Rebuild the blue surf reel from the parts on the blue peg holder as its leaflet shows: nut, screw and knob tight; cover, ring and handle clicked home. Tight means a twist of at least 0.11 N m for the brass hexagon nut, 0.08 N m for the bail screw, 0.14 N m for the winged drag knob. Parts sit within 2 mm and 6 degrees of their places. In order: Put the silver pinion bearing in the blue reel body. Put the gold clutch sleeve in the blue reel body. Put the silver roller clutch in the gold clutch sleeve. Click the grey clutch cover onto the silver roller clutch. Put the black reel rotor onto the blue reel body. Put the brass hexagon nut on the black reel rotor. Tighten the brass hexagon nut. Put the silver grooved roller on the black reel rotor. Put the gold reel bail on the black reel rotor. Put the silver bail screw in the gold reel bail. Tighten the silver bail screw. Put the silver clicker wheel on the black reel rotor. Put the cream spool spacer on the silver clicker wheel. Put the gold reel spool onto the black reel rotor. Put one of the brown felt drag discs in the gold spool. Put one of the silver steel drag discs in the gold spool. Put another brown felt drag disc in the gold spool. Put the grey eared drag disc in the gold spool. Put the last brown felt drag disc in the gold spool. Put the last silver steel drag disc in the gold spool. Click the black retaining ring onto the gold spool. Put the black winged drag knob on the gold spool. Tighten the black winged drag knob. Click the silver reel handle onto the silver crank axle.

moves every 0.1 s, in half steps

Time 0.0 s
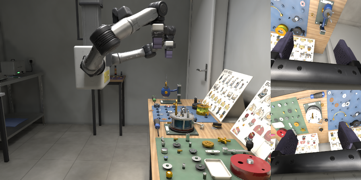C511 R527499521500600500504500600094e469491478 L560516632500600500504500600094e531505700

hold
R500498500 L500498500
R500492500e500492500 L500492500e500492500
R500482500e500482500 L500482500e500482500
R500472500e500472500 L500472500e500472500
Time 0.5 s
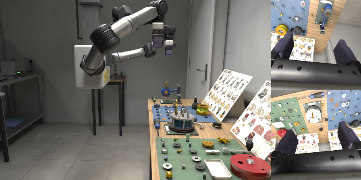C511 R527497521500600500504500600094e469489478 L560514632500600500504500600094e531504700

R500466500e500464500 L500466500e500464500
R500458500e500458500 L500458500e500458500
R500450500e501454502 L500450500e500454498
R500450500e501454502 L500448500e499454498
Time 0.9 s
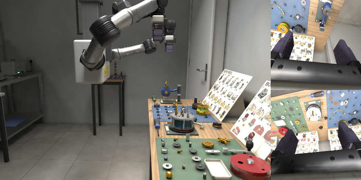C511 R527488521500600500504500600094e469480478 L560505632500600500504500600094e531495700

R500456500e502458500 L500454500e500456500
R500456500e502458500 L500458500e500456500
R500456500e500456500 L500458500e500458500
R500458500e500456500 L500458500e500458500
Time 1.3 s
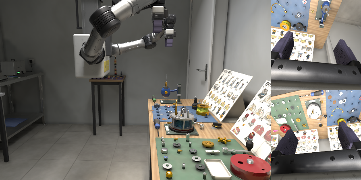C511 R527478521500600500504500600094e469471478 L560495632500600500504500600094e530485699

R500458500e500456500 L500456500e500456500
R500456500e500456500 L500456500e500456500
R500458500e500456500 L500458500e500458500
R500456500e500456500 L500458500e500458500
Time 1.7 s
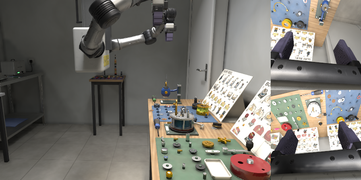C511 R527469521500600500504500600094e469461478 L560486632500600500504500600094e530476699

R500454500e502456500 L500456500e500456500
R500454500e502456500 L500454500e500454500
R502458500e500456500 L500456500e500456500
R500458500e500456500 L500458500e500456500
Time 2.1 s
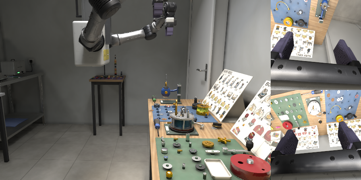C511 R527459521500600500504500600094e469452478 L560476632500600500504500600094e530467699

R500456500e500456500 L500456500e500456500
R500456500e500456500 L500456500e500456500
R500458500e500456500 L500456500e500456500
R500458500e500456500 L500458500e500458500
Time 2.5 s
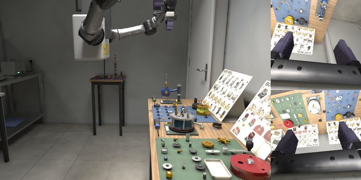C511 R527450521500600500504500600094e469443478 L560467632500600500504500600094e530457699

R500456500e500456500 L500458500e500456500
R500456500e500456500 L500458500e500456500
R500458500e500458500 L500456500e500456500
R500458500e500458500 L500458500e500458500
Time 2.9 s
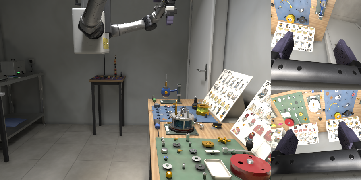C511 R527441521500600500504500600094e469433478 L560458632500600500504500600094e530448700

R500458500e500458500 L500458500e500458500
R500458500e500458500 L500460500e500460500
R500464500e499462498 L500464500e500462502
R500472500e497466497 L500472500e501468502
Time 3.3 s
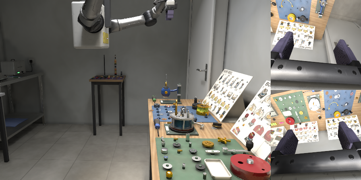C511 R527432521500600500504500600094e469425478 L560449632500600500504500600094e530439700

R500482500e499476498 L500482500e501478502
R500490500 L500490500
hold
hold
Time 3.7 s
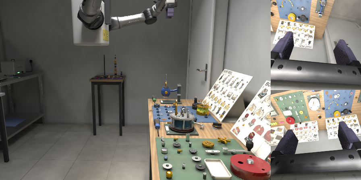C511 R528430521500600500504500600094e469422478 L560447632500600500504500600094e531436700

hold
hold
hold
B500500503
B500499511
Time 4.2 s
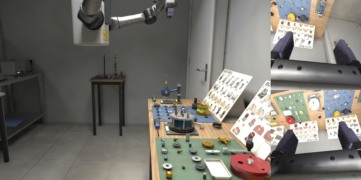C511 R528430521500600500503500600094e469422478 L560447633500600500503500600094e530436700

R500500500 B500497523
B500495534
B500494545
B499494554
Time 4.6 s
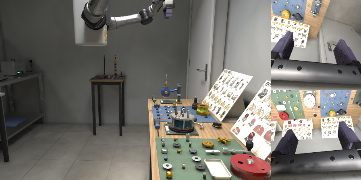C511 R538430531500600500492500600094e482422481 L557447645500600500492500600094e522436707

B499493563
B499491569
B498491574
B497491578
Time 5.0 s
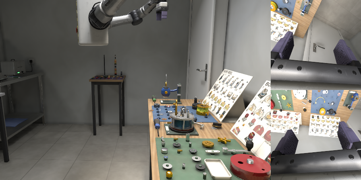C511 R553430552500600500472500596094e508421491 L548447668500600500472500596094e502436721

B497490580
B497490580
B496491578
B495492574
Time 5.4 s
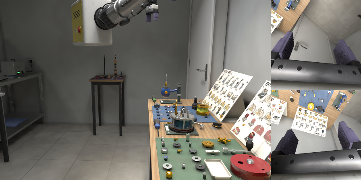C511 R564430578500600500450500587094e535421508 L532447690500600500450500587094e475436731

B496493569
B496494563
B496495555
B497496546
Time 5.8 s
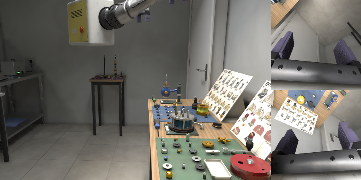C511 R567430600500600500435500576094e552421527 L515447704500600500435500576094e450436734

B497497536
B498498525
B499499513
hold
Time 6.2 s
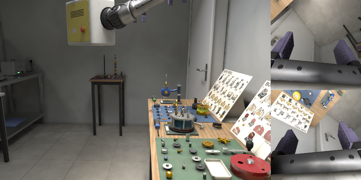C511 R567430608500600500431500572094e557422536 L509447708500600500431500572094e440436734

hold
hold
hold
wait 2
R500502500
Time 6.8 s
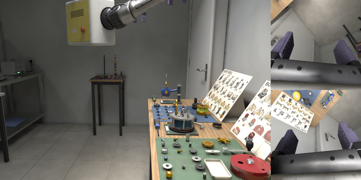C511 R567430608500600500431500572094e557422536 L509447708500600500431500572094e440436734

R501506504
R502512507501502502500
R503516511501504504500
R505522514502506507500e510516509
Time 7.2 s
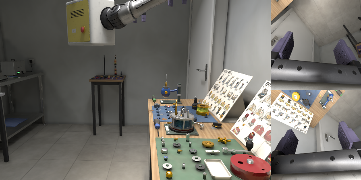C511 R567432609498600501432498573094e558422536 L509447708500600500431500572094e440436734

R504530517502508507500e512522509
R505538520502508509500e512524509
R504542524502508509500e514526512
R504546526503510511500e514528512
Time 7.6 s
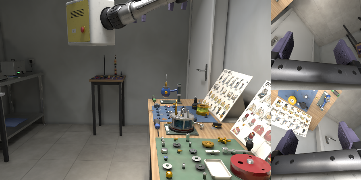C511 R568439613492600502436493577094e561427539 L509447708500600500431500572094e440436734

R504552526503514513500e514534510
R504558526503516513500e514540510
R504562526503516513500e514542510
R501566527504516516500e513546507
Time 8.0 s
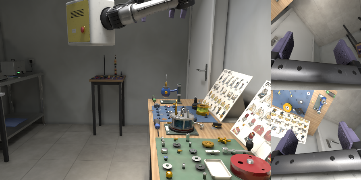C511 R569452619483598506446486583094e564435541 L509447708500600500431500572094e440436734

R500570527504518517500e511548505
R498576524501520519500e511552507
R497578522501522519500e508554502
R495580519500524518500e506554501
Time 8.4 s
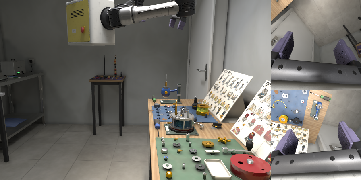C511 R569467624471595511461478590094e566446542 L509447708500600500431500572094e440436734

R492580516499526520500e503554497
R490580514499526520500e501556496 Le500500500
R489580510499526520500e498554493
R490580508497526520500e496554493
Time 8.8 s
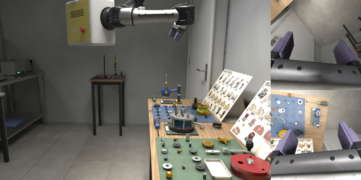C511 R567485627460590516482475595094e566458542 L509447708500600500431500572094e440436734

R488578505497528520500e494554492
R487576503495528519500e491550487
R484576498495528519500e488548483
R485572494493528519500e486542480
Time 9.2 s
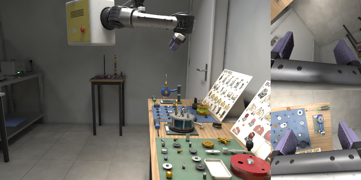C511 R564501628451584522506478597094e564469539 L509447708500600500431500572094e440436734

R485568492494526517500e486542482
R485564492494526517500e484542482
R484560490492524515500e484536482
R484554488492524515500e484530482
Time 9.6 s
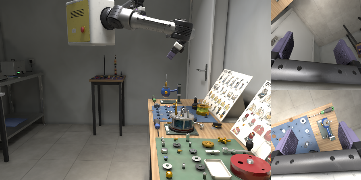C511 R561515626445579528527485595094e561477535 L509447708500600500431500572094e440436734

R486550488493522513500e484528482
R486546488493520513500e486522482
R488542489493518511500e487518484
R491536487494516509500e487516484
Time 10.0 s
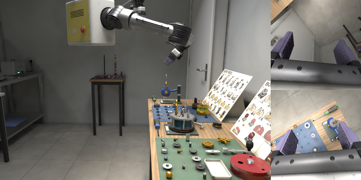C511 R558525624443575532542494590094e558482532 L509447708500600500431500572094e440436734

R491530487496514507500e487516486
R492524490496512507500e488516489
R494520492497508505500
R495514495497506503500
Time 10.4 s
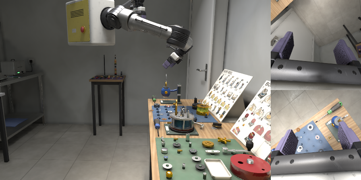C511 R556531621442573535550499587094e556485529 L509447708500600500431500572094e440436734

R497508497
hold
R500500500500500500500
hold
hold
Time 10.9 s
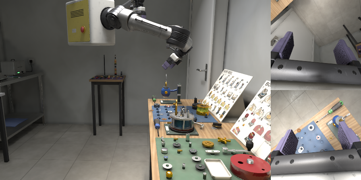C511 R556532621442573535552500586094e555485529 L509447708500600500431500572094e440436734

R501530496500498498500
R500562494499496498460
R496580491499496498460
R496582491499494498460
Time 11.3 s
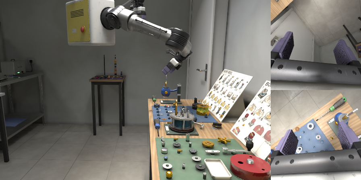C511 R556542620442574534550500587094e554489530 L509447708500600500431500572094e440436734

R499582489499494496500
R499582489499494496460
R499582489499496496460
R500582490499496496500
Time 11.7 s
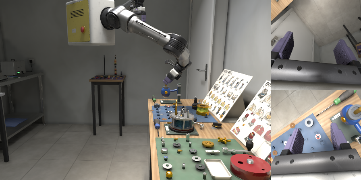C511 R556560617442576531546499589058e552496533 L509447708500600500431500572094e440436734

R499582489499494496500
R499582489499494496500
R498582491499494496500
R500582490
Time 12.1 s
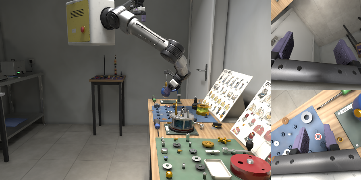C511 R555578615443577528542498591036e550504537 L509447708500600500431500572094e440436734

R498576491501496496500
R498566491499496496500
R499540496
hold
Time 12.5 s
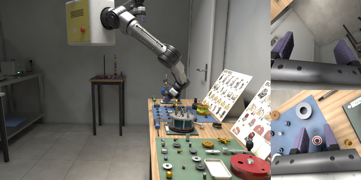C511 R555591614444578526540498592036e547511542 L509447708500600500431500572094e440436734

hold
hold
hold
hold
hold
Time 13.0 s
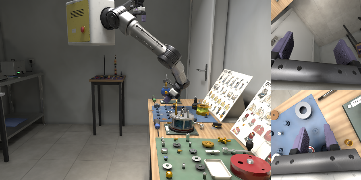C511 R555591614444579526540498592036e547511542 L509447708500600500431500572094e440436734

R509500490501516502500
R516500477502536507500
R523500467504550509500
R525500465504556507500
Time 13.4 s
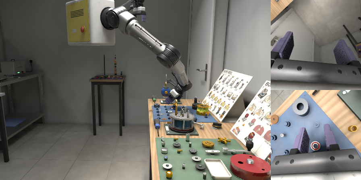C511 R559591609450575543563498577036e545509535 L509447708500600500431500572094e440436734

R522500470502550507500
R518500476502540507500
R512500486503522505500
R505500495502508500500
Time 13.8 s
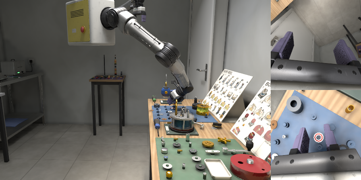C511 R562591604459573555580500560036e542508528 L509447708500600500431500572094e440436734

hold
hold
R500516500
R500532500
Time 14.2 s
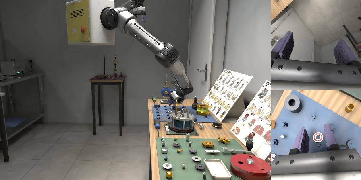C511 R562593604459573555580500560036e542508528 L509447708500600500431500572094e440436734

R498534501
R500524502
R502514500
R500504500
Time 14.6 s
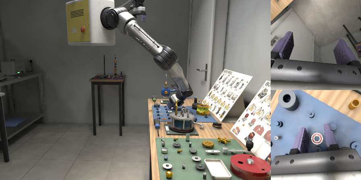C511 R562598605459573555580500560036e540512531 L509447708500600500431500572094e440436734

hold
R500500498500500500482
hold
R500500500
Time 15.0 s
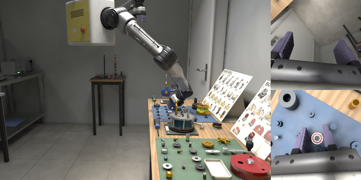C511 R562598605459573555580500560028e540512531 L509447708500600500431500572094e440436734

hold
hold
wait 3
R500470508
R500438518500502500500
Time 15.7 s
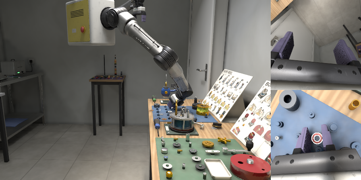C511 R562596605459573555580500560027e541511530 L509447708500600500431500572094e440436734

R499412537498506500500
R497402555500506500500
R494394566502508500500
R493392568501508502500
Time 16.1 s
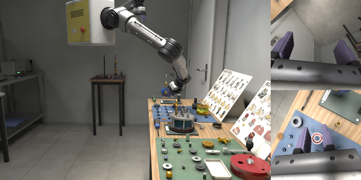C511 R561575616462573557583500556027e546501526 L509447708500600500431500572094e440436734

R494392566500508502500
R496394567500508500500
R496394567502508500500
R493396568502508500500
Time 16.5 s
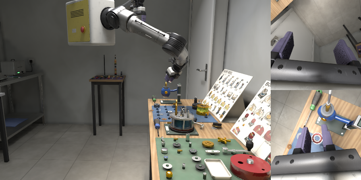C511 R560552630466573559586500551027e551494529 L509447708500600500431500572094e440436734

R493412579500508500500
R493434587500508500500
R493474579502506500500
R494508558500504500500e509520548
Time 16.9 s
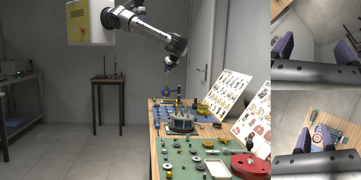C511 R559539647469573561589500546027e556496539 L509447708500600500431500572094e440436734

R497516530500502500500
hold
hold
hold
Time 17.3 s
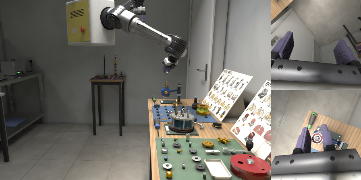C511 R558541651469573561589500545027e556497543 L509447708500600500431500572094e440436734

R500516500
R500534500
R498546500
R498550500
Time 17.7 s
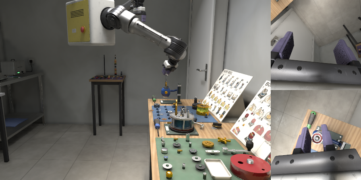C511 R558547651469573561589500545027e555500544 L509447708500600500431500572094e440436734

R500550500
R500546498
R500528500
hold
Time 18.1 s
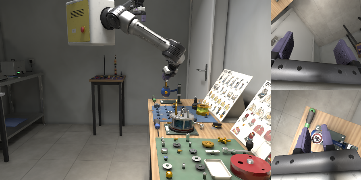C511 R558555651469573561589500545027e553504545 L509447708500600500431500572094e440436734

hold
hold
hold
R500504500
R500508498
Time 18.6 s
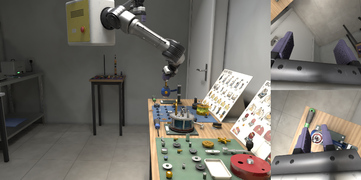C511 R558556651469573561589500545027e553504545 L509447708500600500431500572094e440436734

R500512500
R500512500
R500512500
R500510500
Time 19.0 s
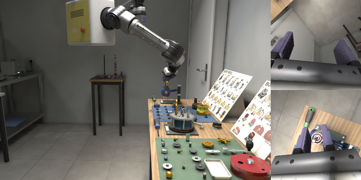C511 R558558651469573561589500545027e552505545 L509447708500600500431500572094e440436734

R500510500
R500510500
R500512500
R500512500
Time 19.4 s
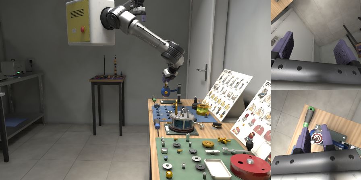C511 R558561651469573561589500545027e552506546 L509447708500600500431500572094e440436734

R500510500
R500510500
R500510500
R500510500
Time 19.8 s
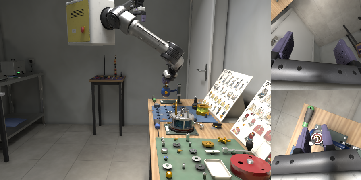C511 R558563651469573561589500545027e551507547 L509447708500600500431500572094e440436734

R500510498
R500512500
R500512500
R500510500
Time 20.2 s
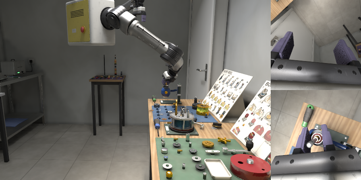C511 R558565651469573561589500545027e551508547 L509447708500600500431500572094e440436734

R500510500
R500510500
R500506500
hold
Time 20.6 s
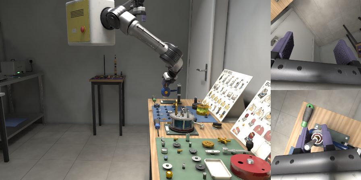C511 R558567651469573561589500545027e550509548 L509447708500600500431500572094e440436734

hold
R500500500500500500515
R500500500500500500509
hold
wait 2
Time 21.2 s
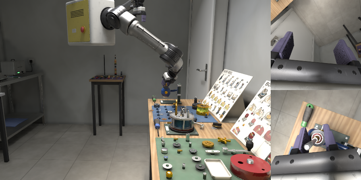C511 R558567651469573561589500545036e550509548 L509447708500600500431500572094e440436734

hold
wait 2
R510496486500502500500
R520496470500506500490
R536514447500510500500
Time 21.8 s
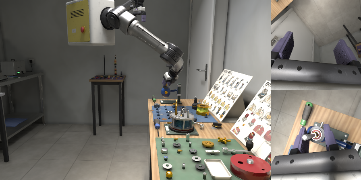C511 R560567648471573562590500543036e550507545 L509447708500600500431500572094e440436734

R543536435500512500500
R540554440500512500500
R530560456500510500500
R519566472500510500500
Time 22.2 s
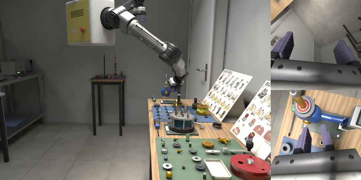C511 R568576636475573564593500536026e547509539 L509447708500600500431500572094e440436734

R516568479500510500500
R513566483498508500500
R510558486498508500500
R506534493
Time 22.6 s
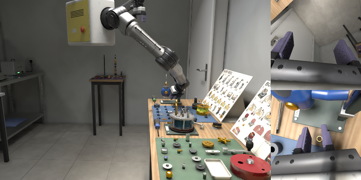C511 R571590632479573565595500530026e543515542 L509447708500600500431500572094e440436734

hold
hold
hold
R502516499
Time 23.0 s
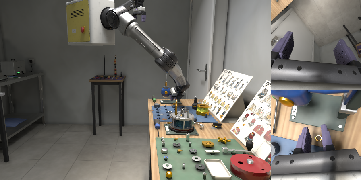C511 R571592632480573565596500529026e543516542 L509447708500600500431500572094e440436734

R502532499
R500534498
R500524500
R502514499
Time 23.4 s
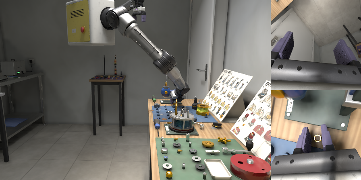C511 R572598631480573565596500529026e541519546 L509447708500600500431500572094e440436734

hold
hold
R500498500500500500483
hold
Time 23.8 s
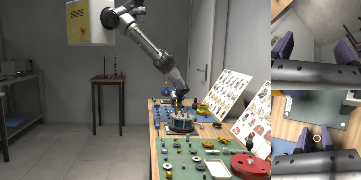C511 R572598631480573565596500529026e541519546 L509447708500600500431500572094e440436734

hold
hold
hold
hold
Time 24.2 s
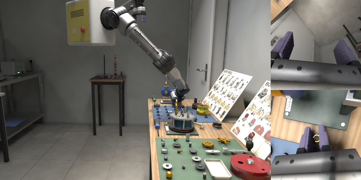C511 R572598631480573565596500529016e541519546 L509447708500600500431500572094e440436734

hold
hold
R500472502
R499442504
R499416504500502500500
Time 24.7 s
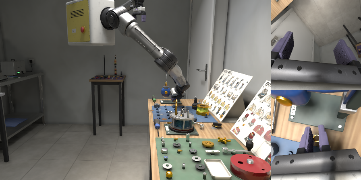C511 R572590632480573565596500529016e543516543 L509447708500600500431500572094e440436734

R494400507500504500500
R491390512500504500500
R493386513
R493386513501504502500
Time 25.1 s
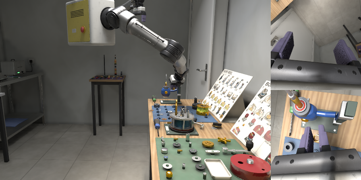C511 R570567634482573566596500526016e549503534 L509447708500600500431500572094e440436734

R493386513
R486392523500504500500
R479402536500504500500
R464422555500504500500
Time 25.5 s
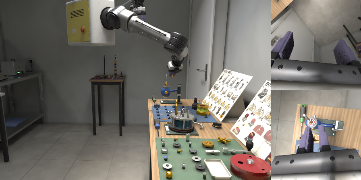C511 R566545640485573566597500523016e553494531 L509447708500600500431500572094e440436734

R455446565500504500500
R461476558
R473498541502502500500
R487506519
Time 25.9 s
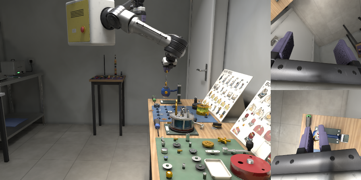C511 R559540651486573567598500521016e555497539 L509447708500600500431500572094e440436734

hold
hold
hold
R500516500500500502500
R500534502
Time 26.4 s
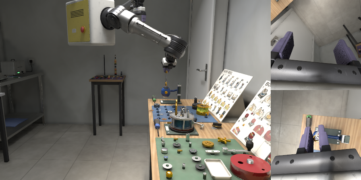C511 R559542651486573567598500521016e555498539 L509447708500600500431500572094e440436734

R500544502
R500548500
R500550498
R500546500
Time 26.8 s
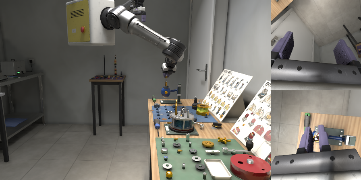C511 R559552651485573567598501521016e553502541 L509447708500600500431500572094e440436734

R498528500498500500500
hold
hold
hold
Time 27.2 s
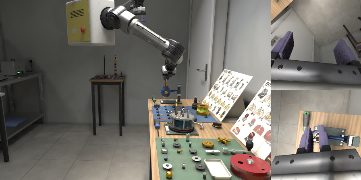C511 R559555651485573566598501521016e552503541 L509447708500600500431500572094e440436734

hold
R501504502
R501508502
R500510500
R500512500
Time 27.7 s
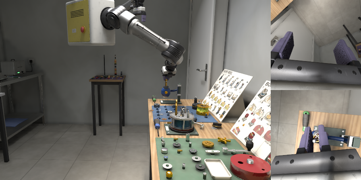C511 R559557651485574566598501521016e552504542 L509447708500600500431500572094e440436734

R500510500
R500510500
R500510500
R498512501
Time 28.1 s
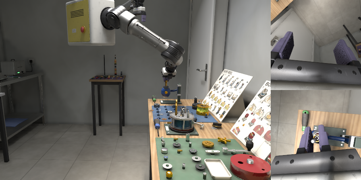C511 R559559651485573566598501521016e551505542 L509447708500600500431500572094e440436734

R500510500
R500510500
R500512500
R500510500
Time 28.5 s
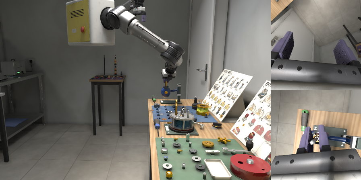C511 R559561651485574566598501521016e551506543 L509447708500600500431500572094e440436734

R500510500
R500510500
R500512500
R500510500
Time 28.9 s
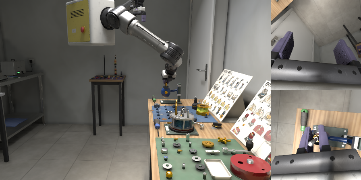C511 R559563651485573566598501521016e550507543 L509447708500600500431500572094e440436734

R500510500e501498502
R500510502
hold
hold
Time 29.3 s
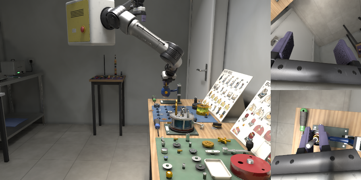C511 R559565651485574566598501521016e550507544 L509447708500600500431500572094e440436734

hold
R500500500500500500514
R500500500500500500509
hold
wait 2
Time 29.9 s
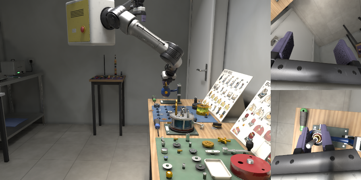C511 R559565651485574566598501521025e550507544 L509447708500600500431500572094e440436734

hold
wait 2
R499488473
R496480441500498500516
R496490410500496500500
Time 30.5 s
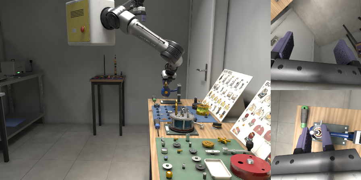C511 R559563645485574566598500521025e550504538 L509447708500600500431500572094e440436734

R495508398
R492526399502496500500
R494536410
R496542417500496500500
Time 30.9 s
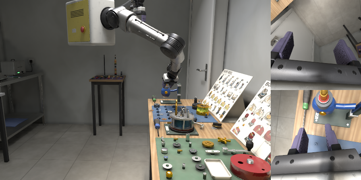C511 R557567624484573566597500524041e548496523 L509447708500600500431500572094e440436734

R496544419
R496544419500496500500
R496546419
R495544420500496500500
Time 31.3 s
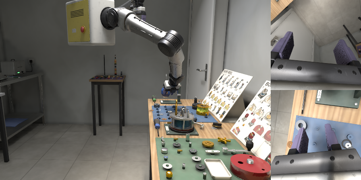C511 R557577607482573566597500526041e543493516 L509447708500600500431500572094e440436734

R496544419
R496546419500496500500
R496546419
R494542424
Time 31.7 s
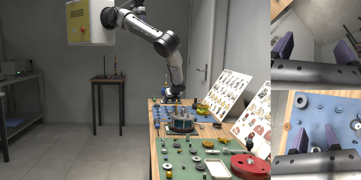C511 R556586590480573565596501528041e537494509 L509447708500600500431500572094e440436734

R496536433500498498500
R498522460
hold
hold
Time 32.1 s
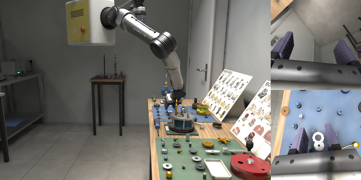C511 R555591580480573566596500529041e534495507 L509447708500600500431500572094e440436734

hold
R498516500
R499532498
R498534500
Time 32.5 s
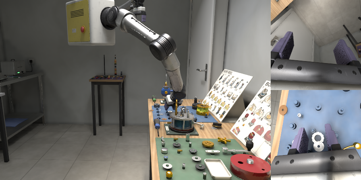C511 R555595580480573565596500529041e533498508 L509447708500600500431500572094e440436734

R500524500
R502512500
hold
R500500500
R500500500500498500481
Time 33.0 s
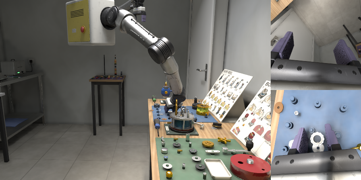C511 R555598580480573565596500529041e532501509 L509447708500600500431500572094e440436734

hold
hold
hold
hold
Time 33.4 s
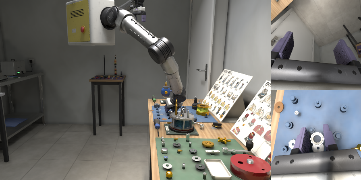C511 R555598580480573565595500530031e532502509 L509447708500600500431500572094e440436734

hold
hold
hold
R500474508
R501446521500502500500
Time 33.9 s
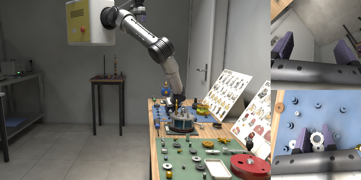C511 R555596581480573565595500530030e532500509 L509447708500600500431500572094e440436734

R503426544
R504422567500502500500
R505418580500504500500
R506416582
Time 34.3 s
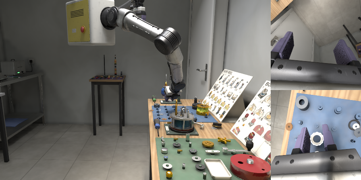C511 R556580594482573565596499528030e540489509 L509447708500600500431500572094e440436734

R505414580501502502500
R504414581501504502500
R502416581500504500500
R504416581
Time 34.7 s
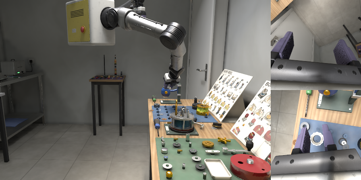C511 R557561611483573566597500526030e546484514 L509447708500600500431500572094e440436734

R504416581500504500500
R504416583
R505422586502504500500
R506434590
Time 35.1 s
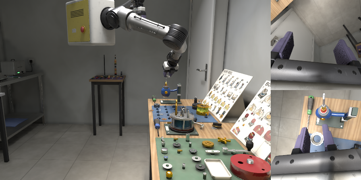C511 R558544629484573566597500523030e551486521 L509447708500600500431500572094e440436734

R505458596500504500500
R504480598
R504504581
R503518554502502500500
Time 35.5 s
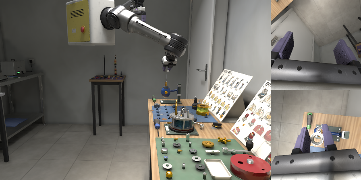C511 R559539648485573567598500522030e554496537 L509447708500600500431500572094e440436734

R500516525
hold
hold
hold
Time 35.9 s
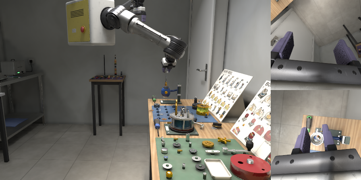C511 R559541651486573567598500521030e554499540 L509447708500600500431500572094e440436734

R502522499498500500500
R502544499
R500558500
R500560500
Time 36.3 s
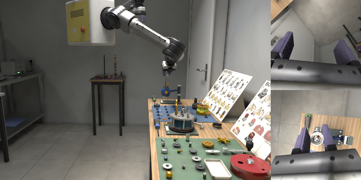C511 R559548651486573567598500521030e553502541 L509447708500600500431500572094e440436734

R500560500
R500556500
R500536500
hold
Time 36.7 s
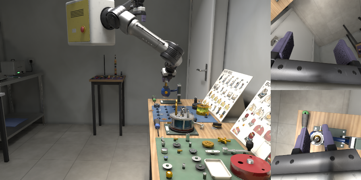C511 R559559651486573567598500521030e550506542 L509447708500600500431500572094e440436734

hold
hold
hold
hold
R500502500
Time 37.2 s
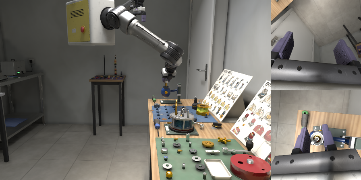C511 R559559651486573567598500521030e550506542 L509447708500600500431500572094e440436734

R500506500
R500508500
R500510500
R500510500
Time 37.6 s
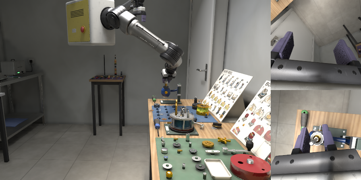C511 R559561651486573567598500521030e550507543 L509447708500600500431500572094e440436734

R498510500
R498510500
R500510500
R500510500
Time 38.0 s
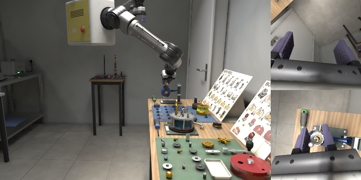C511 R559563651486573567598500521030e550508543 L509447708500600500431500572094e440436734

R500510500
R500510500
R500510500
R500508500
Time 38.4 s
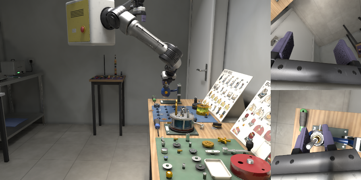C511 R559565651486573567598500521030e549509544 L509447708500600500431500572094e440436734

hold
hold
R500502500500500500515
R500502500500500500509
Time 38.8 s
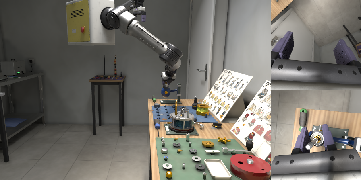C511 R559566651486573567598500521030e549509544 L509447708500600500431500572094e440436734

hold
hold
R500500500
hold
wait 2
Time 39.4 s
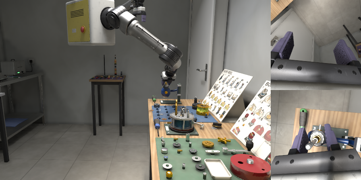C511 R559566651486573567598500521039e549509544 L509447708500600500431500572094e440436734

R503482480500498500500
R506466458500494500512
R507470430500490500500
R500490418500486500500
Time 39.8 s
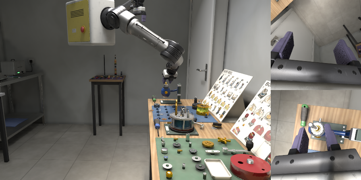C511 R560561643483573566597500525040e550503536 L509447708500600500431500572094e440436734

R481520427500486500500
R466542448500488500500
R456556462500490500500
R455560464500490502500
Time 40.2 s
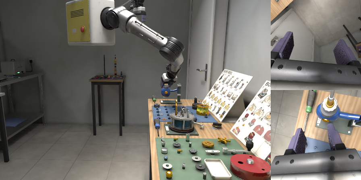C511 R554568630478573564594499533051e547501528 L509447708500600500431500572094e440436734

R455560464500490502500e486512488
R455558464500490500500
R455558464500490500500
R455558464500490500500
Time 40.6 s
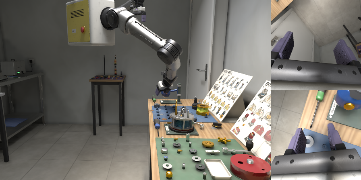C511 R545581623473573563591500540051e544504525 L509447708500600500431500572094e440436734

R459556467500490500500
R464548470500492500500
R478528482
hold
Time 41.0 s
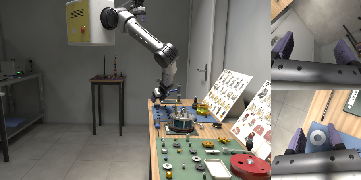C511 R537590617469573561589500545051e540508524 L509447708500600500431500572094e440436734

hold
hold
R500516500
R502532500
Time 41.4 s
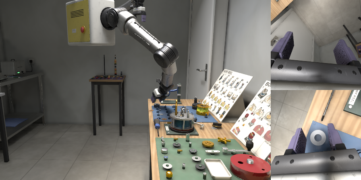C511 R538591617469573561589500545051e539508524 L509447708500600500431500572094e440436734

R502532500
R500524500500498500500
hold
R500504500
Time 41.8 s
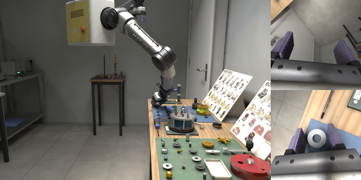C511 R538597616468573561589500546051e538512526 L509447708500600500431500572094e440436734

hold
R500500500500500500481
hold
hold
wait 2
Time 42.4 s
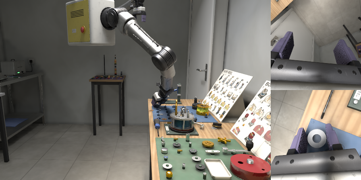C511 R538597617468573561589500546042e538512526 L509447708500600500431500572094e440436734

hold
hold
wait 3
R504472507
R509442515
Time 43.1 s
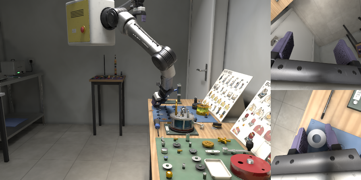C511 R538595617468573561589500546041e538511526 L509447708500600500431500572094e440436734

R520416526
R525404539
R527398548
R529396549
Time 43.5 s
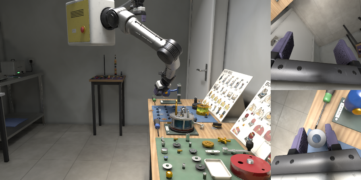C511 R542575625469573561589500546041e545502526 L509447708500600500431500572094e440436734

R529394549
R531394549
R531394551
R531398551
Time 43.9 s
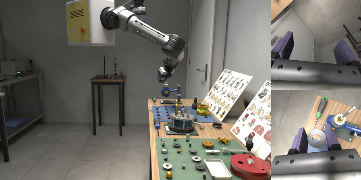C511 R549553635469573561589500546041e551496529 L509447708500600500431500572094e440436734

R535412558
R538432563
R535470558
R526506546
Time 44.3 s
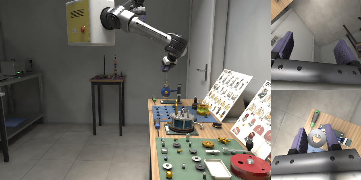C511 R556538647468573561589500546041e555496540 L509447708500600500431500572094e440436734

R513516524
hold
hold
hold
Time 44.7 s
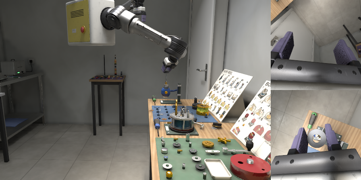C511 R558540650468573561589500546041e556498543 L509447708500600500431500572094e440436734

R500524500
R500546500
R498560500
R500562498
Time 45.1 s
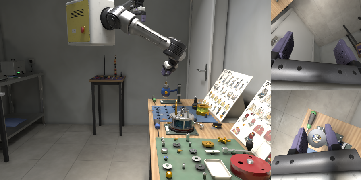C511 R558548651468573561589500546041e554502544 L509447708500600500431500572094e440436734

R500564498
R500558500
R500536500
R500512500
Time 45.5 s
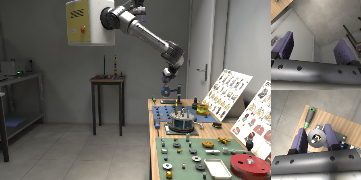C511 R558560651468573561589500546041e552506546 L509447708500600500431500572094e440436734

hold
hold
R500502500
R500504500
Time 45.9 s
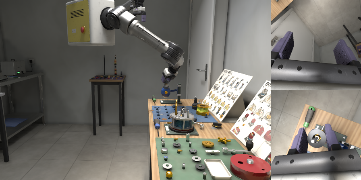C511 R558560650468573561589500546041e552506546 L509447708500600500431500572094e440436734

R500508500
R500510500
R500512500
R500512500
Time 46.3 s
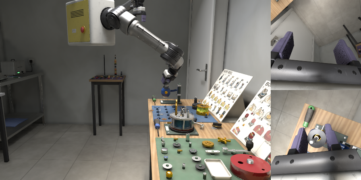C511 R558562650468573561589500546041e551507546 L509447708500600500431500572094e440436734

R500512500
R500512500
R500510500
R500510500
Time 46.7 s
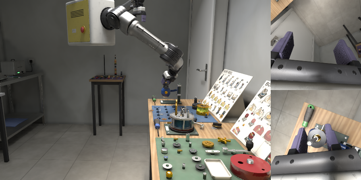C511 R558565650468573561589500546041e550508547 L509447708500600500431500572094e440436734

R500510500
R500512500
R500510500
R500508498
R500506498
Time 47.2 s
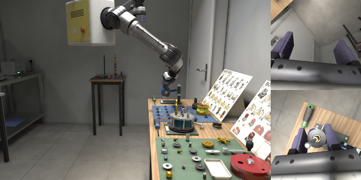C511 R558566651468573561589500546041e550509547 L509447708500600500431500572094e440436734

hold
hold
R500500500
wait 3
R500500500500500500514
R500500500500500500509
hold
hold
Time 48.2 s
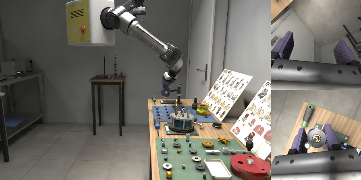C511 R558566651468573561589500546044e550509547 L509447708500600500431500572094e440436734

hold
hold
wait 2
R509486480494504499500
R523472456489508495500
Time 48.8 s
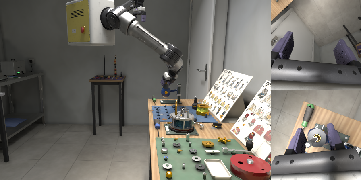C511 R558565649469574560589501545050e550508546 L509447708500600500431500572094e440436734

R543472428482514491500
R555482411476518490488
R565502405473520493500
R572520409472520495500
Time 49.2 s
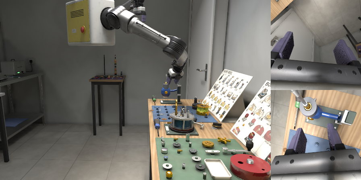C511 R570562632481584550594501534050e553498535 L509447708500600500431500572094e440436734

R575530414470518495500
R575530414471518493500
R576530412471520493500
R578532410471520493500
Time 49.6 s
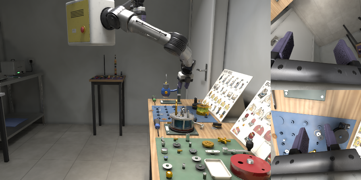C511 R586568613491594533598503520038e553494532 L509447708500600500431500572094e440436734

R578532412472518495500
R573532413472518495500
R565540421470518495500
R555552436470518495500
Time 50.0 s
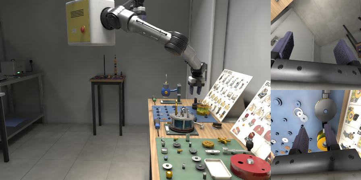C511 R602575595498599514600502506038e554494533 L509447708500600500431500572094e440436734

R535560459476516496500
R515558481480514497500
R503538495
R500514500496502499500
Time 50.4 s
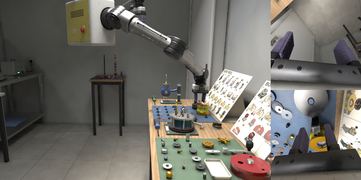C511 R607586589500600500600500496038e554499541 L509447708500600500431500572094e440436734

hold
R500500500
hold
hold
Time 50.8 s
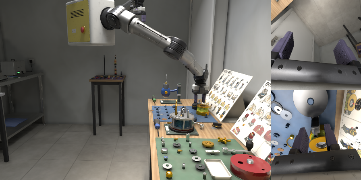C511 R607586589500600500600500496038e554499541 L509447708500600500431500572094e440436734

hold
R500500502
hold
hold
hold
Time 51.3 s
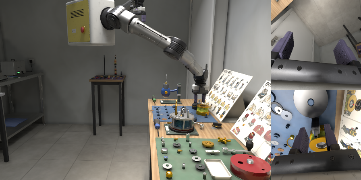C511 R607586589500600500600500496038e554499541 L509447708500600500431500572094e440436734

R500514500500502500500
R500528500
R498530500
R500522500
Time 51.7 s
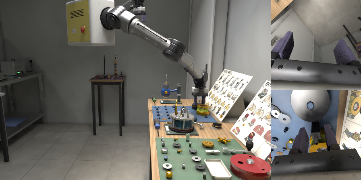C511 R607591589500600500600500495038e554502544 L509447708500600500431500572094e440436734

R502512500500502500500
R500504502
hold
R500498498500500500469
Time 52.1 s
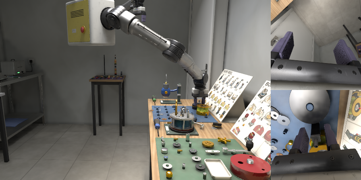C511 R607592589500600500600500494038e553503545 L509447708500600500431500572094e440436734

hold
hold
hold
hold
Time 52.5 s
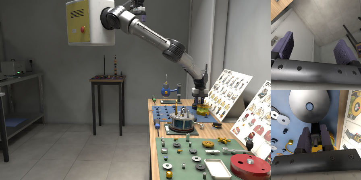C511 R607592589500600500600500494020e554503545 L509447708500600500431500572094e440436734

hold
hold
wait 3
R500474500
R500446502
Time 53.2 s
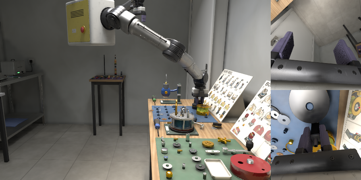C511 R607590589500600500600500494019e554502544 L509447708500600500431500572094e440436734

R494432507
R483430516
R462426536
R448420551
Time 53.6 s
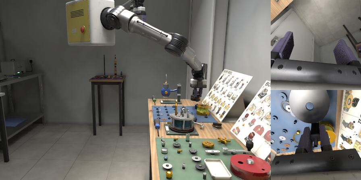C511 R603575593500600500600500494019e555494536 L509447708500600500431500572094e440436734

R440418559
R437416561502500500500
R437416561
R437416561
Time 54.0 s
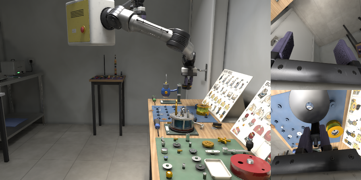C511 R589557605501600501600499495019e557488534 L509447708500600500431500572094e440436734

R439416561
R439416563
R437420563
R432428565502500500500
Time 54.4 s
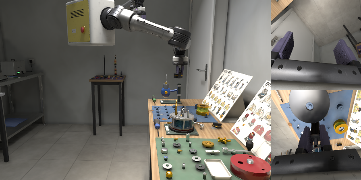C511 R576540618501600501600499494019e559486538 L509447708500600500431500572094e440436734

R429450571
R429476569
R440502557e506520551
R459518539
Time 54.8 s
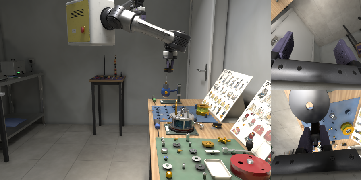C511 R562534632501600501600499494019e561490549 L509447708500600500431500572094e440436734

R481516520
hold
R500500500502502500500
hold
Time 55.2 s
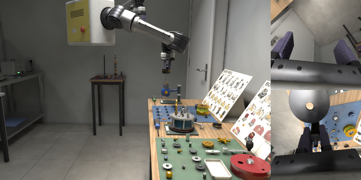C511 R559536634500600502600500494019e561492552 L509447708500600500431500572094e440436734

hold
R500518500498498501500
R500536500495498503500
R498546501496498501500
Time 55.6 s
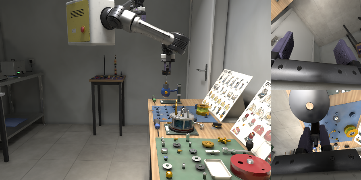C511 R559539634499600500600501494019e560493552 L509447708500600500431500572094e440436734

R500548500
R500552500
R500552500
R500550500
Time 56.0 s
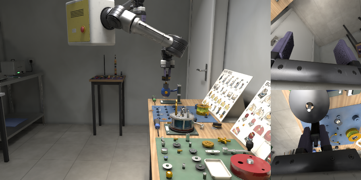C511 R559550634499600499600501495019e559497553 L509447708500600500431500572094e440436734

R500544500
R500528500
hold
hold
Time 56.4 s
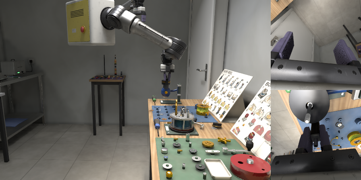C511 R559557634500600499600500495019e557500554 L509447708500600500431500572094e440436734

hold
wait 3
R500498498
hold
hold
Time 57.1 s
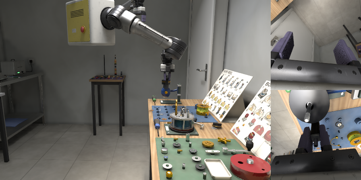C511 R559556634500600499600500495019e558500553 L509447708500600500431500572094e440436734

hold
hold
R500504500
R500508500500502500500
R500510502
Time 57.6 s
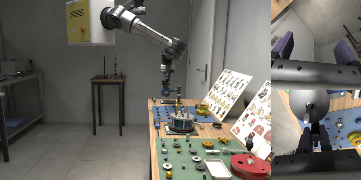C511 R559558634500600499600500494019e557500553 L509447708500600500431500572094e440436734

R500510502
R500510500
R500510500
R500510500
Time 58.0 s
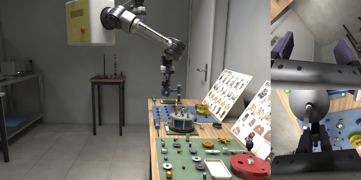C511 R559560634499600499600500494019e557501554 L509447708500600500431500572094e440436734

R500510500
R500500500
hold
hold
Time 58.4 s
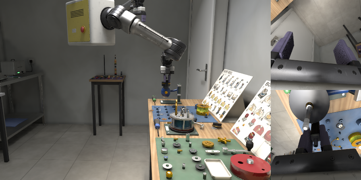C511 R559560634500600499600500494019e557501554 L509447708500600500431500572094e440436734

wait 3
R502500499
R502502499
R500502500
hold
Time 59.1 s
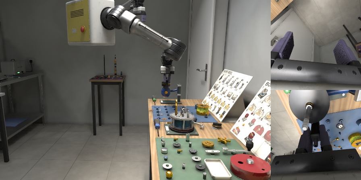C511 R559560634500600499600500494019e557501554 L509447708500600500431500572094e440436734

hold
hold
hold
R502500500
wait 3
R502502500
R502506500
R502508500
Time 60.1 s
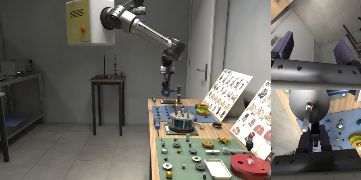C511 R559561634499600499600501494019e557501554 L509447708500600500431500572094e440436734

R502510500
R502510500
R502508500
hold
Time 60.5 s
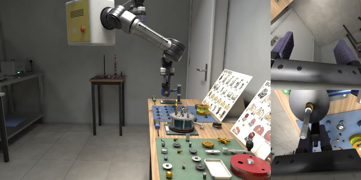C511 R559563634499600499600501494019e556502554 L509447708500600500431500572094e440436734

hold
R502500500498500500514
R502500500498500500513
hold
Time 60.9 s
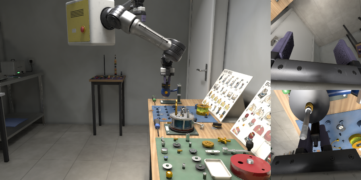C511 R559563634499600499600501495019e556502554 L509447708500600500431500572094e440436734

hold
R500502500
hold
hold
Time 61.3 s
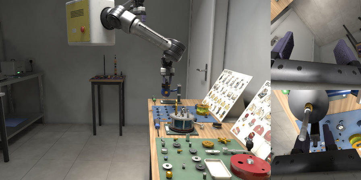C511 R559563634500600498600500494032e556502555 L509447708500600500431500572094e440436734

hold
R499474487504486501500
R497450472507470504500
R498440452511452507500
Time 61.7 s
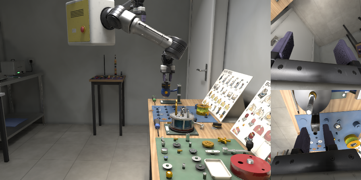C511 R559556630498600502600502509032e557499550 L509447708500600500431500572094e440436734

R492448440514440510500
R488470431513432514500
R486494424510430517496
R485516420506432518500
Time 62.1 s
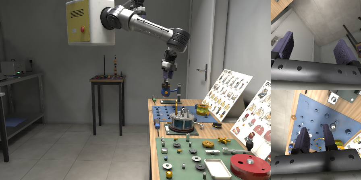C511 R557551615486599507582508556032e557488534 L509447708500600500431500572094e440436734

R482532417503432519500
R482542417503432521500
R482542415503430521500
R485542414503430521500
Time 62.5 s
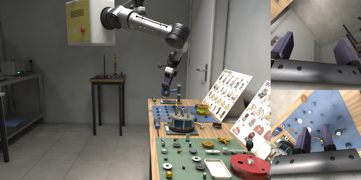C511 R553560597470595497543516589028e554484525 L509447708500600500431500572094e440436734

R485542414503430519500
R485540414501432519500
R485540414500432518500
R486540414496432517500
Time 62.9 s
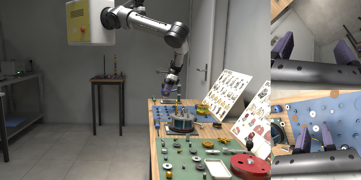C511 R550569579462590480492518598028e552483521 L509447708500600500431500572094e440436734

R489540413492432515500
R488540415487434511500
R490538415484434508500
R492536418482434508500
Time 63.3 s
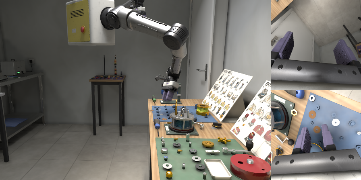C511 R548577560471584455445524580028e551485520 L509447708500600500431500572094e440436734

R492538416482434508500
R494538418482436508500
R494538418482436506500
R495536420482436506500
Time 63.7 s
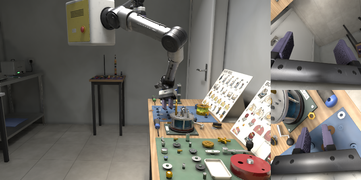C511 R547585542494576435414529542028e549488519 L509447708500600500431500572094e440436734

R495536422482436506500
R496532433484444506500
R497526446486454505500
R500514469493474502500
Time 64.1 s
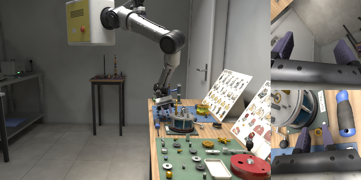C511 R546592529517568429404528504028e547491518 L509447708500600500431500572094e440436734

hold
R500500500
R500500502500500500500
R500500500500502502503
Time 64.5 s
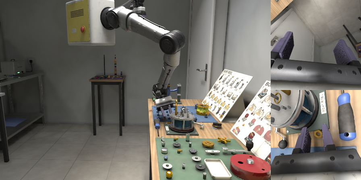C511 R546592529518568429404527502028e546491518 L509447708500600500431500572094e440436734

R502502500500520510500
R504502501500538518500
R505502505501544521500
R505500505499540520500
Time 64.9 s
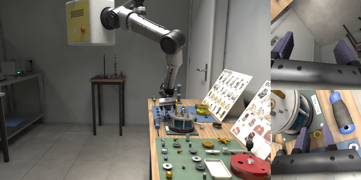C511 R547592529491569428405515527031e547491519 L509447708500600500431500572094e440436734

R503500505499526512500
R501500502501510504500
hold
hold
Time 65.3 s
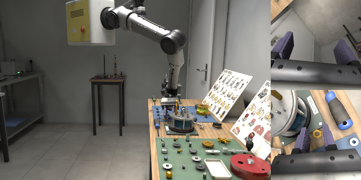C511 R547592530482568429407512534031e548491520 L509447708500600500431500572094e440436734

hold
hold
R499500498
hold
R500500498
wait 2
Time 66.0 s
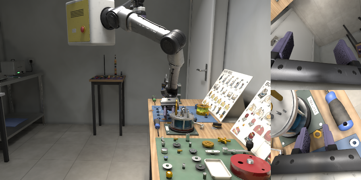C511 R547592529483568429407512534031e548491520 L509447708500600500431500572094e440436734

hold
R500516494498502500500
R499530489499504498500
R497530489
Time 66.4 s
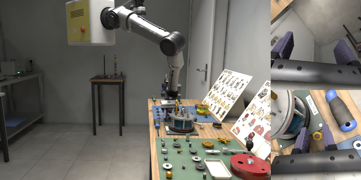C511 R547596528482568429407513536031e547493521 L509447708500600500431500572094e440436734

R500522492
R501512494
hold
hold
R500500502500500500482
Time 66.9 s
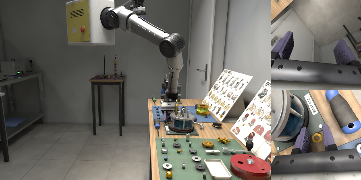C511 R547598527482568429407513536031e547495522 L509447708500600500431500572094e440436734

hold
hold
hold
hold
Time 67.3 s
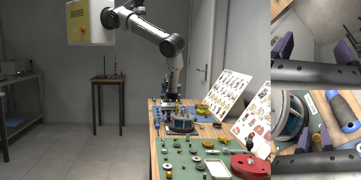C511 R547598527482568429407513536022e547495522 L509447708500600500431500572094e440436734

hold
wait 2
R501474519502502500500
R504450542504504499500
R509436572506508500500
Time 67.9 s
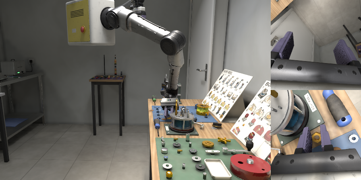C511 R547592533481569431408512538022e548492521 L509447708500600500431500572094e440436734

R509434595509510498500
R510432610509512498500
R511432612509514498500
R511432612509514498500e523490531
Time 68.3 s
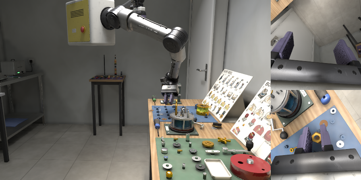C511 R549577556476574438412511547022e551489523 L509447708500600500431500572094e440436734

R510432610511512499500
R510432610511512499500
R509432612511512499500
R511432612509514498500
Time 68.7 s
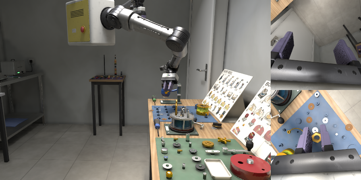C511 R551562579472579446417508555022e556488531 L509447708500600500431500572094e440436734

R511432612509514498500
R512432610511512499500
R510432610511512499500
R511436612511512499500e527490575
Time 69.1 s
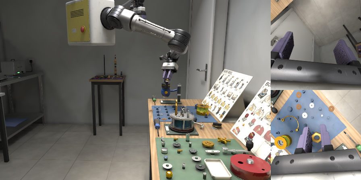C511 R553548603468583454423505563022e560489543 L509447708500600500431500572094e440436734

R511444614511512497500e531476584
R513456614509512496500e526478587
R513472614509512496500e515494590
R510488616509512496500
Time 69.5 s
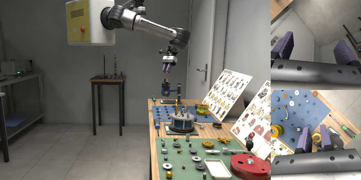C511 R555540627467587463429502570022e565486561 L509447708500600500431500572094e440436734

R511500612509512496500
R510514591507508496500
R507522564505506497500
R502518532
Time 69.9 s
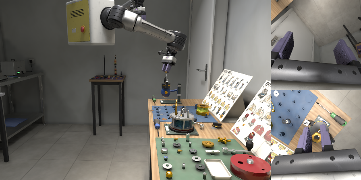C511 R557542645466589469433501574022e564488578 L509447708500600500431500572094e440436734

R502508509502502499500
hold
hold
R500518500
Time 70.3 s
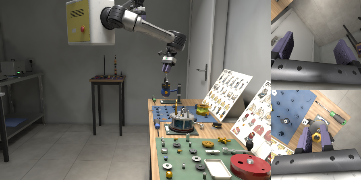C511 R557543645467589470433500574022e563489579 L509447708500600500431500572094e440436734

R500534500
R498546500
R500548500
R500550500
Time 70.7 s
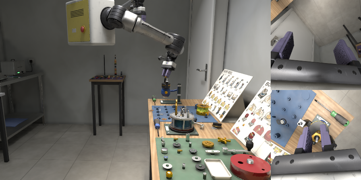C511 R557553645467589469433501575022e562492580 L509447708500600500431500572094e440436734

R500544500
R500528500
hold
hold
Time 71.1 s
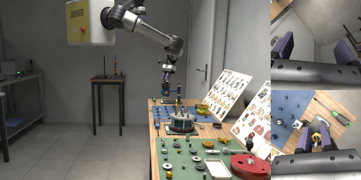C511 R557558645467589470433500574022e560495581 L509447708500600500431500572094e440436734

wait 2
R500500500
R500502500
R500506500
R500510500
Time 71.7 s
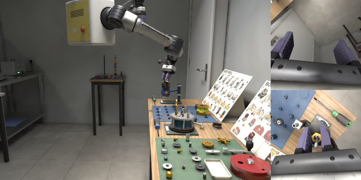C511 R557558645467589470433500574022e560495581 L509447708500600500431500572094e440436734

R500510500
R500510500
R500510500
R500510500
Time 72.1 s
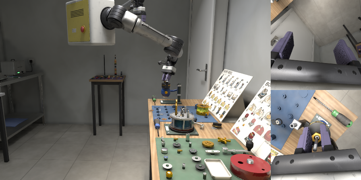C511 R557560645467589470433500574022e560496582 L509447708500600500431500572094e440436734

R500498498
R500492498
hold
hold
hold
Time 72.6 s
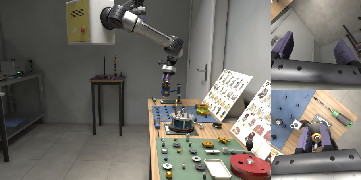C511 R557560645467589470433500574022e560496582 L509447708500600500431500572094e440436734

hold
R500502500
R500504500
R500504502
R498504501498500500500
R498504500
hold
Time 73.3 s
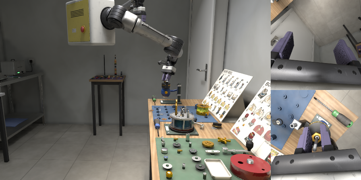C511 R557560645467589469433501574022e560496582 L509447708500600500431500572094e440436734

hold
R502500499
hold
R502500499500500500500
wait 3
R500504498
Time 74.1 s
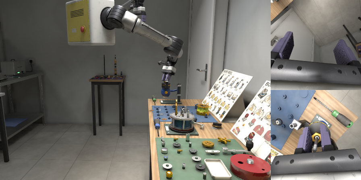C511 R557560645467589469433501574022e560496582 L509447708500600500431500572094e440436734

R500506498
R500506498
R502506499
hold
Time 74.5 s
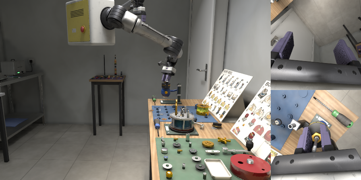C511 R557561645467589469433500574022e559496582 L509447708500600500431500572094e440436734

hold
R500502500500522500500
R500502502500546500500
R497502505500574500500
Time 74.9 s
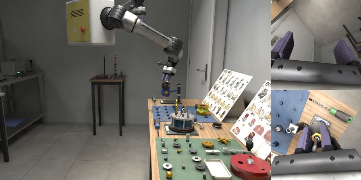C511 R557561646460589478451500587022e559497580 L509447708500600500431500572094e440436734

R498502508500596500500
R500502510500606500500
R502502509499608498500
R504502509499608498500
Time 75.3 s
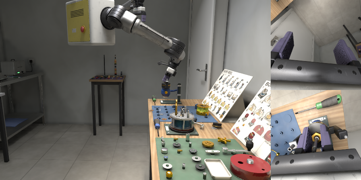C511 R556561648456589511525500597022e559500568 L509447708500600500431500572094e440436734

R506502508500608500500
R508502508500608500500
R511502507500608500500
R512502503500604500500e483514452
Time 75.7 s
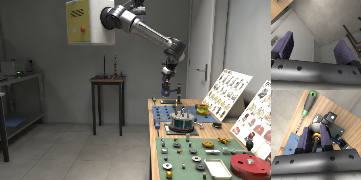C511 R558561650477589539586500551022e557501555 L509447708500600500431500572094e440436734

R512502501500600500500e480522464
R513502499500598500500
R513502497500598500500
R514502495500600500500
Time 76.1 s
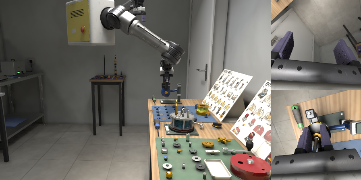C511 R560561651508589545598500482022e553506550 L509447708500600500431500572094e440436734

R512502493500604500500
R512502493500594500500
R508502492500574500515
R506502493500546500509
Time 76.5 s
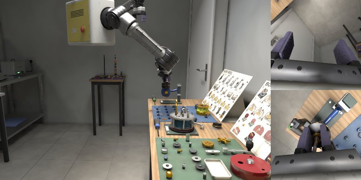C511 R562561650532589532570500429022e547515553 L509446708500600500431500572094e440436734

R503502495500520500500
hold
hold
hold
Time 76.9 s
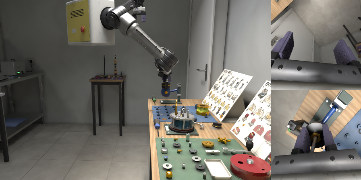C511 R562562649533589530567500426031e546516553 L509447708500600500431500572094e440436734

hold
hold
R497500503500478500500
R495500505500454500500
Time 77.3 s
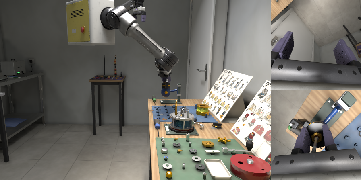C511 R562562650530589534575500434031e546516553 L509447708500600500431500572094e440436734

R495498505500426500500
R491498504500406500500
R491496504500400500500
R489498503500400500500e538444503
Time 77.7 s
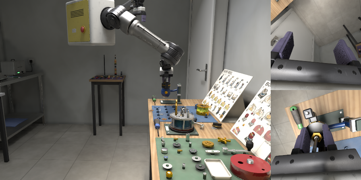C511 R560562651503589545600500494031e552507550 L509447708500600500431500572094e440436734

R489498501502402500500e543436519
R490498498502406500500e540436529
R493498494500406502500e528460536
R491500494498402501500e516484543
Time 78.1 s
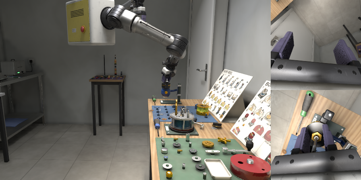C511 R558561650473589536580500560031e560495555 L509447708500600500431500572094e440436734

R489500493500398502500
R492498492500394500500
R496498491500394500500
R499500489500394500500
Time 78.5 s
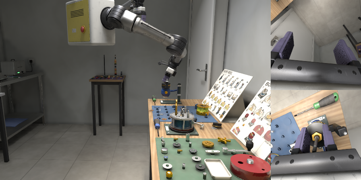C511 R557561648455589507516500599031e561495567 L509447708500600500431500572094e440436734

R499502487500392500500
R501500488500392500500
R504500491498402500500e501484560
R506500493498424500500e503480546
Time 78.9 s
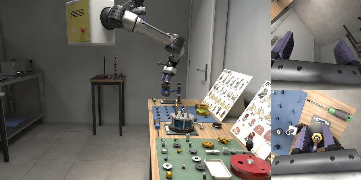C511 R557561646462589475445500584031e561493580 L509447708500600500431500572094e440436734

R505500495499450498500
R501500496500476498500
R500500500500494500500
hold
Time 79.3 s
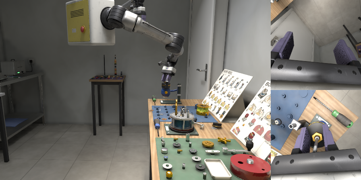C511 R557561645466589470433500574031e562491584 L509447708500600500431500572094e440436734

hold
R498500500500500500483
hold
hold
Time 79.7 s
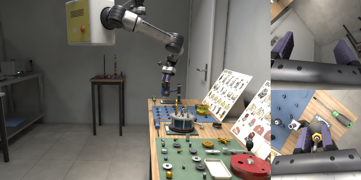C511 R557561645466589470433500574023e562491584 L509447708500600500431500572094e440436734

hold
hold
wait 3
R500500502500522500500
R497500503500548500500
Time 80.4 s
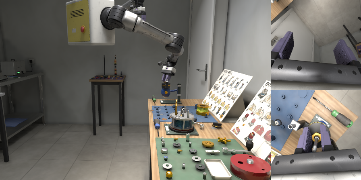C511 R557561646464589472437500578022e562492583 L509447708500600500431500572094e440436734

R496502507500574498500
R498502510500594500500
R500502510500604500500
R501502511500608500500
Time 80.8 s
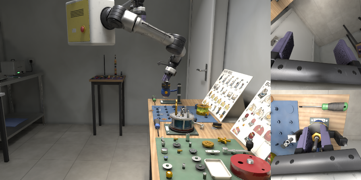C511 R556561647455589498496500600022e562494572 L509447708500600500431500572094e440436734

R503502511500608500500
R506502510500606500500
R508502508500604500500
R509502506498600500500e497492454
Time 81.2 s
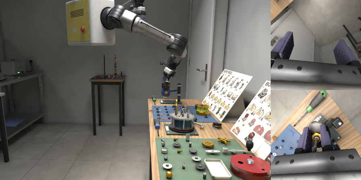C511 R557561650466589531567500574022e561494559 L509447708500600500431500572094e440436734

R509502504498596500500e493500461
R510502502500592500500e489512468
R510502502500590500500e487518476
R510502500500588500500e485524486
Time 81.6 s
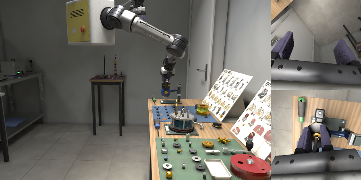C511 R559561651493589545599500515022e559496552 L509447708500600500431500572094e440436734

R511502499500590500500
R511502497500596500500
R510502494500600500500
R508502494500586500500
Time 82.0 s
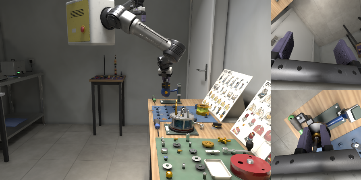C511 R561561650523589539586500449022e555504552 L509447708500600500431500572094e440436734

R505502495500562500515
R503502497500534500509
hold
hold
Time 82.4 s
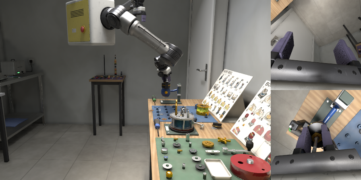C511 R562562650534589530567500426031e552509555 L509447708500600500431500572094e440436734

hold
hold
hold
hold
R498498501500478500500
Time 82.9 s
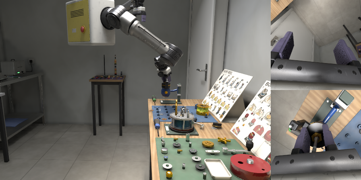C511 R562562650533589530567500426031e552509555 L509447708500600500431500572094e440436734

R495500503500454500500
R495500503500426500500
R491500504500406500500e529448484
R491498504500402500500e532442496
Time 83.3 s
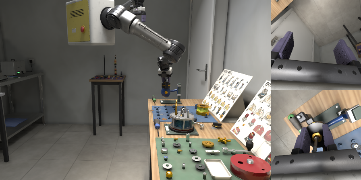C511 R560562651515589542595500467031e556501551 L509447708500600500431500572094e440436734

R491498502500408500500e528448505
R490500500501412502500
R490500498500414502500
R493500496500412500500
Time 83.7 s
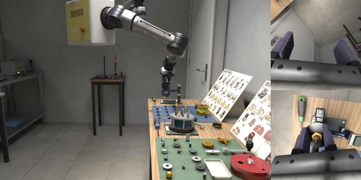C511 R559562650486589543595500532031e561493554 L509447708500600500431500572094e440436734

R491500496500408500500
R491500496500404500500
R492498492500400500500
R492500490500396502500
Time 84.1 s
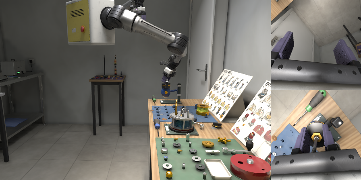C511 R557562649462589524552500585031e562492562 L509447708500600500431500572094e440436734

R495500488500392500500
R499500489500392500500
R502500490500392500500
R503500488498396500500
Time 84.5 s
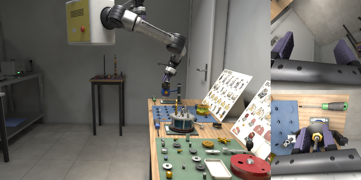C511 R557561647456589490477499597031e562492576 L509447708500600500431500572094e440436734

R504500491498414500500
R504500493499436498483
R503500497499464498500
R500500498500486500500
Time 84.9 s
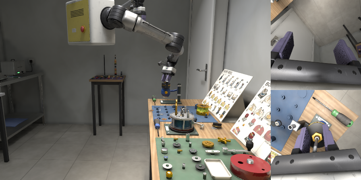C511 R557561645466589470434500575031e562491584 L509447708500600500431500572094e440436734

hold
hold
hold
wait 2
R500502502500522500500
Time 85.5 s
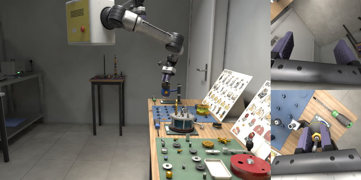C511 R557561645466589470433500574022e562491584 L509447708500600500431500572094e440436734

R497502503500548500500
R496502507500574498500
R498502510500594498500
R500502510500606500500
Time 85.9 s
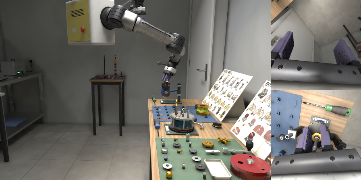C511 R556561647456589489476500597022e562493576 L509447708500600500431500572094e440436734

R501502511500608500500e502500433
R503502511500608500500
R506502510500608500500
R508502508500604500490
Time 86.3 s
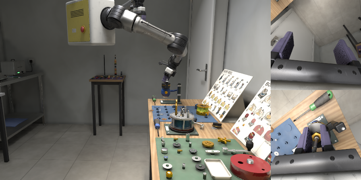C511 R557561649461589524552500585022e562493562 L509447708500600500431500572094e440436734

R509502506500600500500
R509502504500594500500
R510502502500590500500e489512468
R510502502500588500500
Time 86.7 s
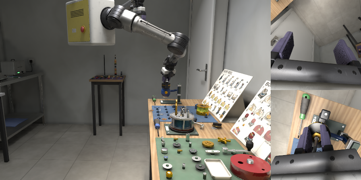C511 R559561651485589543595500532022e561493554 L509447708500600500431500572094e440436734

R510502500500586500500
R511502499500586500500
R511502497500592500500
R512502495500598500500
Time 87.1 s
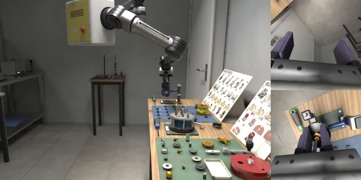C511 R561561651514589543595500469022e557500552 L509447708500600500431500572094e440436734

R510502494500588500500
R505502495500570500514
R503502497500544500509
hold
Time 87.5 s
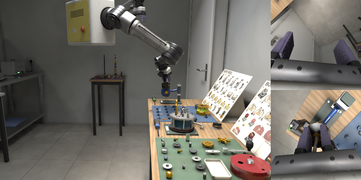C511 R562561650533589531568500427022e553507555 L509447708500600500431500572094e440436734

R500502498
hold
hold
hold
hold
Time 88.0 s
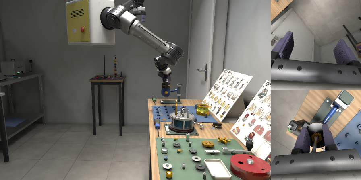C511 R562562650534589530567500426031e553507555 L509447708500600500431500572094e440436734

R497500503500478500500
R497500505500454500500
R495500503500426500500e522458479
R491498502500406500500
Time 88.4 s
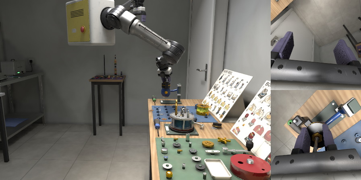C511 R561562650523589539587500450031e555503553 L509447708500600500431500572094e440436734

R491498504502404500500e529444493
R491500504502410500500e526452504
R492498500500414500500
R490498498500414502500
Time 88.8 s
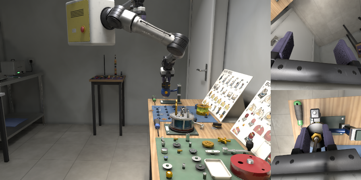C511 R559562651494589545599499515031e561493553 L509447708500600500431500572094e440436734

R491500496500414502500
R491500496500410500500
R489500495500404500500
R491500494500400500500
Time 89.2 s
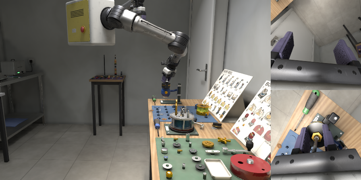C511 R557562650467589531569500573031e562491560 L509447708500600500431500572094e440436734

R494500490500396500500
R497500489500394500500
R499500489500392500500
R500500490498392500500
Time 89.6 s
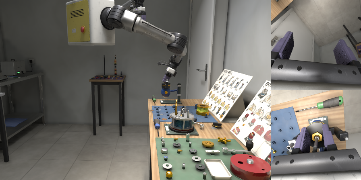C511 R556562648455589500498499600031e563492572 L509447708500600500431500572094e440436734

R503500488498394500500
R504500491500412500500
R504500493500434500483
R503500495499460498500
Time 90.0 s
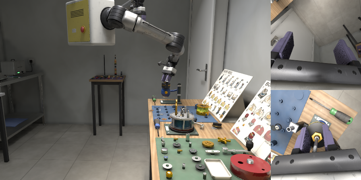C511 R557562646464589473438499579031e562491583 L509447708500600500431500572094e440436734

hold
hold
R500500500500500500500
hold
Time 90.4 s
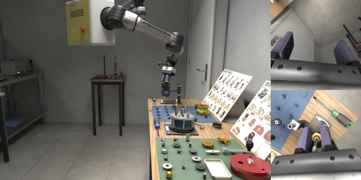C511 R557562645467589470433500574022e562490584 L509447708500600500431500572094e440436734

hold
hold
R500500502500522500500
R497500503500548500500
R496500507500574500500
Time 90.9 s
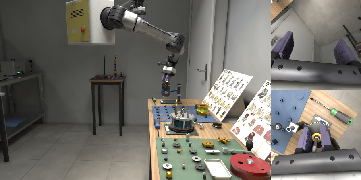C511 R557562646462589476446500584022e562491582 L509447708500600500431500572094e440436734

R498502510500594500500e503502447
R499502512500606500500
R501502511500608500500
R503502511500608498500
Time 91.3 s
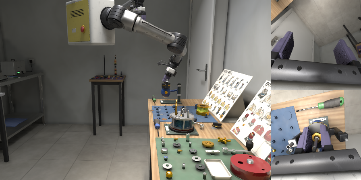C511 R556562648455589507515500599022e563492570 L509447708500600500431500572094e440436734

R506502510500608500500
R508502508500604500500
R509502506500600500500
R509502506500594500500
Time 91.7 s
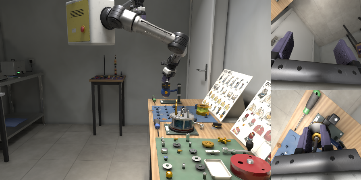C511 R558562650472589536579500561022e562492557 L509447708500600500431500572094e440436734

R509502504500590500500
R510502502500588500500
R510502500500586500500
R511502499500586500500
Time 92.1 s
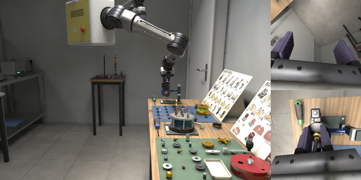C511 R560562651499589545600500501022e560494553 L509447708500600500431500572094e440436734

R511502497500592500500
R511502497502598500500
R510502494502588499500
R507500496500568498514
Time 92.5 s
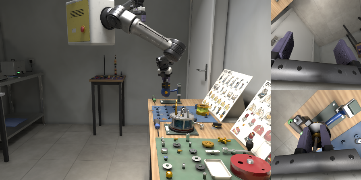C511 R562562650528589536580500440022e556503554 L509447708500600500431500572094e440436734

R503500497500542500509
R502500499502518500500
hold
hold
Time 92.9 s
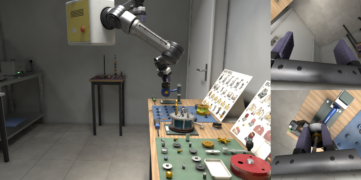C511 R562562650534589531567500426030e554506555 L509447708500600500431500572094e440436734

R500500500500500500500
hold
hold
R498502501500478500500
R495502503500454500500
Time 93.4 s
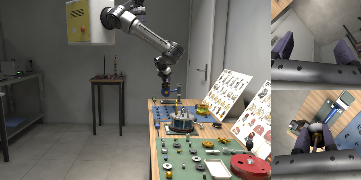C511 R562562650532589533571500430031e554505555 L509447708500600500431500572094e440436734

R495500503500428500500
R490500506500410500500
R491498504500406500500e530444497
R491498502500410502500
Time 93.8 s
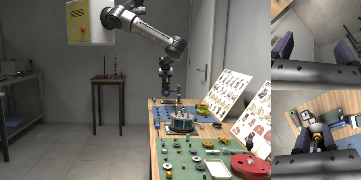C511 R560562651509589545598500482031e559496552 L509447708500600500431500572094e440436734

R492498500500414502500
R490500498500414500500
R490500498500414500500
R491498496500412500500
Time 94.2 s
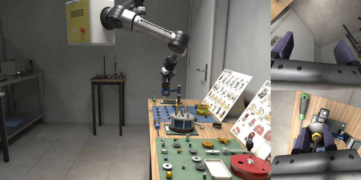C511 R558562650481589541590500544031e562490556 L509447708500600500431500572094e440436734

R491500494500408500500
R492500492500402500500
R494500492500398500500
R496500491500394500500
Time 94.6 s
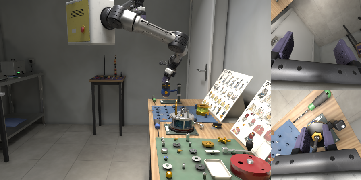C511 R557562649459589519540499592031e563491565 L509447708500600500431500572094e440436734

R497500489500392500500
R499500487498392500500
R503500488498394500500
R504500491498408500500
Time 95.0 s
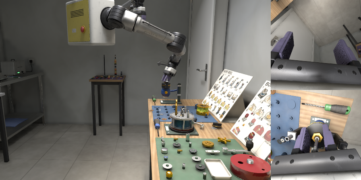C511 R557562646458589484464500593031e563491579 L509447708500600500431500572094e440436734

R504500493500428500483
R503500495500454500500
hold
hold
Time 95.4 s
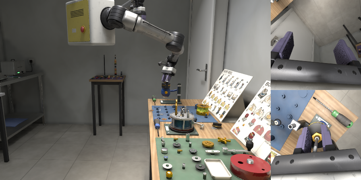C511 R557562645466589470433499574022e562490584 L509447708500600500431500572094e440436734

hold
hold
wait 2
R500502502500522498490
R497502503500546498500
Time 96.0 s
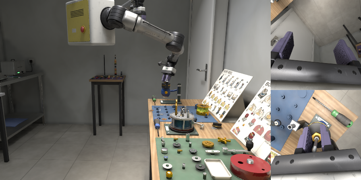C511 R557562646464589472438500578022e562490583 L509447708500600500431500572094e440436734

R496502507500574500500e503502464
R498502510500596500500
R500502510500606500500
R501502511500608500500
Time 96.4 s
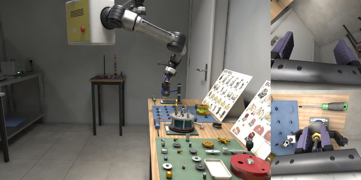C511 R556562648455589499496499600022e563491573 L509447708500600500431500572094e440436734

R503502511498608500500
R506502510500608500500
R508502508500602500500
R509502506500596500500
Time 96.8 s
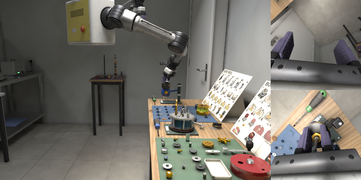C511 R557562650466589530567500575022e562491560 L509447708500600500431500572094e440436734

R509502504500592500500
R510502502500590500500
R510502500500588500500
R510502500500586500500
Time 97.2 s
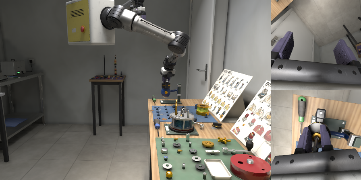C511 R559562651492589545598500518022e561492554 L509447708500600500431500572094e440436734

R511502499500586500500
R511502497500592500500
R512502495500598500500
R510500494500590500500
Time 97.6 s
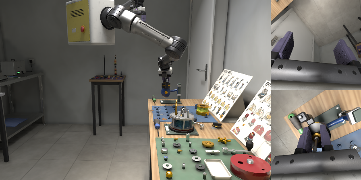C511 R561562651521589540589500454022e557499553 L509447708500600500431500572094e440436734

R508500494502572500514
R503500495502546500509
hold
hold
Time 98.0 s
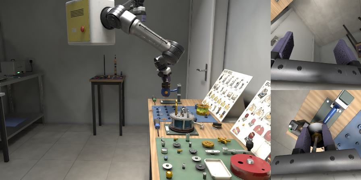C511 R562562650534589531567500426033e555505556 L509447708500600500431500572094e440436734

R502500500500500500500
hold
hold
hold
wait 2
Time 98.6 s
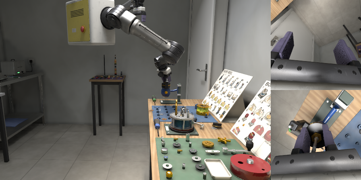C511 R562562650534589531567500426031e555505556 L509447708500600500431500572094e440436734

R498500501500478500500
R495500503500454500500
R493500502500428500500e521460483
R490500506500410502500
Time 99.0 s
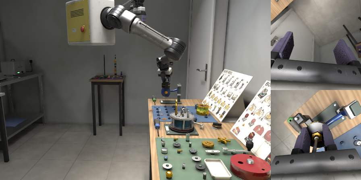C511 R561562650520589541590500457031e557500553 L509447708500600500431500572094e440436734

R491500504500406500500e528446497
R491500502500410500500
R492498500500414500500
R492498498500416502500
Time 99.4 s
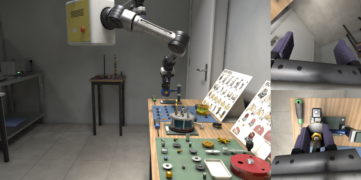C511 R559562651491589544598500521031e562491554 L509447708500600500431500572094e440436734

R490500498500418502500
R491500496500414500500
R491500496500410500500
R491500494500404500500
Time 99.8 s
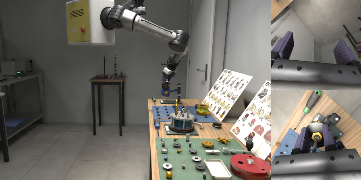C511 R557562650466589530566500575031e563489560 L509447708500600500431500572094e440436734

R492500492500398500500
R495500488500394500500
R499500489500392500500
R500500490500392500500
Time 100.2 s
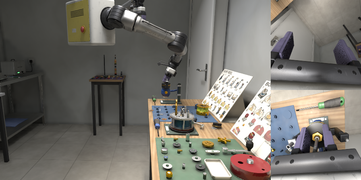C511 R557562647455589498494499600031e563490572 L509447708500600500431500572094e440436734

R503500488500392500500
R503500488498404500500
R504500493498426500500
R503500495498454500483
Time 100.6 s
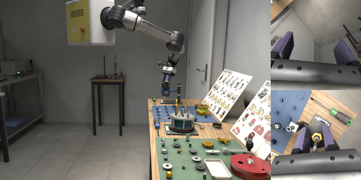C511 R557562646464589472437500577031e563489583 L509447708500600500431500572094e440436734

R503500497498480500500
hold
hold
hold
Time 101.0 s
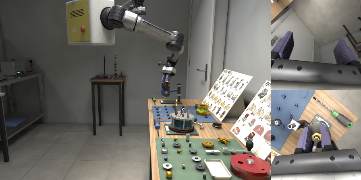C511 R557562645466589469433500574022e562489585 L509447708500600500431500572094e440436734

hold
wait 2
R500500500500522498500e503496488
R497502503500546498500
R497502505500574500500
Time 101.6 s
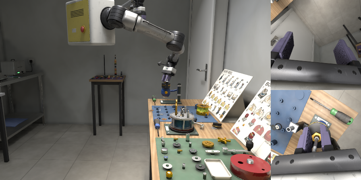C511 R557562646462589475446500584022e563489583 L509447708500600500431500572094e440436734

R498502510500596500500
R500502510500606498500
R501502511500608498500
R503502511500608500500e502496435
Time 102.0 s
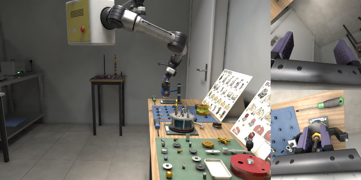C511 R556562648455589507516500599022e563490570 L509447708500600500431500572094e440436734

R506502510500606500500
R508502508500602500500
R509502506500596500500
R509502504500592500500
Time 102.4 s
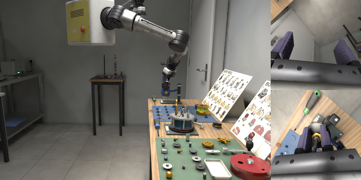C511 R558562650472589536578500562022e563489559 L509447708500600500431500572094e440436734

R510500502500590500500e483524461
R510500500500586500500e479536468
R510500500500586500500
R511500499500586500500
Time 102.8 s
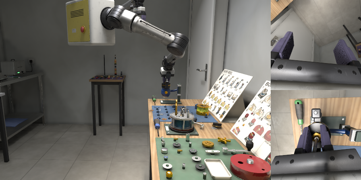C511 R559562651499589545600500503022e560494553 L509447708500600500431500572094e440436734

R511500497500592500500
R512500495500598500500
R510500494502588500500
R508500494502570500515
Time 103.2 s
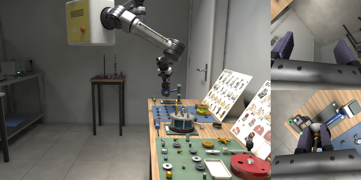C511 R562562650527589536581500441022e556503554 L509447708500600500431500572094e440436734

R505500495500544500509
R503500497500520500500
R500500498
hold
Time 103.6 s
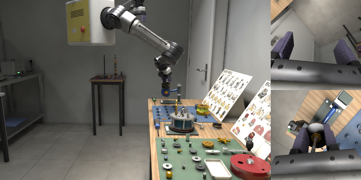C511 R562562649534589530567500425035e554506555 L509447708500600500431500572094e440436734

hold
hold
hold
hold
R498500501500478500500
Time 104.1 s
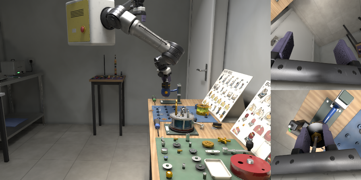C511 R562562650534589530567500426031e554506555 L509447708500600500431500572094e440436734

R497500503500452500500
R495500505500428500500e521458483
R492500506500410500500
R491498504500406500500e528444495
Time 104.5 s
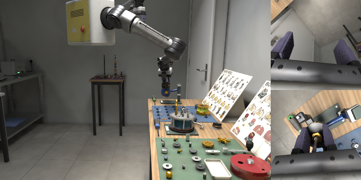C511 R561562651516589542594499466031e558499552 L509447708500600500431500572094e440436734

R490498500500410502500e526450504
R492498500500416502500
R492500500500418502500
R490500498502416500500
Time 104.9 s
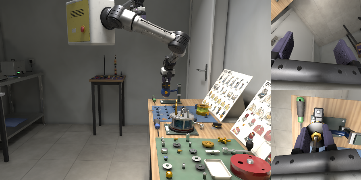C511 R559562651487589543596500528031e562491555 L509447708500600500431500572094e440436734

R491500496502414500500
R491500494500410500500
R491500494500404500500
R494498492500398500500
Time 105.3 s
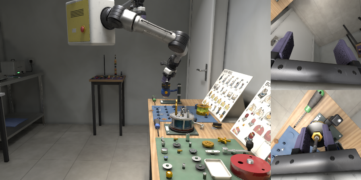C511 R557562649463589527559500581031e563490562 L509447708500600500431500572094e440436734

R494498490500394500500
R497500489500392500500
R501500488498392500500
R503500488498394500500
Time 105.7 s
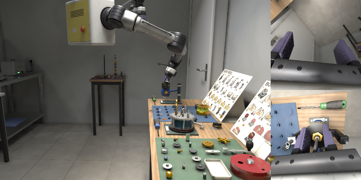C511 R557562647455589493484500599031e563491575 L509447708500600500431500572094e440436734

R504500491500404500500
R504502493500424500500
R503502495499452498483
R500500498499480498500
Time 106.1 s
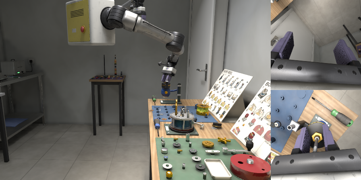C511 R557562645465589470435500576031e562490584 L509447708500600500431500572094e440436734

hold
R500500500500500500500
hold
hold
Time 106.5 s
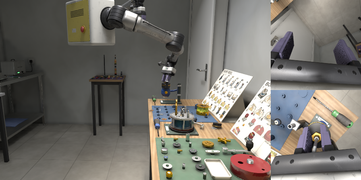C511 R557562645466589470433500574022e562489585 L509447708500600500431500572094e440436734

hold
hold
hold
R502500499500500500490
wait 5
R500500500500522500500
R497502503500548500500
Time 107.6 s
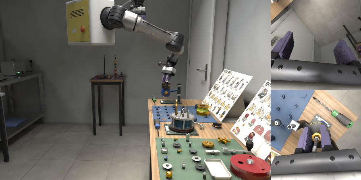C511 R557562646464589472437500578022e562490584 L509447708500600500431500572094e440436734

R497502505500574500500e503504462
R498502508500594500500
R500502510500606500500
R501502511500608500500
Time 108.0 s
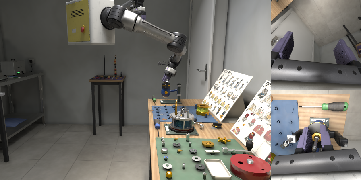C511 R556562648454589498496500600022e563491573 L509447708500600500431500572094e440436734

R503502511500608500500
R506502510498608500500
R508502508498602500500e499490446
R509502506500598500500
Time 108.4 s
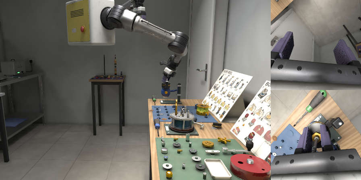C511 R557562650466589530567500575022e563491560 L509447708500600500431500572094e440436734

R509502504500592500500
R510502502500586500500e491510469
R510502500500584500500
R510500500500584500500
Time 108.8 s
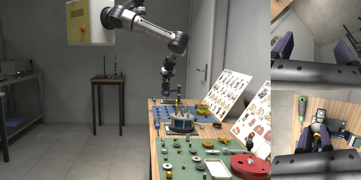C511 R559562651491589545598500520022e561492554 L509447708500600500431500572094e440436734

R511500499500586500500
R511500497500590500500
R512500495500596500500
R510500494500590500500
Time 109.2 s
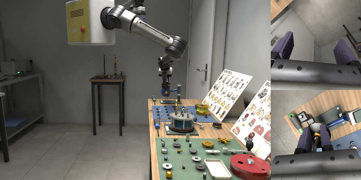C511 R561562651520589541590500456022e557499553 L509447708500600500431500572094e440436734

R508500494500572500500
R505500495500548500515
R503500497500522500509
hold
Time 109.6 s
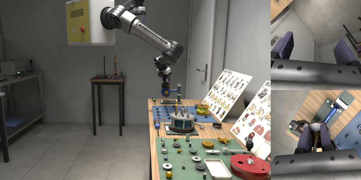C511 R562562650534589531567500426022e555505556 L509447708500600500431500572094e440436734

hold
R500500498500500500500
hold
hold
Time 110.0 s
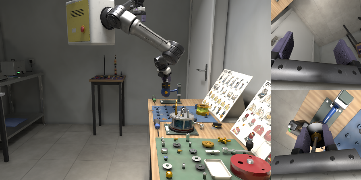C511 R562562650534589530567500426031e555505556 L509447708500600500431500572094e440436734

hold
hold
R498500501500478500500e510484494
R497500503500452500500
R497500503500428500500
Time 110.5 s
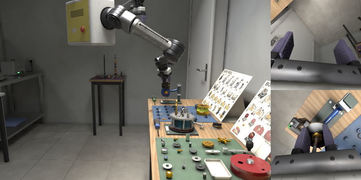C511 R562562650528589535578500438031e556502554 L509447708500600500431500572094e440436734

R490500506500410502500
R488500505500408502500e526446496
R491498502502414500500e525448506
R492498500502416500500
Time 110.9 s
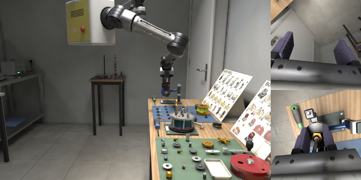C511 R560562651501589545600500497031e561492553 L509446708500600500431500572094e440436734

R490500498500418500500
R490500498500418500500
R491500496500414500500
R491498494500410500500
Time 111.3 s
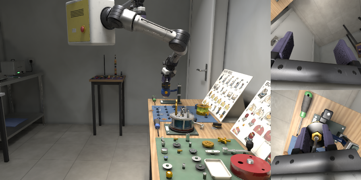C511 R558562650475589538584500555031e563488558 L509447708500600500431500572094e440436734

R491500494500404500500
R494500492500398500500
R496500491500394500500
R497500489500394500500
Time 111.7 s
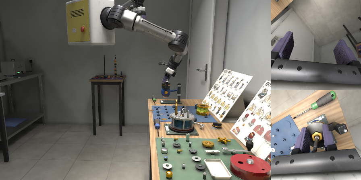C511 R557562648456589512525499597031e564489568 L509447708500600500431500572094e440436734

R499500489498392500500
R503500488498392500500
R504500491500404500500
R504500491500424500500
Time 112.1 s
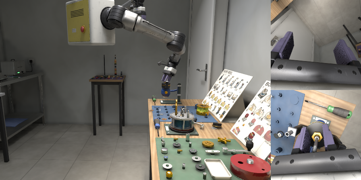C511 R557562646460589479452499588031e563489581 L509447708500600500431500572094e440436734

R503500495498450500483
R503500497498476500500
hold
hold
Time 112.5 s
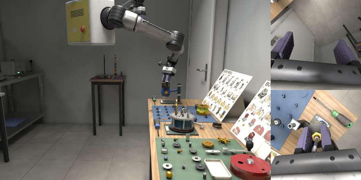C511 R557562646466589469433500574022e563488585 L509447708500600500431500572094e440436734

R500500498
hold
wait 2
R500500500500520498500
R498500501500544498500
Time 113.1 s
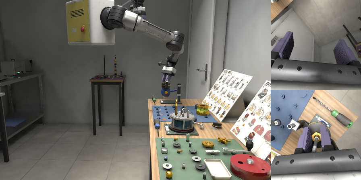C511 R557562646465589472437500577022e563489584 L509447708500600500431500572094e440436734

R497500503500568500500
R496500507500588500500e506502452
R498500508498598500500
R500500508498598500500
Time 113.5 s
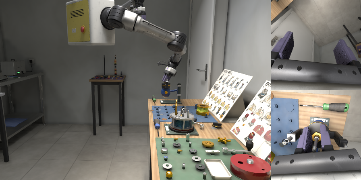C511 R556562647455589496490500600022e563489575 L509447708500600500431500572094e440436734

R502500509500598500500
R504500509500600500500
R506500508498600500500
R506500508500598500500
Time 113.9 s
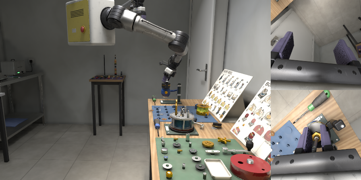C511 R557562649463589527558500581022e563490562 L509447708500600500431500572094e440436734

R509500506500594500500
R509500504500590500500
R510500502500586500500
R510500500500582500500
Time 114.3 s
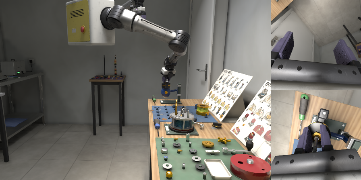C511 R559562651487589543596500528022e562489555 L509447708500600500431500572094e440436734

R510500500500582500500
R511500499500586500500
R511500499500586500500
R509500496502572500500
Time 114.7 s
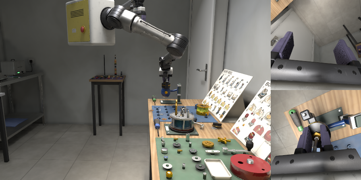C511 R561562651515589543595499468022e559496553 L509447708500600500431500572094e440436734

R507500498502556500500
R505500497500546500500
R505500497500542500500
R505500497500540500500
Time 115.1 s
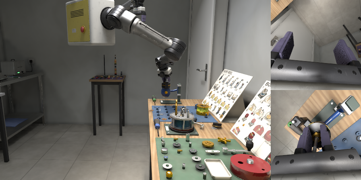C511 R562562650529589535577500436022e557501555 L509447708500600500431500572094e440436734

R505500497500540500500
R505500495500540500500
R505500497500536500500
R503500497500522500500
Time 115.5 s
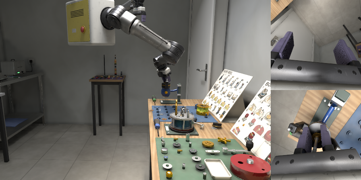C511 R562562650538589526556500417023e555505558 L509447708500600500431500572094e440436734

hold
hold
R500500498500502500515
R500500498500502500508
hold
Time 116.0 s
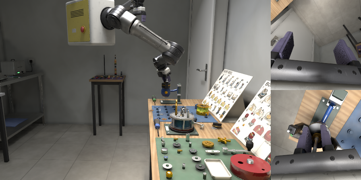C511 R563562649539589525554500416025e555506558 L509447708500600500431500572094e440436734

hold
hold
hold
hold
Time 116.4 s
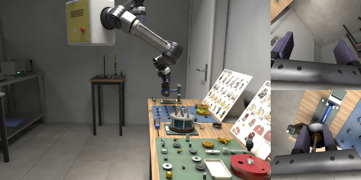C511 R563562649539589524553500415031e555506558 L509447708500600500431500572094e440436734

hold
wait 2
R484470490499500504500
R466444479497498505500e515472483
R452436459494494507500
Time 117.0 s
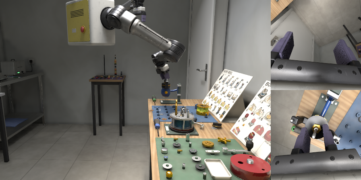C511 R558554646536590524554500416031e556503556 L509447708500600500431500572094e440436734

R443450440491492510500
R451484424491492510500
R467516418493494511495
R476536416493494511500
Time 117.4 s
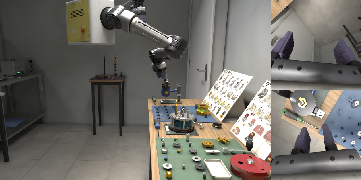C511 R549552630528594520558500419031e556498544 L509447708500600500431500572094e440436734

R480540417492494508500
R482542417492494506505
R482540417494496507500
R482540417494496509500
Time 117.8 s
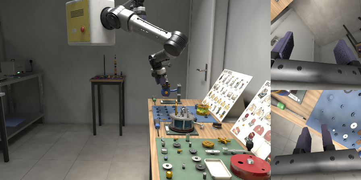C511 R545561612523596517562499421026e553493530 L509447708500600500431500572094e440436734

R484540418494494509500
R483542419494494509500
R482542417494496507500e487466460
R482540417494496507500
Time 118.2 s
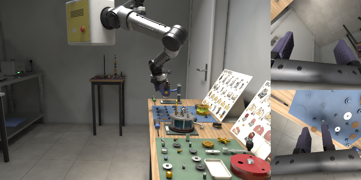C511 R542570595517598513565499424026e550487520 L509447708500600500431500572094e440436734

R484538418492494506500
R482540417492494508500
R481540419494494509500
R483540419494494509500
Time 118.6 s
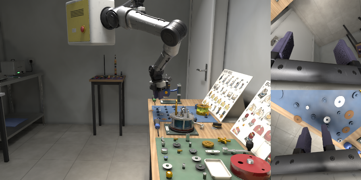C511 R538579577511599509568499427026e547481513 L509447708500600500431500572094e440436734

R484540418494494507500
R482540417494496507500
R482540417494496509500
R481540419494494509500
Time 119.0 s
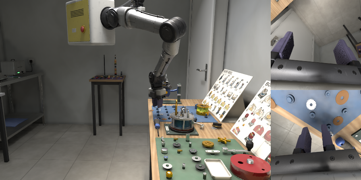C511 R534587560505600504571500429026e545477509 L509447708500600500431500572094e440436734

R483538419492494506500
R485536422492496506500
R486532433494496507500
R491520461
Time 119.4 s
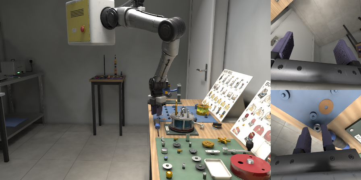C511 R531595544500600500573500432026e543477507 L509447708500600500431500572094e440436734

R495506486
hold
hold
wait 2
R501500502
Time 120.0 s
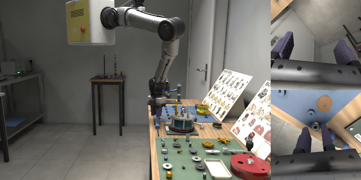C511 R531595544500600500573500432026e543477507 L509447708500600500431500572094e440436734

hold
hold
hold
R498518501
R498532501
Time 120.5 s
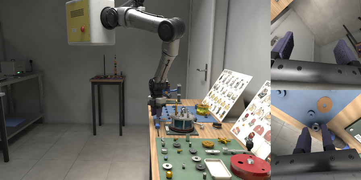C511 R531596544500600500573500432026e543478507 L509447708500600500431500572094e440436734

R498534501
R500524500
R500512498
hold
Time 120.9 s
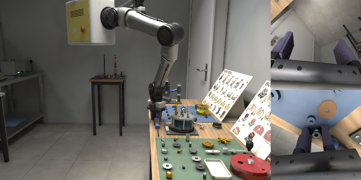C511 R531602544500600500573500432026e542483508 L509447708500600500431500572094e440436734

R500500500
R500500500500500500483
hold
hold
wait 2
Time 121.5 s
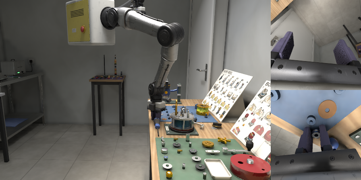C511 R531602544500600500573500432017e542483508 L509447708500600500431500572094e440436734

hold
hold
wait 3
R502472507500498500500
R506442516500496500500
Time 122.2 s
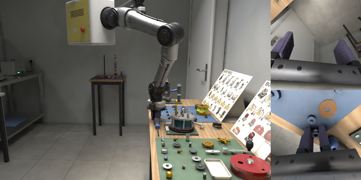C511 R531600545500600500574500432016e542481508 L509447708500600500431500572094e440436734

R514420534500494500500
R518410552500490500500
R517402562500488500500
R519402563500486500500
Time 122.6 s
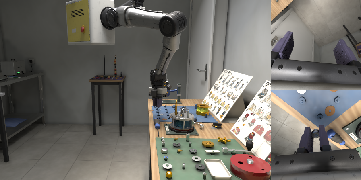C511 R534581554501600500578500437016e544469506 L509447708500600500431500572094e440436734

R522406567500486502500
R525412574500488502500
R527428583500488500500
R529446590502486500500
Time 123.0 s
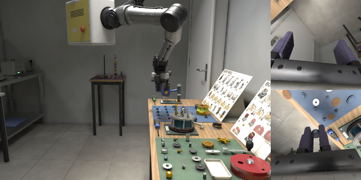C511 R539562570500600500583500445016e545465506 L509447708500600500431500572094e440436734

R530462596502488500500
R532472601500488500500e531554551
R532478601500488500500e534554562
R532478601500488500500
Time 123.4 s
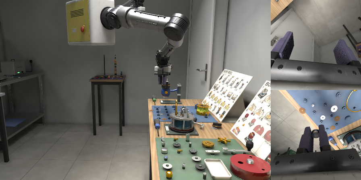C511 R545555591500600500588500453016e551475516 L509447708500600500431500572094e440436734

R533480599500490500500
R533480599500490498500
R532478601500488498500
R532478601500488500500
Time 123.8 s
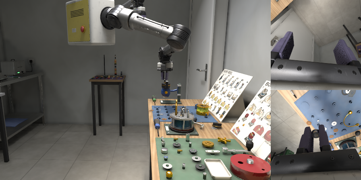C511 R552551612500600500592500461016e557486533 L509447708500600500431500572094e440436734

R533478599500488500500
R530480594500490500500
R524494576500492498500
R516508551500494498500e508510551
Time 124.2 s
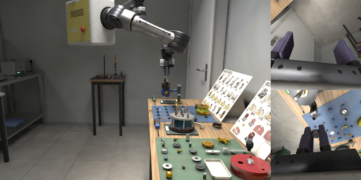C511 R558547631500600500595500468016e561491550 L509447708500600500431500572094e440436734

R508510525
hold
hold
hold
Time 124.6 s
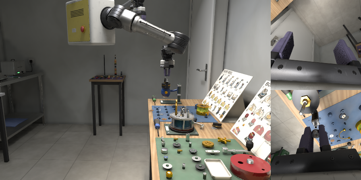C511 R559549635500600500595500469016e561492554 L509447708500600500431500572094e440436734

R500502500
hold
R500512500
R500522500
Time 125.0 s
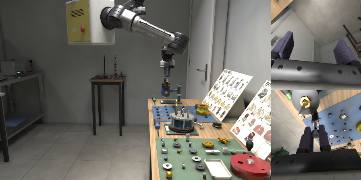C511 R559550635500600500595500469016e561492554 L509447708500600500431500572094e440436734

R498518500
hold
R500500500
hold
R500502500
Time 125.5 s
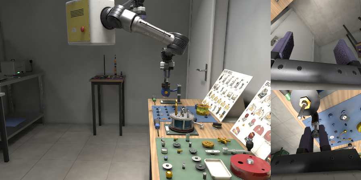C511 R559552635500600500595500469016e561493554 L509447708500600500431500572094e440436734

R500504500
R500508500
R500510500
R500512500
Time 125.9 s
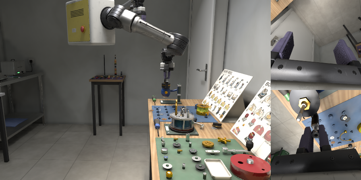C511 R559554635500600500595500469016e560494554 L509447708500600500431500572094e440436734

R500510500
R500510502
R500514502
R500500502
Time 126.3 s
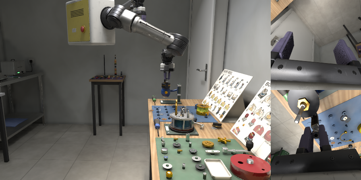C511 R559555634500600500595500469017e560494554 L509447708500600500431500572094e440436734

hold
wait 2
R500498500
hold
hold
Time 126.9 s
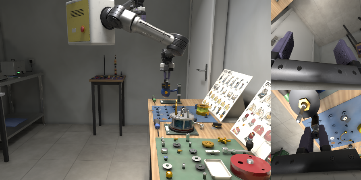C511 R559555635500600500595500469016e560494554 L509447708500600500431500572094e440436734

R500502500
R500504500
hold
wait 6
R502500500
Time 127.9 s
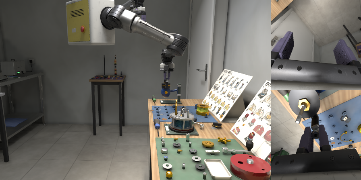C511 R559555635500600500595500469016e560494554 L509447708500600500431500572094e440436734

hold
R500502500
R500506500
R500510500
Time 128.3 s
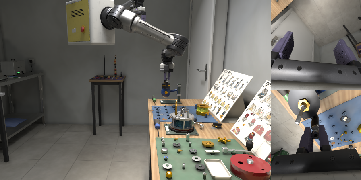C511 R559555635500600500595500469016e560495554 L509447708500600500431500572094e440436734

R500510500
R500512502501498502500
R498514501
R500500502500500500500
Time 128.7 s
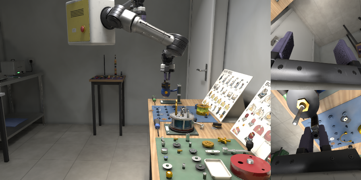C511 R560556634499600500595501470017e560495554 L509447708500600500431500572094e440436734

hold
hold
R498500500
hold
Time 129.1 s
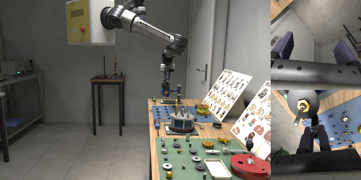C511 R559556635500600500595500469016e560495554 L509447708500600500431500572094e440436734

hold
R500500500500500500515
R500500500500500500509
hold
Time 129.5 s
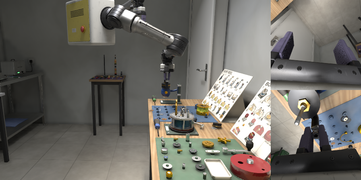C511 R559556635500600500595500469016e560495554 L509447708500600500431500572094e440436734

hold
hold
hold
hold
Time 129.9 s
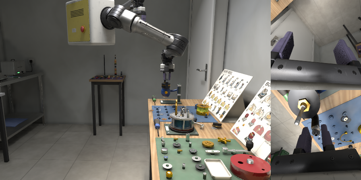C511 R559556635500600500595500469025e560495554 L509447708500600500431500572094e440436734

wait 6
R500500498
hold
hold
hold
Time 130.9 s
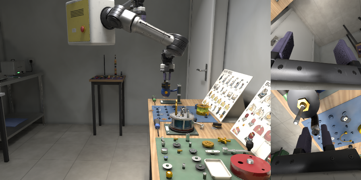C511 R559556634500600500595500469025e560495554 L509447708500600500431500572094e440436734

R504484476502502500500
R511470449502506500500
R516476419502510499500
R517496407502510499493
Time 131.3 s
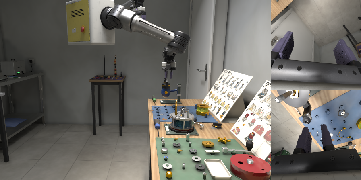C511 R561552625500600501594500465025e560490544 L509447708500600500431500572094e440436734

R516522411502510499500
R515544425502510499500
R513556433502510500500
R512560435502510500500
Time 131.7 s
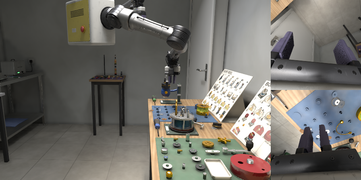C511 R565559608501600503591500459018e556485530 L509447708500600500431500572094e440436734

R514560435502510499500
R514560437502510499500
R511560439502508499500
R512560437502508499500
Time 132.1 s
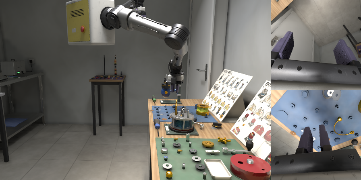C511 R568572594502600505588501452018e552485523 L509447708500600500431500572094e440436734

R512560437502510499500
R512560435502510499500
R512560437502510499500
R511558439502508499500
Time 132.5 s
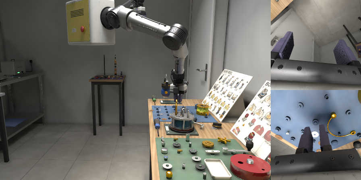C511 R570586581503600506584501446018e550485519 L509447708500600500431500572094e440436734

R510554443500508498500
R511548449500508498500
R506530468
hold
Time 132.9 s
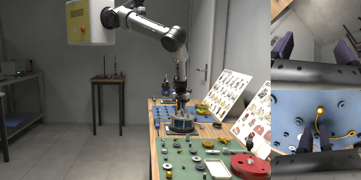C511 R572595570504600507582500442018e548488518 L509447708500600500431500572094e440436734

hold
hold
R502518500498500501500
R504536501
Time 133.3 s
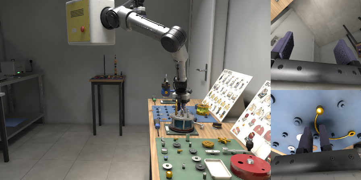C511 R573597570504600506582500442018e548489519 L509447708500600500431500572094e440436734

R501532504498502501500e503520519
R500516502
R504506499
R500506498
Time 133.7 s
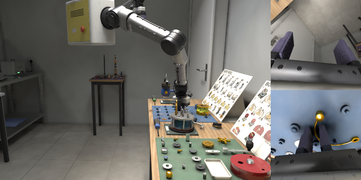C511 R573601571504600505581500441018e548492522 L509447708500600500431500572094e440436734

hold
R500502502
R500502502500500500482
hold
hold
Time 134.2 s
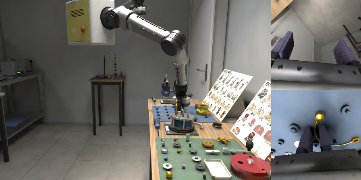C511 R573602571503600505581500441014e548492522 L509447708500600500431500572094e440436734

hold
hold
hold
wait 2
R498474510
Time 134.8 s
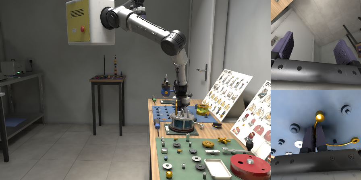C511 R573602571503600505581500441007e548492522 L509447708500600500431500572094e440436734

R494446525
R489428551500504502500
R482424574498506501500
R478420587498506501500
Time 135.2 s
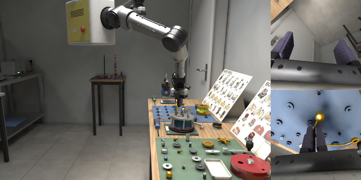C511 R570588581503600504580500440007e550487521 L509447708500600500431500572094e440436734

R480418590
R480420588500504502500
R478420589500506502500
R477420591498506501500
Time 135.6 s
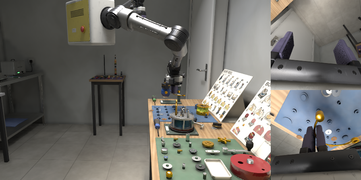C511 R565570600503600504577500437007e553487526 L509447708500600500431500572094e440436734

R480420590498506501500
R480420590500506502500e525506558
R478420589500506502500
R480422590498504501500
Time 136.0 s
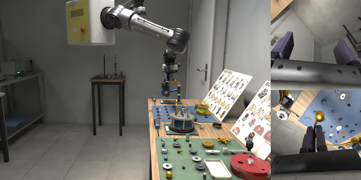C511 R561553619502600503575500433007e558489538 L509447708500600500431500572094e440436734

R477428591498504501500
R475446599500506502500
R476470605500506502500
R476500605498506501500
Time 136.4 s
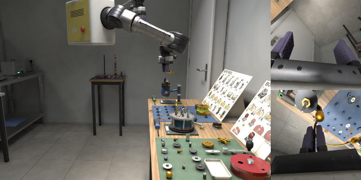C511 R556541639501600501572501431007e561493557 L509447708500600500431500572094e440436734

R475522599
R481536576500502500500
R488538549
R495526521500502500500
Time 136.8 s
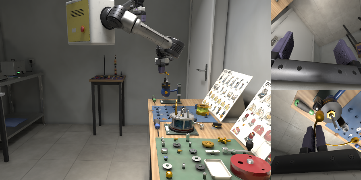C511 R551547656500600500570500429007e559499575 L509447708500600500431500572094e440436734

hold
hold
hold
hold
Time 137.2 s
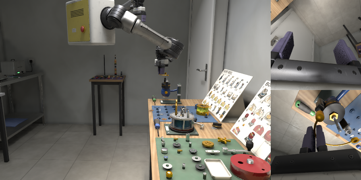C511 R551549657500600500570500429007e558500575 L509447708500600500431500572094e440436734

R499510498502500500500
R497520497504500501500
R497516497
R500506500
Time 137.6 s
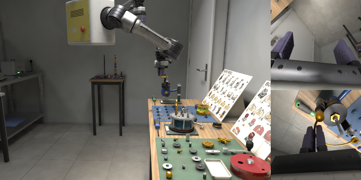C511 R550551656499600502570502429007e558501574 L509447708500600500431500572094e440436734

hold
hold
hold
R500504500
R500508498
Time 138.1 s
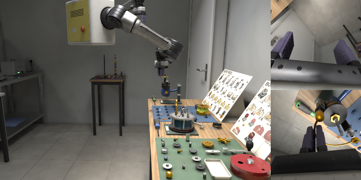C511 R551552657500600502570502429007e558501574 L509447708500600500431500572094e440436734

R500510498
R500510500498500500500
R500510500
R500508500
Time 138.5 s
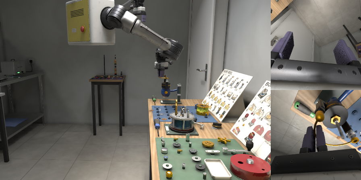C511 R551554656500600501570501429007e557502575 L509447708500600500431500572094e440436734

R500510500
R500510500
hold
hold
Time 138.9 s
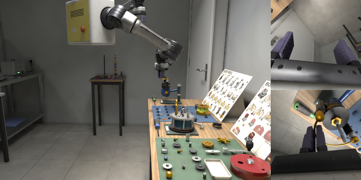C511 R551556656500600501570501429007e557502575 L509447708500600500431500572094e440436734

hold
R500500500500500500514
R500500500500500500513
hold
hold
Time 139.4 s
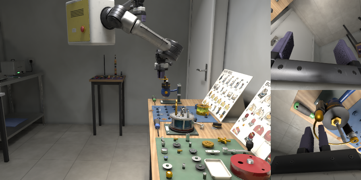C511 R551556656500600501570501429019e557502575 L509447708500600500431500572094e440436734

hold
hold
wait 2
R496476483
R493450461500502500500
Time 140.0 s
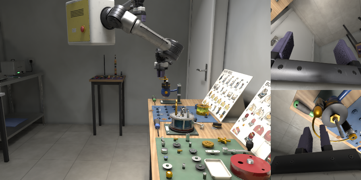C511 R550552654500600501570501429020e557502573 L509447708500600500431500572094e440436734

R492442432500504500500
R491452413500504500504
R488486408498504501500
R489518419498504501500
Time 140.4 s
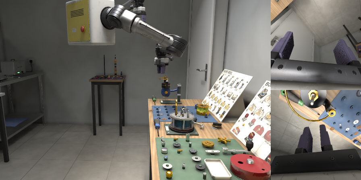C511 R548546637500600501568501426024e560496557 L509447708500600500431500572094e440436734

R488546431500504502500
R491558438500504500497
R493562438500504500500
R492562440500504500500
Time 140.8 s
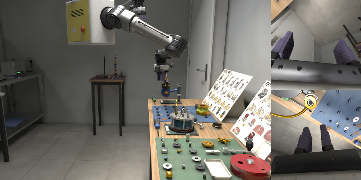C511 R547558623500600501566501424021e557497544 L509447708500600500431500572094e440436734

R492562440
R492562442500502500500
R492562440500504500500e485496461
R490562440498504500500e486496466
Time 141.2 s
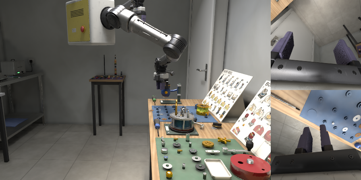C511 R545571611500600501564501423021e553497535 L509447708500600500431500572094e440436734

R492562440498504500500e485498467
R492564442500504500500
R492562440
R492560442500502500500
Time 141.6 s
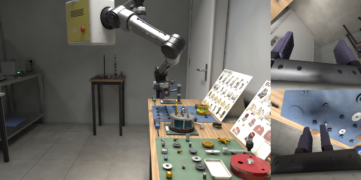C511 R543585598500600500562500422021e550497528 L509447708500600500431500572094e440436734

R493558447500504500500
R493550453
R497530470
R499510489
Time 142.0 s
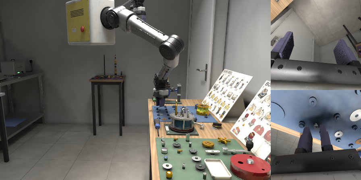C511 R542593590500600500561500420021e547498525 L509447708500600500431500572094e440436734

hold
hold
R498514500
R498530500
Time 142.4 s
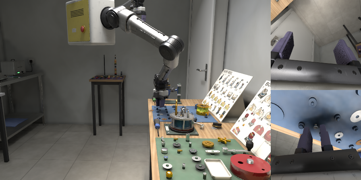C511 R542595590500600500561500420021e547498525 L509447708500600500431500572094e440436734

R498532501
R498524500
R500514498
hold
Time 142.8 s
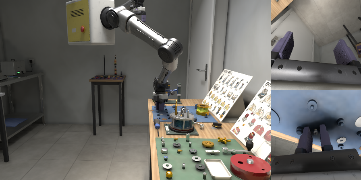C511 R542600590500600500561500420021e545502526 L509447708500600500431500572094e440436734

hold
R500498502500500500479
hold
hold
hold
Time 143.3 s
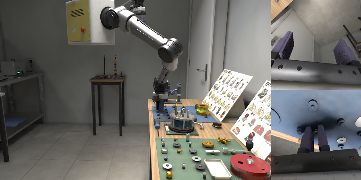C511 R542600590500600500561500420011e545502527 L509447708500600500431500572094e440436734

hold
hold
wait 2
R503472505500494500500
R507440514500482500500
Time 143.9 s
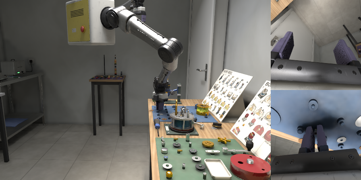C511 R542598590500600500562500421010e546501526 L509447708500600500431500572094e440436734

R517414531500462500500
R521402549500444500500
R523396557500434500500e534458521
R522394559500430500500
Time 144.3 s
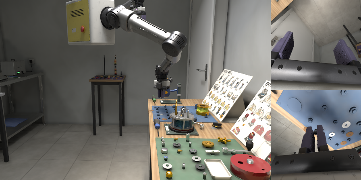C511 R545577599500600501586500449010e552492528 L509447708500600500431500572094e440436734

R525394558500430500500
R524400562498432501500
R530414571498432501500
R533428582500432500500
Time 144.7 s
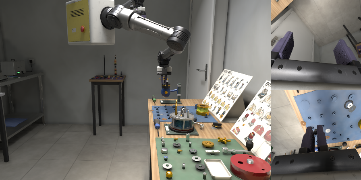C511 R551556613500600500600500498010e558487535 L509447708500600500431500572094e440436734

R535446591500434500500
R537462592500440500500
R531484576500452500500
R522502553500466500500
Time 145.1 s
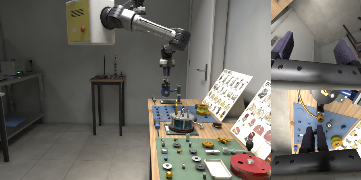C511 R558548631500600500591500540010e562488551 L509446708500600500431500572094e440436734

R510508525500482500500
hold
hold
hold
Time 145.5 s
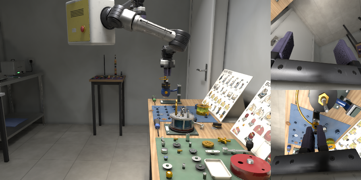C511 R559549634500600499588500548010e563488554 L509447708500600500431500572094e440436734

hold
R500504500
R500508500
R500512500
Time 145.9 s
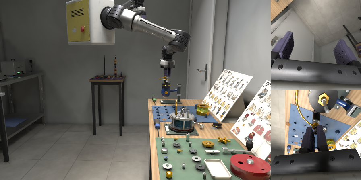C511 R559550634500600500588501547010e562489554 L509447708500600500431500572094e440436734

R500512500
R500510500
R500510500
R500510500
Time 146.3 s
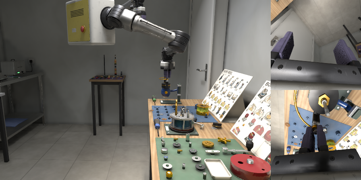C511 R559552634500600499588501547010e562490554 L509447708500600500431500572094e440436734

R500508500
R500506502
hold
hold
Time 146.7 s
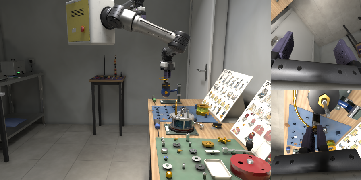C511 R560553634500600499588500547010e562490554 L509447708500600500431500572094e440436734

R498502501500524500500
R498502501500550500500
R500502502500578500500
R500502500500600500500e495510495
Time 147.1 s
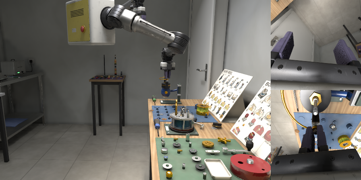C511 R559553634499600499600501507010e561492554 L509447708500600500431500572094e440436734

R500502500500612500500
R500502502500614500500
R500502502500612500500
R500502502500612498500
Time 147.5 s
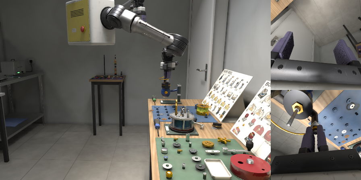C511 R559553634499600500572501431010e560495553 L509447708500600500431500572094e440436734

R500502500500612498500
R500502500500612500500
R500500500500612500500
R500500500500612500500e490516498
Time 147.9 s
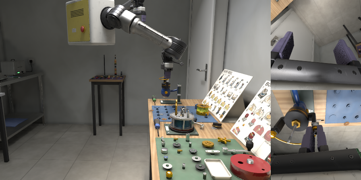C511 R559553634499600501498501400010e557499552 L509447708500600500431500572094e440436734

R500500500500612500500
R500500500500612500500
R498502500500612500500
R498502500498608500500
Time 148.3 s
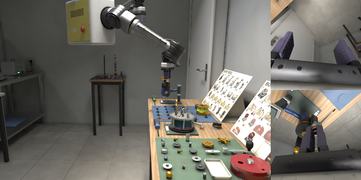C511 R559553634500600501425501434010e554504552 L509447708500600500431500572094e440436734

R500500500498590500500
R500500500500566500514
R500500498500536500508
R500500500500512500500
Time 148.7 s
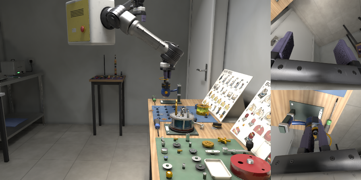C511 R559553634500600501405500469019e552507552 L509447708500600500431500572094e440436734

R500500500
hold
hold
hold
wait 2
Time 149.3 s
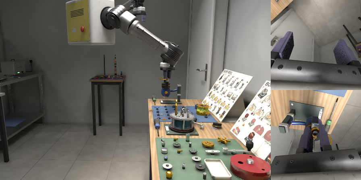C511 R559553634500600501405500469018e552507552 L509447708500600500431500572094e440436734

R500500500500478500500
R500500500500450500500
R502498500500422500500
R502498500498402500500e518472502
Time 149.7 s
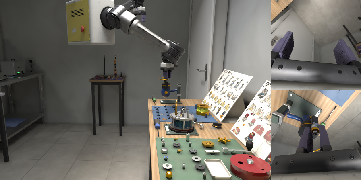C511 R559553634500600501427500432018e554505552 L509447708500600500431500572094e440436734

R500500500498390500500
R500500500500388500500
R500500500500388500500
R500500500500390500500
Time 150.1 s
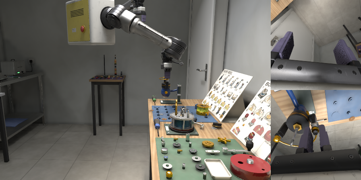C511 R559553634500600500500500400018e557500553 L509447708500600500431500572094e440436734

R500500500500390500500
R500500500500388500500
R500498500500388500500
R500500500500388502500
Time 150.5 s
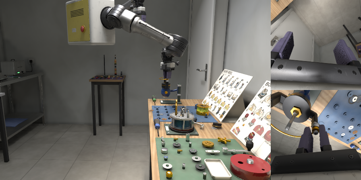C511 R559553634500600500573500432018e559496553 L509447708500600500431500572094e440436734

R500500500500388500500
R500500500500388500500
R500500500500390500500
R500500500500390500500
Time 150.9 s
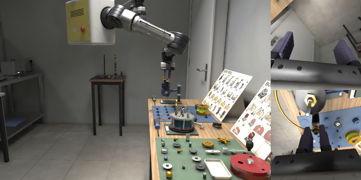C511 R559553634500600500600500507018e561492554 L509447708500600500431500572094e440436734

R500500500500388500500e511478505
R500500500500388500500
R500498500500388500500
R500498500500390500500
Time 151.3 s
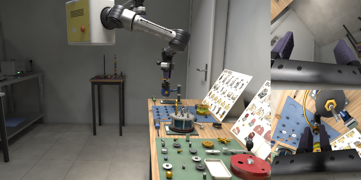C511 R559553634500600500562500578018e563488554 L509447708500600500431500572094e440436734

R500500500500390500500
R500500500500388500500
R500500500500388500500
R500500500498388500500
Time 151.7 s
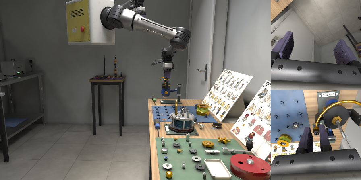C511 R559553634500600500486500599018e564485555 L509447708500600500431500572094e440436734

R500500500498388500500
R500500502500388500500
R500500500500388502500
R500500500500392500500e507482506
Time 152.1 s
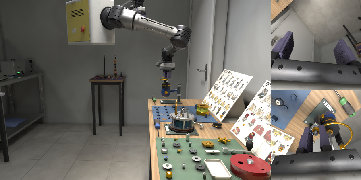C511 R559553634500600500417500556018e565483556 L509447708500600500431500572094e440436734

R500500500500412500500
R500500500500436500500
R500500500500466500500
R500500500
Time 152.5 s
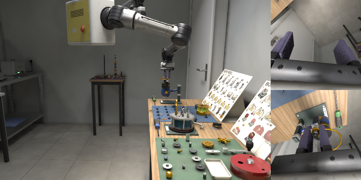C511 R559553634500600500402500520018e566480557 L509447708500600500431500572094e440436734

hold
R500500500500500500500
hold
R500500500500500500489
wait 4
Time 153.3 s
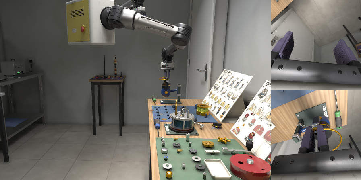C511 R559553634500600500402500520010e566480557 L509447708500600500431500572094e440436734

hold
hold
R500500500500500500496
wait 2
R500500500500522500500
R500500500500550500500
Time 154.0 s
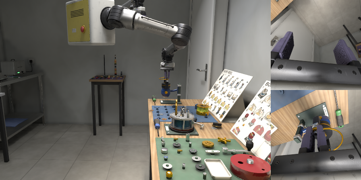C511 R559553634500600500405500531010e566481557 L509447708500600500431500572094e440436734

R500500500500578500500
R500500500500598500500
R500500500500610500500
R500500500500612500500
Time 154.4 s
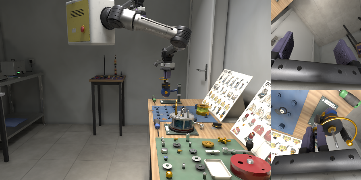C511 R559553634500600500450500586010e565483556 L509447708500600500431500572094e440436734

R500500500500612500500
R500500498500612500500e497508497
R500500498500612500500
R500500498500612500500
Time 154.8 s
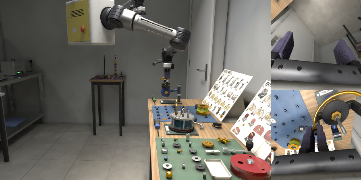C511 R559553634500600500529500596010e564486555 L509447708500600500431500572094e440436734

R500500498500612500500
R500500498500610500500
R500500498500610500500
R500500498500612500500
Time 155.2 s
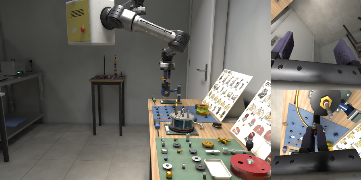C511 R559553634500600501590500544010e562490554 L509447708500600500431500572094e440436734

R500498500500612500500
R500498498500612500500
R500500498500612500500
R500500498500612500500e494510499
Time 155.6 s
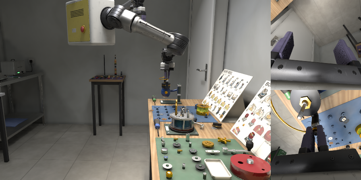C511 R559553634500600501593500464010e560493553 L509447708500600500431500572094e440436734

R500500498498610500500
R500498500498610500500
R500500498500612500500
R500500498500612500500
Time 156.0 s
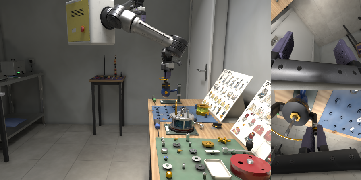C511 R559553634500600500537500407010e559497553 L509447708500600500431500572094e440436734

R500500498500612500500
R500500500500612500500
R500500500500612500500
R500500500500610500500
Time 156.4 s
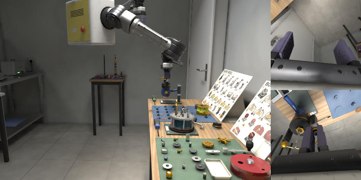C511 R559553634500600500457500410010e556501552 L509447708500600500431500572094e440436734

R500500500500610500500
R500500500500608500500e489518501
R500500500500590500500
R500500500500564500515
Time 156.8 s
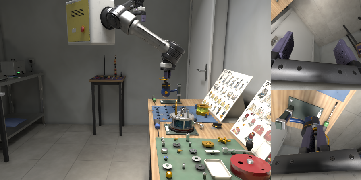C511 R559553634500600500409500459010e553505552 L509447708500600500431500572094e440436734

R500500500500534500508
R500500500500512500500
hold
hold
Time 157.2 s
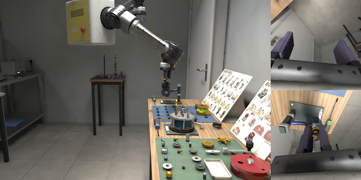C511 R559553634500600500405500469018e553506552 L509447708500600500431500572094e440436734

hold
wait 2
R500500500500478500500
R500500500500450500500
R500500500500422500500
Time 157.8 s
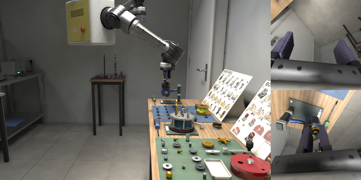C511 R559553634500600500412500453018e553505552 L509447708500600500431500572094e440436734

R500500500500402500500
R500500500500390500500
R500500500500388500500
R500500500500388500500
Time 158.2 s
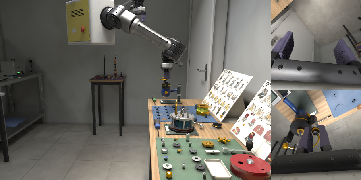C511 R559553634500600500470500405018e556501552 L509447708500600500431500572094e440436734

R500498500500390500500
R500498500500390500500
R500500500500388500500
R500500500500388500500
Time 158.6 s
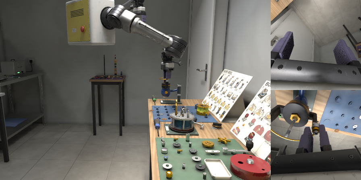C511 R559553634500600500549500413018e559497553 L509447708500600500431500572094e440436734

R500500500500388500500e514474503
R500500500500388500500
R502500500500390500500
R500500500500390500500
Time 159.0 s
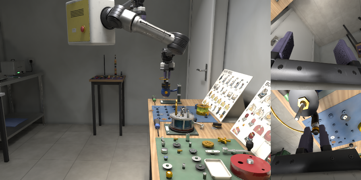C511 R559553634500600500597500477018e561492554 L509447708500600500431500572094e440436734

R500500500500388500500
R500498500500388500500
R500500498500388500500
R500500500500388500500
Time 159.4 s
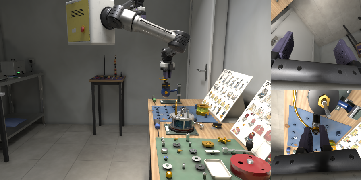C511 R559553634500600500583499556018e562489554 L509447708500600500431500572094e440436734

R500500500500390502500
R500500500500390502500
R500500500500388500500
R500500500500388500500
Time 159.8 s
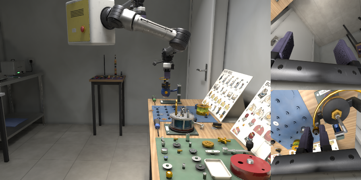C511 R559553634500600500516500599018e564486555 L509447708500600500431500572094e440436734

R500500500500388500500
R500498500500388500500e507482506
R500500500500388500500
R500500500500390500500
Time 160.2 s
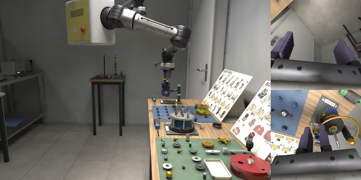C511 R559553634500600500438500579018e565483556 L509447708500600500431500572094e440436734

R500500500500394500500
R500500500500412500500
R500500500500436500489
R500500500500464500500
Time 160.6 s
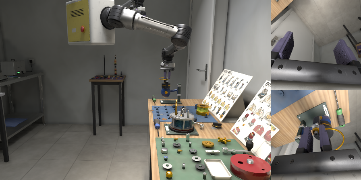C511 R559553634500600500403500526018e566481557 L509447708500600500431500572094e440436734

hold
R500500500
hold
hold
R500500500500524500496
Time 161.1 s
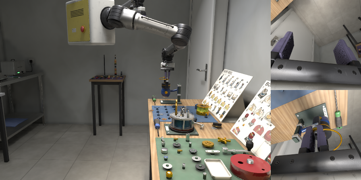C511 R559553634500600500402500520010e566481557 L509447708500600500431500572094e440436734

R500500500500550500500
R500500500500578500500e498506500
R500500500500598500500
R500500500500608500500
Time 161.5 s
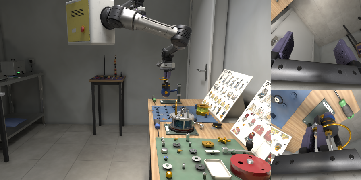C511 R559553634500600500426500567010e565482556 L509447708500600500431500572094e440436734

R500500500500610500500
R500500500500612500500
R500500500500612500500
R500500500500612500500
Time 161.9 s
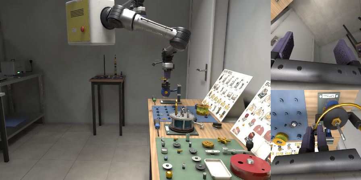C511 R559553634500600500498500600010e564486555 L509447708500600500431500572094e440436734

R500500498500612500500e497508497
R500500498500612500500
R500500498500612500500
R500500498498610500500
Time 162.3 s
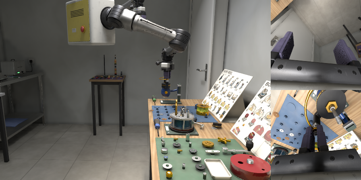C511 R559553634500600501572500569010e563488554 L509447708500600500431500572094e440436734

R500500498498612500500
R500500498500612500500
R500500498500612500500
R500500498500610500500
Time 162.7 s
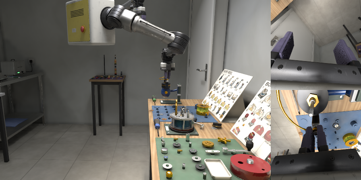C511 R559554634500600500600501494010e561492554 L509447708500600500431500572094e440436734

R500498500500612500500
R500500500498612500500
R500500500498612500500e494512500
R500500498500610498500
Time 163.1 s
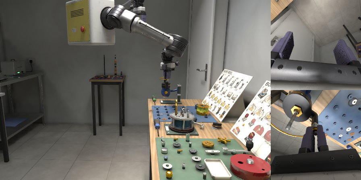C511 R559554634500600500563500423010e559496553 L509447708500600500431500572094e440436734

R500500498500610498500
R500500500500612500500
R500500500500612500500
R500500500500610500500
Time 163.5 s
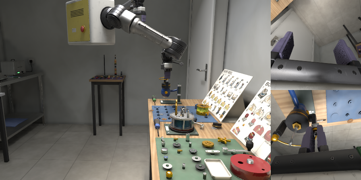C511 R559554634500600500487500401010e557500553 L509447708500600500431500572094e440436734

R500500500500612500500
R500500500500612500500
R500500500500608500500
R500500500500588500500e492514500
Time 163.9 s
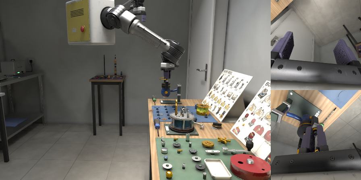C511 R559554634500600500419500442010e554505552 L509447708500600500431500572094e440436734

R500500500500564500515
R502500500500534500508
R500500500500512500500
hold
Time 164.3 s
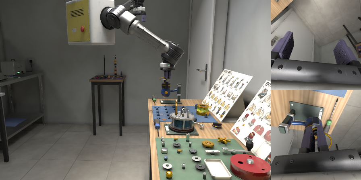C511 R559554634500600500405500469010e553506553 L509447708500600500431500572094e440436734

hold
hold
hold
hold
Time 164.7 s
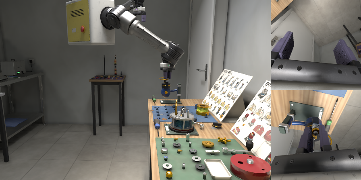C511 R559554634500600500405500469018e553506552 L509447708500600500431500572094e440436734

R500500500500478500500
R500500500500450500500
R500500500500422500500
R500500500500400500500
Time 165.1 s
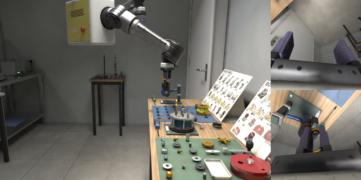C511 R559554634500600500427500432018e554504552 L509447708500600500431500572094e440436734

R500500502500390500500
R500500500500390500500
R500500500500390500500
R500500500500388500500
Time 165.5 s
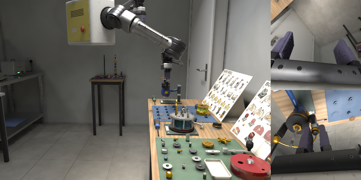C511 R559554634500600500500500400018e557500553 L509447708500600500431500572094e440436734

R500498500500388500500
R500500500500388500500
R500500500500388500500
R500500500500388500500
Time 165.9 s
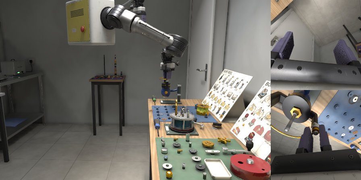C511 R559554634500600500573500432018e559496553 L509447708500600500431500572094e440436734

R500498500500390500500
R500500500500390500500e511476505
R500500500500388500500
R502500500500388500500
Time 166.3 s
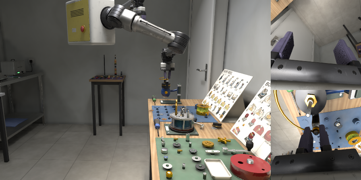C511 R559554634500600501600500507018e561491554 L509447708500600500431500572094e440436734

R500500500498388500500
R500500500498390500500
R500498500500390502500
R500500498500388502500
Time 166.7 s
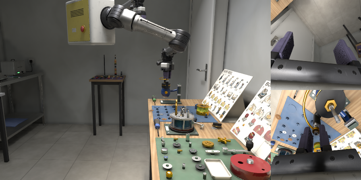C511 R559554634500600500563500578018e563488555 L509447708500600500431500572094e440436734

R500500498500388500500
R500500500500388500500
R500500502500388500500
R500500500500390500500
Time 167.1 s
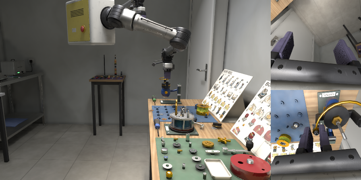C511 R559554634500600500485500599018e564485555 L509447708500600500431500572094e440436734

R500500500500390500500
R500500500500388500500
R500500500500388500500e508480508
R500500500500392500500
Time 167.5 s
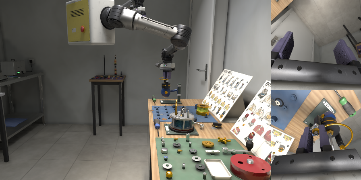C511 R559554634500600501418500557018e565482556 L509447708500600500431500572094e440436734

R500498500500412500500
R500500500498436501489
R500500500498464500500
R500500502500488500500
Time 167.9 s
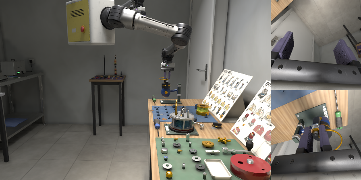C511 R559554634500600500402500520018e566480557 L509447708500600500431500572094e440436734

R500500500
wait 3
R500500500500500500496
hold
hold
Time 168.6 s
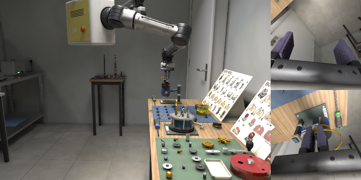C511 R559554634500600500402500520010e566480557 L509447708500600500431500572094e440436734

R500500500500522500500
R500500500500550500500
R500500500500578500500
R500500500500598498500
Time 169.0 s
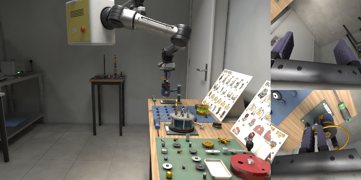C511 R559554634500600500419500559010e565482557 L509447708500600500431500572094e440436734

R500500500500610498500
R500500500500612500500
R500500500500612500500
R500500498500610500500
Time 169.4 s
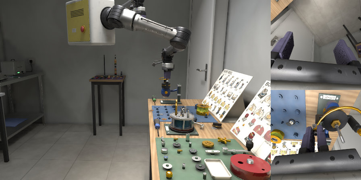C511 R559554634500600500488500599010e564485556 L509447708500600500431500572094e440436734

R500500498500610500500e497508497
R500500498500612500500
R500500500500612500500
R500500498500612500500
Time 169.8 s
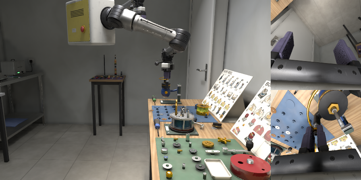C511 R559554634500600500565500576010e563487555 L509447708500600500431500572094e440436734

R500500498500612500500
R500500498500612500500
R500500498500612500500
R500500498498610500500
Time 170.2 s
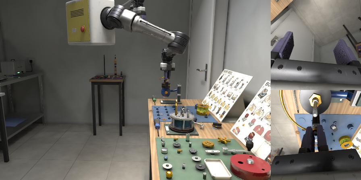C511 R559554634500600501600500504010e561491554 L509447708500600500431500572094e440436734

R500498498498610500500
R500498500500612500500
R500500498500612500500e493512494
R500500498500612500500
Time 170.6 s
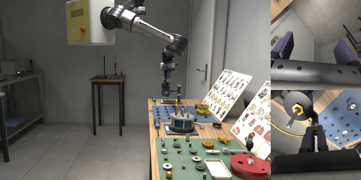C511 R559554634499600500571501430010e560495553 L509447708500600500431500572094e440436734

R500500498498612500500
R500500500498610500500
R500500500500610498500
R500500500500612498500
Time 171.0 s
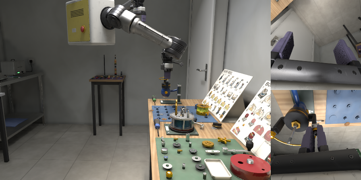C511 R559554634500600501497501400010e557499553 L509447708500600500431500572094e440436734

R500500500500612500500
R500500500500612500500e490518500
R500500500500612500500
R500500500500608500500
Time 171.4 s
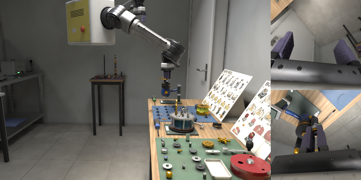C511 R559554634500600500425500434010e555503552 L509447708500600500431500572094e440436734

R500502500500588500500
R500500500500564500514
R500500500500534500508
R500500500500512500500
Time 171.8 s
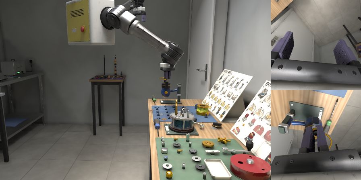C511 R559554634500600500405500469013e553507553 L509447708500600500431500572094e440436734

hold
hold
hold
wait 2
R500500500500476500500
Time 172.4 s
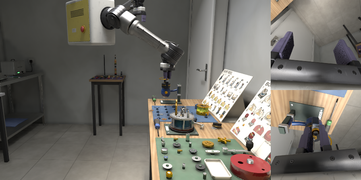C511 R559554634500600500405500469018e553507553 L509447708500600500431500572094e440436734

R500500500500450500500
R500500500500422500500
R500500500500402500500
R500498500500392500500
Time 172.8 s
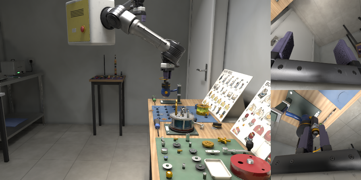C511 R559554634500600500434500425018e555503552 L509447708500600500431500572094e440436734

R500498500500388500500
R500500500500388500500
R500500500500388500500e516474504
R500500500500388500500
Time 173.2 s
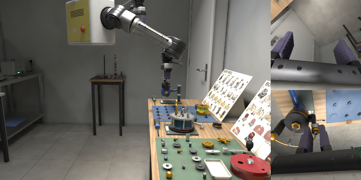C511 R559554634500600500510500401018e558498553 L509447708500600500431500572094e440436734

R502500500500390500500
R500500500500390502500
R500500500500388500500
R500500500500388500500
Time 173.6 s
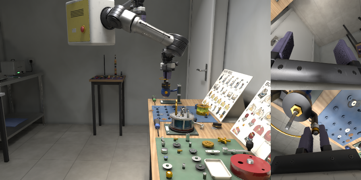C511 R559554634500600500580500440018e560494553 L509447708500600500431500572094e440436734

R500500500500388500500
R500498500500390500500
R500500500500390500500
R500500500500388500500
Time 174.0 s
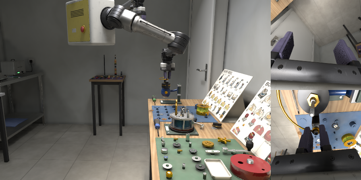C511 R559554634500600500599500517018e562491554 L509447708500600500431500572094e440436734

R500500500500388500500e509478504
R500498500500388500500
R500500500500388500500
R500500500500388500500
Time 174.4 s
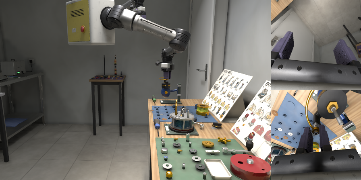C511 R559554634500600500554500584018e563487555 L509447708500600500431500572094e440436734

R500500500500390500500
R500500500498390500500
R500500500500388500500
R500500500500388502500
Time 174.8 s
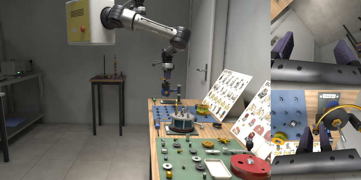C511 R559554634500600500475500597018e564484556 L509447708500600500431500572094e440436734

R500500500498388500500
R500500500500388500500
R500500500500392500500
R500500500500412500500e506482508
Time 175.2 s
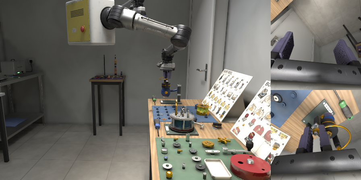C511 R559554634500600500413500548018e565482557 L509447708500600500431500572094e440436734

R500500500500436500489
R500498500500466500500
R500500500
R500500500
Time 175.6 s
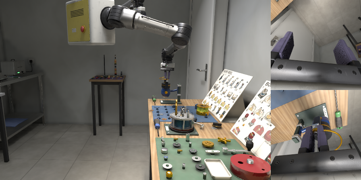C511 R559554634500600500402500520010e566480557 L509447708500600500431500572094e440436734

R500500500500500500500
hold
R500500500500500500496
hold
hold
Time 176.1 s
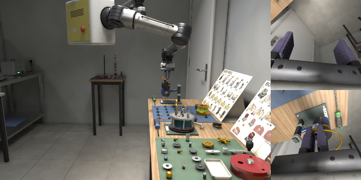C511 R559554634500600500402500520010e566480557 L509447708500600500431500572094e440436734

R500500500500522500500
R500500500500550500500
R500500500500578500500
R500500500500598500500
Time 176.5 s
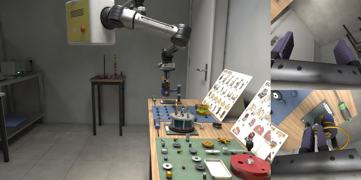C511 R559554634500600500419500559010e565481557 L509447708500600500431500572094e440436734

R500500500500608500500
R500500500500612500500
R500500500500612500500
R502500500500612500500
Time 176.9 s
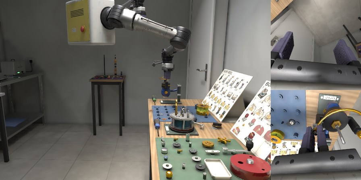C511 R559554634500600499488501599010e564485556 L509447708500600500431500572094e440436734

R502500500500612498500
R500498500500612498500
R500498500502612500500e497506495
R500500500502612500500
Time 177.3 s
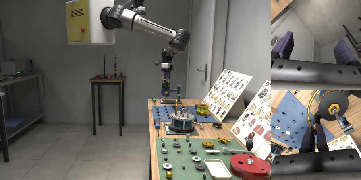C511 R559554634500600500565500576010e563487555 L509447708500600500431500572094e440436734

R502498499500612500500
R500500500500610500500
R500500498500610498500
R500500498500612500500
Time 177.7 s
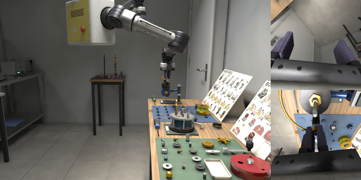C511 R559554634500600501600500504010e562491554 L509447708500600500431500572094e440436734

R500500498500612500500
R500500498498612500500
R500500500498612500500
R498500500500612500500
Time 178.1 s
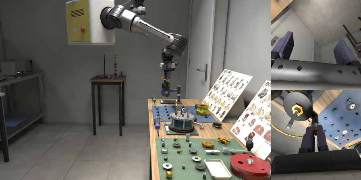C511 R559554634500600500571500429010e560495554 L509447708500600500431500572094e440436734

R499500498500610500500
R500500498500610500500
R500498498500612500500e492514498
R500500500500612500500
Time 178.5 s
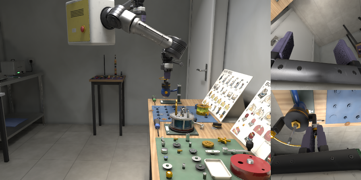C511 R559554634500600501496501400010e558499553 L509447708500600500431500572094e440436734

R500500500498610500500
R500500500498610500500
R500500500500612500500
R500500498500608500500
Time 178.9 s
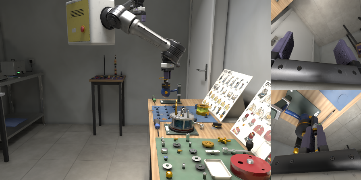C511 R559554634500600500425500434010e555503553 L509447708500600500431500572094e440436734

R500500500500588500500
R500500500500564500515
R500500500500536500508
hold
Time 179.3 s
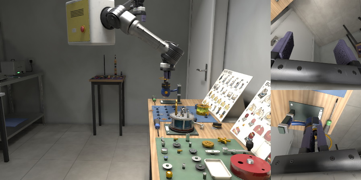C511 R559554634500600500405500469013e553507553 L509447708500600500431500572094e440436734

hold
hold
hold
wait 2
R500500500500478500500
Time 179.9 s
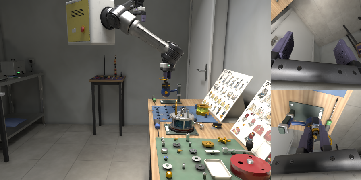C511 R559554634500600500405500469018e553507553 L509447708500600500431500572094e440436734

R500500500500450500500
R502498500500422500500
R502498500500402500500e518472500
R500500500500390500500
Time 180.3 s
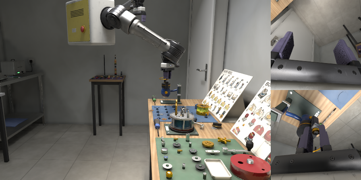C511 R559554634500600500434500425018e555503553 L509447708500600500431500572094e440436734

R500500498500388500500
R498500500500388500500
R500498500500388500500
R500498500500388500500
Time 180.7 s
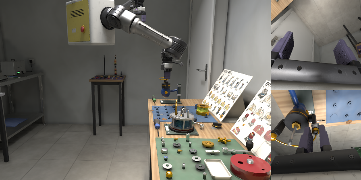C511 R559554634500600500510500401018e558498553 L509447708500600500431500572094e440436734

R500500500500390500500
R500500500500390500500
R500500500500388500500
R500500500500388500500
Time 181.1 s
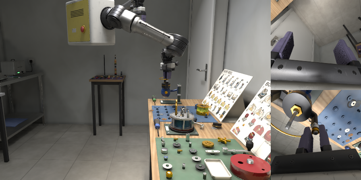C511 R559554634500600500580500440018e560494553 L509447708500600500431500572094e440436734

R500500500500388502500
R500500500500390502500e510478502
R500500500500390500500
R502498500500388500500
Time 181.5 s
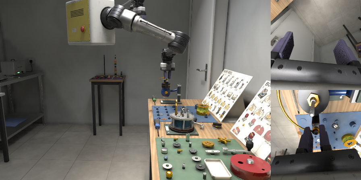C511 R559554634500600500598500517018e562490554 L509447708500600500431500572094e440436734

R500500500500388500500
R500500500500388500500
R500500500500390500500
R500500500500390500500
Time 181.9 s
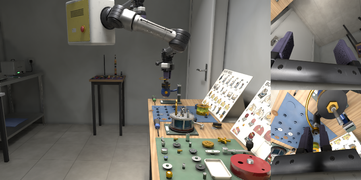C511 R559554634500600500554500584018e563487555 L509447708500600500431500572094e440436734

R500500500500388500500
R500500500500388500500
R500500500500388500500e508480508
R500500500500388500500
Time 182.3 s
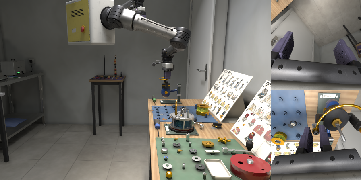C511 R559554634500600501475500597018e564484556 L509447708500600500431500572094e440436734

R500498500498388500500
R500500500498388500500
R500500502500392502500
R500500500500412502500
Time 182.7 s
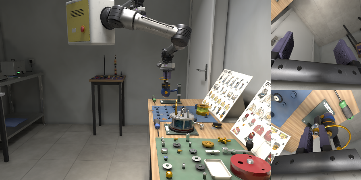C511 R559554634500600500412500548018e566481557 L509447708500600500431500572094e440436734

R500500500500436500489
R500500500500466500500
hold
hold
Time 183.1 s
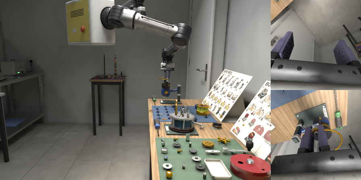C511 R559554634500600500402500520013e566480557 L509447708500600500431500572094e440436734

hold
hold
hold
R500500500500500500496
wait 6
R500500500500522500500
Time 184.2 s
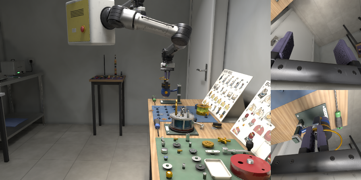C511 R559554634500600500402500522010e566480557 L509447708500600500431500572094e440436734

R500500500500550500500
R500500500500580500500
R500500500500600500500
R500500500500610500500
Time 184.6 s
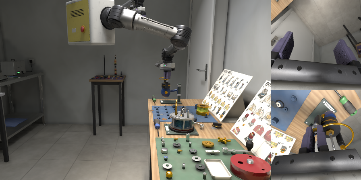C511 R559554634500600500434500575010e565482557 L509447708500600500431500572094e440436734

R500500500500614500500
R500500500500614498500e497508497
R500500500500612498500
R500498500500612500500
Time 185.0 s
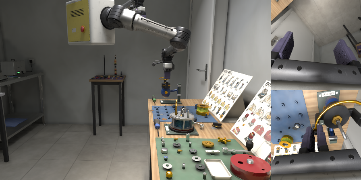C511 R559554634500600500511500599010e564485556 L509447708500600500431500572094e440436734

R500500500500614500500
R500500500500614500500
R500500498500614500500
R500500498500614498500
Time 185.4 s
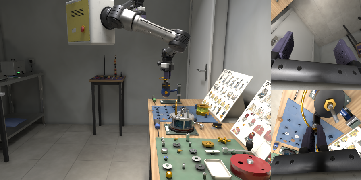C511 R559554634500600500581500558010e563489555 L509447708500600500431500572094e440436734

R500500500500614498500
R500498500500612500500
R500498500500612500500e495510497
R500500498500614500500
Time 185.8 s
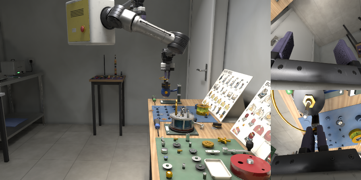C511 R559554634500600500598500479010e561492554 L509446708500600500431500572094e440436734

R502500499500614498500
R500500498500614500500
R498500500500614500500
R500500500500612500500
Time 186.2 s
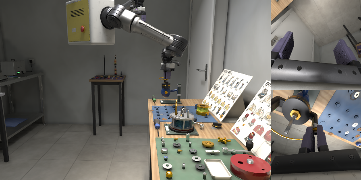C511 R559554634500600500549500413010e559496553 L509447708500600500431500572094e440436734

R500498500500612500500
R500498500500614500500e492514498
R500500498500610500500
R502500499498590500500
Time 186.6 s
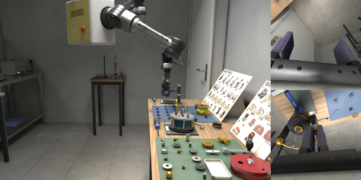C511 R559554634500600500472500404010e557499553 L509447708500600500431500572094e440436734

R500500500498570500500
R500498500500562500500
R500500500500564500500
R500500500500566500500
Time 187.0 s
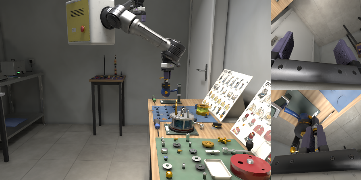C511 R559554634500600500431500428010e555502553 L509447708500600500431500572094e440436734

R502500500500568500500
R502500500500568498500
R500500500500562498500
R500500502500538500500
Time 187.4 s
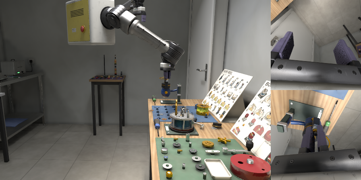C511 R559554634500600500406500466010e553506552 L509447708500600500431500572094e440436734

R501500502500514500500
hold
hold
R501502502502500500514
R501502502502500500508
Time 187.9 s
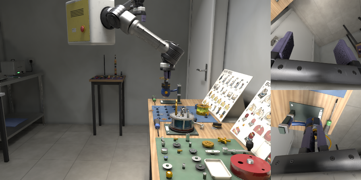C511 R559554634500600500405500469010e553506553 L509447708500600500431500572094e440436734

hold
hold
hold
R499500498
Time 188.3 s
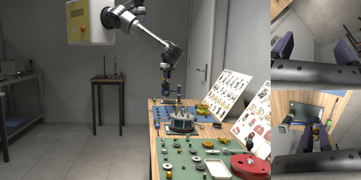C511 R559554634500600500405500469018e553506553 L509447708500600500431500572094e440436734

hold
hold
hold
R500470500
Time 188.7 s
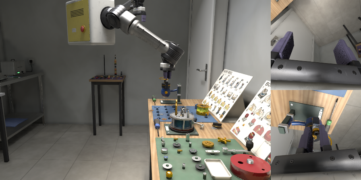C511 R559554634500600500405500469018e553506552 L509447708500600500431500572094e440436734

R500440500
R502426500
R502434500e518472502
R500460500
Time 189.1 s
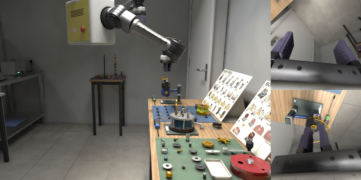C511 R559539634500600501405500469018e556501552 L509447708500600500431500572094e440436734

R500486500
hold
hold
B500500499
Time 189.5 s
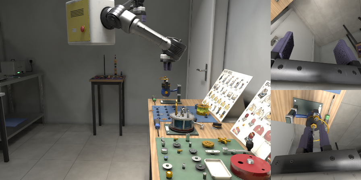C511 R559539634500600500405500469018e556500553 L509447708500600500431500572094e440436734

B500500490
B500499474
B499499456
B499499443
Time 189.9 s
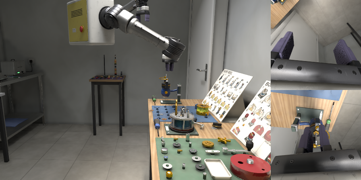C511 R562539622500600500403500477018e553500544 L518446700500600500438500578094e449436733

R499500498 B499499437
B499499437
B499499444
B500499456
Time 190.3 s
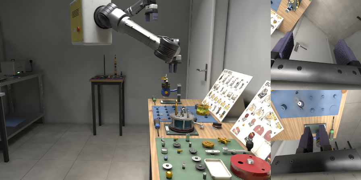C511 R563539597500600500400500495018e540500521 L534447682500600500452500588094e472436726

B500500473
hold
hold
hold
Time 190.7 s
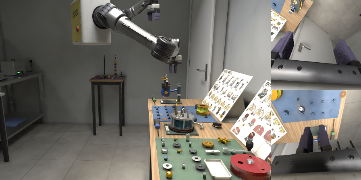C511 R562539594500600501400500498018e535500516 L536447679500600500455500589094e478436724

hold
hold
hold
hold
R500502500 L500502500
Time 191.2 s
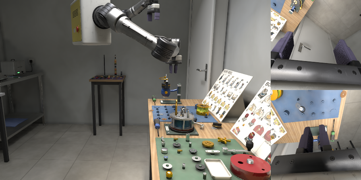C511 R562539593500600500400500498018e536500516 L536447679500600500455500589094e478436724

R500514500e500514500 L500514500e500514500
R500532500e500532500 L500532500e500532500
R498546500e500544500 L500546500e500546500
R498552500e498546500 L500552500e500548502
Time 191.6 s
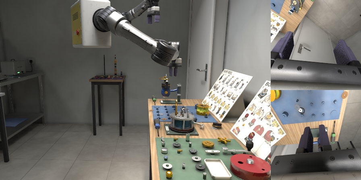C511 R562545593500600500400500498018e535506516 L536453679500600500455500589094e478442724

R500550500e498544500 L500550500e500546502
R502542500e500542500 L500544500e500542500
R500530500e502538500 L500530500e500536498
R500514500e502524500 L500514500e501520496
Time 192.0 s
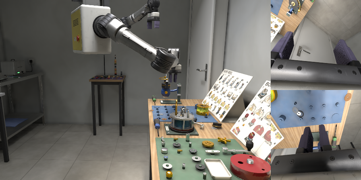C511 R562554593500600500400500498018e535515516 L536462679500600500455500589094e478451724

hold
hold
L500500500
hold
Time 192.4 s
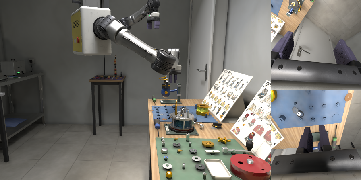C511 R562554593500600500400500498018e536516516 L536462679500600500455500589094e478452724

R499500506500496500500
R488498530502478500500
R477494558503458503500
R469492583505440503500
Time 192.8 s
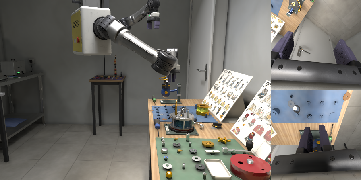C511 R560554599499600502402499482018e537517521 L536462679500600500455500589094e478452724

R466490597507430504500
R463490600507428504500
R460490601507428504528
R461490599507426504500
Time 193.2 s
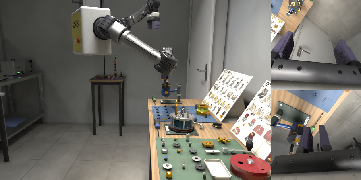C511 R552552620494600505424499435018e542519539 L536462679500600500455500589094e478452724

R461490599507426506500
R461490597504428507500
R461490599502428507500
R461488597502426507500
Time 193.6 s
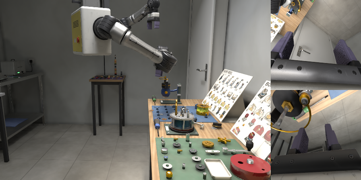C511 R543550641487599503469499405045e545518560 L536462679500600500455500589094e478452724

R462490596502426507500
R462492594502428509500e505456604
R466500588500428508500e499452601
R474520570500428506500
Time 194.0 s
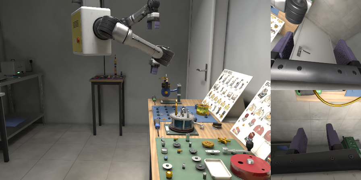C511 R535548661482598495523499403046e545510582 L536462679500600500455500589094e478452724

R480546548499426506500
R488574522497426505500
R499592506497426505500
R503602497497428505500
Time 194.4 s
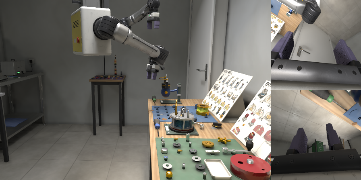C511 R532562668484597482570499429046e539511594 L536462679500600500455500589094e478452724

R506602493495428505500
R514598487495430505500
R523590481495432503500
R529576476496440501500
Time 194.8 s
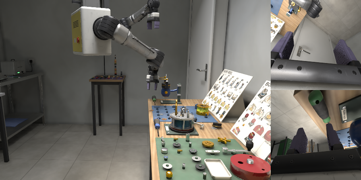C511 R535583665492596472596500473046e533515600 L536462679500600500455500589094e478452724

R526560478496452501500
R517532488498472501500
R507510496500490500500
hold
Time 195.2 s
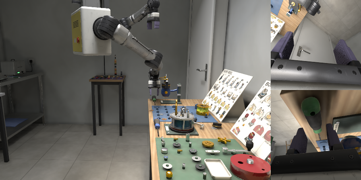C511 R539592662498595469600501496046e531517601 L536462679500600500455500589094e478452724

hold
R498518500500498500500
R500534498500496500500
R499538498
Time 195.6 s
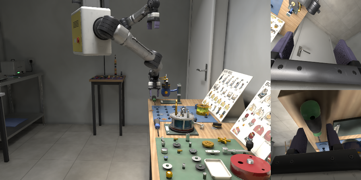C511 R539595662499595469600500497046e530518602 L536462679500600500455500589094e478452724

R498528500500498500500
R500522500
R500518500
R500512500
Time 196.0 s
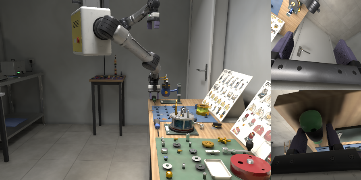C511 R539600662499595469600500498046e527521604 L536462679500600500455500589094e478452724

hold
hold
R500500500500500500472
hold
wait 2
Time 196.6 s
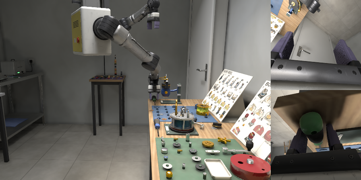C511 R539601662499595469600500498046e527521604 L536462679500600500455500589094e478452724

hold
hold
hold
hold
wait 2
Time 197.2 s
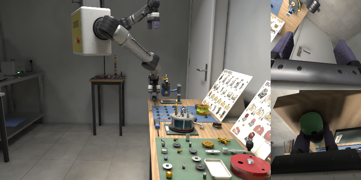C511 R539601662499595469600500498033e527521604 L536462679500600500455500589094e478452724

R497470503
R492438506
R486408515
R478392521500500500500
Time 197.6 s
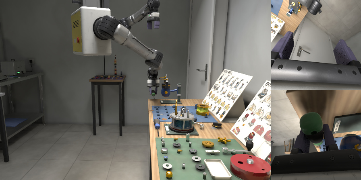C511 R536587664500595469600500498033e532516602 L536462679500600500455500589094e478452724

R473384526504498501500
R476382523508496502500e530458489
R483380520520492503500
R487378517532486506500
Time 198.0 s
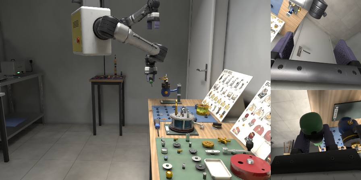C511 R532562669500598480600501503033e539507598 L536462679500600500455500589094e478452724

R495376513546478507500
R497376512553474509500
R500376508557474510500
R503380503559474513500
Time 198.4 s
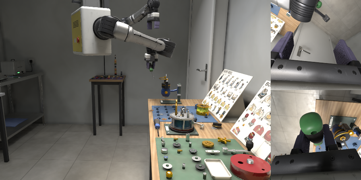C511 R531535671493598518597503522033e548499585 L536462679500600500455500589094e478452724

R519394482560472515500
R533416457559472519500
R547444436554474524500
R554466425549476527500
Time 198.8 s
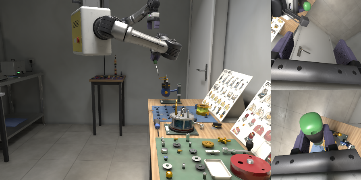C511 R539519661473581552591504542033e552501561 L536462679500600500455500589094e478452724

R559476420547476526500
R560476416545476526500
R560476416545476526500
R557480420544478523500
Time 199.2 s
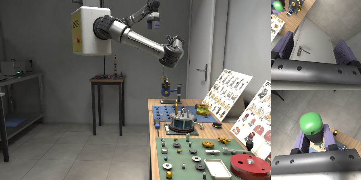C511 R552514643449553568581503558033e548509539 L536462679500600500455500589094e478452724

R545494435536482519500
R532508454525488515500
R516510477513494507500
hold
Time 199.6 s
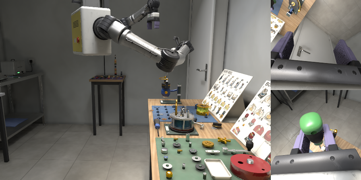C511 R557515635440537571576500564033e544514533 L536462679500600500455500589094e478452724

hold
hold
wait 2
R500500502
hold
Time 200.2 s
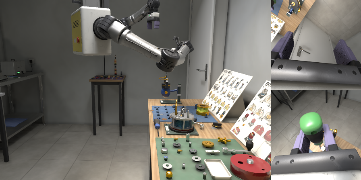C511 R557515635440537571576500564033e544514533 L536462679500600500455500589094e478452724

hold
hold
R503504505502496499500
R506508508
R504510507502496499500
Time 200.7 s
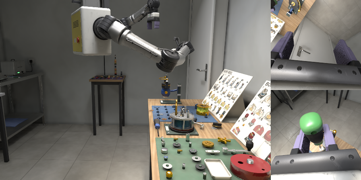C511 R558516636439537570575499566033e544515535 L536462679500600500455500589094e478452724

R501508502
R500508498
R500508498
R500506500
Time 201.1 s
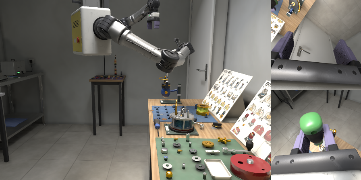C511 R558517636439537570575499567033e544515536 L536462679500600500455500589094e478452724

R500504502
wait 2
R500504502
R499506504
R498506501
hold
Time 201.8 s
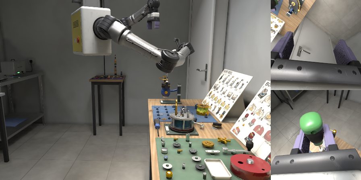C511 R558517636438537570575499567033e544516536 L536462679500600500455500589094e478452724

R499504498
R500504498
R502506499
R502506500
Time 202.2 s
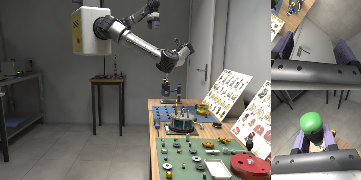C511 R558517636438536570575498567033e543516536 L536462679500600500455500589094e478452724

R501504502
R499504504
R498506501
R498506500
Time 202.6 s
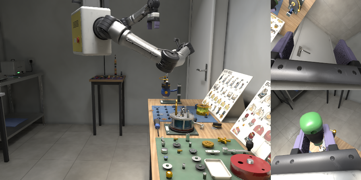C511 R558517636438537570575499567033e544516536 L536462679500600500455500589094e478452724

hold
hold
R500504500500508498500
R500504500500514498500
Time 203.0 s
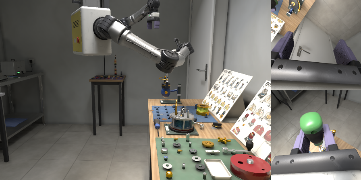C511 R558517636441536572577498564033e543516535 L536462679500600500455500589094e478452724

R500506498500522498500
R502506500498528500500
R502506500498532500500
R500504500498532500500
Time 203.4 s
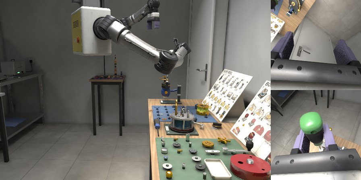C511 R558518636457536583588498547033e541517528 L536462679500600500455500589094e478452724

R500504498500526500500
R500504498500518500500
R500504500498510500500
hold
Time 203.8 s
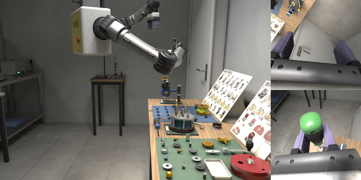C511 R559518636466536587593498537033e539516524 L536462679500600500455500589094e478452724

hold
hold
R500504498498514500500
R500504498498524500500
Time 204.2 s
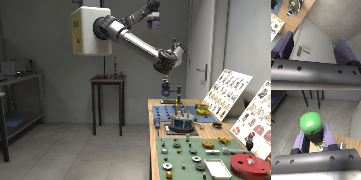C511 R559518636472537589595498531033e539516523 L536462679500600500455500589094e478452724

R500504498500518500500
hold
hold
hold
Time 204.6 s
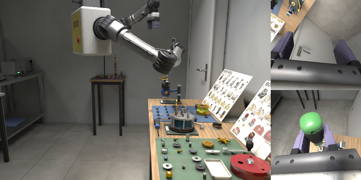C511 R559518636476537590596498526033e538516521 L536462679500600500455500589094e478452724

R500506500498514500500
R500506500498524500500
R500504498500520500500
hold
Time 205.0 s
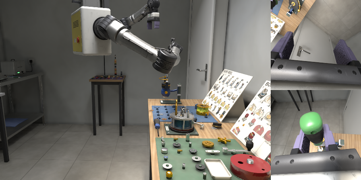C511 R559518636487536592599498515033e537515518 L536462679500600500455500589094e478452724

R500504500
hold
hold
R500504500498506500500
R500504500498510500500
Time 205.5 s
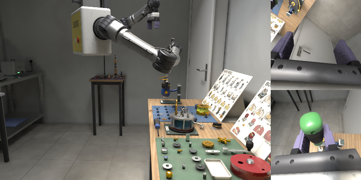C511 R559518636488537592599498514033e537514518 L536462679500600500455500589094e478452724

hold
hold
hold
R500504498500498500500
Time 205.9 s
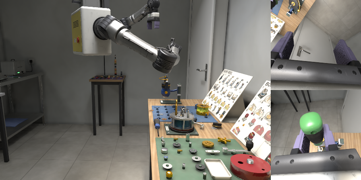C511 R559518636491537593599498511033e537514517 L536462679500600500455500589094e478452724

R500504498500492500500
R500504500500486500500
R500504500498482500500
R500504500498480500500
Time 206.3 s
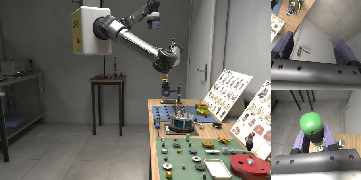C511 R559518636482536591598499520033e538515519 L536462679500600500455500589094e478452724

R500504500499480498500
R500504500500484498500
R502504500500488500500
hold
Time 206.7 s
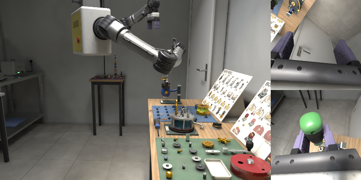C511 R559518636472536589595499531033e539516522 L536462679500600500455500589094e478452724

hold
hold
R498502500
R498498500
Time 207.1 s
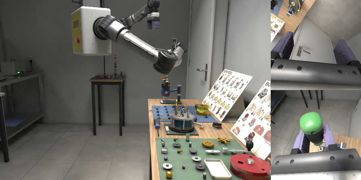C511 R559517636471536588595499532033e539516522 L536462679500600500455500589094e478452724

R498496500
R500492500
R500490500
R500490500
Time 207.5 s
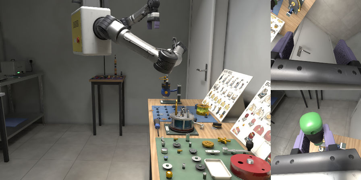C511 R559516636471537588595498532033e539515522 L536462679500600500455500589094e478452724

R500492500
hold
hold
hold
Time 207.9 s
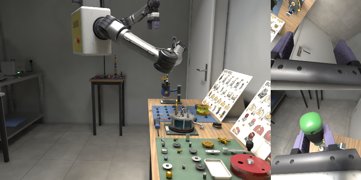C511 R559515636471537588595498532033e539515522 L536462679500600500455500589094e478452724

R494484509496500499500
R484472523488502497500
R464486553477506494500
R445510579465508491500
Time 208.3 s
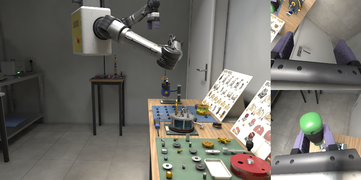C511 R553513644474548584596499529033e543511526 L536462679500600500455500589094e478452724

R434524593459510490500
R434526593459510490500
R434530591457510489500
R439538586455510489500
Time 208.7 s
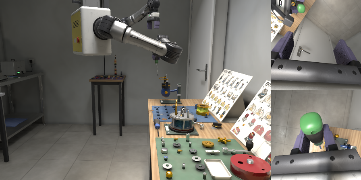C511 R539519663485574566597500523033e551505550 L536462679500600500455500589094e478452724

R452564566453512490500
R467594541451512492500
R482614514452512494500
R494620499454510495500
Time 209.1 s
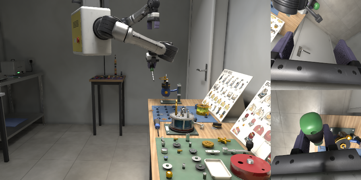C511 R533540671494593537599501514033e550505572 L536462679500600500455500589094e478452724

R500622492456510495500
R502622490458510496500
R502622492458510496500
R500620490458508496500
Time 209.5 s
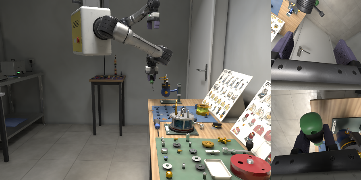C511 R533566669499600506600501507033e544511584 L536462679500600500455500589094e478452724

R503616488458508496500
R511614482457510498500
R521602474461510499500
R529586468468508498500
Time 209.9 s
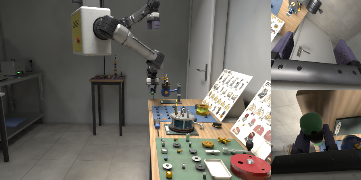C511 R536589665499597476600501500033e534517597 L536462679500600500455500589094e478452724

R525568475478504499500
R514554487488502499500
R503536497
R500524500
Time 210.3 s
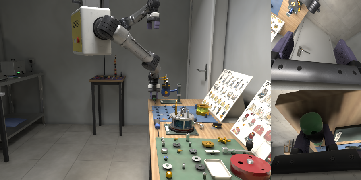C511 R539600662500595469600500498033e527521603 L536462679500600500455500589094e478452724

hold
hold
hold
R502500499
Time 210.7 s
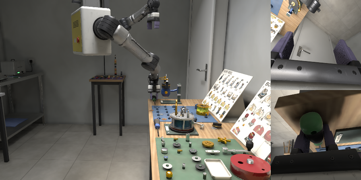C511 R539601662500595469600500498033e526521604 L536462679500600500455500589094e478452724

R500500500500500500514
R500500500500500500513
hold
hold
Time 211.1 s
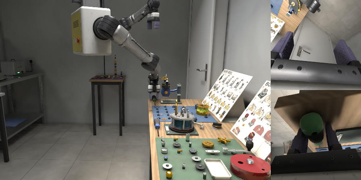C511 R539601662500595469600500498047e526521604 L536462679500600500455500589094e478452724

hold
hold
hold
hold
R498470500
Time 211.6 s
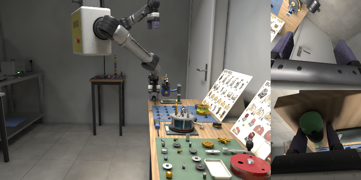C511 R539600662500595469600500498046e526521604 L536462679500600500455500589094e478452724

R494442492500504500500
R474446465504512501500
R447470433506520500500e543514402
R428484410508526500500
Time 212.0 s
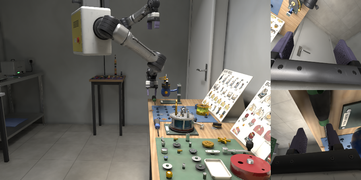C511 R531591653497596472599499488046e535520591 L536462679500600500455500589094e478452724

R422488400511530499487
R438490392511532499500
R457492382511534499500
R476496374509534498500
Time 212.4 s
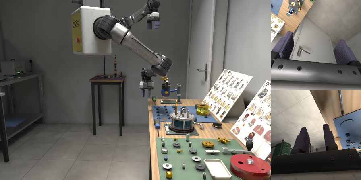C511 R520588629494598482594499466033e540524564 L536462679500600500455500589094e478452724

R491500370509532496500
R499502372509530496500
R503502373509530496500
R513504382507530496500
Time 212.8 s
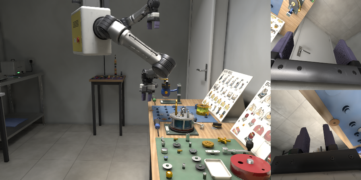C511 R520589602494599490584500445033e539522533 L536462679500600500455500589094e478452724

R523508390507530496500
R535514408507526496500
R547518421505524495500
R555520429505522495500
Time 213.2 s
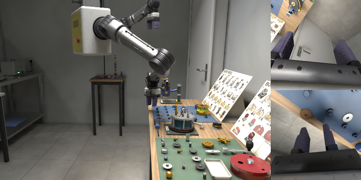C511 R529592583496600496572500430033e533515511 L536462679500600500455500589094e478452724

R558520432506522493500
R557520436504520493500
R551518443503518495500
R533512465503512497500
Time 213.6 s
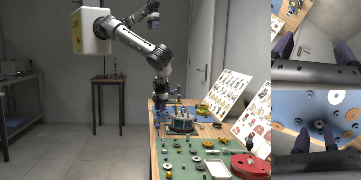C511 R541596570500600500561500421033e529509501 L536462679500600500455500589094e478452724

R514504487
hold
hold
R500518500e506504508
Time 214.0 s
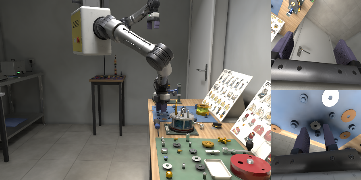C511 R541596570500600500560500420033e529509500 L536462679500600500455500589094e478452724

R501532502
R501528504
R499514504
R500508500
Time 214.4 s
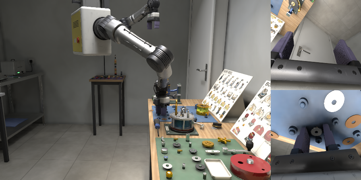C511 R541601571500600500560500420033e530511503 L536462679500600500455500589094e478452724

R500506498
R500506500
R500506500
R500506500500500500481
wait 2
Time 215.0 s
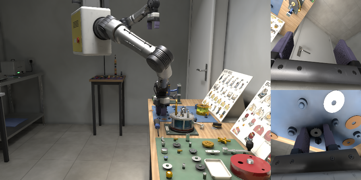C511 R541602570500600500560500420033e529511503 L536462679500600500455500589094e478452724

hold
hold
hold
hold
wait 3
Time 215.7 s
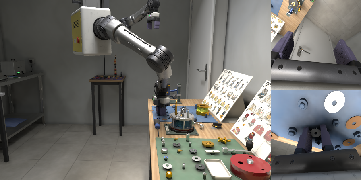C511 R541602571500600500560500420023e529511503 L536462679500600500455500589094e478452724

R502478509
R506450524
R514426551500498500500
R519418573
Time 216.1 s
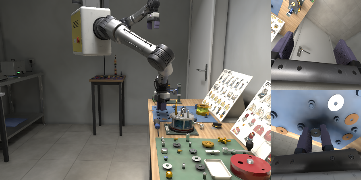C511 R543593576500600500561500421023e532509504 L536462679500600500455500589094e478452724

R521414588500496500500
R521416590
R521416588500496500500e542490564
R521416588e543484566
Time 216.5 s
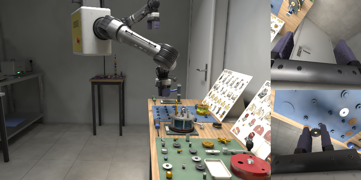C511 R547575594500600500563500422023e539508515 L536462679500600500455500589094e478452724

R523414588500498500500
R521414588500498500500
R521416588500496500500
R521418588500496500500
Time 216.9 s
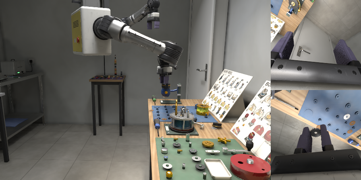C511 R551556613500600500564500423023e548505532 L536462679500600500455500589094e478452724

R523424590
R523434597500496500500
R524458601
R524482601500498500500
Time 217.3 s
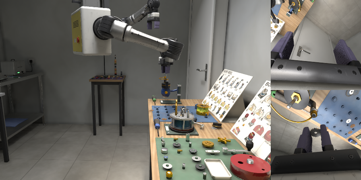C511 R556543633500600500566500425023e553500552 L536462679500600500455500589094e478452724

R520506583502498500500
R515520557
R508518527
R502510507500500498500
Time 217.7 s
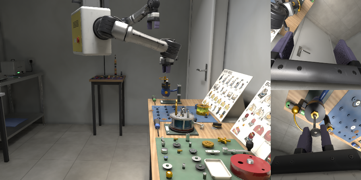C511 R559545647499600500567501426023e552501565 L536462679500600500455500589094e478452724

hold
hold
R498500500
hold
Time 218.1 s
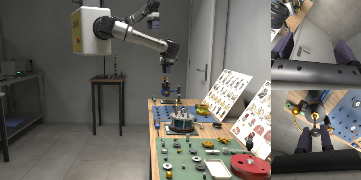C511 R559545647500600500567500426023e552501565 L536462679500600500455500589094e478452724

R500502502
R501506504
R501508504
R501508504500500502500
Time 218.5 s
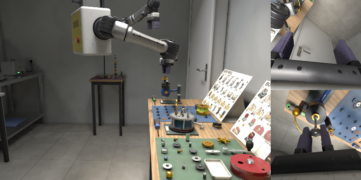C511 R559546647500600500567500426023e552501566 L536462679500600500455500589094e478452724

R501510502
R502510500
R500508500
hold
hold
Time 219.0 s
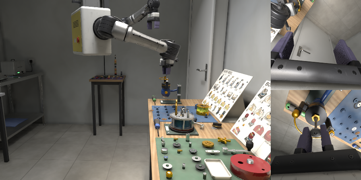C511 R560547648499600500567500426023e552502566 L536462679500600500455500589094e478452724

R500524500
R500546500
R500556500
R500544500
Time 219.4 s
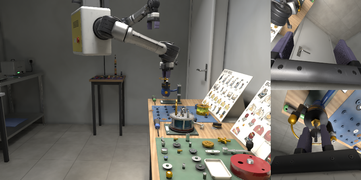C511 R559555648499600500567500426023e550505567 L536462679500600500455500589094e478452724

R500532500
R500522500
R500512500
hold
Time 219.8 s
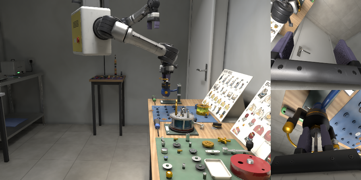C511 R559560648499600500567500426023e549508567 L536462679500600500455500589094e478452724

hold
R500500500500500500515
R500500500500500500509
hold
hold
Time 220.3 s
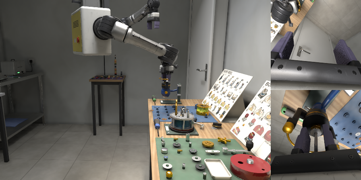C511 R559560648499600500567500426036e549508567 L536462679500600500455500589094e478452724

hold
hold
hold
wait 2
R490472491503490497500
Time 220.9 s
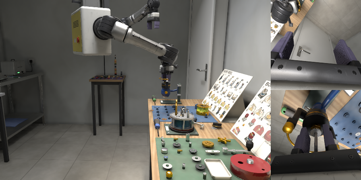C511 R559560647499600500567500426032e549508567 L536462679500600500455500589094e478452724

R479446478506480493500
R474434456513464491500
R480444439517450490495
R516476428519444490500
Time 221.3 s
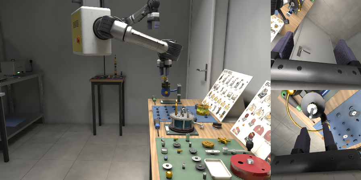C511 R555547638505599511586501449032e552502553 L536462679500600500455500589094e478452724

R556510423520444493500
R579532423522446493505
R581538423522448493500
R568548433520450495500
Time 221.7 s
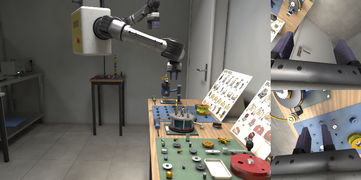C511 R571554621502596528599502486027e549501532 L536462679500600500455500589094e478452724

R555558444519454497500
R538568456518458500500
R524574463516460502500
R517576467516462502500
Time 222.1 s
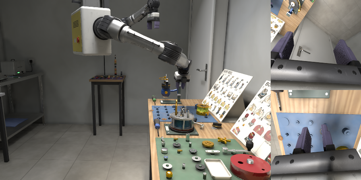C511 R579569612491592539598502517027e545506525 L536462679500600500455500589094e478452724

R514578470516462504500
R511580472516462504500
R511578474516464502500
R509574473514466501500
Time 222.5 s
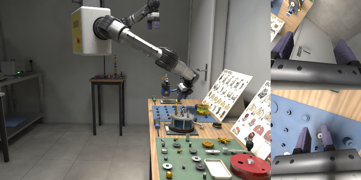C511 R581585606477586545590501543027e542514528 L536462679500600500455500589094e478452724

R508564475512470503500
R506538485508482502500
hold
hold
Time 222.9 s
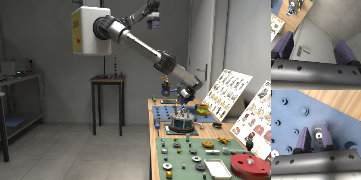C511 R582592604471583547585500553027e541519532 L536462679500600500455500589094e478452724

hold
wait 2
R502500500
hold
hold
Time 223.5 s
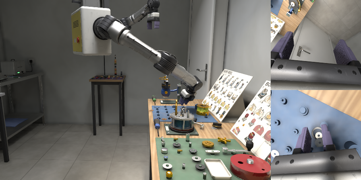C511 R582592604471584546585500553027e541519533 L536462679500600500455500589094e478452724

hold
R502516500
R502530500
R501530502
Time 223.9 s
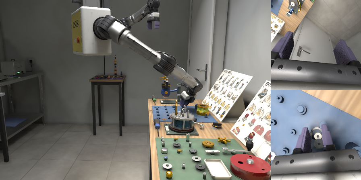C511 R583596604471584547585500553027e540520535 L536462679500600500455500589094e478452724

R501518502
R502510500
R500506498
R498506500
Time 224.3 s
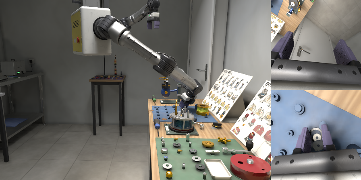C511 R583598604471584546585500553027e540522537 L536462679500600500455500589094e478452724

R498506500
hold
R500502500
R500502500498500500484
hold
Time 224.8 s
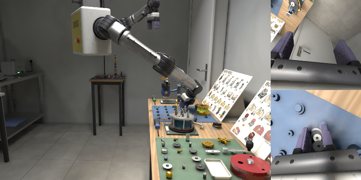C511 R583598604471584546585500553027e540522537 L536462679500600500455500589094e478452724

hold
hold
hold
hold
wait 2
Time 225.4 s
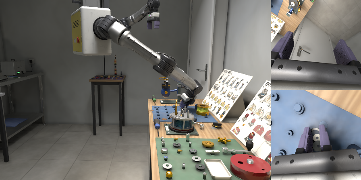C511 R583598604471584546585500553019e540522537 L536462679500600500455500589094e478452724

R497498505
R494492509
R493480511
R495468511
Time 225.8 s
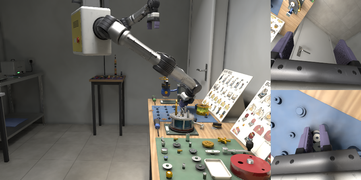C511 R582597605471584546585500553019e540521536 L536462679500600500455500589094e478452724

R491448520502498500500
R482428532502494500500
R474412547500492500500
R472404555500492500500
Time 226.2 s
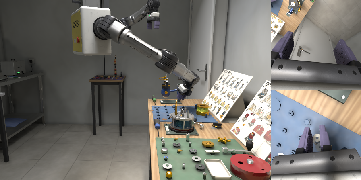C511 R578582612470584545583500555019e543515532 L536462679500600500455500589094e478452724

R469400558500492500500
R468400560500492502500e524456510
R466404562500492502500e526460521
R465408567500492500500
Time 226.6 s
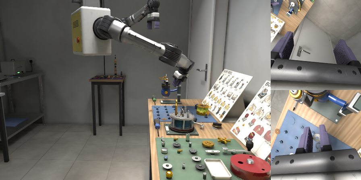C511 R571561625468584543580500560019e548507534 L536462679500600500455500589094e478452724

R461420573500492500500
R460432577500492500500
R460440579500492500500
R458448578500492500500
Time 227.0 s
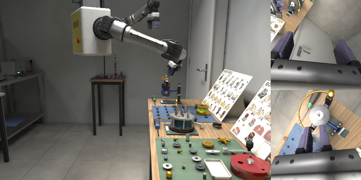C511 R563546640465584541576500565019e551502545 L536462679500600500455500589094e478452724

R466470564
R477492544501496502500
R488502522
R496500507500500500500
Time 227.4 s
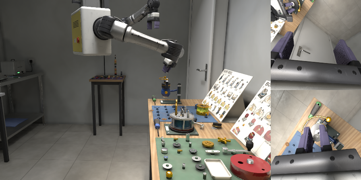C511 R557542651463584540574501567019e552502553 L536462679500600500455500589094e478452724

R500500500
hold
hold
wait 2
R499500498
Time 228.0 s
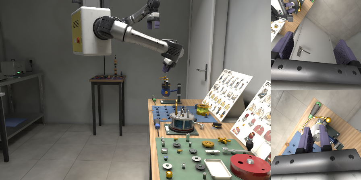C511 R557542651464584540574500567019e552502553 L536462679500600500455500589094e478452724

hold
hold
hold
R502502500
R502504500
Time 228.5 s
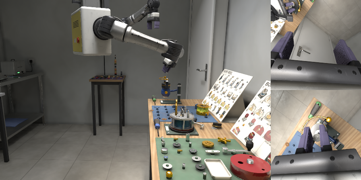C511 R557542650464584540574500567019e552502553 L536462679500600500455500589094e478452724

R500508500
R500510500
R500510500
R500508500
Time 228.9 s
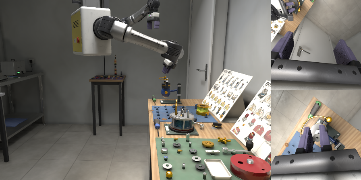C511 R557544650464584540574500567019e552503553 L536462679500600500455500589094e478452724

R500508500
R500506500
hold
hold
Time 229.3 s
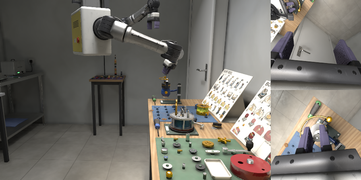C511 R557545650464584540574500567019e552503553 L536462679500600500455500589094e478452724

R500520500
R500538500
R500546500
R500540500
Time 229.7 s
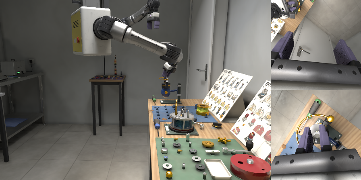C511 R557553650464584540574500567019e551506554 L536462679500600500455500589094e478452724

R500530500
R500522500
R500510500
hold
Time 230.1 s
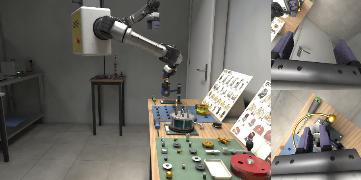C511 R557557650464584540574500567019e550509554 L536462679500600500455500589094e478452724

hold
hold
R500500500500500500515
R500500500500500500509
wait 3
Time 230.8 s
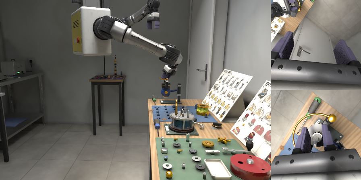C511 R557557650464584540574500567028e550509554 L536462679500600500455500589094e478452724

hold
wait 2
R506476493502506500500
R514452487502516500506
R524436471502532500500
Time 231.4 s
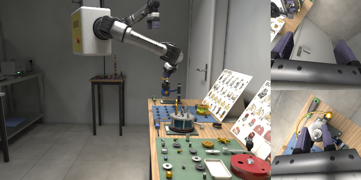C511 R559550648467584544580500560028e550506551 L536462679500600500455500589094e478452724

R524440452502546500500
R509472432502554500500
R493510422501554502500
R483544428501552502500
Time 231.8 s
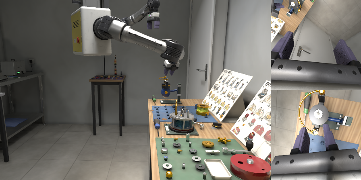C511 R560546634486583554597500526034e549503532 L536462679500600500455500589094e478452724

R485558443504548501500
R492560465504540501500
R498554485502532500500
R501532496500518500500
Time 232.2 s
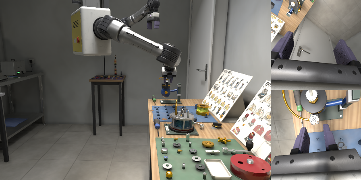C511 R559558628501582557600500499034e543508522 L536462679500600500455500589094e478452724

R500512500500506500500
hold
hold
R501514511500498500500
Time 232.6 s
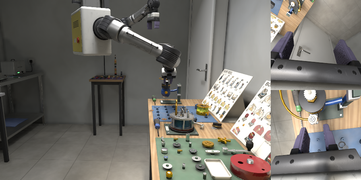C511 R559559628501582557600500498034e542509522 L536462679500600500455500589094e478452724

R503528519500496500500e504508524
R502532523500496500500
R502524517
R500514508
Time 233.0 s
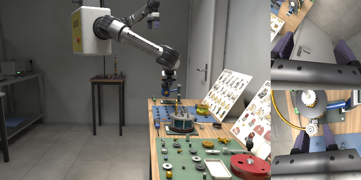C511 R560565632500582557600500500034e543511527 L536462679500600500455500589094e478451724

hold
hold
R500500500500500500480
hold
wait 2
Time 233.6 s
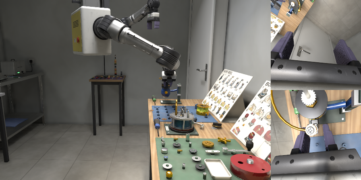C511 R560565632500582557600500500028e543512527 L536462679500600500455500589094e478452724

hold
hold
hold
hold
R500500500500500500493
R500500500500500500504
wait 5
R496498499500506500500
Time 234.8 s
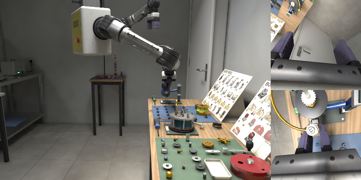C511 R560565632500582557600500499019e543512527 L536462679500600500455500589094e478452724

R494498500500510500500
R496498501500508500500
hold
hold
R500500500502500500515
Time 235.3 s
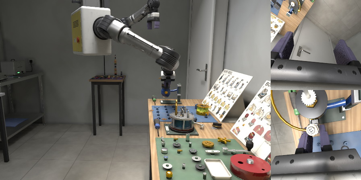C511 R559565632503582557600500494019e542512527 L536462679500600500455500589094e478452724

hold
hold
hold
hold
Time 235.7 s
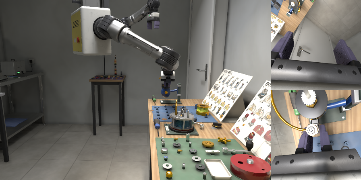C511 R559565632503582557600500494019e542512526 L536462679500600500455500589094e478451724

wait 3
R500500500
hold
hold
R500478477496502499500
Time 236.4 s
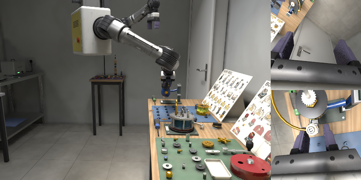C511 R559565632503582558600500494034e542512526 L536462679500600500455500589094e478452724

R498458450494504500500
R502456416487512503500
R509474397478518505540
R530498406476520504540
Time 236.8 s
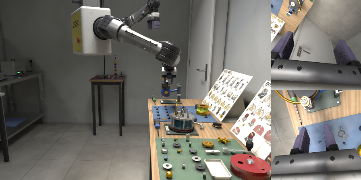C511 R560557616506587549599501486034e541505514 L536462679500600500455500589094e478452724

R550520426478518505540
R563534439480516507540
R566538444482516508540e506490501
R567540445482516508540
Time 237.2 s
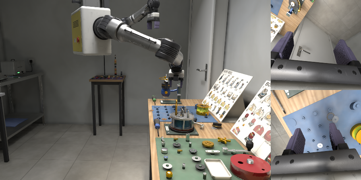C511 R572563602507594535596502474062e540502511 L536462679500600500455500589094e478452724

R567538445482516508532
R567538447482516506500
R567538447482516506500
R565540446480516505500
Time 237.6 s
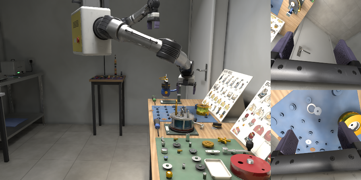C511 R586572590505598521593503462094e542502515 L536462679500600500455500589094e478452724

R565538446480516505500
R565538446482516506500
R565536446482516506500
R562534450482516506500
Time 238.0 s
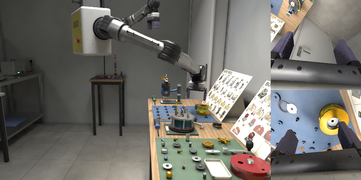C511 R600580579502600507587502451094e544505522 L536462679500600500455500589094e478452724

R554530458484514504500
R533518475491508502500
hold
R500500498498500500500
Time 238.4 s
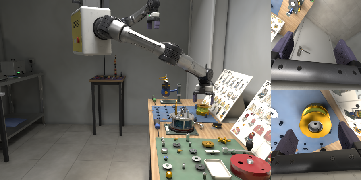C511 R608584573500600500584500445094e546507529 L536462679500600500455500589094e478452724

hold
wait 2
R500500502
hold
R501500504
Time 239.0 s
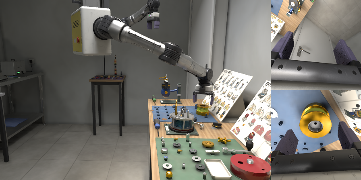C511 R608584573500600500584500445094e546506529 L536462679500600500455500589094e478452724

hold
hold
hold
R500516500
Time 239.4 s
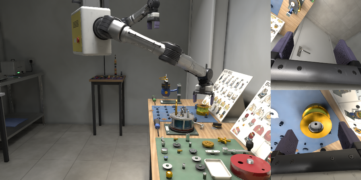C511 R608584573500600500584500446094e546507530 L536462679500600500455500589094e478452724

R498532500
R496534499
R498524500
R502512500
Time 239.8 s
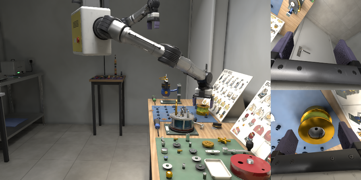C511 R607590573500600500584500445094e546510532 L536462679500600500455500589094e478452724

hold
hold
R500500498500500500466
hold
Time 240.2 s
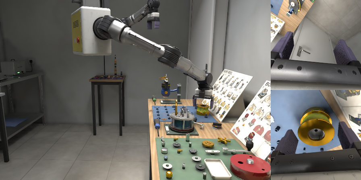C511 R608590573500600500584500445094e546510533 L536462679500600500455500589094e478452724

R500500500
hold
hold
hold
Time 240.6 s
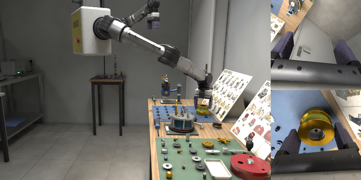C511 R608590573500600500584500445076e546510533 L536462679500600500455500589094e478452724

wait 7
R500500498
hold
hold
R500470500
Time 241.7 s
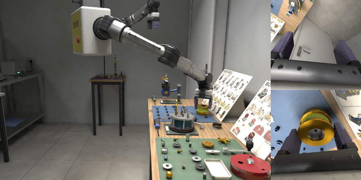C511 R607590573500600500584500445076e546510533 L536462679500600500455500589094e478452724

R498442501
R490428516
R479430534
R464428561
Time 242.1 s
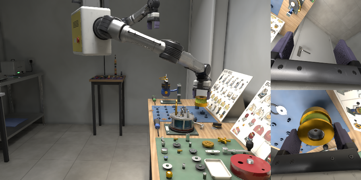C511 R604575578500600500584500445076e547504527 L536462679500600500455500589094e478452724

R452426577
R448426586
R445426587
R447426588
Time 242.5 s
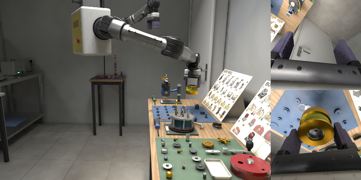C511 R593560596500600499584499445076e549499528 L536462679500600500455500589094e478452724

R447424588
R447424590e520476544
R445424587500502500500e520474550
R445426587e519476556
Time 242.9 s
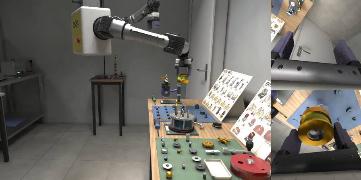C511 R581543614500600499583499445076e552494536 L536462679500600500455500589094e478452724

R445428587
R444438591
R444452593
R441472595
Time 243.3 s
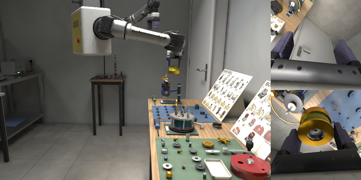C511 R569532634500600499583499445076e555490551 L536462679500600500455500589094e478452724

R442490591
R453508573
R468518552
R483514525
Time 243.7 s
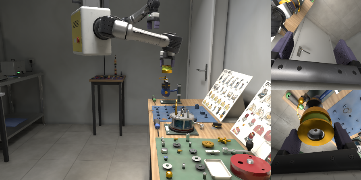C511 R560534647500600499583499445076e555492566 L536462679500600500455500589094e478452724

R494506507
R500500500
hold
hold
R502504500500498502500
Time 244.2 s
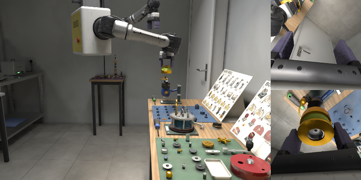C511 R560534648500600500583500445076e554492567 L536462679500600500455500589094e478452724

R500506498500496502500
R500508500500496502500
R500508500
R500510500
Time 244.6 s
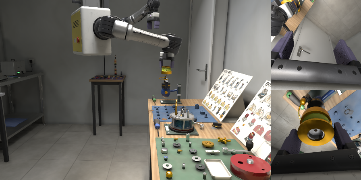C511 R560535648499600499585501447076e554493567 L536462679500600500455500589094e478452724

R500508500
hold
R500500500
R500500500
hold
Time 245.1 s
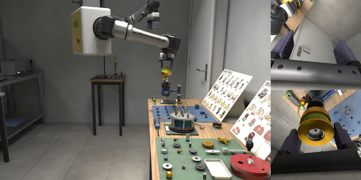C511 R560537648499600499585501447076e554494567 L536462679500600500455500589094e478452724

R500504500
R500524500
R500546500
R500558500
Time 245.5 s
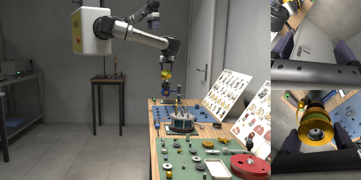C511 R560543648499600499585500447076e553496567 L536462679500600500455500589094e478452724

R500556500
R500542500
R500528500
R500512500
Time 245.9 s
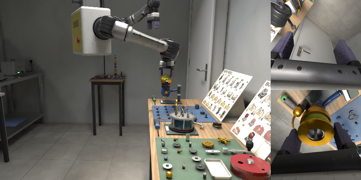C511 R560552648499600499585501447076e552501567 L536462679500600500455500589094e478452724

hold
hold
R500500500500500500514
R500500500500500500512
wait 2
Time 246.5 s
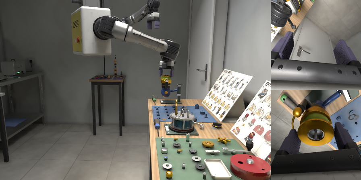C511 R560552648499600499585500447083e552501567 L536462679500600500455500589094e478452724

hold
hold
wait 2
R486480480502492499500
R474462456505484497500
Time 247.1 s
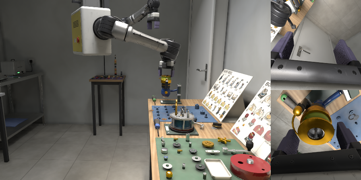C511 R558550646499600500586501449088e552501565 L536462679500600500455500589094e478452724

R467470428509476496500
R466492413511470497460
R475520411513470499460
R490538417512472501460
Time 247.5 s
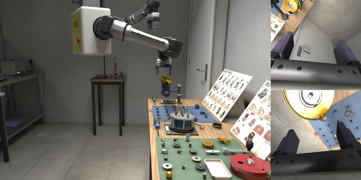C511 R552548630501600508594501466085e552500544 L536462679500600500455500589094e478452724

R499548423510474500460
R500550426510474500463
R501552424512476501500
R501550424512476501500
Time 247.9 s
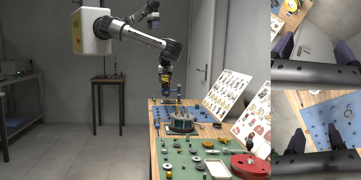C511 R552559614499599516599504485049e547502525 L536462679500600500455500589094e478452724

R501550424512474501500
R500550426512474501500
R500550426510476500500
R501548424510476500500
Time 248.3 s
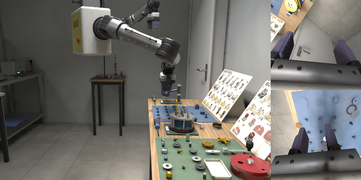C511 R552569598494597524600505504039e539501510 L536462679500600500455500589094e478452724

R501550424512476501500e468484445
R500550426512476501500
R500548426513474499500
R498548425513474499500
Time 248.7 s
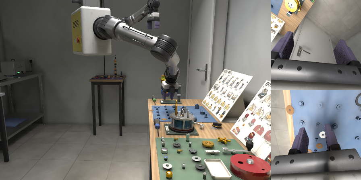C511 R553580582489594531597504523039e533499499 L536462679500600500455500589094e478452724

R499550423510474500500
R500550426510476500500
R501546430510476500500
R501540438510480500500
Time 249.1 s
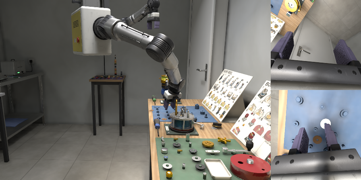C511 R553590566483592536592502540039e528498493 L536462679500600500455500589094e478452724

R501524461506488500500
hold
hold
hold
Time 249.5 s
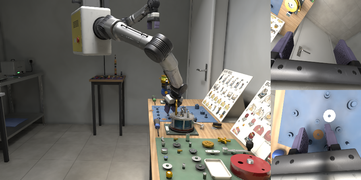C511 R553593561481591538589500545039e526499492 L536462679500600500455500589094e478452724

R500520502
R500538502
R500532502
R500516500
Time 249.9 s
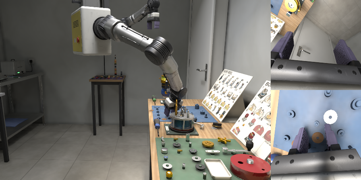C511 R553599561481591538589500545039e527502494 L536462679500600500455500589094e478452724

R502508499
R502506499
R500504500
R500502500500500500481
hold
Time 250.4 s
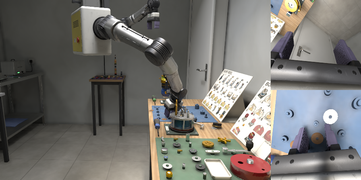C511 R553600561481591538589500545039e527503494 L536462679500600500455500589094e478452724

hold
hold
hold
hold
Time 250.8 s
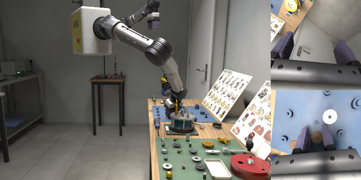C511 R553600561481591538589500545029e527503495 L536462679500600500455500589094e478452724

hold
hold
R500476510
R500448525
R505426553
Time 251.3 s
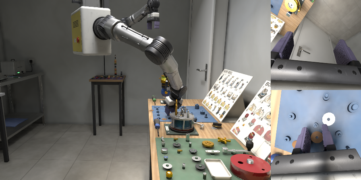C511 R553595564481591538589500545029e527501494 L536462679500600500455500589094e478452724

R506422576
R506420590
R506418592e533488531
R506418590
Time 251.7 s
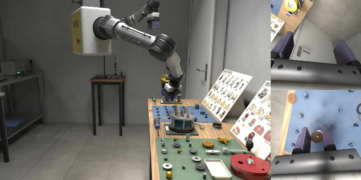C511 R554577581481591538589500545029e532498498 L536462679500600500455500589094e478452724

R506418590
R504420592
R506424592
R507432597
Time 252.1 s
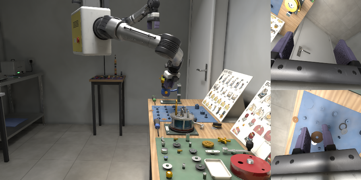C511 R555560601481591538589500545029e540497508 L536462679500600500455500589094e478452724

R506442598
R506452600
R506460600e538496586
R507466603
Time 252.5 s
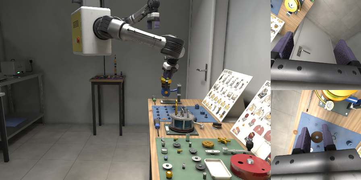C511 R556550622480591538589501545029e548497525 L536462679500600500455500589094e478452724

R507466603500500498500
R505466602
R506468598
R505484580
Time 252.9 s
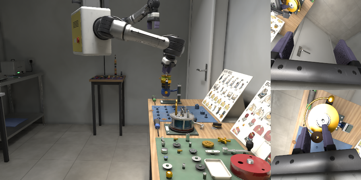C511 R558543644481591537589500545029e554496546 L536462679500600500455500589094e478452724

R503502554
R502508525
R500504506
R500500500
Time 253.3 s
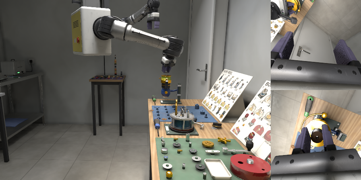C511 R558543651481591538589500545029e554497553 L536462679500600500455500589094e478452724

hold
R500502500
R500506500
R500508500
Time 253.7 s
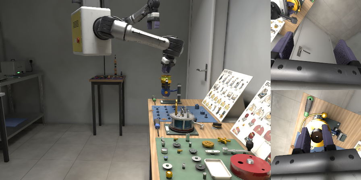C511 R558544651481591538589500545029e554497553 L536462679500600500455500589094e478452724

R500510500
R500510500
R500510500
R500510500
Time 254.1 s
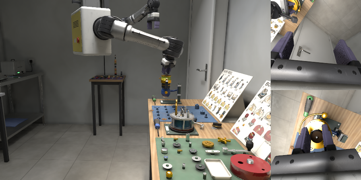C511 R558546651481591538589500545029e553498553 L536462679500600500455500589094e478452724

R500512500
R500514500
R500500500
hold
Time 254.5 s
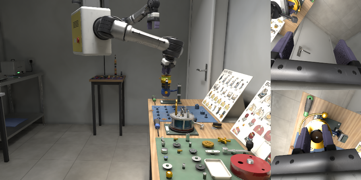C511 R558546651481591538589500545029e553498553 L536462679500600500455500589094e478452724

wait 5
R500504500
R500506500
R500510500
R500512500
R500500500
hold
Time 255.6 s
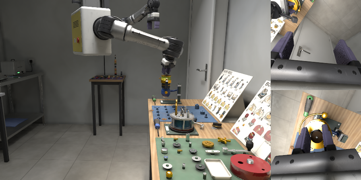C511 R558546651481591538589500545029e553498553 L536462679500600500455500589094e478452724

hold
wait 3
R500494500
R500486500
R500482500
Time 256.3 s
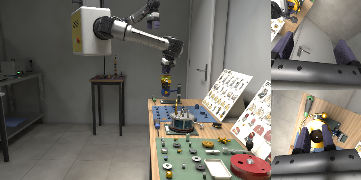C511 R558544651481591538589500545029e554498553 L536462679500600500455500589094e478452724

R500486500
R498492500
hold
hold
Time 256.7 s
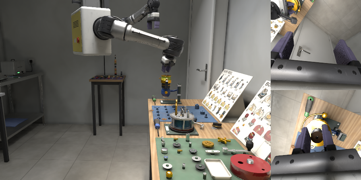C511 R558542651481591538589500545029e554497553 L536462679500600500455500589094e478452724

hold
R502502500502500499500
R500506498505500497500
R500508498505500495500
R499510498
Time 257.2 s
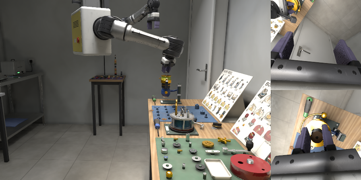C511 R558543651483590540589497545029e554497551 L536462679500600500455500589094e478452724

R500510500502500499500
R500510500
R500510500
R500510500
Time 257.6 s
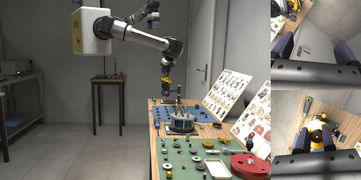C511 R558545651484590541589496545029e553499551 L536462679500600500455500589094e478452724

R500510500
R500510500
R500508500
hold
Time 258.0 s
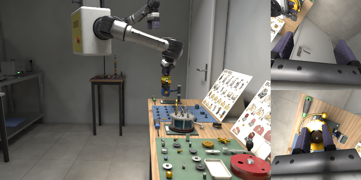C511 R558547651483590541589496545029e553500551 L536462679500600500455500589094e478452724

hold
R500500500500500500515
R500500500500500500509
hold
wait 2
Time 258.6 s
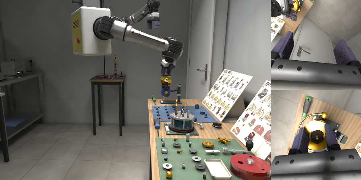C511 R558547651483590541589496545043e553500551 L536462679500600500455500589094e478452724

hold
hold
hold
hold
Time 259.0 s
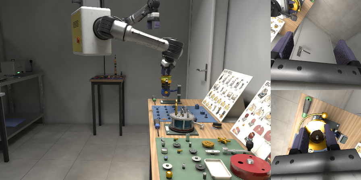C511 R558547651483590541589496545038e553500551 L536462679500600500455500589094e478452724

hold
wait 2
R500488475500502500500
R499480446500506500500
R499490415500508500500
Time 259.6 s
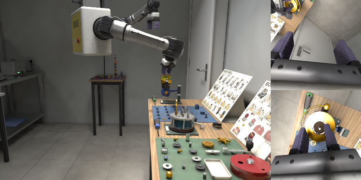C511 R558545643485590542590496542038e553498546 L536462679500600500455500589094e478452724

R498510401498510501505
R497528404498512501500
R498540419500510502500
R497552429500508502500
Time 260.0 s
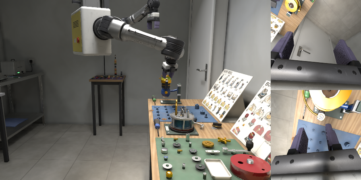C511 R558551624487590542593497536043e549499527 L536462679500600500455500589094e478452724

R501558432500510502496
R501558432500510502500
R498558434498510501500
R498558434498510501500
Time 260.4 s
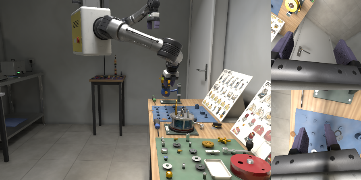C511 R558564610489590542596498529039e543501515 L536462679500600500455500589094e478452724

R498558434500508500500
R501558432500508500500e475498459
R500558434498510501500
R500558434498510501500
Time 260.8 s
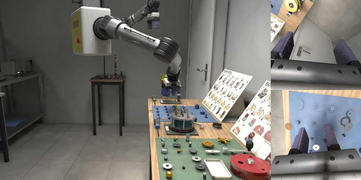C511 R558576596491590542598499522039e537502506 L536462679500600500455500589094e478452724

R498558434500510502500
R499558432500510500500
R498558434500510500500
R499554438500508502500
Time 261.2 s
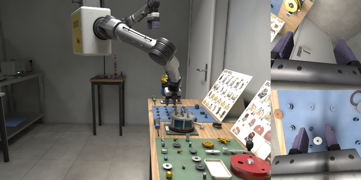C511 R557589581494590542599500515039e532503500 L536462679500600500455500589094e478452724

R499546446500506502500
R500528467498504500500
hold
hold
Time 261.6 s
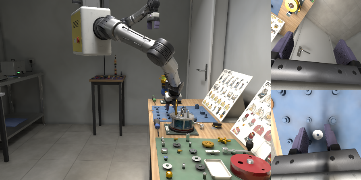C511 R557594575495591542599500512039e530503497 L536462679500600500455500589094e478452724

R500498502500500500500
R500502500
R500516500
R500530500
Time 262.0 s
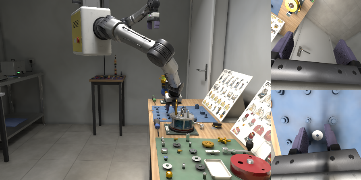C511 R558596575495591542599500513039e530504498 L536462679500600500455500589094e478452724

R498528500
R500516500
R502508499
R500506500
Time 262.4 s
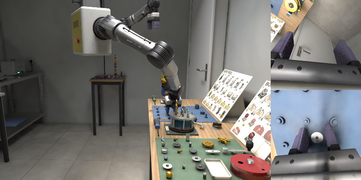C511 R558599575495591542599500513039e530506499 L536462679500600500455500589094e478452724

R498506501
R500506500
hold
hold
R500502500500500500482
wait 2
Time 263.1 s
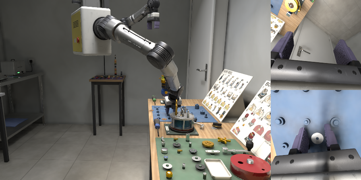C511 R557600576495591542599500513038e530507500 L536462679500600500455500589094e478452724

hold
hold
hold
hold
hold
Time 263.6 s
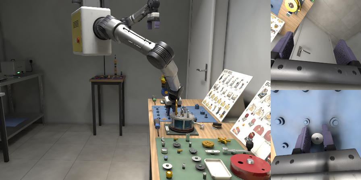C511 R558600576495591542599500513029e530507500 L536462679500600500455500589094e478452724

hold
hold
R500476510
R500448525
R504426550
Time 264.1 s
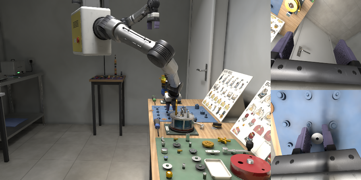C511 R557593579495591542599500512029e530505499 L536462679500600500455500589094e478452724

R504418573500498500500
R503414587500496500500e533484531
R502414589500496500500
R503416587500496500500
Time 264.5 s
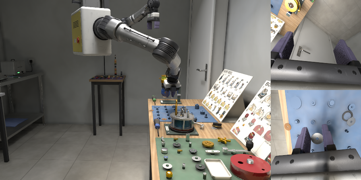C511 R558574597494591542599500515029e536502505 L536462679500600500455500589094e478452724

R503416587
R502416589500498500500
R502414589500496500500
R502414589
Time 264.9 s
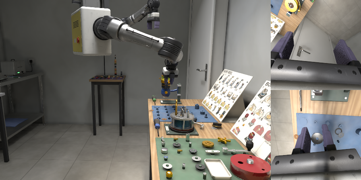C511 R558556616493591541599500517029e544500516 L536462679500600500455500589094e478452724

R502416589502496500500
R502426591e536480579
R502436598500496500500
R503458604
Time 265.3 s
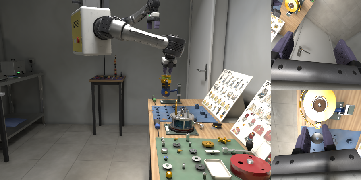C511 R559541636492591541598500520029e551496533 L536462679500600500455500589094e478452724

R503482604500498500500
R502506583
R500518556
R500516527
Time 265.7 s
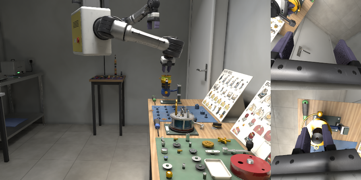C511 R559542652491591541598500520029e553498551 L536462679500600500455500589094e478452724

R500506508
R502500500500498500500
hold
hold
R498502500
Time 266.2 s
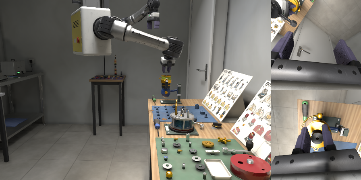C511 R559543652491591541598500521029e553498552 L536462679500600500455500589094e478452724

R500504500
R500508500
R500510500
R500512500
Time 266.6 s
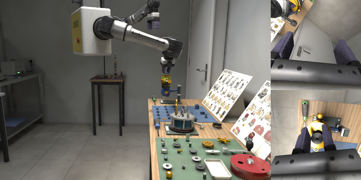C511 R559544652491591541598500521029e553499552 L536462679500600500455500589094e478452724

R500512500
R500512500500500498500
R500510500
R500514500
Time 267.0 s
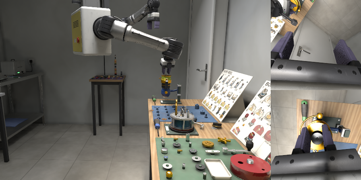C511 R559546652491591541598500521029e553500552 L536462679500600500455500589094e478452724

hold
R500498502
hold
hold
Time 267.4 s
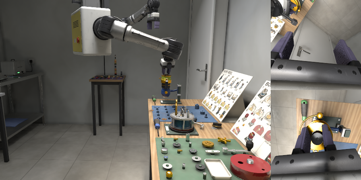C511 R559546652492591541598499521029e553500552 L536462679500600500455500589094e478452724

hold
R500500500
hold
R500498500
R500492498
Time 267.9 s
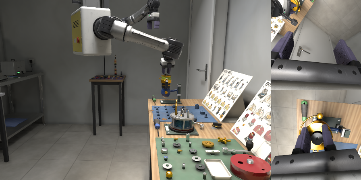C511 R559545652492591541598500521029e553500552 L536462679500600500455500589094e478452724

R500486498
R500482500
R500484502
hold
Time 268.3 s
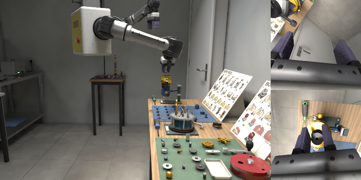C511 R559542652492591541598500521029e553498552 L536462679500600500455500589094e478452724

hold
hold
R500500498
R503502495
R504502491
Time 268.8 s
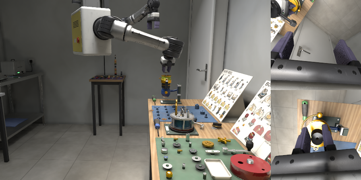C511 R559543652492591541598500521029e553498552 L536462679500600500455500589094e478452724

R503504488
R502506492
R501510496
R500510500
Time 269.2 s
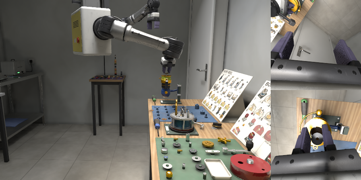C511 R559544650492591541598500521029e553499550 L536462679500600500455500589094e478452724

R500510500
hold
hold
R500496500
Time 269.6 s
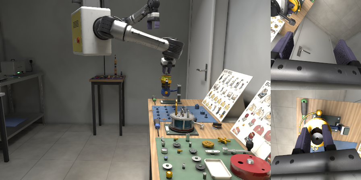C511 R559545650492591541598500521029e553499550 L536462679500600500455500589094e478452724

R500490502
R498490508
R497496514
hold
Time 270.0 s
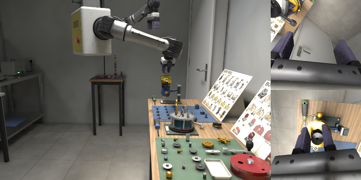C511 R559543652491591541598500521029e553499551 L536462679500600500455500589094e478452724

hold
R500498500
hold
hold
R500500500
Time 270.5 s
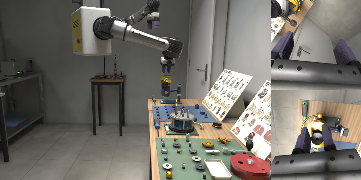C511 R559543652492591541598500521029e553499552 L536462679500600500455500589094e478452724

R500500498508500502500
R500500498519500505500
R501500496530500505500
R501500496533500506500
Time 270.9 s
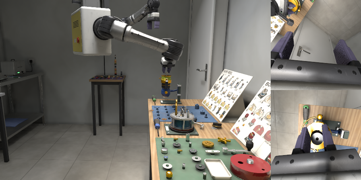C511 R559543652489585552598499521029e552502547 L536462679500600500455500589094e478452724

R500500498533500506500
R500498498532500506500
R500500498524502504500
R500506498514500503500
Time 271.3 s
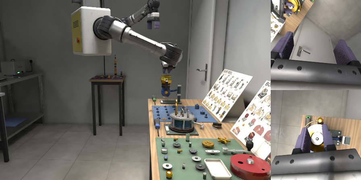C511 R559543651486571569598499520029e548508539 L536462679500600500455500589094e478452724

R500508500506500501500
R500510500
R500510500
R500512500
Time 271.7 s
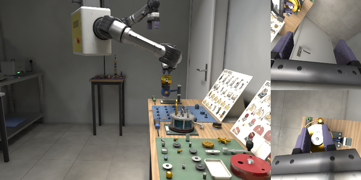C511 R559544651486569571598499520029e548509539 L536462679500600500455500589094e478452724

R500510500
R500504500
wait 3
R500500500500500500515
R500500500500500500509
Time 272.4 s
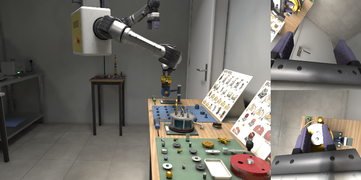C511 R559546651486569571598499520029e547510539 L536462679500600500455500589094e478452724

hold
hold
hold
hold
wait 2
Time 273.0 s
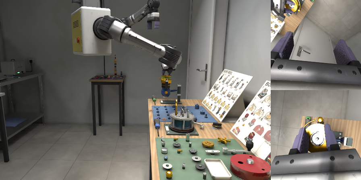C511 R559546651486569571598499520038e547510539 L536462679500600500455500589094e478452724

R496496476
R490494448
R485510414
R479526394500500500504
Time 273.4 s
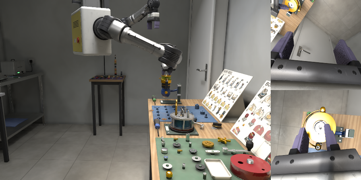C511 R557546641486569571598499520038e545508529 L536462679500600500455500589094e478452724

R475536385
R476536383
R478538383500498500500
R477538385498494500504e454468412
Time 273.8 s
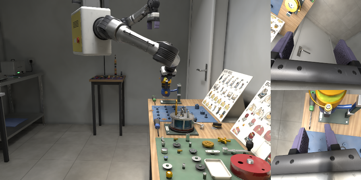C511 R552554616486569571598499520042e536505507 L536462679500600500455500589094e478452724

R477540395497488497497e461468433
R480542406493480496500
R482548417491472494500
R483550421489466493500
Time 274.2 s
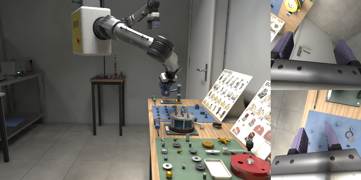C511 R548563595479573566594497533042e528500494 L536462679500600500455500589094e478452724

R482552423488462491500
R482552423486460490500
R484552424486460490500
R484552424486460490500
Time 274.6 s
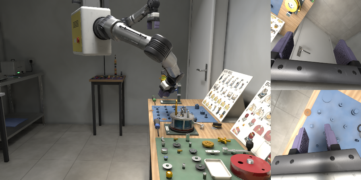C511 R545574579468580551581495559039e526499491 L536462679500600500455500589094e478452724

R484552424486460490500
R484552424488460491500
R485552422488460491500
R484552424486460490500
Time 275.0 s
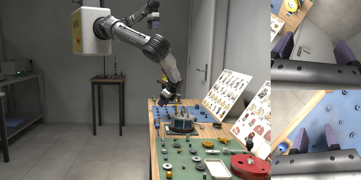C511 R541585562461586533559496580039e524499490 L536462679500600500455500589094e478452724

R485548428486462490500
R489542437490468491500
R493524461493482496500
R499508487496494499500
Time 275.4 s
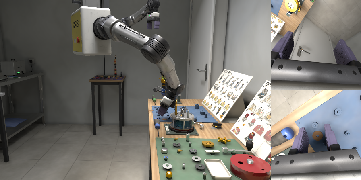C511 R539593550461590517540500592039e522500489 L536462679500600500455500589094e478452724

hold
hold
R500518500
R502536500
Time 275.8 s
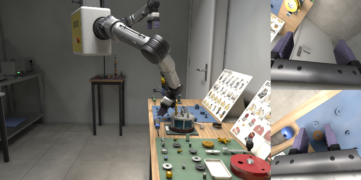C511 R539595549461590517539500592039e523501489 L536462679500600500455500589094e478452724

R502532500
R502518500
R500508498
R500506500
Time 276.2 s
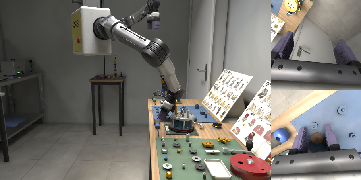C511 R539600550461590517540500592039e523504491 L536462679500600500455500589094e478452724

hold
R500504500500500500482
hold
hold
hold
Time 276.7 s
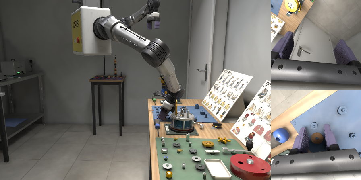C511 R540600550461590517539500592032e523504491 L536462679500600500455500589094e478452724

hold
R498502500
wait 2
R500478510
R502450525500498500500
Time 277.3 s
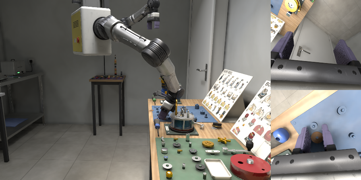C511 R539598550461590517539500592029e523503491 L536462679500600500455500589094e478452724

R510432552
R516428576500498500500
R516426591e533496531
R516424593500498500500
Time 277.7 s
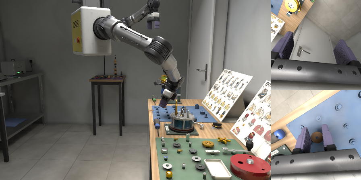C511 R542583565461591516538500592029e527501494 L536462679500600500455500589094e478452724

R516424591500496500500
R516426591
R514426592
R516426593502498500500
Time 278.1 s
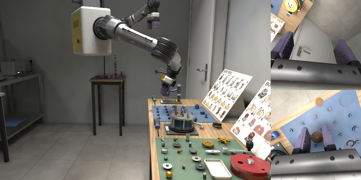C511 R545567584461591515537500593029e535502504 L536462679500600500455500589094e478452724

R518432593502496500500
R517440595
R517450597500498500500
R516458599500498500500
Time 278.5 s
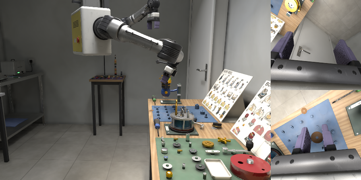C511 R549554605460591515535500594029e544503520 L536462679500600500455500589094e478452724

R516464599500498500500
R518468599500498500500
R518470599500498500500
R518470601
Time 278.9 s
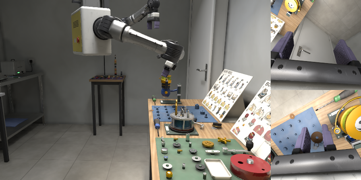C511 R552547626459590514533500594029e550504540 L536462679500600500455500589094e478452724

R518470601500498498500
R517474597500496498500
R514490576
R508504551
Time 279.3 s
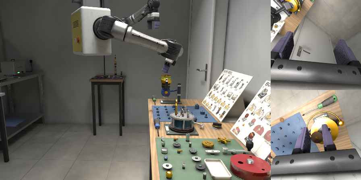C511 R556542646460590513531500595029e552501561 L536462679500600500455500589094e478452724

R504510524
hold
hold
hold
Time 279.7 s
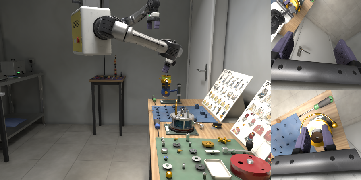C511 R556543649460591513531500595029e552502564 L536462679500600500455500589094e478452724

hold
hold
R500502500
R500506500
R500510500
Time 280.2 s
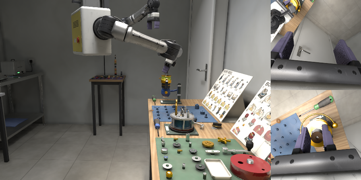C511 R556544649460591513531500595029e552502564 L536462679500600500455500589094e478452724

R500510500
R500510500
R500512500
R500512500
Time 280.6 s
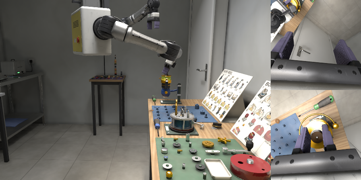C511 R556546649460591513531500595029e551503564 L536462679500600500455500589094e478452724

R500512500
R500508500
hold
hold
R500500500501500502515
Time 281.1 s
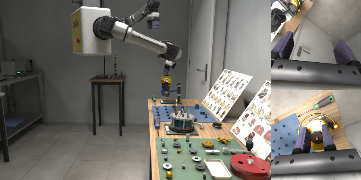C511 R556547649460591513531500595029e551504564 L536462679500600500455500589094e478452724

R500500500501500502509
R500500500500500500500
hold
hold
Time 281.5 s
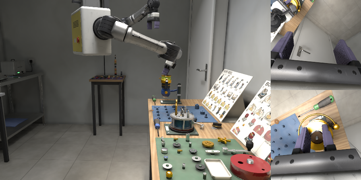C511 R556547649459590514531500595029e551504564 L536462679500600500455500589094e478452724

hold
hold
hold
hold
hold
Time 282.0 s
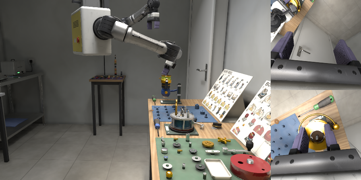C511 R556547649459590514531500595038e551504564 L536462679500600500455500589094e478452724

R512482478500506502500
R525468457501516502500
R539478434503524505500
R544504422504528507504
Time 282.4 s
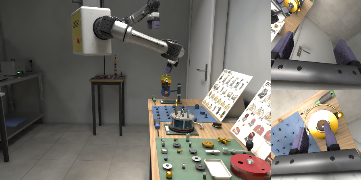C511 R561543641459589519541499591038e552502555 L536462679500600500455500589094e478452724

R538534429504530507500
R533554442505528505500
R529566452503526505500
R528568453503524503500
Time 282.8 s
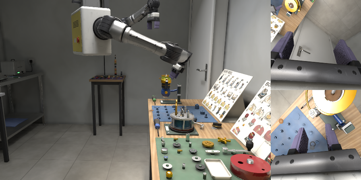C511 R569553628460587530559499581042e549507542 L536462679500600500455500589094e478452724

R531566452505524503500
R529566452505524503500e483518463
R529568452503526505500
R529568452503526505503
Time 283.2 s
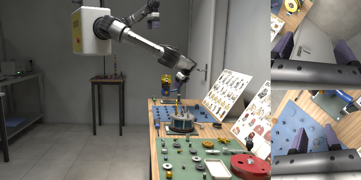C511 R575567617464585539572499569042e545511534 L536462679500600500455500589094e478452724

R529568452505526503500
R529568452505524503500
R531568452503524503500
R530566454503524503494
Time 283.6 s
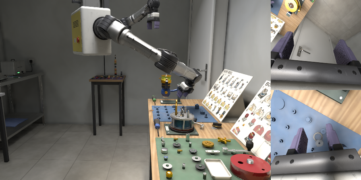C511 R581582607469582548584499554045e541517530 L536462679500600500455500589094e478452724

R528562455503524503500
R522554460503520503500
R514532477501512502504
hold
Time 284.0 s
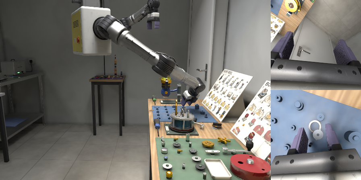C511 R586593599474580554591501542039e538522530 L536462679500600500455500589094e478452724

hold
R500500500
hold
R500500500
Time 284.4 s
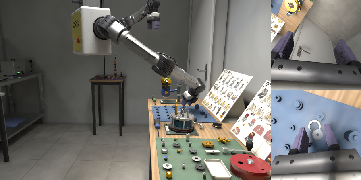C511 R586593599475580554591501542039e538522530 L536462679500600500455500589094e478452724

hold
hold
R497516503503496503500
R494530507505494505500
R494528507505494505500
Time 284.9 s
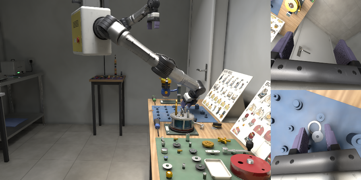C511 R586597600471578555589502545039e538523534 L536462679500600500455500589094e478452724

R497516503
R500508498
R500506500
R500506502
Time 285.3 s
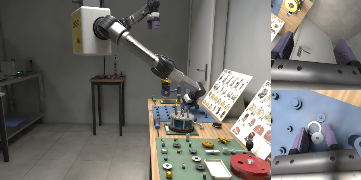C511 R585598600470578555589502545039e538525536 L536462679500600500455500589094e478452724

R500506502
hold
R500504498500500500486
hold
hold
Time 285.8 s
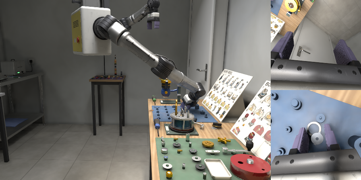C511 R586599601470578556589502545034e538525537 L536462679500600500455500589094e478452724

hold
hold
R496502499
R496502499498500500494
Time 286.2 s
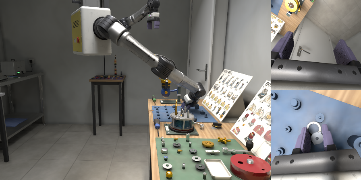C511 R586599600470578555589502545029e538525537 L536462679500600500455500589094e478452724

hold
hold
R495474505
R490446514
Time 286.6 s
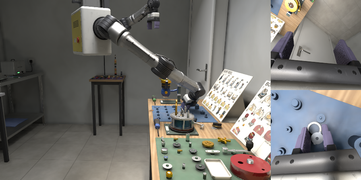C511 R585597601470578555589502545029e538524535 L536462679500600500455500589094e478452724

R485420533499498498500
R474410553497496497500
R467406566497498497500
R465408567496498499500
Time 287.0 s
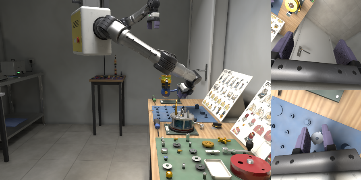C511 R580579611472580553589501547029e541517529 L536462679500600500455500589094e478452724

R465406565496498499500
R465406567497496497500
R465406567497496497500
R465408567497498497500
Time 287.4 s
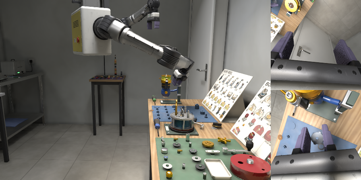C511 R572559625472582549588501548029e545510531 L536462679500600500455500589094e478452724

R465408567495498497500
R462414569495498497500
R458436578497498497500
R454466583497498497500
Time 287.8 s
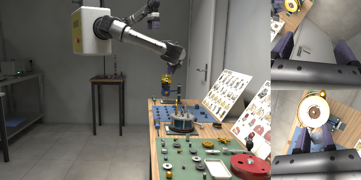C511 R564542640474585546587500549029e550504541 L536462679500600500455500589094e478452724

R462498571497498497500
R475516549
R488516524
R494506507
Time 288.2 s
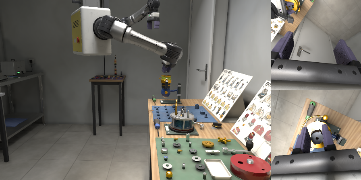C511 R558543651475586545587500550029e551506551 L536462679500600500455500589094e478452724

hold
R500500500500498500500
hold
hold
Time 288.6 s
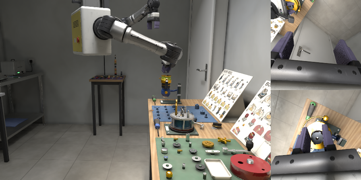C511 R558543651474586545586499551029e551506551 L536462679500600500455500589094e478452724

hold
R502504499500502500500
R502508500500504500500
R500512500
R500510500
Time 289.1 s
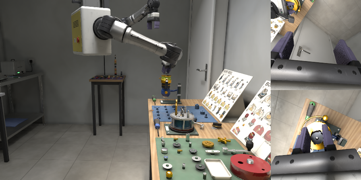C511 R558544651475586545587500549029e550506551 L536462679500600500455500589094e478452724

R500510500
R500510500
R500510500
R500500500
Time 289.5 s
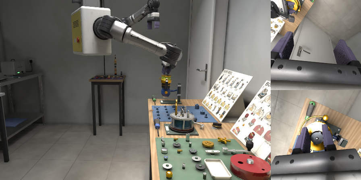C511 R558545651475586545587500549029e550507551 L536462679500600500455500589094e478452724

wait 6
R500502500
R500506500
R500508500
R500512500
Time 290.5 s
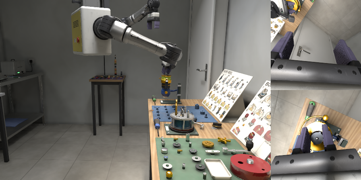C511 R558545651475586545587500549029e550507551 L536462679500600500455500589094e478452724

R500500500
hold
hold
hold
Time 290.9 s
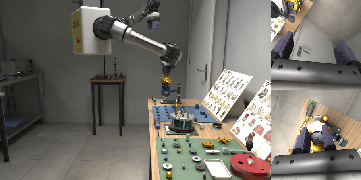C511 R558545651475586545587499549029e550507551 L536462679500600500455500589094e478452724

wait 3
R500494500
R500488500
R500484500
R500484500
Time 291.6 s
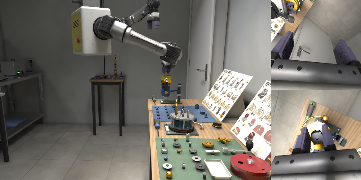C511 R558543651475586545587499549029e550506551 L536462679500600500455500589094e478452724

R500490500
hold
hold
hold
R500504500498498500500
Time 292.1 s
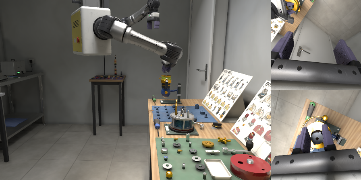C511 R558542651475586545587499549029e551505551 L536462679500600500455500589094e478452724

R498508500496498501500
R498510501498498501500
R500510500
R500510500
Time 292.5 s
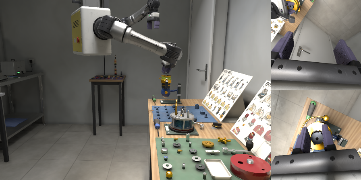C511 R558544651474586543586501550029e550506552 L536462679500600500455500589094e478452724

R500510498
R500510500
R500510500
R500508500
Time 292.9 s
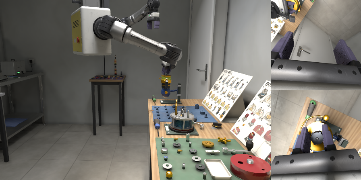C511 R558546651474586543586501550029e550507552 L536462679500600500455500589094e478452724

R500500500
hold
hold
hold
hold
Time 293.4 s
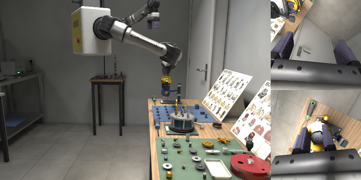C511 R558546651474586543586501550029e550507552 L536462679500600500455500589094e478452724

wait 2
R500504500
R500506500
R500506500
R500506500
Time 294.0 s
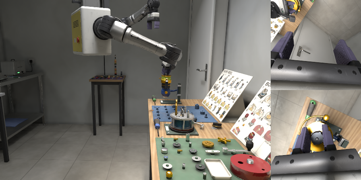C511 R558547651474586543586501550029e550507552 L536462679500600500455500589094e478452724

hold
hold
hold
R500500500500500500514
R500500500500500500509
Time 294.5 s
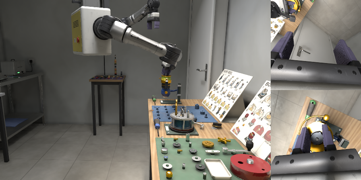C511 R558547651474586543586501550029e550507552 L536462679500600500455500589094e478452724

hold
hold
hold
hold
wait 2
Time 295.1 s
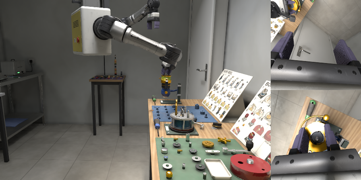C511 R558547651474586543586501550038e550507552 L536462679500600500455500589094e478452724

R500498500502506500473
R502498500506514501500
R502496500511520505500
R502498500513524505500
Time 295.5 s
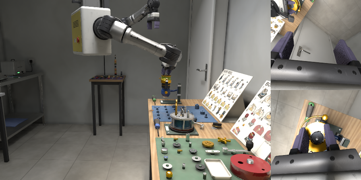C511 R558547651477584549590500543032e549509549 L536462679500600500455500589094e478452724

R504498501514526503500
R504498499512526503500
R502498499512522503500
R502500499510518502500
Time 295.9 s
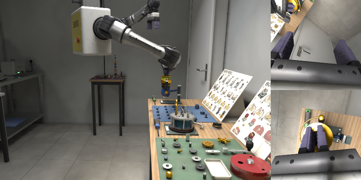C511 R559546651485578560597500526011e547511544 L536462679500600500455500589094e478452724

R502502500505510503500
hold
hold
hold
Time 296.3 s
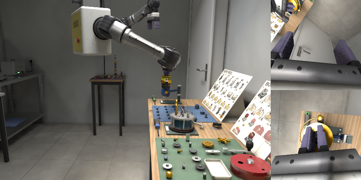C511 R559546651486577562598500521011e547512543 L536462679500600500455500589094e478452724

R498500500
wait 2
R498502500
R498504500
R498506500
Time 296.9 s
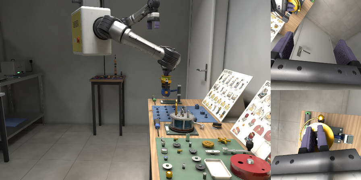C511 R558547651486577562598500521011e547512543 L536462679500600500455500589094e478452724

R500506500
R500504500
R500502500
hold
hold
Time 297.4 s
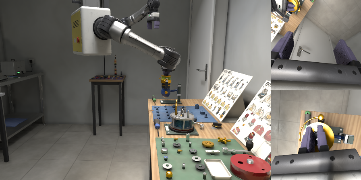C511 R558548651486577562598500521011e546513543 L536462679500600500455500589094e478452724

R500500500500502500503
hold
hold
R500500500500500500495
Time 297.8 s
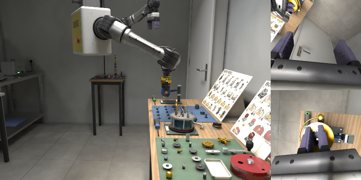C511 R559548651487577563598500520014e546513542 L536462679500600500455500589094e478452724

hold
hold
R500502500500500500504
hold
hold
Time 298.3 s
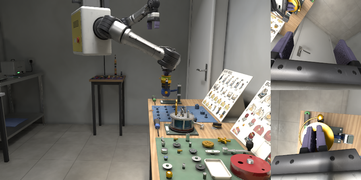C511 R559548651487577563598500520008e546513542 L536462679500600500455500589094e478452724

R498500500
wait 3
R498502500
hold
R498504500
R498506500
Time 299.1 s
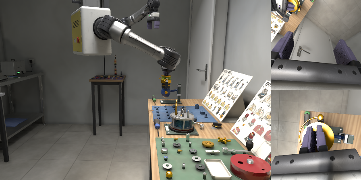C511 R559548651487577563598500520008e546513542 L536462679500600500455500589094e478452724

hold
hold
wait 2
R496504499
hold
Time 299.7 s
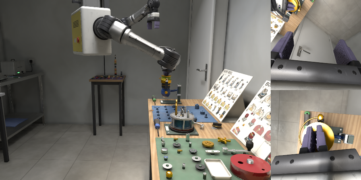C511 R559548651487577563598500520008e546513542 L536462679500600500455500589094e478452724

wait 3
R494504499500498500500
R494504499500496500500
R492504498500494502500
R492504498500492502500
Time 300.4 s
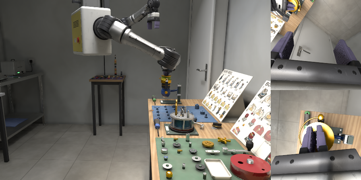C511 R559548651486577563597500523008e546513542 L536462679500600500455500589094e478452724

hold
R492504498498494500500
hold
hold
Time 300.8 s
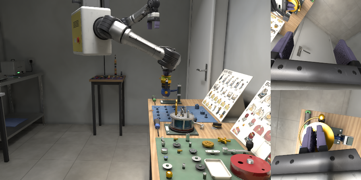C511 R558548651484577562596499526008e546513543 L536462679500600500455500589094e478452724

hold
R496502499
R498500500
R498496500
R498494500
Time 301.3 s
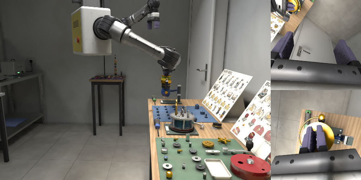C511 R558548651484577562596499526008e547513543 L536462679500600500455500589094e478452724

R498490500
R498488500500500502530
hold
hold
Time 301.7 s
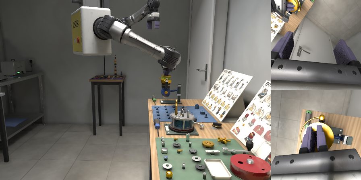C511 R558546651483577561596500527012e547512543 L536462679500600500455500589094e478452724

hold
hold
hold
hold
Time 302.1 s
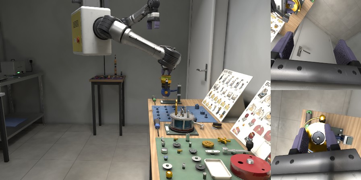C511 R558546651483577561596500527038e547512543 L536462679500600500455500589094e478452724

hold
R500500500500500500540
R500498500500500500540
R500498500500500500540
R500500500500500500540
R500500500500500500540
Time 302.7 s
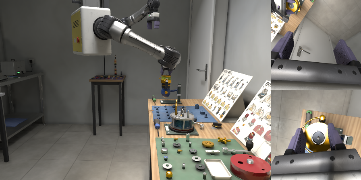C511 R558546651483577561596500527056e547512543 L536462679500600500455500589094e478452724

R500500500500500500532
hold
hold
hold
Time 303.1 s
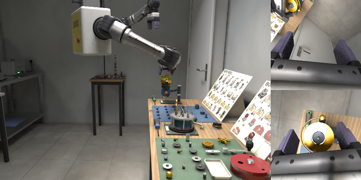C511 R558546651483577561596500527088e547512543 L536462679500600500455500589094e478452724

hold
R502506500
R502518500
R500520500500500500483
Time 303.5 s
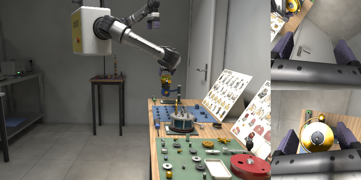C511 R558548651483577561596500527088e547512543 L536462679500600500455500589094e478452724

R500512500
hold
R500500500
hold
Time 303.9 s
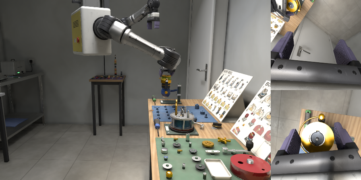C511 R559549651483577561596500527076e546513543 L536462679500600500455500589094e478452724

hold
hold
R500500500500500500494
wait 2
R500500500500502500500
R502500500500506500500
R504500501500508500500
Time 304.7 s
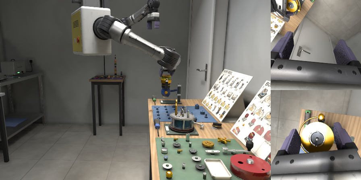C511 R559549651484577562597500525075e546513543 L536462679500600500455500589094e478452724

R506500501502510500500
R504500501502510500500
R504500501500508498500
hold
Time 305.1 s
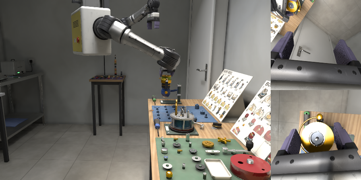C511 R559549651488577563598500518075e546513542 L536462679500600500455500589094e478452724

hold
hold
R502500500
R500500500500500500515
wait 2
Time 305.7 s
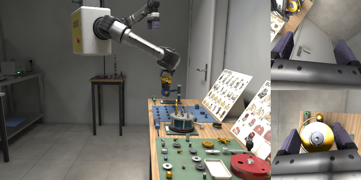C511 R559549651488577563598501518075e546513542 L536462679500600500455500589094e478452724

hold
hold
hold
hold
hold
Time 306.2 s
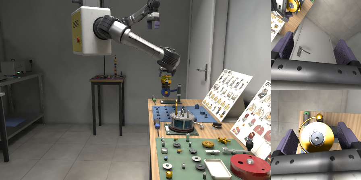C511 R559549651488577563598500518090e546513542 L536462679500600500455500589094e478452724

R497476497
R489454487499494498500
R468464453491478496500
R445490416485462494460
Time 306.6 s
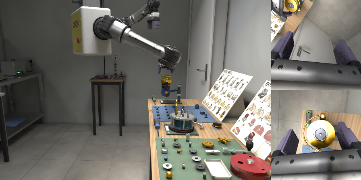C511 R556543647486579560597499524090e547510539 L536462679500600500455500589094e478452724

R429504398482452491460
R427512395482448491460
R437526406484450490500
R446542418486454490460
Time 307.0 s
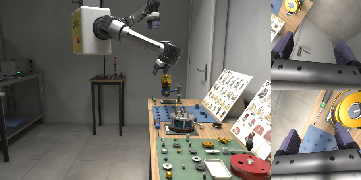C511 R542545626474587543582497557076e545506525 L536462679500600500455500589094e478452724

R457558434488458489464
R466568446491460487500
R470574453491462487500
R472576456491464487500
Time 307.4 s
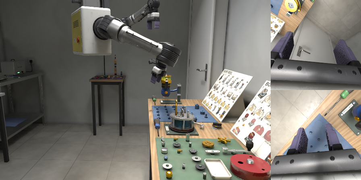C511 R534559613472592528562495579040e542508519 L536462679500600500455500589094e478452724

R473576458493464486500e490512491
R474576456493464486500
R476574457493464486500
R476574457493464488500
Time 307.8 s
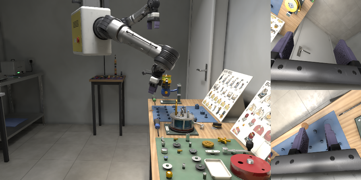C511 R529575604475596516538494592040e539511518 L536462679500600500455500589094e478452724

R475574459493466488500
R475574459493466486500
R477570461493466486500
R480560466495470488500
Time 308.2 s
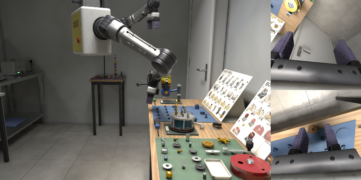C511 R524591595482598506513497599040e536515517 L536462679500600500455500589094e478452724

R488536481498484493500
R496512493499494498500
hold
hold
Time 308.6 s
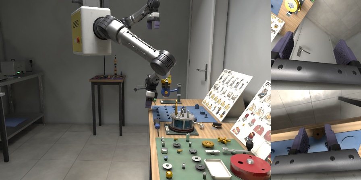C511 R522595593485599503505498600040e535517517 L536462679500600500455500589094e478452724

R504518501
R506536501500502498500
R506532501
R504516501500500498500
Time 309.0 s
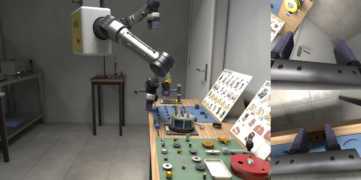C511 R523601593486599503505498600040e535519518 L536462679500600500455500589094e478452724

R504508499
R500506498
R498504500
hold
hold
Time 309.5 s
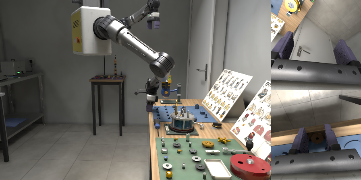C511 R523602593486599503505498600040e534520518 L536462679500600500455500589094e478452724

R500502500500500500484
hold
hold
hold
hold
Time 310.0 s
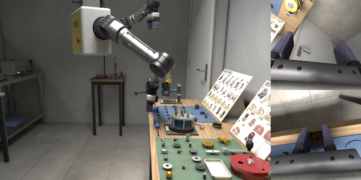C511 R524602593486599503505498600029e534520518 L536462679500600500455500589094e478452724

R499502504
hold
R498502500500500500494
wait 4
R500472508501498502500
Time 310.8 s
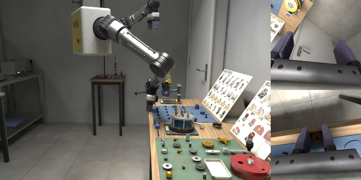C511 R524602593487599503505498600029e534520519 L536462679500600500455500589094e478452724

R505442520501496504500
R523418541499494504500
R537410559499492506500
R542404570499490506500
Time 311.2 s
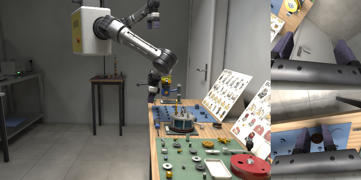C511 R527586601484599502501498600029e539515522 L536462679500600500455500589094e478452724

R542404570498490508500
R543404568498490508500e542458562
R543406568499490506500e539458566
R543404568499488506500
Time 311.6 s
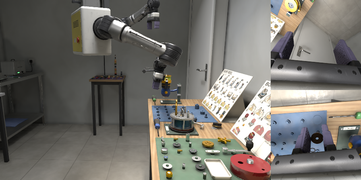C511 R536566616479598500493499600029e548506535 L536462679500600500455500589094e478452724

R541404568498490508500
R544406571499490506500
R546414573499490506500
R550438581499490506500
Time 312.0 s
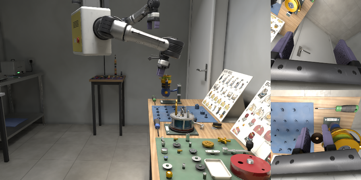C511 R546546631474596496486500599029e553498551 L536462679500600500455500589094e478452724

R553466585499490506500
R544496573499492504500
R531516551500494502500
R516520525
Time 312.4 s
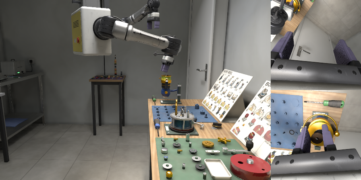C511 R555543646470595494479500598029e553496568 L536462679500600500455500589094e478452724

hold
hold
hold
hold
hold
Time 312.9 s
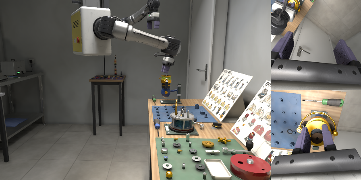C511 R555544647471595494479500598029e553496570 L536462679500600500455500589094e478452724

R500502500
R500506500
R500510500
R500510500498500500500
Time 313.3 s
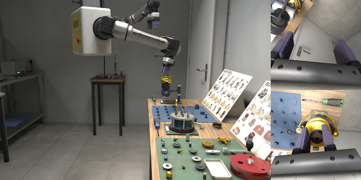C511 R555545647471595494479500598029e553497570 L536462679500600500455500589094e478452724

R500510500
R500510500
R500510500
R500510500
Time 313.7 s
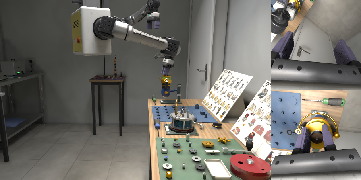C511 R555547647471595493479501598029e553497570 L536462679500600500455500589094e478452724

R500508500
hold
hold
R500500500500500500515
R500500500500500500509
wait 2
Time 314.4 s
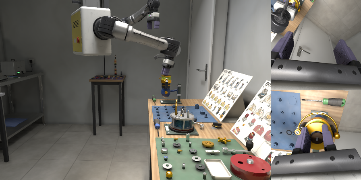C511 R555548647471595493479501598032e552498570 L536462679500600500455500589094e478452724

hold
hold
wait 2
R510488476500502498500
R522480446501504494500
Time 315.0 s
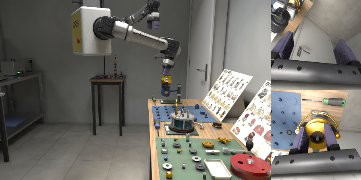C511 R556547645471596493480501598038e553497568 L536462679500600500455500589094e478452724

R538484413500504490500
R549492387499506487500
R569494348494510484500
R510498478498500500493 B500500500
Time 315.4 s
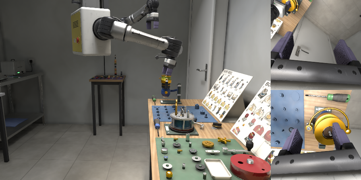C511 R558547639475597498479496598073e554497558 L535462681500600500454500589094e477452724

hold
hold
hold
hold
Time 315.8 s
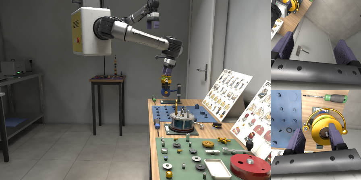C511 R558547640474597500478494597065e554497558 L535462681500600500454500589094e477452724

hold
R509498480
R509498480
R509498482
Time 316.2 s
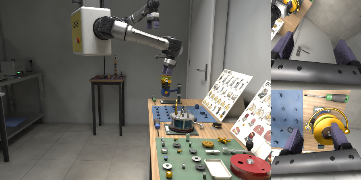C511 R558547640475597500478494597066e554497559 L535462680500600500454500589094e477452724

R508500484
R508500485494502499505
R507500487
R507500489
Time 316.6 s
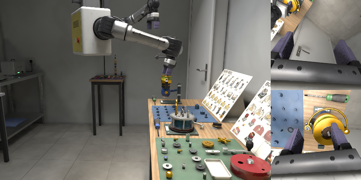C511 R558547640475597499478495597064e554497560 L536462680500600500455500589094e477452724

R507502489
R506502491
R506502491496502499514
R506502493496502499507
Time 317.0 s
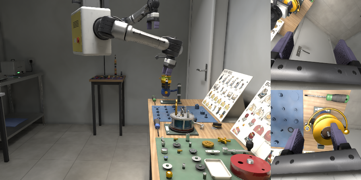C511 R558547640475597499478496597063e554497560 L536462680500600500455500589094e477452724

R505500495
R507496498
R501488504
R499482504
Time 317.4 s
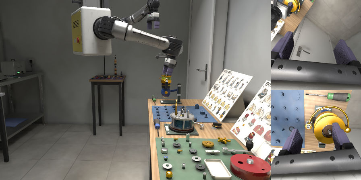C511 R559546640475597498479497598070e554496561 L536462680500600500455500589094e477452724

R500480500
R500484498
R500488502
R500494502
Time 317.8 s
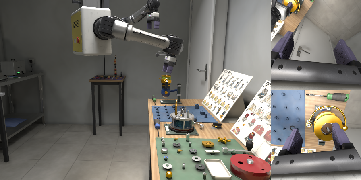C511 R559542640475597497479497598070e555495561 L536462680500600500454500589094e477452724

hold
hold
hold
R515508465501502496500
R530518429500506492500
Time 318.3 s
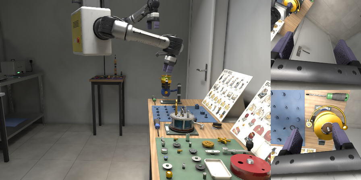C511 R560542638476597498479497598070e555495558 L536462680500600500454500589094e477452724

R540524399499508487500
R544528389499506487460
R546530390499506487460
R543530395499506487460
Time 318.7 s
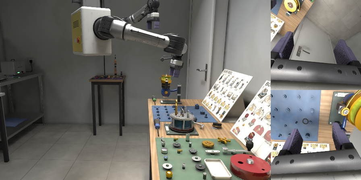C511 R569548615485599498484499599070e553495538 L536462680500600500454500589094e477452724

R538530406499506489500
R535530416499506489460
R534532422499506489500
R532534421499506489500
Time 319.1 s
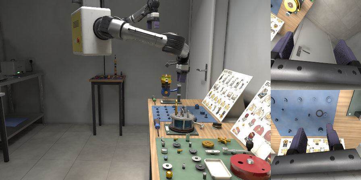C511 R577555597493600498489501599041e549494523 L536462680500600500454500589094e477452724

R532534421498506491500
R532536421496506491500
R532536421497504489500
R533534419499504489500
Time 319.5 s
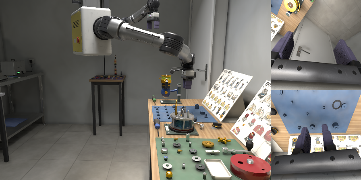C511 R584563580500600496493504600029e544495514 L536462680500600500454500589094e477452724

R533534419499506489500
R534534422498506491500
R532534421498506491500
R533534419499506489500
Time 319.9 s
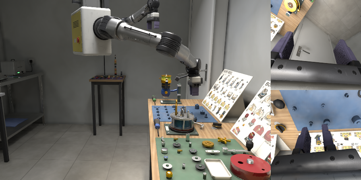C511 R591570563507600495497505600029e540495506 L536462680500600500454500589094e477452724

R533534419499506489500
R532534421499504489500
R534534422499504489500
R532534421499506489500
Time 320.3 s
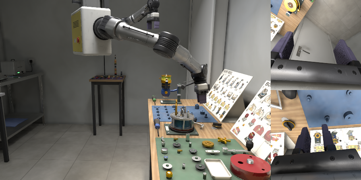C511 R599577546514599494501506600029e536495501 L536462680500600500454500589094e477452724

R532532421499506489500
R532534421496506491500e493500494
R532534421496506491500
R534532422499504489500
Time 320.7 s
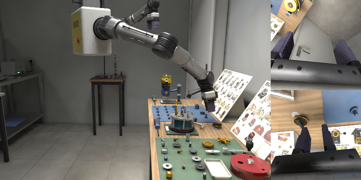C511 R606585529520598491506507600029e535496500 L536462680500600500454500589094e477452724

R531530425499504489500
R524528436498504491500
R516516463
hold
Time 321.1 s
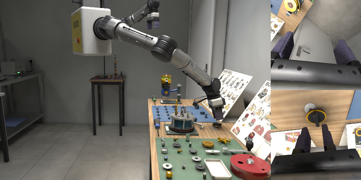C511 R611590516526596490509508599029e534500501 L536462680500600500454500589094e477452724

R502500500
hold
R500502500
R501518502500500498500
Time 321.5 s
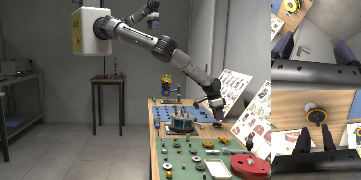C511 R611591516526596490509508599029e534500501 L536462680500600500454500589094e477452724

R503534505501498496500
R501536504
R500528502
hold
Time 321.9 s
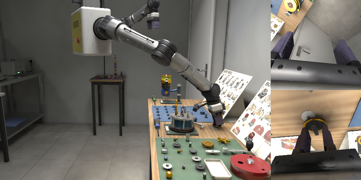C511 R612597517528596491508507599029e535504505 L536462680500600500454500589094e477452724

R500504500
hold
R500502500502500500472
R500500500
R500500500500500500500
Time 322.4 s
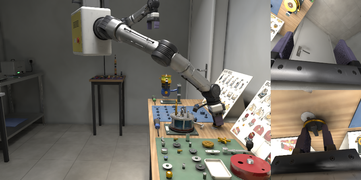C511 R612598517527596492508506599029e535505505 L536462680500600500454500589094e477452724

hold
hold
hold
hold
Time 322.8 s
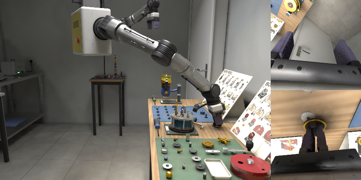C511 R612598517528596491508507599009e535505505 L536462680500600500454500589094e477452724

hold
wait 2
R500486510
R500474525502500499500
R498476551503498495500
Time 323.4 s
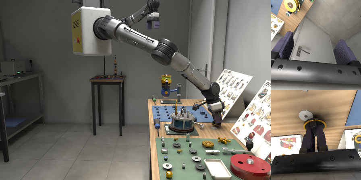C511 R611595519528596492508506599009e535503504 L536462680500600500454500589094e477452724

R493488577506498493500
R491496595506500493500
R491498593506500493500
R495504569505498495500
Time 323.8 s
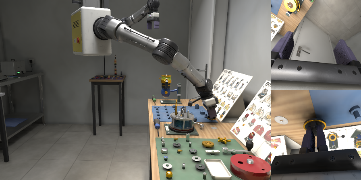C511 R610593537533594496508502600009e536503506 L536462680500600500454500589094e477452724

R496514542505498497500
R498520518502500499500
R499520506
hold
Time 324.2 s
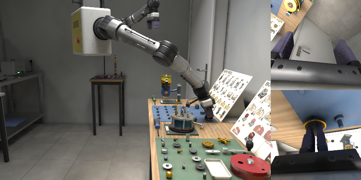C511 R609597543534594498507500600009e537506509 L536462680500600500454500589094e477452724

hold
R500502498
hold
R500502498500500500520
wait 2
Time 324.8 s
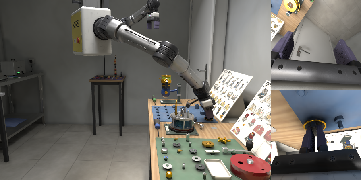C511 R609597543534594498507499600012e537506509 L536462680500600500454500589094e477452724

hold
hold
hold
hold
hold
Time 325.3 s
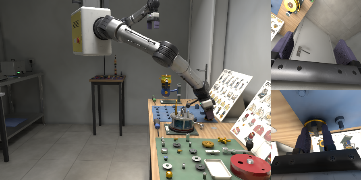C511 R609597542534594498507500600029e537506509 L536462680500600500454500589094e477452724

R500476494500504502500
R496458483503514505511
R494474451507534514500
R488504423512552526500
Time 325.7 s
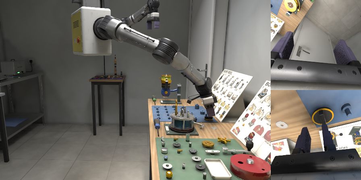C511 R608592535526596496524498597029e536502505 L536462680500600500454500589094e477452724

R485518410515560531500
R487518410513562530500
R488516423512554528500
R490512440509544523500
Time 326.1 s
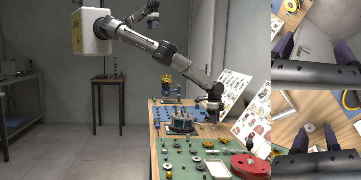C511 R606596518504600499563498578040e536505506 L536462680500600500454500589094e477452724

R492506465505526514500
R497502487
R500500498
hold
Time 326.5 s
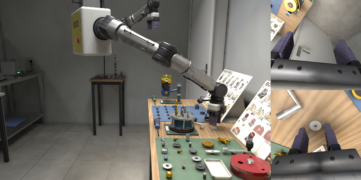C511 R605596515500600500568500573040e536507508 L536462680500600500454500589094e477452724

R500502500
R500518498
R499534498
R498532501
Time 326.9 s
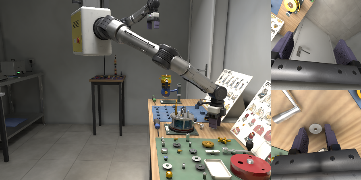C511 R605601514500600500568500573040e537509511 L536462680500600500454500589094e477452724

R498520500
R500510498
R500506498
hold
hold
R500504500500500500481
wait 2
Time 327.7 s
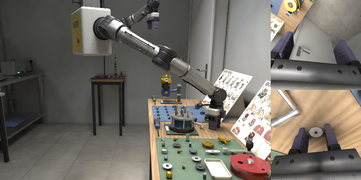C511 R605603514500600500568500573040e537511513 L536462680500600500454500589094e477452724

hold
hold
hold
hold
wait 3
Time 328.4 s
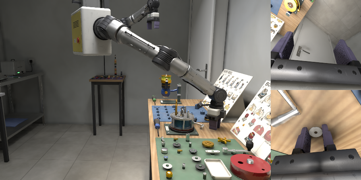C511 R605603514500600500568500573029e537511513 L536462680500600500454500589094e477452724

R496478516500498500500
R489456534500494500500
R478442563500490500500
R469444591500486500500
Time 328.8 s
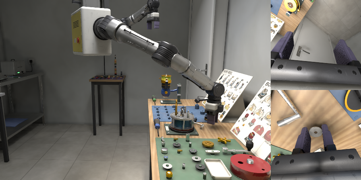C511 R603595521501600500565500576029e535505506 L536462680500600500454500589094e477452724

R465448609500484500500
R464450611501484502500
R465448609501484502500
R465446609500484500500e515478508
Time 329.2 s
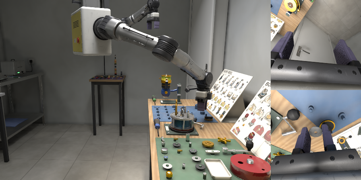C511 R595584544500600500556500583029e536499503 L536462680500600500454500589094e477452724

R465446609500484500500
R465448609500484500500
R465448609500484502500
R465448609500482502500
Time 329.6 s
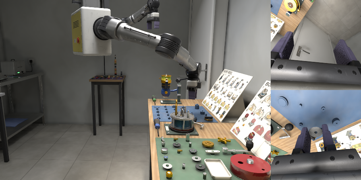C511 R587573567500600500546500589029e540496507 L536462680500600500454500589094e477452724

R467446607502482500500
R465448607502484500500
R465450607500484500500
R465448609500484500500
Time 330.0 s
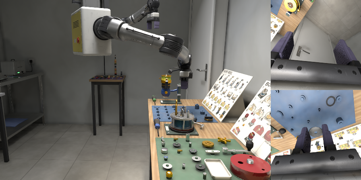C511 R579561590500600500534500594029e546496518 L536462680500600500454500589094e477452724

R465448607500484500500
R465450607500484500500
R467456607500484500500
R465462607500484500500
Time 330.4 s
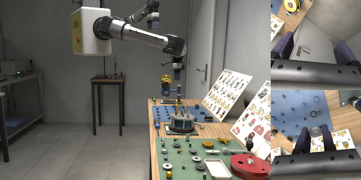C511 R572551613501600500523500597029e552496534 L536462680500600500454500589094e477452724

R466470605500484502500e519492587
R466474603500486500500
R468476603502486500500
R469480599502486500500
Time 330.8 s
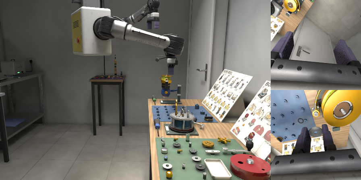C511 R564545635500600500512500599029e555495554 L536462680500600500454500589094e477452724

R474494580500488500500
R480508555500492500500
R489510526
hold
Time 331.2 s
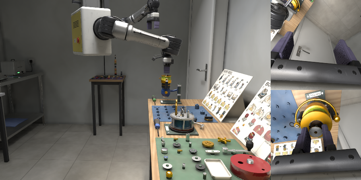C511 R560545647500600500506500600029e554495566 L536462680500600500454500589094e477452724

hold
hold
hold
R502504500499500496500
R502508500500500494500
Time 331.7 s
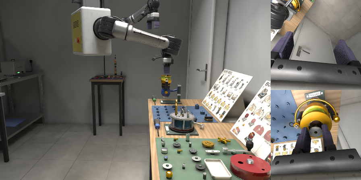C511 R560545647501600500506500600029e554495566 L536462680500600500454500589094e477452724

R500510502
R500510500500500498500
R500510500
R500510498
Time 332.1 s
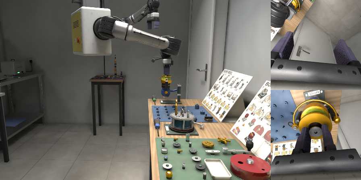C511 R560547648503600500506499600029e554496566 L536462680500600500454500589094e477452724

R500512500
R500514500
hold
hold
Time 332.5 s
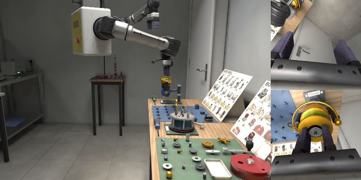C511 R560549648503600500506500600029e554497566 L536462680500600500454500589094e477452724

hold
R500500500498500500515
R500500498498500500509
hold
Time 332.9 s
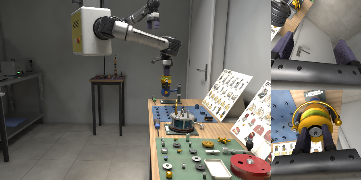C511 R560549648503600500506500600032e554497566 L536462680500600500454500589094e477452724

hold
hold
hold
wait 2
R503478497501502502500
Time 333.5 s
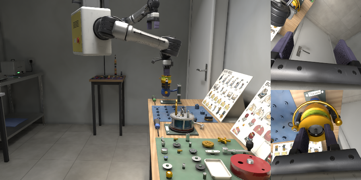C511 R560549647503600499506500600038e554497566 L536462680500600500454500589094e477452724

R508458485503508505500
R525466451503528511500
R539490417505546520507
R545514404508556525500
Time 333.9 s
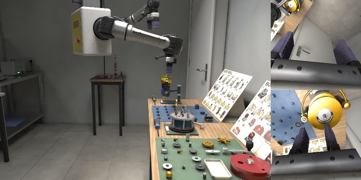C511 R565543638495600502524499597038e555495556 L536462680500600500454500589094e477452724

R541528411513558524500
R534544430516554520500
R528558447516548517500
R520570460515544514500
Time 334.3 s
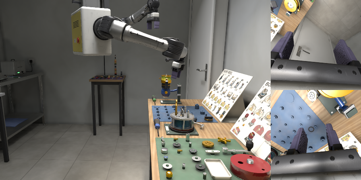C511 R573552622483597517560496580045e551501538 L536462680500600500454500589094e477452724

R518574468516542512500
R518576469518542511500
R518576469518542511500
R518576469518542511500
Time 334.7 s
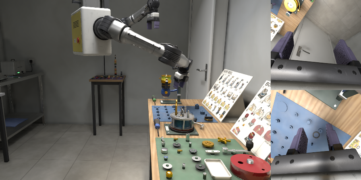C511 R577568616483592534583495556045e545509530 L536462680500600500454500589094e477452724

R518576469516542510500
R518576469516542510500
R520574470516540510500
R519570472516538510500
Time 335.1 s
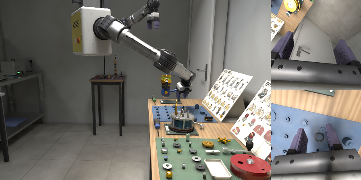C511 R581584609488586550596497528045e539517525 L536462680500600500454500589094e477452724

R517560475515534508500
R510536484509520504500
R503512495
R502500500500502500500
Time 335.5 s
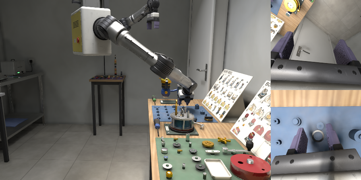C511 R583593605493582557599500512045e536522524 L536462680500600500454500589094e477452724

R500500502
hold
hold
hold
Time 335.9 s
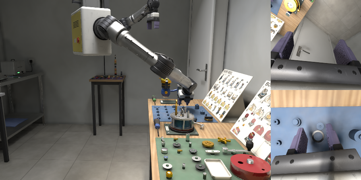C511 R583593606493582557599500512045e536522524 L536462680500600500454500589094e477452724

R500518500
R500534500
R498532501
R500518500
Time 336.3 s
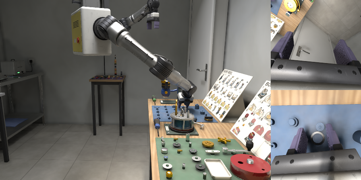C511 R583598606493582557599500512045e535525526 L536462680500600500454500589094e477452724

R500510498
R500506500
R500504500
hold
R500502500500500500482
hold
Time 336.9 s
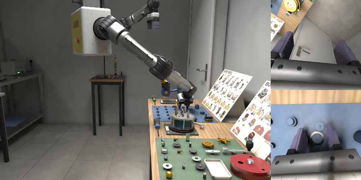C511 R583599606493582557599500512045e535525527 L536462680500600500454500589094e477452724

hold
hold
hold
hold
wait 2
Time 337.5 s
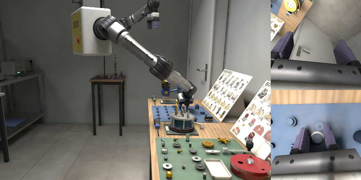C511 R583599606493582557599500512035e535525527 L536462680500600500454500589094e477452724

R497476505500498500500
R493446513
R487416526500498500500
R482404541
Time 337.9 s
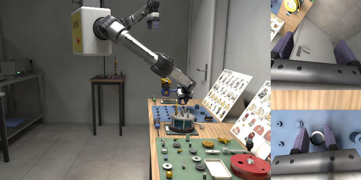C511 R582589608493582557599500513035e536521524 L536462680500600500454500589094e477452724

R475398549500496500500
R473396551
R475396549500496500500
R475398549502496500500
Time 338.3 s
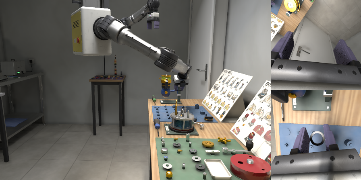C511 R576567619492582556599499515035e541513523 L536462680500600500454500589094e477452724

R472400555502496500490
R468406562500494500500
R464424571e528476544
R462442579500496502500
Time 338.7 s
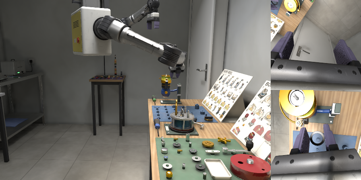C511 R569548632490582556598499518035e546507529 L536462680500600500454500589094e477452724

R456456584
R456468586502496500500
R464490569
R476506548
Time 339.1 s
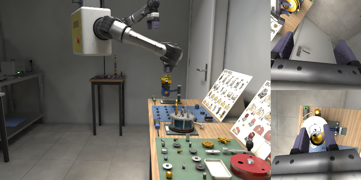C511 R561541649488582556598500520035e549507542 L536462680500600500454500589094e477452724

R488508522
hold
hold
R500500500
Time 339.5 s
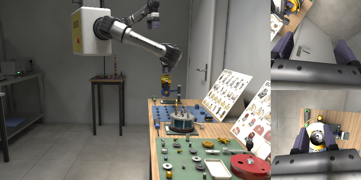C511 R559542651488582557598500520035e549508545 L536462680500600500454500589094e477452724

hold
R500504500
R500508500
R500512500
R500512500498500500500
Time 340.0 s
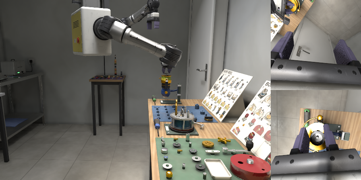C511 R559544651488582557598500520035e549509545 L536462680500600500454500589094e477452724

R500512500
R500510500
R500510500
R500510500
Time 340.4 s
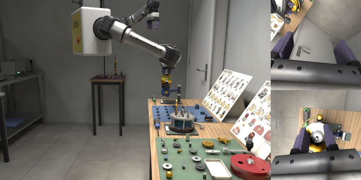C511 R559546651489582556598500520035e549510545 L536462680500600500454500589094e477452724

hold
R500502500
hold
hold
R500500500500500500514
R500500500500500500509
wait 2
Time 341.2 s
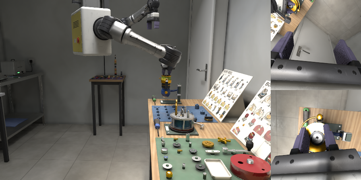C511 R559547651489582556598500520035e549510545 L536462680500600500454500589094e477452724

hold
hold
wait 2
R500498500
R498496500500500500468
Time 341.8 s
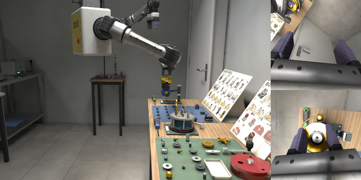C511 R559547651489582556598500520044e549510545 L536462680500600500454500589094e477452724

hold
R500498500
hold
hold
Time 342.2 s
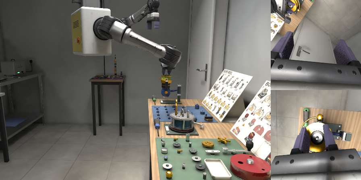C511 R559546651489582556598500520029e549510545 L536462680500600500454500589094e477452724

hold
hold
hold
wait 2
R500502500
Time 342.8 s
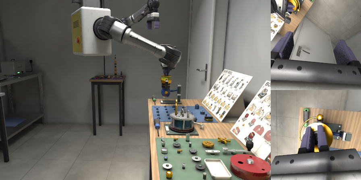C511 R559546651489582556598500520012e549510545 L536462680500600500454500589094e477452724

R500504500
R500508500
R500508500
R500506500
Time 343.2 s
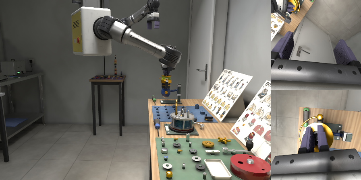C511 R559547652488582556598500520012e548510545 L536462680500600500454500589094e477452724

hold
R500504498
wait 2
R500478498
R504460491498496500500
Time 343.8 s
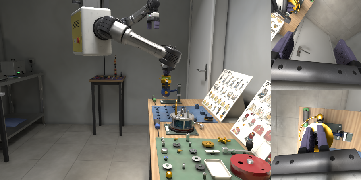C511 R559546651488582556598500520012e549510545 L536462680500600500454500589094e477452724

R518478461495486497500
R531518427491476496500
R537542402487468493500
R540548397485466492516
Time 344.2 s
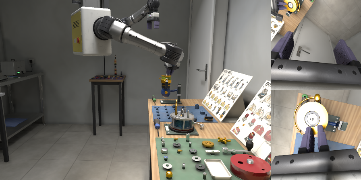C511 R564547638483586549593498536012e549506537 L536462680500600500454500589094e477452724

R545550396484466492500
R543552393484464492500
R543552393484464492500
R543550393485464492500
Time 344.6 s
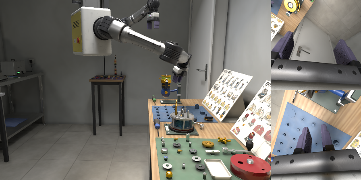C511 R574558615478592533581498559028e547505528 L536462680500600500454500589094e477452724

R544548398486466490500
R541546401486466488500
R539542411488470489500
R535538418492474490500
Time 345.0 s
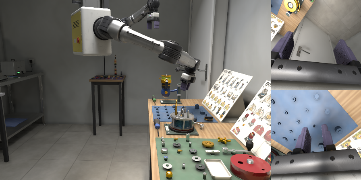C511 R583568595479596520564499577028e545504522 L536462680500600500454500589094e477452724

R534536424494474490500
R533534426494474490500
R535534426495476488500
R535534426495476488500
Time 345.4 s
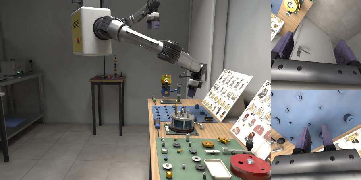C511 R590575578483598512549498587028e543504518 L536462680500600500454500589094e477452724

R533534426495474488500
R533534426495474488500
R533534426495476488500
R533536426495476488500
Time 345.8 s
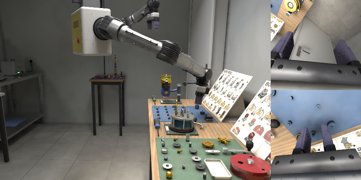C511 R598583563489599506531498595028e542505516 L536462680500600500454500589094e477452724

R535536426495476488500
R534534428495476488500
R531530434495476488500
R527528441495478488500
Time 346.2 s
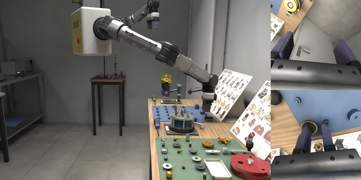C511 R605590547497600501513499599028e540507515 L536462680500600500454500589094e477452724

R517518465
hold
R502498500
hold
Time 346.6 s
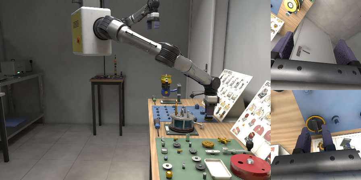C511 R607592543500600500508500600028e540508516 L536462680500600500454500589094e477452724

R499500498500500500500
hold
R500508502
R500524502
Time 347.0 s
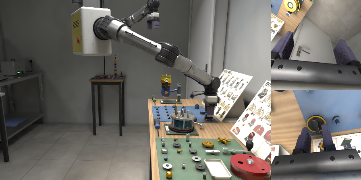C511 R607593543500600500508500600028e540508516 L536462680500600500454500589094e477452724

R500532502
R498528500
R500518500
R500508498
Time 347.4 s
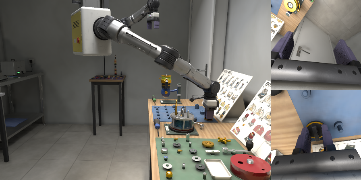C511 R607598543500600500508500600028e540511519 L536462680500600500454500589094e477452724

hold
hold
R500500500500500500472
hold
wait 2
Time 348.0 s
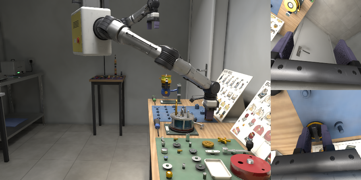C511 R607599543500600500508500600021e540511519 L536462680500600500454500589094e477452724

hold
hold
hold
hold
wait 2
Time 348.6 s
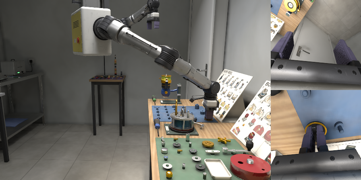C511 R607599543500600500508500600009e540511519 L536462680500600500454500589094e477452724

R495472513500496500500
R486444532500490500500
R475428558500480500500
R465426584500474500500
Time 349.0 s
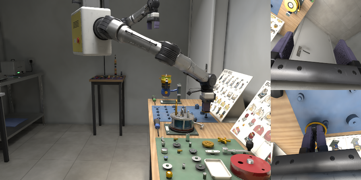C511 R603587552501600500498500600009e540506514 L536462680500600500454500589094e477452724

R457426598500470500500e511462490
R456426600500468502500
R457424597500468502500
R457424598501468502500
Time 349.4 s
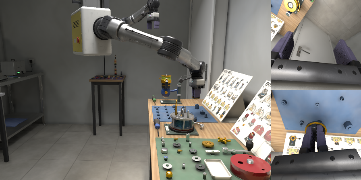C511 R594571572501600500475500597009e543499513 L536462680500600500454500589094e477452724

R456426600502468500500
R456426600500470500500
R456432602500470502500
R456440602500470502500
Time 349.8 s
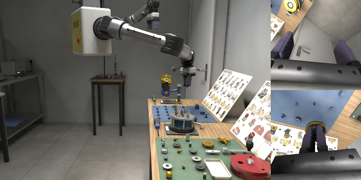C511 R584556594500600500454500589009e547496520 L536462680500600500454500589094e477452724

R454452602500470500500
R454462602500472500500
R456468602500472500500
R455468604500472500500
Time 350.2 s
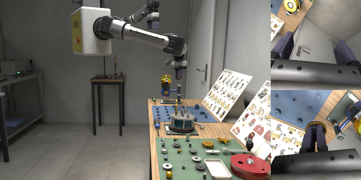C511 R574548615501600500436501577009e552495535 L536462680500600500454500589094e477452724

R456470602500472500500
R456472602501472502500
R454472602501472502500
R456474600500474500500
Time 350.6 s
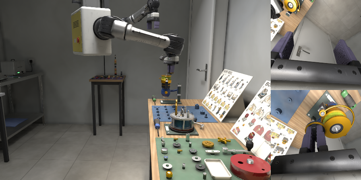C511 R564542637500600500422500562009e555494553 L536462680500600500454500589094e477452724

R463488581500478498500
R475504558500484500500
R487508528500492500500
hold
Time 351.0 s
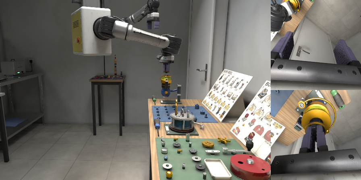C511 R560542648500600500416500555009e554494566 L536462680500600500454500589094e477452724

hold
hold
hold
R500504502
R500508500
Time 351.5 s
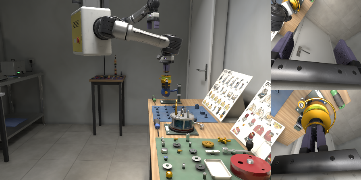C511 R560542648500600500416500555009e554494566 L536462680500600500454500589094e477452724

R500510500
R500510500
R500510500
R500508500
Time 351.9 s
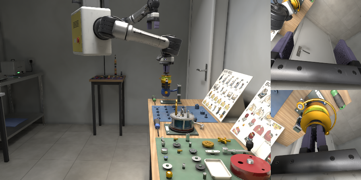C511 R560544648500600500416500555009e554495566 L536462680500600500454500589094e477452724

R500508500
R500510500
R500510500
R500508500
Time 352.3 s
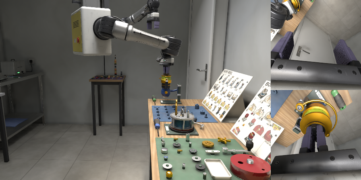C511 R560546648500600500416500555009e554496566 L536462680500600500454500589094e477452724

R500506500
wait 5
R500500498
hold
hold
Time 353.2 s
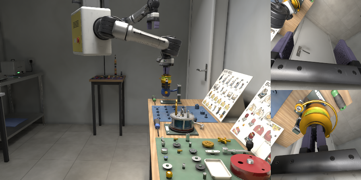C511 R560547648500600500416500555009e554496566 L536462680500600500454500589094e477452724

R500500498500524500500
R500500498500552500500
R500500498500582500500
R500502498500602500500
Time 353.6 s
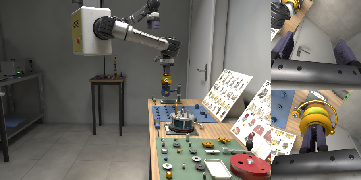C511 R560547648500600500448500585009e553498566 L536462680500600500454500589094e477452724

R500502498500614500500
R500502498500616500500
R500502498500616500500
R500502498500616498500
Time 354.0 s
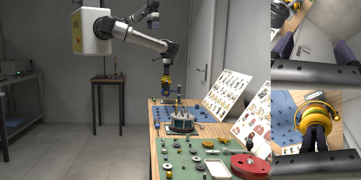C511 R560547648500600500530500595009e552501566 L536462680500600500454500589094e477452724

R500502498500616498500
R500502498500616500500
R500502498500618500500e489528503
R500502498500618500500
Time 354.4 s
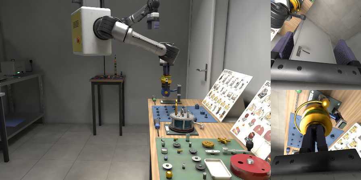C511 R560547647500600500592500539009e550506566 L536462680500600500454500589094e477452724

R502502499500616500500
R502502499500616500500
R502502499500616500500
R502502499500616500500
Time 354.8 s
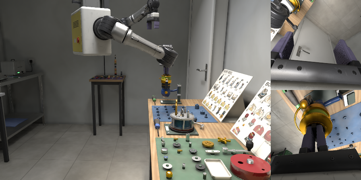C511 R559547647500600500590501457009e548511567 L536462680500600500454500589094e477452724

R502502499500616500500e493512502
R502502499498616500500
R502502499498616500500e500502500
R502502499500616500500
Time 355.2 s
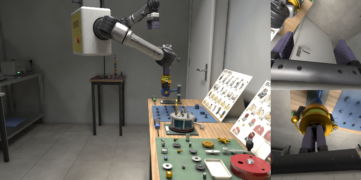C511 R559547648500600500527500404009e547513568 L536462680500600500454500589094e477452724

R502502499500618500500e502496499
R502502499500614500500
R502502499500592500500e498504501
R502502499498568500521e505492497
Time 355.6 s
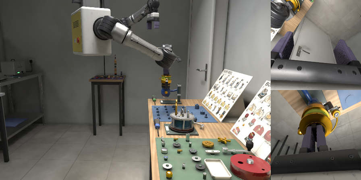C511 R559547648500600501454500411009e546514568 L536462680500600500454500589094e477452724

R503502497500536500500
R503502497500512500500
hold
hold
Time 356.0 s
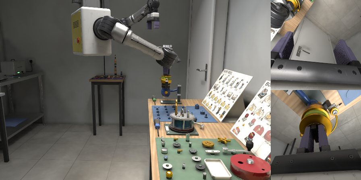C511 R560547647500600500445500416019e547513567 L536462680500600500454500589094e477452724

hold
R498500501
hold
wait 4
R500500502
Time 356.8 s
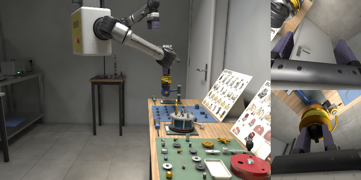C511 R560547647500600500446500416030e547513567 L536462680500600500454500589094e477452724

hold
hold
hold
R500498500500478500527
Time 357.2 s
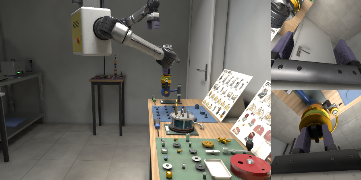C511 R560547647500600500447500415030e547513567 L536462680500600500454500589094e477452724

R500498500500450500500
R500500500500420500500
R500502500500398500500
R500504500500388500500
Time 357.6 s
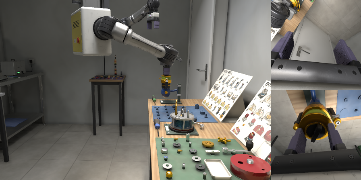C511 R559547648500600500507500400056e549509567 L536462680500600500454500589094e477452724

R502500499500386500500
R502498499500386500500
R500496500500386500500
R500498500500386500500
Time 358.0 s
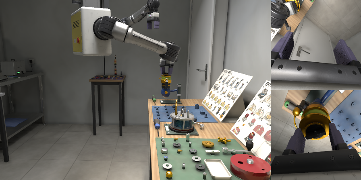C511 R560547647500600500579500439057e551504566 L536462680500600500454500589094e477452724

R500498500500386500500
R500498500500386500500
R500498500500386500500
R500500500500386500500
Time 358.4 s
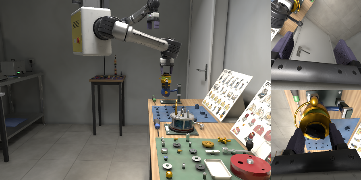C511 R560547647500600500598500518057e553499566 L536462680500600500454500589094e477452724

R500500500500386500500
R500500500500386500500
R500500500500386500500
R500500500500386502500
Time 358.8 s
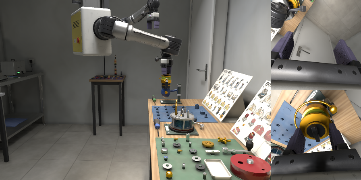C511 R560547647500600500552500586057e554496566 L536462680500600500454500589094e477452724

R500500500498384500500
R500502500500384500500
R500504500500386500500
R500504500500386500500
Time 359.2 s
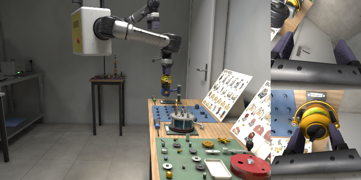C511 R560547647500600500470500595057e555492566 L536462680500600500454500589094e477452724

R500504500500386500500
R500504500500386500500
R500504500498390500500
R500504500498410500500
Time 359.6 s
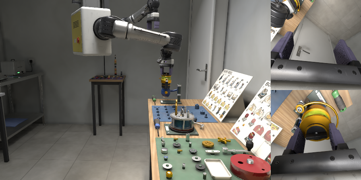C511 R560548647500600500410500544057e555490566 L536462680500600500454500589094e477452724

R500504502500434500500
R500502500500464500500
hold
R500500500
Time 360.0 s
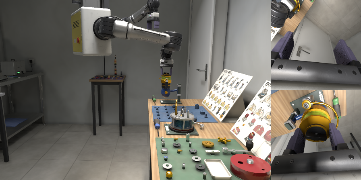C511 R560549647500600500403500523057e555489567 L536462680500600500454500589094e477452724

hold
R500500500500500500481
hold
hold
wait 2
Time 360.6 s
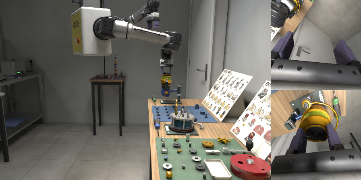C511 R559549648500600500403500522047e555489567 L536462680500600500454500589094e477452724

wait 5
R502500499
hold
hold
R502500499500524500500
R502500499500552500500
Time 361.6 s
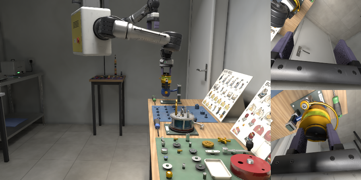C511 R559549648500600500406500534047e555489567 L536462680500600500454500589094e477452724

R502500499500580500500
R502500499500602500500
R502500499500614500500
R502500499500616500500
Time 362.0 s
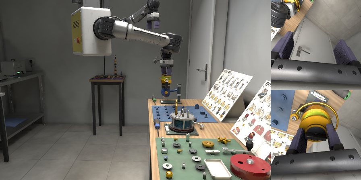C511 R559549648500600500453500588047e555492567 L536462680500600500454500589094e477452724

R502500499500616500500
R502500499500616500500
R502500499500618498500
R502500499500618498500
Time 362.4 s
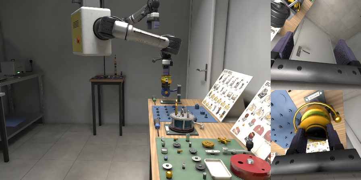C511 R559549648500600500536500593047e554495566 L536462680500600500454500589094e477452724

R502500499500616500500
R502500499500616500500
R502502499500616498500
R502502499500616498500
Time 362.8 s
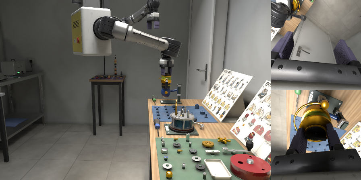C511 R559549648499600500594501535047e553498566 L536462680500600500454500589094e477452724

R503502497500616498500
R503502497500616498500
R502502499500614498500
R502502499499614498500
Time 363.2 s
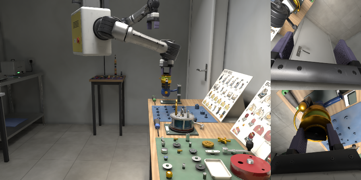C511 R560549648500600501588501453047e552502566 L536462680500600500454500589094e477452724

R502502499498616500500e487530501
R502502499498616500500
R500502498499616498500
R500502498499614498500
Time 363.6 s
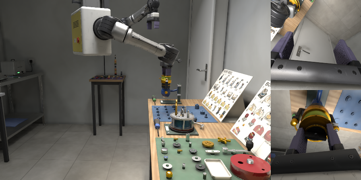C511 R560549648500600500523500403047e550508566 L536462680500600500454500589094e477452724

R500502498498614500500
R500502498500616500500
R500502498500616500500
R502502499498614500500
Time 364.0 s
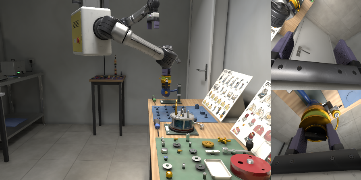C511 R560549648500600500442500419047e547513567 L536462680500600500454500589094e477452724

R502502499500614500500
R502502500500610500500
R502502500500592500500
R502502500500568500514
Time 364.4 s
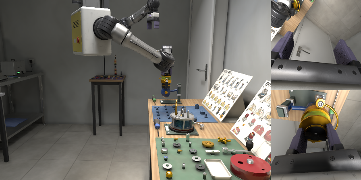C511 R560549647500600500402500478047e544518569 L536462680500600500454500589094e477452724

R502502499500536500509
R502502499500512500500
hold
hold
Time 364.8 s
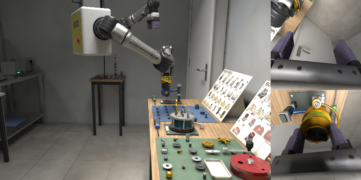C511 R560549647500600500401500489056e543520569 L536462680500600500454500589094e477452724

hold
hold
hold
R500498502500476500500
R500498502500448500500
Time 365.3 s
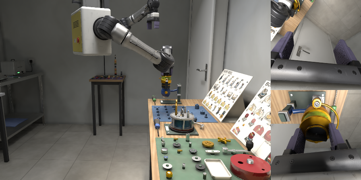C511 R560549647500600500402500482056e543519569 L536462680500600500454500589094e477452724

R500498500500420500500
R500500500500398500500
R500500502500388500500
R500498502500386500500
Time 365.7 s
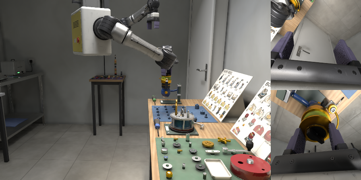C511 R560549648500600500436500423056e547514568 L536462680500600500454500589094e477452724

R500498500500386500500
R500500500500384502500
R500500500500384502500
R500498500500386500500
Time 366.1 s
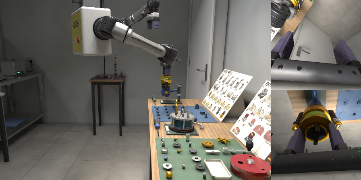C511 R560549648500600500516500401056e549508567 L536462680500600500454500589094e477452724

R500500500500386500500
R500500500500386500500
R500500500500386500500
R500498500500386500500
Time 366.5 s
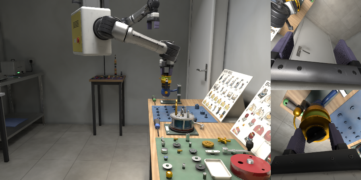C511 R560549648500600500584500446056e552503566 L536462680500600500454500589094e477452724

R500500500500384500500
R500500500500384500500
R500500500500386502500
R500500500500386502500
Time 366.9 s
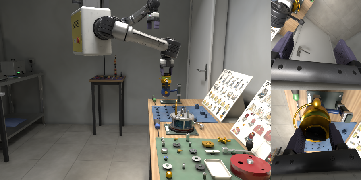C511 R560549648500600500596500527056e553499566 L536462680500600500454500589094e477452724

R500500500500386500500
R500500498500384500500
R500500498500384500500
R500500500500386500500
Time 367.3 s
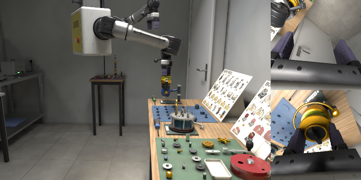C511 R560549648500600500543500590056e554495566 L536462680500600500454500589094e477452724

R500498500500386500500
R500500502500386502500
R500500500500384502500
R500500500500384500500
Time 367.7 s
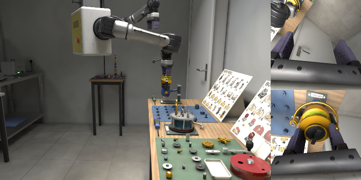C511 R560549648500600500461500592056e555492567 L536462680500600500454500589094e477452724

R500500500500386500500
R500500500500390500500
R500498500500408500500
R500500500500434500482
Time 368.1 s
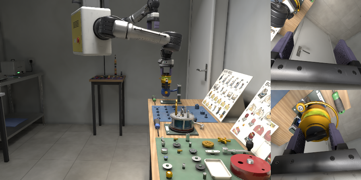C511 R560549648500600500407500538056e555489567 L536462680500600500454500589094e477452724

R500500500500464500500
hold
hold
hold
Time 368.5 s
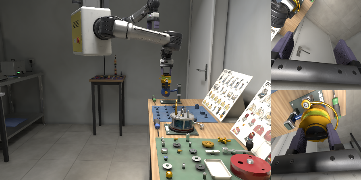C511 R560549648500600500403500522047e555489567 L536462680500600500454500589094e477452724

hold
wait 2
R500500500500524500500
R500500500500550500500
R500500500500578500500
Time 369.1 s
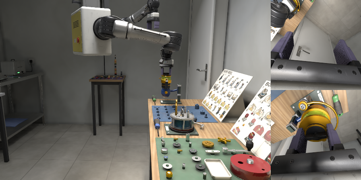C511 R560549648500600500408500539047e555489567 L536462680500600500454500589094e477452724

R500500500500598500500
R500500500500608500500
R500500500500612500500
R500500500500612500500
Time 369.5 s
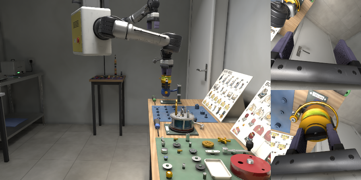C511 R560549648500600500461500592047e555492567 L536462680500600500454500589094e477452724

R500500500500612500500
R500500500500610500500
R500500500500610500500
R500500500500612500500
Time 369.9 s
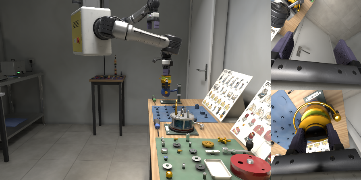C511 R560549648500600500540500591047e554495566 L536462680500600500454500589094e477452724

R500500502500612500500
R500500502500612500500
R500500502500612500500e492526500
R501500502500612500500
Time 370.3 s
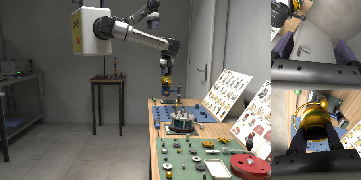C511 R560549648500600500595500532047e553499566 L536462680500600500454500589094e477452724

R501500502500610500500
R501500502500612500500
R501500502500612498500
R501500502500612498500
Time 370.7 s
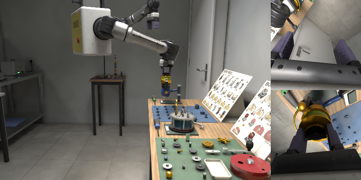C511 R559549648500600500588500452047e551503566 L536462680500600500454500589094e477452724

R501500502500610498500
R501500502500612498500
R501498502500612498500
R502498500500612500500
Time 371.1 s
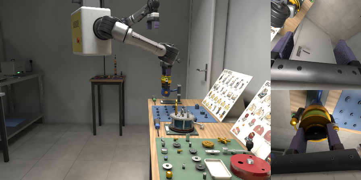C511 R559549648500600500525500403047e550508567 L536462680500600500454500589094e477452724

R502498500500612500500
R502498500500612500500
R502498500500610500500
R502498500500610500500
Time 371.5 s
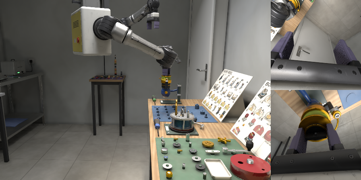C511 R559549648500600500446500416047e547513567 L536462680500600500454500589094e477452724

R502498500500608500500
R502498500500590500500
R502498500500564500514
R502498500500534500509
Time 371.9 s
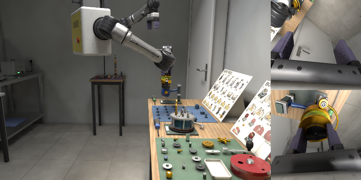C511 R560549648500600500406500466047e545517569 L536462680500600500454500589094e477452724

R502498500500512500500
hold
hold
hold
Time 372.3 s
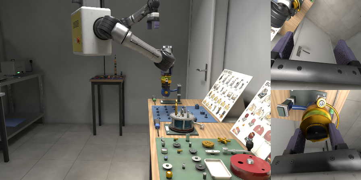C511 R560549648500600500404500471056e544517569 L536462680500600500454500589094e477452724

hold
hold
hold
R498500500500476500500
R498500500500450500500
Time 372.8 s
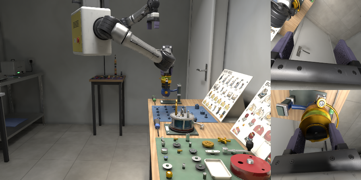C511 R560549648500600500406500465056e545517569 L536462680500600500454500589094e477452724

R500500500500422500500
R502500500500402500500
R500502500500392500500
R500500498500390500500
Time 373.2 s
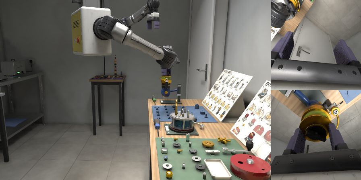C511 R560549648500600500448500414056e547512567 L536462680500600500454500589094e477452724

R500500500500388500500
R500500500500388500500
R500500500500388500500
R500500500500388500500
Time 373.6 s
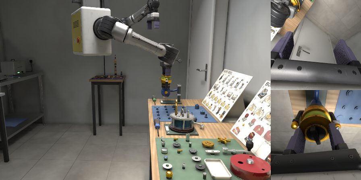C511 R560549648500600500528500404056e550507567 L536462680500600500454500589094e477452724

R500498500500390500500
R500500500500390500500
R500500500500388500500
R500500500500388500500
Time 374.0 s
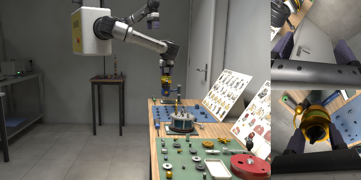C511 R560549648500600500589500455056e552502566 L536462680500600500454500589094e477452724

R500498500500388500500
R500500500500390502500
R500500498500390502500
R500500500500388500500
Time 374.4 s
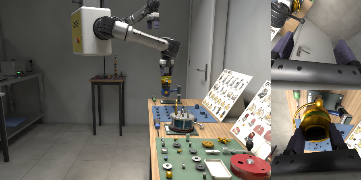C511 R560549648500600500594500535056e553498566 L536462680500600500454500589094e477452724

R500500500500388500500
R500500500500388500500
R500500500500390500500
R500498500500390500500
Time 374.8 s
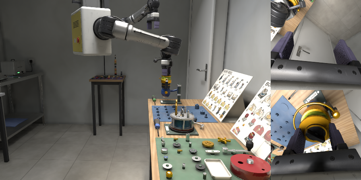C511 R560549648500600500538500592056e554495566 L536462680500600500454500589094e477452724

R500500500500388500500
R500500500500388500500
R500500500500388500500
R502500500500388500500
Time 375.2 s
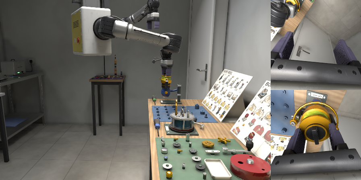C511 R559549648500600500458500591056e555492567 L536462680500600500454500589094e477452724

R500500500498390500500
R500498500498394500500
R500500500500410502500
R500500500500436502481
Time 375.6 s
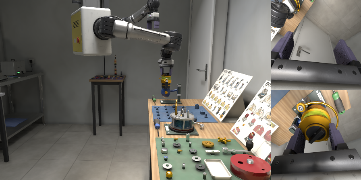C511 R560549648500600500407500537056e555489567 L536462680500600500454500589094e477452724

R500500500500466500500
hold
R500500500500498500500
hold
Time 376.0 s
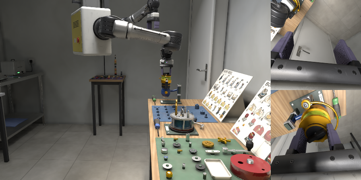C511 R560549648500600500403500523047e555489567 L536462680500600500454500589094e477452724

hold
hold
hold
R500500500500524500500
R500500500500550500500
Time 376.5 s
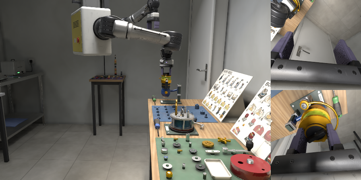C511 R560549648500600500406500534046e555489567 L536462680500600500454500589094e477452724

R500500500500578500500
R500500500500598500500
R500500500500608500500
R500500500500612500500
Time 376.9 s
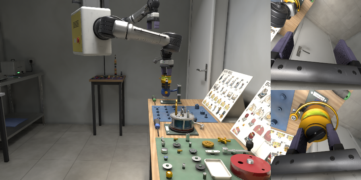C511 R560549648500600500452500587046e555491567 L536462680500600500454500589094e477452724

R500500500500612500500
R500500500500610500500
R500500500500612500500
R500500500500612498500
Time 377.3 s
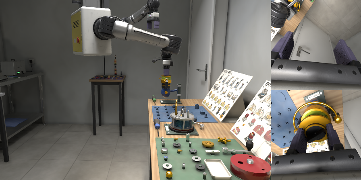C511 R560549648500600500531500595046e554494566 L536462680500600500454500589094e477452724

R500500500500612500500
R500500502500612500500
R500500502500612500500
R500500502500610500500e494522500
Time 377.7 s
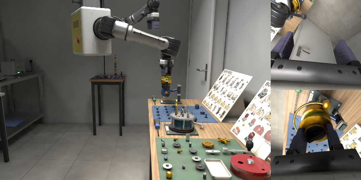C511 R560549648500600500591500542046e554497566 L536462680500600500454500589094e477452724

R500500502500610500500
R500498502500612500500
R500498502500612500500
R500498502500612498500
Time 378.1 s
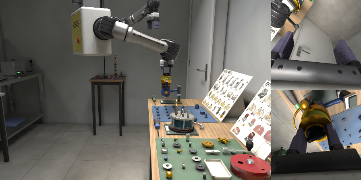C511 R559549647500600500592500462046e552501566 L536462680500600500454500589094e477452724

R501498502500612498500
R501498502500610498500
R501498502500612498500
R501498502500612498500
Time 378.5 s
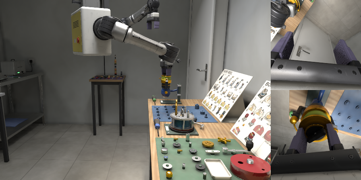C511 R559549648500600500535500406046e551506566 L536462680500600500454500589094e477452724

R502498500500612500500
R502498500500612500500
R502498500500612500500
R502498500500610500500
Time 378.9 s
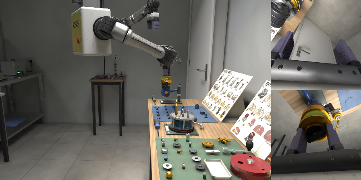C511 R559549648500600500455500411046e548510567 L536462680500600500454500589094e477452724

R502498500500610500500e484530508
R502498500500608500500
R502498500500590500500
R500498500500564500514
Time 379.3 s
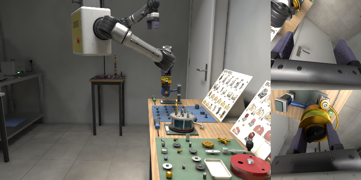C511 R560549648500600500408500462046e545516568 L536462680500600500454500589094e477452724

R500498500500534500510
R500498500500512500500
hold
hold
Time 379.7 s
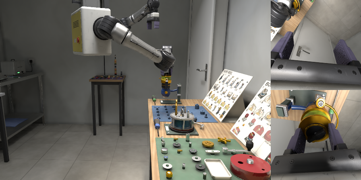C511 R560549648500600500404500471056e544517569 L536462680500600500454500589094e477452724

hold
hold
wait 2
R500500500500476500500
R500500500500448500500
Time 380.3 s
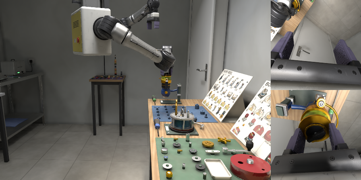C511 R559549648500600500406500465056e545517568 L536462680500600500454500589094e477452724

R502500500500418500500
R502500499500398500500
R500500498500386500500
R500500500500384500500
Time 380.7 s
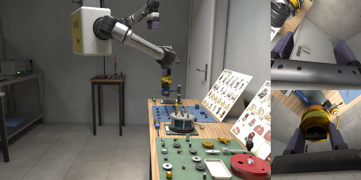C511 R560549648500600500451500413056e548512567 L536462680500600500454500589094e477452724

R500500500500384500500
R500500500500384500500
R500500500500384500500
R500500500500384500500
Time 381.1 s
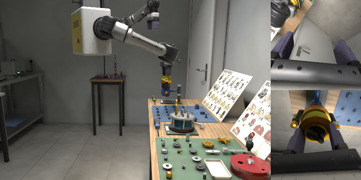C511 R560549648500600500534500406056e550506567 L536462680500600500454500589094e477452724

R500498500500384500500
R500498500500384500500
R500500500500384500500
R500500500500384500500
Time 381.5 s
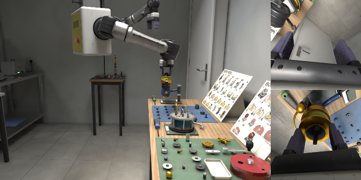C511 R560549648500600500593500464056e552501566 L536462680500600500454500589094e477452724

R500500500500384500500
R500500500500384500500
R500500500500384502500
R500500500500384502500
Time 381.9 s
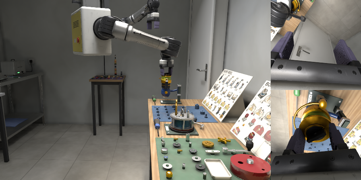C511 R560549648500600500588500547056e553497566 L536462680500600500454500589094e477452724

R502498500500384500500
R500500500500384500500
R500500500500384500500
R500500500500388500500
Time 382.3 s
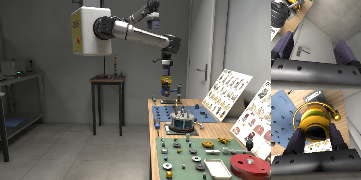C511 R560549648500600500522500598056e554494567 L536462680500600500454500589094e477452724

R500500500500408500500
R500500500500434500481
R500500500500464500500
hold
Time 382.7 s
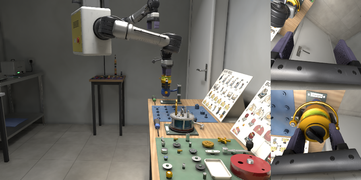C511 R560549648500600500472500596056e555492567 L536462680500600500454500589094e477452724

hold
hold
hold
hold
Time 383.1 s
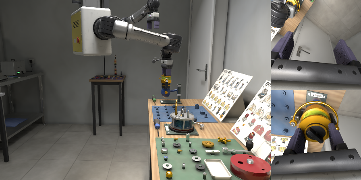C511 R560549648500600500471500596051e555492567 L536462680500600500454500589094e477452724

hold
hold
hold
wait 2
R500500500500520500500
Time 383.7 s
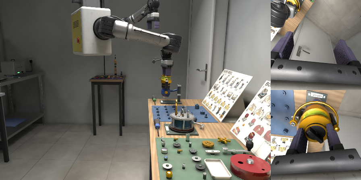C511 R560549648500600500473500596046e555492567 L536462680500600500454500589094e477452724

R500500500500546500500
R500500500500574500500
R500500500500594500500
R500500500500602500500
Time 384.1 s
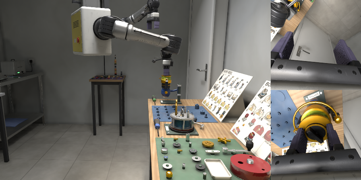C511 R560549648500600500530500596046e554494566 L536462680500600500454500589094e477452724

R500500500500604500500
R500500502500604500500
R500500502500604500500
R500500502500604500500
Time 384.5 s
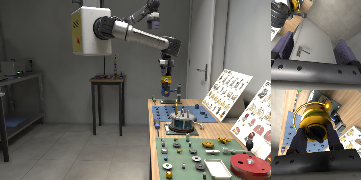C511 R560549647500600500588500548046e554497566 L536462680500600500454500589094e477452724

R500500502500604500500
R500500502500606500500
R501500502500606500500
R501500502502604499500
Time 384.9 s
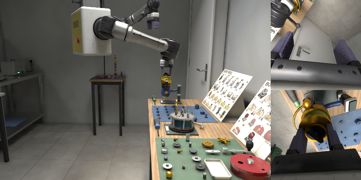C511 R559549647500600499596500473046e553500566 L536462680500600500454500589094e477452724

R501500502502600499500
R501500502500584498500
R501500502500566500500
R501500502500560500500
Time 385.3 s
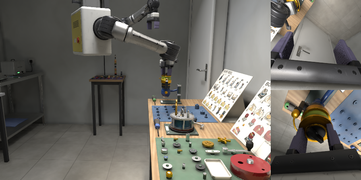C511 R559549647500600500566500425046e551503566 L536462680500600500454500589094e477452724

R502500500500564498500e493518502
R502498500500568498500
R502498500500570500500
R502500500500570500500
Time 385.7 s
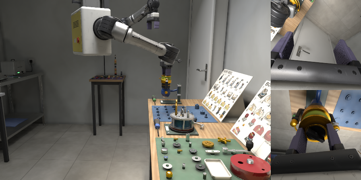C511 R560549648500600500524500403048e550507566 L536462680500600500454500589094e477452724

R502500500500566500500
R502500500500542500500
R500500500500518500500
hold
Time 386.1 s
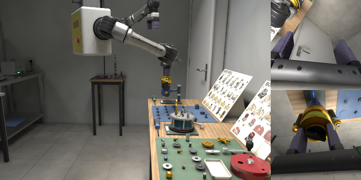C511 R560549648500600500499500400047e549508567 L536462680500600500454500589094e477452724

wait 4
R498500501
hold
hold
R498500500500502500514
R498500500500502500510
hold
hold
hold
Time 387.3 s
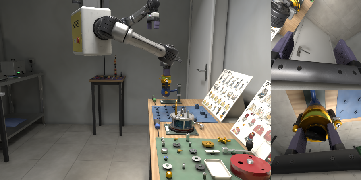C511 R560549648500600500499500400054e549508567 L536462680500600500454500589094e477452724

hold
hold
hold
R501476496
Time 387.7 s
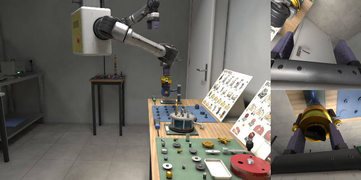C511 R559549647500600500498500400056e549508567 L536462680500600500454500589094e477452724

R504456483
R514464444
R520488404
R522502380
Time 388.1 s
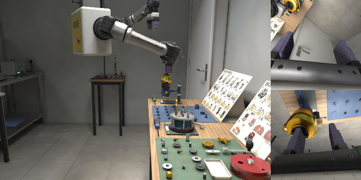C511 R563543633500600500498500400056e551506556 L536462680500600500454500589094e477452724

R525504376500504500470
R526514379497516497500
R526526381494528492500
R525540383491544487500
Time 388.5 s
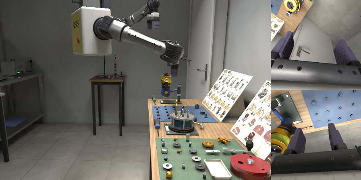C511 R568547607504600497483498401050e548504532 L536462680500600500454500589094e477452724

R525550385490556483500
R524554387488560481500
R524554388486562482500
R524554388486564482500
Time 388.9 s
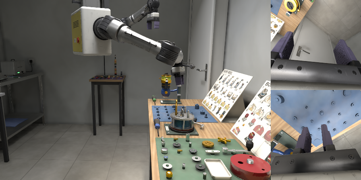C511 R574558583513598484441495419026e541505515 L536462680500600500454500589094e477452724

R524554388488562481500
R521552390487560484500
R520548396484556488500
R517544407484550492500
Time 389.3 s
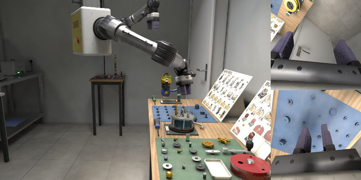C511 R579569560513594468412496452026e535506506 L536462680500600500454500589094e477452724

R515540417485546494500
R512538419484546498500
R512538419484546500500
R512538420484544500500
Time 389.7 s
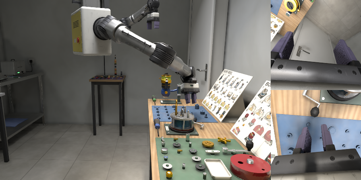C511 R581577543501589455401494485026e533508504 L536462680500600500454500589094e477452724

R512538420484544500500e501506504
R512538420484544500500
R514536421484544500500
R511538422484544500500
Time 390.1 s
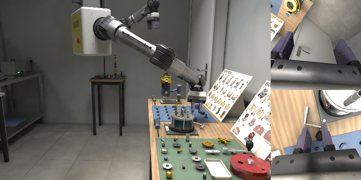C511 R584586526484583447402494519026e533510506 L536462680500600500454500589094e477452724

R509538424484544500500
R510534428485542500500
R509528438488536499500
R507516465492520498500
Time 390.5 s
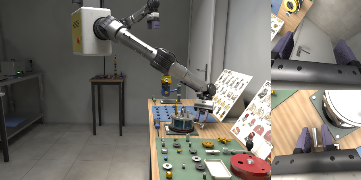C511 R586593511468578445412497547026e534515512 L536462680500600500454500589094e477452724

R503506488
R502500500500500500500
hold
hold
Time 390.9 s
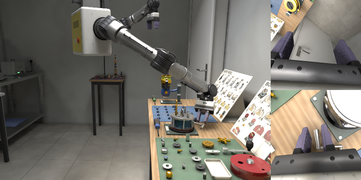C511 R586593511468577445412497548026e535515513 L536462680500600500454500589094e477452724

R502516500500502500500
R502532500500504500500
R501534502
R500524502
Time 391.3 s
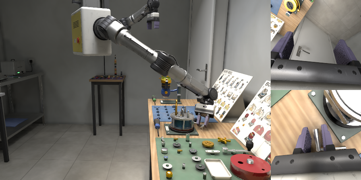C511 R587598511467577446413497549026e535518518 L536462680500600500454500589094e477452724

R500512500
hold
hold
R500500500500500500474
hold
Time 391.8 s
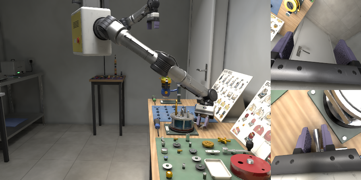C511 R586599511467577446413497549026e535519519 L536462680500600500454500589094e477452724

hold
hold
hold
hold
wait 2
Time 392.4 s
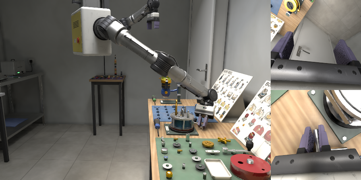C511 R586599511467577446413497549015e535519519 L536462680500600500454500589094e477452724

R500470500
R500438500
R503410497
R502398499
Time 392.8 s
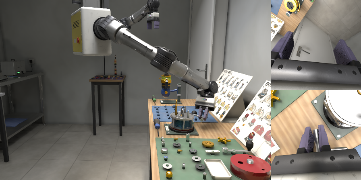C511 R587585511468578446413498549015e535513511 L536462680500600500454500589094e477452724

R500392500
R498390500
R500390500
R500390500
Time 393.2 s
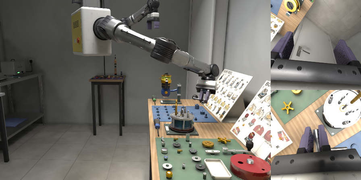C511 R587562511468578446413498549015e533502501 L536462680500600500454500589094e477452724

R500390500
R500392500e500448477
R500404500e501436480
R500420498e504432484
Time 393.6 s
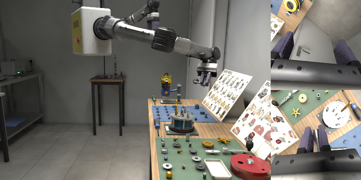C511 R587541511468577446413498549015e533490495 L536462680500600500454500589094e477452724

R500454498e504456493
R500484500
hold
hold
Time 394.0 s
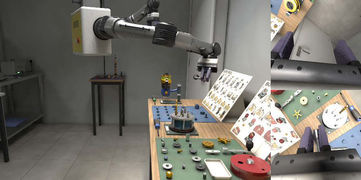C511 R587537511467577446413497549015e533485495 L536462680500600500454500589094e477452724

hold
B503505506
B508514517
B514524529
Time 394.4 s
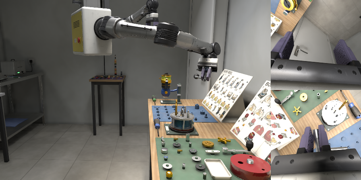C511 R590537519469577445412497547015e536485499 L533462687500600500452500588094e475452728

B521534540
B527542550
B532547558
B537550563
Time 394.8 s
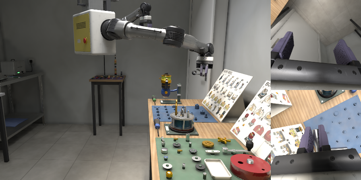C511 R602537568477577441405497532015e551485536 L521462724500600500439500579094e458452753

B541551566
B545550567
B546546566
B545541562
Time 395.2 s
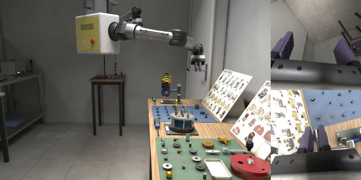C511 R613537631490577437401497513015e568485589 L502462769500600500424500566094e434452785

B542535557
R499500496 B538528549
B531521540
B523515529
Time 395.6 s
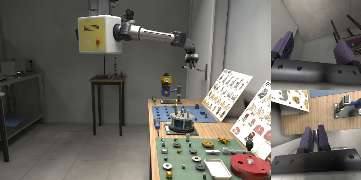C511 R616537676498577437400497499015e577485631 L487462797500600500416500555094e416452804

B513508517
hold
hold
hold
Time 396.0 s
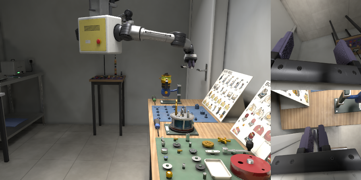C511 R616537680499577436400497498015e578485639 L485462799500600500415500553094e412452808

hold
hold
hold
hold
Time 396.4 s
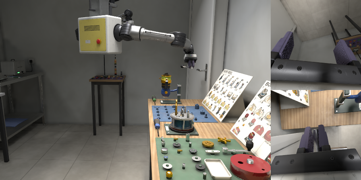C511 R616537681499577437400497497015e578485639 L485462799500600500415500553094e412452808

R476524496501502519500
R451552492503504538500
R429574486503504552500
R419580484503504561500
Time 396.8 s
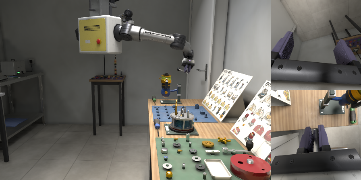C511 R604549679476574438405468499015e578488639 L485462800500600500415500553094e412452808

R418582483503506563500
R418584483505506563500e494540517
R418582483504506565500e492542523
R418580483504506565500e492548533
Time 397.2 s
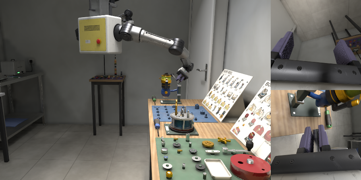C511 R587567675441555441431428502015e576497643 L485462800500600500415500553094e412452808

R419580484505506563500e487554536
R418574482505506563500e485556544
R417554471503504561500e484546531
R419530461502504556500e487532511
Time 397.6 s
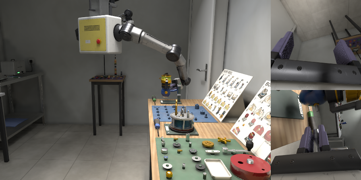C511 R569580670420524445470405501015e573508650 L485462800500600500415500553094e412452808

R439512456502504542500e493514494
R462504455502502525500e498504483
R484498473501500511500
R496498491
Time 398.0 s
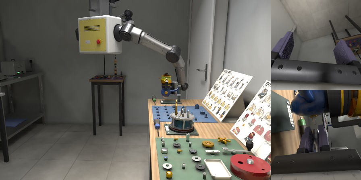C511 R562581662417511446486401501015e572510648 L485462799500600500415500553094e412452808

hold
R500500502500500500500
R500500500
R501500496500502500500
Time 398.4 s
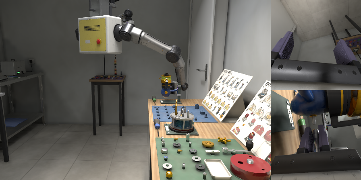C511 R562581662417511446486401501015e572510648 L485462800500600500415500553094e412452808

R502502492
R500502490500502500500
R499500489
R499500489
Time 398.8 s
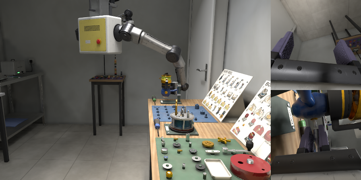C511 R562581660416511447486401501015e572510647 L485462800500600500415500553094e412452808

R500500490
R500500490
R500498490
hold
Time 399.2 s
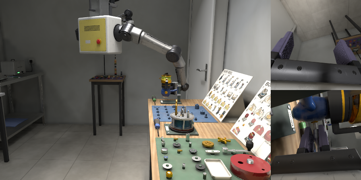C511 R562581659416511447486401501015e572509646 L485462800500600500415500553094e412452808

R500500494500500500500
hold
hold
R501500502500500500515
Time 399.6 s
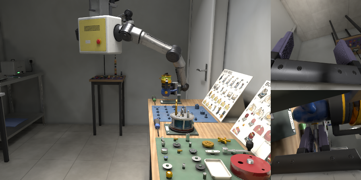C511 R561581658416511447486401501015e572509645 L485462800500600500415500553094e412452808

R502500500500500500507
hold
hold
R500500502
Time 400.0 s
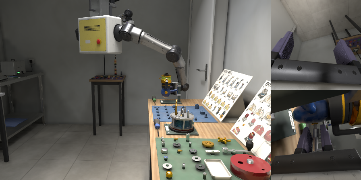C511 R562581658416511447486401501022e572509645 L485462800500600500415500553094e412452808

R500500508
R501500513
R500500516
R500500515
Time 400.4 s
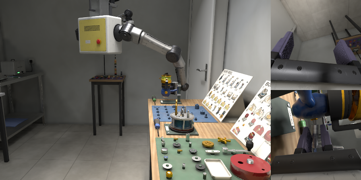C511 R562581661416511447486401501022e572510647 L485462800500600500415500553094e412452808

R500500510
hold
R500500500
R500500498500500500478
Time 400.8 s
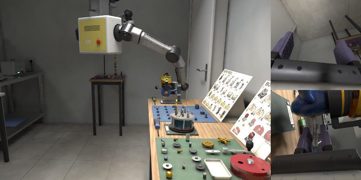C511 R562581662416511447486401501022e572510648 L485462800500600500415500553094e412452808

R500500500
hold
hold
hold
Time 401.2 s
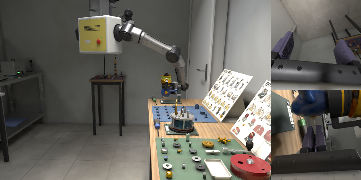C511 R562581662416511447486401501002e572510648 L485462800500600500415500553094e412452808

hold
hold
hold
R500500498
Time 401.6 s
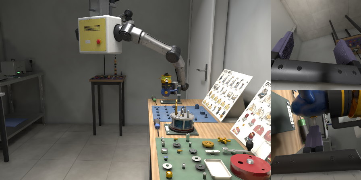C511 R562581662416511447486401501000e572510648 L485462800500600500415500553094e412452808

R499500496
R500500492
R500500492
R500500492
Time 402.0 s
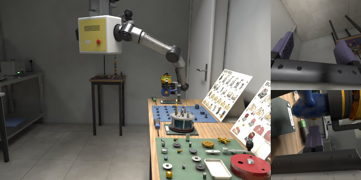C511 R562581660416511447486401501000e572510647 L485462800500600500415500553094e412452808

R500500492
R500500492
R500498492
R500498492
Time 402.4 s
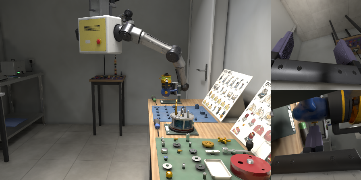C511 R562581658416511447486401501000e572509646 L485462800500600500415500553094e412452808

R500500494
R499500496
R499500498
hold
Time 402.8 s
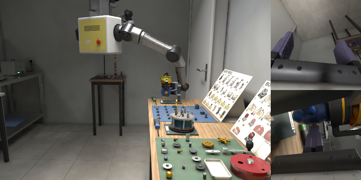C511 R561581657416511447486401501000e572509645 L485462800500600500415500553094e412452808

hold
hold
R501500502
hold
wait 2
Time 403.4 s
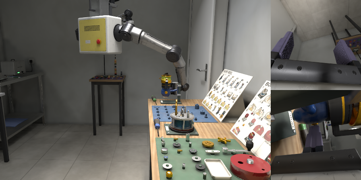C511 R562581658416511447486401501000e572509645 L485462800500600500415500553094e412452808

R505498522
R511494546
R515492557500500498500e502504542
R515492553503496495540e505494545
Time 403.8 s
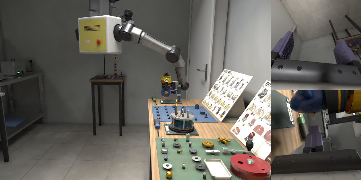C511 R563580666416511447486401501000e572510650 L485462800500600500415500553094e412452808

R523484549509486482540e514472528
R531476549513476466540e520454511
R539468549518468451540e523438498
R542464554522462444540
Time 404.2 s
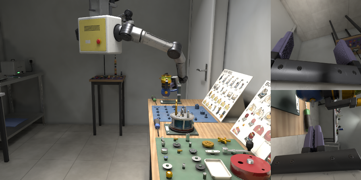C511 R570575676431535437465407488007e576501654 L485462800500600500415500553094e412452808

R546460557525460442540
R546460557525460442540
R548458557523460442540
R549456558523460442540
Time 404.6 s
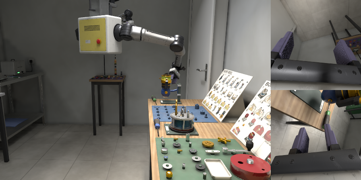C511 R579567688473568432438434458043e579490653 L485462800500600500415500553094e412452808

R549454560523460442540
R548454562523460442538
R548452562523460442500
R547452561522460444500
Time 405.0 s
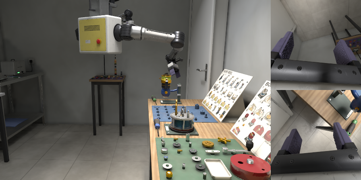C511 R590557702525580445434472430079e580483654 L485462800500600500415500553094e412452808

R540456555521466450500
R532464545517472459500e502484507
R518480525510484478500
R506494508504494493500
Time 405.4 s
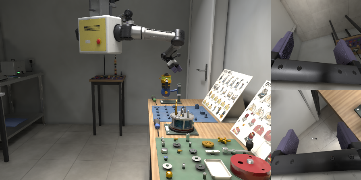C511 R596549711557573463445500416090e581480655 L485462800500600500415500553094e412452808

hold
R500500500
R500500500
R501500496 B500500501
R501500488 B501501502
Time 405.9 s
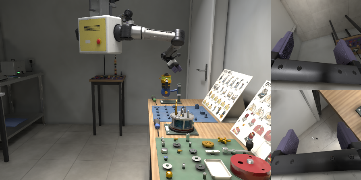C511 R597549711557573463445500416090e581480655 L485462800500600500415500553094e412452808

R500500482500502500500 B503501504
R501500478500504500500 B504502506
R505500472 B505503508
R501502465500504500500 B506503510
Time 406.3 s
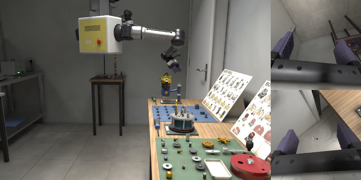C511 R597549711557573463445500416090e581480655 L483462802500600500414500552094e410452809

R502500457498504500500 B507504512
R504498451500506500500 B508505513
R501502447500506500500 B510505514
R504500443500506500500 B511505515
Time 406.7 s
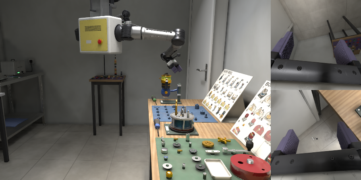C511 R596549710557573463445500416090e582479655 L479462808500600500412500548094e405452812

R505498437500506500500 B511505517
R502500433500508500500 B512506518
R501502428500508500500 B513506519
R502500426500508500500 B514506520
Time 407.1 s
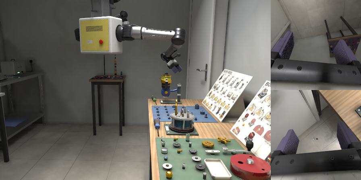C511 R596549711557573463445500416090e582478656 L472462816500600500410500544094e399452816

R503498422500508500500 B514506522
R500500419500508500500 B515506522
R498502417498508500500 B516506522
R501500416498510500500 B516506523
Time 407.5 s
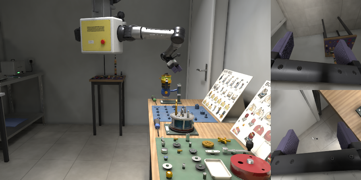C511 R596549711558573463446500416090e581475658 L465462825500600500407500538094e391452821

R500500418500510500500 B516506523
R499500415500510500500 B516505523
R499500415500508500500e469482428 B516505523
R501500416500508502500e467486428 Le502500500 B516505523
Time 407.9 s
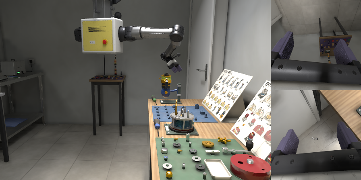C511 R597549712558573463446501416090e579472660 L456462834500600500405500531094e383452825

R496502417500510502500e466486430 B517504523
R497500421500510500500 B516504522
R499498421500508500500 B516504521
R493500422500508500500 B515503521
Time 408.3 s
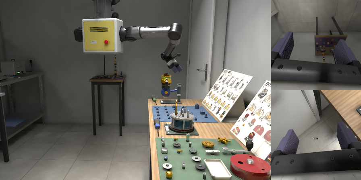C511 R597549712557573464446500416090e576468662 L448462843500600500403500525094e376452828

R496500425500508500500 B514503520
R497500431500508500500e467486451 B513503519
R496500435500506500500 B513502518
R496500441500506500500 B513502517
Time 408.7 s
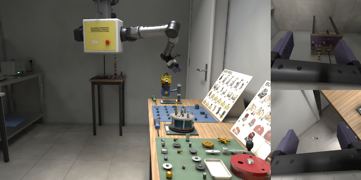C511 R596549712557573464446500416090e572464665 L441462849500600500402500519094e370452831

R500500444500506500500 B512502515
R496500450500506500500 B510501514
R497500454 B508501513
R498500460498504500500 B507501511
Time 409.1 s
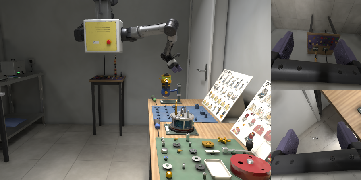C511 R597549713558573464447500415090e570460669 L435462854500600500401500515094e365452832

R496500468500504500500 B507501509
R498498475500504500500 B506500507
R499500479 B504500506
R501500486 B503501504
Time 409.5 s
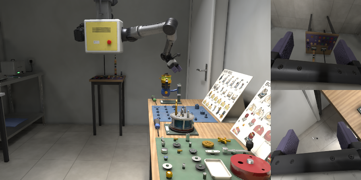C511 R597549713558573464447500415090e569458672 L433462856500600500401500513094e363452833

R498502491
R499500498
hold
hold
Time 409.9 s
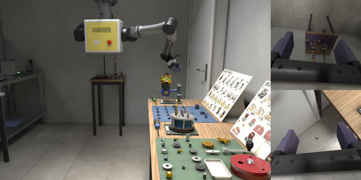C511 R597549713558573464447500415090e568458672 L432462857500600500401500512094e362452833

hold
hold
hold
hold
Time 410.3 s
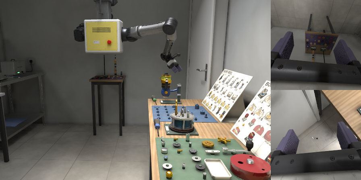C511 R597549713558573464447500415090e568458672 L432462857500600500401500512094e362452833

hold
R500502500498498501500
R496508501492492506500
R491516502484484515500
R487524501474476522500
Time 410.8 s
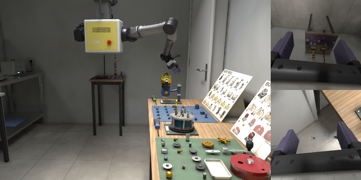C511 R596551713556574463452492412090e570458674 L432462857500600500401500512094e362452833

R482532500466468529500
R474540496460460537500
R465548491455456547500e540502572
R457556483450452551500e543510583
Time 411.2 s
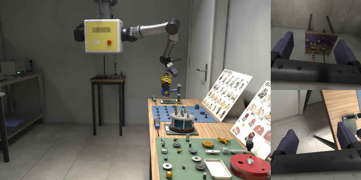C511 R590559712548576455484457411090e577457687 L432462857500600500401500512094e362452833

R446562476449448557500e540524586
R435564465447448565500e534538585
R425562454446450569500e529550582
R421560445447452571500e522560576
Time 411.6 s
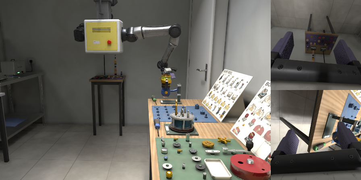C511 R577573705533574441541432439090e585465705 L432462857500600500401500512094e362452833

R415556437450454574500e517570570
R410548432455458573500
R409538428459464572500
R413530429465470567500
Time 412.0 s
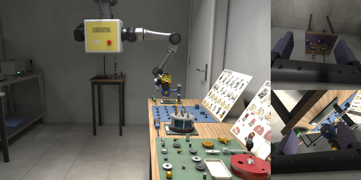C511 R559583690517563425587454481090e587481719 L432462857500600500401500512094e362452833

R418520432468476560500e492568525
R427512438474482553500e489560512
R439506446479488544500e488550505
R456504462485492533500
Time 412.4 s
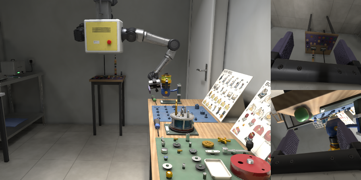C511 R543587676506551414599490501090e585494723 L432462857500600500401500512094e362452833

R471502476491494520500
R486500488496498509500
R497500497499500504500
hold
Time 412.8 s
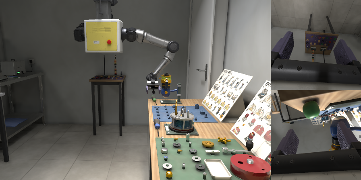C511 R539587673503548412600500504090e584498723 L432462857500600500401500512094e362452833

hold
hold
hold
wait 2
R498512493500500500462
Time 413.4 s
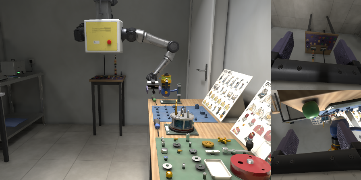C511 R539587673503548412600500503090e584498723 L432462857500600500401500512094e362452833

R498522485
R497526481
R499526479
R500526477
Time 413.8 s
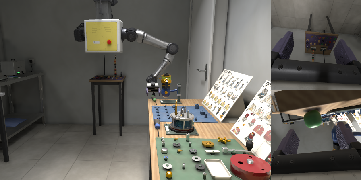C511 R539592670503548412600500503083e582503724 L432462857500600500401500512094e362452833

R500522477
R500518477
R501518480
R500514484
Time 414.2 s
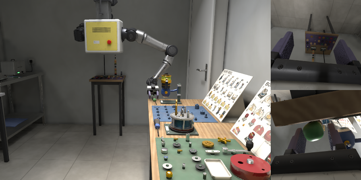C511 R539597665503548412600500503052e580507723 L432462857500600500401500512094e362452833

R501510488
R502506492
hold
hold
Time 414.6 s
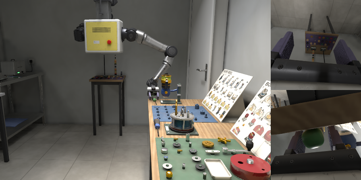C511 R539598663503548412600500503052e580509723 L432462857500600500401500512094e362452833

R500500500500500498466
hold
hold
hold
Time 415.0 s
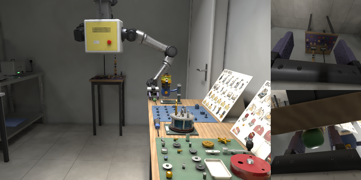C511 R539598663503548412600499503050e580509723 L432462857500600500401500512094e362452833

hold
hold
hold
hold
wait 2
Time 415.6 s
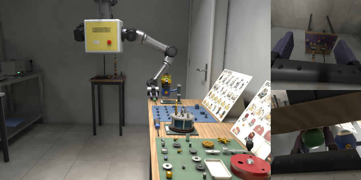C511 R539598663503548412600499503033e580509723 L432462857500600500401500512094e362452833

R500480508
R501462521
R505458538502500500500
R507468555506500501500
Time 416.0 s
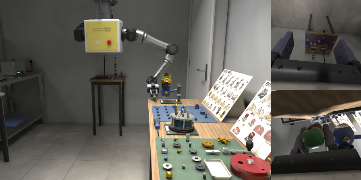C511 R539592667503549413600499504033e582502723 L432462857500600500401500512094e362452833

R507478578508500500500
R511486598511500499500
R512490608513500499500
R512490608513500499500
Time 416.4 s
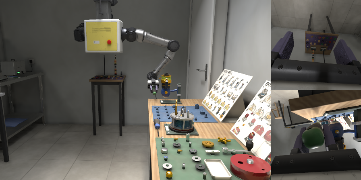C511 R541588687503556417600499504033e585494724 L432462857500600500401500512094e362452833

R513488606513500499500
R515488607513500499500
R514490609513500499500
R511490606513500499500
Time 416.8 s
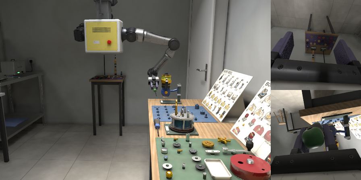C511 R544586710504564423600498503033e586490726 L432462857500600500401500512094e362452833

R509490595510500500500
R510492577508500500500
R505496545
hold
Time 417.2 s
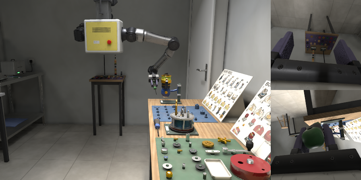C511 R545584726504568427600498503033e586490728 L432462857500600500401500512094e362452833

R500500500
hold
hold
hold
R500502500
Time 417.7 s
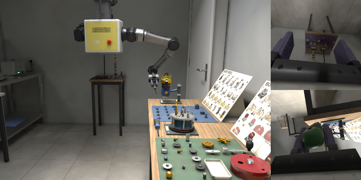C511 R545584726504568427600498503033e586490729 L432462857500600500401500512094e362452833

R496508501503502503500
R486516505507508506500
R477528509510516511500
R469540515515522514500
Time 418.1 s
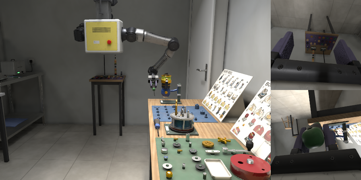C511 R543588727497571430600502497033e586491729 L432462857500600500401500512094e362452833

R464548522520526517500
R463554532524530518500
R467560543528534519500
R476562554532536518500
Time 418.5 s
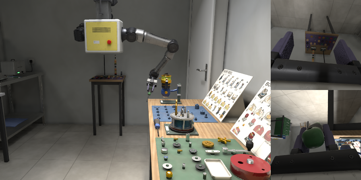C511 R535599734473580446596518477033e584495730 L432462857500600500401500512094e362452833

R487564561535538517500e493522511
R500564566533538515500
R512556561531532510500
R517544548525526506500
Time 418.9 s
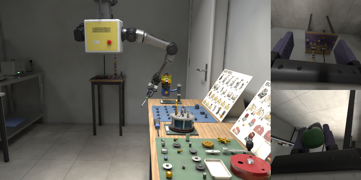C511 R534613747453585476585535460033e583501731 L432462857500600500401500512094e362452833

R518534535519520505500
R516524525514514503500
R512516517508510500500
R510510511506506500500
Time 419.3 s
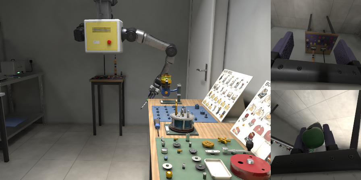C511 R537618753449586491579542454033e582504731 L432462857500600500401500512094e362452833

R505504505504504501500
hold
hold
hold
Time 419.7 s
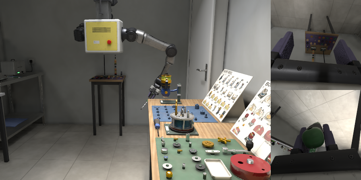C511 R538619753449586494578543454033e581504730 L432462857500600500401500512094e362452833

R502502500500500498500
R507508506501504496500e500500510
R513514514504508493500e499502512
R521520522509510488500e499502514
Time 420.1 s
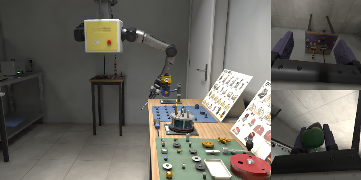C511 R539621755451587496578541452033e581505732 L432462857500600500401500512094e362452833

R528524521510512484500e499504514
R530522520510512484500e498504518
R529518517508512485500e498502524
R525516515507510487500e497500528
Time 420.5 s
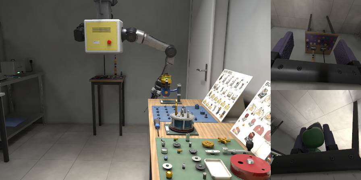C511 R545625759461592506577536448033e581505735 L432462857500600500401500512094e362452833

R521516514507508487500e496500532
R524514512505508487500e495500536
R530516514506510485500
R540518514508510484500e492504539
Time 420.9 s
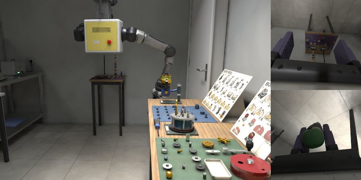C511 R550629762471595513577531444033e579505744 L432462857500600500401500512094e362452833

R546518516509510480500e495506521
R552520507508512475500e495512505
R556522508511512474500e495514495
R558520506511512474500e496520476
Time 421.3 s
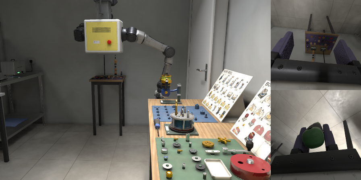C511 R561633765489597522577522440033e578508746 L432462857500600500401500512094e362452833

R559518502509512473500e497520464
R560514499506512475500e496520458
R559512496506512475500e496520460
R560510492506512475500e495520464
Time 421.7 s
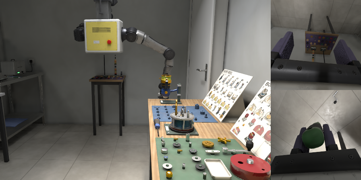C511 R574637765509596527574512434033e577512738 L432462857500600500401500512094e362452833

R560508490506510477500e494520467
R561506486506510477500e493518469
R562504483506512475500e492518473
R561504478506512477500e492516475
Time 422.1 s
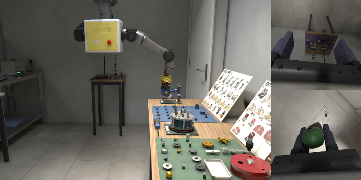C511 R587638762528591530570502429033e576516731 L432462857500600500401500512094e362452833

R558500475503512478500e493514480
R551498476503512480500e494510484
R540498479501510486500e495508488
R524498487500506492500
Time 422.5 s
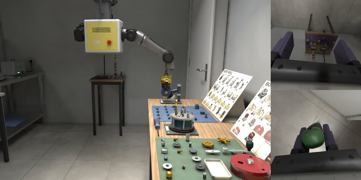C511 R598638757543586529564494423033e575519728 L432462857500600500401500512094e362452833

R510498494
R502500499500500498500
R500500500
hold
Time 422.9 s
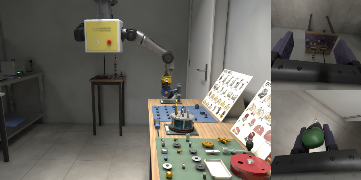C511 R599638756545585529563493422033e574519727 L432462857500600500401500512094e362452833

hold
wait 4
R500500500 L500502500
R500506500e500506498 L500506500e500506500
R500512500e500512498 L500512500e500514500
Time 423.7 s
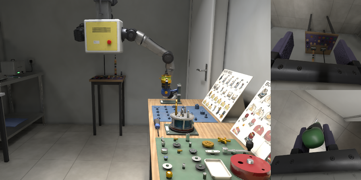C511 R599639756545585529563493422033e574519727 L432463857500600500401500512094e362452833

R500520500e502520499 L500520500e500520500
R500524500e502524500 L500526500e500526500
R500532500e500532500 L500532500e500532500
R500536500e500536500 L500536500e500538500
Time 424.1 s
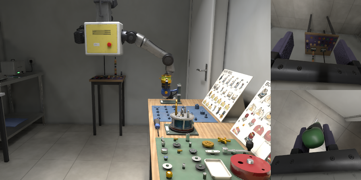C511 R599644756545585529563493422033e574525727 L432468857500600500401500512094e362458833

R500544500e498544500 L500544500e500544500
R500550500e496550501 L500550500e498546500
R500552498e494552500 L500552500e498548501
R500546498e498544500 L500546500e500544500
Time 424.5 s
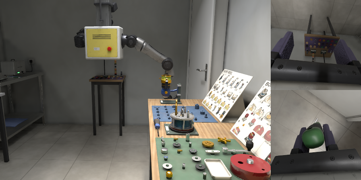C511 R599655756545585529563493422033e573535727 L432479857500600500401500512094e362468833

R500540500e502542500 L500542500e500542500
R500542500e500542500 L500544500e500544500
R500540500e500540500 L500542500e500542500
R500540500e500540500 L500540500e500540500
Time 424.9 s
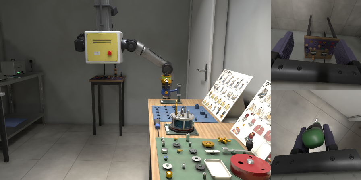C511 R599664756545585529563493422033e573544727 L432488857500600500401500512094e362477833

R502538500e502538500 L500538500e500538500
R502540500e500542500 L500542500e500542500
R500540500e500540500 L500540500e500540500
R498540500e500540500 L500538500e502540500
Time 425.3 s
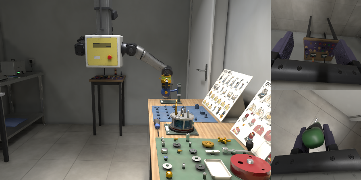C511 R599672756545585529563493422033e573553727 L432497857500600500401500512094e362485833

R500538500e502538499 L500538500e502538500
R500540500e500542498 L502544500e500542500
R500542500e500542500 L500542500e500542500
R500540500e502540500 L500540500e500542500
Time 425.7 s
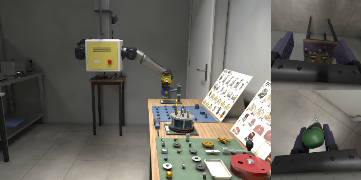C511 R599681756545585529563493422033e573562727 L432505857500600500401500512094e362494833

R500542500e500542500 L500542500e500544500
R502542500e500542500 L500544500e500542500
R500542500e500542500 L500542500e500542500
R500540500e502540500 L500540500e500540500
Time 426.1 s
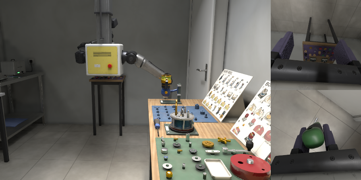C511 R599690756545585529563493422033e573571727 L432514857500600500401500512094e362503833

R500542500e500542500 L500544500e500544500
R500542500e500542500 L500544500e500544500
R500540500e500540500 L500540500e500542500
R500538500e500538500 L500538500e500538500
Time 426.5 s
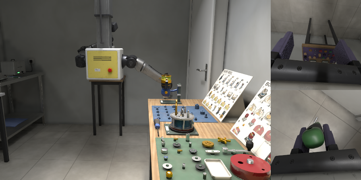C511 R599699756545585529563493422033e573580727 L432523857500600500401500512094e362512833

R502538500e500538500 L500538500e500538500
R500538500e500538498 L500538500e500538500
R500542500e500542500 L500540500e500540500
R500542500e500542500 L500544500e500542500
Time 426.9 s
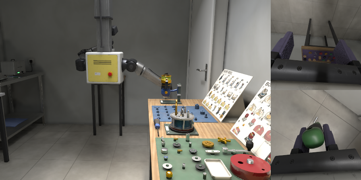C511 R599708756545585529563493422033e573588727 L432532857500600500401500512094e362521833

R500540500e502540500 L500542500e500542500
R500542500e500542500 L500542500e500542500
R500542500e500542500 L502542500e500542500
R500542500e500542500 L500544500e500544500
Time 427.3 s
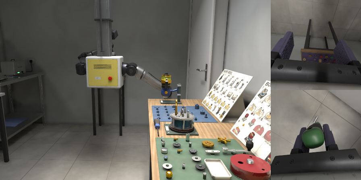C511 R599717756545585529563493422033e573598727 L432541857500600500401500512094e362530833

R500540500e502540499 L500540500e500542500
R500542500e502542499 L500542500e500544500
R500544500e500544500 L500544500e500544500
R500542500e500542500 L500544500e500544500
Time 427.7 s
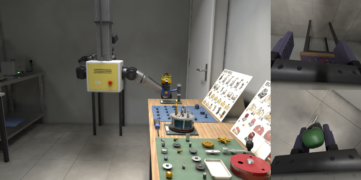C511 R599726756545585529563493422033e574607727 L432550857500600500401500512094e362539833

R500542500e500542500 L500542500e500542500
R500540500e502540500 L500540500e500542500
R500536500e504536499 L500536500e502538500
R502528500e507528498 L500530500e502534499
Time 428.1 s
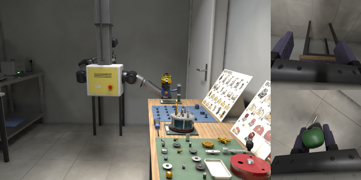C511 R599734756545585529563493423033e574615727 L432559857500600500401500512094e362548833

R502522500e504522499 L500522500e502524499
R500514500e500516500 L502514500e500516498
R500508500e498510500 L500508500
hold
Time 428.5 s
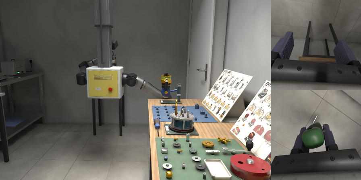C511 R599738756545585529563493422033e574618727 L432562857500600500401500512094e362552833

hold
hold
R500502500 L502502500
R500510500e500510500 L502510500e500510500
R500524500e502524500 L500526500e500526500
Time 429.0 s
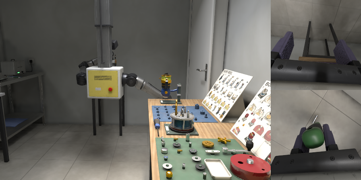C511 R599739756545585529563493422033e574619727 L432563857500600500401500512094e362552833

R498540500e500540500 L498542500e498540500
R500550500e496550501 L498550500e498548500
R500554500e493554502 L500554500e498550501
R500548500e496548501 L500548500e500546500
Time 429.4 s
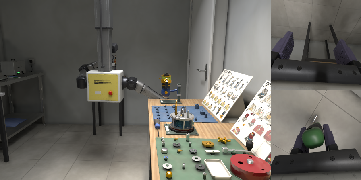C511 R599749756545585529563493422033e573630727 L432573857500600500401500512094e362562833

R500536500e502536499 L500538500e502538500
R502522500e509522498 L502522500e504528499
hold
hold
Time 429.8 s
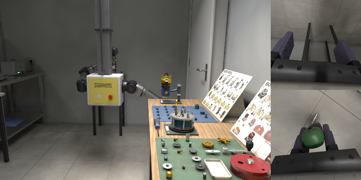C511 R599754756545585529563493422033e575635727 L432578857500600500401500512094e362568833

R500498500
hold
hold
R496514499
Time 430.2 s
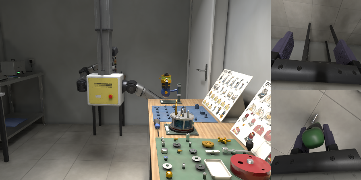C511 R599754756545585529563493422033e575635727 L432578857500600500401500512094e362568833

R494526499
R490532500
R492530500
R494528500
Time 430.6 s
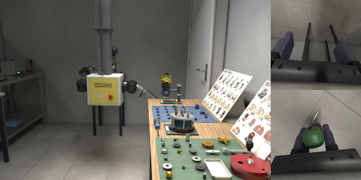C511 R597760756545585529563493423033e571641728 L432578857500600500401500512094e362568833

R498524500
R502514499
hold
hold
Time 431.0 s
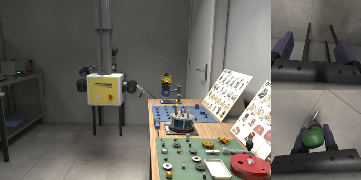C511 R597763756545585529563493422033e568644728 L432578857500600500401500512094e362568833

hold
hold
R500504502
R500506502
R500506500
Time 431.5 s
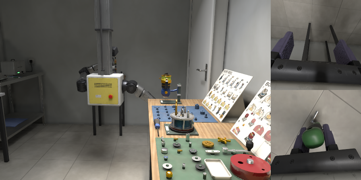C511 R597764756545585529563493422033e567645728 L432578857500600500401500512094e362568833

R500506500
R500506500
R500506500
R500506500
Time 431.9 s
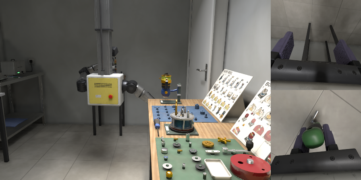C511 R597765756545585529563493422033e566646729 L432578857500600500401500512094e362568833

R500506500
R500500500
hold
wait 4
R500498500
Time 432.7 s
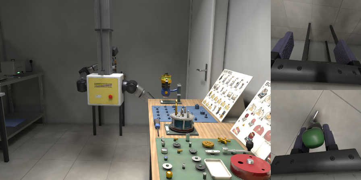C511 R597765756545585529563493422033e566646729 L432578857500600500401500512094e362568833

R498496500
R490496500
R480498499500500502500
R470500497
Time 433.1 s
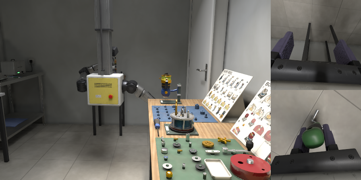C511 R594765756544585528563493422033e567645728 L432578857500600500401500512094e362568833

R460500496499500504500
R453500497499500504500
R451500496500500506500
R451500496
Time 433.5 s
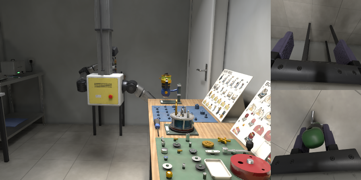C511 R585765755542586528563495422033e568644728 L432578857500600500401500512094e362568833

R451498496499500504500
R450500496499500504500
R451500496499500504500
R456500495499500504500
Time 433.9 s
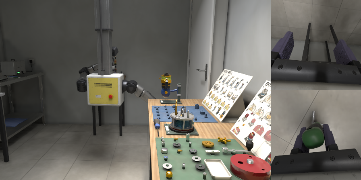C511 R574765754540588528563496423033e568644727 L432578857500600500401500512094e362568833

R460500496499500504500
R466500496499500504500
R470500497499500504500
R484500498
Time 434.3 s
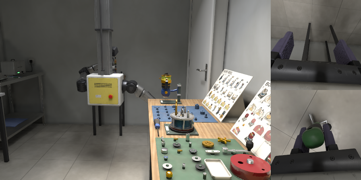C511 R567765753537589527563497422033e567645726 L432578857500600500401500512094e362568833

hold
R500500500
hold
R500498500
hold
R498498500
R489500495
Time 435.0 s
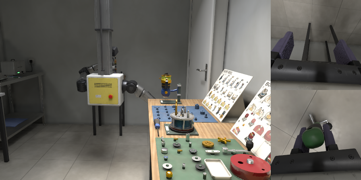C511 R567764753537589527563497422033e567645726 L432578857500600500401500512094e362568833

R475500492
R462500488500500502500
R456500487501500504500
R452500486
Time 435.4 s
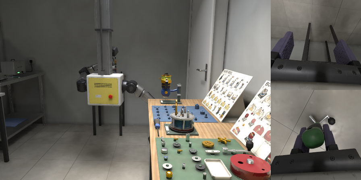C511 R559764751536589528563499422033e567646725 L432578857500600500401500512094e362568833

R450500485499500504500
R446500484e491510502
R442500483499500504500
R440500485
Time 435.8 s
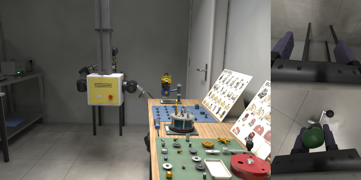C511 R547764747534590527563499422033e565648725 L432578857500600500401500512094e362568833

R441500481499500504500
R441500481499500504500
R443500482499500504500
R444500484499500504500
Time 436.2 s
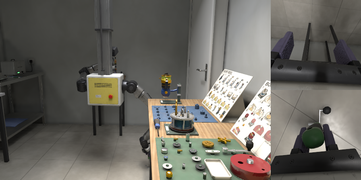C511 R535764743532591526563500422033e561651723 L432578857500600500401500512094e362568833

R448498487
R450500487501500504500
R454500486
R462500486500500502500
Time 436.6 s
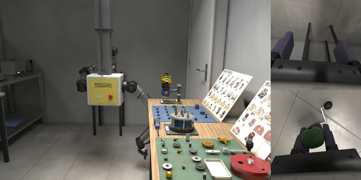C511 R525764740530592527563502422033e558655721 L432578857500600500401500512094e362568833

R469500490
R483500496
hold
hold
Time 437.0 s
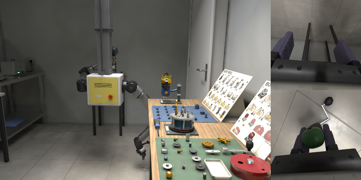C511 R521764740530592526563502422033e556656721 L432578857500600500401500512094e362568833

hold
hold
R504474501
R507450504
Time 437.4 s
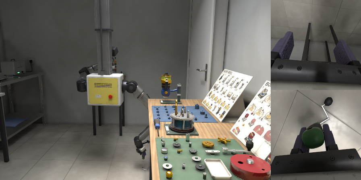C511 R522761740530592526563502422033e557655721 L432578857500600500401500512094e362568833

R513440505
R513446505
R508466502
hold
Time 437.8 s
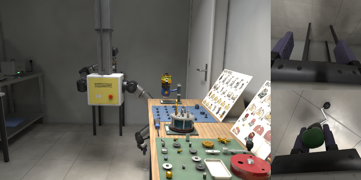C511 R524752740530592526563501422033e564648720 L432578857500600500401500512094e362568833

hold
hold
hold
R502496500e502496509 L502496500
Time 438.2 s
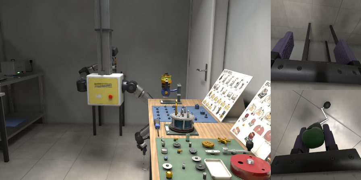C511 R524752740530592526563502422033e564648720 L432578857500600500401500512094e362568833

R500490500e502490509 L500490500e500490500
R500482502e501482502 L500484500e500484500
R498478500e500476498 L500478500e500478500
R500472498e500470500 L500472500e500470500
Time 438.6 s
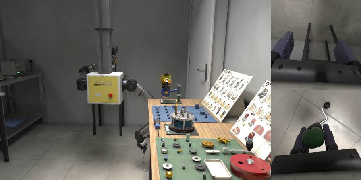C511 R523748740530592526563502422033e564645721 L432574857500600500401500512094e362565833

R500464498e500464500 L500464500e500464500
R502458500e502458500 L500458500e500460500
R500452502e502454499 L500454500e502456500
R500448502e504452499 L500448500e502452499
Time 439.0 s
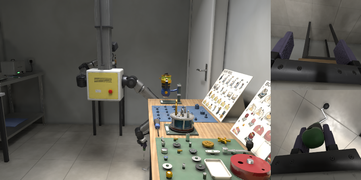C511 R523738740530592526563502422033e564637721 L432565857500600500401500512094e362556833

R500452500e504454499 L500450500e502452499
R500458500e502458500 L500458500e500458500
R500458500e500458500 L500460500e500460500
R498458500e500458500 L500458500e500458500
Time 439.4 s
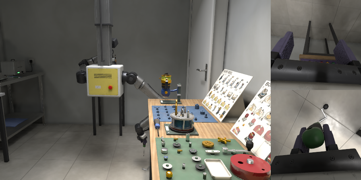C511 R524729740530592526563502422033e565627721 L432555857500600500401500512094e363547833

R500458500e500458500 L500458500e500458500
R500458500e500458500 L502458500e500458500
R500458500e500458500 L500460500e500458500
R500458500e500458500 L500458500e500458500
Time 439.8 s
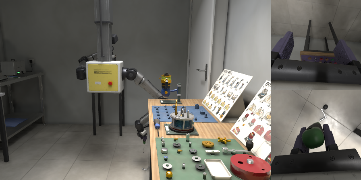C511 R523720740530592526563502422033e565618721 L432546857500600500401500512094e363537833

R500460500e500458500 L500460500e500460500
R500456500e500456498 L500456500e500458500
R500458500e500456500 L500458500e500458500
R500456500e502456500 L500456500e500456500
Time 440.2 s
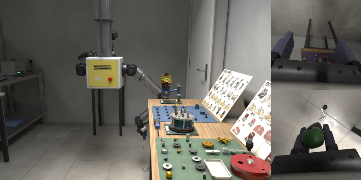C511 R524711740530592526563502422033e565609721 L432537857500600500401500512094e363528833

R500458500e502458500 L500458500e500458500
R500458500e502458499 L500458500e500458500
R500462500e500460500 L500462500e500462500
R500462500e500460500 L500464500e500462500
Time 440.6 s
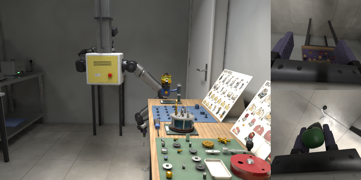C511 R523702740530592526563502422033e565600721 L432528857500600500401500512094e363520833

R500462500e500460500 L500462500e500462500
R500460500e500458500 L500460500e500460500
R500456500e500456500 L500456500e500456500
R500452500e502454499 L500454500e500454500
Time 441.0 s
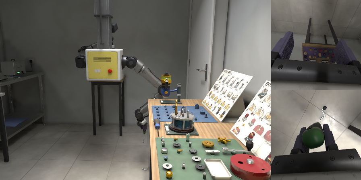C511 R523693740530592526563502422033e565592721 L432519857500600500401500512094e363511833

R500456500e502456499 L500456500e500456500
R500460500e500458500 L500460500e500460500
R500458500e500458500 L500458500e500458500
R500458500e500458500 L500460500e500458500
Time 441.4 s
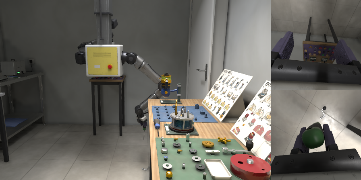C511 R523684740530592526563502422033e565583721 L432510857500600500401500512094e363502833

R500458500e500458500 L500458500e500458500
R500458500e500458500 L500458500e500458500
R500458500e502456500 L500458500e500458500
R500458500e500458500 L500458500e500458500
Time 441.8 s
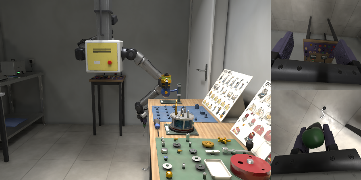C511 R523675740530592526563502422033e565574721 L432501857500600500401500512094e363493833

R500460500e500458500 L500460500e500460500
R500458500e500458500 L500458500e500458500
R500458500e500458500 L500458500e500458500
R500456500e502456500 L500456500e500458500
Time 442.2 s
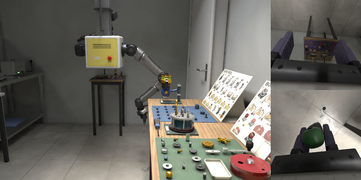C511 R523666740530592526563502422033e565565721 L432492857500600500401500512094e363484833

R500458500e500458500 L502458500e500458500
R500458500e500458500 L502460500e500458500
R500458500e500458500 L500460500e500458500
R500462500e500460500 L498462500e498462500
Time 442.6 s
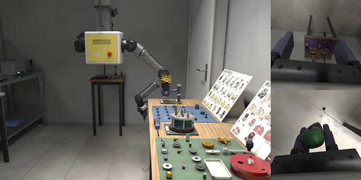C511 R523657740530592526563502422033e565556721 L432484857500600500401500512094e363475833

R500468500e498464500 L500466500e498464501
R500474500e496468501 L500474500e498470501
R500480500e498476501 L500482500e498478501
R500486500e500486500 L500488500
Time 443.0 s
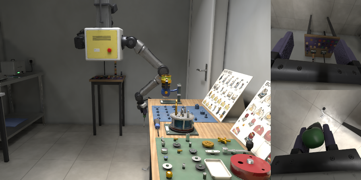C511 R523652740530592526563502422033e564549721 L432479857500600500401500512094e362469833

hold
hold
hold
hold
R500498502
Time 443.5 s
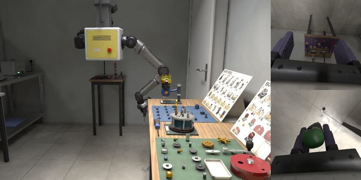C511 R523652740530592526563502422033e564549721 L432478857500600500401500512094e362468833

R496498507501498504500
R491494520502496509500
R486488538505496514500
R479482552505494520500e514484528
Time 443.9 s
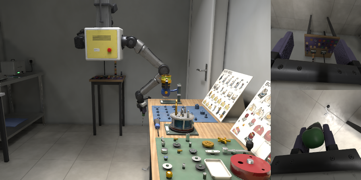C511 R521650746522593529565508424033e565547722 L432478857500600500401500512094e362468833

R470476561508490527500e520478536
R464466563508486533500e524470537
R459456558507484539500e528464536
R454448550506482543500e530456536
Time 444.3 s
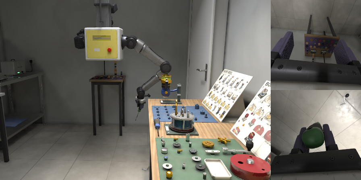C511 R513643758495594534567529432033e570541730 L432478857500600500401500512094e362468833

R455442540505478545500e530452536
R458440527506476543500e529450534
R464442514504476542500e525452533
R468446502500476539500e521454532
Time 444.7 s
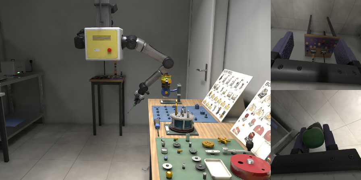C511 R504630763460586533565552445033e576531738 L432478857500600500401500512094e362468833

R476450496498476534500e517456529
R482458489497478528500e515462524
R487464486497480522500e511472513
R491470485497482520500e510480494
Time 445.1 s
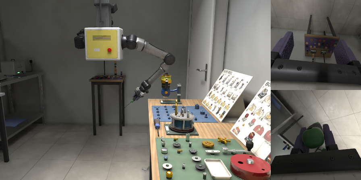C511 R500622761440577524562563454033e579523743 L432478857500600500401500512094e362468833

R495474486498484518500
R497480487497488514500
R499486489498490510500
R498488493499492506500
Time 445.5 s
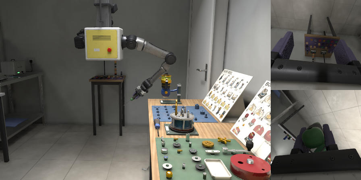C511 R500618759432571516560568458033e581522736 L432478857500600500401500512094e362468833

R500490494499494506500
R499490496499494506500
R500492492499494504500
R500492498499496504500
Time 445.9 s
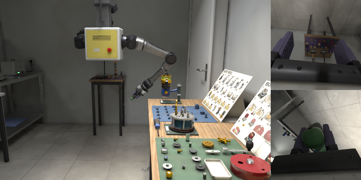C511 R500616757429569512560569460033e581521732 L432478857500600500401500512094e362468833

hold
R500498498
hold
hold
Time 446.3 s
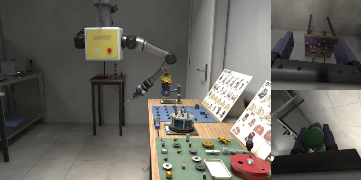C511 R500616757428569512560569460033e581521731 L432478857500600500401500512094e362468833

hold
hold
R500498500e500500494
R501494496498496500500e500498498
R502492492496494499500e503492505
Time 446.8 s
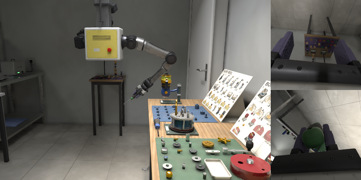C511 R500615757428569510561569460033e581521731 L432478857500600500401500512094e362468833

R502490492494492499500e503490511
R503486488490490498500e506484510
R505482481486486497500e507482506
R512474470483480494500e509476498
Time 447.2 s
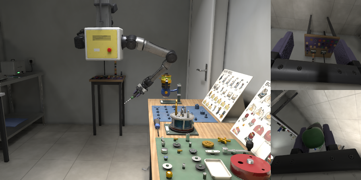C511 R501612753430571498566564460033e582518733 L432478857500600500401500512094e362468833

R520468460478474490500e511470490
R532464454473470485500e510470486
R542462449469468482500e510468486
R551462445468468480500e510466486
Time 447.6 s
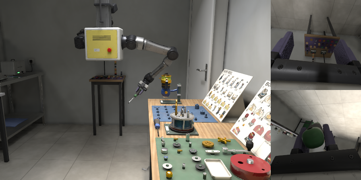C511 R509604743442575469581548465033e585511730 L432478857500600500401500512094e362468833

R561460445469466476500
R571460448469468474500
R576458451472470472500
R581456456474472473500
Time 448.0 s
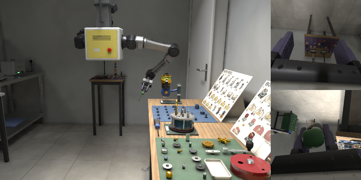C511 R524595732467575443594524478033e586503727 L432478857500600500401500512094e362468833

R582456463476474473500
R578458470478476474500
R569462478483480479500
R558466484487484484500
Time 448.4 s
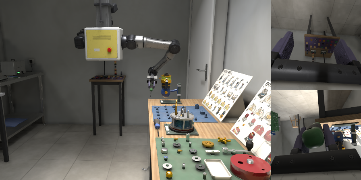C511 R540587727490570430599505491033e587496722 L432478857500600500401500512094e362468833

R542474488491490487500
R524484494494494492500
hold
hold
R500500500500500500500
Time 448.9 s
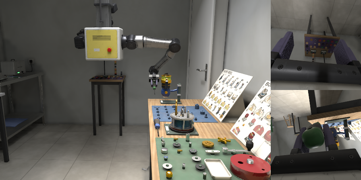C511 R545584726497568427600499495033e587493720 L432478857500600500401500512094e362468833

hold
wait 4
R496502466496500499500
R491506428492500500500
R490510401487500501500
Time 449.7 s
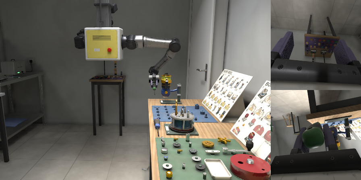C511 R544585719497566425600499495033e587493719 L432478857500600500401500512094e362468833

R489510394487500501500
R490510392487500501500
R490510392487500501500
R488510392485500500500
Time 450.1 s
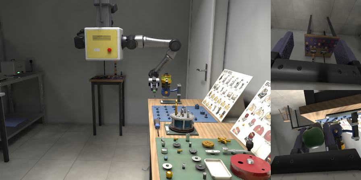C511 R542587695496559419600499495033e587493717 L432478857500600500401500512094e362468833

R488508392485500500500
R490510392487500501500
R491510397487500501500
R492514416490500500500
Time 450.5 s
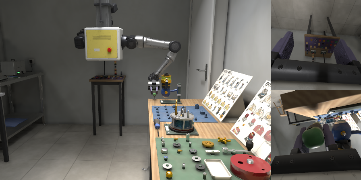C511 R540590672496551414600499495033e586498716 L432478857500600500401500512094e362468833

R493520438494500500500
R495528462e495540513
R500532477498500500500
R502528492
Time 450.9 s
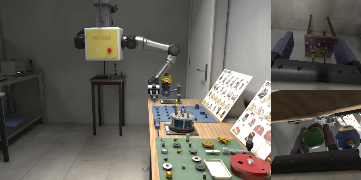C511 R539595663496548412600499495033e585506718 L432478857500600500401500512094e362468833

R499516496
R500508500
R500504500
hold
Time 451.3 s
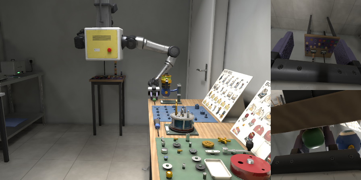C511 R539598662496548412600499495033e585509719 L432478857500600500401500512094e362468833

hold
R500498500500500500519
hold
hold
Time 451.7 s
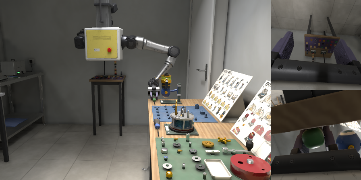C511 R539598662496548412600499495033e585509719 L432478857500600500401500512094e362468833

hold
hold
hold
hold
hold
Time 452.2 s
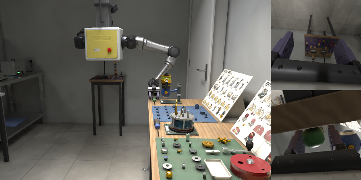C511 R539598662496548412600499495052e585509719 L432478857500600500401500512094e362468833

R501484521
R502466540
R503460552502498500500
R502468558504496501488
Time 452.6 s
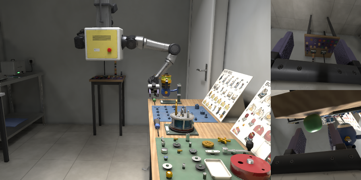C511 R539592669497549413600499496052e586502718 L432478857500600500401500512094e362468833

R496496573511488507500
R491524593518480511500
R488544606525474515500
R488556613529472516500
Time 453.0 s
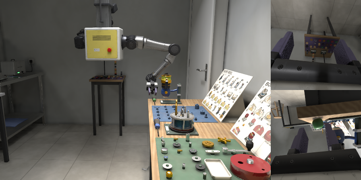C511 R538595688504559419599506509040e586503721 L432478857500600500401500512094e362468833

R488564613529470516500
R488572606529470516500
R485588591531470518500
R486602573531470518500e479564544
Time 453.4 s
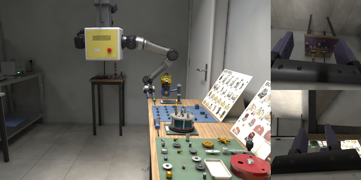C511 R535611710512576436594514533040e583515729 L432478857500600500401500512094e362468833

R486612554529470516500e471572542
R487620544529472516500e467574535
R485622533527474515500
R486620532527474515500
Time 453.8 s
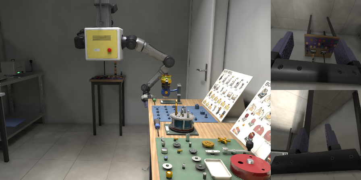C511 R532636720513588455583515554040e576531737 L432478857500600500401500512094e362468833

R485620533527472515500
R485620535528472513500
R485620535528474513500e442572510
R483614533527476515500e438568507
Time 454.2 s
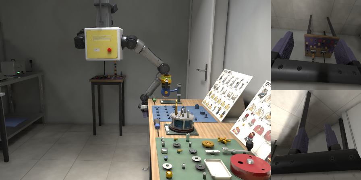C511 R529662727511596476568511572040e565547739 L432478857500600500401500512094e362468833

R487590526522480512500
R492564516515484508500
R494552515513488507500e466534481
R491550518513488507500e466536446
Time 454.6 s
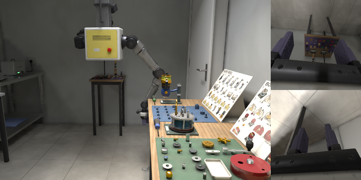C511 R526679732505599489558506581040e555557738 L432478857500600500401500512094e362468833

R491554518513488507500e457540417
R494562515513486507500e437546420
R497558512513488505500e435542449
R498534508510492502500e460524478
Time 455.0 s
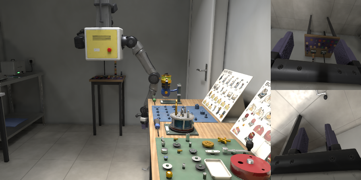C511 R525691735501600498550501587040e543566724 L432478857500600500401500512094e362468833

Re487508493
R503498503
hold
hold
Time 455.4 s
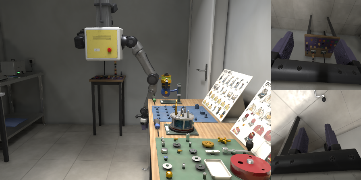C511 R525692736500600500549500587040e542567723 L432478857500600500401500512094e362468833

R498504500 L498504500
R500510500e500512500 L500510500e500512500
R500518500e502520500 L500518500e502520500
R500524500e504526499 L500524500e502526500
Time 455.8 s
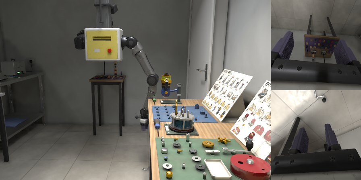C511 R524695736500600500549500587040e541569723 L432481857500600500401500512094e362470833

R500530500e502530500 L500530500e500530500
R500536500e500536500 L500536500e500536500
R500542500e498542501 L500542500e500540500
R500548500e493546502 L500548500e498544500
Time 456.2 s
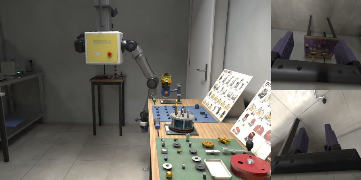C511 R524702736500600500549500587040e541577723 L432488857500600500401500512094e362478833

R500554500e486550505 L500554500e498550501
R500548500e493546502 L500548500e500546500
R498542500e500542500 L500542500e500542500
R502540500e502540499 L500540500e500540500
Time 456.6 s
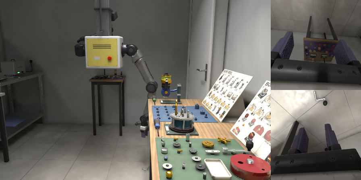C511 R524713736500600500549500587040e540587724 L432498857500600500401500512094e362487833

R502540500e500542498 L500540500e500542500
R500542500e500542500 L500542500e500542500
R498542500e500542500 L500542500e500542500
R500540500e502542500 L500540500e500542500
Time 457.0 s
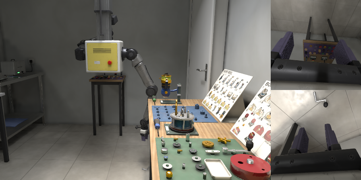C511 R524722736500600500549500587040e539596724 L432508857500600500401500512094e362496833

R500542500e500542500 L500540500e500542500
R502542500e502542500 L500542500e500542500
R500542500e500544500 L500544500e500542500
R500542500e500542500 L500542500e500542500
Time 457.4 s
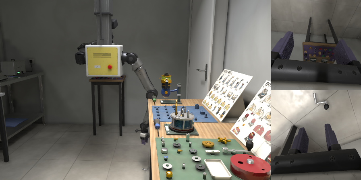C511 R525731736500600500549500587040e540605724 L432516857500600500401500512094e362505833

R498544500e496544501 L500544500e500544500
R500542500e498542500 L500542500e500542500
R500540500e500540500 L500540500e500540500
R500536500e504538499 L500536500e500538500
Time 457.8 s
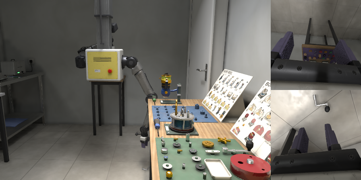C511 R524740736500600500549500587040e539614724 L432525857500600500401500512094e362514834

R500538500e504538499 L500538500e500538500
R502542500e500542500 L500542500e500542500
R500544500e498544500 L500544500e500544500
R498542500e500542500 L500542500e500542500
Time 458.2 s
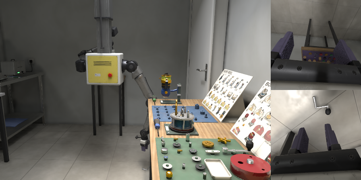C511 R525748736500600500549500587040e539623724 L432534857500600500401500512094e362523833

R500540500e502540499 L500540500e500540500
R502542500e500542500 L500542500e500542500
R500542500e500542500 L500542500e500542500
R498542500e500542500 L500542500e500542500
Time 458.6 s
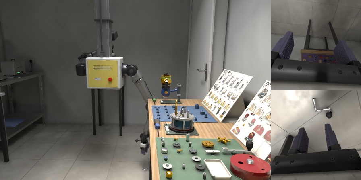C511 R525757736500600500549500587040e539632724 L432543857500600500401500512094e362532833

R500544500e498542500 L500544500e500542500
R500542500e502542500 L500542500e500542500
R500544500e500544500 L500544500e500544500
R502542500e500544500 L500542500e500544500
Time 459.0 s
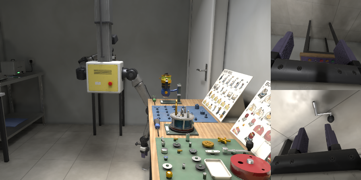C511 R524766736500600500549500587040e540641724 L432552857500600500401500512094e362541833

R500542500e500542500 L500542500e500542500
R500542500e500542500 L500542500e500542500
R500540500e502542499 L500540500e500542500
R500542500e500542500 L500542500e500542500
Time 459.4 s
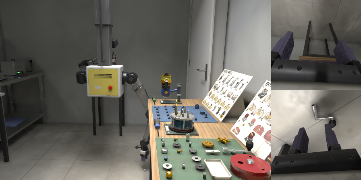C511 R524775736500600500549500587040e540650724 L432561857500600500401500512094e362550833

R500540500e502542500 L500542500e500542500
R500542500e500542500 L500542500e500542500
R500542500e500542500 L500540500e500540500
R498540500e502542499 L500540500e500540500
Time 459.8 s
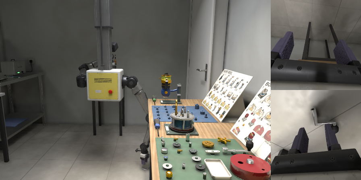C511 R525784736500600500549500587040e540659724 L432570857500600500401500512094e362559833

R500536500e507538496 L500536500e502540500
R502530499e514534495 L500530500e502536499
R500524500e509526496 L500524500e502526499
R502518500e502518499 L500518500e500518500
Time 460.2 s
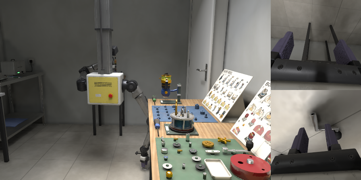C511 R524791736500600500549500587040e542666723 L432577857500600500401500512094e362567833

R500510500e498510501 L500510500
Re498504501
R498502501
hold
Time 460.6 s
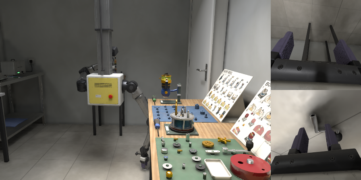C511 R524792736500600500549500587040e541667723 L432578857500600500401500512094e362568833

L500502500
hold
R500504500500500500494
R498518500
R496532499
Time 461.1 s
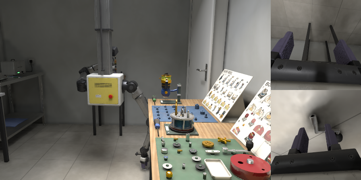C511 R525794735500600500549500587036e540668723 L432578857500600500401500512094e362568833

R494534499
R494528500
R498520500500498500500
R502516500
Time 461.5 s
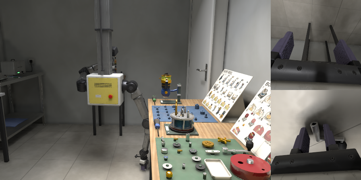C511 R523800735500600500548500588034e531673727 L432578857500600500401500512094e362568833

R502514499
R500510500
R500506502
hold
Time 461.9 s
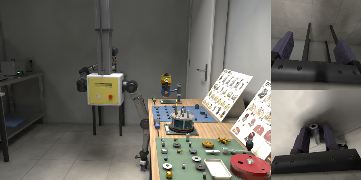C511 R524802735500600500548500588034e526674729 L432578857500600500401500512094e362568833

R500500500
R502500499500500500466
hold
hold
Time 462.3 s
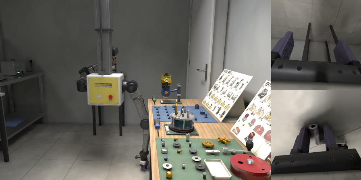C511 R524802735500600500548500588034e526674729 L432578857500600500401500512094e362568833

hold
hold
hold
hold
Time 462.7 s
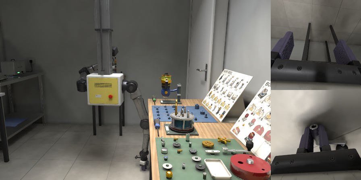C511 R524802735500600500548500588016e526674729 L432578857500600500401500512094e362568833

hold
hold
hold
R499480498
R498462500
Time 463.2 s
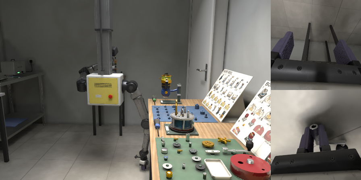C511 R523800735500600500548500588015e529673727 L432578857500600500401500512094e362568833

R506452500
R506454500
R502472500
R495492503
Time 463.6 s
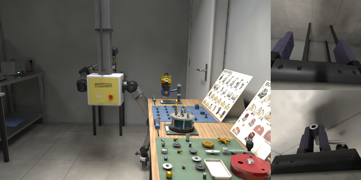C511 R524792735500600500548500588015e541667722 L432578857500600500401500512094e362568833

hold
hold
R502500499
R504496499 L502498499
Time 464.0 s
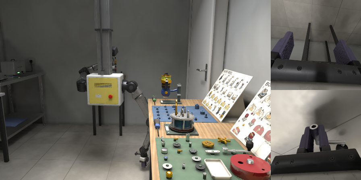C511 R523792735500600500548500588015e541667722 L432578857500600500401500512094e362568833

R504490501e502490499 L502490500e500492500
R500484500e500482500 L500482500e500482500
R498478500e498476501 L500476500e500476500
R498472501e498470501 L500472500e500472500
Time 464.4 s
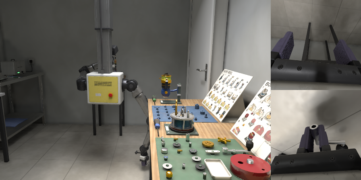C511 R523788735500600500548500588015e541664722 L432574857500600500401500512094e362565833

R500464500e500464500 L500466500e500466500
R502458500e502458499 L500460500e500460500
R502452500e505454495 L500454500e500456500
R500448500e510450494 L500448500e502450499
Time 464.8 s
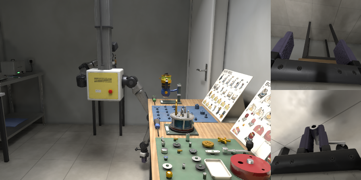C511 R524778735500600500548500588015e542655721 L432565857500600500401500512094e362556833

R498452500e507454498 L500450500e502452499
R500458500e502458500 L500458500e500458500
R500458500e500458500 L500458500e500460500
R500458500e500458500 L500458500e500458500
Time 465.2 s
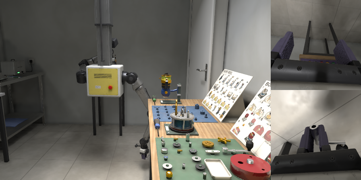C511 R523769735500600500548500588015e543646721 L432555857500600500401500512094e363547833

R500458500e500458498 L500458500e500458500
R502460500e498460500 L500462500e500460500
R500458500e500458500 L500460500e500460500
R500456500e502458500 L500458500e500458500
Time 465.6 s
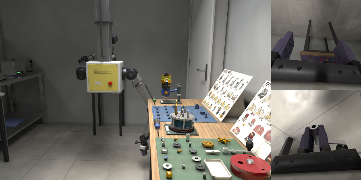C511 R523760735500600500548500588015e543637721 L432546857500600500401500512094e363538833

R500458502e500458500 L500458500e500458500
R502460500e498460501 L500460500e500458500
R500458500e500458500 L500458500e500458500
R500458500e500458500 L500458500e500458500
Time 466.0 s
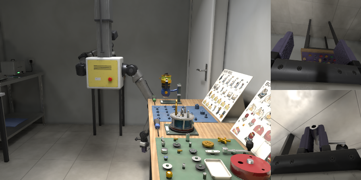C511 R523751735500600500548500588015e543628721 L432537857500600500401500512094e363529833

R500460500e498458500 L500458500e500458500
R500460500e498460500 L500460500e500458500
R500460500e500460500 L500460500e500460500
R500460500e500460500 L500460500e500460500
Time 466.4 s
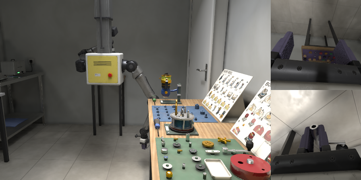C511 R524742735500600500548500588015e543619721 L432528857500600500401500512094e363520833

R500458500e500458500 L500460500e500460500
R500456500e502456499 L500456500e502458500
R500456500e502458499 L500456500e502458500
R500458500e500458500 L502458500e500458500
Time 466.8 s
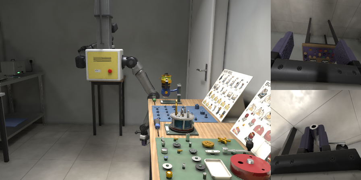C511 R523733735500600500548500588015e543610721 L432519857500600500401500512094e363511833

R500460500e496460501 L500462500e500458500
R500458500e498458500 L500458500e500458500
R500456500e502456499 L500456500e500456500
R502458500e500458500 L500458500e500458500
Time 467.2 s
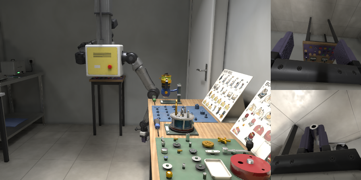C511 R523724735500600500548500588015e543601721 L432510857500600500401500512094e363502833

R502458500e500458500 L500458500e500458500
R500458500e500458500 L500458500e500458500
R498458500e500458500 L500456500e500458500
R500458500e500458500 L500458500e500458500
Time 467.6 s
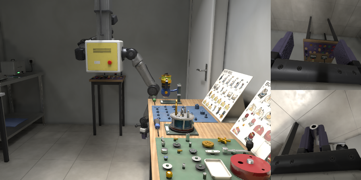C511 R523715735500600500548500588015e543592721 L432501857500600500401500512094e363493833

R500460500e498460500 L500460500e500460500
R500458500e500458500 L500460500e500458500
R500458500e500458500 L500460500e500458500
R500456500e502456500 L500456500e500456500
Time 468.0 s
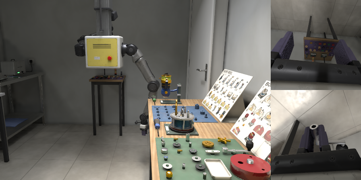C511 R524706735500600500548500588015e543583721 L432493857500600500401500512094e363484833

R500458500e500458500 L500458500e500458500
R500458500e500458500 L500458500e500458500
R500460500e498458500 L500460500e500460500
R500462500e496460501 L500462500e500460500
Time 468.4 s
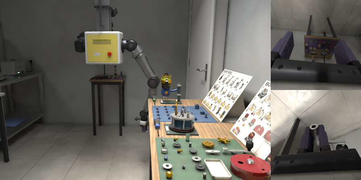C511 R524698735500600500548500588015e543574721 L432484857500600500401500512094e363475833

R500466500e491464504 L500466500e498464501
R500474500e488470505 L500474500e498470501
R500482500e493480502 L500482500e498478500
R500488500e500488500 L500488500
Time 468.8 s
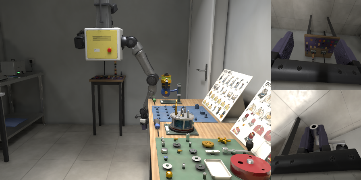C511 R523693736500600500548500588015e541568722 L432479857500600500401500512094e362469833

Re502494499
hold
R500498500
hold
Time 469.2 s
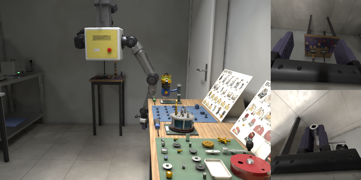C511 R523692735500600500548500588015e541567722 L432478857500600500401500512094e362468833

hold
hold
R503498497500502500500
R510494492499510498500
R525490484497522497500
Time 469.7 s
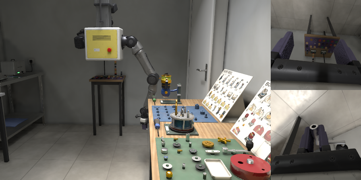C511 R525691734501600499552500585015e542567721 L432478857500600500401500512094e362468833

R539482475493536494500
R552472466491548494500
R560464457489560493500
R563458456487568493500e552458482
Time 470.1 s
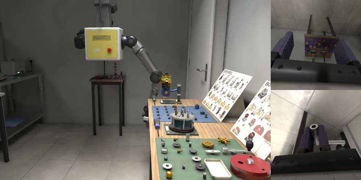C511 R536685726504600491581502559015e549562715 L432478857500600500401500512094e362468833

R560452457485570494500e560452501
R554448464484570498500e561448511
R548448467484568500500e558448517
R540450471485564500500e551450519
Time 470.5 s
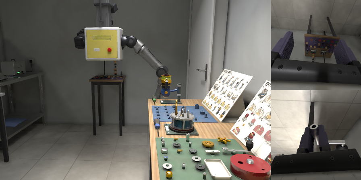C511 R547674719498598479599504511015e561551716 L432478857500600500401500512094e362468833

R533454477487558503500e545452517
R527456482489552503500e539456516
R524458487491548504500e532460510
R521460489491544504500e527462507
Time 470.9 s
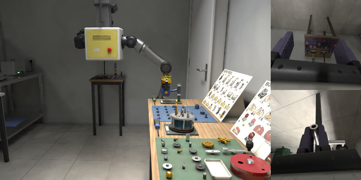C511 R553665715487596475596506472015e570541719 L432478857500600500401500512094e362468833

R518464492490540506500e524466504
R516466496492536506500e521470499
R513468497495534505500e519470497
R515468498495534505500e516472494
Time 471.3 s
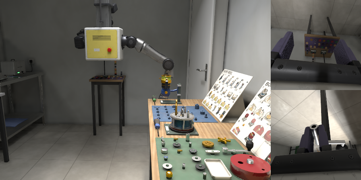C511 R557658714476594475585507447015e574534719 L432478857500600500401500512094e362468833

R513470499495532505500e515474491
R512472501497530505500e513476491
R510474500497528505500e511478490
R510476500497524505500e510480494
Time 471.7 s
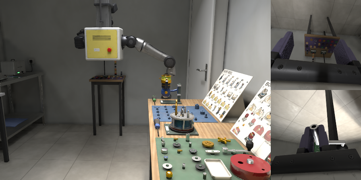C511 R559652715468592478571508430015e577529717 L432478857500600500401500512094e362468833

R510478502497520503500
R508482502497518503500
R506486501499514504500
R503490503500510502500
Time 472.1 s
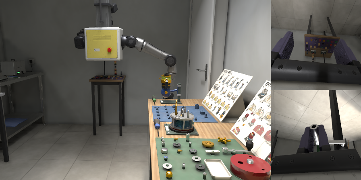C511 R561649715463591481562509422015e578525716 L432478857500600500401500512094e362468833

R502494500500506502500
hold
hold
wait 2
R500496500498504500500
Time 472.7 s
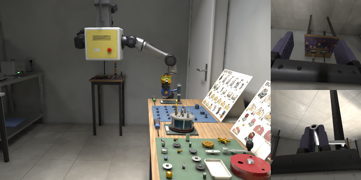C511 R561648715462591482560510421015e579525716 L432478857500600500401500512094e362468833

R504492501498508500500
R508486502500514498500
R509480504500520498500
R511476505498524500500e510474502
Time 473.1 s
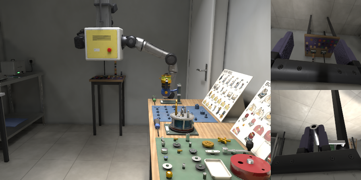C511 R562646716462591486552509415015e580522715 L432478857500600500401500512094e362468833

R515472508498530500500e512470503
R518466511498534500500e513466499
R518462509496536499500e513462497
R520460511498540500500e513460499
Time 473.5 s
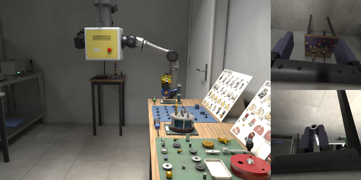C511 R565639717460591493531506405015e582515715 L432478857500600500401500512094e362468833

R521460514498542500500
R523458516496544499500
R523456516496544499500
R525454517498546500500
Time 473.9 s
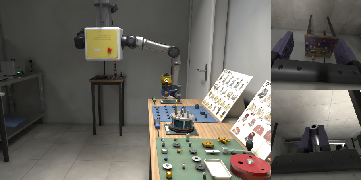C511 R570630721460592504499504400015e585506715 L432478857500600500401500512094e362468833

R529454517498548500500
R530450520496550501500
R533446523496554501500
R539442524496560501500
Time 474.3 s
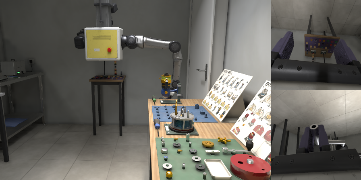C511 R576619725464592516462502408015e587495716 L432478857500600500401500512094e362468833

R543436525498564501500e503438503 Le502500500
R547432526497570503500
R553424528497578503500
R555426520495572503500
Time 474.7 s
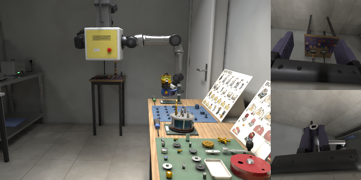C511 R586605731475592529422499437015e587481717 L432478857500600500401500512094e362468833

R545440517497560503500
R537450516499550504500e496454509
R529460509500540502500e496464509
R523470506500528502500e496472507
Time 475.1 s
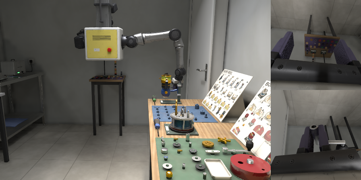C511 R595594733486592535404496471015e586471718 L432478857500600500401500512094e362468833

R516480504500518502500e497482503
R508490502e499492504
R502498500500502500500e500498502
Re500500500
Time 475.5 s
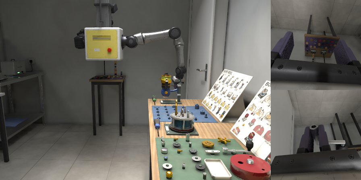C511 R597591734488592536402495479015e586468719 L432478857500600500401500512094e362468833

R498500500
hold
R503500480498502501500
R511498447492506500500
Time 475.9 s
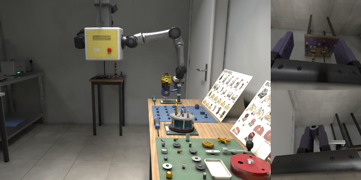C511 R597591731488593535402495481015e586468719 L432478857500600500401500512094e362468833

R517498418485508500500
R520496402483510502500
R521496398481510501500
R519498398482510500500
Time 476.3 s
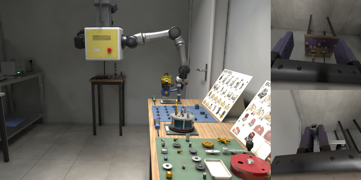C511 R602590711490597524401492488015e586469719 L432478857500600500401500512094e362468833

R519498400482510500500
R519496400481510501500
R519496398481510501500
R519496398482510500500
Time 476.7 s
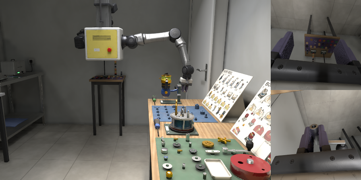C511 R606590689491599512400491497015e586473718 L432478857500600500401500512094e362468833

R521496398482510500500
R521496400481510501500
R516500405485508500500
R509508416490506500500
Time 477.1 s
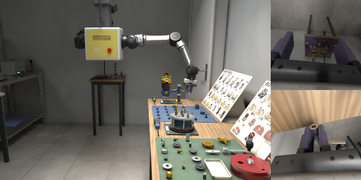C511 R610589668491600501401491505015e587481716 L432478857500600500401500512094e362468833

R504516427494504500500
R500522434
R498526442
R496530451
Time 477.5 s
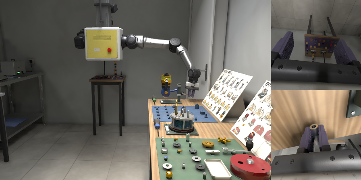C511 R610594655490599499401490506015e586493711 L432478857500600500401500512094e362468833

R498532468
R500534485
R500528498
hold
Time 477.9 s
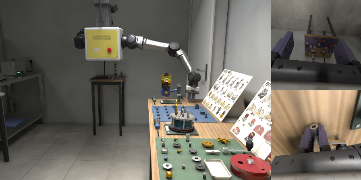C511 R609601652490600499401490506015e584501707 L432478857500600500401500512094e362468833

hold
L500500500
hold
R500502500
R502506500
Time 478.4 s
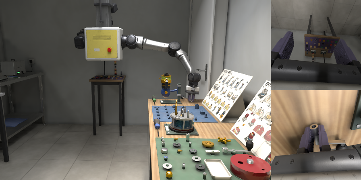C511 R610601652490600499401490506015e584502707 L432478857500600500401500512094e362468833

R502508500
R502508500
hold
R500502500
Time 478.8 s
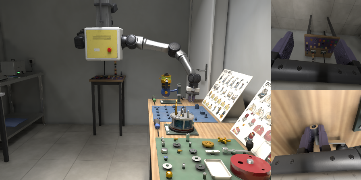C511 R610602652490600499401490506015e584503706 L432478857500600500401500512094e362468833

hold
hold
R500500500500498500514
R500500500500498500511
hold
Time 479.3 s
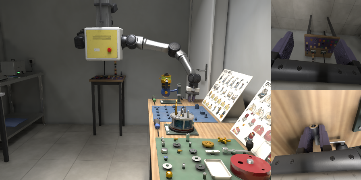C511 R610602652490600499401490505023e584503706 L432478857500600500401500512094e362468833

hold
R504502499499502498500
hold
R500502500
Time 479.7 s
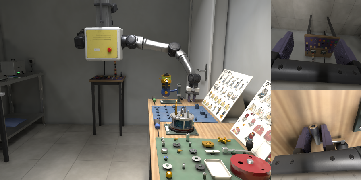C511 R610602652491600499401491506026e584503707 L432478857500600500401500512094e362468833

hold
hold
R500482498494500500500
R499464498485498502500
R501468496470496503500
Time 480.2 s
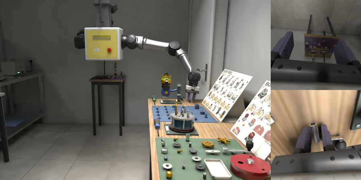C511 R610599651491599493401491506026e585498709 L432478857500600500401500512094e362468833

R500484494460496504500
R498492493455496505500
R500494494460496504500
R501492494467496502500
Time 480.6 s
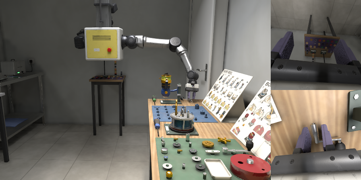C511 R610596650489593464401490506026e586492712 L432478857500600500401500512094e362468833

R501494496470496503500
R499494496470496503500
R499494496470496503500
R501494496468496502500
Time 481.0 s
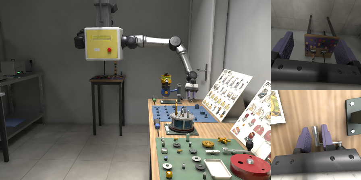C511 R610595649489583445401490505026e587490714 L432478857500600500401500512094e362468833

R501492494468496502500
R500492494467496502500
R500492494467496502500
R501490496462496503500
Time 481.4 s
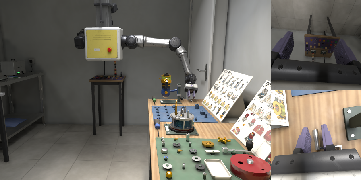C511 R610593649489567427401489505026e587492714 L432478857500600500401500512094e362468833

R503488495458496504500
R505490497467496502500
R500496498484498500500
hold
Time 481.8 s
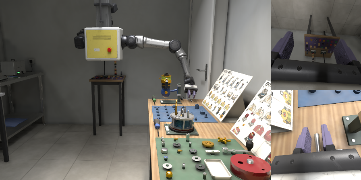C511 R610591648490549414401489505026e586496713 L432478857500600500401500512094e362468833

R500500500
hold
R500512502502498492500
R498528501504498483500
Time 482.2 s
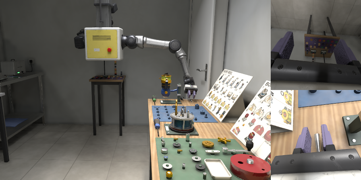C511 R610592648492550414400491504026e586497713 L432478857500600500401500512094e362468833

R497536503504498483500
R498532501503500488500
R502520500
hold
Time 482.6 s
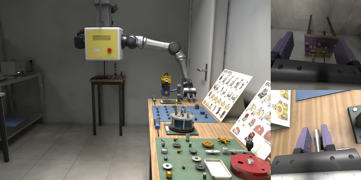C511 R610598648497552415400500504026e585501712 L432478857500600500401500512094e362468833

R500500500
R500500500500498500474
R500500500
hold
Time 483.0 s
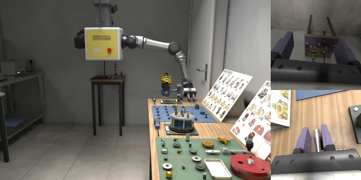C511 R610599648497552415400500503026e585501712 L432478857500600500401500512094e362468833

hold
hold
hold
hold
hold
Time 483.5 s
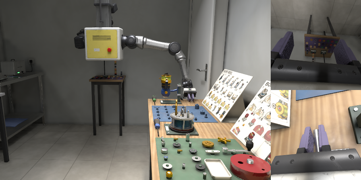C511 R610599648497552415400500503015e585501712 L432478857500600500401500512094e362468833

R488478507500502510500
R475460518501502521500
R452460535504502540500
R428470550506504559500
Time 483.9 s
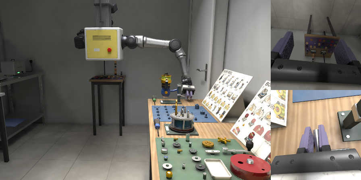C511 R605592652489552415401485504015e587494714 L432478857500600500401500512094e362468833

R416474557505504569500
R415474559507504570500
R415472559507504570500
R416472557507504570500
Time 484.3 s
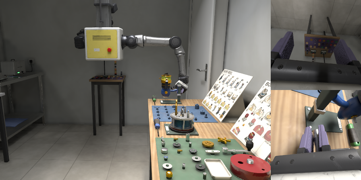C511 R587587664463543418421439504015e587488716 L432478857500600500401500512094e362468833

R415474551505504571500
R419476542505504571500
R424484508505504569500
R433492471506504565500
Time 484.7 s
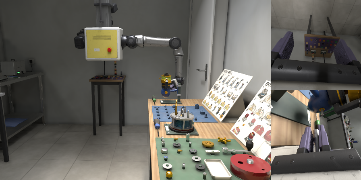C511 R570582672444522420461408502015e587491716 L432478857500600500401500512094e362468833

R453496449504504549500
R471498451501502529500
R487498470501500513500
hold
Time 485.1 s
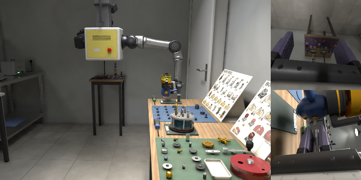C511 R562581662439508421485401501015e586497714 L432478857500600500401500512094e362468833

hold
hold
hold
R501500496500498502500
R500500492500494502500
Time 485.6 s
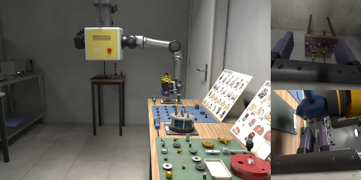C511 R563581662439508421486401500015e586497714 L432478857500600500401500512094e362468833

R499500489
R499498489
R501498488
R500500490
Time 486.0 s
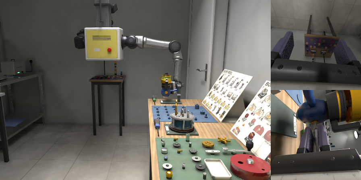C511 R562581660441508420486401500015e586497714 L432478857500600500401500512094e362468833

R499500489
R499500489500498500500
R500500490
R500500490
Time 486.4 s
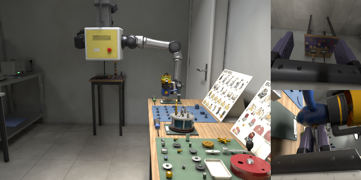C511 R562581658442508419486401500015e586498714 L432478857500600500401500512094e362468833

R500500490
R500500490
R500500490
R500500490
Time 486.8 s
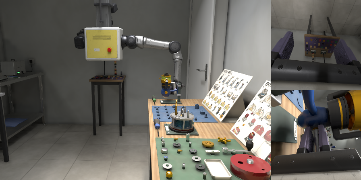C511 R562581656441508419486401500015e586498713 L432478857500600500401500512094e362468833

hold
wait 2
R501500496
R500500498
hold
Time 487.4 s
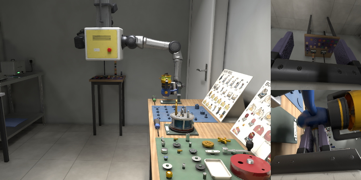C511 R562581655441508419486401500015e586499713 L432478857500600500401500512094e362468833

R500500500
R500500502
hold
hold
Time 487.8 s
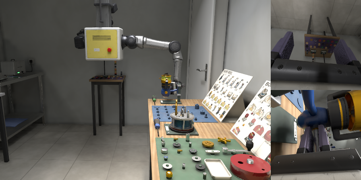C511 R562581655442508419486401500015e586498713 L432478857500600500401500512094e362468833

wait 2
R500502502500500500514
R500502502500500500513
hold
R500500502
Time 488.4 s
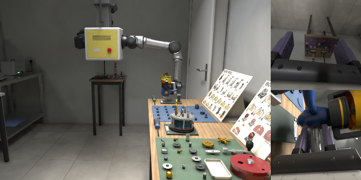C511 R562582656442508419486401500029e586499713 L432478857500600500401500512094e362468833

hold
hold
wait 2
R529500499
R558498498
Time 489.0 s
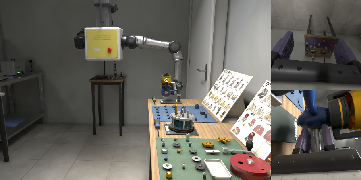C511 R564581656442508419486401500028e586499713 L432478857500600500401500512094e362468833

R569486503
R561472511
R547450526
R536434536
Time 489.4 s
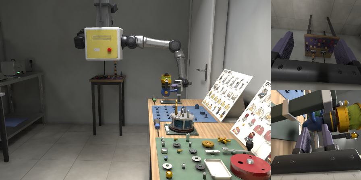C511 R577575658442508419486401500028e587494715 L432478857500600500401500512094e362468833

R530428538
R525438533
R514462520
hold
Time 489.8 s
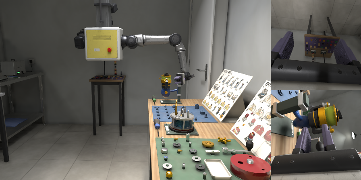C511 R582563665442508419486401500028e587482718 L432478857500600500401500512094e362468833

hold
hold
hold
hold
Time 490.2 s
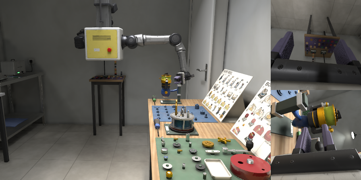C511 R582563665442508419486401500028e587482718 L432478857500600500401500512094e362468833

R500500500
hold
hold
hold
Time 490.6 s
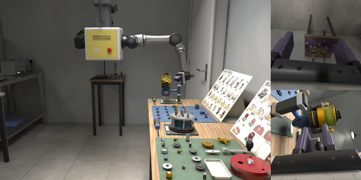C511 R582563665442508419486401500028e587482718 L432478857500600500401500512094e362468833

hold
hold
hold
hold
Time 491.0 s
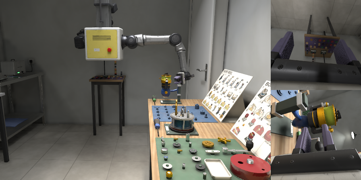C511 R582563665442508419486401500028e587482718 L432478857500600500401500512094e362468833

done
